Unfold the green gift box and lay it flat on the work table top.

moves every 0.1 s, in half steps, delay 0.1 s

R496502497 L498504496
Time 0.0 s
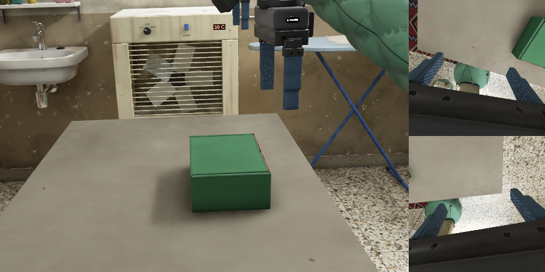C519 R524541610499600500486500599110e639502646 L525546423500600500486500599110e578547325

R502504477
R511506439
R515508413
R517510403
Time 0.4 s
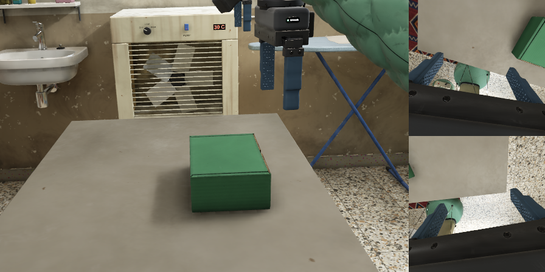C519 R525542603499600500486500599110e639501645 L525546423500600500486500599110e579547325

R517512403
R517514407
R519514406
R517512407
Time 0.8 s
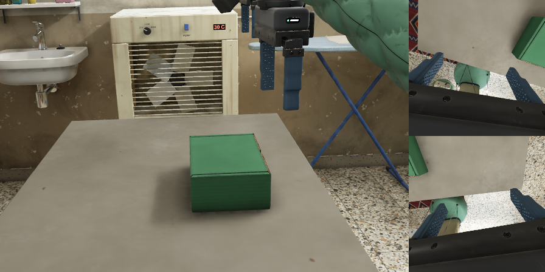C519 R529544584499600500486500599110e637495642 L525546423500600500486500599110e578547325

R516512405
R516514401
R517514403e500468478
R515512408
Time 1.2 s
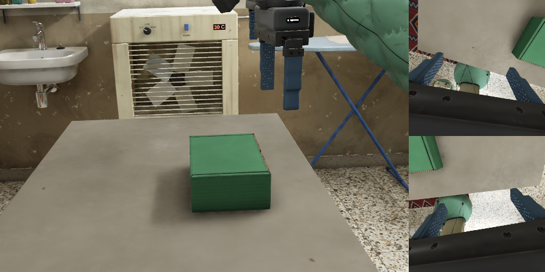C519 R533546565499600500486500599110e633488636 L525546423500600500486500599110e578547325

R515512408
R516514410 L497502499
R518514409
R520514408
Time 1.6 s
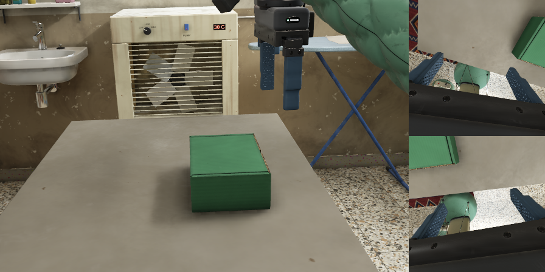C519 R537549546499600500486500599110e627479628 L525546423500600500486500599110e578547325

R518512405
R516512405e491458458
R519510406
R521510405e478480468
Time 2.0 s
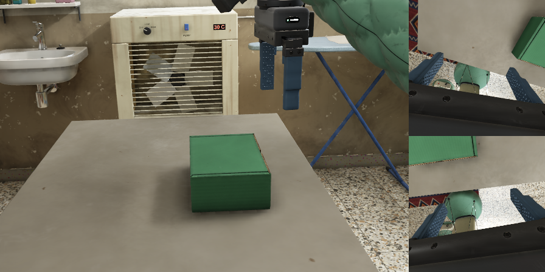C519 R541551527499600500486500599110e621471618 L525546423500600500486500599110e578547325

R517510430e479506494
hold
R499504494
hold
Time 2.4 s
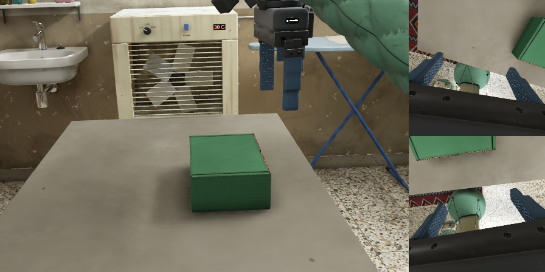C519 R544552516499600500486500599110e614469612 L524546423500600500486500599110e578547325

hold
R498502496
hold
R495504494
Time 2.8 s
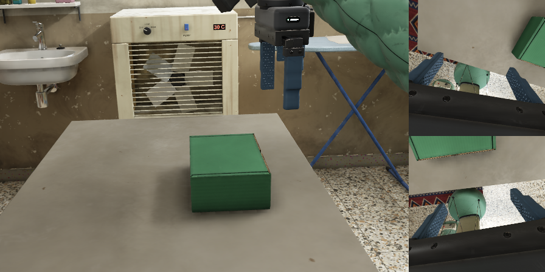C519 R544552516499600500486500599110e614469612 L525546423500600500486500599110e578547325

hold
hold
hold
hold
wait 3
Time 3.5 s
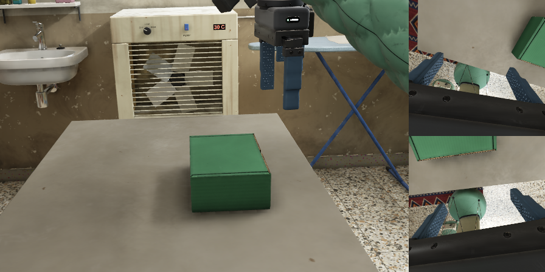C519 R543552515499600499486500599110e614469612 L525546423500600500486500599110e578547325

hold
R491524495502498508500 L494528514504502500500e509478491
R487544495504498518500 L489554532507502501500e514464489
R483558497506498522500 L488566539509504500500e518456487
R481558498506498522500e505516515 L487566537511504499500e515460490
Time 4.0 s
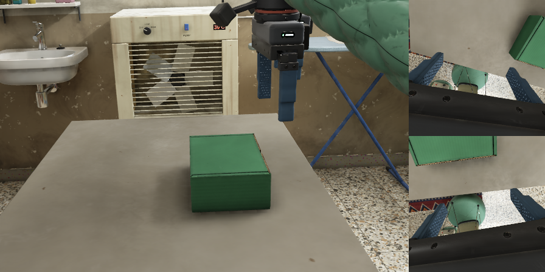C519 R542558515491600501485497599110e613468611 L523552428499600503487497599110e579544324

R481554498504496522500e493524526 L486562536512504501500
R482556500504496522500e495518522 L488566535510504502500
R483556502505498524500 L488566535510504502500
R484556499507498523500e504498500 L490562534510502502500
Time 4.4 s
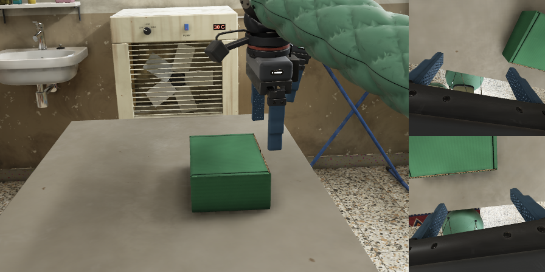C519 R539569516476597505484491598110e609472612 L521565436499600509490491599110e579543325

R486554498507498523500e495514509 L490560534512502501500
R484556499504498522500e485532520 L491562537511504499500
R483556502504498522500 L489564541509504500500
R485556501504496522500e484514503 L488566544510504502500
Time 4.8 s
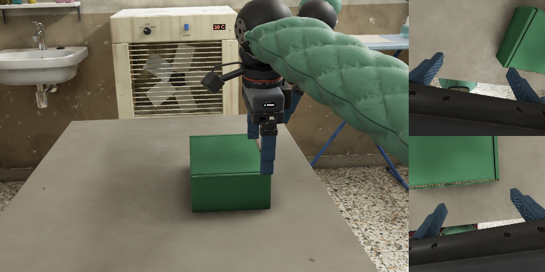C519 R536580516461592508484485598110e605475612 L520577443499599516492484598110e577552327

R487550495506496522500e480526510 L490564538510504502500
R488550494506496522500e472546520 L491562536510504502500e494526510
R488552497504498522500 L491562537509504500500
R488550499504498522500 L491556536509502500500
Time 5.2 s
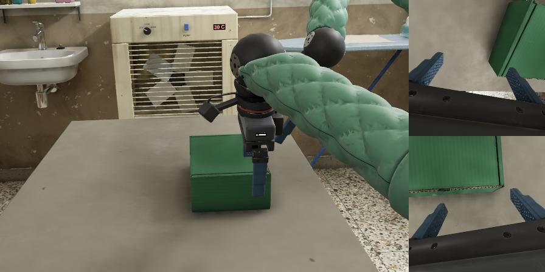C519 R533590516447584510485478596110e597482611 L518590452499597522495478597110e574560330

R492534497 L494542521507502501500
hold
hold
hold
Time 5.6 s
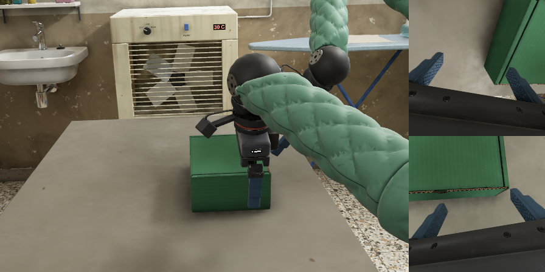C519 R532595516440579511486476596110e591485610 L517596455498597526496474596110e573565332

R497502499500500500500
hold
L495506498
L494508496
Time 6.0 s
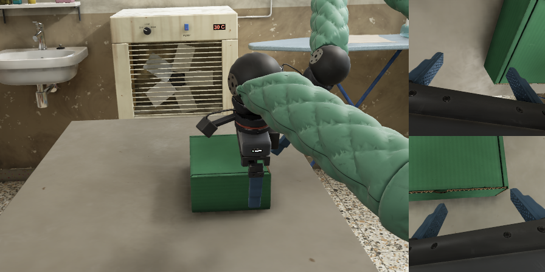C519 R532595516440579511486476596110e592485610 L517596456498597526496474596110e573565332

hold
hold
hold
L497506499
L498510501
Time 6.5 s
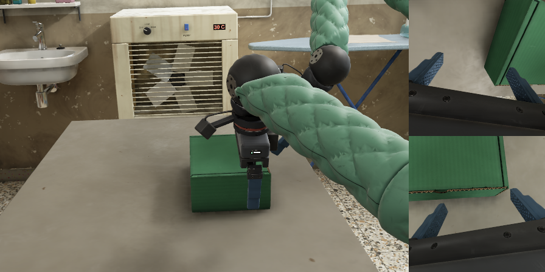C519 R532595516440579511486476596110e592485610 L517596455498597526496474596110e573565332

L496514502
L496514502
L496514502
L498514501
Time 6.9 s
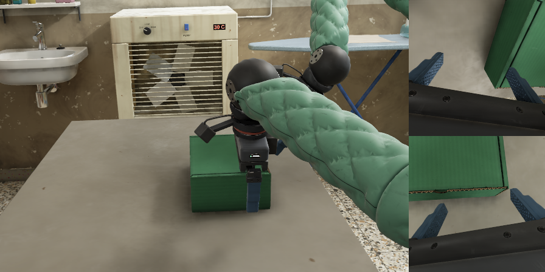C519 R532595516440579511486476596110e592485610 L516598456498597526496474596110e573566332

L500512500
L499510498
L499510498
L498510496
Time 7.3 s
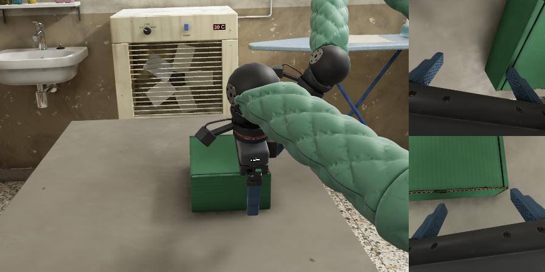C519 R532595516440579511486476596110e592485610 L517600456498597526496474596110e573567332

L496510497
L496512497
L499504498
hold
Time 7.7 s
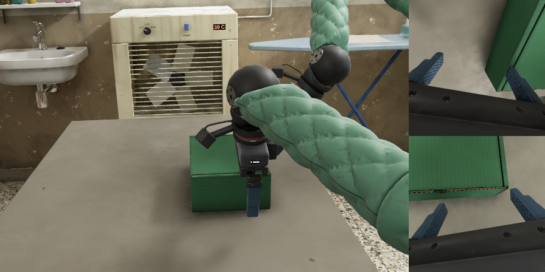C519 R532595516440579511486476596110e592485610 L517601456498596527497473596110e573568332

hold
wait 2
L496504497
L496502497
L496500497
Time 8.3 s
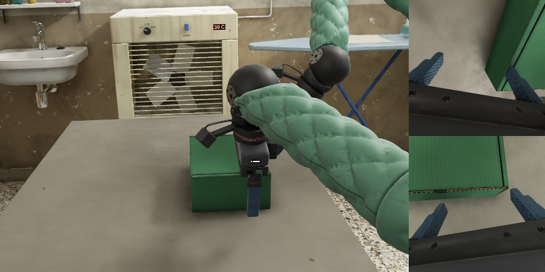C519 R532595516440579511486476596110e592485610 L517600456498596526496474596110e573568332

hold
L498502496
L497504495
hold
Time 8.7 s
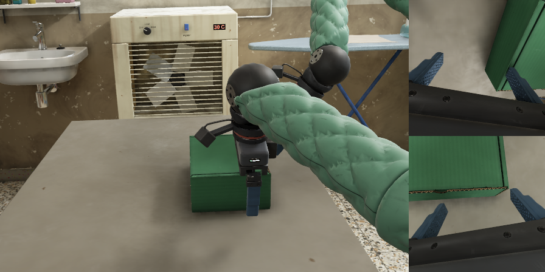C519 R532595516440579511486476596110e592485610 L517600456498597526496474596110e573568332

hold
L499504498
hold
hold
hold
hold
L499502498
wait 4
L498508496
L498514496
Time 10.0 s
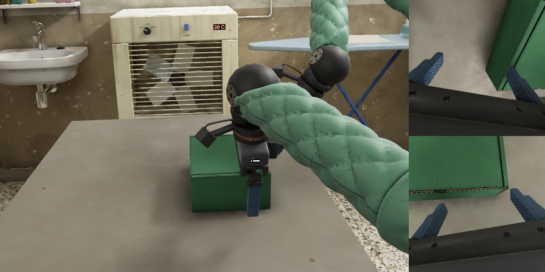C519 R532595516440579511486476596110e592485610 L517600456498597526496474596110e573568332

L499516498
L497516499
hold
hold
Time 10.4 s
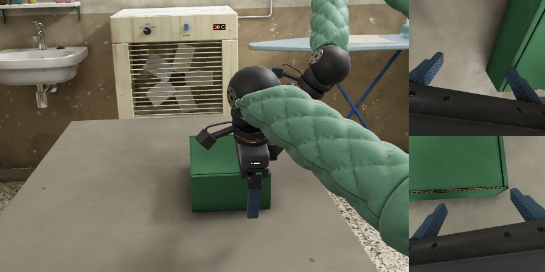C519 R532595516440579511486476596110e591485610 L517601456498596527496473596110e573569331

hold
hold
L498516496
hold
hold
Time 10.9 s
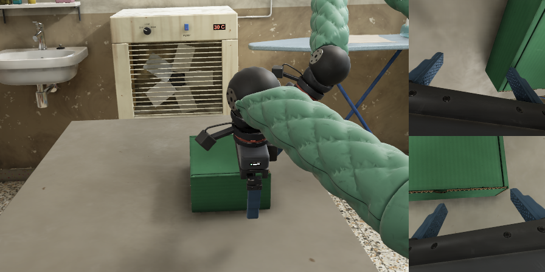C519 R532595516440579511486476596110e591485610 L517601456498596528497472596110e574569331

hold
R495504498
R489506496
R487508495
R487506495
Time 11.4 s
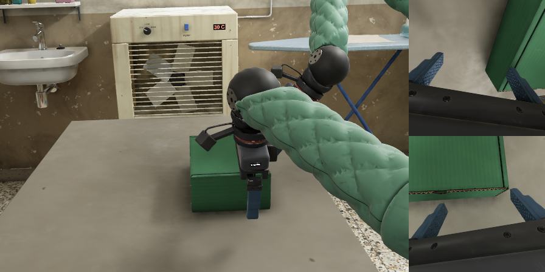C519 R531595516440579511486476596110e591485609 L517601456498596528497471596110e574569331

R488506497
R488506497
R489504496
R491504495
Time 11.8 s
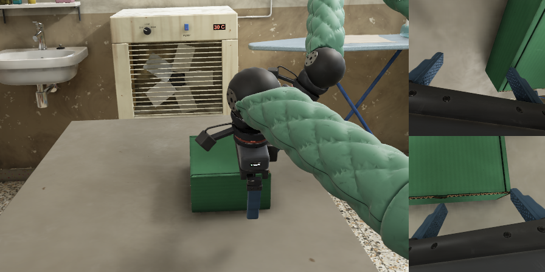C519 R529596515440579511486476596110e590485609 L517601456498596529497471596110e574569331

R492504497
R493504499
R493502499
R493502499
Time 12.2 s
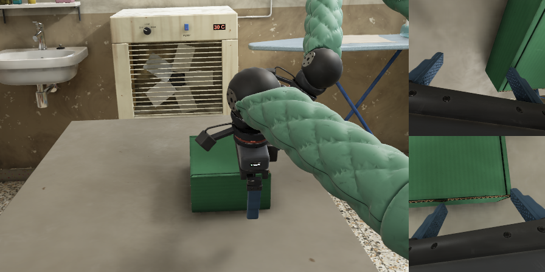C519 R528596515440579511486476596110e589485608 L517601456498596529497471596110e574569331

R492504497
R492504497
R492502497
R492502497
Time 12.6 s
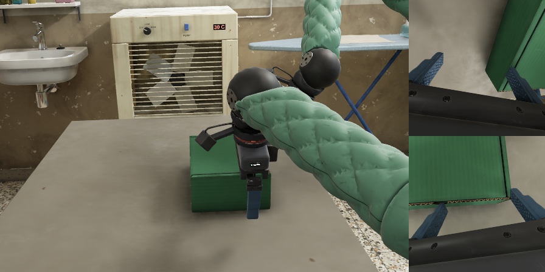C519 R527596515440579511486476596110e589485608 L517601456498596529497471596110e574569331

R499504498
R499504498
hold
hold
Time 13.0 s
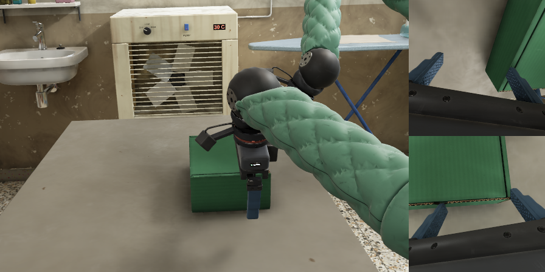C519 R527597515440579511486476596110e589485608 L517601456498596528496471596110e574569331

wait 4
R496502497
R495502498
R495502498
R495502498
hold
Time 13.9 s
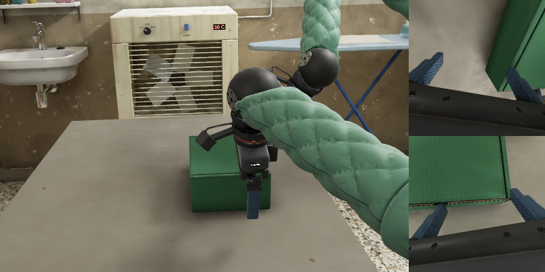C519 R526596515440579511486476596110e589485608 L517601456498596528496471596110e574569331

hold
R495504498
R495502498
R495500498
hold
R497498499
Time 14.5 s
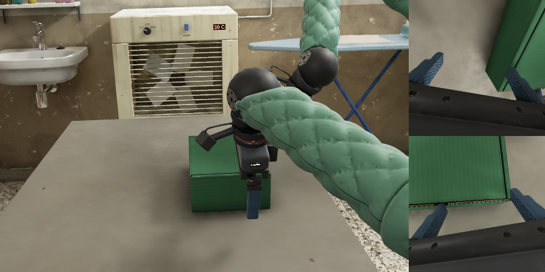C519 R526596515440579511486476596110e589485608 L517601456498596528496471596110e574569331

R496498500
R495498498
hold
R496498497
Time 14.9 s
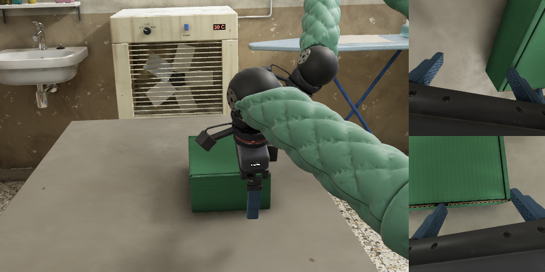C519 R526595515440579511486476596110e590485608 L517601456498596528496471596110e574569331

R496498497
R496498497
hold
hold
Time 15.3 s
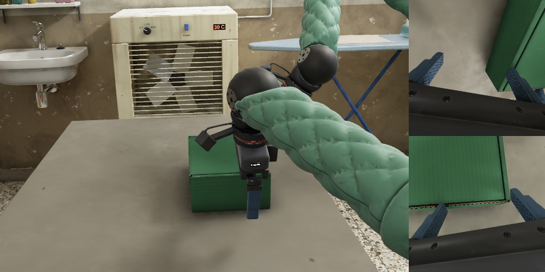C519 R525594515440579511486476596110e590484608 L517601456498596528496471596110e574569331

hold
R504504500
R510506502
R509508500
R502510499
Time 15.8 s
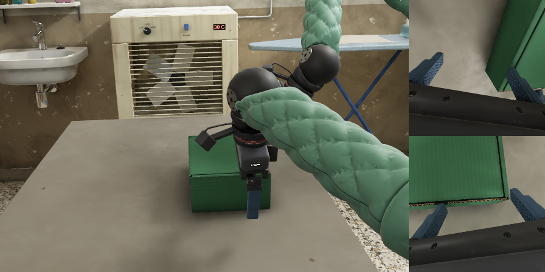C519 R527595516440579511486476596110e590484608 L517601456498596528496471596110e574569331

R499510498
R497510499
hold
hold
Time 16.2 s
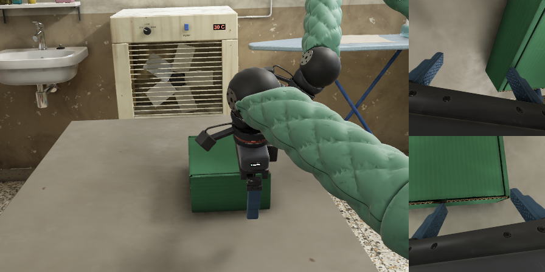C519 R527596516440579511486476596110e590485608 L517601456498596528496471596110e574569331

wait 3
R497504499
hold
hold
R499504498
hold
hold
R496502497
R495502498
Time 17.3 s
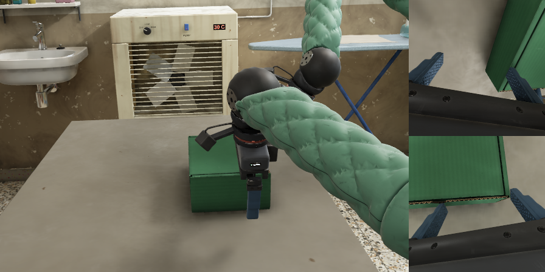C519 R527596516440579511486476596110e590485609 L517601456498596528496471596110e574569331

hold
R495504498
R495504498
R492504497
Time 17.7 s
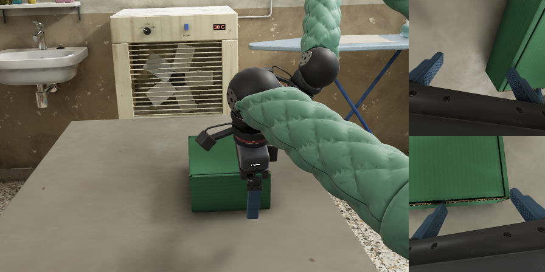C519 R526596516440579511486476596110e590485608 L517601456498596528496472596110e574569331

hold
R495502498
R495502498
hold
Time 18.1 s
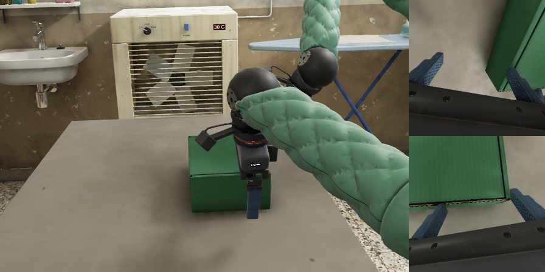C519 R526596516440579511486476596110e589485608 L517601456498596528496471596110e574569331

R495504498
hold
hold
R495504498
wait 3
R493502499
hold
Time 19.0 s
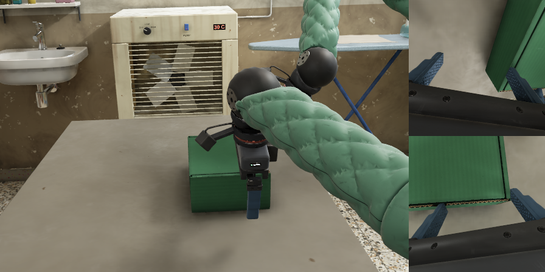C519 R525596516440579511485476596110e589485608 L517601456498596528496472596110e574569331

R496504500
R497504499 L499514498
hold
L499516498
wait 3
R495504498
R492502497
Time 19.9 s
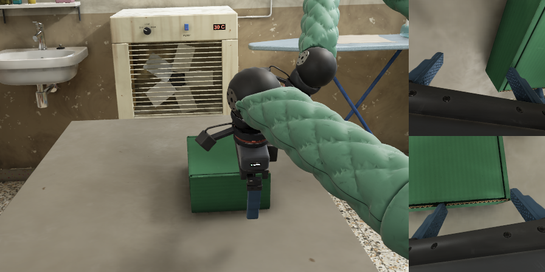C519 R525596516440579511486476596110e589485608 L517601456498596528496471596110e574569331

hold
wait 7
R495502498
hold
R493500499
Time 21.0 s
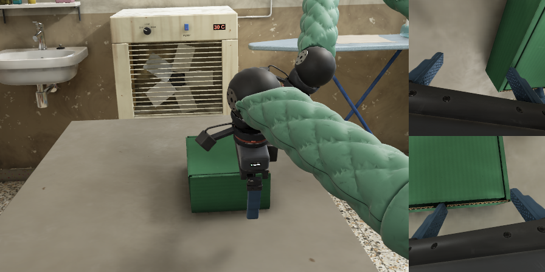C519 R524596516440579511485476596110e589485608 L517601456498596529496471596110e574569331

hold
R496498500
R495496498
R495494498
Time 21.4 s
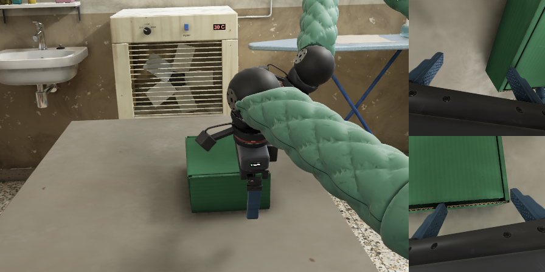C519 R524595516440580511486476596110e590485608 L517601456498596529496471596110e574569331

R496496497
R498496496
R498496496
R496494497
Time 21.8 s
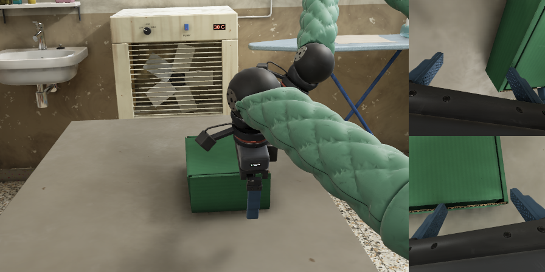C519 R524593516440579511486476596110e590484608 L517601456498596529496471596110e574569331

R497496499
hold
R499502498
hold
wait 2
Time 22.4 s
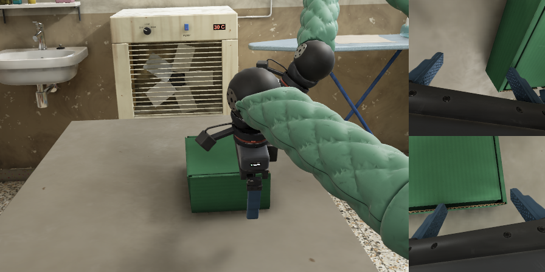C519 R524592516440579511486476596110e591483608 L517601456498596529496471596110e574569331

R499504498499502489500e510512522
R501506497498506479500e506526530
R501506497499506471500
R501506497499506471500e509502509
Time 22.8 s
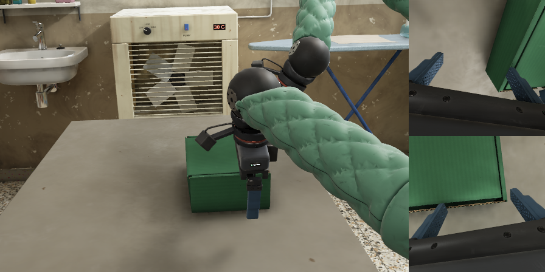C519 R524593516448585512486478597110e590486610 L517601456498596528496471596110e574569331

R503502496499506471500
R504506498500506473500
R504504498500506473500 L499514498
R504504498499506474500
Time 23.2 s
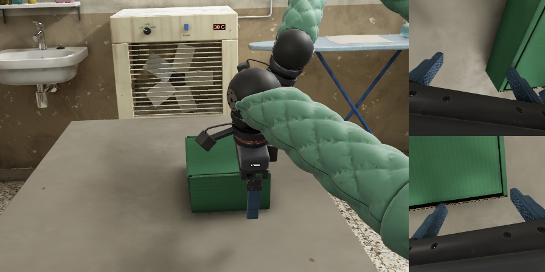C519 R525593516466593513486481597110e589487609 L517601456498596529496471596110e574569331

R503502496498508472500 L499516498
R503504496499506474500
R501508497500504482500
R499512498
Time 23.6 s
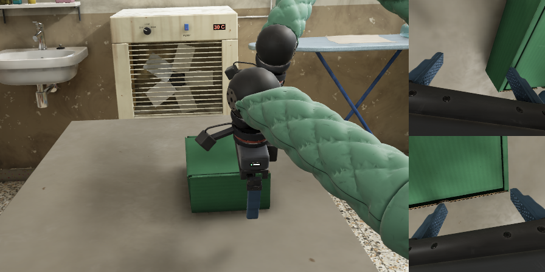C519 R526593516484598513487485598110e586487607 L517601456498596528496471596110e574569331

R496512497
R498510496
hold
hold
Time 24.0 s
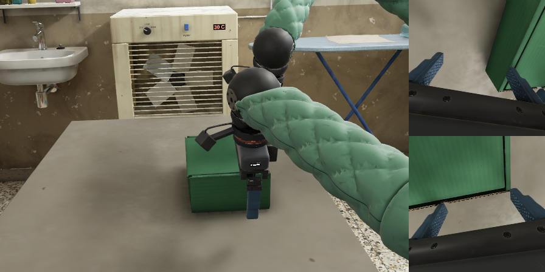C519 R526595516486598514488485598110e585488606 L517601456498596529496471596110e574569331

hold
R497504499
R496508500
R496510500
R496510500
R496510500
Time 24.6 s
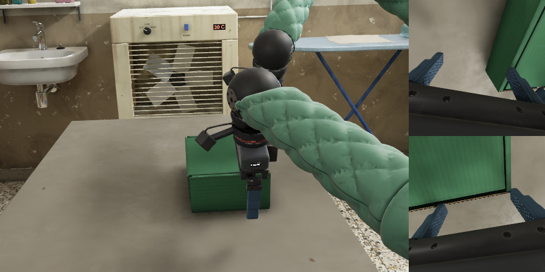C519 R526596516486598513488485598110e585488606 L517601456498596529496471596110e574569331

R496510500
hold
R495504498
R492504497
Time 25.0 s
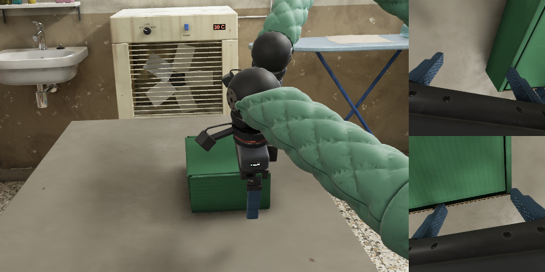C519 R525597516486598514488485598110e584489606 L517601456498596529496471596110e574569331

R492504497
hold
R499504498
hold
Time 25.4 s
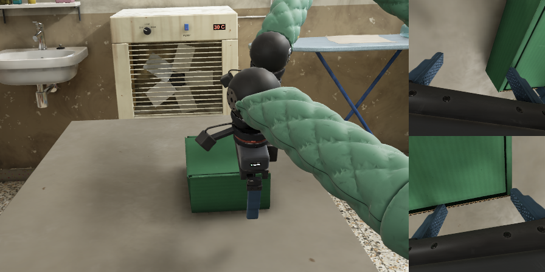C519 R525597516486598513487485598110e584489606 L517601456498596529496471596110e574569331

hold
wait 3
R492502497
R489500496
hold
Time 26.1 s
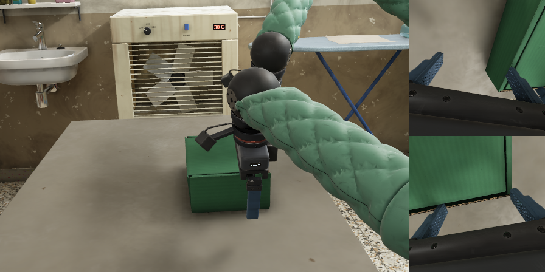C519 R525597516486598513488485598110e584489606 L517601456498596529496471596110e574569331

R495502498
hold
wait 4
R494498496
R494494496
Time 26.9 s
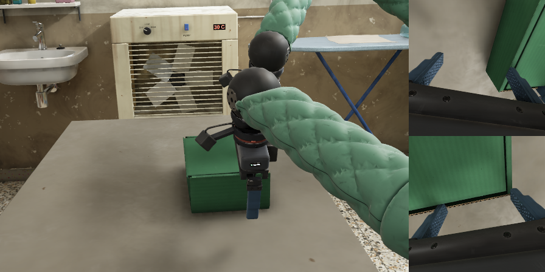C519 R524597516486598513487485598110e584489606 L516601456498596529496471596110e574569331

hold
hold
hold
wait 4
R493478499
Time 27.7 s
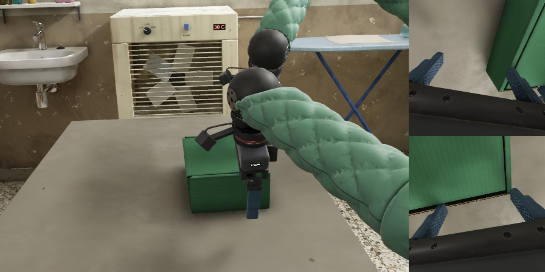C519 R524596516486598513487485598110e584489606 L516601456498596529496471596110e574569331

R490458498498502501500
R491462491494512505500
R492484484486524509500
R492498479483528511500
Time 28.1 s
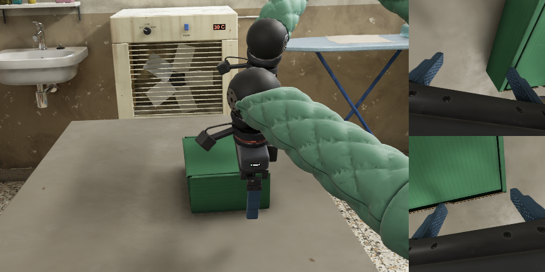C519 R523589516485598512490486599110e587487607 L516601456498596529496471596110e574569331

R490500480483530511500
R492498479483530511500
R492498479483530511500
R493498481481528511500e523502524
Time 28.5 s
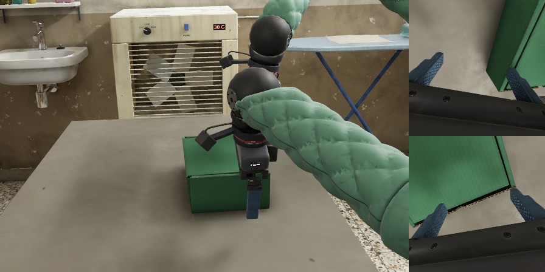C519 R521588512479598504512499599110e588486608 L516601456498596529496471596110e574569331

R491498482481528511500
R491498482483528511500
R490498480484530512500
R492498479484530512500
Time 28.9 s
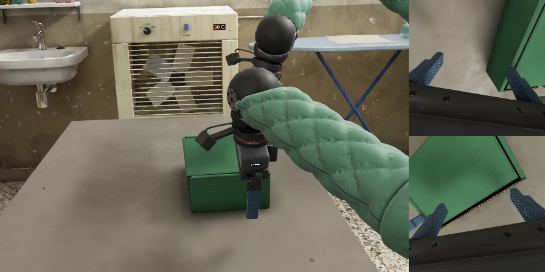C519 R520587509471596497532513594110e589487610 L516601456498596528496472596110e574569331

R493498481481530511500
R492498484483528511500
R492498484483528511500e518498514
R490496480481530511500
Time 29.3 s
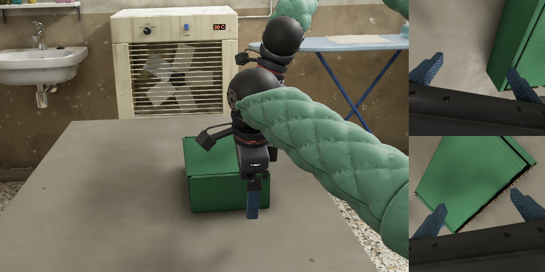C519 R519586505462592492549527583110e590486610 L516601456498596529496471596110e574569331

R489498481481530511500
R489498483483528511500
R489498483484530512500
R490496485484530512500
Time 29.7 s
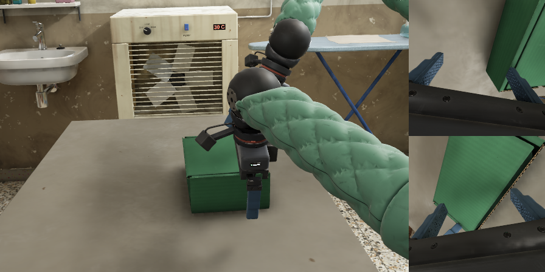C519 R517585502453588490562542566110e590486609 L516601456498596529496471596110e574569331

R492496484483528511500
R492496484481528511500
R490496485481530511500
R490496485483530511500
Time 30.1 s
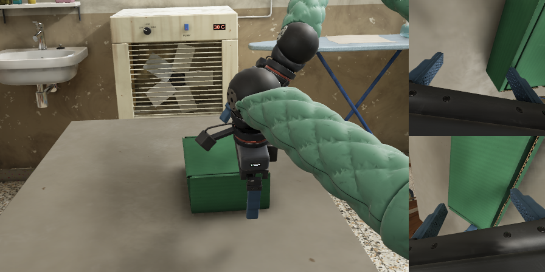C519 R516583499444582490570554546110e588486608 L516601456498596529496471596110e574569331

R490496485483530511500e496506502
R492496484484528512500
R492496484484530512500
R492496484483528511500
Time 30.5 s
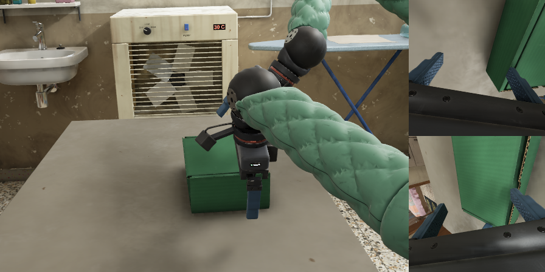C519 R514582497435576493573564523110e585488606 L516601456498596529496471596110e574569331

R493496486483526511500
R494498492490518507500
R496502495
hold
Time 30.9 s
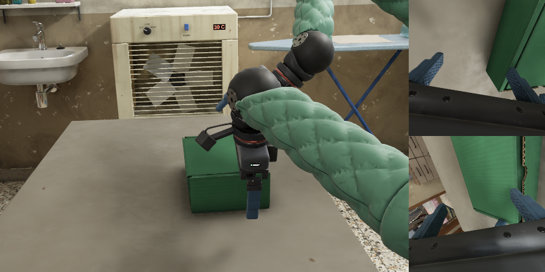C519 R513580495429571497571571503110e581488603 L516601456498596529496471596110e574569331

R499504498500500500500
hold
hold
hold
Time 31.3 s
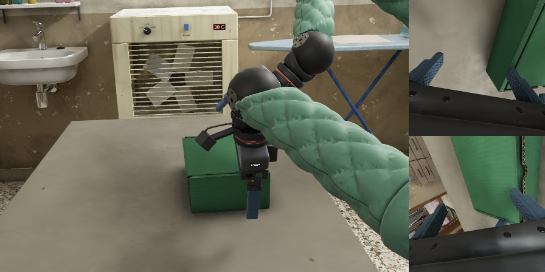C519 R513580494429570498570571503110e581488603 L516601456498596529496471596110e574569331

R496510497500498500500
R496514497500496500500
R498516496500496500500
R497514495500496500500
R497514495500496500500
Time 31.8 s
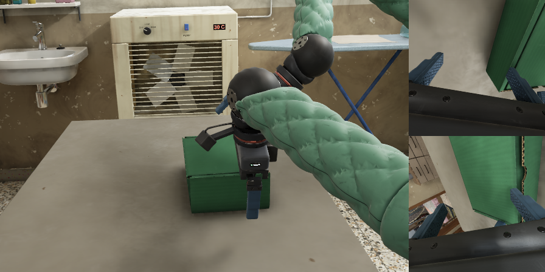C519 R513582494429570496570571504110e581490603 L516601456498596529496471596110e574569331

R496514495
R496512497
R497510499
R497508499
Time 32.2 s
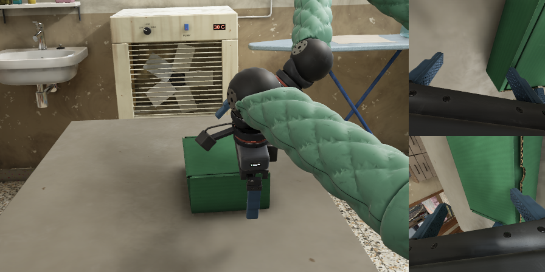C519 R513584494429570495570571505110e580491603 L516601456498596529496471596110e574569331

R497510499
R498510496
R499510498
R497510499
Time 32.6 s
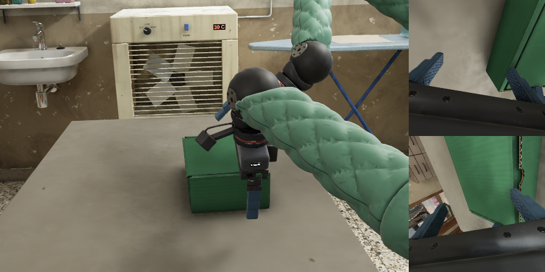C519 R513585494429570495570571505110e579491603 L516601456498596529496471596110e574569331

R497510499
R496502497
hold
hold
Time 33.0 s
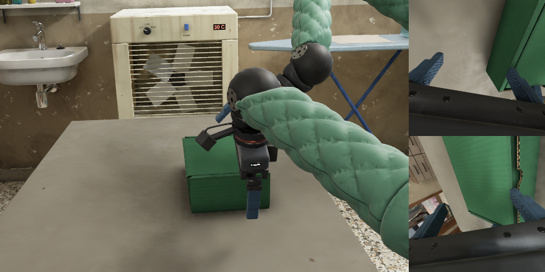C519 R513586494429570495570571505110e579492603 L516601456498596529496471596110e574569331

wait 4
R499504498
R501506497
R501506497
R501506497
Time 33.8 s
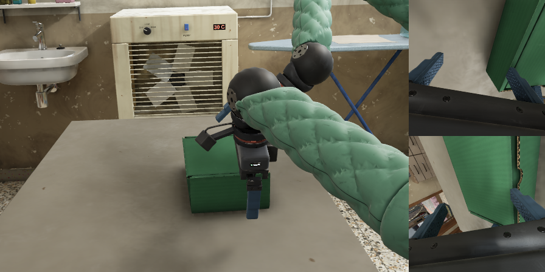C519 R513586494429570495570571505110e579491603 L516601456498596529496471596110e574569331

R502506499
R502506499
R502506499
R502506499
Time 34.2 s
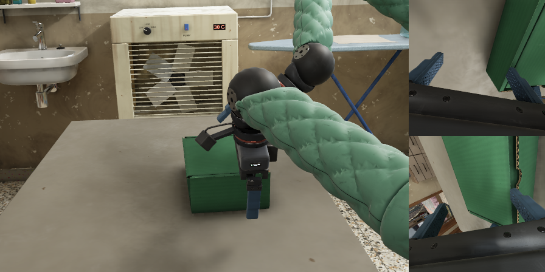C519 R514586494429570495570571505109e579492603 L516601456498596529496471596110e574569331

R502508499
R502508499
hold
R495504498
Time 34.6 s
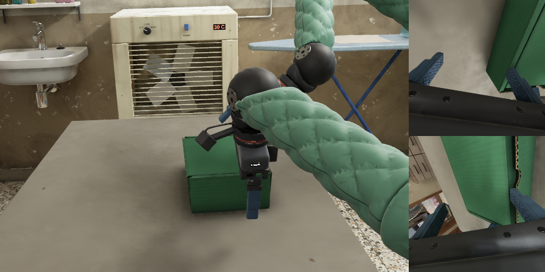C519 R515586494429570495570571505109e579491603 L516601456498596529496471596110e574569331

hold
hold
hold
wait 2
R494508496500500491500
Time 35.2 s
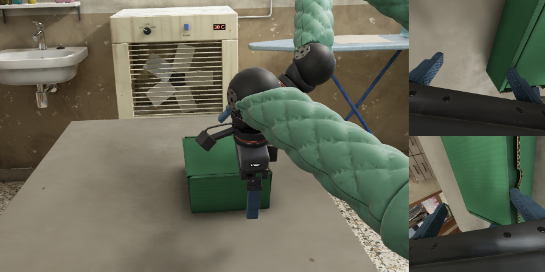C519 R514586494429570495570571505110e579491603 L516601456498596529496471596110e574569331

R489512496502500481500
R488514494502500477500
R488514494503500474500
R489518496503500470500
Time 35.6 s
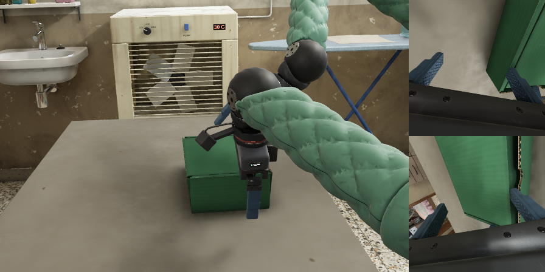C519 R513588494437577495577564505110e579490601 L516601456498596529496471596110e574569331

R489520496502500468500
R489522496503500465500
R490522498504500467500
R490522498504500467500e490510498
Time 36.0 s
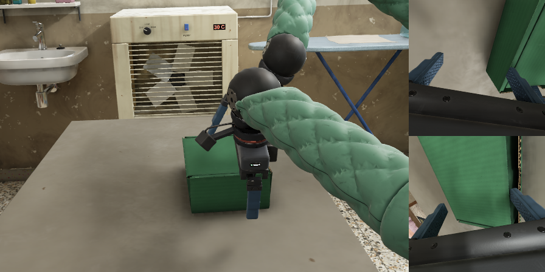C519 R511591493455589497589545506110e577489598 L516601456498596529496471596110e574569331

R492522497503500470500
R494516496501500479500
R496508497
L501514497
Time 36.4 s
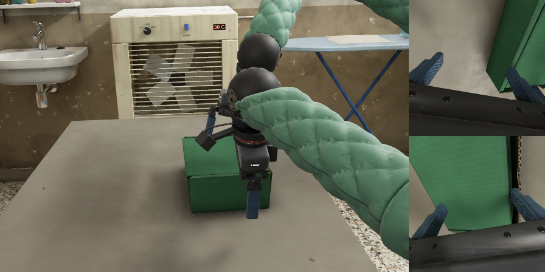C519 R510595493475597499597525507110e572492595 L516601456498596529496471596110e574569331

hold
hold
R497506499
R497508499 L499516498
R495510498
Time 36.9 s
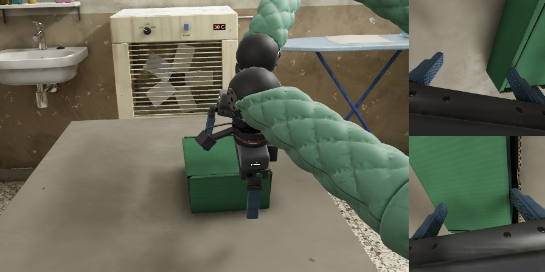C519 R510595493475597499597525507110e572492595 L516601456498596528496472596110e574569331

R495512498
R493512499
R493514499
R497504499500500500500
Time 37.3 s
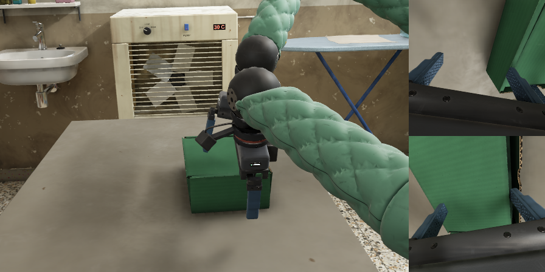C519 R510596493476597499597524507110e572493595 L516601456498596528496472596110e574569331

hold
R496502497
hold
hold
hold
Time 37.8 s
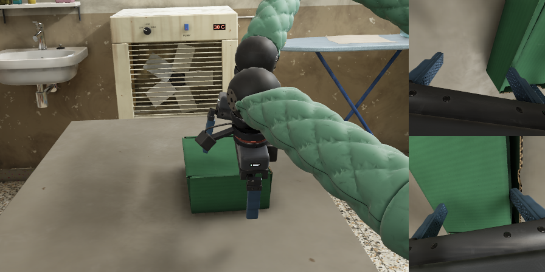C519 R510596493476597499597524507110e572493595 L516601456498596528496471596110e574569331

R495502498
R495500498
R492496497
R494492496
R496490495
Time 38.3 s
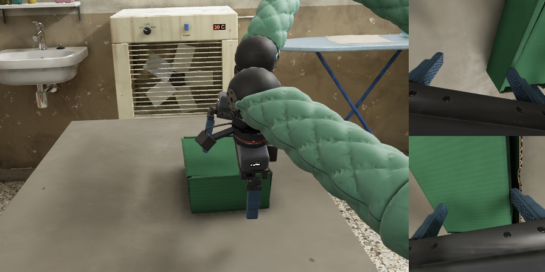C519 R510596493476597499597524508110e572493595 L516601456498596528496472596110e574569331

R496488497 L501516497
R495486498
R495484498
R495486498
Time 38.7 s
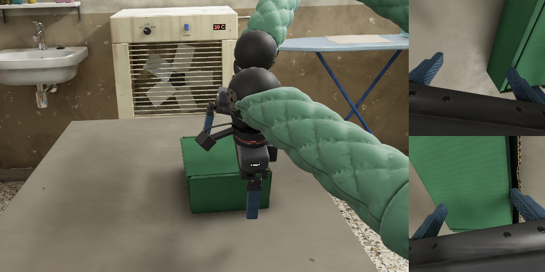C519 R509593493476597498597524507110e573492595 L516601456498596529496471596110e574569331

R495488498
R496490497
hold
R498500496
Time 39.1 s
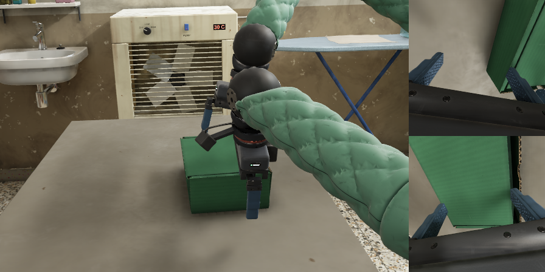C519 R509590493476597499597524507110e574491595 L516601456498596529496471596110e574569331

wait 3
L501518497
L501522497
L501524497
L501526497
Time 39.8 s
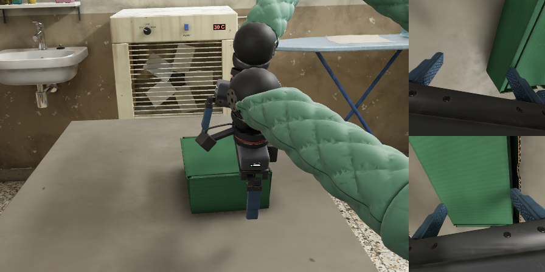C519 R509589493476597498597524507110e574490595 L516601456497596529496471596110e574569331

hold
L501526497
L501528497
hold
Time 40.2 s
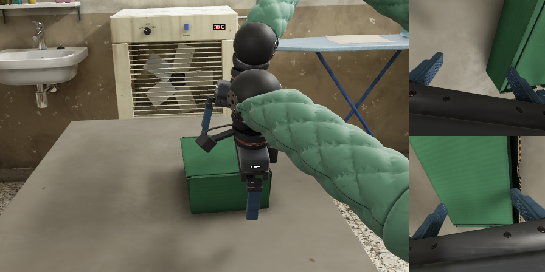C519 R509590493476597499597524507110e574490595 L516601456497595530496470595110e574570330

hold
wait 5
R497506499
R498510496499500498500
R500514496500498496500
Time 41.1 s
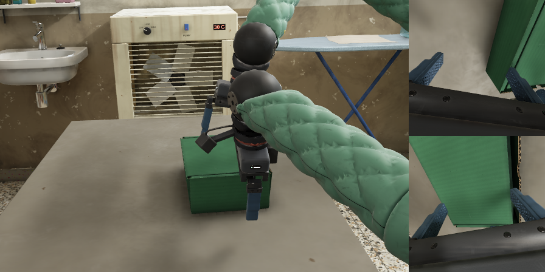C519 R509590493476597499597524507110e574490595 L516601456497595531496469595110e574570330

R502514495502498495500
R502514495501498493500
R502514495
R499514498
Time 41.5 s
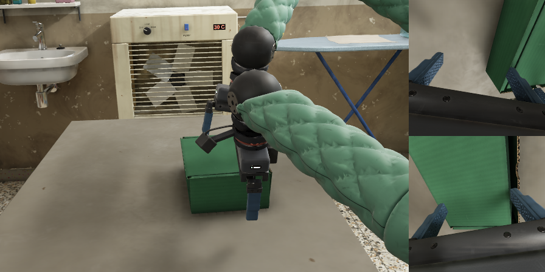C519 R510592492479598499597521508110e572492594 L516601456497595531496469595110e574570330

R500514500
R500514500
R499512498
R496512497
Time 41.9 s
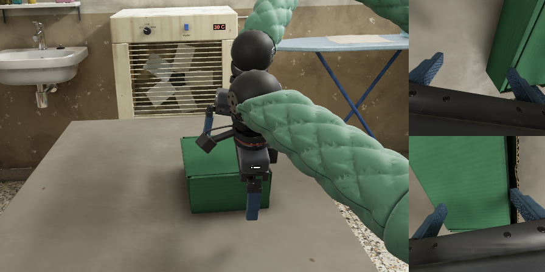C519 R510594493480598498598520509110e572492594 L516601456497595531496469595110e574570330

R496510497
R499510498
R500508500
R500508500
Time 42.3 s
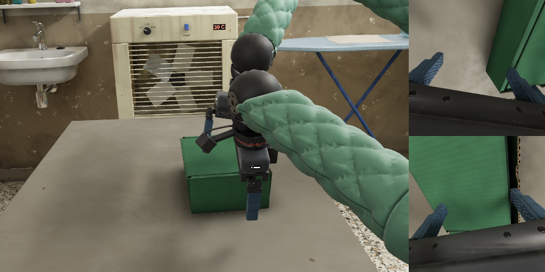C519 R510595492480598498598520509110e571493594 L516601456497595531496469595110e574570330

R500508500
R499510498
R499512498e508500512
R497514499
R497504499
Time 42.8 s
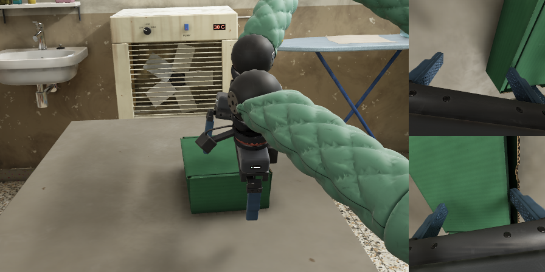C519 R510596492480598498598520509109e571493594 L516601456497595531496469595110e574570330

R499502498500500500500
hold
hold
hold
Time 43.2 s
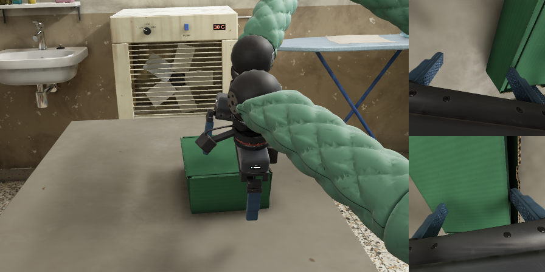C519 R510596492480598498598520509109e571494594 L516601456497595531496469595110e574570330

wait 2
R499504498
R497506499
R496506500
R495506498
R495506498
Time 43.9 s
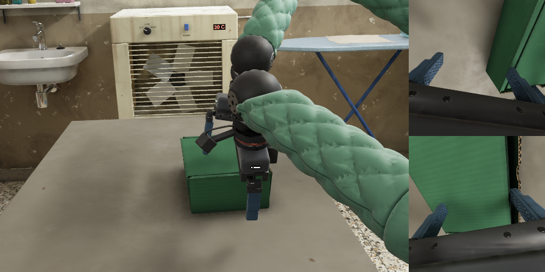C519 R510596492480598498598520509110e571494594 L516601456497595531496469595110e574570330

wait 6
R495504498
R493504499
R490504498
R488504497
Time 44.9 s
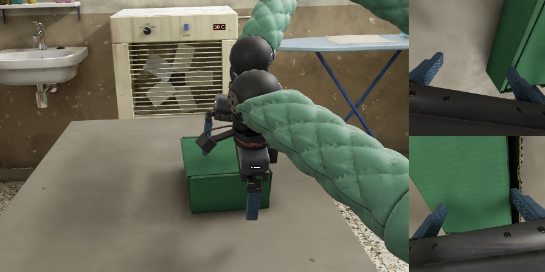C519 R510597492481598498598520509110e570494594 L516601456497595531496469595110e574570330

hold
L501528497
hold
hold
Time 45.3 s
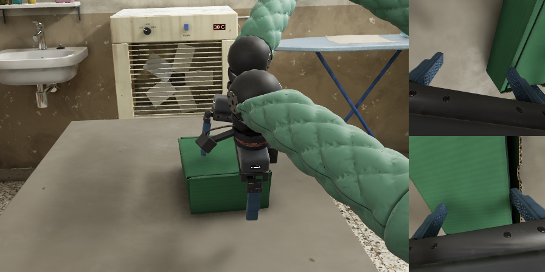C519 R509597492481598498598519509110e570494594 L516601456497595531496469595110e574570330

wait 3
R492502497
R492500497
hold
R492498497
hold
hold
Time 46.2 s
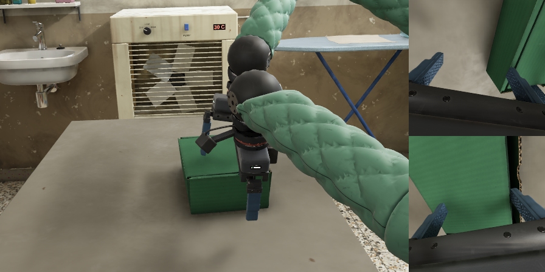C519 R509596492481598499598519509110e570494594 L516601456497595531496469595110e574570330

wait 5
R492502497
R492500497
R492496497
R492496497
hold
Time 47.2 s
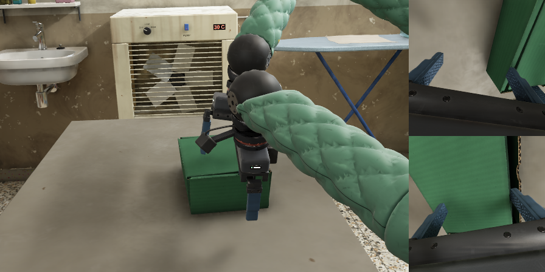C519 R509596492481598499598519509110e570494594 L516601456497595531496469595110e574570330

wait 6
R492498497
R492494497
R492492497
R492494497
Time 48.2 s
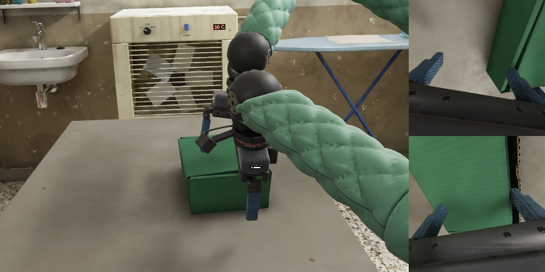C519 R509595492481598499598519509110e571493594 L516601456497595531496469595110e574570330

hold
R494500496
hold
hold
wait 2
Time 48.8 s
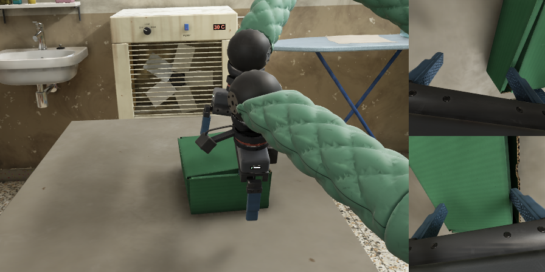C519 R509593492481598499598519509110e571493594 L516601456497595531496469595110e574570330

hold
R492498497
R492492497
R492488497
R492490497
R492492497
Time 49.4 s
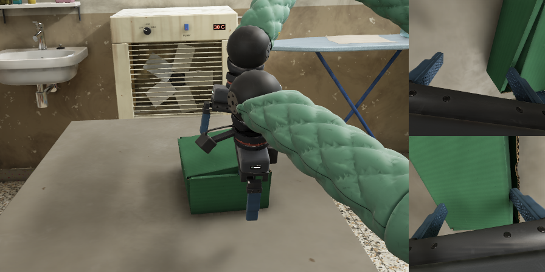C519 R509591492481598498598519509110e571492594 L516601456497595531496469595110e574570330

R492490497
R492490497
R492492497
R493496499
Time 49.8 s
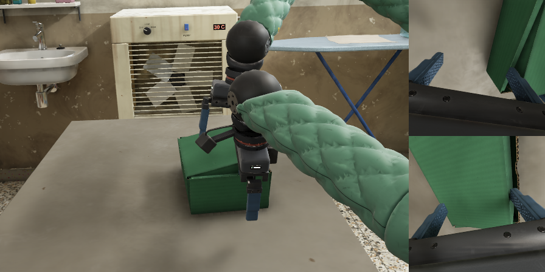C519 R508589492481598498598519509110e572491594 L516601456497595531496469595110e574570330

hold
hold
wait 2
R494498496
R492492497
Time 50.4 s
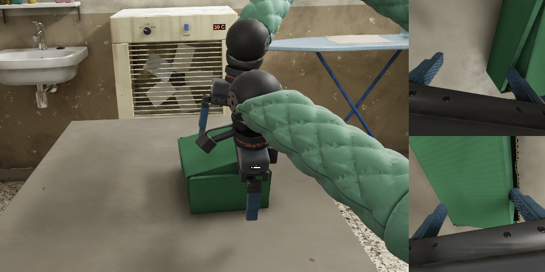C519 R508588492481598498598519509110e573491594 L516601456497595531496469595110e574570330

R489488496
R489486496
R489486496
R489488496
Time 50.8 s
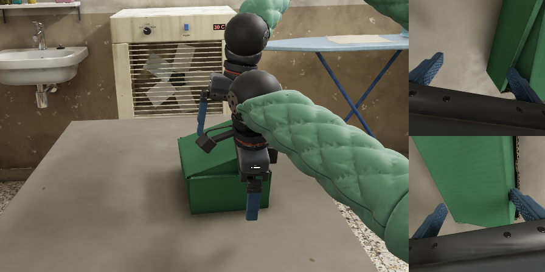C519 R507585492481598498598519509110e573490594 L516601456497595531496469595110e574570330

R488488497
R487488495
R489494496
hold
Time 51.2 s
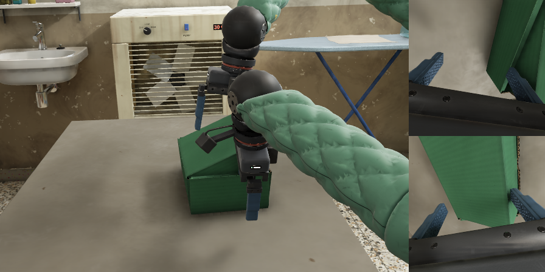C519 R506582492481598499598519509110e574489594 L516601456497595531496469595110e574570330

hold
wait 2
R489498496500500500500
R487492495
R485488496500500500500
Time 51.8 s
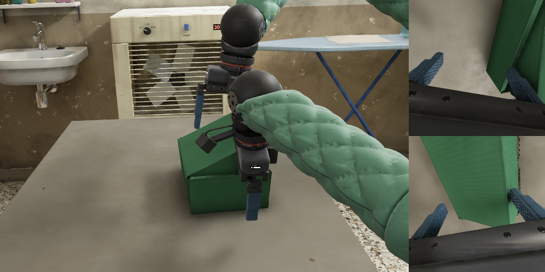C519 R506581492482598499598518510110e574489594 L516601456497595531496469595110e574570330

R485490496500502500500
R485490496499502498500
R485492496
R485492496500502500500e512494510
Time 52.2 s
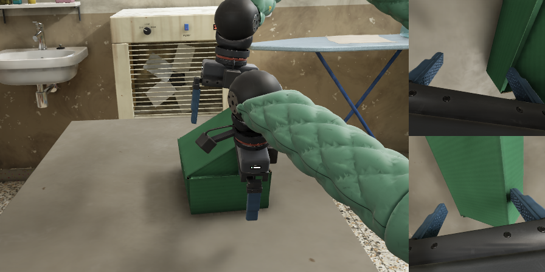C519 R505578492485599499598515510110e574488593 L516601456497595531496469595110e574570330

R485494496500502500500
R488498497
R489502496
hold
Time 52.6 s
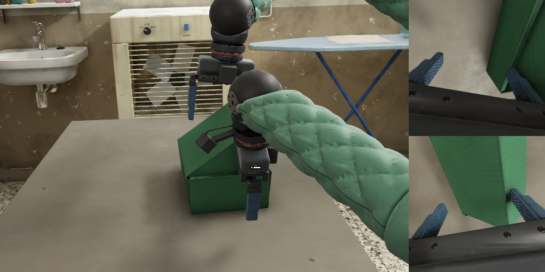C519 R503576492487599499599513509110e573489593 L516601456497595531496469595110e574570330

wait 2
R487500495500500500500
R482494495
R479490494501502497500
R482492495
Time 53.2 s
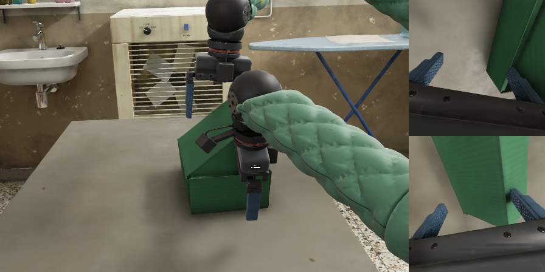C519 R502574492488599499599512510110e572489592 L516601456497595531496469595110e574570330

R482492495499502498500
R482492495499502498500
R480492496
R480494496500500500500
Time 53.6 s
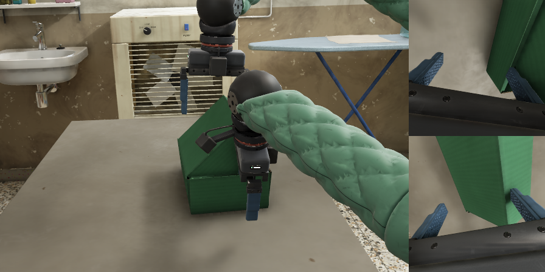C519 R500571491492600499599508510110e571489590 L516601456497595531496469595110e574570330

hold
hold
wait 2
R492506497501502502500
hold
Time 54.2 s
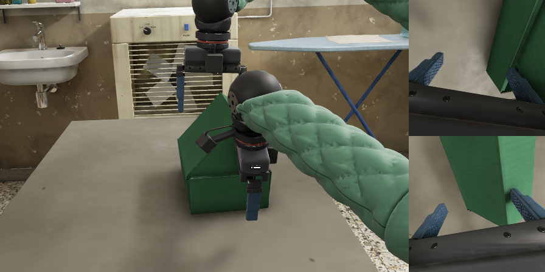C519 R499570491493600499599507510110e571488589 L516601456497595531496469595110e574570330

hold
hold
R488502497498500501500
R483498497499500498500
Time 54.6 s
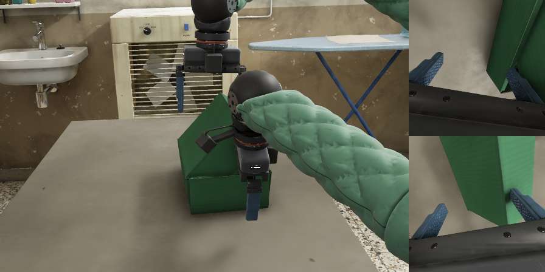C519 R498570491494600500599506510110e571488589 L516601456497595531496469595110e574570330

R480496496
R480496496501502497500
R479494497
R479494497501500497500
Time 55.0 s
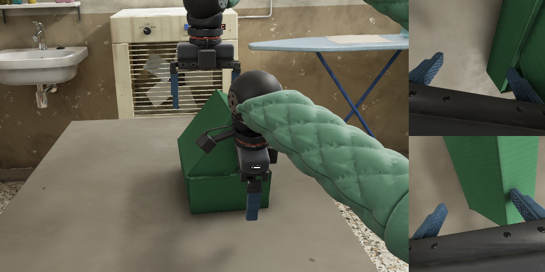C519 R496567491497600500600503509110e569488587 L516601456497595531496469595110e574570330

R479494497501500497500
R480496496
R486500498500500500500
hold
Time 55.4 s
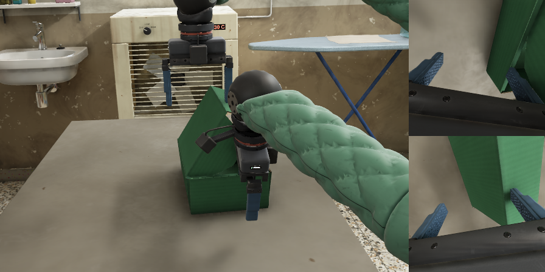C519 R493565490500600500600500510110e568488584 L516601456497595531496469595110e574570330

hold
R495506498
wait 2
R488502499501502497500
R481500498500502496500
R476500496501500493500
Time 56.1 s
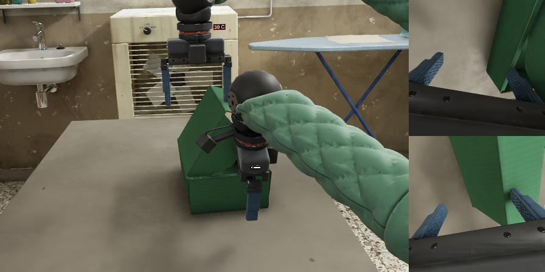C519 R492565490501600500600499509110e567489584 L516601456497595531496469595110e574570330

R477500498501500493500
R479498497500500491500e497504499
R479498497500500491500
R478498495500500491500e491514500
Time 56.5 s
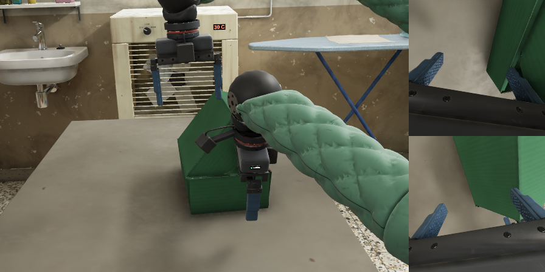C519 R488564490506600501599494509110e565490581 L516601456497595531496469595110e574570330

R479500494501500493500e491518504
R486502498502500495500
hold
hold
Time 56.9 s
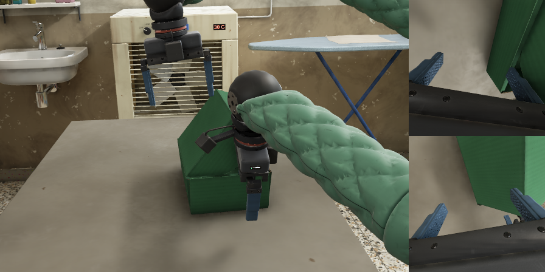C519 R484563490511599501599488509110e561495579 L516601456497595531496469595110e574570330

hold
hold
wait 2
R495506498
hold
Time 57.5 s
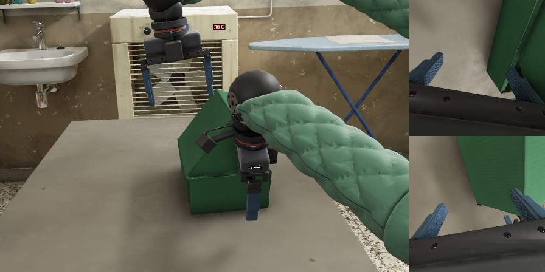C519 R484563490511599501599488509110e561495578 L516601456497595531496469595110e574570330

hold
hold
R513494518492508493493
R529482537482516486487e536508578
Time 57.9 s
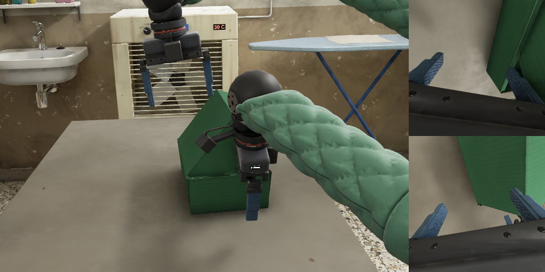C519 R484563490512599501599488509110e561495578 L516601456497595531496469595110e574570330

R538476551478518482500 L502528499
R540476550477518480493
R538476546477518480500
R537478544478520482493
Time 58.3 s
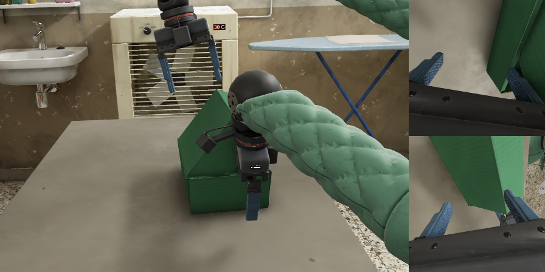C519 R493558500523596483597477499090e566499593 L516601456497595531496469595110e575570330

R535478545478520482500
R533476546479518479494
R533474546479518479500e553530581
R533472544477518480493
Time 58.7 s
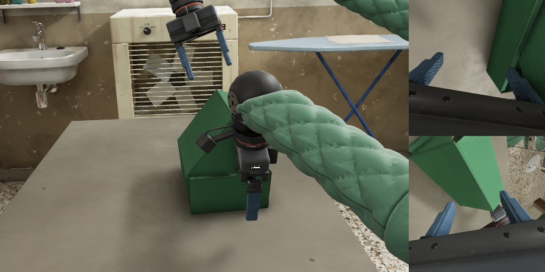C519 R501552510531588465593463491077e575503607 L516601456497595531496469595110e575570330

R535472545478520482500
R534476543478518482494
R526496536477518480500e561528566
R517520530477520480494e555524558
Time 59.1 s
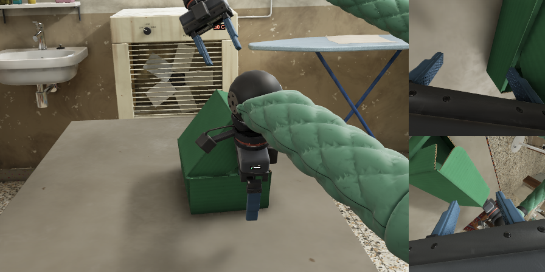C519 R508546519536577447586450485064e584510621 L516601456497595531496469595110e575570330

R513532527476520478500
R512530525477520480494
R511532528477520480500e555540553
R510530526477520480494e558530550
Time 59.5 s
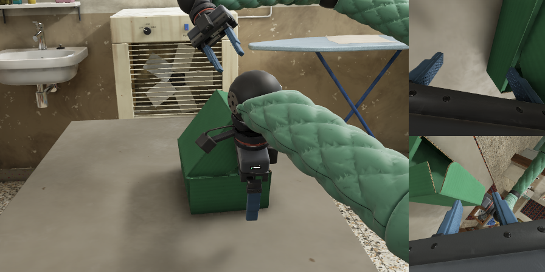C519 R512552525537561430575436483052e592517631 L516601456497595531496469595110e575570330

R509530529477520480500
R509532529477520480494
R510534531477520480500
R509530529478518482496e561548548
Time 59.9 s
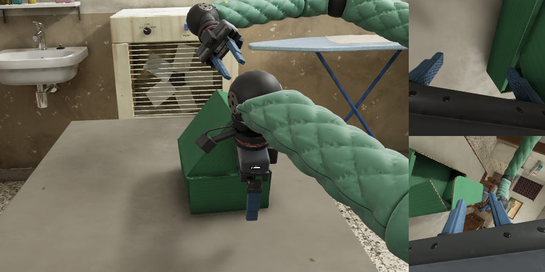C519 R515558532533544416563424485040e600525639 L516601456497595531496469595110e575570330

R508530516478518482500
R504530500478518482496e550532534
R505534493479518484500e544524527
R506534490481518483496e544522527
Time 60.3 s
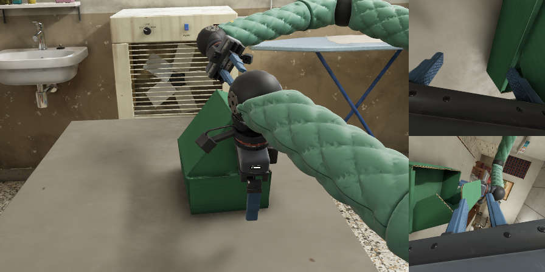C519 R517564534526526407551414491032e607533645 L516601456497595531496469595110e575570330

R505534493481518483500
R504534494478518482496
R503532496479518484500e544538527
R503530496481516485500e542526522
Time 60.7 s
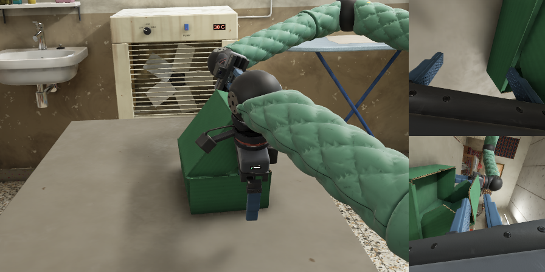C519 R519570533516508402539408498024e611537648 L516601456497595531496469595110e575570330

R501520497488510490500
hold
hold
hold
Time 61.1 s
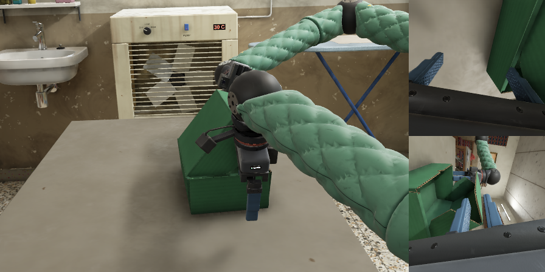C519 R519573533510501400534406503024e614540649 L516601456497595531496469595110e575571330

R495502480500500500503
R493500463
R491500453
R492500457500500500495
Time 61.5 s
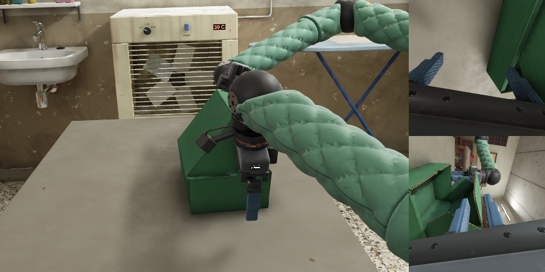C519 R519572528510501400534406503027e611538648 L516601456497595531496469595110e575571330

R494500461
R495500467500502500493e504486500
R496502469
R495500471
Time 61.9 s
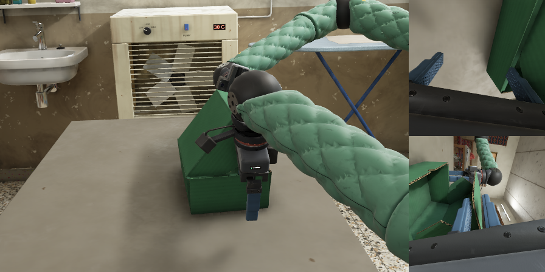C519 R518572521509500400534406503020e607535645 L516601456497595531496469595110e575571330

R495504480
hold
hold
R499502498502500499495
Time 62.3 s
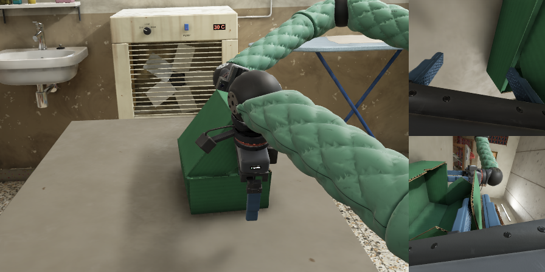C519 R518572518509500400534406503020e604533643 L516601456497595531496469595110e575570330

hold
hold
hold
R496504497500500500495
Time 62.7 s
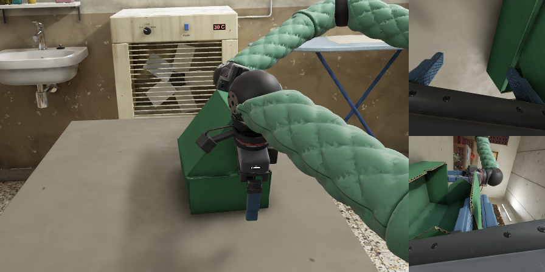C519 R518571518509501400534406502015e605533644 L516601456497595531496469595110e575570330

hold
hold
R497504499500500500497
hold
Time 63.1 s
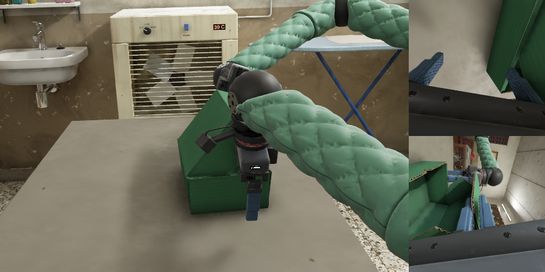C519 R518572518509501400534406502005e604533644 L516601456497595531496469595110e575570330

hold
hold
R497500499501500488500
R496496497503500479500
R496494497503500474500
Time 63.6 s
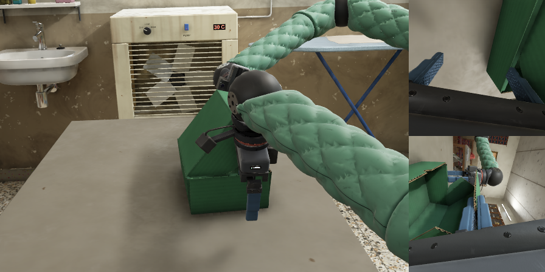C519 R518571518509501400532405502005e604532643 L516601456497595531496469595110e575570330

R495496498503500474500
R496496500503500474500
R497494499503500474500
R497494499502500472500
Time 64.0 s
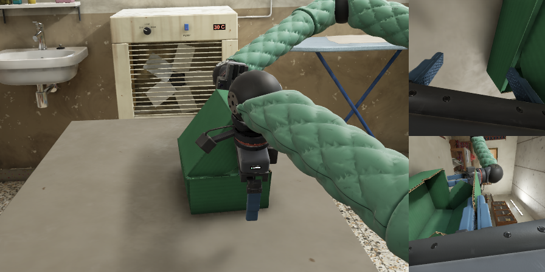C519 R518570518509501400514401501004e604530643 L516601456497595531496469595110e575570330

R495492498502500472500
R494492496503500474500
R493492495505500473500
R493490495504500471500
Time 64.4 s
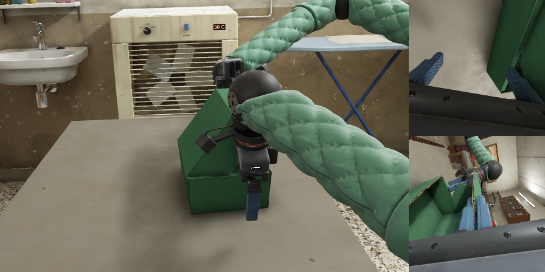C519 R518567518509500400495400499005e604527642 L516601456497595531496469595110e575570330

R492488497502500472500
R492490497503500474500
R492490497503500474500
R492490497501500475500
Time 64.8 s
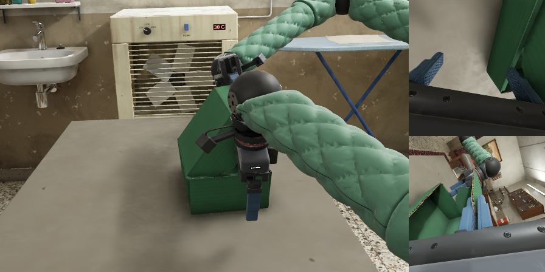C519 R517565518509501400476403497005e604523640 L516601456497595531496469595110e575570330

R492492497501500475500
R492490497502500477500
R491490495504500476500
R489490496503500474500
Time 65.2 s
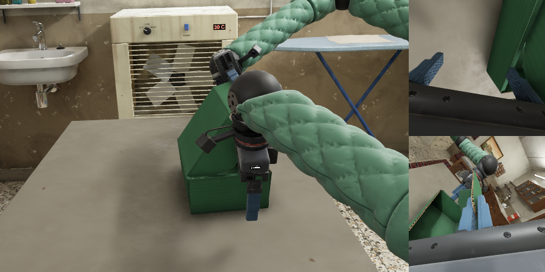C519 R516562518510500400459409496005e603519639 L516601456497595531496469595110e575570330

R489492496501500475500
R488492499501500475500
R488492499501500475500
R488492497502500477500
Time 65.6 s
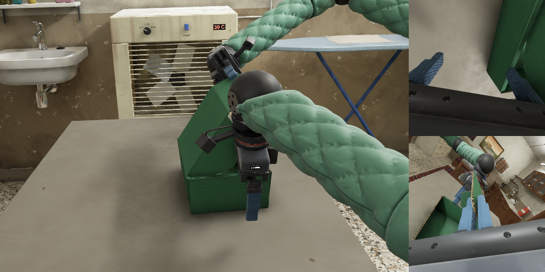C519 R514559518510500400444417494005e602515637 L516601456497595531496469595110e575570330

R488492497502500477500
R486492498503500474500
R486492498503500474500
R485492496501500475500
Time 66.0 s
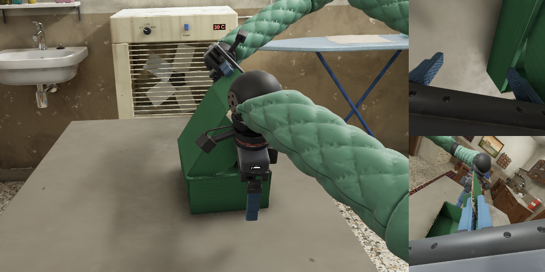C519 R512557518510501400431428493006e601511634 L516601456497595531496469595110e575570330

R486494498501500475500
R486494498501500475500
R486494498502500477500
R485494496503500474500
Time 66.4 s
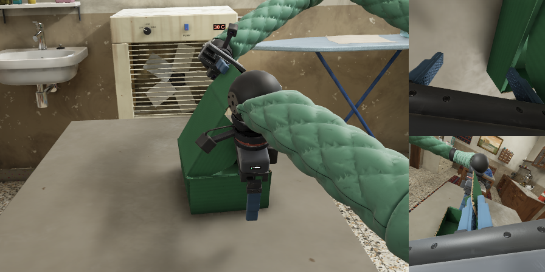C519 R510555517510500401419442492006e599507631 L516601456497595531496469595110e575570330

R483494497503500474500
R483496497501502475500
R483496497502502477500
R483496497503500474500
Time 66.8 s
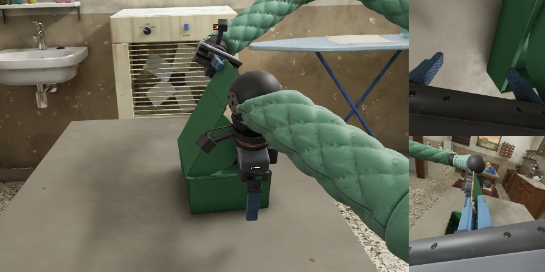C519 R508553517510500401411456491006e597503628 L516601456497595531496469595110e575570330

R483496497503500474500
R483498497503502474500
R483498497502502472500
R480498496503500470500
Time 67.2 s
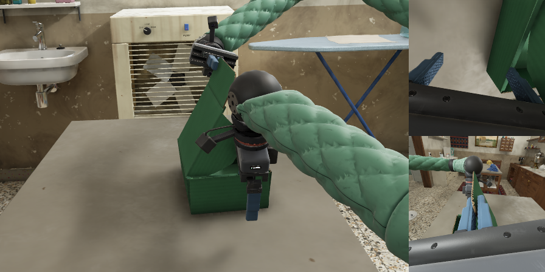C519 R505551517510500401404473490006e595499624 L516601456497595531496469595110e575570330

R479498497503500470500
R479498497503502470500
R481500498502502472500
R486502498503502483500
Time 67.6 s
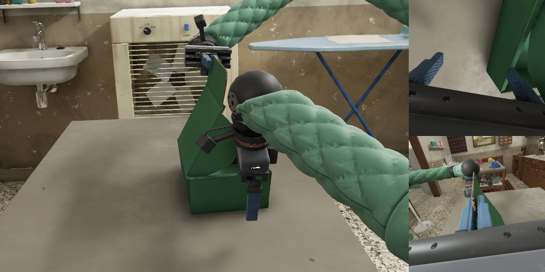C519 R502550516511499401401494490005e592496620 L516601456497595531496469595110e575570330

hold
hold
R497504499
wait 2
R488500497500500500500
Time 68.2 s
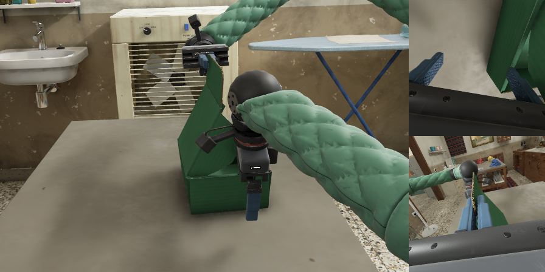C519 R500550516510500401401501490006e592495618 L516601456497595531496469595110e575570330

R478496495
R473494495501500502500
R473496495
R471496494
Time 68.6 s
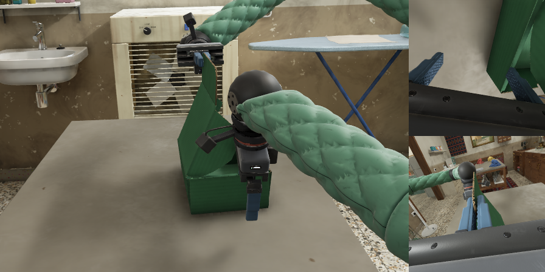C519 R497548516511500401401500489005e590494616 L516601456497595531496469595110e575570330

R466498494499502498500
R504506498500500500500
hold
hold
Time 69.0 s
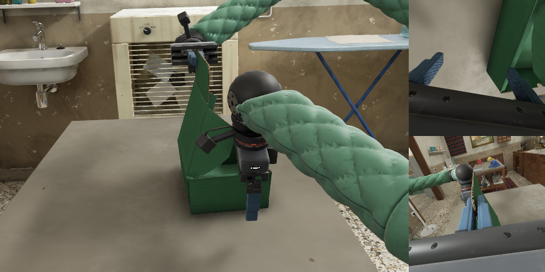C519 R495548516511500401401500489007e587495615 L516602456497595531497469595110e575570330

hold
hold
R498504496502500499504
hold
R496504495500500500500
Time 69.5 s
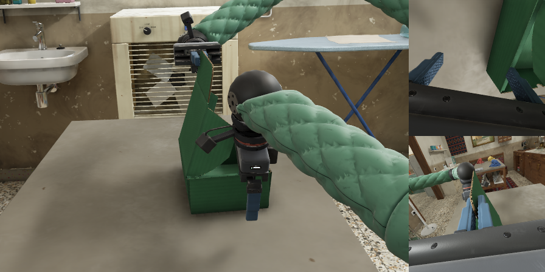C519 R496548516511500401401500489007e588495615 L516601456497595531496469595110e575570330

R488500494498502505500
R480498492499502512500
R476496492498502514500
R476496492498502510500
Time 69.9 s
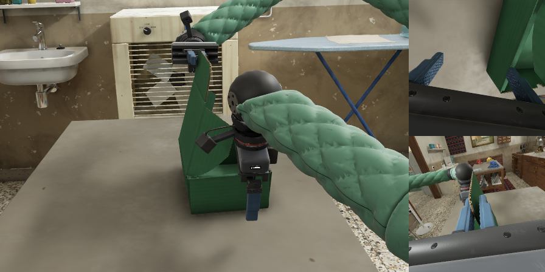C519 R494547515510500401401494490011e588495615 L516601456497595531496469595110e575570330

R470498492500502500500
R465498492502502490500
R463500493502500486500
R462502494501500484500
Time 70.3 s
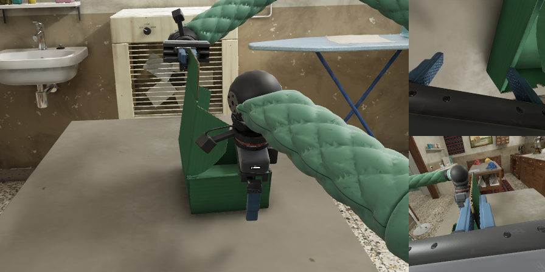C519 R488546514509500400401496491011e584496612 L516601456497595531496469595110e575570330

R458504496502500481500
R457504494501500479500
R458506496503502479500
R460506495503500479500e496502497
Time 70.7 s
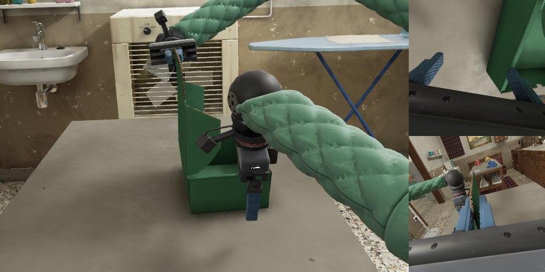C519 R480546513510499400401509490011e579496606 L516602456497595531496469595110e575570330

R458508496502500477500e495512504
R456512497502500477500
R457512494504502476500
R460512491504502476500e491498486
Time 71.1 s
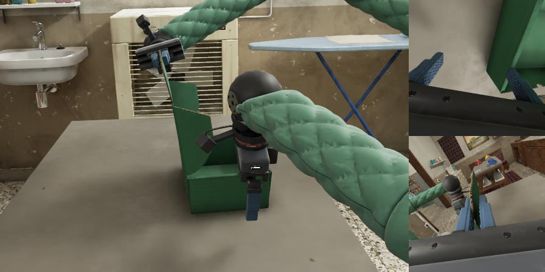C519 R472547513510500400404525490011e573499603 L516601456497595531496469595110e575570330

R463514491502500477500e494514501
R462516494502500477500e493522508
R463518493502500477500
R472514493501502484500
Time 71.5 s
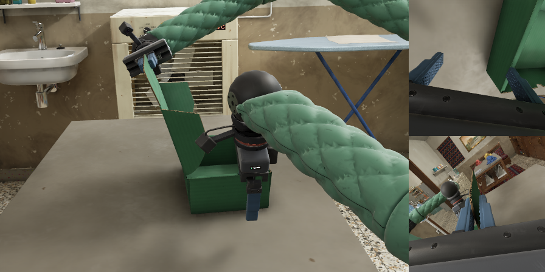C519 R465549512510500400409541491011e568503599 L516601456497595531496469595110e575570330

R500504496501502502500
R522494500498500519505
R535488503497500526500
R535490503497500526511
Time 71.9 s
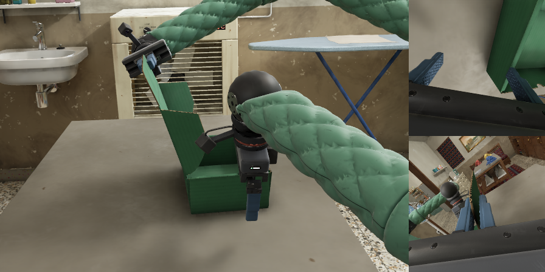C519 R466549512509500400408537491013e568504599 L516602456497595531496469595110e575570330

R537492502497500526500
R538496500498500528509
R537498502500500527500
R530498503498500523500
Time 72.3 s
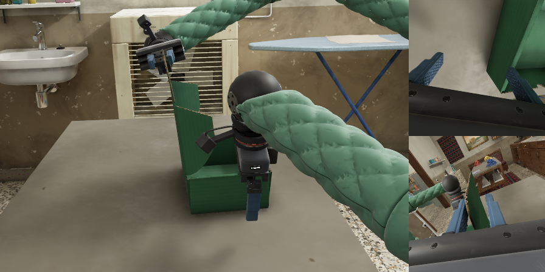C519 R474547512509500400402519491031e574503606 L516602456497595531496469595110e575570330

R516502501
hold
hold
hold
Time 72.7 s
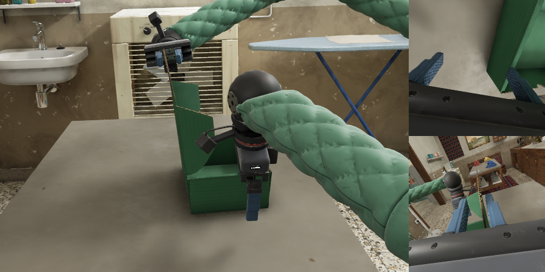C519 R478546513509499400401511491031e577503610 L516602456497595531496469595110e575570330

R495506531 L501528497
R494510565
R492512584500500500500
R492514575503500501500
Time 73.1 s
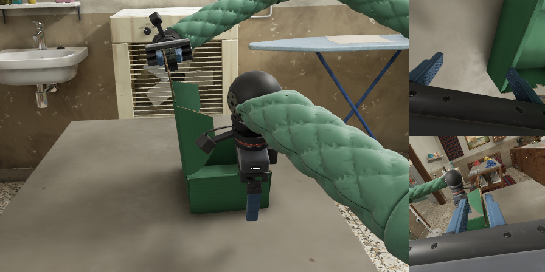C519 R478547522509499400401511491031e579504613 L516602456497595531496469595110e575570330

R498520555509508500500
R508526539516516497500
R515530531522520496500
R513530531524522495500
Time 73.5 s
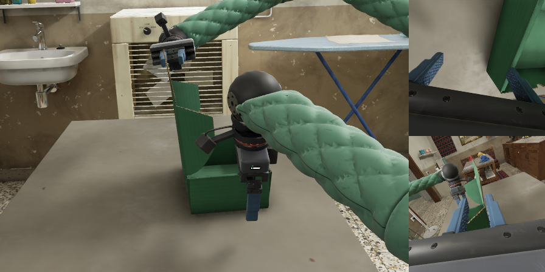C519 R479551533502507400401513499031e585504618 L516602456497595531496469595110e575570330

R511530532523522498500
R511530532523522498500
R512530534524522495500
R514530533524522495500
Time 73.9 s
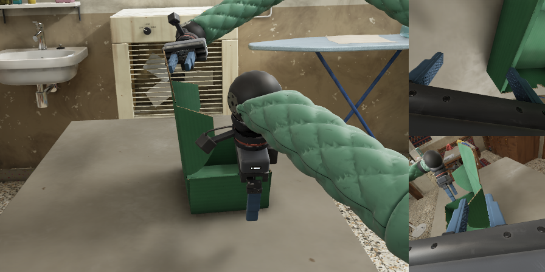C519 R482557540486523404402513517031e595498623 L516602456497595531496469595110e575570330

R516530532522522496500
R517528530522522496500
R518520514516524497500
R518510496511528499500
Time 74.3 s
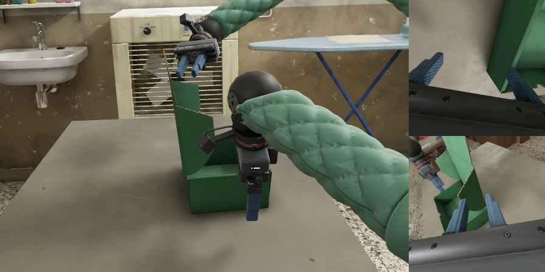C519 R486562547472538412407512534031e605490625 L516602456497595531496469595110e575570330

R518506487506530499500
R517504485504528500500
R517506485504528500500
R517506485504530500500
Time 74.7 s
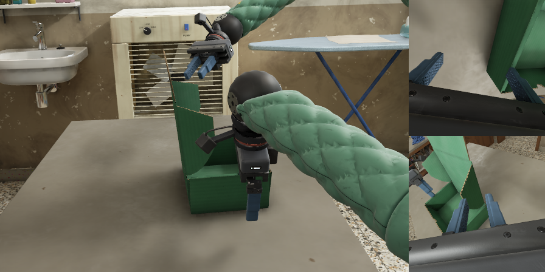C519 R490562544455541421416511553031e614486627 L516602456497595531496469595110e575570330

R519508484504530500500
R519508484504530500500
R515508480504530500500
R508508476504530500500
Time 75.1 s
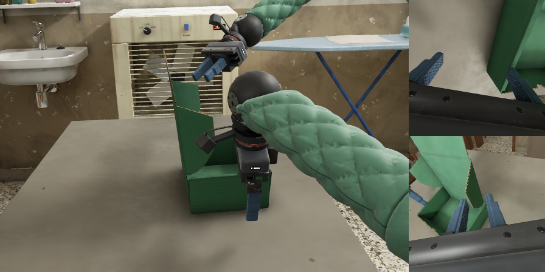C519 R494563542439543433429509570031e622485631 L516602456497595531496469595110e575570330

R503510474504530500500
R503508474504530500500
R504510476504528500500
R507510477504528500500
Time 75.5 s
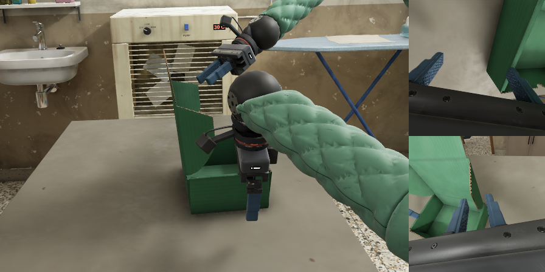C519 R496564537426545449446507584031e623490634 L516602456497595531496469595110e575570330

R507510474504528500500
R507508477504526500500
R501504484503518501500
R498504492
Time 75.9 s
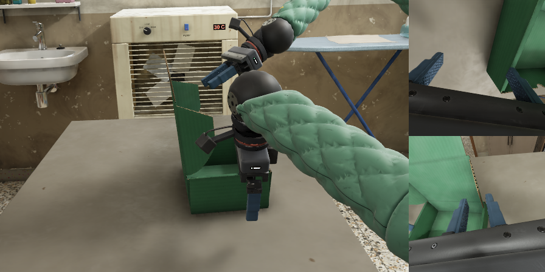C519 R498566533418546465463504593031e619495636 L516602456497595531496469595110e575571330

hold
hold
R482512491500498500497
R466522485500494500494
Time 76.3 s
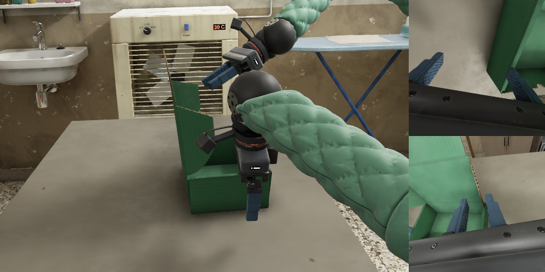C519 R498566532418545466464504593031e618496636 L516602456497595531496469595110e575570330

R458528482500494500500
R458526482500494500500
R458524482498494501500
R462524485497492499492
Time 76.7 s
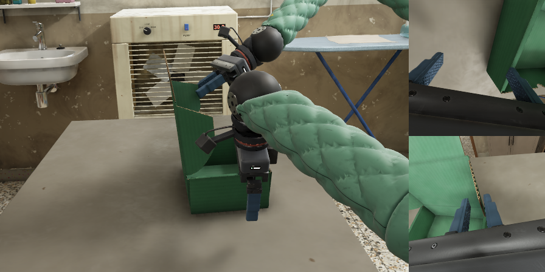C519 R490570529419545463460504592025e610498633 L516602456497595531496469595110e575571330

R473518491497486499500
R487508495498482501494
R496502497498478501500
R497502499497478499500
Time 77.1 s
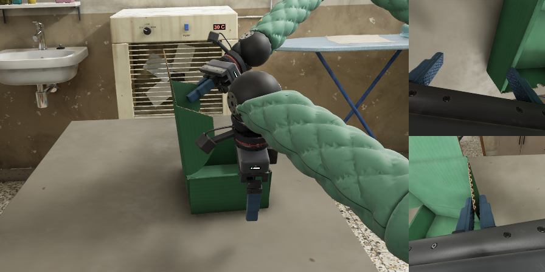C519 R486573528423544454451506587011e607500632 L516602456497595531496469595110e575570330

R496502500497476499500
R494506501497472499500
R493506503497472499500
R495506503496470500500
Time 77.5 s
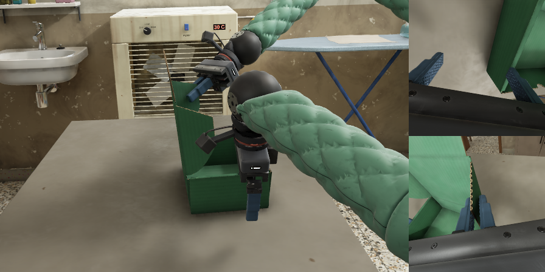C519 R485573528433544440436507576011e607498631 L516602456497595531496469595110e575570330

R494502501496470500500
R495504503496470497500
R492502502497470499500
R492504502496468500500
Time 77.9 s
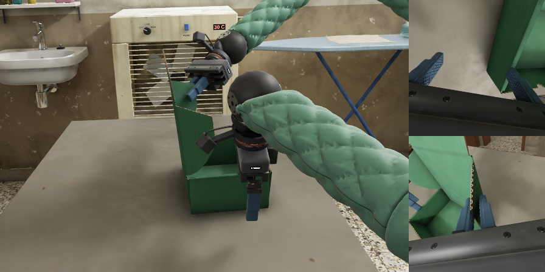C519 R485572529448542426421510561011e605495629 L516602456497595531496469595110e575570330

R491506504495466498497
R491506504495464498508
R490504503496466500500e488510499
R489504501496466500500
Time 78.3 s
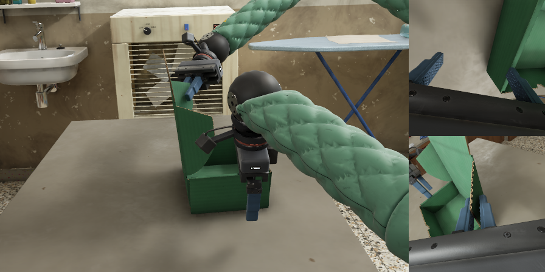C519 R484573531467539414409512540011e600496626 L516602456497595531496469595110e575570330

R489504501497466499500
R492504502497466499500
R491504500496466500500
R490506498495466498490
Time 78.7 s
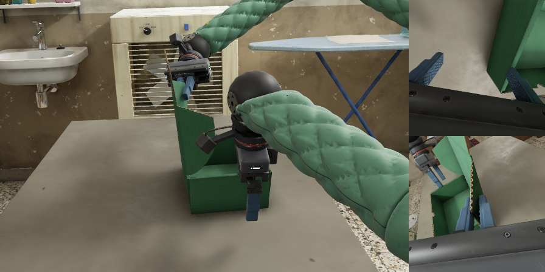C519 R482573532488537408402513517011e592499621 L516602456497595531496469595110e575570330

R488506499495466498500
R488506499495466498509
R492508493496464495500
R498502496500502500500
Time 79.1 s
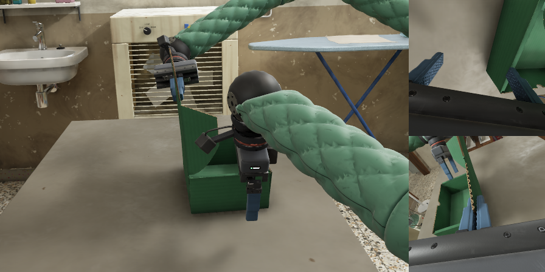C519 R480573533510534407401512494005e582503616 L516602456497595531496469595110e575570330

hold
hold
hold
hold
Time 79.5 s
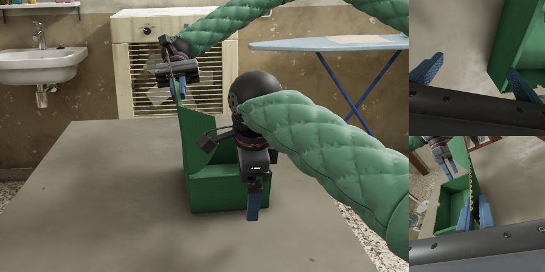C519 R481572533506534406401511498010e583503616 L516602456497595531496469595110e575570330

hold
hold
R496504497499492498510
R494506496499486498500
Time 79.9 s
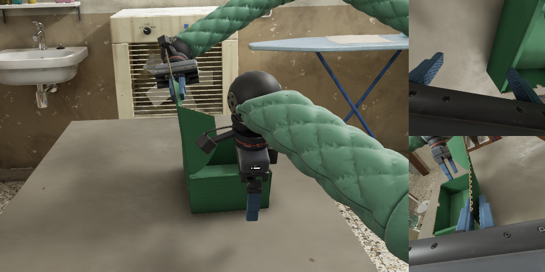C519 R480573533506534406401512498010e583503616 L516602456497595531496469595110e575570330

R491506495498482496500
R493506495498482496500
R492504497496478497490
R492506497496474500500
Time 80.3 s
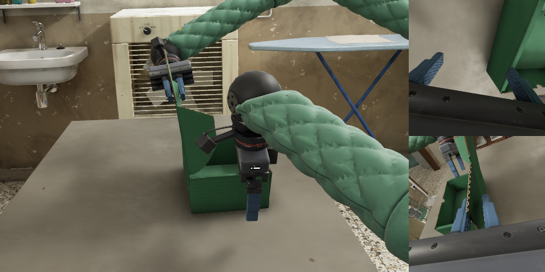C519 R480573532519533408402514485020e577505612 L516602456497595531496469595110e575570330

R490506498496472500500
R489506496497470499500
R488504497497470499500 L501528497
R489504496497472499500
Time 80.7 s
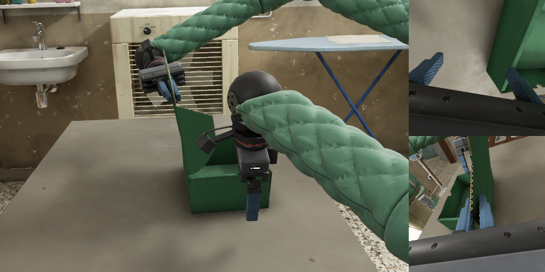C519 R478573533537530412407513465010e569510604 L516602456497595531496469595110e575570330

R489504496497472499500
R491504495496474500500
R494506496497484499500
R496504497499496498505
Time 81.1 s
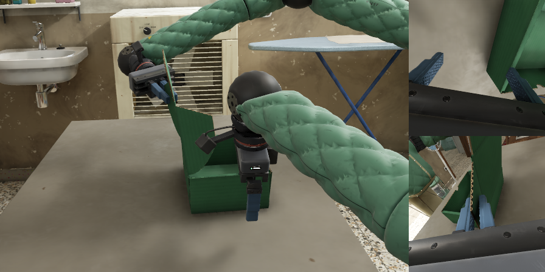C519 R477574532553528420415512448010e560514596 L516602456497595531496469595110e575570330

R499502498502512499500
R501502497503524501506
R502502499504530500500
R499502498504532500504
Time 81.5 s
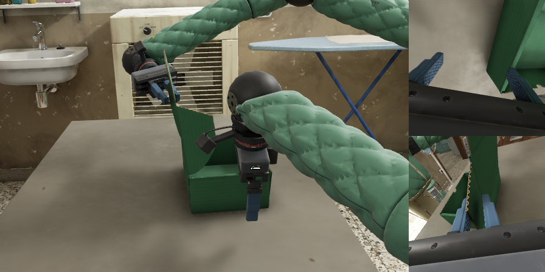C519 R477574532545529415411512457021e562513598 L516602456497595531496469595110e575570330

R499502498504532500500
R499504498504532500506
R500504500504532500500
R500502500504530500500
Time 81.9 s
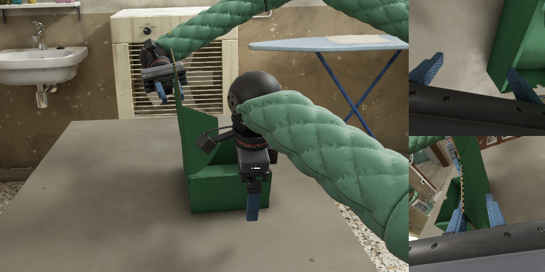C519 R478573532525531408403513478031e571508607 L516602456497595531496469595110e575570330

R498502501504520500500
hold
hold
hold
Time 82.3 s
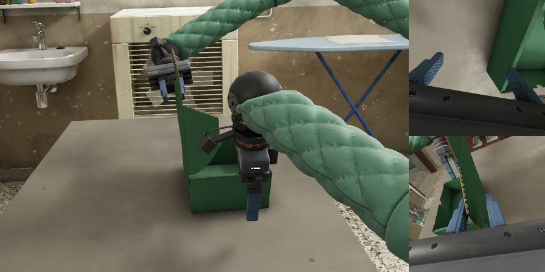C519 R478573532514533407401514490031e577505611 L516602456497595531496469595110e575570330

R493494528
R488484557
R487478573
R491480564501498502505
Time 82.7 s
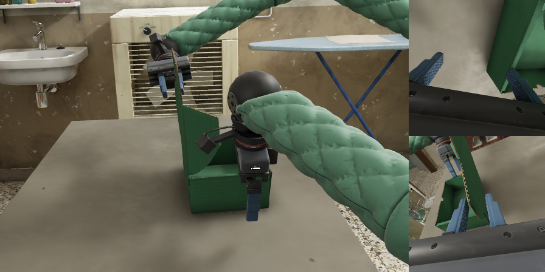C519 R477571540514534407401514490031e579505613 L516602456497595531496469595110e575570330

R508486543505492506500
R523492520509484514500
R531496505512482516500
R533500504513480518500
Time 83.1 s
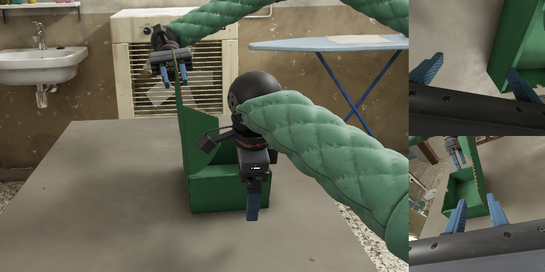C519 R480568548518538409402508484036e581504615 L516602456497595531496469595110e575570330

R533498504513480518500
R533500504513480518505
R533498504513482518500
R532498502513482518500
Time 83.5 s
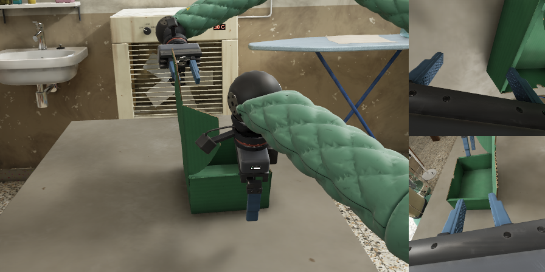C519 R487567549524549416404497471041e586499616 L516602456497595531496469595110e575570330

R529502495514480520500
R524506486516478519505
R520508481516478519500
R517508481516478519503
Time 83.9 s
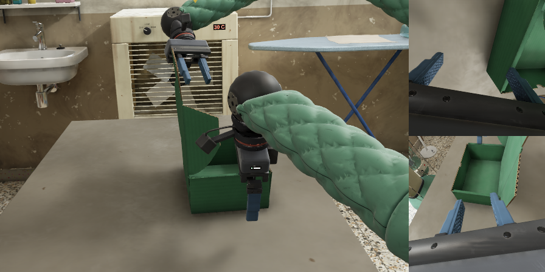C519 R494567548528561426411488457046e589494616 L516602456497595531496469595110e575570330

R517510481515478522500
R519510480515478522503e532472507
R519510480515478522500
R519512480516478519503
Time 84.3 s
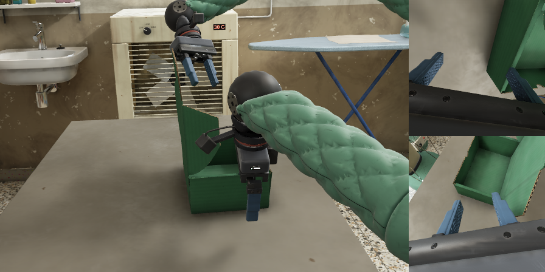C519 R498568544528572437421480442052e591489614 L516602456497595531496469595110e575570330

R517512481516478519500
R517512481514478520500
R517512481515478522500
R515508481515478522505
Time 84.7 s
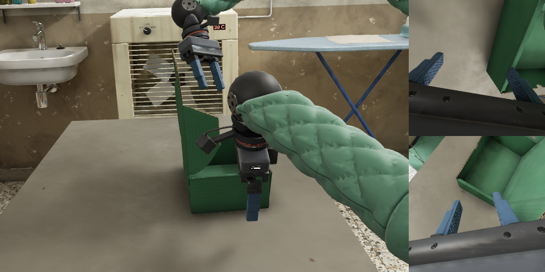C519 R502570541526582449434477428055e593484611 L516602456497595531496469595110e575570330

R515506481514478520500e536480514
R515508480516478519503e534494524
R510510480514480520500
R504510476515480522503
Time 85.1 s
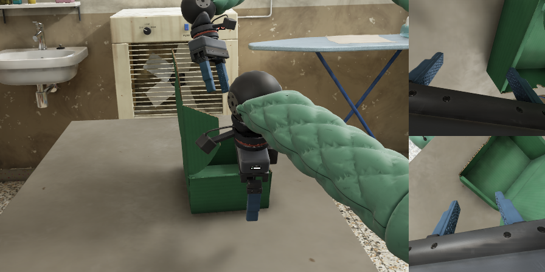C519 R506572537520590463450477416063e595481611 L516602456497595531496469595110e575570330

R503510474514478520500e524484504
R503512474516478519503e521498516
R502516477514480520500
R503514474515480522503e522490509
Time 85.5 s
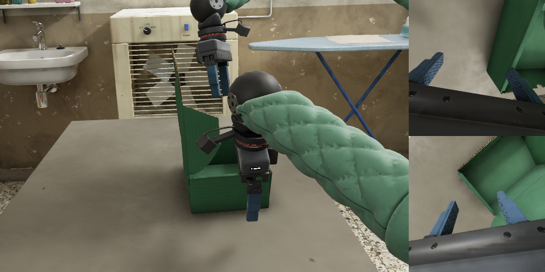C519 R507573532512596475467480408069e596480610 L516602456497595531496469595110e575570330

R504510471515478522500
R504512471514478520503e520492510
R503510474514478520500e517500516
R503512474514478520503e514508520
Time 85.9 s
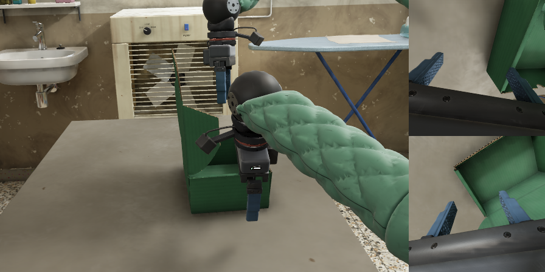C519 R508575527500599486484486402075e596478608 L516602456497595531496469595110e575570330

R503510474515478522500e516494510
R502510472515480522500e516492506
R503508470515478522500
R502508472513480518500e513492505
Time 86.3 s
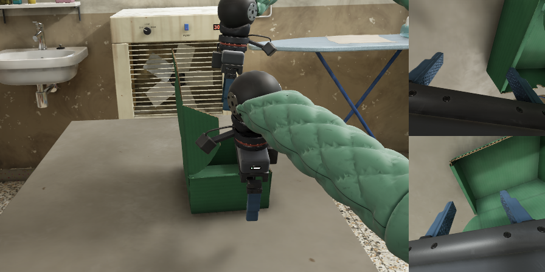C519 R509577522486599495501495400078e594479608 L516602456497595531496469595110e575570330

R500504482508488512500
R497504495503496505505
R497506499
hold
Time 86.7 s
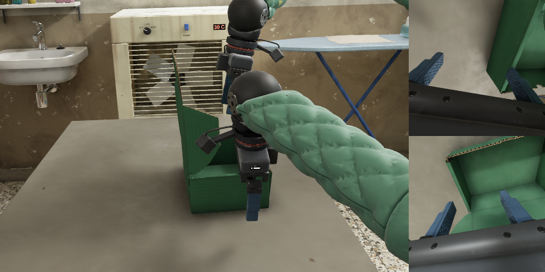C519 R510577520479598499509501400080e594479607 L516602456497595531496469595110e574570330

hold
hold
R495516507513502496487e502504504
R492530515525502492477e483510493
R488538517529504491500e473514486
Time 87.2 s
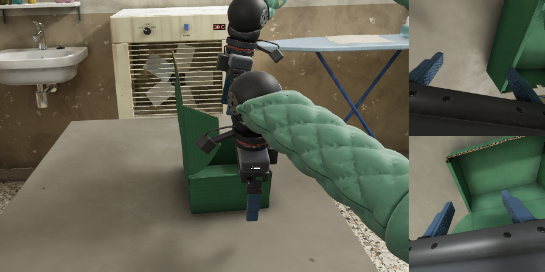C519 R510578520480598502509504400083e592479606 L516602456497595531496469595110e575570330

R488534517530504492471e472512484
R488534517531502491500e470516484
R490532516531502491490e469518482
R491532518531504491500e470520484
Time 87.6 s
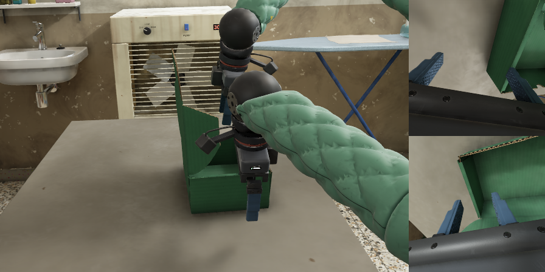C519 R508585524486596523507524403050e583484601 L516602456497595531496469595110e575570330

R489532519531504491490e470522484
R490534516530504492500e470524484
R490532516529502491500e471526485
R491520509517502494500
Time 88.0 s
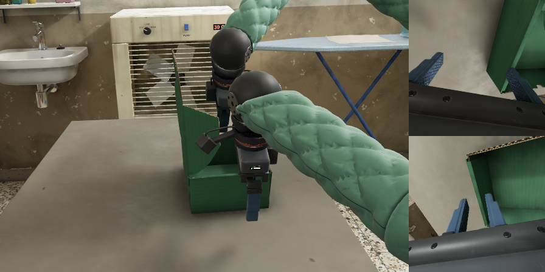C519 R506591528493590543507544410030e573491595 L516602456497595531496469595110e575570330

R496510502508500498500
hold
hold
R497504499500500500503
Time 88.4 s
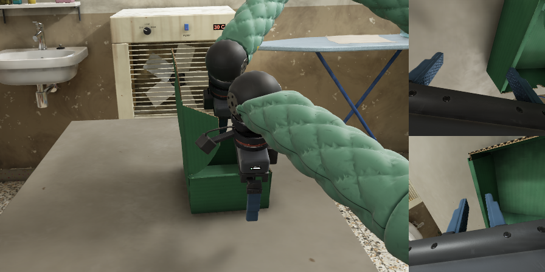C519 R506593529495586551508551414030e570493593 L516602456497595531496469595110e575570330

R496510500
R496518502
R498520501499500498497
R498520501499500498494e508504516
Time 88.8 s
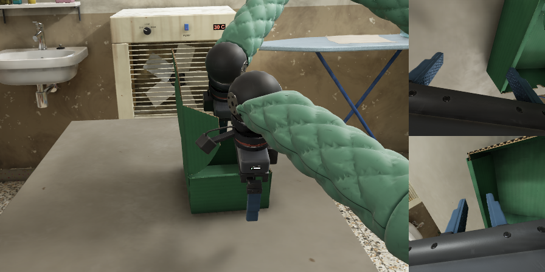C519 R506595530495586551508551414033e570493593 L516602456497595531496469595110e575570330

R496520502
R496520502
R496520502
R497518499
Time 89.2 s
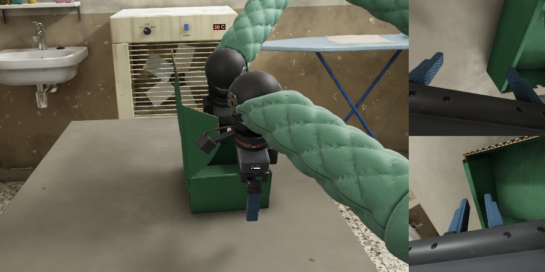C519 R506598531496586550508550414027e569495593 L516602456497595531496469595110e575570330

R497514499
R497506499500500500503
hold
R497502499502500499473
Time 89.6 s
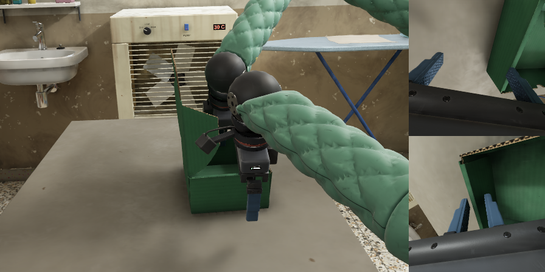C519 R505599531495586550508550414027e568496593 L516602456497595531496469595110e575570330

hold
hold
hold
hold
hold
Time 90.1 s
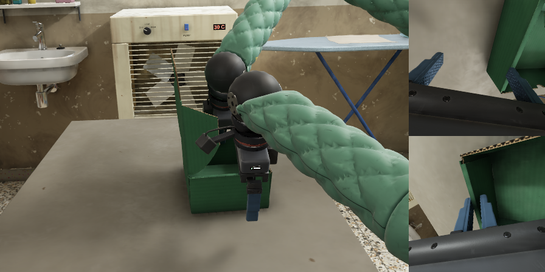C519 R506599531496586550508551414014e568496593 L516602456497595531496469595110e575570330

hold
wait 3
R497504499494502501500
R497502499487502500500
R498502501481500498500
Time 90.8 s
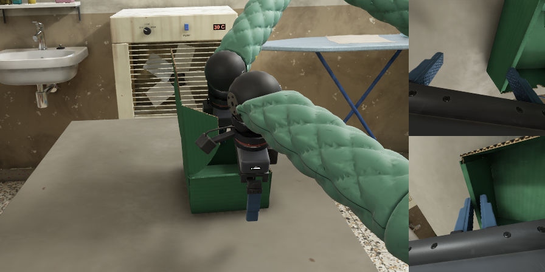C519 R506599531496588547508548412013e569496594 L516602456497595531496469595110e574570330

R500502500481500498500
R499502498481502498500
R497502499482502500500e532516551
R496502497481500498500
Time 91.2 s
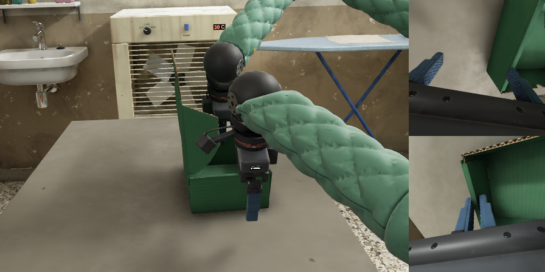C519 R506599531497594535509535407012e572499602 L516602456497595531497469595110e575570330

R496504497482500500500
R496504497488500499500
hold
hold
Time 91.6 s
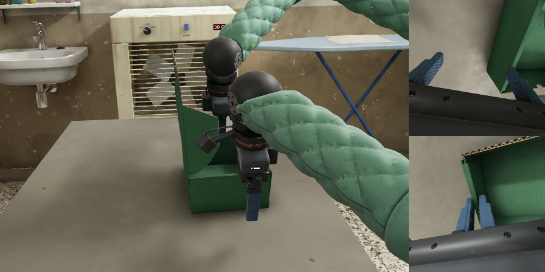C519 R506599531498597525510525404011e575504608 L516602456497595531496469595110e575570330

hold
R497504499
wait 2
R497504499493502499500
R497504499486502498500
R497504499481502498500
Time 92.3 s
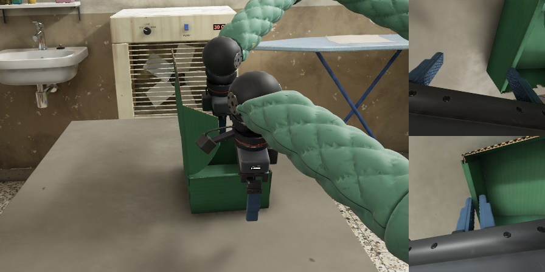C519 R506599531498597523509523403010e576504609 L516602456497595531496469595110e575570330

R497502499482500500500
R497504499481500498500
R497504499481502498500
R497504499481502498500
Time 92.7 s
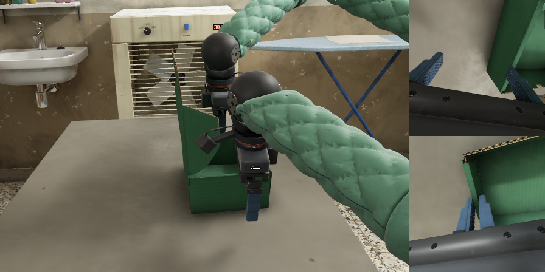C519 R506599531500600510510510401009e579508616 L516602456497595531496469595110e575570330

R496504497482500500500e533508535
hold
R496502497496502500500
hold
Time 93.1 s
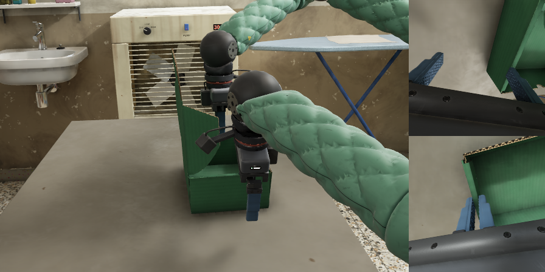C519 R506599531501600498510498401009e582511620 L516602456497595531496469595110e575570330

hold
hold
R499502498491500500500
R499502498484500499500
R499502498479502499500
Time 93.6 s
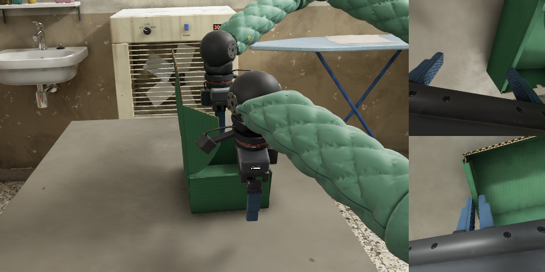C519 R506599531501600496510496401009e583512621 L516602456497595531496469595110e575570330

R499502498479502499500e537510535
R498502496479500499500
R498502496481500498500e535506532
R496502497486500498500
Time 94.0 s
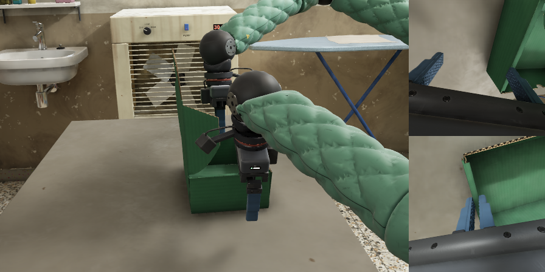C519 R506599530502599483509483402010e586515625 L516602456497595531497469595110e575570330

hold
hold
hold
hold
R498502496490502498500
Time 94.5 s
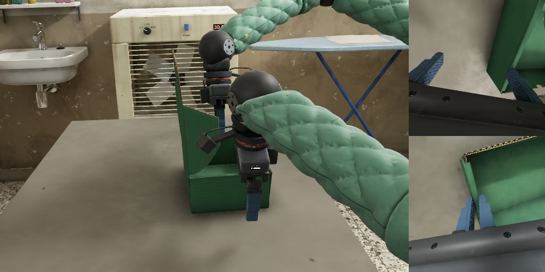C519 R506599530503597478510477403010e587515627 L516602456497595531496469595110e575570330

R498502496483502497500
R498502496479502497500e535522536
R496502497479500497500e535514532
R496502497479500497500
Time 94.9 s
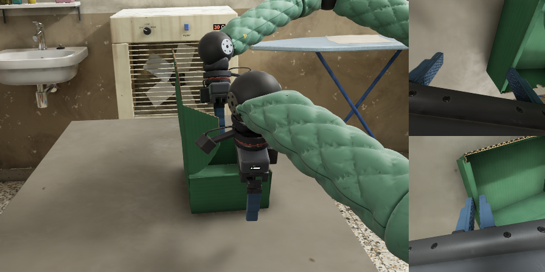C519 R506599530504595468509467406011e589518629 L516602456497595531496469595110e575570330

R497502499481502498500e535512530
R497502499487502500500
hold
hold
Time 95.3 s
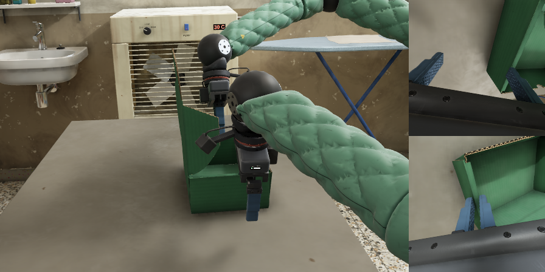C519 R506599530504591458509457410011e592520632 L516602456497595531496469595110e575570330

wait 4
R497502499
hold
hold
R498500501
R496500502
hold
R495502504
hold
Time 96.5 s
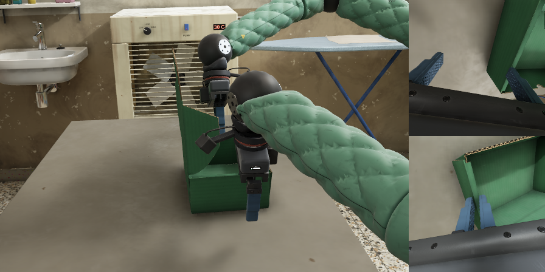C519 R506599530504590457509457410011e592520632 L516602456497595531497469595110e575571330

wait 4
R495500504
R496500506
R495500509
R495500509
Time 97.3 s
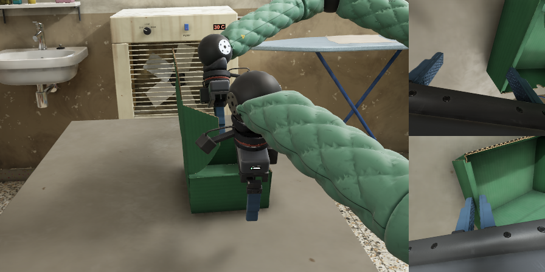C519 R506599531504590457508457410011e592521632 L516602456497595531497469595110e575570330

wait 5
R495500504
R496500500
R496500497
R496500495500500500515
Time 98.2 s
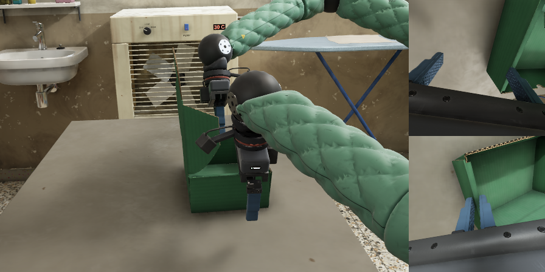C519 R506598531504590457509457410011e593521633 L516602456497595531496469595110e574571330

R496502495
hold
hold
hold
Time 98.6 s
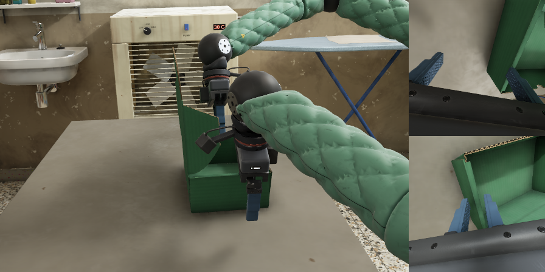C519 R506598531504590457509457410026e592520632 L516602456497595531496469595110e575571330

hold
hold
hold
R496500497511500499505
R498496496521500501503
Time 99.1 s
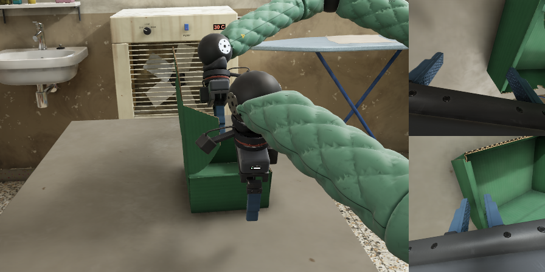C519 R506598531504590457509457410026e592520632 L516602456497595531496469595110e575571330

R497492495528500502500
R497492499528500502500
R497494499528500502500
R497496499526500503500
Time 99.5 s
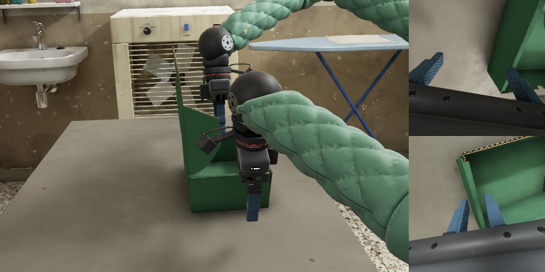C519 R506596530503597474509474404029e589512626 L516602456497595531496469595110e575571330

R497500499529500504500e499456476
R496502497530500503500
R498504496532500502504
R498504496532500502500
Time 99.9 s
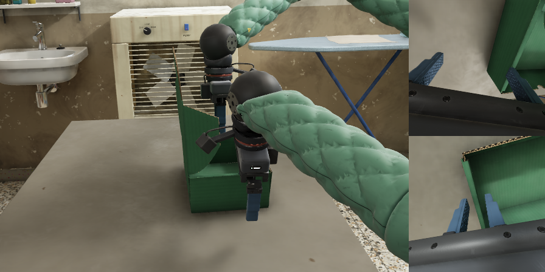C519 R506596530501600494509494401029e585503618 L516602456497595531497469595110e575570330

R497504495532500502500
R497502495533500504497
R498502496530500503500e492458457
R499502498532500502500e490474465
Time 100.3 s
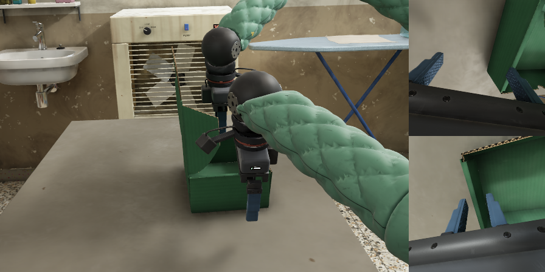C519 R506596530498599517509517402032e580493606 L516602456497595531497469595110e575570330

R497504499532500502500e485492474
R497502495533500504500e482500477
R497500495531500505500e481504480 L501528497
R499502494532500502500e481504478
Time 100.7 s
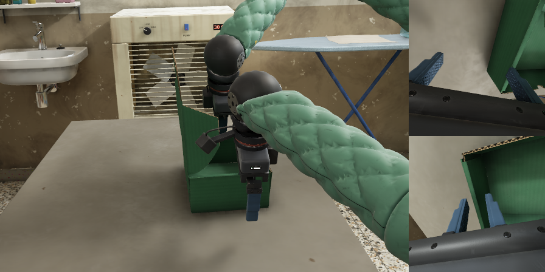C519 R506595529496592538508539408030e574492598 L516602456497595531497469595110e574570330

R497500495532500502500e482504476
R497500495530500501500
R497500495519500502500
hold
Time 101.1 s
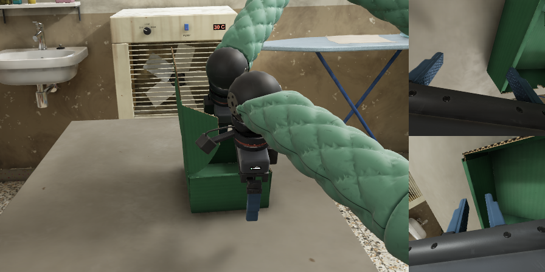C519 R506595529495582556508557418030e568494590 L516602456497595531497469595110e575571330

hold
hold
R499502503488500497507 L501522497
R501498506474500497514e540512574 L500516496
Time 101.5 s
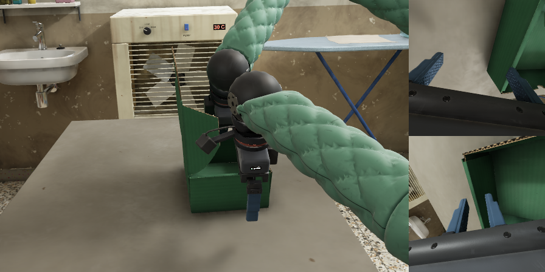C519 R506594529495582557508557419030e567493588 L516602456497595531497469595110e575570330

R504494509467500496500 L499512498
R506492508467500496510 L500506500488500497500
R504492505470500497500 L501504502485498496500
R503494507470500497520 L501504502480496496500
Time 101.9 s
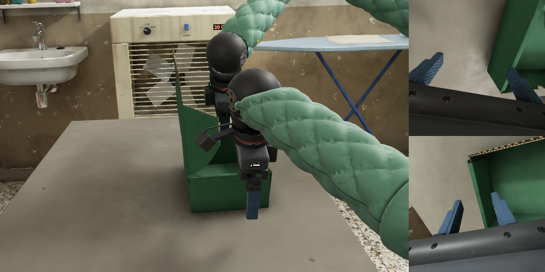C519 R507593531497593537509538408050e573497601 L516601456498596528496472596110e574569331

R502502517468500498500e553540587 L500504504479496497500
R500512531467500496520 L499504507479496497500
R499522538469500495500 L500508509478498495500
R498522537469500495521 L500508509478496495500
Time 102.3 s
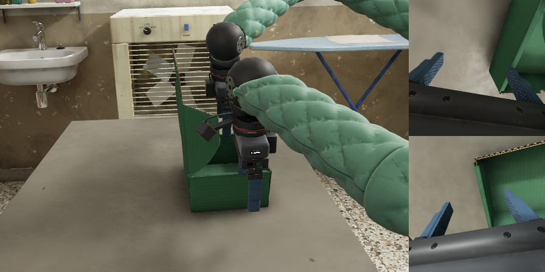C519 R508593535499599516509516402090e581505616 L517599457499599516493484598110e570564336

R499520534470500497500 L499510507479496497500
R498518532472502498500 L498512505480496496500
R499516521481500498500 L499520503485498496500
R497518508 L498530501
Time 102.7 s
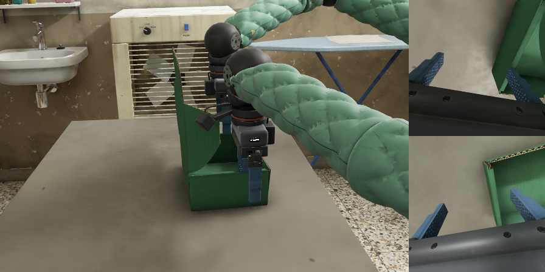C519 R508596543500600495509495401110e590516629 L517598459500600505490495599109e567558342

R496518497 L498538496
R496518495 L498542496
R497520499e517490507 L498546496
R498520501 L498550496
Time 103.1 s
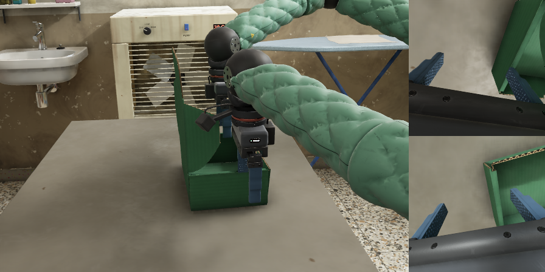C519 R508599543501600494510494401110e591518631 L517598459500600507490493599109e566559342

Re520488508 L498550496
hold
hold
R496504500
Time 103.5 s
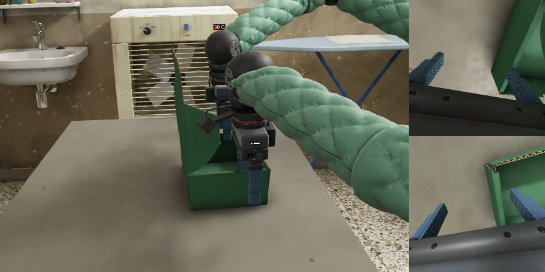C519 R508601543501600494509494401110e591515629 L517599459499600509491491599109e567560341

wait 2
L499534498
L499522498
L499508498
L499498498
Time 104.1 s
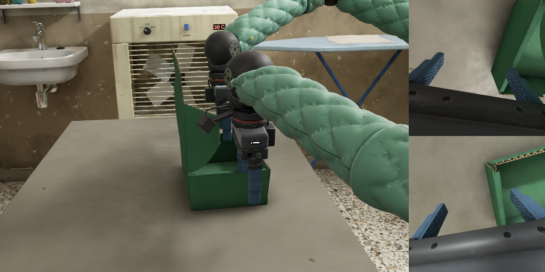C519 R508601543501600494509494401110e591516629 L517598459499600508491492599109e567560342

L499498498
hold
hold
hold
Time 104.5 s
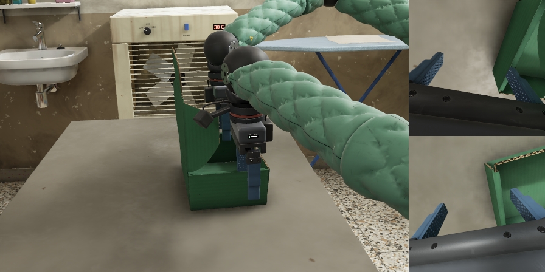C519 R508601544501600494509493401110e592515630 L517597459501600503490497599110e566557344

hold
hold
L499502498
R498504501 L499498498
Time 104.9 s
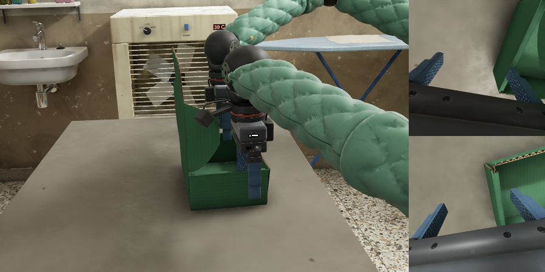C519 R508601543501600494509494401110e592515630 L517597459501600502490498599110e565557344

R496504502 L499494498
R495504504 L497494499
L498500505503500501500
R496504502 L498508510505498502500
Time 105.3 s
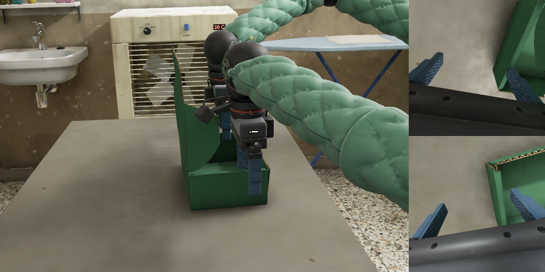C519 R508601544501600494509494401110e592515630 L517595459501600501490499599110e565556344

R494502501502498499500 L500512513508496503500
R495502503 L500512513508498503500
R495502503 L499514507
L499516503
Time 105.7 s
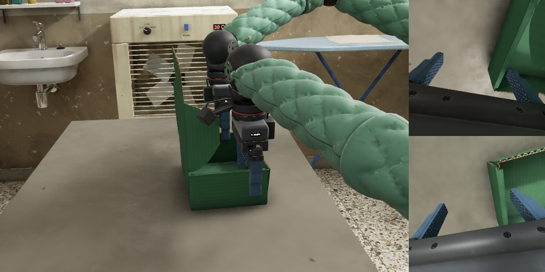C519 R507601545501600494510494401110e592515630 L517597462499600506489494599110e565558344

R495502503500498500500 L497518499
L497518499
R496504502 L496518497
R496504502 L499516498
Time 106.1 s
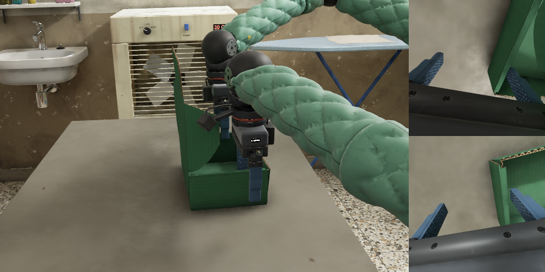C519 R507601546501600494511494401110e592515630 L517600463499600506489494599110e565560344

L499512498
hold
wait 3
R498502501 L498504496
R496504502 L497504495
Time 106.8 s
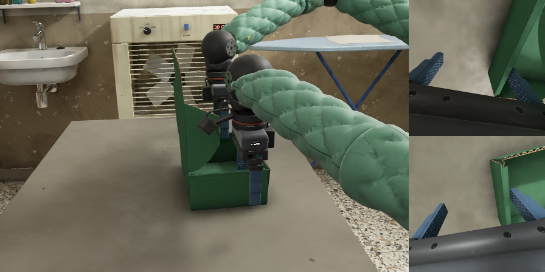C519 R507601546501600494511494401110e592516630 L517601463499600506489494599110e565560344

R497504504 L499504494
R499504503 L499504494
R499502503 L499504494
R498502505 L498504492
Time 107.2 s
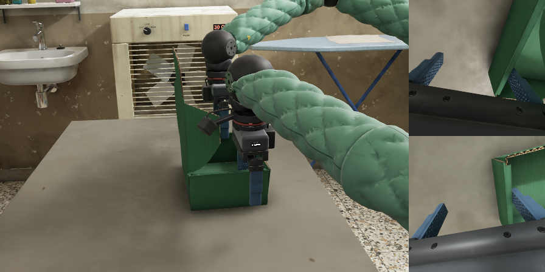C519 R507601547501600494511494401110e592516631 L517601462499600507489493599110e566561344

R496502506 L499504489
R497502508 L498504487
hold
L498504487
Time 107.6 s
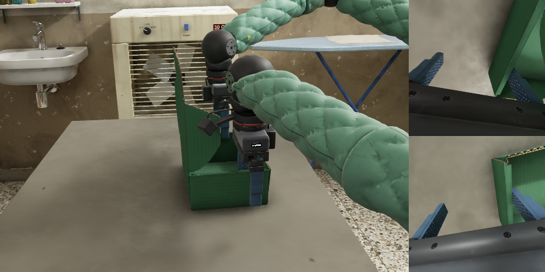C519 R507601547501600493512493401110e593516631 L517601462499600507489493599110e566561343

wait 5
R495502509 L497504486
R494502512
L497504484
R495504513 L498502483
R495504513 L498502481
L497504479
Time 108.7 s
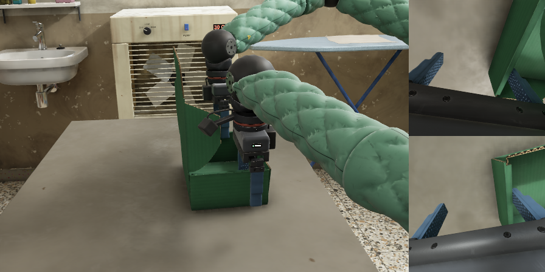C519 R507601547501600493512493401110e593516631 L518601462499600508489492599110e566561343

R494502516
L498504477
hold
hold
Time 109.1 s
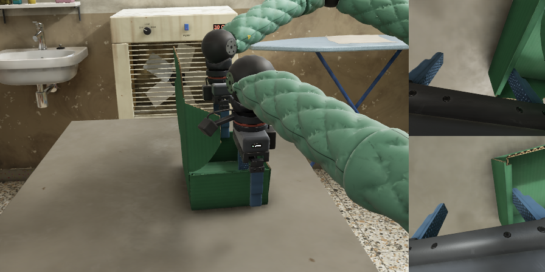C519 R507600547501600492512492401110e593516631 L517601462499600508489492599110e566561343

R494504519
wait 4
R494504512 L497504484
R495504504 L496504491
R497502499 L495504498
R498502492503498501500 L495502504497500499490
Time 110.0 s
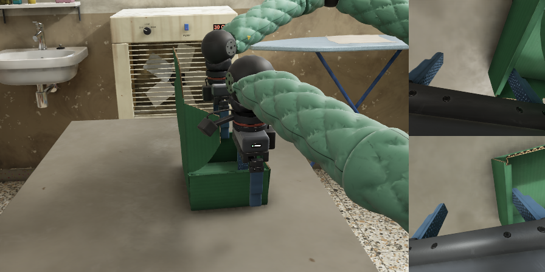C519 R507601547501600493511493401110e593516631 L517601462499600507489492599110e566561343

R496500487503488501500 L498502510497500499500
R495500485501476502492e505504506 L500504513497500499481
R492500484501470502500 L503506514497500499500
R495502485501470502485 L503506514497500499490
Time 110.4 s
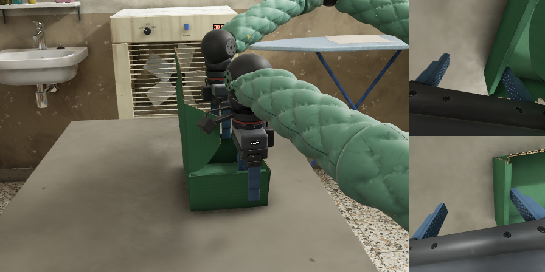C519 R506600545501600494522494403108e591515630 L517601464499600506489494599090e565560346

R494502483501470502500 L503506514
R497500484501470502492 L500506513497500499490
R497500484501470502500 L500506513
R498500483501470502493e509506509 L499506512498500501490
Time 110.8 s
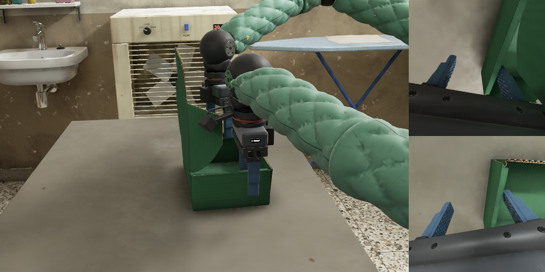C519 R505600542501600495543495410087e589515628 L518602468500600504489496599070e563560349

R498502483501470502500 L501504511498500501500
R501502484499470503492 L502504513497500499490
R503500483499470503500 L503504514497500499500
R504500485501470502492e511488504 L502506513497500499490
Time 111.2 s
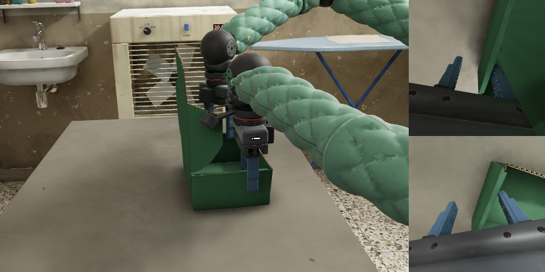C519 R506600539500600495561496421072e588515627 L518602470500600502489498599050e562560352

R505500482501468502500 L503504510
R506500484501470502493 L502504508498500501490
R508500485500470500500 L501506511498500501500
R507500488500472500500 L499504512497500499500
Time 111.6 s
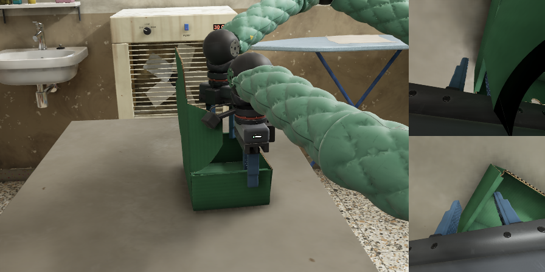C519 R507599536500600495577497436057e587514626 L519603473500600500489500599030e561559354

R505502491500482500500 L499504507
hold
hold
R497502499500500500496 L499502498500500500495
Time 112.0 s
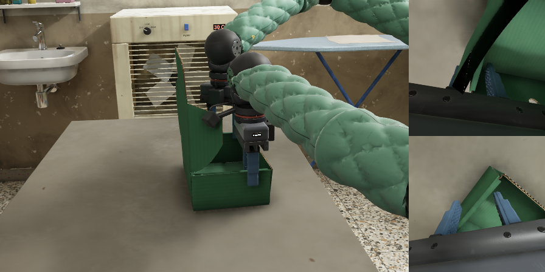C519 R508599535500600495583497445057e587514625 L519603474500600499489501599030e560559356

hold
hold
hold
R498504496500500500496 L496504497500500500495
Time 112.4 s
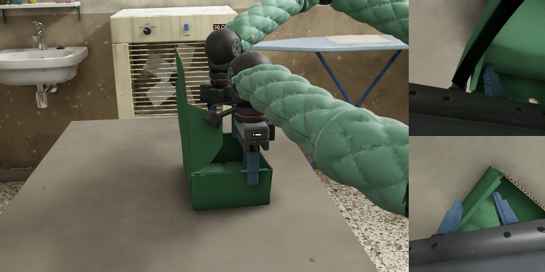C519 R508599535500600495583497445053e587514626 L520603475500600499489501599025e560559357

hold
hold
hold
L499504498502500499493
R499502498
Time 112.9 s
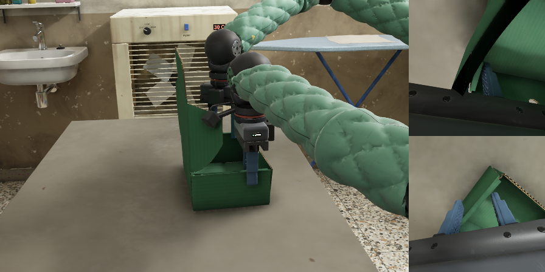C519 R508599535500600495583497445049e587514626 L519603474500600499489501599020e560559357

hold
hold
R497502499 L497502499500500500495
hold
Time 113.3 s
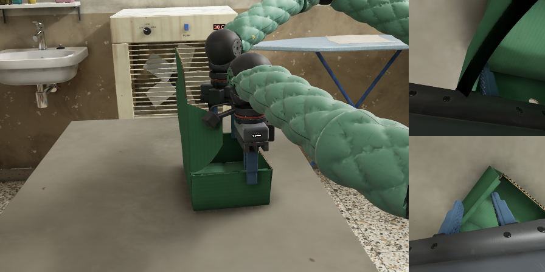C519 R508599535500600495583497445049e587514626 L519603474500600500489500599013e560559356

hold
R499502498
L499502498500500500495
L499502498500500500495
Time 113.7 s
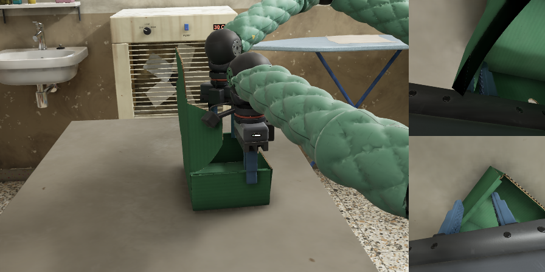C519 R508599535500600495583497445049e587514626 L519603474500600500489500599009e560559356

R497502499502500499484 L499504498
hold
R499502498500500500467 L497506499
L498508496
R498502501500498500490
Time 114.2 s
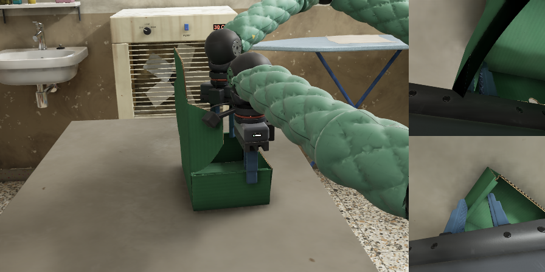C519 R508599534500600495583497444036e587514625 L519603475500600500487500599009e560559356

R498502501502496499490
R498502501502496499490
hold
hold
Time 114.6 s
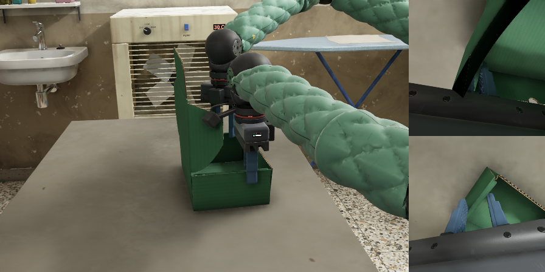C519 R508599534500600495582497443034e587513625 L519603475500600500487500599009e560559356

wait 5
R498502501502490499500 L498508496
R497502499500488500500 L496510497
R497502499500484500500
R499502498502482499500 L496512497
R501500497503482496500
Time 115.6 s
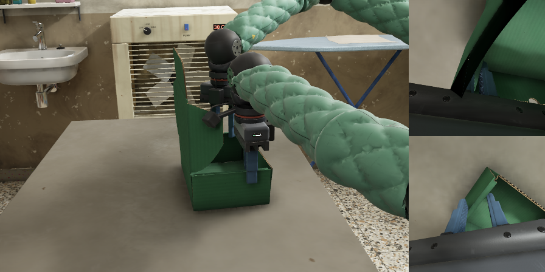C519 R508599535500600495583497444034e587514625 L519603475500600500487500599009e560559357

R503500496501484493500
R504500498501484488500
R504500498499484485500
R504500498501484484500
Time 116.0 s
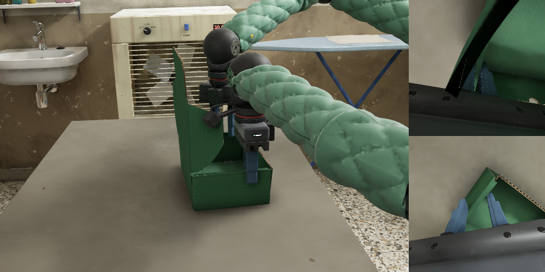C519 R508598534502600496584496445034e586513624 L520603475500600500487500599009e560559357

R502500499501486488500
R502500499500488491500
hold
hold
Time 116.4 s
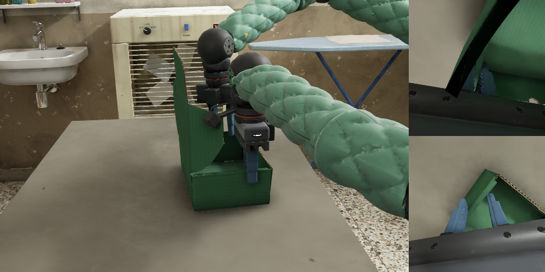C519 R508598534508600496584491447035e584512623 L520603475500600500487500599009e560559357

hold
hold
hold
hold
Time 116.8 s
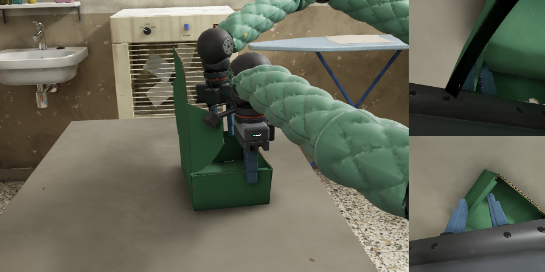C519 R508598534509600496584491447035e584512623 L520603475500600500487500599009e560559357

R502502499499488494500
R502504499497486493500e512494507
R501504497496484491500
R503502496496484491500e512488503
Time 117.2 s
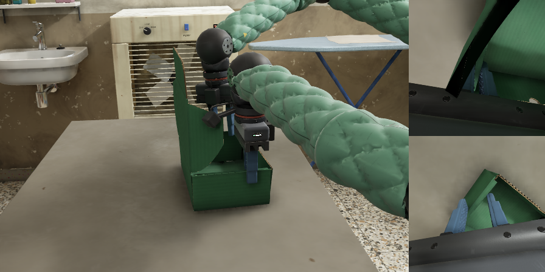C519 R508598535509599495584490447035e584512622 L520603475500600500487500599009e560559357

R503502496496484491500 Le500486500
R504502498496482491500
R504502498495482489500
R504504498493482490500
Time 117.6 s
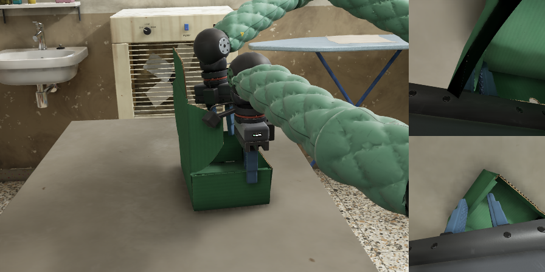C519 R508598535512599493585486449035e584510621 L520603475500600500487500599009e560558357

hold
hold
hold
hold
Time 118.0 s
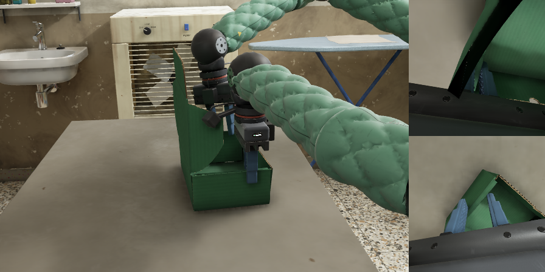C519 R508598535515599491585483451035e584511622 L520603475500600500487500599009e560558357

hold
hold
hold
R504504498498484496500 L497512495
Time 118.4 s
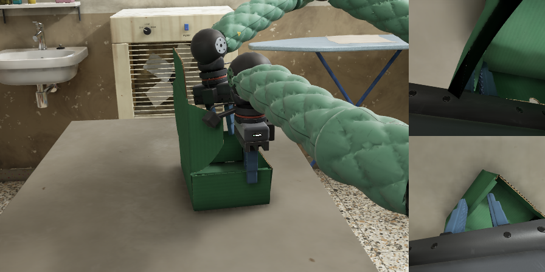C519 R508598535515598491585482451035e584511622 L520603475500600500487500599009e560558357

R502504499496484495500 L497512493
R502504499493484495500 L498512492
R503502501493484495500 L497512490
R502502504495482494500 L497512490
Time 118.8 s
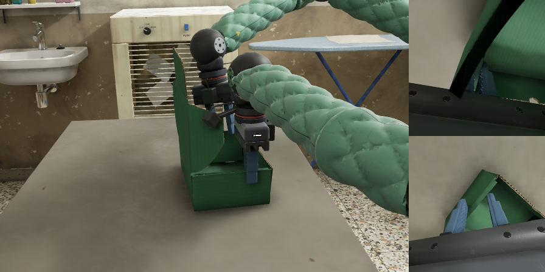C519 R508598535516598489585481452035e584512622 L520603475500600500487500599009e560558356

R502504504495482494500 L497512488
R500504504 L496512487
R500504504497486499500 L496512487
R498504505 L496512487
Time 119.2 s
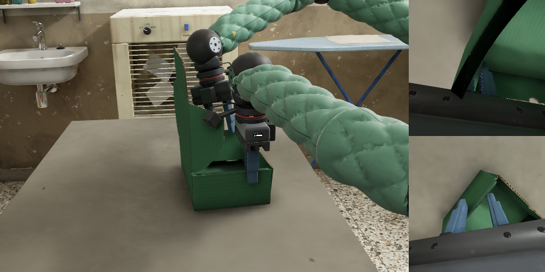C519 R508598535521597486586475455036e583513622 L520603475500600501487499599009e560558356

hold
R497506504499490503500
hold
R498506501
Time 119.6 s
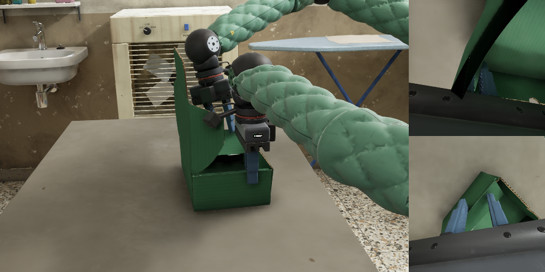C519 R508597535523596485586473457035e583513622 L520603474500600501488499599009e560558356

hold
hold
hold
hold
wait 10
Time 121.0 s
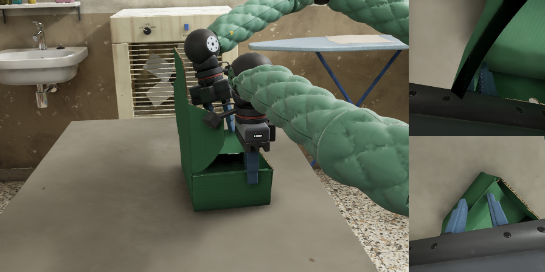C519 R508597535523596485586473457035e583513622 L520603474500600500487499599009e560558356

hold
hold
hold
hold
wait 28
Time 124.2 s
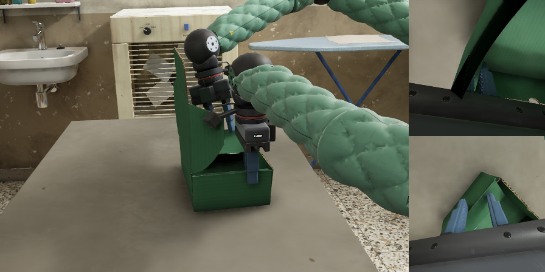C519 R508597535523596485586473457035e583513622 L520603474500600500487500599009e560558356

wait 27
R499508498
R498508496501492506514 L496512495
R498508496501492506509 L496512497
R500508496500492504530 L496512500
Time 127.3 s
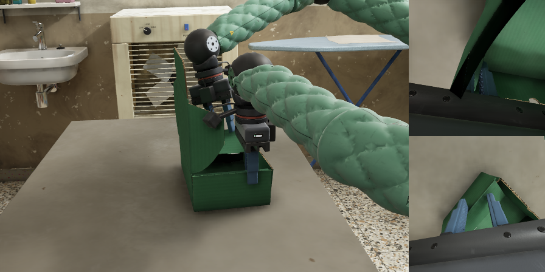C519 R508597535523596485586473457035e583513622 L520603474500600500487500599009e560558356

R500508496 L496512502
R497500495499496503527 L497512504
R498492496
R498482496501498502510
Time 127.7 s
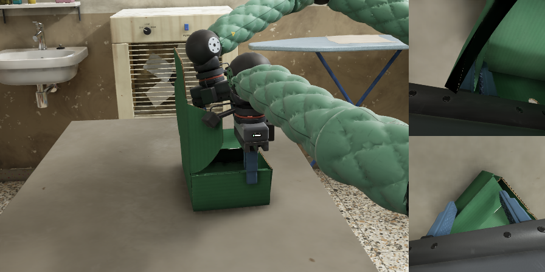C519 R508598535522597485588474460075e583513622 L519603475500600499488501599009e560558357

R497476499e523496515
R496476497501502502503
R493488495504512505500
R490498489509522509500
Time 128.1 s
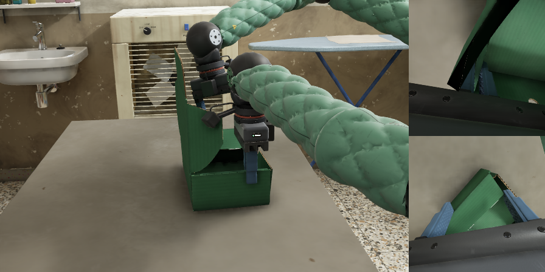C519 R508593535520597486588476459088e585513623 L519603475500600499488501599009e560558357

R489506487512530512500
R490506489513532514505
R490506489513532514500
R488504490513530514503e516476501
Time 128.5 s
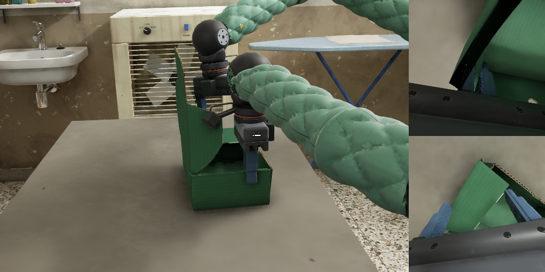C519 R506593533509599491579487440093e585508621 L519603475500600500488500599009e560558357

R488506490513530514500
R488506490513530514503
R490504489513532514500
R490504489513530514500
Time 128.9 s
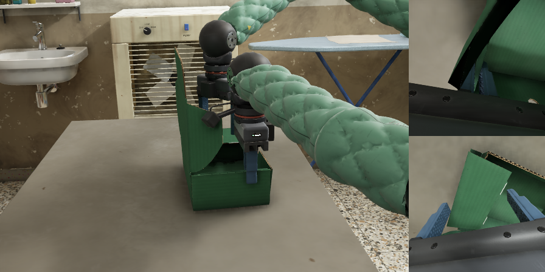C519 R505593531499600500564501423099e584502617 L519603475500600499488501599009e560558357

R491504491513530514500
R491506491512530512505
R491506491512532512500e504468480
R491504491513532514503
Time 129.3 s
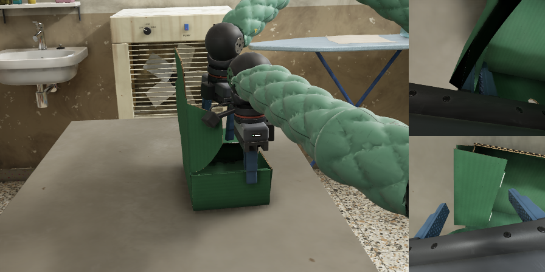C519 R503594529491599510545513412104e583495611 L519603475500600500488500599009e560558357

R491504491513530514500
R493504490513530514503
R493504490513530514500e498484481
R492504493512528512500e496502495
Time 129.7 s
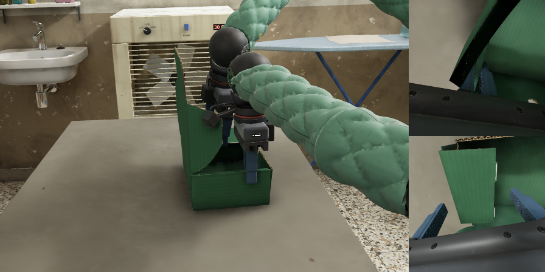C519 R502594528484596522522525406110e580489603 L519603475500600500488500599009e560558357

R494504496508518507500
hold
R498502496
hold
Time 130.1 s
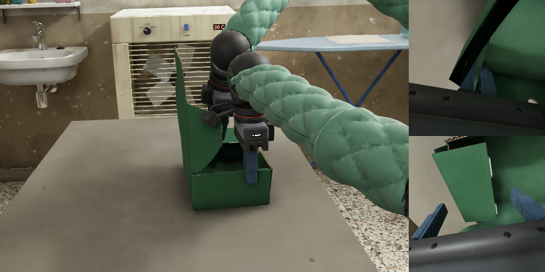C519 R502594527483594528511530405110e577490600 L519603475500600499488501599009e559558357

hold
hold
R497510508503500501500e512500516
R496518515507500501500
R497522521509500500500
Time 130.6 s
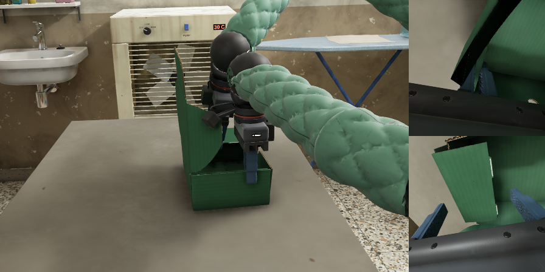C519 R501595528482594529511531406110e577490600 L519603475500600500488500599009e559558357

R496518520509500500500
R496518520507500501500
R497516517507500501490
R497510512507500501500e511504517
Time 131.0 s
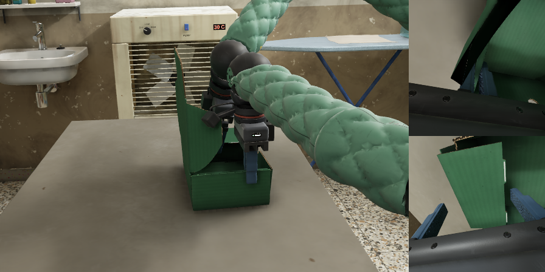C519 R501598533482592534511537408110e576491599 L519603475500600500488500599009e559558357

R496504506504500500488e511512523
R497502504
R497502504503500501490
R497500504
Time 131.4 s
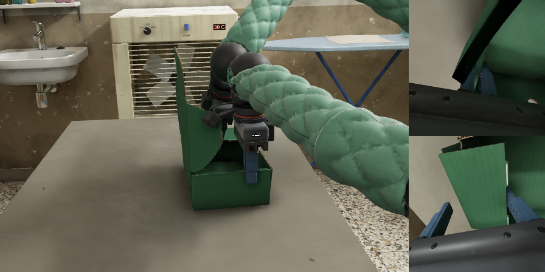C519 R501599535482591537511539408081e576493601 L519603475500600500488500599009e559558357

R497500504504500500487
R497500504
R498500501502502499488
R498502501502502499500
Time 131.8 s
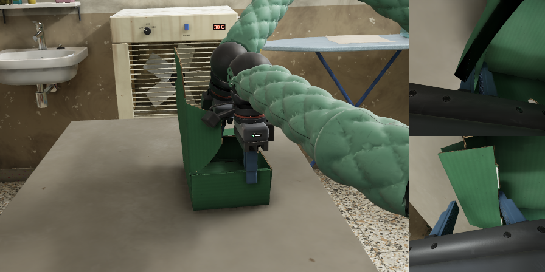C519 R501598536481590539511541409057e576492600 L519603475500600500488500599009e560558357

R498502501503500501487
R498502501504500500500
R498500501
hold
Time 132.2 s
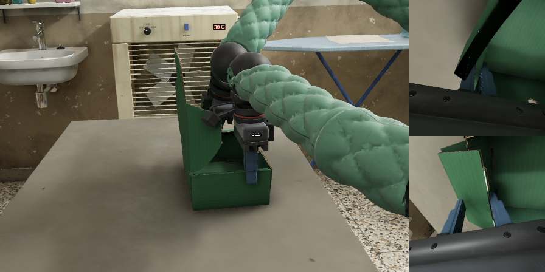C519 R501598536482590541510543410042e576492600 L519603475500600500488500599009e560558357

hold
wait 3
R499504494500500500490
R500508491500500500480
R499508489
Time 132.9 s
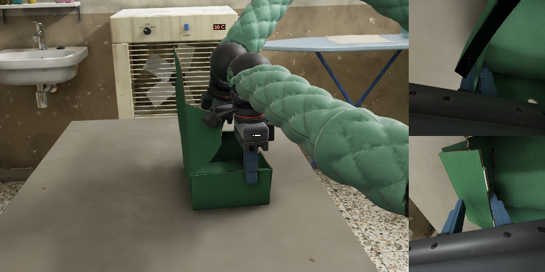C519 R501598536482590541510543410042e576491599 L519603475500600500488500599009e560558357

R499508489
R498502487497500499500
R497498490493500499490
R497492493488500499500
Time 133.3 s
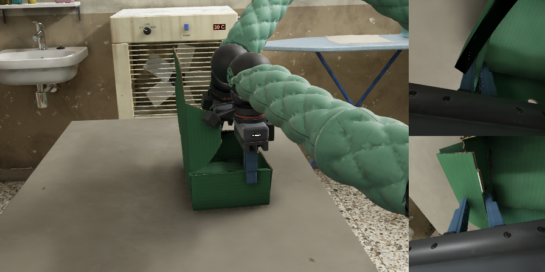C519 R501598535482589542510544411028e575491598 L519603475500600500488500599009e559558357

R497492493487500500490
R497488495487500500500
R497490495486500498500
R498490496484500499500e533512551
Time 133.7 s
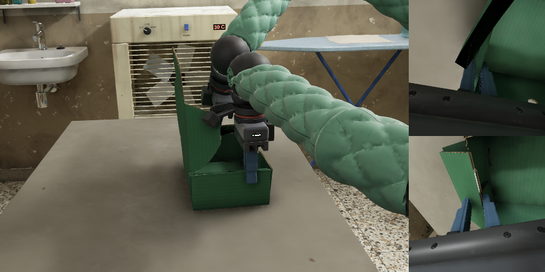C519 R501594534482591537511539408021e577491601 L519603475500600500488500599009e559559357

R498488496481500498500
R497486499481500498500
R498486501481502498492
R498486501481502498504
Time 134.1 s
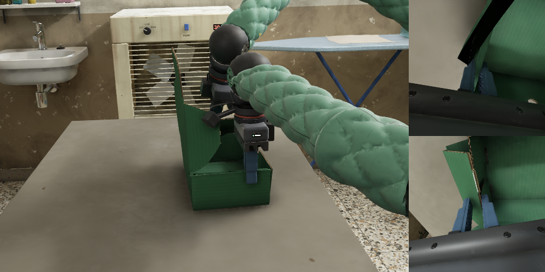C519 R501591534483595527511529405018e581493607 L519603475500600500488500599009e560558357

R497488499483500497500
R497496499488500499500
hold
hold
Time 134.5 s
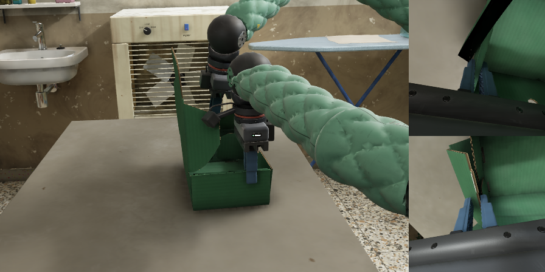C519 R501588535484597517511519402014e585496613 L519603475500600500488500599009e560558357

hold
hold
hold
R498496501490500498500
R497490504480500496504
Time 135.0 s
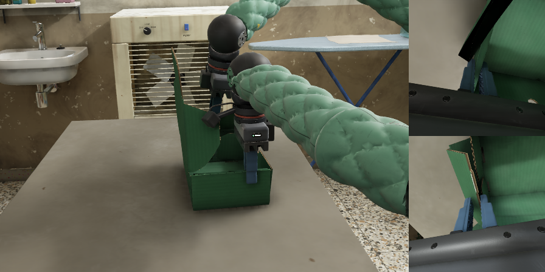C519 R501588535484597517511518402014e585496613 L519603475500600500488500599009e560558357

R496486506474500497500
R496488506474500497500
R495490504474500497500e542542560
R496492506474502497500
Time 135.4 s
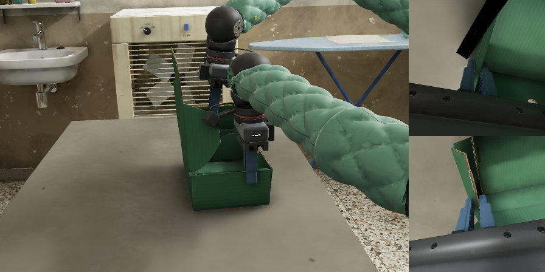C519 R501585537486599500512502401011e590501621 L519603475500600500488500599009e560558357

R497494508473502495500
R495494509471500496500
R496496511471500496500
R494498512471500496505
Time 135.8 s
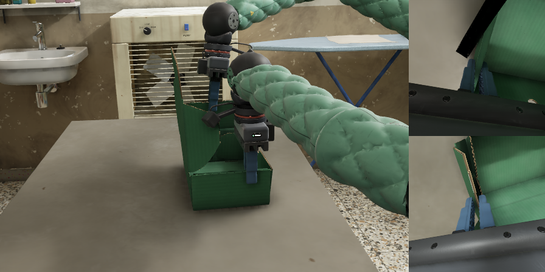C519 R501583539488598481511482402010e595509629 L519603475500600500488500599009e560558357

R496500511471500496500
R496502511472500498500
R496504511474500497500
R495506509476500496509
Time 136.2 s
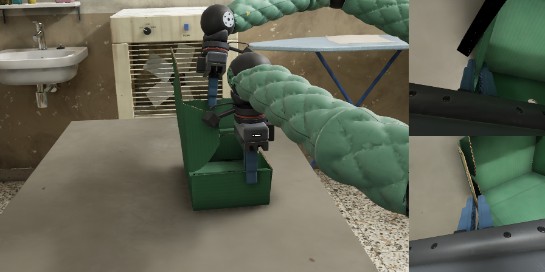C519 R500583542490592463511464407007e600518636 L519603475500600500488500599009e560558357

R497506508476500496500e535550536
R496506511476500496500
R496506511476500496500
R496506511476500496500e536530529
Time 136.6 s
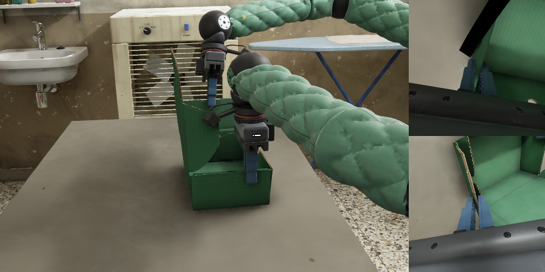C519 R500584544493585448510449415008e603526641 L519603475500600500488500599009e560559357

R497508508476502496500e536520525
R497510508479502497500
R497508504486500498500
R498506501
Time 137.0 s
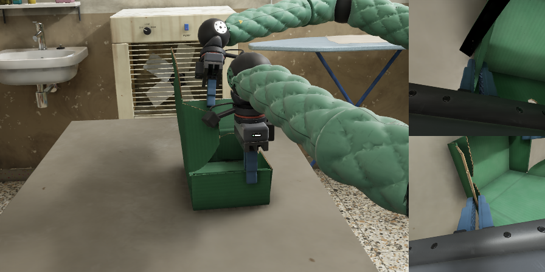C519 R500584546494576435508436424007e607530644 L519603475500600500488500599009e560559357

hold
hold
hold
R496506500490500498500
R495506503479500497500e527524520
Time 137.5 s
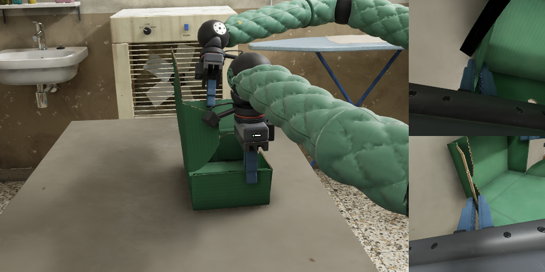C519 R500585546494575435509435424007e607531645 L519603475500600500488500599009e560559357

R496508506471500496500e532520520
R495506504471500496500
R495508504473500495500e528516517
R496510502474500497500
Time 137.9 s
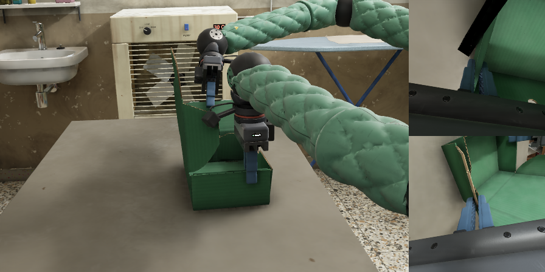C519 R500585548496564423507423436008e609534646 L519603475500600500488500599009e560559357

R496510502474502497500e526520516
R496512502473502495500e523520515
R496512502473500495500e519514511
R496512500474500497500e516512510
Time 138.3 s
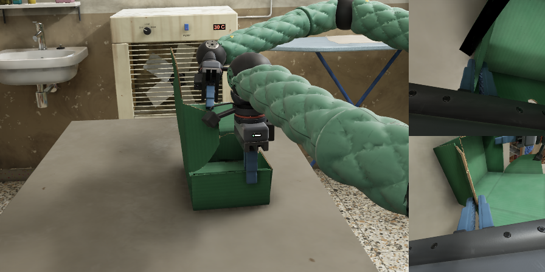C519 R499587549496549413505413451008e610536647 L519603475500600500488500599009e560559356

R496510497484500499500
hold
hold
hold
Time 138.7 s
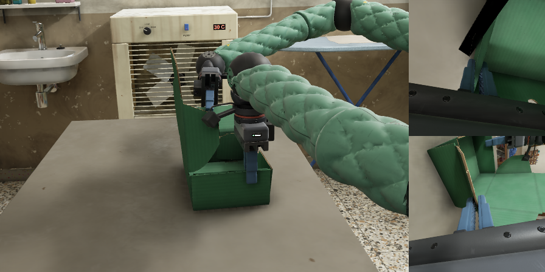C519 R499588549497538408504408462007e609536647 L519603475500600500488500599009e560559356

R497502499
hold
hold
hold
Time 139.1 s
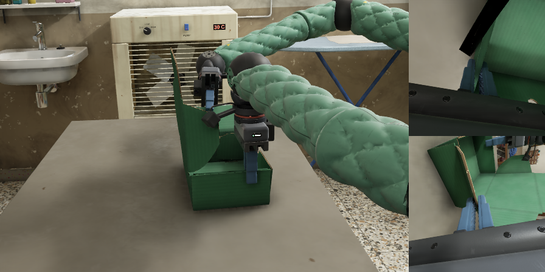C519 R499588549497538408504408462007e609536647 L519603475500600500488500599009e560559356

hold
hold
R498504496
R497504495
R498504496499500498500
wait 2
R497498495510500502515
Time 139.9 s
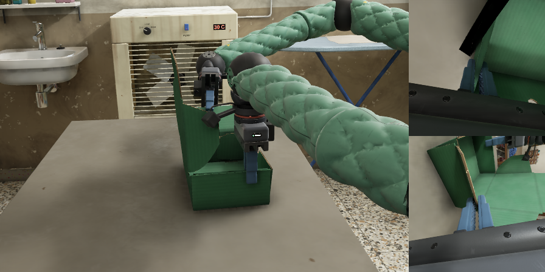C519 R499588549497538408504408462007e609536647 L519603475500600500488500599009e560559356

R498492492521500503504
R497486490526500503500
R498488492526500503497
R499490494525500501500
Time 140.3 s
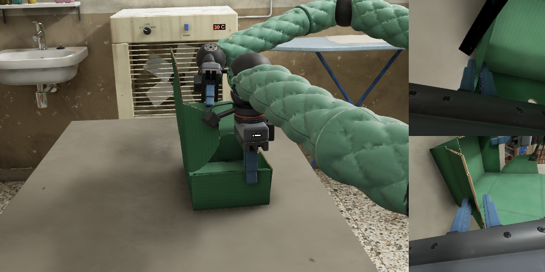C519 R499586548496548413506413452021e609532646 L519603475500600500488500599009e560559356

R501488493526500503504
R499490485528500502500
R501492475530500503503
R500494469532500502500
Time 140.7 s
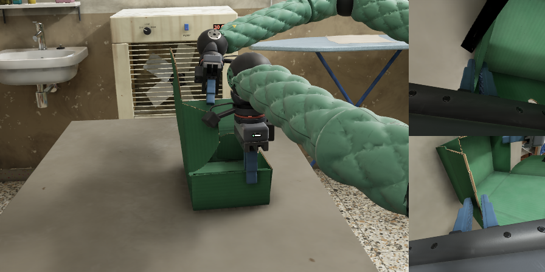C519 R500584546495563423507423437016e608523643 L519603475500600500488500599009e560559356

R499494471530500503500
R499492471531500505500
R500490473531500505505e507434472
R502490472530500503500
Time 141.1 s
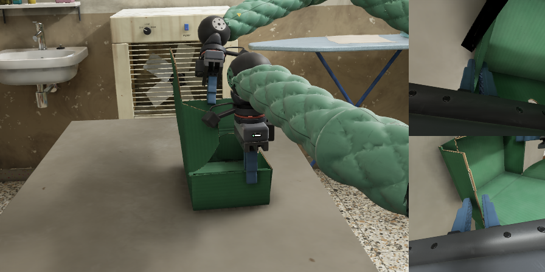C519 R500582541493578438509439421019e605508635 L519603475500600500488500599009e560559357

R500492473530500503500
R500496473529500504500
R502500472528500502504
R502502472525500501500
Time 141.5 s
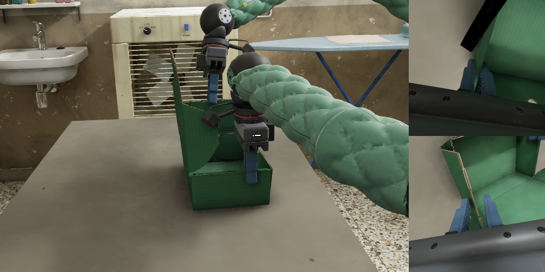C519 R501580535491589456510457410024e601494625 L519603475500600500488500599009e560559357

R500502473526500503500
R500504473524500504500
R502504472526500503500e501452457
R503506474526500503500e498468468
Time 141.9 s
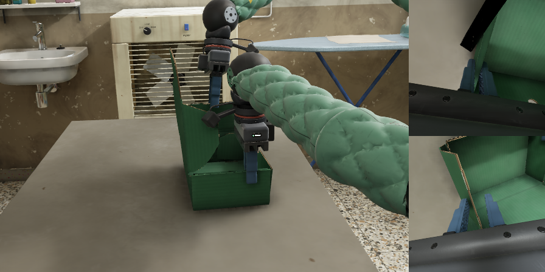C519 R502580530489596473511474404029e598480612 L519603475500600500488500599009e560559357

R501510475528500502505e494474470
R501512475529500504500e491474464
R499512476528500502500e493478468
R499508485519500502496
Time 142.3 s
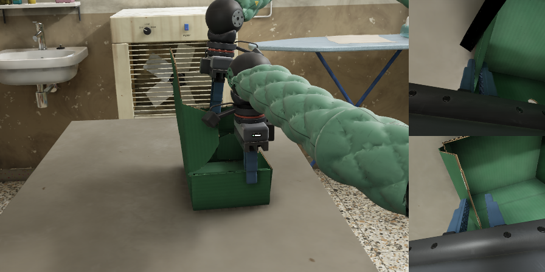C519 R502581525487599491511493401034e593476603 L519603475500600500488500599009e560558357

hold
hold
hold
hold
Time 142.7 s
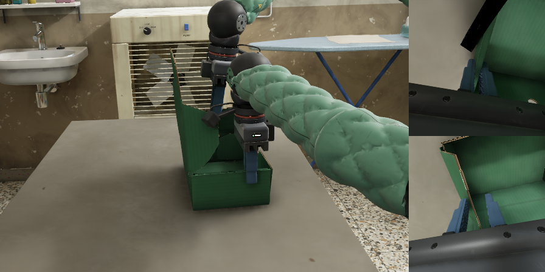C519 R503581524486599500511501401030e591474598 L519603475500600500488500599009e559559357

R493510528500500500506e522532558
R490512558e528552586
R489512574
R489500561
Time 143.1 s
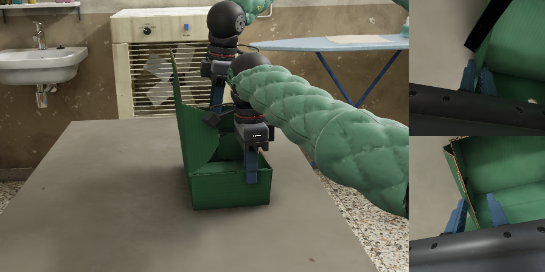C519 R502582530486599499511501401036e592480606 L519603475500600500488500599009e559559357

R490498554
R490502552
R489512556
R489518556
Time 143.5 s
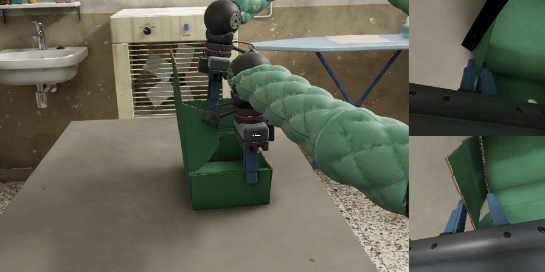C519 R500582542486599499511501401036e596484614 L519603475500600500488500599009e560559357

R491520555e536526547
R492524553
R492528548
R491530545
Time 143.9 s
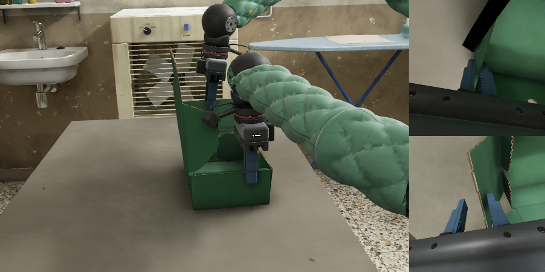C519 R499586554486599499511501401036e599489621 L519603475500600500488500599009e560559357

R491532545501500497500 L498512496502500499500
R491530542 L500510496504500500500
R493528537502500495500 L499510494507500501500
R494522529503500492500 L498510492507500501500
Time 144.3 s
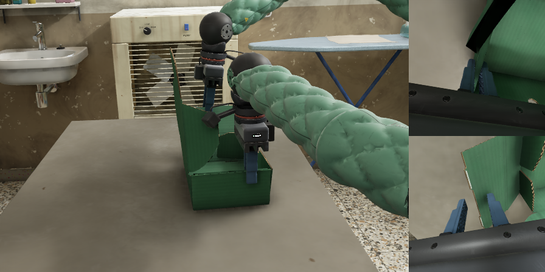C519 R498592563487599499511500401036e601494625 L519603475500600501488499599009e560559356

R494522525502500490500 L498510492509500500500
R495522522500500491500 L498510492510500502500
R495524518502500490500 L498510492510500502500
R494524516503500492500 L498510492509500500500
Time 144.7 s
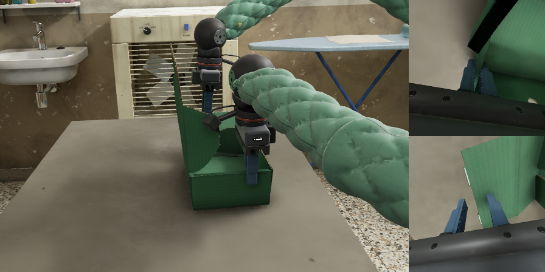C519 R497596569493600500512500401036e599496625 L519603474499600508489492599009e562561352

R494530512503500492500 L498510492507500501500
R495536509501500493500 L499510494507500501500
R497544504 L499510494
R498552501501500497500e505520515 L500510496504500500500
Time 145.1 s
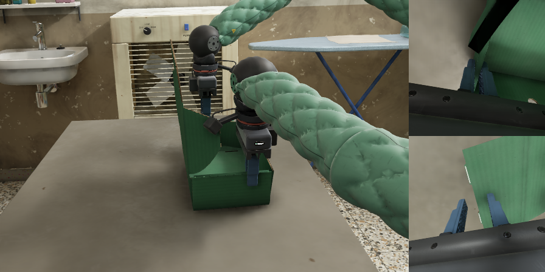C519 R496601572499600501512501401036e596498624 L520603473498599514488486598009e563564349

R499558498
R500556496
R500536496
R499516498
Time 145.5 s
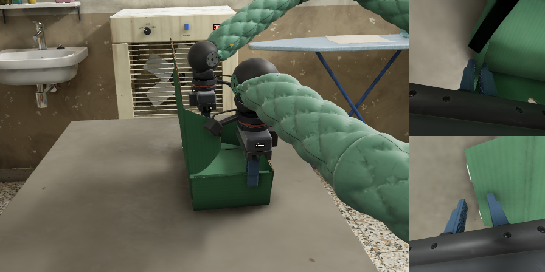C519 R497612572500600501512501401036e592502624 L520603473498599516488484598009e564565348

hold
hold
hold
R497494499500492500500 L498510501497500499500
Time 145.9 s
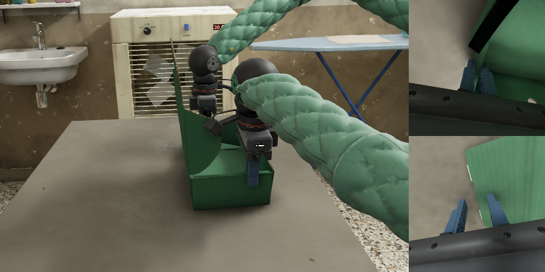C519 R497613572500600501512501401036e592503624 L520603473498599515488484598009e564565347

R498484501500484500500 L498510501493500499500
R497476499500480500500 L499510503490500498500
R498478496500480500504 L498510501491500500500
R497480490500474500500 L498510501493500499500
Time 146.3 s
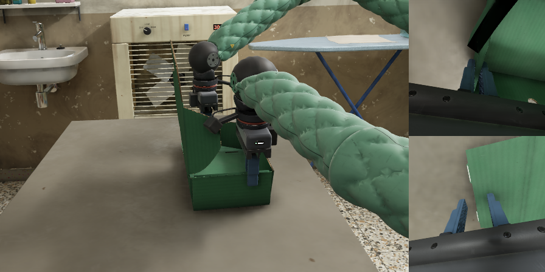C519 R497610573500600501520501402036e593502624 L520603473499599511488489599009e563563350

R499484485499470503500 L496510502493500499500
R498484479497466504500 L496510502490500498500
R500486478495466504500 L497510504490500498500
R498486479496466502500 L496510502493500499500
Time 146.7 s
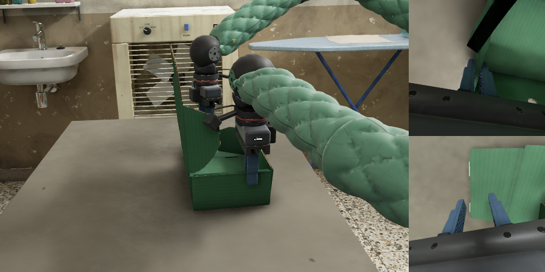C519 R497606570498600500540500408040e595503626 L520603474499600505488495599009e561561354

R498486479497466504500 L496510502493500499500
R498484479497464504500
R499484480495466504505
R497484479495466503500e525516528
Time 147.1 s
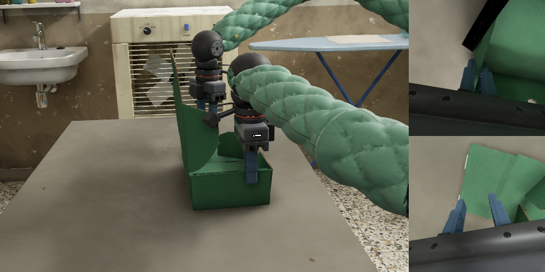C519 R497603566496600497561500421040e596503627 L519603475500600500488500599009e560559356

R497486479496466502503
R499486480497466504500
R503486479497466504500
R503486479497466504500
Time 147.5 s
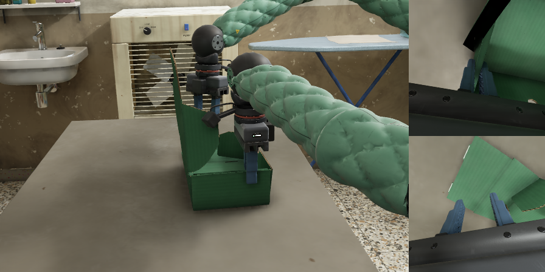C519 R497599562495600493579499439043e596505629 L519603475500600500488500599009e560559356

R501486479497466504500
R499486480497466504500
R498488479496466502504
R502494468498468501500
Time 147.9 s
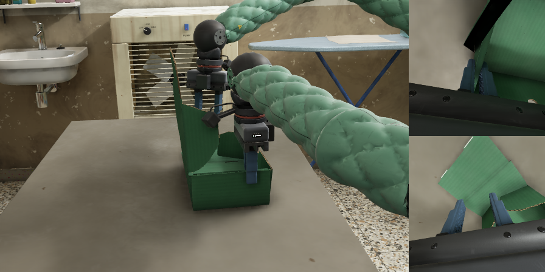C519 R498595558494599489592501460043e597506630 L519603475500600500488500599009e560559356

R506502457500468500506e502504504
R506504448502470499500
R504506449502470499500
R503506447502470499500
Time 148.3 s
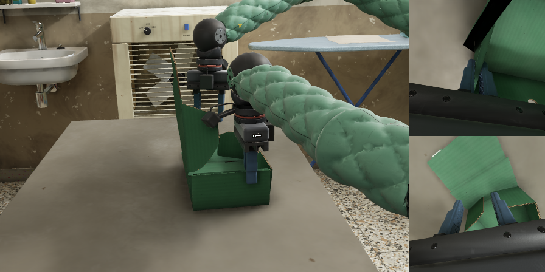C519 R498594550497599488598501481049e594506628 L519603475500600500488500599009e560559356

R505506451503470501503
R505506451503470501500
R504504454502472499500
R500504469502482499500
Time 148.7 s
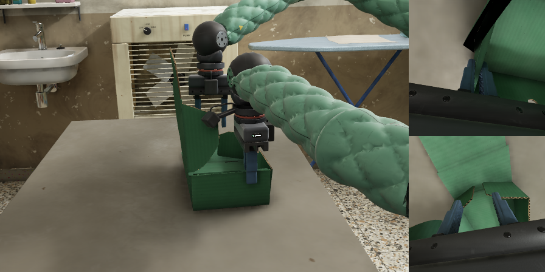C519 R500595540499599489600502503052e589504622 L519603475500600500488500599009e560559357

hold
hold
hold
hold
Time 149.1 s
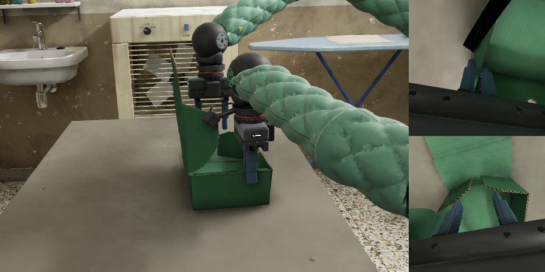C519 R500595536500599490599501511052e586503620 L519603475500600500488500599009e560559357

R502510486e512504512
R507520477
R506526479497498499500
R500528491
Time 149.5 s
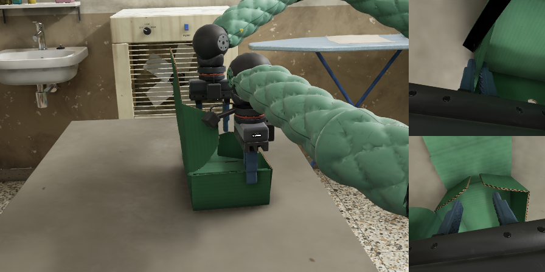C519 R501597534500599490599501511052e585504619 L519603475500600500488500599009e560559357

R497530499496500500500
R498530501493500499511
R498520510488500497500
R497512517483500497522
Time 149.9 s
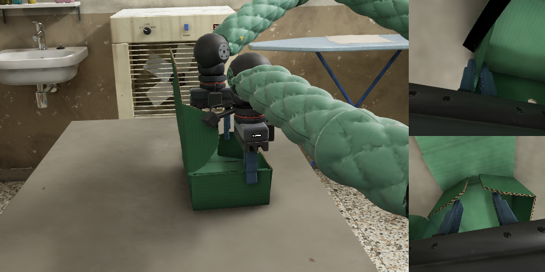C519 R501602534500599487599501512052e585507620 L519603475500600500488500599009e560559357

R497504521479500497500
R495506522477500498511
R495506522477500498500
R495506522478500495513
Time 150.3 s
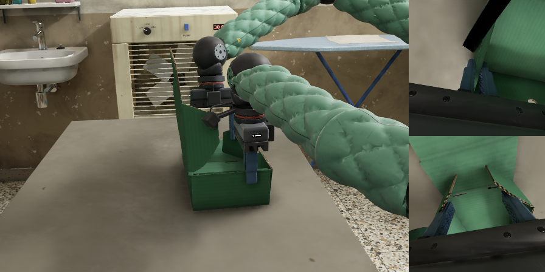C519 R501603538502596473599501512085e589515628 L519603475500600500488500599009e560559357

R492504524476500496500
R487504524474502497512e541538543
R485504525474502497500e539526534
R484504521474500497500e532516525
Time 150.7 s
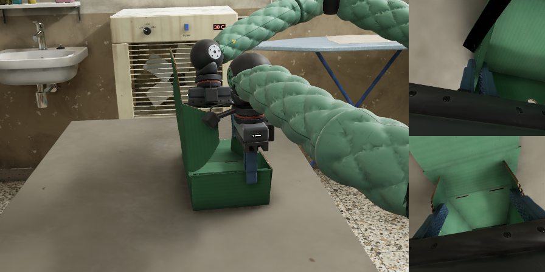C519 R500604543504590457599501511110e594523635 L519603475500600500488500599009e560559356

R477502516481500498500
R468502507490500498500
R466504503495500498500e496490495
R468504502e497478493
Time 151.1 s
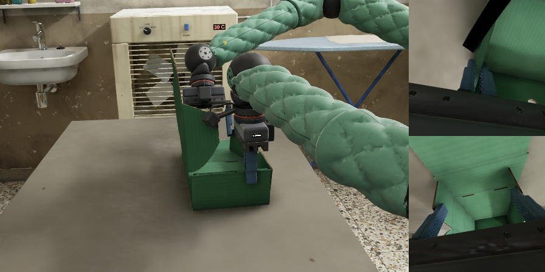C519 R496604546505583445599501511110e595525635 L519603475500600500488500599009e560559356

R480502501498500501500
hold
hold
R497502499
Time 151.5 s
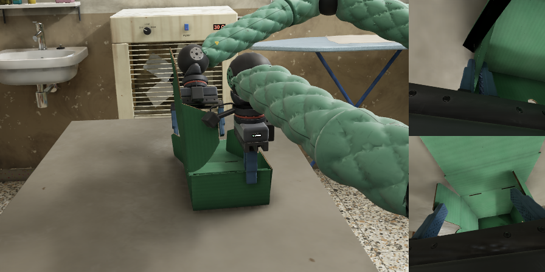C519 R492604547506582443599501511110e592522633 L519603475500600500488500599009e560559356

hold
hold
R513504498
R529504499
R539502503
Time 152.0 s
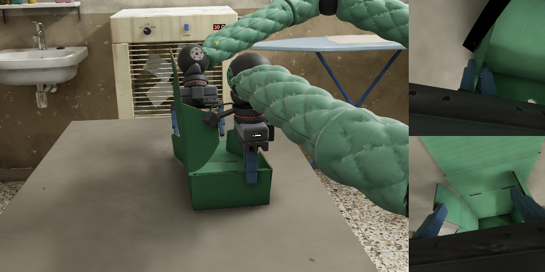C519 R492604547505582443599501511110e592522633 L519603475500600500488500599009e560559356

R539500503
R537502502
R538502501
R538502501
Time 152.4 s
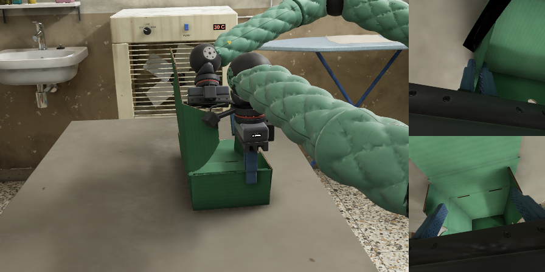C519 R501604548505582443599501511110e599523638 L519603475500600500488500599009e560559356

R535504503
R522504500
hold
R499502498
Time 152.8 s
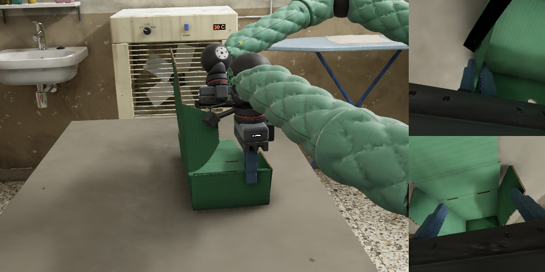C519 R508604549505582443599501511110e605525642 L519603475500600500488500599009e560559356

hold
hold
hold
hold
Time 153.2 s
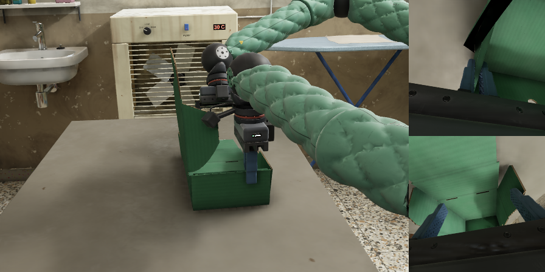C519 R508604549505582443599501511110e605525642 L519603475500600500488500599009e560559356

hold
hold
R498502501
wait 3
R488510494513500500495
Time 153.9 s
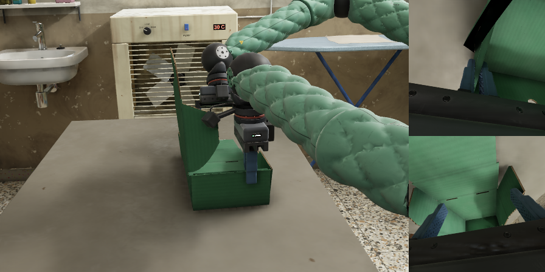C519 R508604549505582443599501511110e605525642 L519603475500600500488500599009e560559356

R480518490528500502490
R473520486535500503500
R475522490536500505493
R474520493534500506500
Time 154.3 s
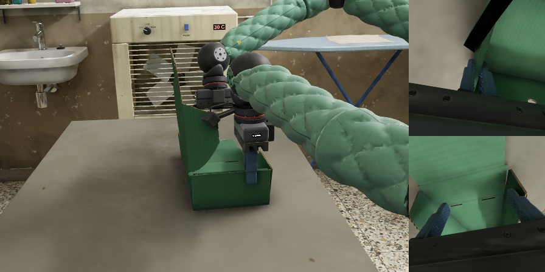C519 R504607547504591459599500511095e599517636 L519603475500600500488500599009e560559356

R477520493533500504500
R483520493530500503500
R491520491526500503497
R496520491524500504500
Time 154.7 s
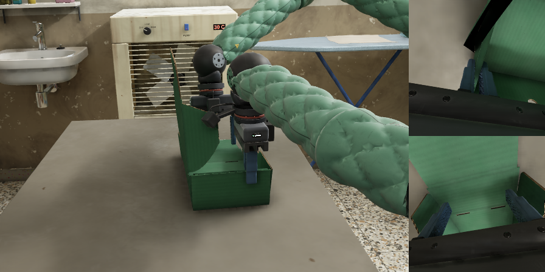C519 R501610546501598480599501512092e590506624 L519603475500600500488500599009e560559356

R497520493523500502500
R494520492523500502500
R494520492521500503500
R497516493514500502500
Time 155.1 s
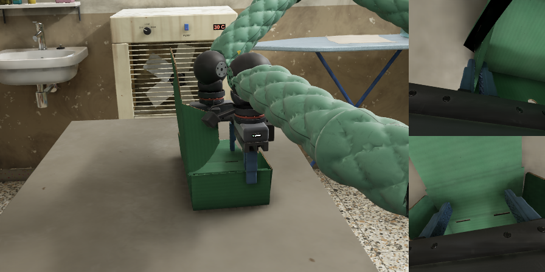C519 R500614545500600496599501512092e584498614 L519603475500600500488500599009e560559357

R499512498507500501503
R499510498
R496510497500500500496
R498512496
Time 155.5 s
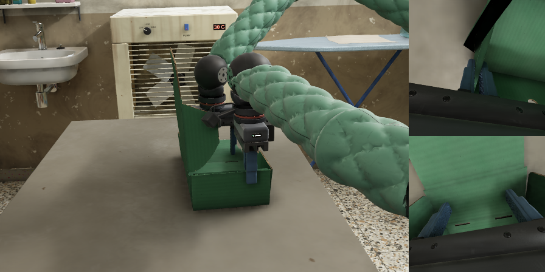C519 R500616544499600501599501512095e581496610 L519603475500600500488500599009e560559357

R499512498
hold
R496510497
hold
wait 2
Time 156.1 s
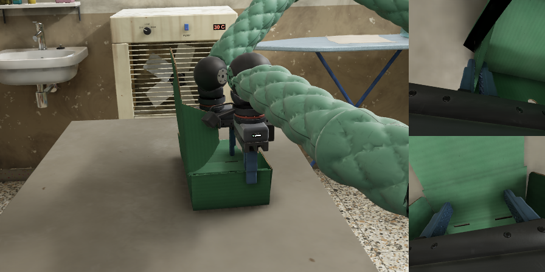C519 R500616544500600501599500512090e580496609 L519603475500600500488500599009e560559357

L499508498498500501515
L499508498498500501516
L499506498
L497496499500500500508
L497480499
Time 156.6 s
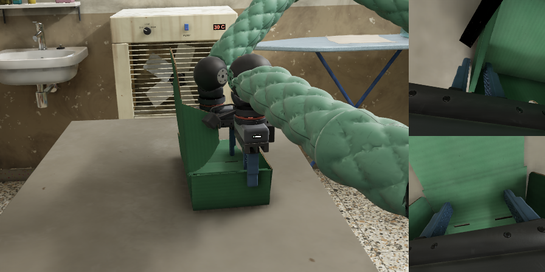C519 R500616544500600501599500512090e580496609 L519604475500600499488501599025e560559357

L497468499500500500507
L497462499
L499464498502498499506
L500472500502488499500
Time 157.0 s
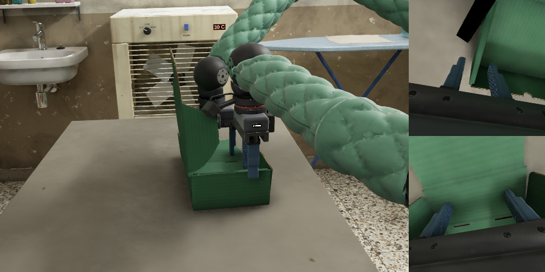C519 R500616544500600501599500512090e580496609 L519597475500600499488501599040e559555357

L502482499500476500506
L504488503499470498500
L504488503499468498505
L504488505500468500500
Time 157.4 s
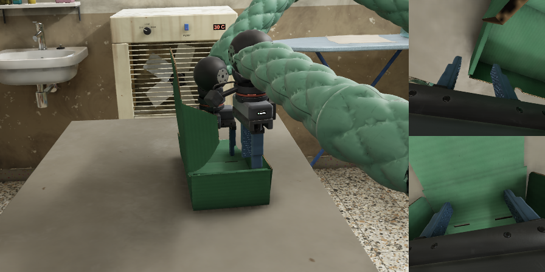C519 R500616544500600501599500512090e580496609 L520592475500600499474500597052e559553358

L505486502500470500506
L505486502500470500500
L504486503500468500506
L504486503500470500500
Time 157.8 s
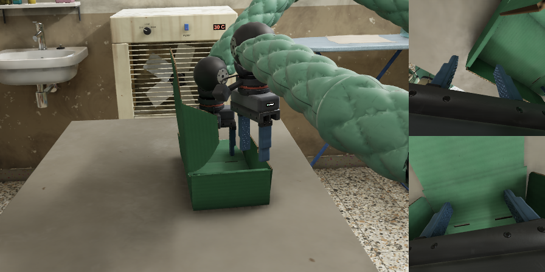C519 R500616544500600501599500512090e580496609 L521589476500600499454501589063e559550358

L504486503500470500505
L504486505502468499500
L504488505502468499506e502472504
L502488504500470500500
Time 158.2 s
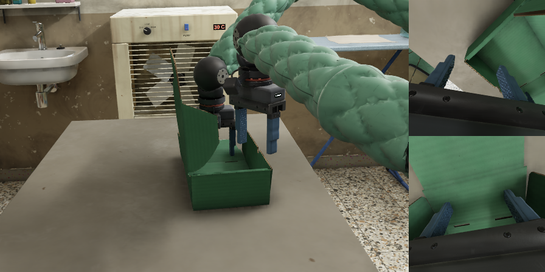C519 R500616544500600501599500512090e580496609 L523585478500600499435501576074e559548359

L502488504500470500504
L497492504500470500500
L493498499500470500505
L490502498500468500500
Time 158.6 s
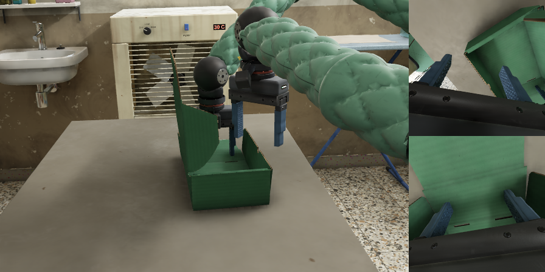C519 R500616544500600501599500512090e580497609 L523582479500600500420500560084e559545360

L489502496502468499504
L488502499500468500500
L488502499500470500504
L488502499500470500500
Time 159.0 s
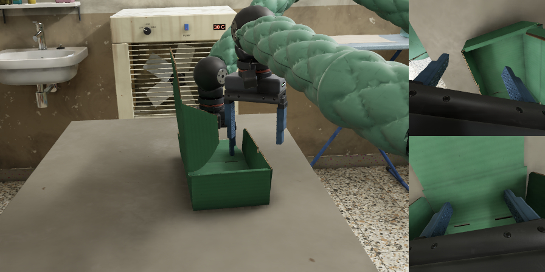C519 R500616544500600501599500512090e580497609 L521582479500600500408500540093e559544360

L488502497500468500505
L488502499500468500500
L488502499500470500504
L488502499500470500500
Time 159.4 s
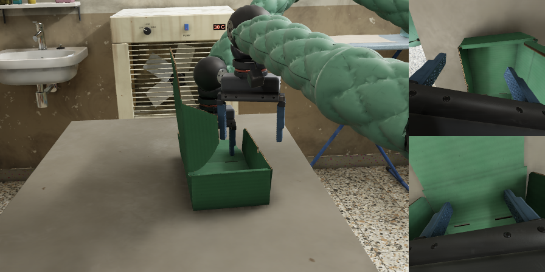C519 R500616544500600501599500512090e580497609 L519582479500600499402501519102e559543361

L488502497500470500504
L488502497500468500500
L490500498502470499500
L495502498502480499500
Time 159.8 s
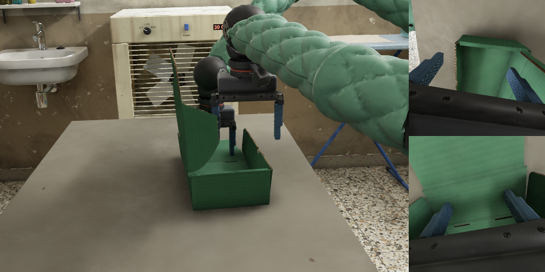C519 R500616544500600501599500512090e580497609 L517581479501600499400501497110e559542361

hold
hold
hold
L493500486
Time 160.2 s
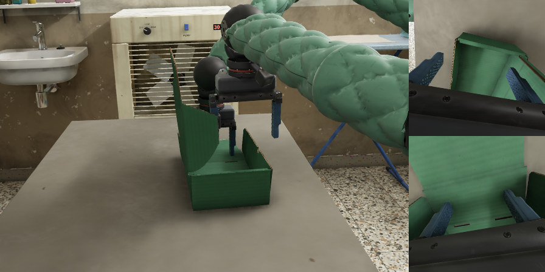C519 R500616544500600501599500512090e580497609 L517581479501600500401501488110e559542361

L488498475
L484500468
L486502467
L486504467
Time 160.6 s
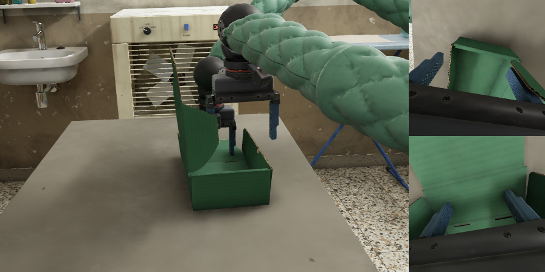C519 R500616544500600501599500512090e580497609 L515581474501600500401501488110e560542358

L484504468
L481504469
L479504470
L476506469
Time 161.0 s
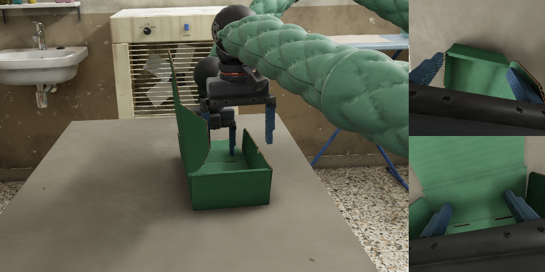C519 R500616544500600501599500512090e580497609 L512581468501600500401501488110e562543354

L474508470
L474508473
L473510476
L472510478
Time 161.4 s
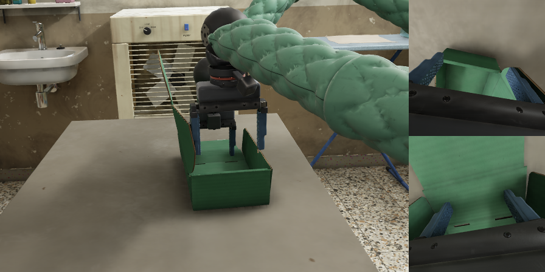C519 R500616544500600501599500512090e580497609 L507581463501600500401501488110e563543352

L473510477
L474508479
L473508480
L470508484
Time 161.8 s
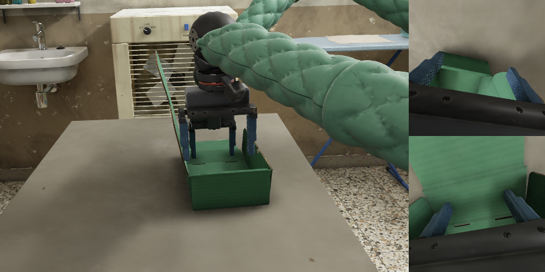C519 R500616544500600501599500512090e581497609 L502583459501600500401501488110e563544351

L471508485
L482506491
L491504495
hold
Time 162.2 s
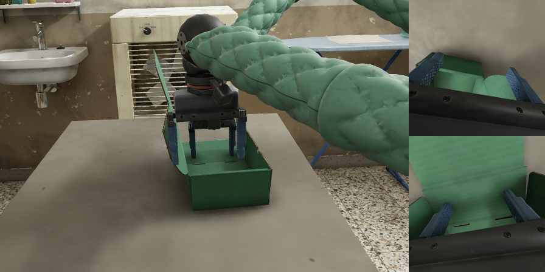C519 R500616544500600501599500512090e581497609 L497583457501600500401501488110e563545351

hold
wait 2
L510506506500496500494e505482496
L523508515500490500487
L531508518500488500500
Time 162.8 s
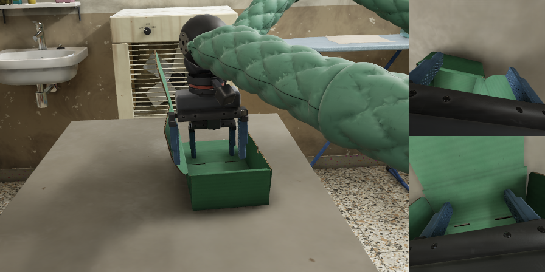C519 R500616544500600501599500512090e581497609 L499584458501600500401501486110e563544351

L529510515500486500488
L528510516500486500500
L527510518500486500492
L524512522502480499500
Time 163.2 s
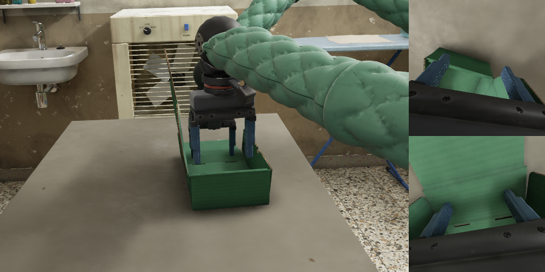C519 R500616544500600501599500512090e581497609 L505585461500600500403500476082e563544351

L519516522504474498492
L518520523504470498500
L517520521503470501492
L517520521503470501500
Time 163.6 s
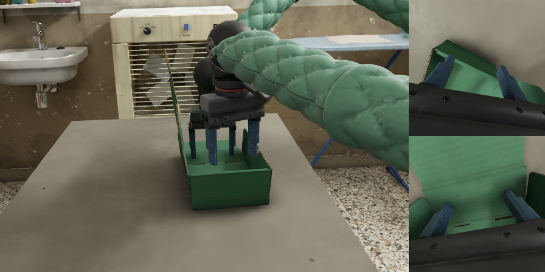C519 R500616544500600501599500512090e581497609 L510587466501600502409501459066e562545352

L517520521504470498492
L518520523504468498500
L518520523504468498492
L517518521504468500500
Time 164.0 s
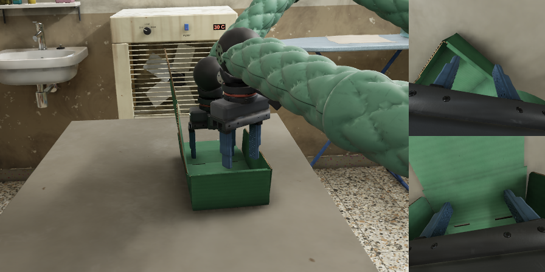C519 R500616544500600501599500512090e581497609 L514591471500600504420502440050e562547353

L514520520504470500500
R497512499 L508518512502482499500
R497514499 L502520504
R497518499 L496520497
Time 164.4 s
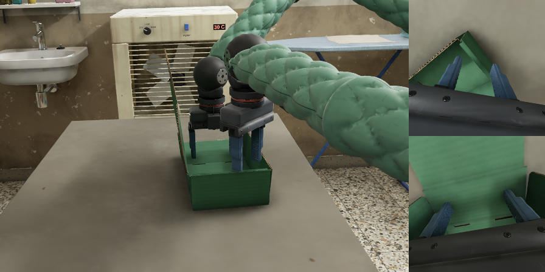C519 R500616544500600501599500512090e580497609 L517594475500600505432504427050e561548354

R497520499 L496522497
R497522499 L497522499
R498524501 L497522499
hold
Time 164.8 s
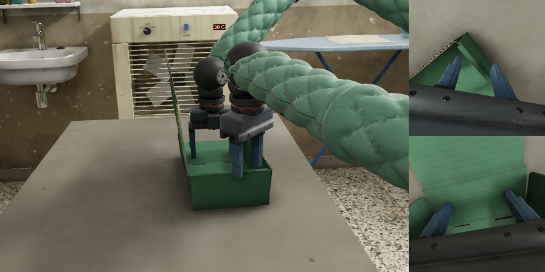C519 R500616544500600501599500512090e580497609 L517598475500600505431504427050e561550354

hold
hold
L497504499
hold
hold
L497504499
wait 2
L497502499500500500484
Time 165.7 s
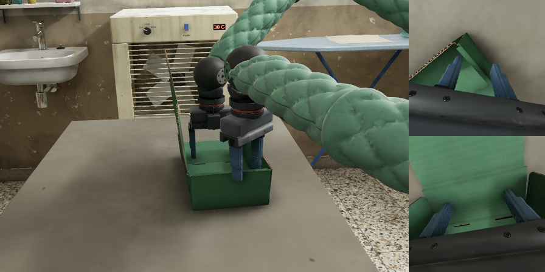C519 R500616544500600501599500512090e580497609 L516599475500600505431504427050e561551354

hold
hold
hold
L497502499
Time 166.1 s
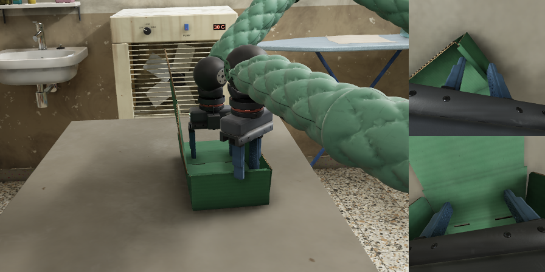C519 R500616544500600500599500512090e580497609 L516599475500600505432504427038e561551354

L497502499500502500490
L497502499500502500490
L497502499500502500490
hold
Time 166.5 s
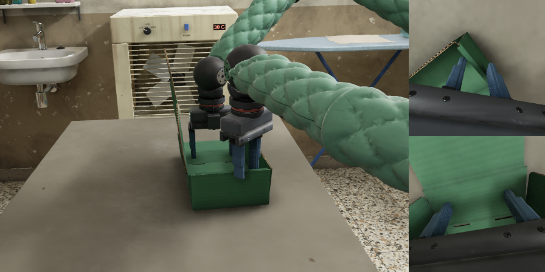C519 R500616544500600500599500512090e580497609 L516599475500600505433503426036e561551354

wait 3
L498504501502506499500
L498504501502510499500
L498504501502512499500
L498504501502516499500
L498504501502518499500
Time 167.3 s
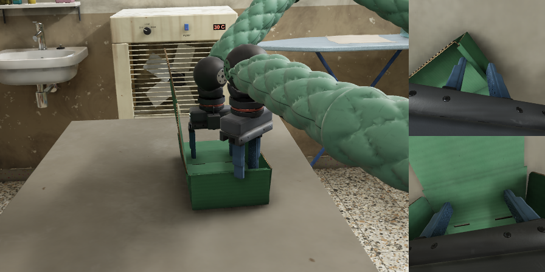C519 R500616544500600501599500511090e580497609 L516598475499600505433503426036e561551355

L498504501502518495500
R499524498 L500504500503518492500
L503502501503516488500
L503502501504516485500
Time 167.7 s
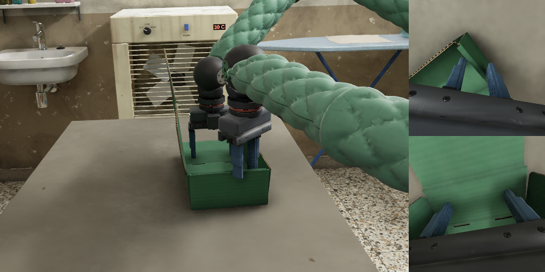C519 R500616544500600501599500511090e580497609 L516598475500600505431504427036e561551355

L503500501504516485500
L503500501505516487500
L503502501506516490500
L503502501509516491500
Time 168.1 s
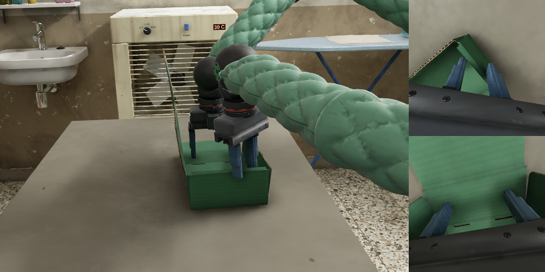C519 R500616544500600501599500511090e580497609 L516598475508600506431510429036e560552356

L503502501510516493500
L503502501509518491500
L503502501511520490500
L502502499511520490500
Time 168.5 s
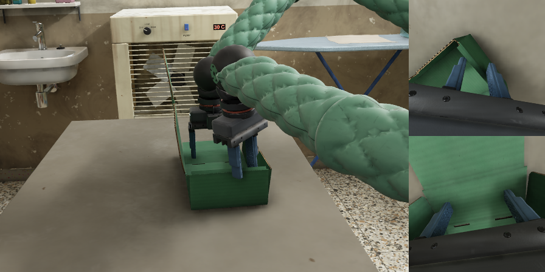C519 R500616544500600501599500511090e580497609 L516598475510599510430514430036e560554355

hold
L503504501506518495500
hold
hold
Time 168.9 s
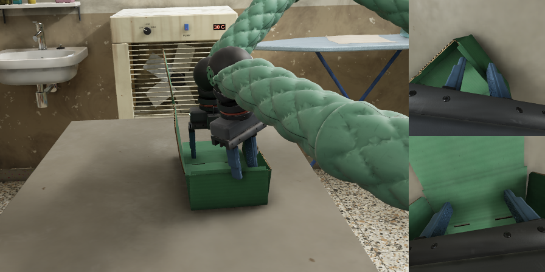C519 R500616544500600501599500510090e580497609 L516598475513598513429518432037e561556354

hold
hold
hold
hold
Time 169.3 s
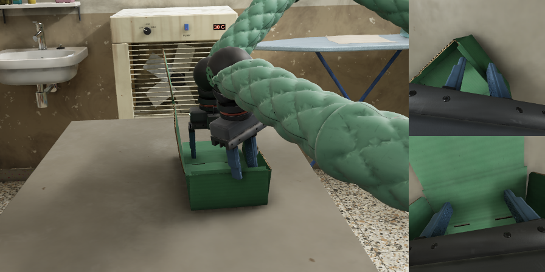C519 R500616544500600501599500510090e580497609 L516598475513598513429518432037e561556354

hold
hold
hold
hold
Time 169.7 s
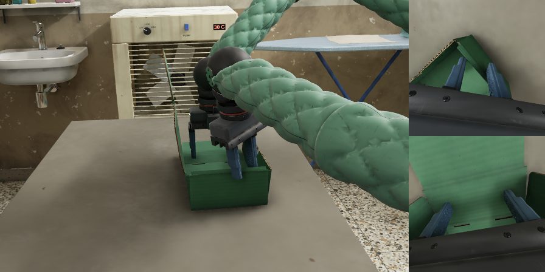C519 R500616544500600501599500510090e580497609 L516598475513598513429519432037e561556354

hold
hold
hold
hold
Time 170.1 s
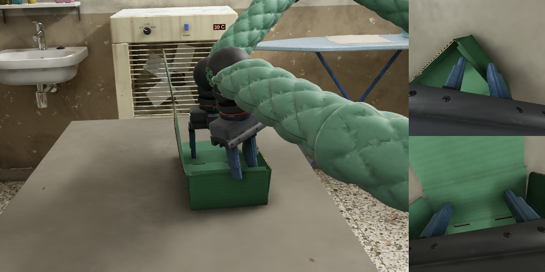C519 R500616544500600501599500510090e580497609 L516598475514598513429519432037e561556354

hold
hold
hold
hold
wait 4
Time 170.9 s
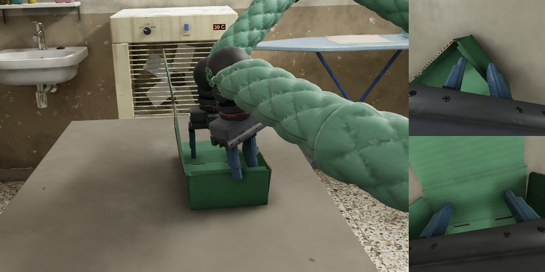C519 R500616544500600501599500510090e580497609 L516598475514598513429519432037e561556354

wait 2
L502502499
L502502499508516498500
L503502496510518497500
L502502495509518496500
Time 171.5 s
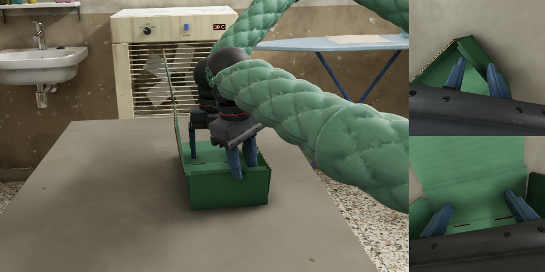C519 R500616544500600501599500511090e580497609 L516598475514598515429520433037e561556354

L502500495507518497500
L502500495507518497500
L502502495508518498500
L501502493506518499500
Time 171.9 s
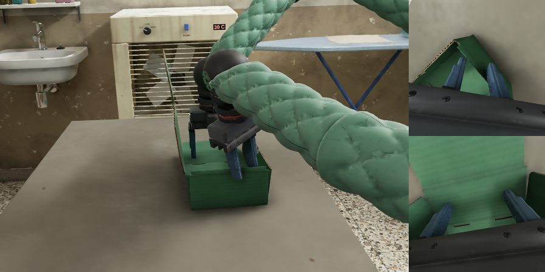C519 R500616544500600501599500511090e580497609 L516598474517597519428525435037e562558352

hold
hold
L499506498502510504464
hold
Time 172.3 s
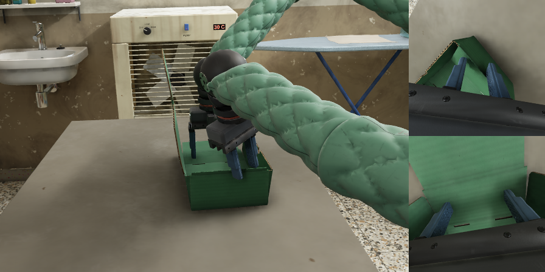C519 R500616544500600501599500511090e580497609 L516597474519596521426528438036e562560351

hold
hold
hold
hold
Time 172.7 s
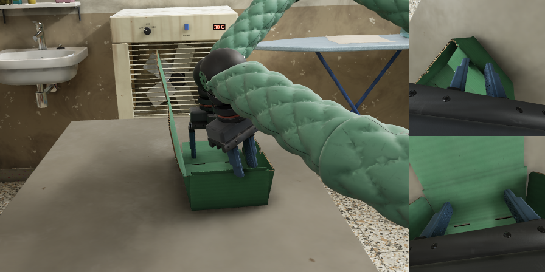C519 R500616544500600501599500511090e580497609 L516596473520596521425528440025e562560351

hold
hold
hold
hold
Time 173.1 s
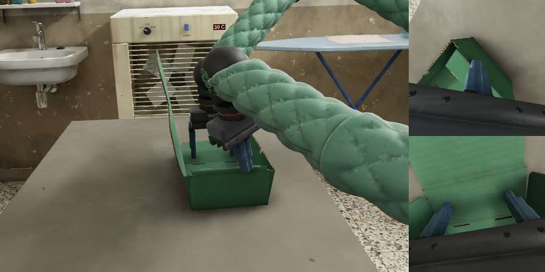C519 R500616544500600501599500511090e580497609 L516595473519596520424527441000e562559351

hold
hold
hold
hold
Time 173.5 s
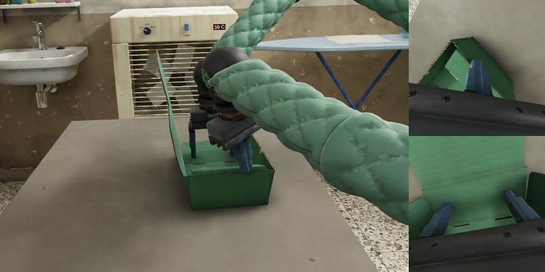C519 R500616544500600501599500511090e580497609 L516595473518596520424527441000e562559351

L497506504
R497522499 L497494504
R497504499500500500500 L497506499
hold
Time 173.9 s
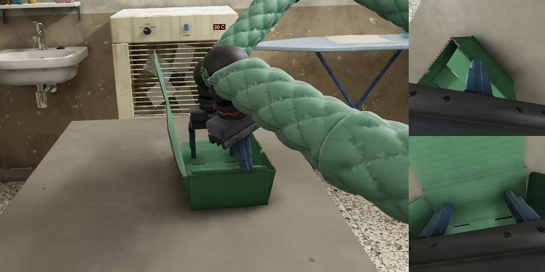C519 R500616544500600501599500511090e580497609 L516594474518596520424527441000e562559351

L499510494
hold
hold
hold
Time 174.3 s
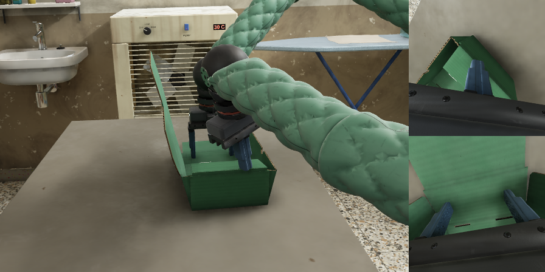C519 R500616544500600501599500511090e581497609 L516595473518596520423527442000e562559351

L498508496499500498515
R498506496 L500494496
R499508498 L498482496498498501524
L494488501494488505500
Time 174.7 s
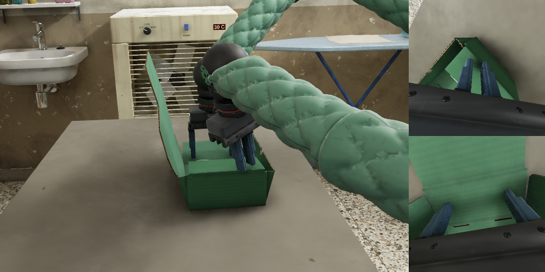C519 R500616544500600501599500512090e580497609 L516593473519596520424527441024e562558351

R499510498 L491498504490478507510
L490506507486472507500
L489506505486472507509
L489506505486472509500
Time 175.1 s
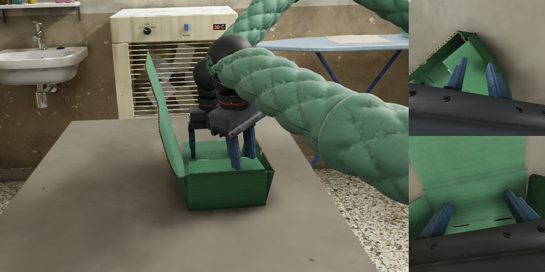C519 R500616544500600501599500512090e580497609 L515592474511598515432518429043e562554352

L489508505486472509510
L489506505485472510500
L489508505485472510509
L490506507485472510500
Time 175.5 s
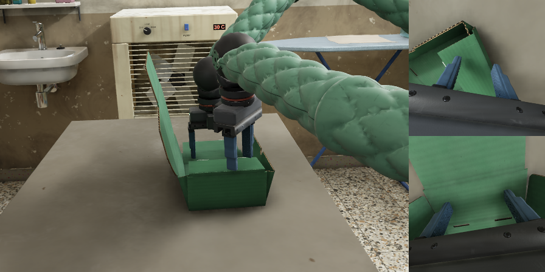C519 R500616544500600501599500512090e580497609 L513593476503600506447506415062e560548356

L489506505486472509510
L489504505486472509500
L489506505486472509509
L487504506486472509500
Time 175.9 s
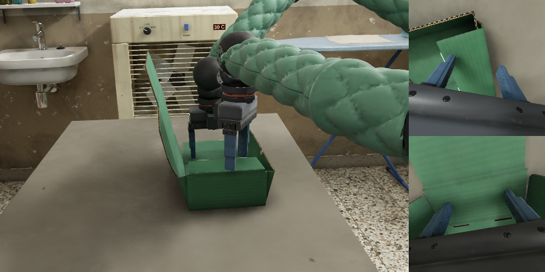C519 R500616544500600501599500512090e580497609 L511593477496600496465495406081e559543361

L487506506485472510510
L490506507486472507500
L492506506486472509509
L494506505486472509500
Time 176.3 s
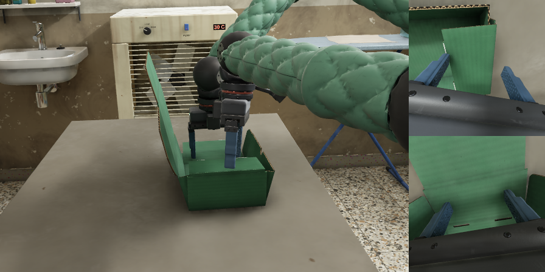C519 R500616544500600501599500512090e580497609 L509594479492598484486483402100e557538368

L493506503485472510510
L493504503484472508500
L493504503486474507500
L495504504492484506500
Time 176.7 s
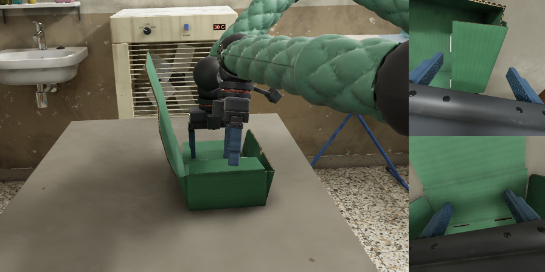C519 R500616544500600501599500511090e580497609 L508594480490595472507473404110e556534376

hold
hold
hold
hold
L496508491496500497500
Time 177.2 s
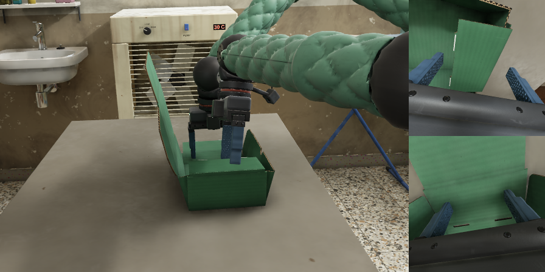C519 R500616544500600501599500511090e580496609 L508594480489595469512470405110e555533379

L494514483492502497500e503480505
L494520478490504498500e505472506
L495518480491504500490e505466506
L496514482493502499500
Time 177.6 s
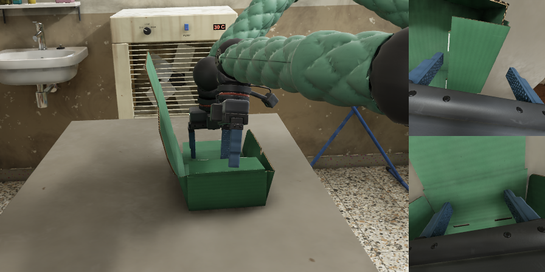C519 R500616544500600501599500511090e580496609 L507596478490593465510466407110e556531380

L497506484496500500480
L499508485497500499500
L498504483497500499488
L499506480
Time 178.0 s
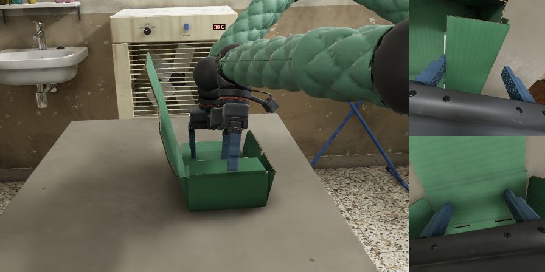C519 R500616544500600500599500512090e580496609 L507597475490592462509463408092e556530380

L498504483496500500488
L498506487e506472504
L499506489496500500487e508464507
L499506489
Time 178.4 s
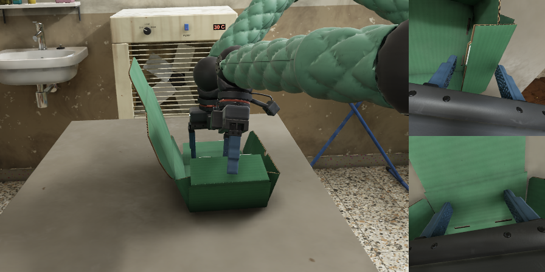C519 R500616544500600501599500511090e580496609 L507598472490591460509460409068e556528379

L499504489497500499488
L498506487497500499500
L499510489497500499497
hold
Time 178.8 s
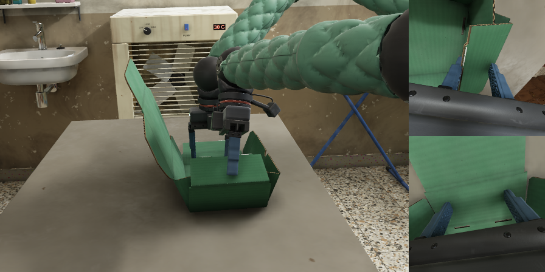C519 R500616544500600501599500511090e580497609 L508598470490590457509458410043e557526379

hold
hold
R496512502 L500504500504500500491
L501500502507500501487
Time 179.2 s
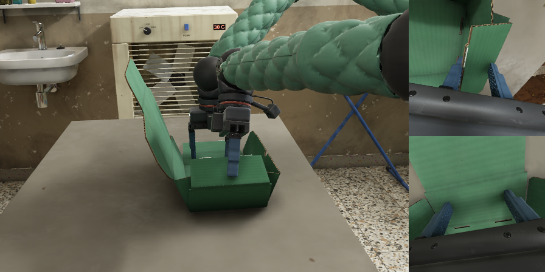C519 R500616544500600500599500511090e580497609 L508598469490589456509457410041e557526379

R498514501 L500500504511500499500
L501498506512500501490
L500496504512500501490
L500498504513500500500
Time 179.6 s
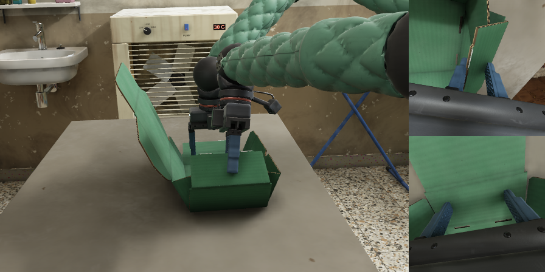C519 R500616544500600501599500512090e580497609 L508595469490591459509460409029e558525377

hold
L499504503
R498516501
L499508503504500500508
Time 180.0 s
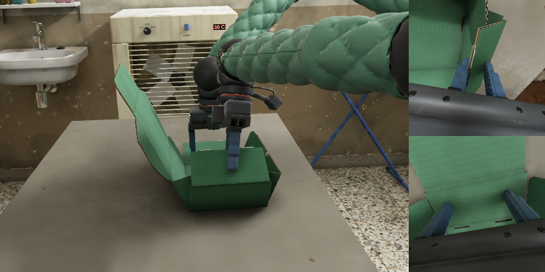C519 R500616544500600501599500512090e580497609 L508594470490592463509464407026e558525375

L500508500504500500504
L500502500509500500500
L498496501514500502490
L498494501519500502500
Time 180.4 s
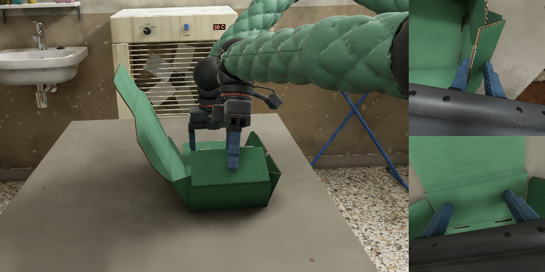C519 R500616544500600501599500512090e580497609 L508593470490593464509465407025e558525374

L500494500521500501500
L499494498521500501500
L500492496521500501500
L500490496523500502496
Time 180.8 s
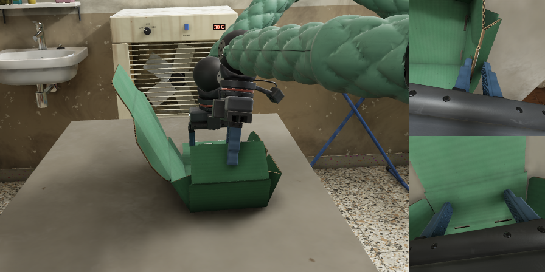C519 R500616544500600501599500512090e580497609 L508591469489596475510476403018e560527367

L502490495526500503493
L499488494526500503500
L499492494526500503500
L497492493528500502500e521506447
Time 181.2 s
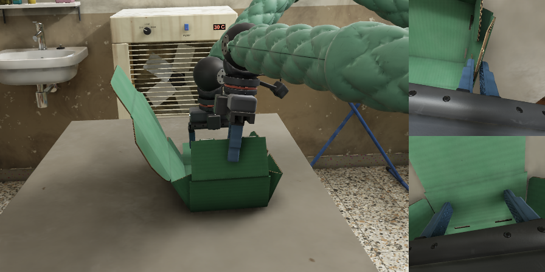C519 R500616544500600501599500512090e580497609 L509588468487599490510491401011e563530358

R497504499500500500500 L497506499496500500500e501484506
hold
L500506509490500498504
L498502496
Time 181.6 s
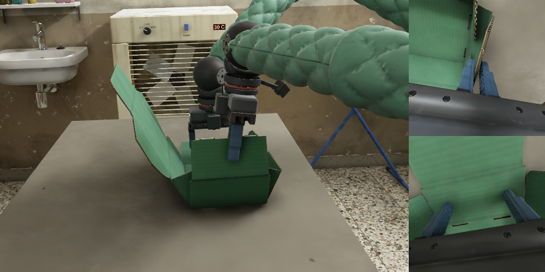C519 R500616544500600500599500512090e580497609 L508588469486599493510494401011e563530357

hold
L498504496500500500497
L499500498504502500500
L499496498512502501500
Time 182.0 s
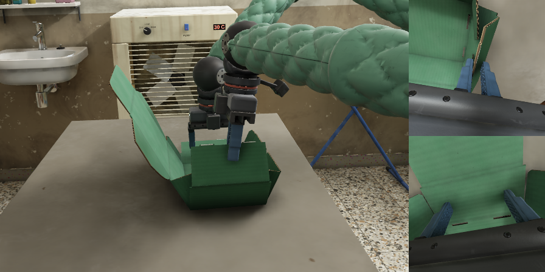C519 R500616544500600501599500512090e580496609 L508587468487599492510494401014e563530356

L499494494519502502500
L499494489523502502496
L498496487525500501500
L498498487528500502500
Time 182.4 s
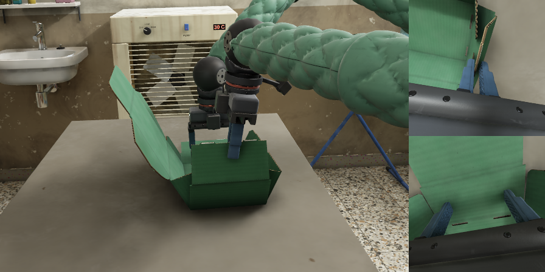C519 R500616544500600501599500512090e580496609 L509586467486599503509505400010e565533350

L498498487528500502500
L497498486528500502500
L497506499496500500500
L497506504
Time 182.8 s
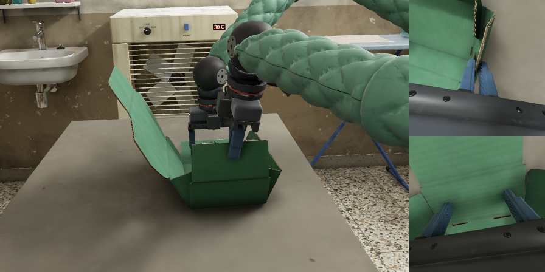C519 R500616544500600501599500512090e580496609 L509585465484596522509523403009e569541339

R498504501
hold
hold
L497502495513500500500
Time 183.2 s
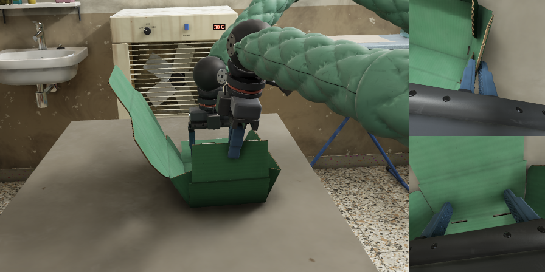C519 R500616544500600500599500512090e580496609 L509585466484598515509517402008e568538343

L497500495522500500500
L498500487527500500500
L499498489528500502497
L498502487528500502500
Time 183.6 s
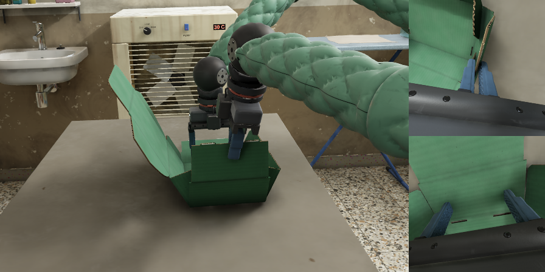C519 R500616544500600501599500512090e580496609 L509584465484595527509529405009e571543337

L498502487528500502500
L499506485528500502505
L500506482530500503500
L500508482532500502500
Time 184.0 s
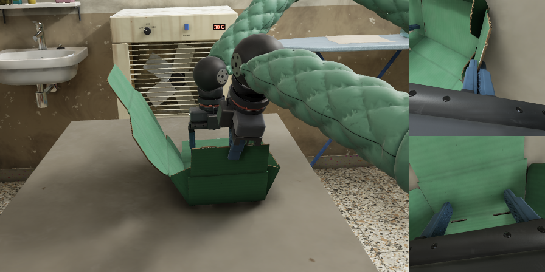C519 R500616544500600500599500512090e580497609 L509584462483588544508546412003e576552328

L498508483532500502497
L499510485530500503500e538544455
Re516492510 L499510485530500503500
L497512486532500502505
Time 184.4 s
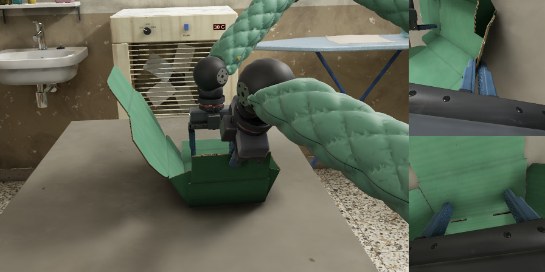C519 R500616544500600501599500512090e581497609 L509585459481576562507564424003e583563319

L497510486530500503500
R499502498 L499504498500500500500
hold
hold
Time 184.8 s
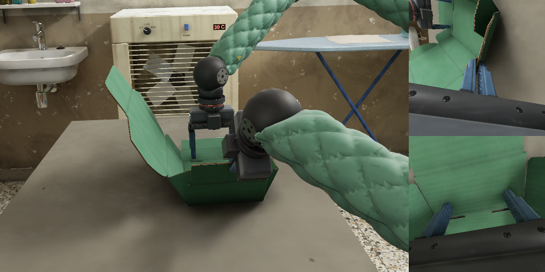C519 R500616544500600501599500512090e581497609 L509587456480566573507575434006e588571314

hold
hold
L497506493509500500500
L498510492516500501500
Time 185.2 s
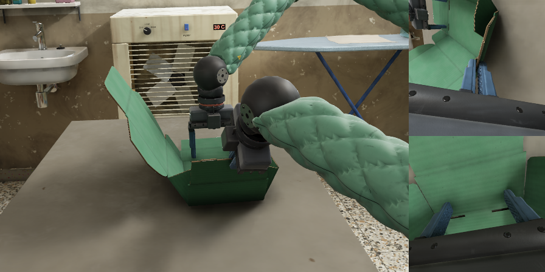C519 R500616544500600501599500512090e581496609 L509585458480569570507572431006e586568315

L498510492514500502500
hold
R497504499
hold
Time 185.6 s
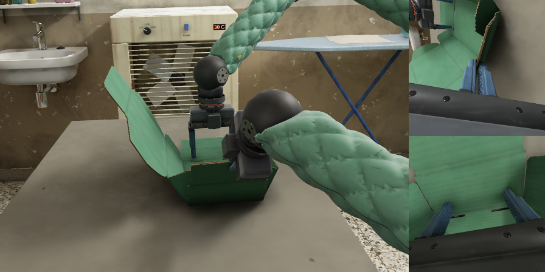C519 R500616544500600501599500512090e581496609 L509586457479563575506577437007e589573313

hold
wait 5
L498502496
hold
hold
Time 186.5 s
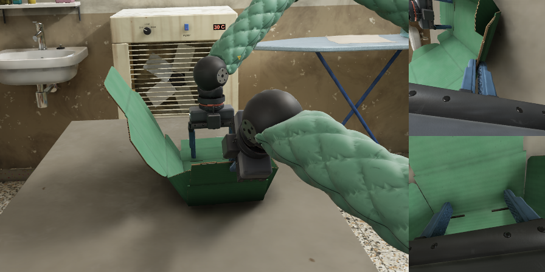C519 R500616544500600501599500512090e581496609 L509586457479563575506577437006e589573313

L499504498
R497504499
R497508499
R497510499 L500504500504500500500
L503504505509498500500
L503506507512498501500
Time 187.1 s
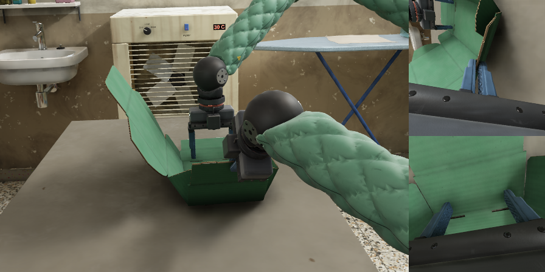C519 R500616544500600501599500512090e580497609 L510586457479562576506578438007e589573313

L500506509512500501500
L496506511511500499500
L494506512511500499500
L494506512512500501500
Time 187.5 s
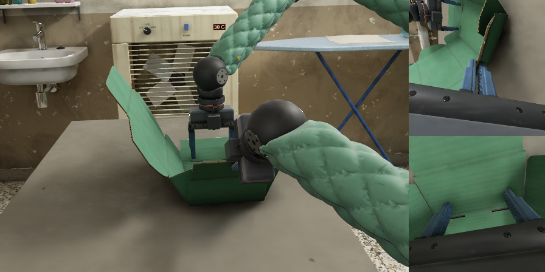C519 R500616544500600501599500512090e580497609 L510586459478556580506583444006e590577312

L496508511510500502500
L497508512510500502500
L497508512512500501500
L496506511509500500500
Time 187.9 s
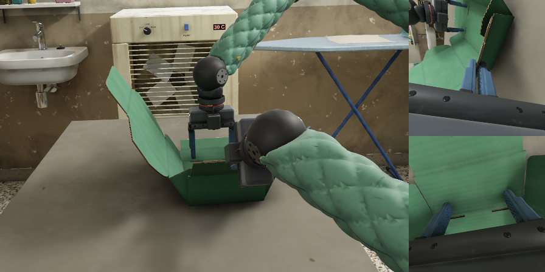C519 R500616544500600501599500512090e580497609 L510587461478550584505587450006e590581313

L497504504504500500500
hold
hold
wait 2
R499508498 L497504495488500499500
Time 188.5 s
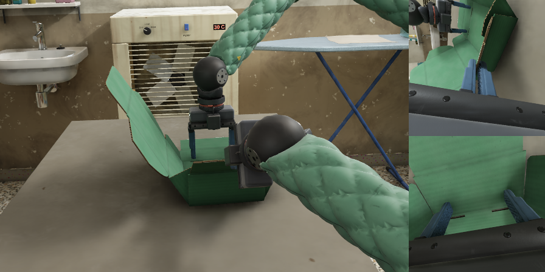C519 R500616544500600501599500512090e580497609 L510587462478547585505588453006e590584313

L497504490477500498500
R499510498 L497500490470500497500
L497502490469500495500
L497500490469500495500
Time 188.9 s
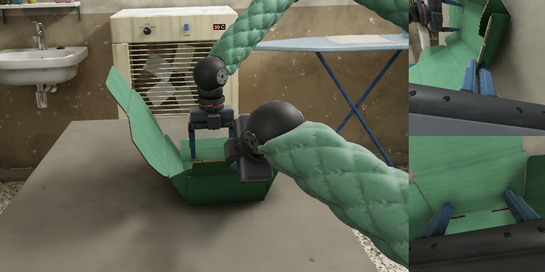C519 R500616544500600501599500512090e580497609 L510587461478558578506581442006e588576314

L497502490470500497500e481428511
Re514494511 L498502492470500497500
L500504491470500497500e482434518
L498500492467500496500
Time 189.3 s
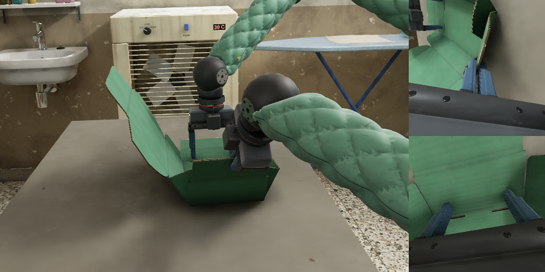C519 R500616544500600501599500512090e581498609 L510587460480574564508566426006e583564318

L500512491466500494500
L497504493465500497500
L499506494465500497500
L499508494465500497500
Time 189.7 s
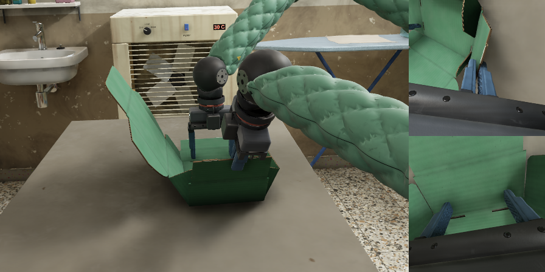C519 R500616544500600501599500512090e580497609 L510587458482587545509547412006e578553324

L499510494464500495500
L497512495464500495500
L498512496467500496500
L499508498479500497500
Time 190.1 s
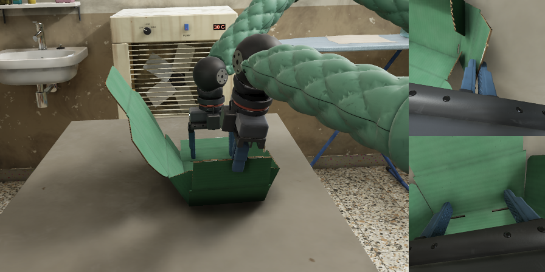C519 R500616544500600501599500512090e580497609 L510588458484596522510524403006e573543333

hold
hold
hold
hold
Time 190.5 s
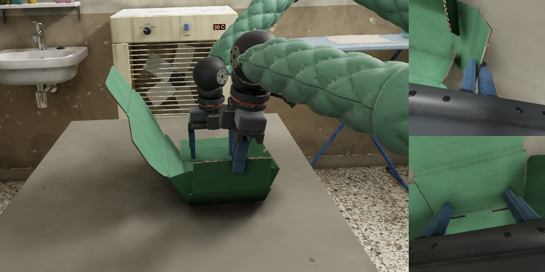C519 R500616544500600501599500512090e580497609 L510589458485598513510514402007e571540337

hold
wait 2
L500506500
hold
hold
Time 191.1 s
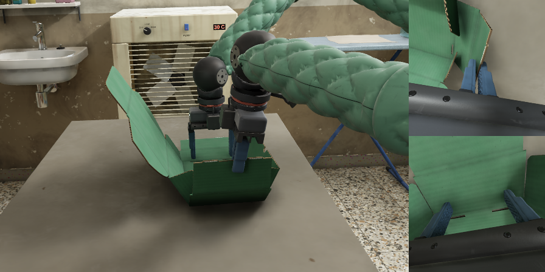C519 R500616544500600501599500512090e580497609 L510589458485598513510515402006e571540337

hold
R499492498500500500495 L497500495497500499510
R499476498500500500490 L497498493495500498520
R499462498 L497496490493500499500
R503458496498500501490 L499496489493500499524
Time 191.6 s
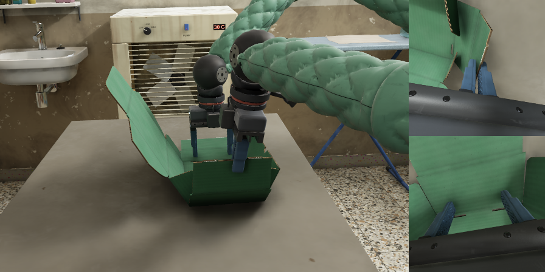C519 R500614544500600500599500513080e581496609 L510588457486598511510513401012e571539338

R511456490489498505500 L497496490493500499500
R522452485477496511490 L496496491493500499500
R530452483471496514500
R533452482469496515490
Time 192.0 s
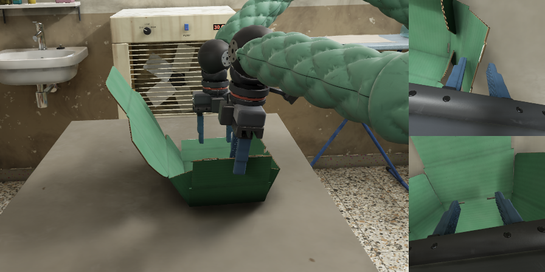C519 R502605542496600493599505514060e589495616 L510587456486599506510508401036e570537339

R532452480470494517500
R532454480470494517494 L496504495500500500500
R542476477469494515500
R554500474469496515494
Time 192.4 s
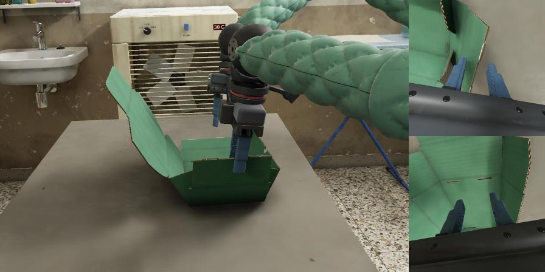C519 R510594539485595472597520515044e604502632 L510587456486599505510507401036e570536339

R561516475469496515500
R563516474469494515494
R563516474469494515500
R558516472471494514500
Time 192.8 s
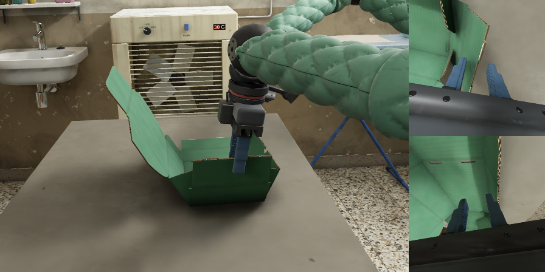C519 R522595534476584452593534512032e617518646 L510587456486599505510507401036e570536339

R533522471480496510500
R504530471
R492524479
R493512490
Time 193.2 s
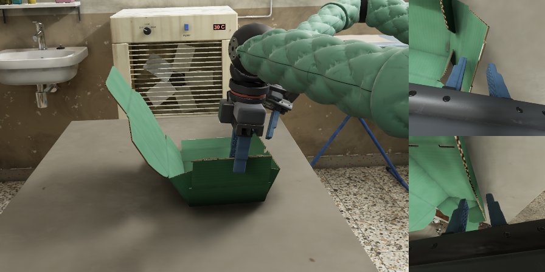C519 R530598529471574440590542509032e623529651 L510586456486599505510507401036e570536339

L500502500
hold
hold
hold
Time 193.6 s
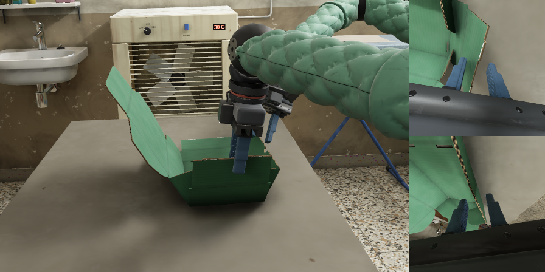C519 R529600528472575440590542509032e622529651 L510587456486599505510507401036e570536339

L496506495
R494502496 L496504495
hold
hold
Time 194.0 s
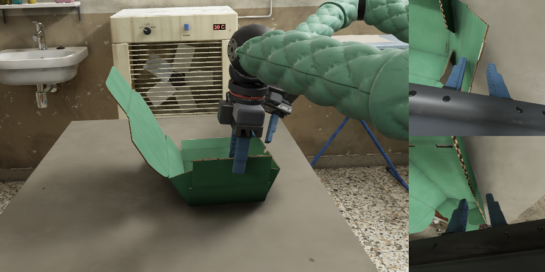C519 R529600528472575440590542509032e622528651 L510587455486599505510507401036e570537339

L499504498
hold
R496510491500500500494e516522510
R493522481501500502500 Le504480500
R490532474501500502488
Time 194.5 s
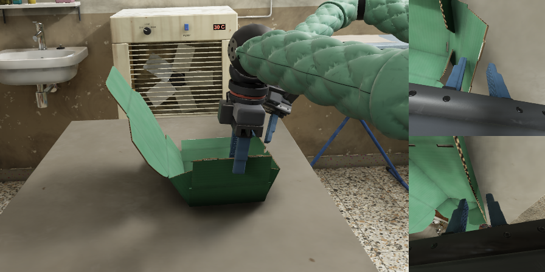C519 R529600527472574440590542509032e621528650 L510587455486599505510507401036e570537339

R486534471499500503500
R490530478499500503500
R492516488
R496506497
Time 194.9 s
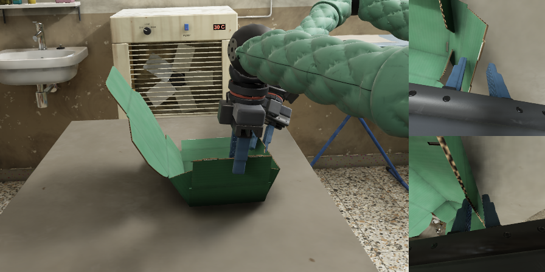C519 R527606522470574440590544509020e614524646 L510587455486599505510507401036e571535339

L499502498
R499502498500500500493
hold
hold
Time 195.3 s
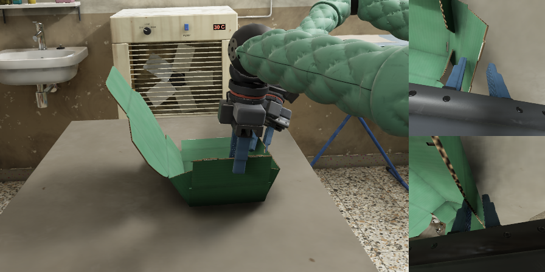C519 R527606522470574439589544509020e614524646 L510587455486599505510507401036e571535339

hold
R497504499500500500495
hold
hold
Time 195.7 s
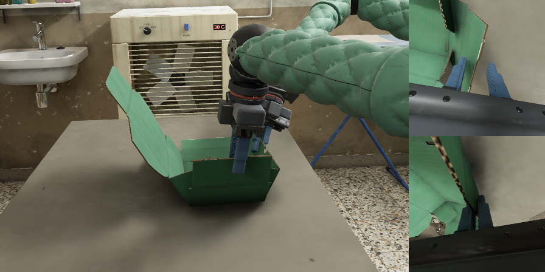C519 R527606522470574439589544509006e614524646 L510587455486599505510507401036e571535339

hold
R496502497502500499494
hold
hold
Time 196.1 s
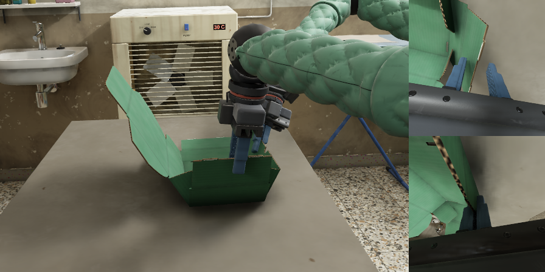C519 R527606522470574440589544509003e614524646 L510587455486599505510507401036e571535339

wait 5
R498502501
hold
hold
hold
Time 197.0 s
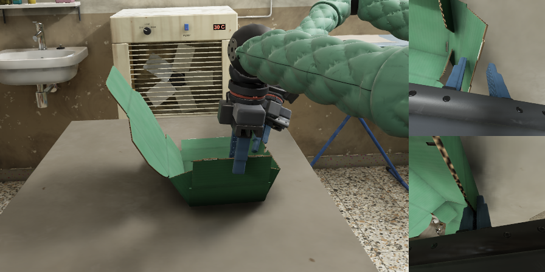C519 R527606522470574439589544509003e614524646 L510587455486599505510507401036e571535339

L498514481499500498500
R497502499500500500500 L499526465498500496500
R497500499498500501500 L500532458497500495500
R496500500496500500500 L501528462499500494500
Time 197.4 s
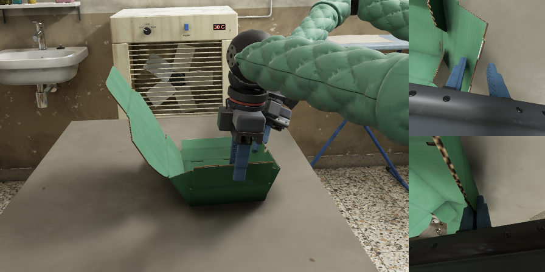C519 R527606522470574439589544509003e614524646 L510590451487599504510506401036e572537337

R496498502 L501524466499500494500
R496498502493500499500 L500520469497500495500
R498498501491502500500 L502518472497500493500
R496498502490502498500 L502518477497500493500
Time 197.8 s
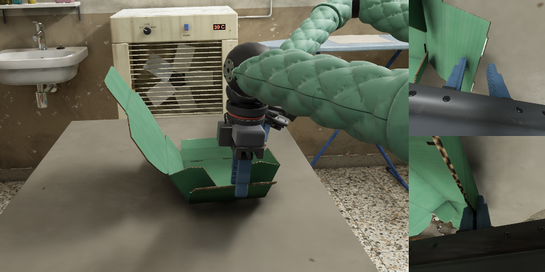C519 R526605523470572437589544508003e616526647 L510594445491600503511504401036e574539333

R496496502490500498500 L501520479498502492500
R496496502490500498500 L498520483498502492500
R496498502488500499500 L498524483497500493500
R496498502488500499500 L497526486497500495500
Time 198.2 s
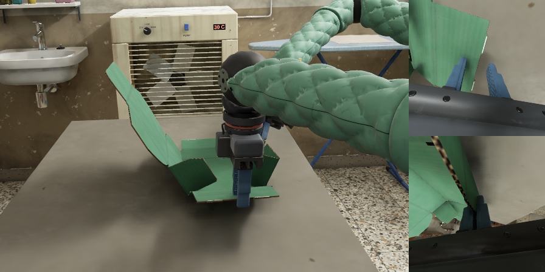C519 R526604523470568433590544505003e618531649 L511597441497600501510502401036e574541332

R496500502490500498500 L498530487497500495500
R496500502490502498500 L499534489
L499542494
R497502499 L500550496499500498500
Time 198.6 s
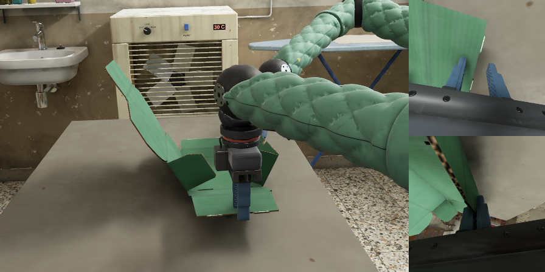C519 R526603524471565430590544503003e620534651 L511603439500600500510500401036e574544331

R496502497495500498500 L500552500
L498552501
L498536501e501500497
Re527526514
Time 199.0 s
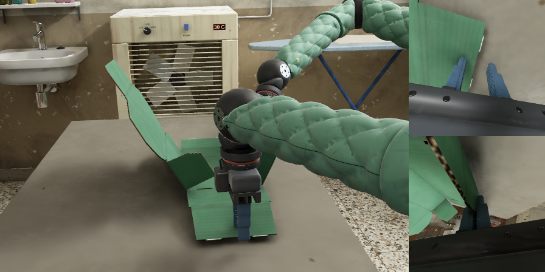C519 R526603524471564429590544503003e620535651 L511613439501600499510499401036e573549332

Le505484496
R499504498
hold
hold
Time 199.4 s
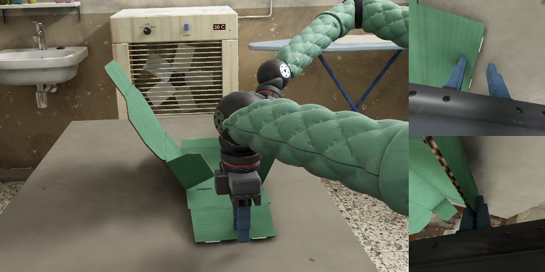C519 R526603524471564429590544503003e620535652 L511613439500600499510499401036e573548332

hold
hold
R498498496
R498494496496500500500
R498492496495500498500
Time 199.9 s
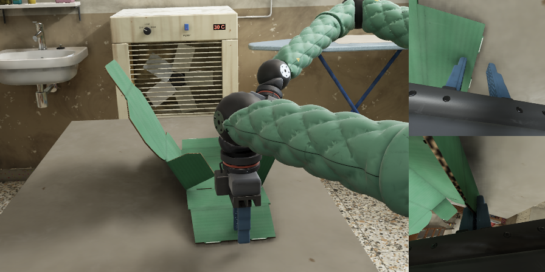C519 R526603524471564429590544503003e621535652 L511613439500600499510499401036e573549332

R496492497495500498500
hold
hold
hold
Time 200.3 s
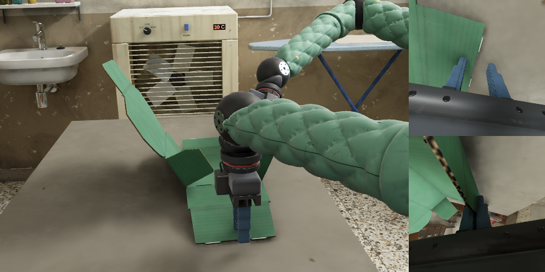C519 R526601524472563427590543502003e621536652 L511613439500600499510499401036e573548332

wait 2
R498506496503500501500 L497494499500508500500
R497510495507500501500e517510507 L497482499500516500500
R497512495510500502500 L499476498502518499500
R499512494510500502500 L499478498502520499504
R499510494507500501500 L495478504501526502500
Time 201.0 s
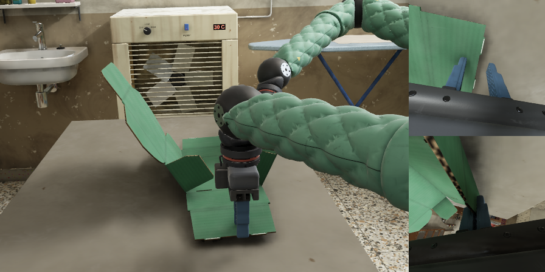C519 R526603524471566431590544504003e620534651 L511610439500600500502500400036e574548331

R497514495509500500500 L495480513501530502500
R497514495509500500500 L495482518501534502500e495474509
R497514495509500500500e504484500 L494480519501536502500
R497512495510500502500 L494482516501534502500
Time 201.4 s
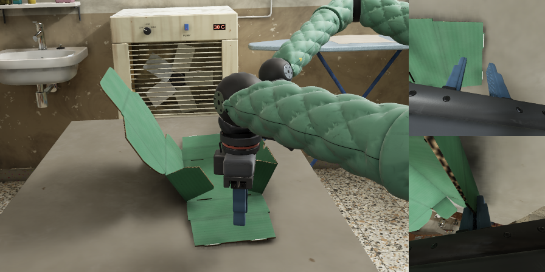C519 R526604523470570435590544506003e617528648 L511605442499600500481500402036e573546333

R498516496510500502500 L495484518501534502500
L493480517503534501500
R499506498506500499500 L493480517503534501500
L494484516501534502500
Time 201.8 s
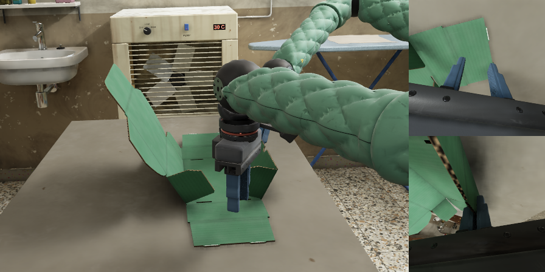C519 R526606522469572438589545508003e615525647 L510600446498600501457500410040e571544335

L494484516502534504503
L495484518502534504500
L494482519503534501504
L494482519501534502500
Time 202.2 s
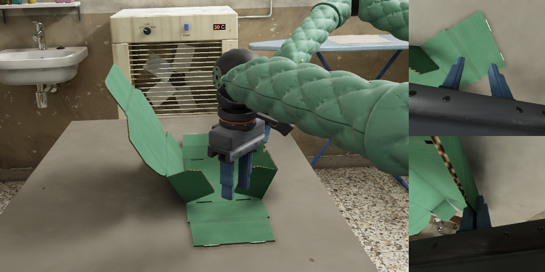C519 R526606522469573438589545508003e615525647 L509596450497600503437500423043e570544337

L494484516501536502500
L494484516501536502500
L496486520503534501503e497480512
L494490529500532500500
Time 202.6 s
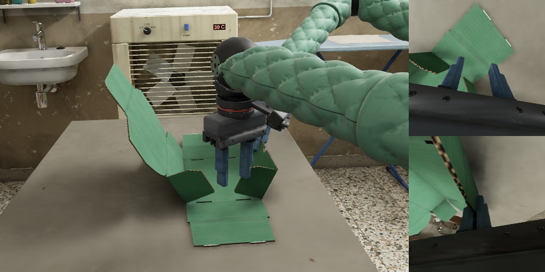C519 R526606522469573438589545508003e615524647 L508592454497600504419500441044e569543340

L492496539497530499500
R496504497 L492498548496530500500
L494500547495530498503
L492498544496530497500
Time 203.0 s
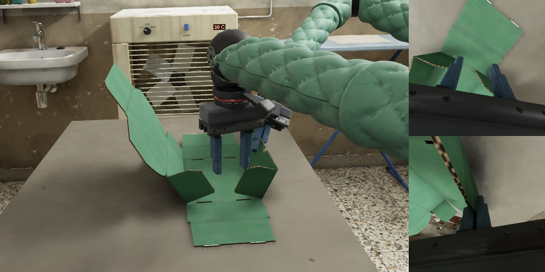C519 R526606522469573439589544508003e615525647 L508590462498600503408499461047e565541347

L492496544496530497500
L492498544496530500500
L493500541496528500500
L495502527497518499500
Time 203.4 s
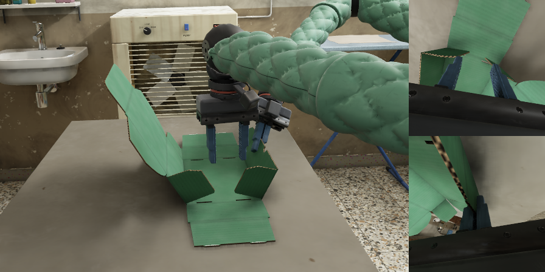C519 R526606522469573439589544508003e615525646 L507589471499600500402500482050e561541357

L497504508500508500505
hold
hold
L497502499500498500497
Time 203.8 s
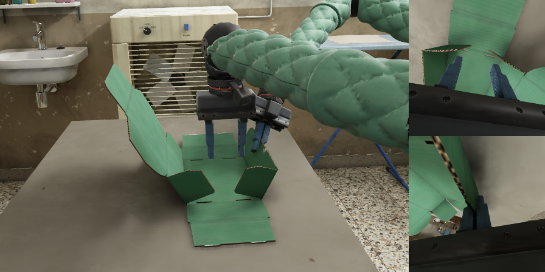C519 R526606522469573439589544508003e615525646 L506589475499600499400499490055e560541361

hold
hold
hold
hold
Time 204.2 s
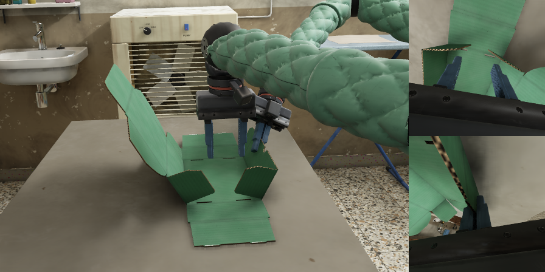C519 R526606522469573438589544508003e615525646 L506589475499600499401499489052e559541361

L498532496
L497562499
L499580498
L499576498502502499506
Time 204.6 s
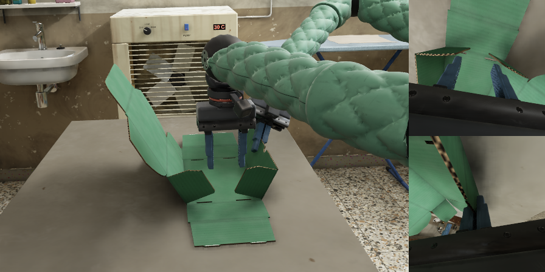C519 R526606522469573439589544508003e615525646 L506596475499600499401499489052e559544361

L499562494
L499548494500500500520
L497530488
L495516485502500499515
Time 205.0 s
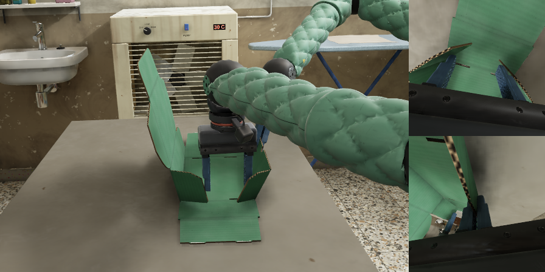C519 R526606522468573440589545507003e614523646 L507607474499600499401499489071e559550360

L498504481e507484483
L499502480500500500508
L500500478
L500504478499500498508
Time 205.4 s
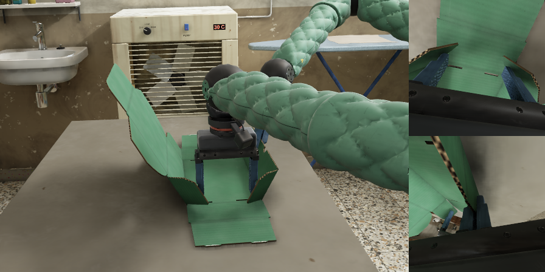C519 R526606522469573439589544508003e614524646 L506608471499600499401499489093e560550357

L500504478
L498504479500500500509
L500504478
L498504479
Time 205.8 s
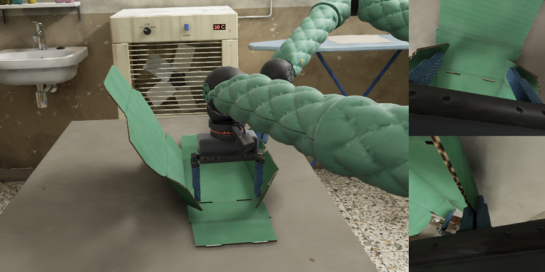C519 R526606522470573439589544509003e614524646 L507608466499600499401499489110e561550354

L499504485
hold
hold
hold
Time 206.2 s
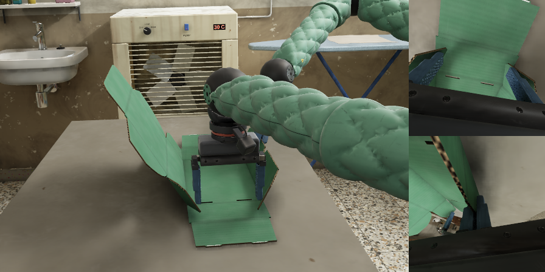C519 R526606522470573439589544509003e614524646 L507608464499600499401499489110e562550351

hold
hold
hold
L498502501
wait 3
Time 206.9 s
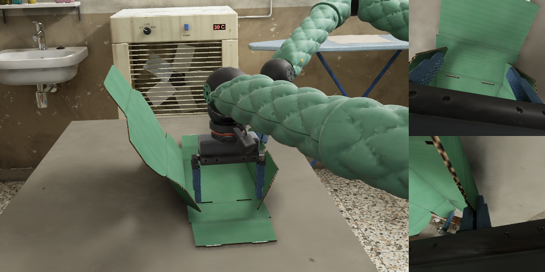C519 R526606522470573439589544509003e614524646 L507608464499600499401499489110e562550352

L485504496
L471504496
L462504496
L465504497
L464504495
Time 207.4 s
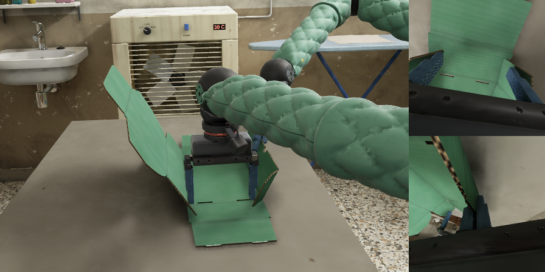C519 R526606522470573439589544508003e614524646 L503608464500600499401500489110e561550354

L466504494
L466504494
L469504495
L478504495
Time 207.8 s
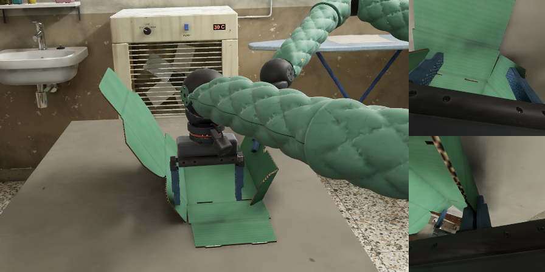C519 R526606522469573439589544508003e614524646 L496608463500600499401500489110e560551356

hold
hold
hold
R500502500501498497500
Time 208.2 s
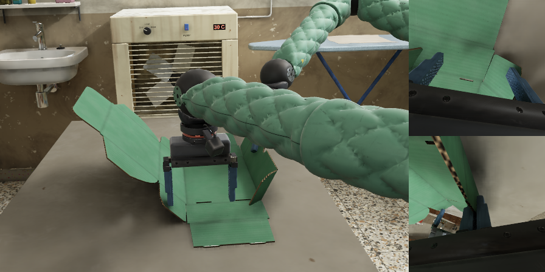C519 R526606522469573439589545508003e614524646 L493608463500600499401499489110e560551357

R498500501499498498500
R498500501497498499500
R498498501496498500500
R498498501493500499500
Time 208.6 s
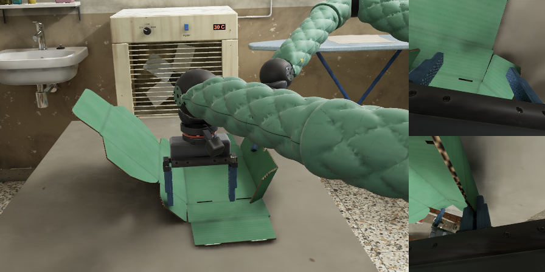C519 R526606523470572438589544508003e615525647 L493608463499600499401499489110e560551357

R498498501493500499500
R497498499493500499500
R497498499493500499500
hold
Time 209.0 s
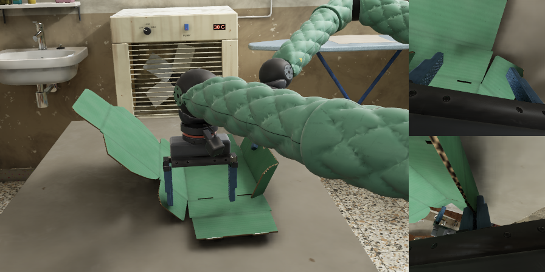C519 R526605523470570435590544506003e617528648 L493608463499600499401499489110e560551357

R497502499496500500500
hold
hold
hold
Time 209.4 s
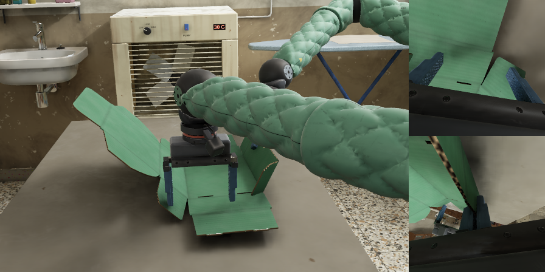C519 R526604523470569434590544506003e618530649 L493608463499600499401499489110e560551357

L528496502
L558490505
L574486506
L573486504
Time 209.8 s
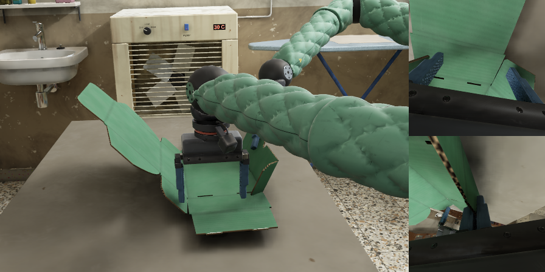C519 R526604523470569434590544505003e618530649 L501606464499600499401499489110e561550355

L555490504
L538496504501500497500e506478490
L528502502
L527502500
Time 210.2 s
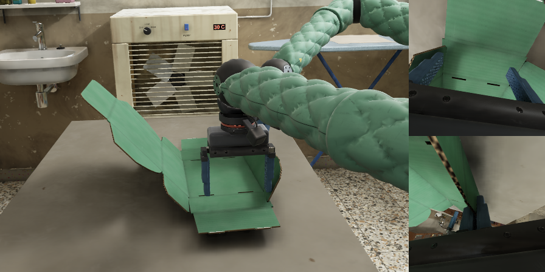C519 R526604523470569434590544506003e618530649 L512604465499600499401499490110e563548350

L530504501
L530502501
R496502497500502500500 L518502500
hold
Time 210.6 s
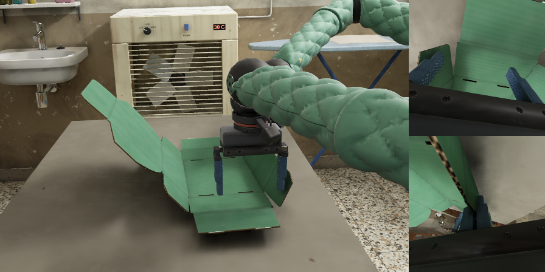C519 R526604523471569433590544506003e618530649 L518604465499600499401499489110e564548349

hold
hold
R497504499502500499500 L481504507500500500478
R496506497 L465502515500500500460
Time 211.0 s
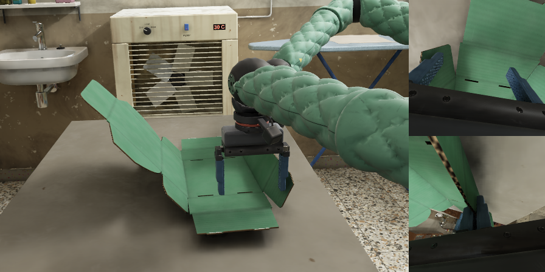C519 R526604523470569434590544506003e617530649 L518604465500600499401500490110e564547348

R496506497502502499500 L456504519500500500460
R496508497503500501500 L455504522500500500460
R498506496503500501500 L452506534500500500460
R500506496503500501500 L448508549500500500460
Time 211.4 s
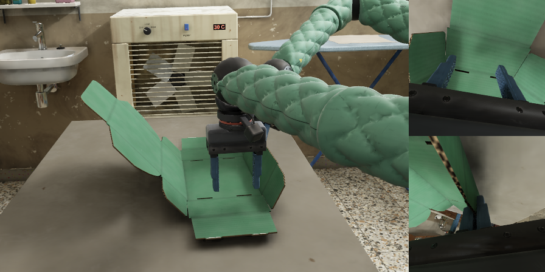C519 R526605523470571436589544507003e616528648 L510604470500600499401500490070e561548354

R498506496502500499500 L448510558500500500464
R498506496504500498500 L447508561501500502467
R498506496504500500500 L446510559
R500506496 L447512557
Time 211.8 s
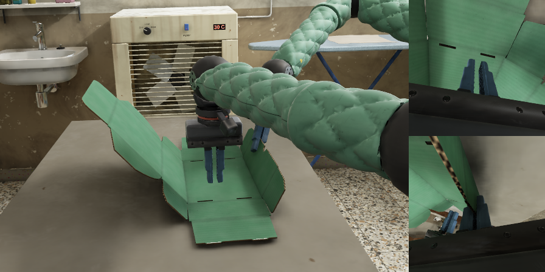C519 R526606523470572438590544507003e615526647 L499605483500600499401500489009e556549368

R498506496 L444510554
R496504497502498499500 L441506553500500500491
L437506553
L441506548
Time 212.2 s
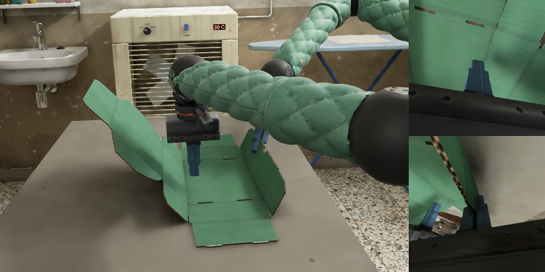C519 R526606522470573438589544508003e614525646 L488606494500600499401500489000e552551384

R499504498 L461506530
L485502510
L495502498
hold
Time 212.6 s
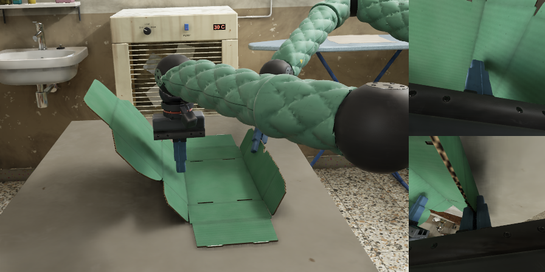C519 R526606522470572438589544508003e614524646 L482607500500600499401500489000e551552395

L496504497
L492508497
L485510496
L482512495
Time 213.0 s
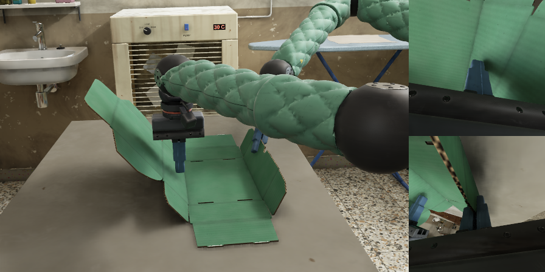C519 R526606522470572438589544509003e614525646 L481607499500600499401500490000e551552395

L482514495
L485516496
L486518498
L488518497
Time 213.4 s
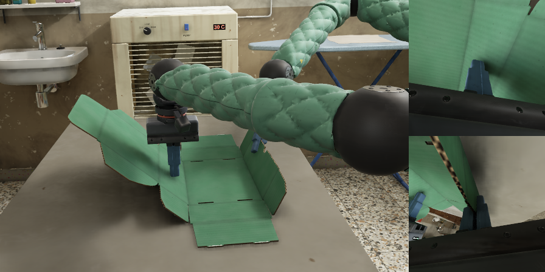C519 R526606522470572438589544509003e614525646 L478609499500600499401500489000e550553397

L489518496
L492518497
L494520496
L494520496
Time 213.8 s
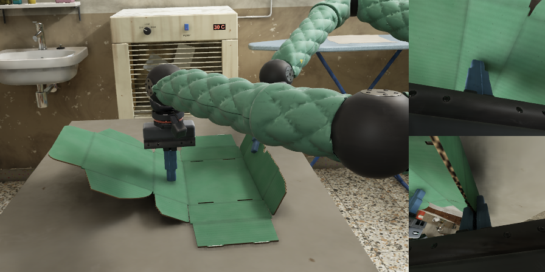C519 R526606522470572438589544509003e614525646 L476612499500600499401500490000e550555398

L495518498
L495514498
L495512498
L496512497
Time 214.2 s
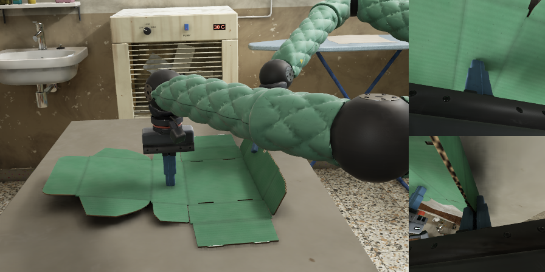C519 R526606522470573438589544509003e614525646 L476615499500600499401500489000e550556398

L497510499
L497508499
L497508499
hold
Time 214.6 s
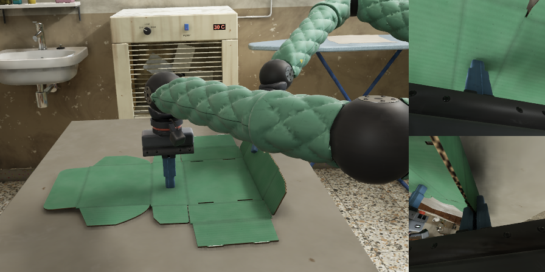C519 R526606522470573438589544509003e614525646 L475616499500600499401500489000e550557398

L496508497
hold
hold
hold
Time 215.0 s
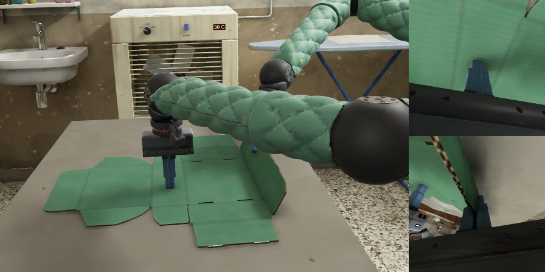C519 R526606522470573438589544509003e614524646 L475616499500600499401500490000e550557399

Re523504511
Re519478502
Re514456493
Re514446487
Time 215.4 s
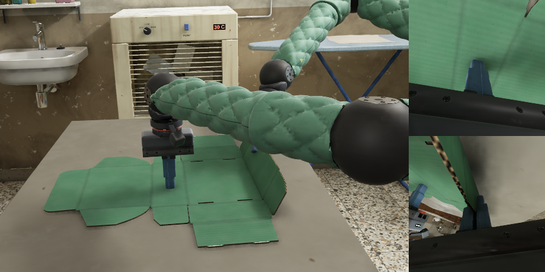C519 R526606522470572438589544508003e614522645 L475616499500600499401500490000e550557399

Re515444484
Re514442482
Re510438480
Re509440478
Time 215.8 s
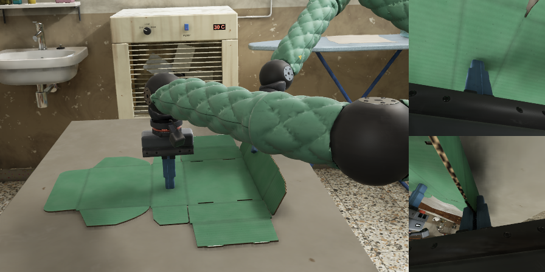C519 R526606522470572437589544508003e612511640 L475616498500600499401500490000e550558399

Re511442477
Re511444477
Re511446477
Re512450479
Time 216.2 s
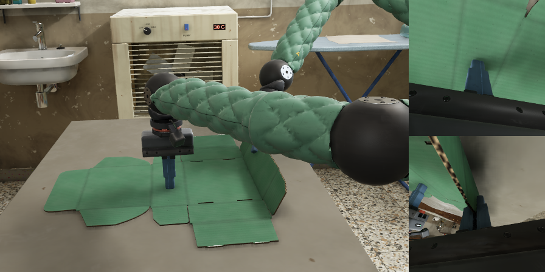C519 R526606522470572437589544508003e610501635 L475616498500600499401500490000e550557399

Re513454480
Re513456480
hold
Re515462484
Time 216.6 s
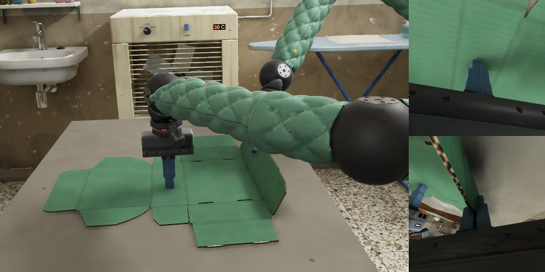C519 R526606522470572437589544508003e608494630 L475616498500600499401500489000e550557399

R500502500504502503500 L497508499
R500500500500502509500
R503498501498500514500 L497510499
R503496501499500516500
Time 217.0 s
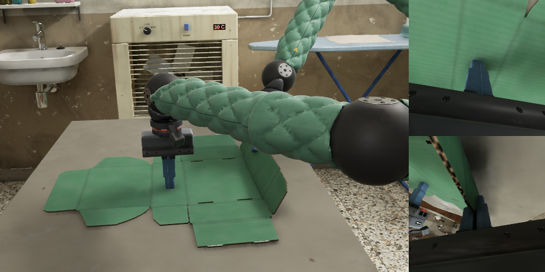C519 R527606522467571438587548508003e609491628 L475616498500600499401500489000e550557399

R504494500498500519500
R504492498498500519500
R504492498497500517500
R502492499497500517500
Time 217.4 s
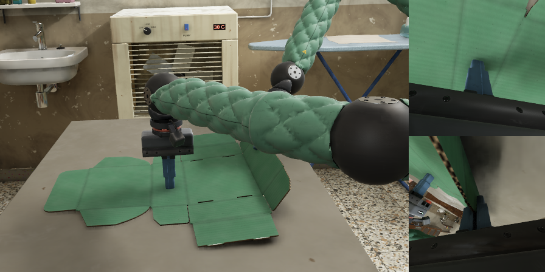C519 R528604523458565437580559508003e612492630 L475616499500600499401500489000e550557399

R502492499498500519500
R502492499498500519500
R501494497497500517500
R501494497498500519500
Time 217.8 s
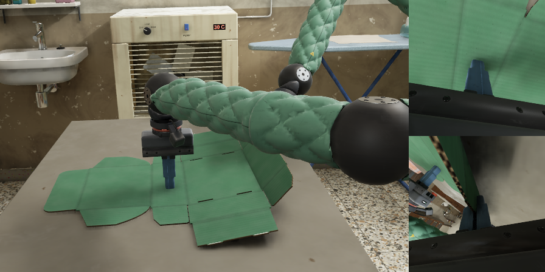C519 R529602523450558436572569507003e614493632 L475616499500600499401500489000e550557399

R501494497496500520500
R499494498496500520500e539528534
R499494498497500517500
R498494496497500517500
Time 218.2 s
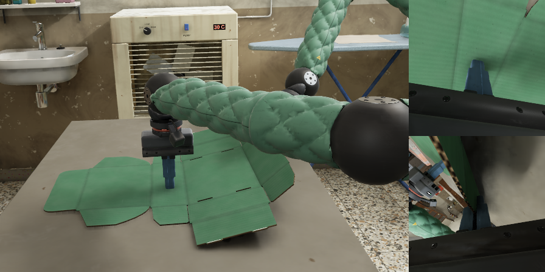C519 R529601523443550435562578506003e616495635 L475616499500600499401500489000e550557399

R498494496496500520500
R496496497496500520500
R496496497496500520500e534544539
R495496498496500520500
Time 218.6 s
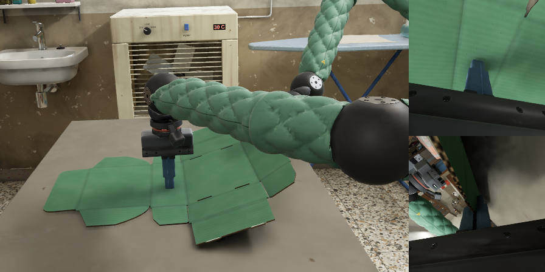C519 R529599523437542435552585505003e617499637 L475616499500600499401500489000e550558399

R495496498496500520500
R493496499496500520500
R493496499496500520500
R492498497496500520500
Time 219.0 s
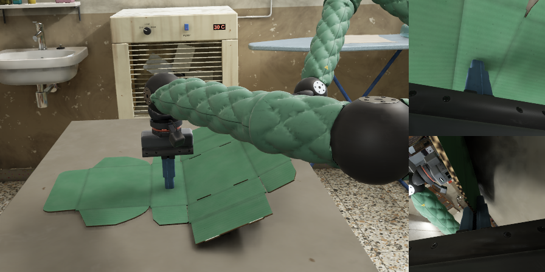C519 R529598523432532434540592504003e618506641 L475616498500600499401499489000e550557399

R492498497496500520500
R491498495496500520500
R489498496496500520500
R489498496496500520500
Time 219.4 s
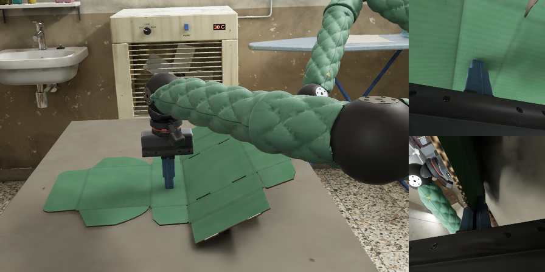C519 R528597523428522434527596503003e619513645 L475616498499600499401499489000e550557399

R489498496497500517500
hold
R493502495497500504500
hold
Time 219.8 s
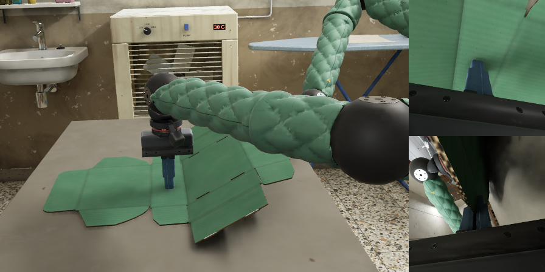C519 R528596523427515433518598502003e620520647 L475616498499600499401499489000e550557399

hold
R498510496498500492500
R501514497501500484500
R504516498501500479500
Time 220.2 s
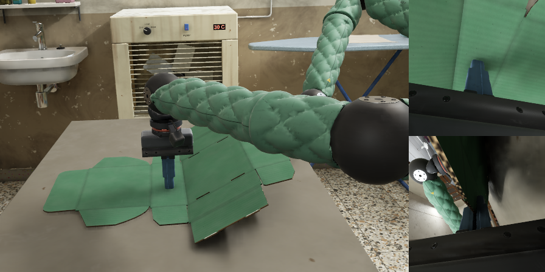C519 R528597523427517433521598501003e620520647 L475616498499600499401499489000e550557399

R504518498501500479500
R504520498501500479500
R501520497502500481500
R501516497500500487500
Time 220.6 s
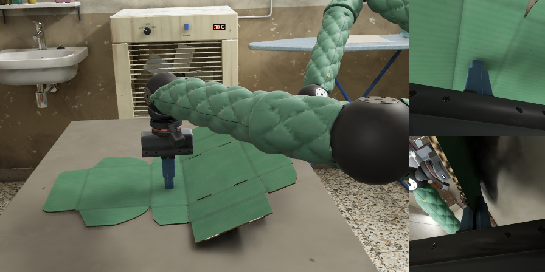C519 R529599523431528433535594503003e619514645 L475616498499600499401499489000e550557399

R498512496500502491500
R498508496499502494500
hold
hold
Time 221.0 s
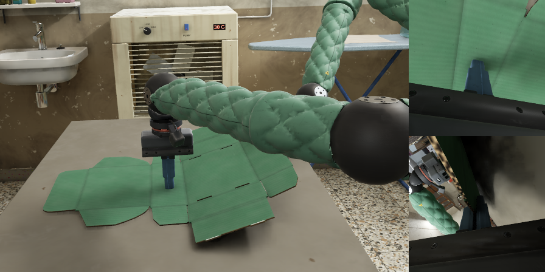C519 R530601523432532434540592503003e618510643 L475616498499600499401499489000e550557399

R496504497
R496504497500500500514
R496504497500500500507
hold
hold
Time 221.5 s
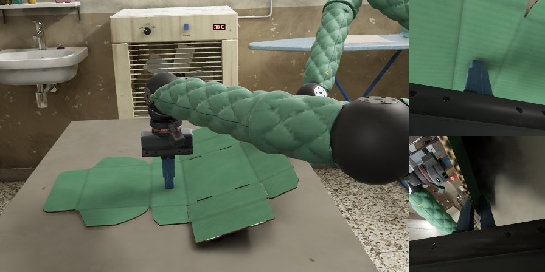C519 R530601523432532434540592504016e618510643 L475616498499600499401499489000e550557399

R496504497499502498511
hold
R496502497500500500500
hold
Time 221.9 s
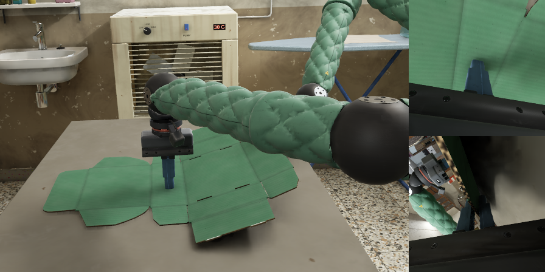C519 R530601523432532434541591503013e618510643 L475616498499600499401499489000e550557399

R499502498500500500534
R504504505
R510504511502500499539
R515502522
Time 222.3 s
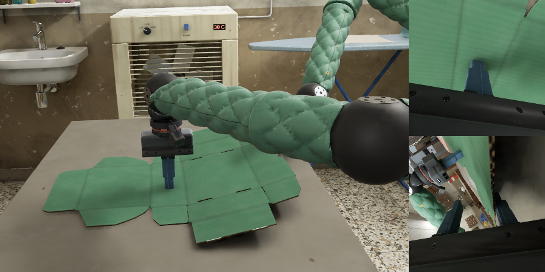C519 R530601524432532434540591503055e619511644 L475616498500600499401499489000e550557399

R521502530
R528502535e587510533
R531502536e586502527
R529496533500500500500
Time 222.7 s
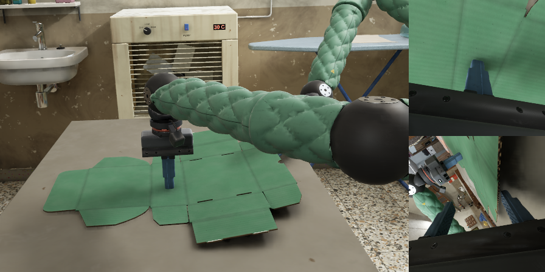C519 R535601530432532434540591503081e630513648 L475616498499600499401499489000e550557399

R525488528
R514490515
hold
R496504495
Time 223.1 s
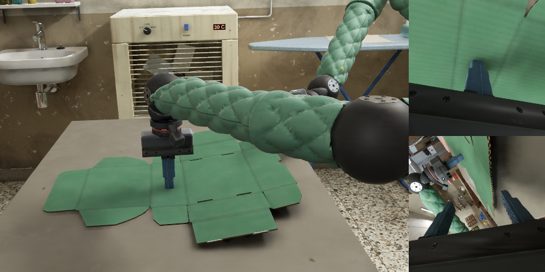C519 R541598537432532434540592503081e642513652 L475616498499600499401499489000e550557399

hold
hold
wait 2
R497502493
hold
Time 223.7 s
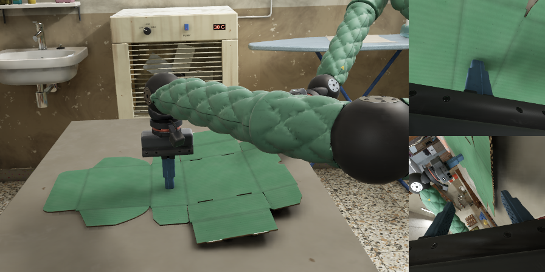C519 R541598537432532434540591503081e642513652 L475616498500600499401499489000e550557399

hold
R497504493
hold
hold
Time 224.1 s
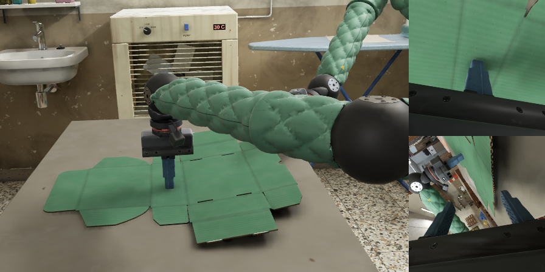C519 R541598537432532434540591503081e642513652 L475616498500600499401499489000e550557399

R487516482
R475526467
R465526455e454516493
R461512452500500500480e459514493
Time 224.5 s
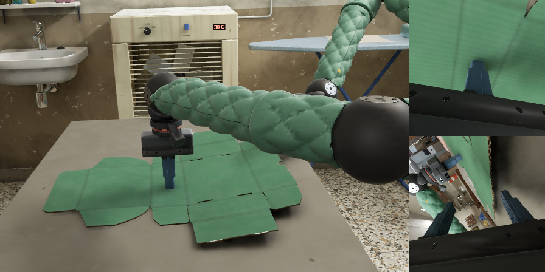C519 R538601533432532434540591503081e636514651 L475616498500600499401500489000e550557399

R465506455e464506491
R469504459500500500460
R475502467502500499470
R479496475
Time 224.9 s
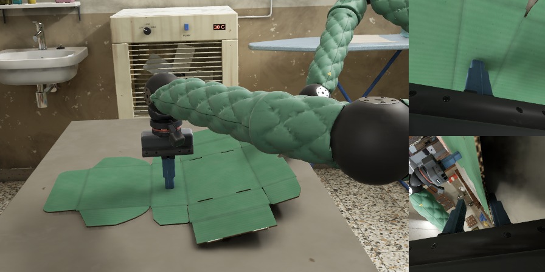C519 R532602525432532434541591503031e624516647 L475616498500600499401500489000e550558399

Re509498505
R495502494
hold
R496504497500500500490
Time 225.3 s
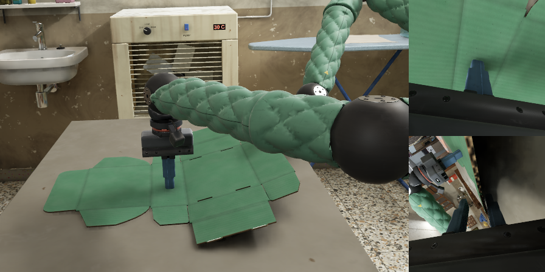C519 R530601522432532434541591503030e619514645 L475616498500600499401500489000e550557399

hold
R496502497500500500490
hold
hold
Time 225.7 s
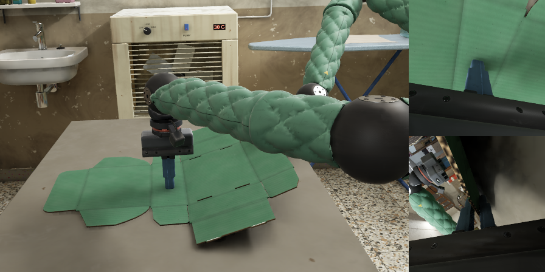C519 R530601522432532434540591503011e619514645 L475616498500600499401500489000e550557399

R496504497500500500489
hold
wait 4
R496506497
hold
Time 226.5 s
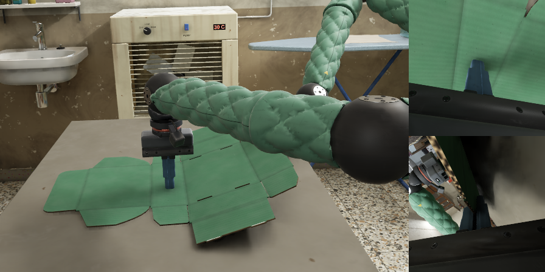C519 R530601523432532434540592504003e619514645 L475616498500600499401500489000e550557399

hold
hold
L504486509
L509462522
L517446549
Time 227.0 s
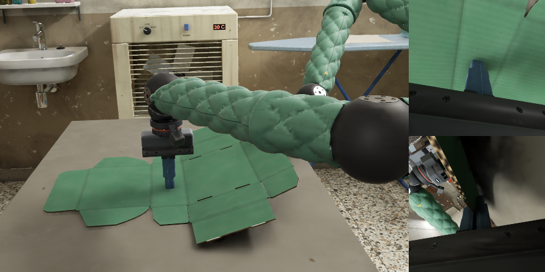C519 R530601523432532434540591503003e619514645 L475616499500600499401500489000e550557399

R499500498 L525452570
R498498496503500501500 L528456584
R497496495505500502500 L524460582
R497494490506500504500 L524458582
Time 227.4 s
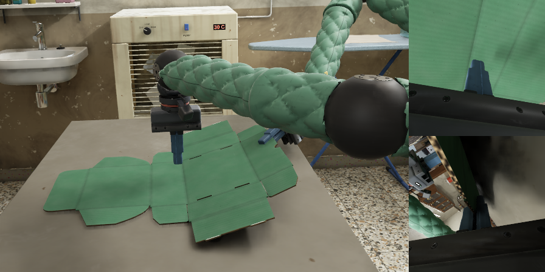C519 R530601523432532434540592504003e619513645 L480605512500600499401500490000e550551408

R497492490507500505500 L528460580
R498494492509500505500 L527470574
R498494492509498505500 L529480573
R498494492508498503500 L526490567
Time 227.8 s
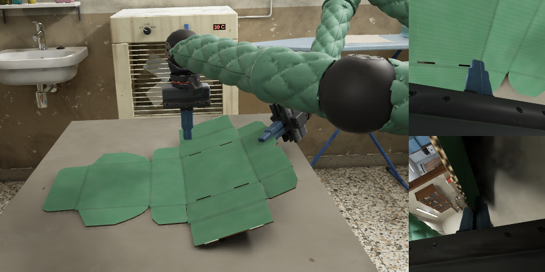C519 R530599522431533436537592508003e616506641 L486596529500600499401500489000e551547422

R498494492508498503500 L525490566
R499492494509500505500 L526490567
R497492495509500505500 L526490563
R497492495508500503500 L523498553
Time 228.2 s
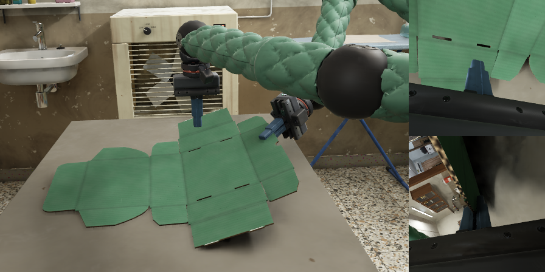C519 R530597521431535437535593513003e615499636 L492594543500600499401500489000e553545433

R497494495506500504500 L516506541
R497498495 L511512532
R496500497504500503500 L512514530
L507510519
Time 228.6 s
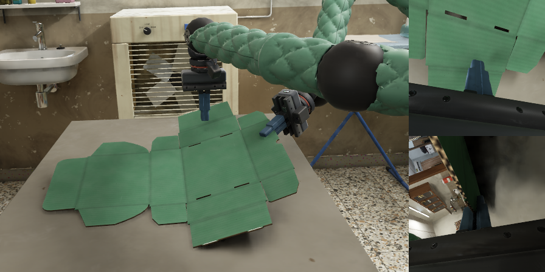C519 R530595520430536438533593516003e614494633 L496594553500600499401500489000e555545442

hold
R498504496
hold
hold
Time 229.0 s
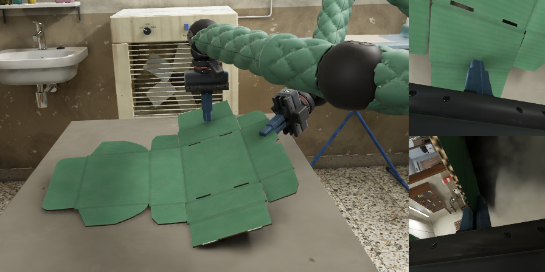C519 R530595520429535439532593517003e614493632 L497594555500600499401500489000e556545444

hold
L497512499
L497520499
L499526498
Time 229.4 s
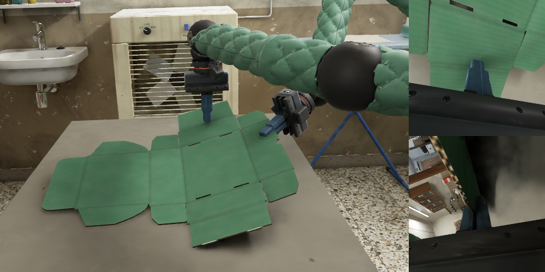C519 R530595520429535439532593517003e614493633 L497596555500600499401500489000e556546444

L499526498
R498504496502500499500 L496524497
L497524499
L497524499
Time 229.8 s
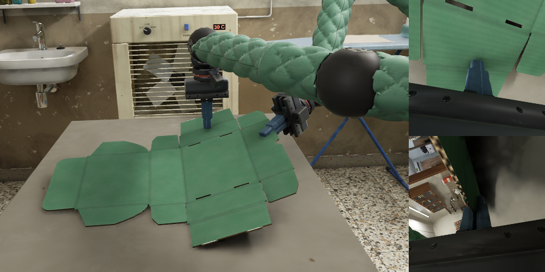C519 R530595520429536439532593517003e613493632 L497600555500600499401500489000e555548443

L497526499
L497524499
L499522498
L499516498
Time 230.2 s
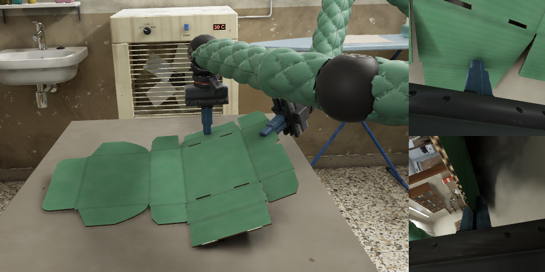C519 R530595520430536439532593517003e613493632 L497605555500600499401500489000e555551444

hold
hold
hold
L499478498
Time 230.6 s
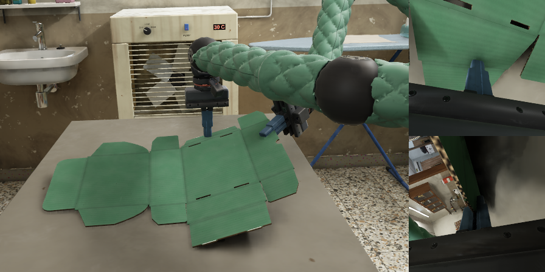C519 R530595520430536439532593517003e613493632 L497606555500600499401500489000e555551443

L500454496502500499514
R497506499499500498500 L501440488502500499509
R497510499496500497500 L502448481500500500511
R496512502496500495500 L501448479
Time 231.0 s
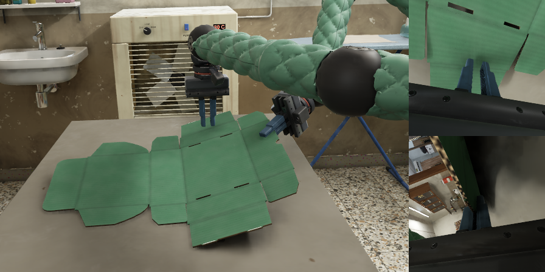C519 R530596520430536438533593516003e613494633 L498596554500600500401500489014e555547442

R496512502496500495500 L502450477500500500516
R496510502494500496500 L505456460
R498510501495500498500 L511466444500500500511
R498512501496502497500 L510470433
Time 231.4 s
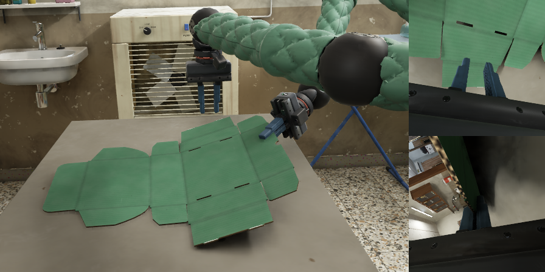C519 R530597521431534437535593512003e615499637 L499587548499600499401499489035e554541436

R497512499496502495500 L512470437502500499511
R496512502496500495500 L512470437
R495512503494500496500 L511472435499500498511
R496512502494502496500 L511472435
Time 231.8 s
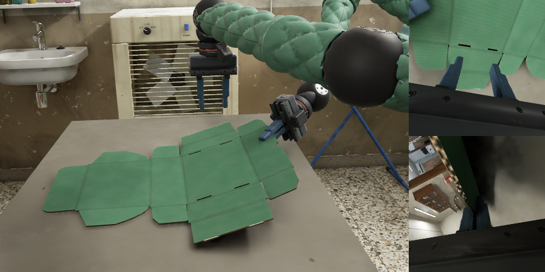C519 R530599522432534435537592508003e616505640 L502580535499600500401499490057e552537421

R496512502496502495500 L512472437499500498511
R496512502496502497500 L509472436
R496510502496500497500 L507476441
R496508500496500497500 L504486462
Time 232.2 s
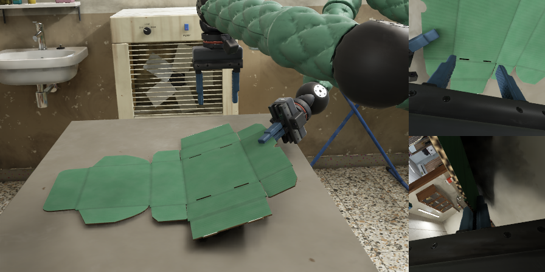C519 R530601522432532435540592504003e618511643 L504574522499600500401499489070e552534407

L501496484
hold
hold
hold
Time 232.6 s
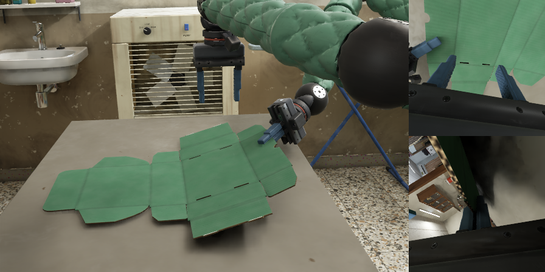C519 R530601523432532434540591503003e619513645 L505572519500600499401500489070e552533403

hold
hold
hold
R499504498500500500515 L496502497
R499504498500500500507
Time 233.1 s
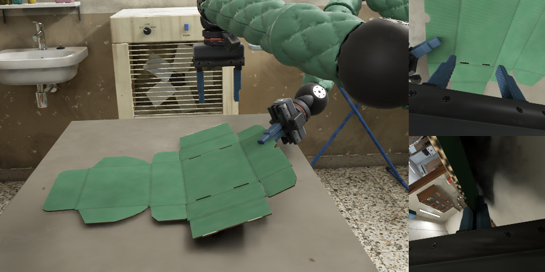C519 R530601523432532434540591503003e619513645 L505572519500600499401500489070e552533403

hold
hold
hold
hold
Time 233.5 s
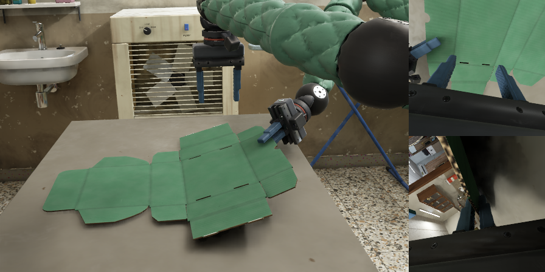C519 R530601523432532434540591503010e619513645 L504572519500600499401500489070e552533403

R496502495500500500511
hold
R496504497
hold
R497504499500500500539
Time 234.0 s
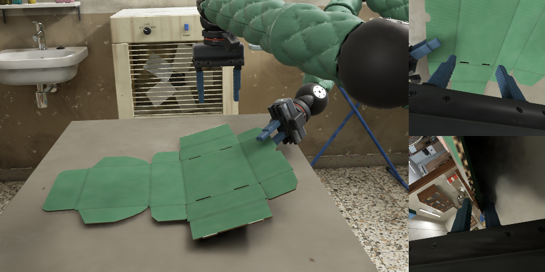C519 R530601523432532434540591503021e619514645 L504572519500600499401500489070e552533403

R503504505
R508504512500500500540
R514502520500500500530
R519502526 L499502498
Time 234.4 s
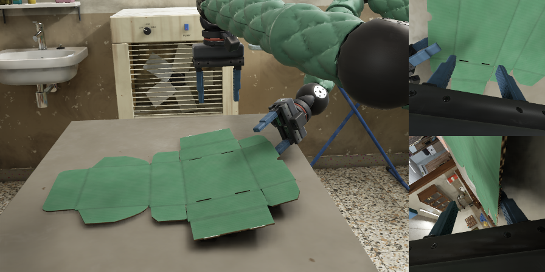C519 R531601525432532434540592503080e622515647 L504572519500600499401500489070e552533403

R526502532e580496523
R531504536e579474513
R532498538e580458505
R531492536e580456504
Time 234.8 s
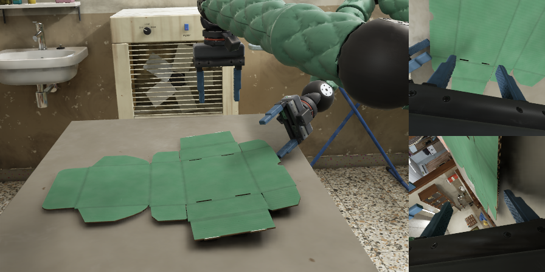C519 R537601532432532434540592503090e633515650 L505572519500600499401500489070e553533403

R519494522
hold
hold
R496504495
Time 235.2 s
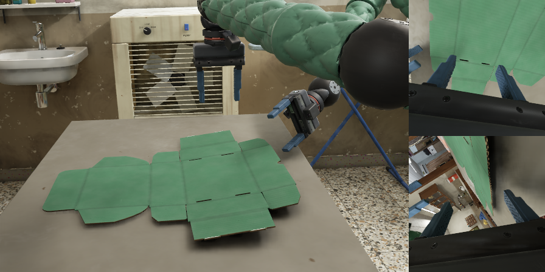C519 R541599537432532434540592503090e641511651 L505572518500600499401500489070e553533403

hold
hold
hold
hold
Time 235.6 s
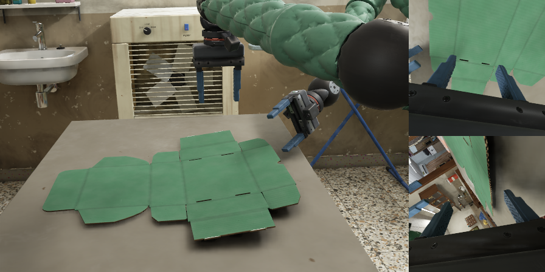C519 R541600538432532434540592503090e642510651 L505572519500600499401500489070e552533403

R497504493
R497502493
hold
hold
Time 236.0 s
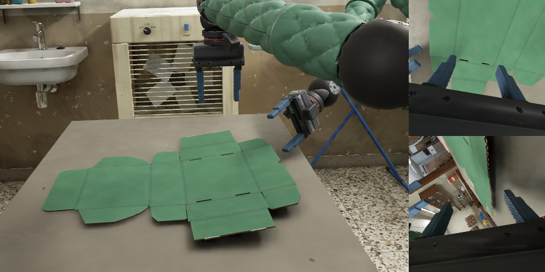C519 R541599537432532434540592503090e641510650 L504572519500600499401500489070e552533403

hold
L475534485500500500514
L453566472500500500527
L444586467
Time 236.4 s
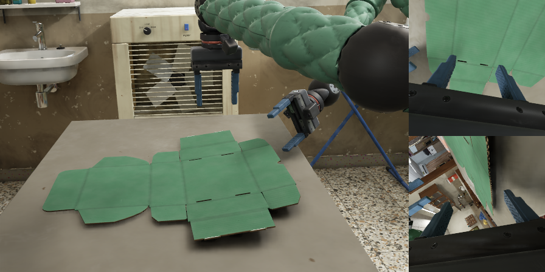C519 R542599537432532434540592503090e641510650 L502576517500600499401499489070e552534402

L447582473502500499537
L448582474
L449580473
L459576475
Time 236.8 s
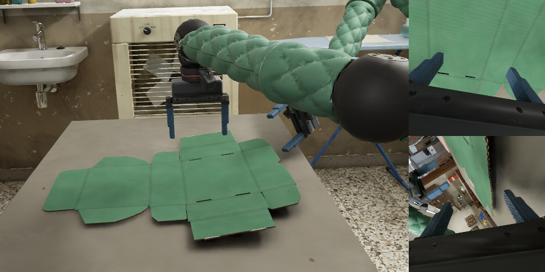C519 R541599537432532434540592503090e641510650 L491592511500600500401500489110e551544401

L473566480
L479558484
L480554485
L486550489
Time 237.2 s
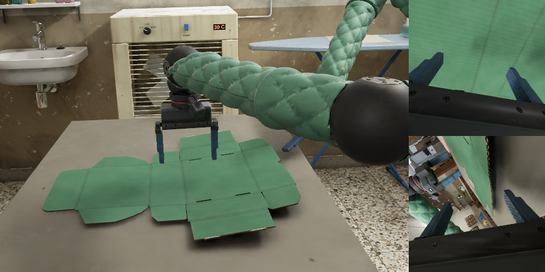C519 R541599537432532434540592503090e641510650 L485605508500600500401500489110e550551400

L493544495
L497526499
hold
L497502499
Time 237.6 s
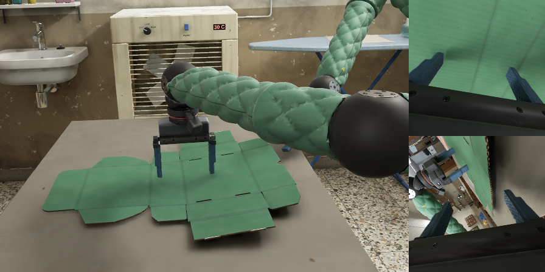C519 R541599537432532434540592503090e641510650 L484612507500600500401500489110e550556400

hold
L497506499
L496514497
L498522496
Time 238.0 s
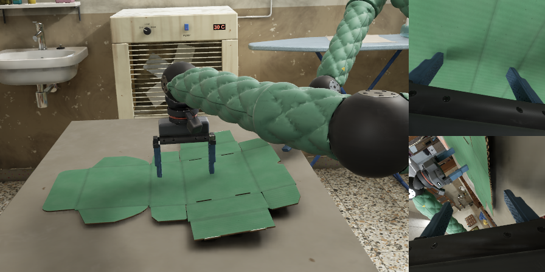C519 R541599537432532434540592503090e641510650 L484612507500600500401500489110e550556400

L498524496
L497520499
L497516499
L497514499
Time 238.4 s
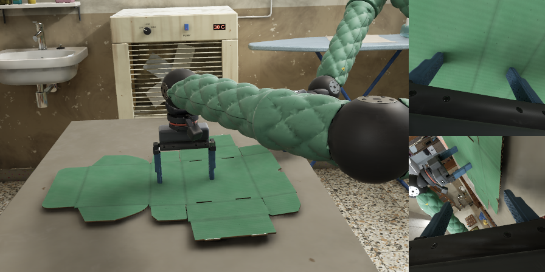C519 R541599537432532434540592503090e641510650 L484616507500600500401500489110e550558400

hold
hold
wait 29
L499502498
L499494498
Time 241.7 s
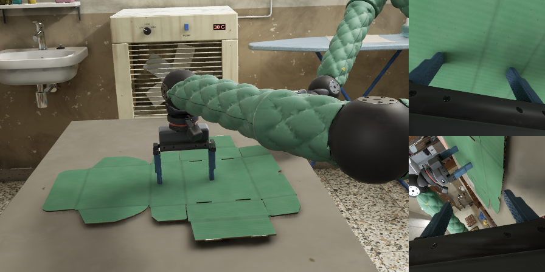C519 R541599537432532434540592503090e641510650 L484616507500600500401500489110e550558400

L499486498
L497478499
L497464499
L499450498
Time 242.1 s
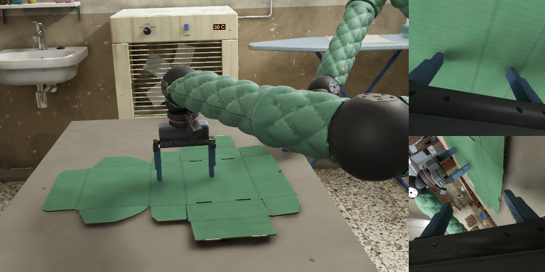C519 R541599537432532434540592503090e641510650 L484613507500600500401500489110e550556400

L511436490
L523428482e507438472
L529424477
L533422475
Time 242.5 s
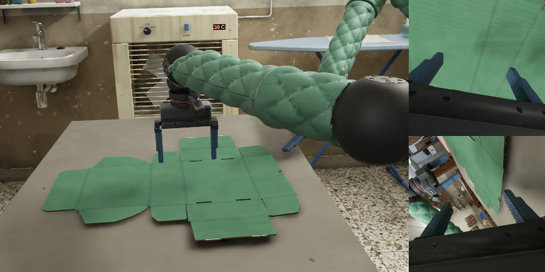C519 R541599537432532434540592503090e641510650 L486601505500600500401500489110e551549397

L532426478
L528430480
L518454487
hold
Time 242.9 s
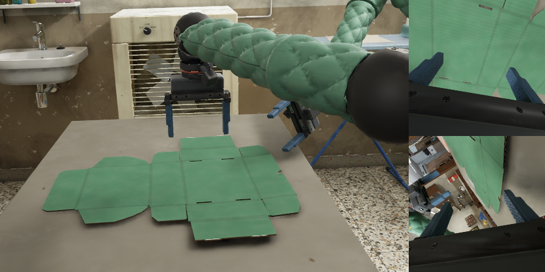C519 R541599537432532434540592503090e642510650 L493584501499600500401499489110e552540390

hold
hold
hold
hold
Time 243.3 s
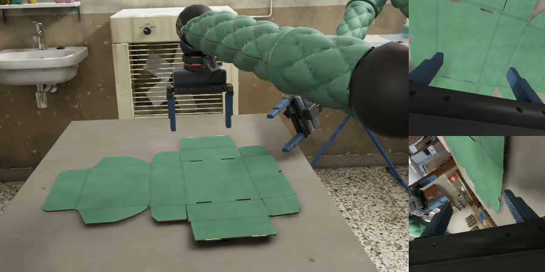C519 R541599537432532434540592503090e642510650 L494582500500600500401500489110e553539389

R501488497500500491500 L517492465
R503472501501500484500 L534484432
R503462501504500480500 L541478411
R502464499504500480500 L540482414500500500500
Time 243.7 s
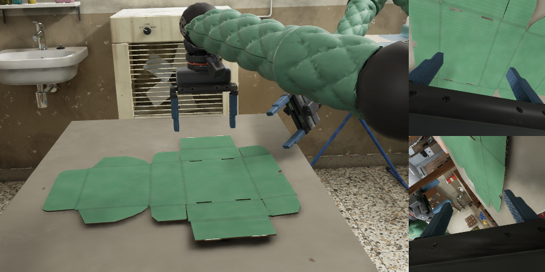C519 R542597538434535434545589503090e644507649 L497580494500600500401500489110e554537382

R495474504503500483500e562506514 L532490433
R487482515502500486500 L524496453
R486486522501500488500 L519496462
R486484522501500488500 L519494462
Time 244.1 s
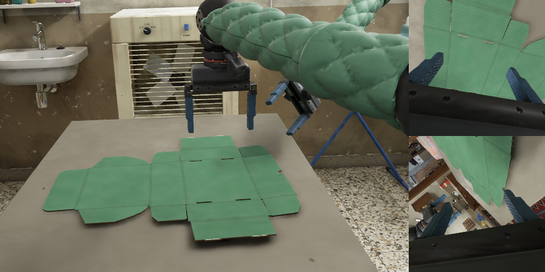C519 R542590540439545435556583505090e652506651 L505577480499600500401499490110e558536367

R485476523501500484500 L527490447
R481466529503500479500 L538486426
R479462535504500476500 L543482415
R477458540505500473500 L544478412
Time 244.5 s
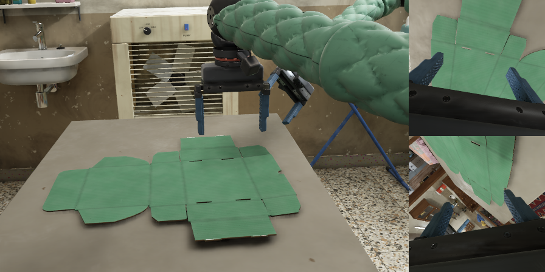C519 R539585547444552435565576505090e660519656 L511574470499600499401499489110e562535355

R478458542505500473500 L543480415
R477458544503500474500 L544482416
R479460544502500472500 L544482416e552478424
R479460544502500472500 L543482415
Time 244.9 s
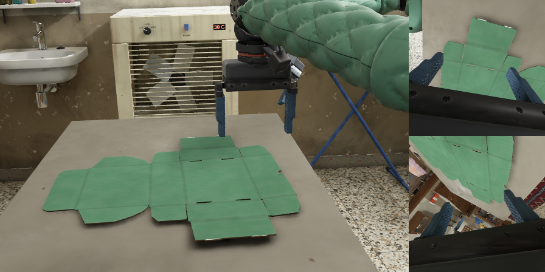C519 R536576556455563436577563507090e661523657 L520570452499600500401499489110e571534339

R485472529502500481500 L530488439
L515496471
L502502495
hold
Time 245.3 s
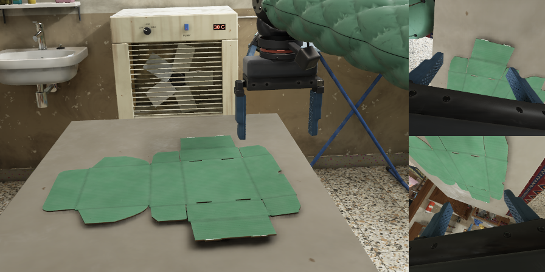C519 R534570563464569437585552507090e659524658 L527566440499600500401499490110e578533328

hold
R496500495
hold
R496500495
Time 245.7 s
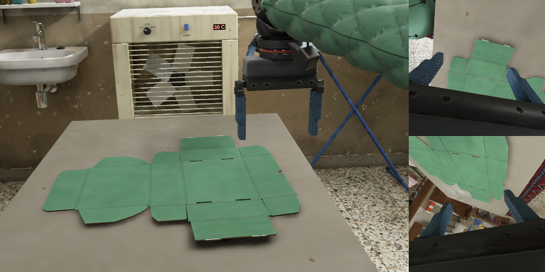C519 R533570563464568437585552507090e659524658 L527567440500600499401500489110e579533328

R496500495
hold
hold
R496502495
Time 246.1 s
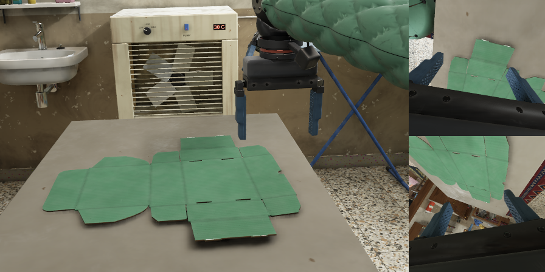C519 R533569563464568437585552507090e659524658 L527566440500600499401500489110e579533328

hold
hold
hold
hold
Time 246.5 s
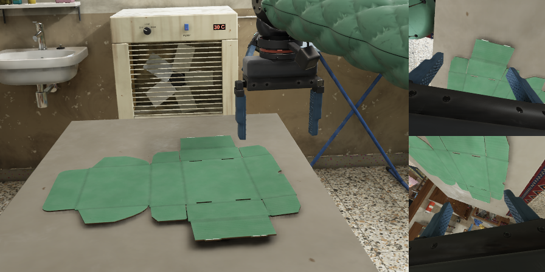C519 R533569563463568437585552507090e659524658 L527566440500600499401499489110e579533328

done
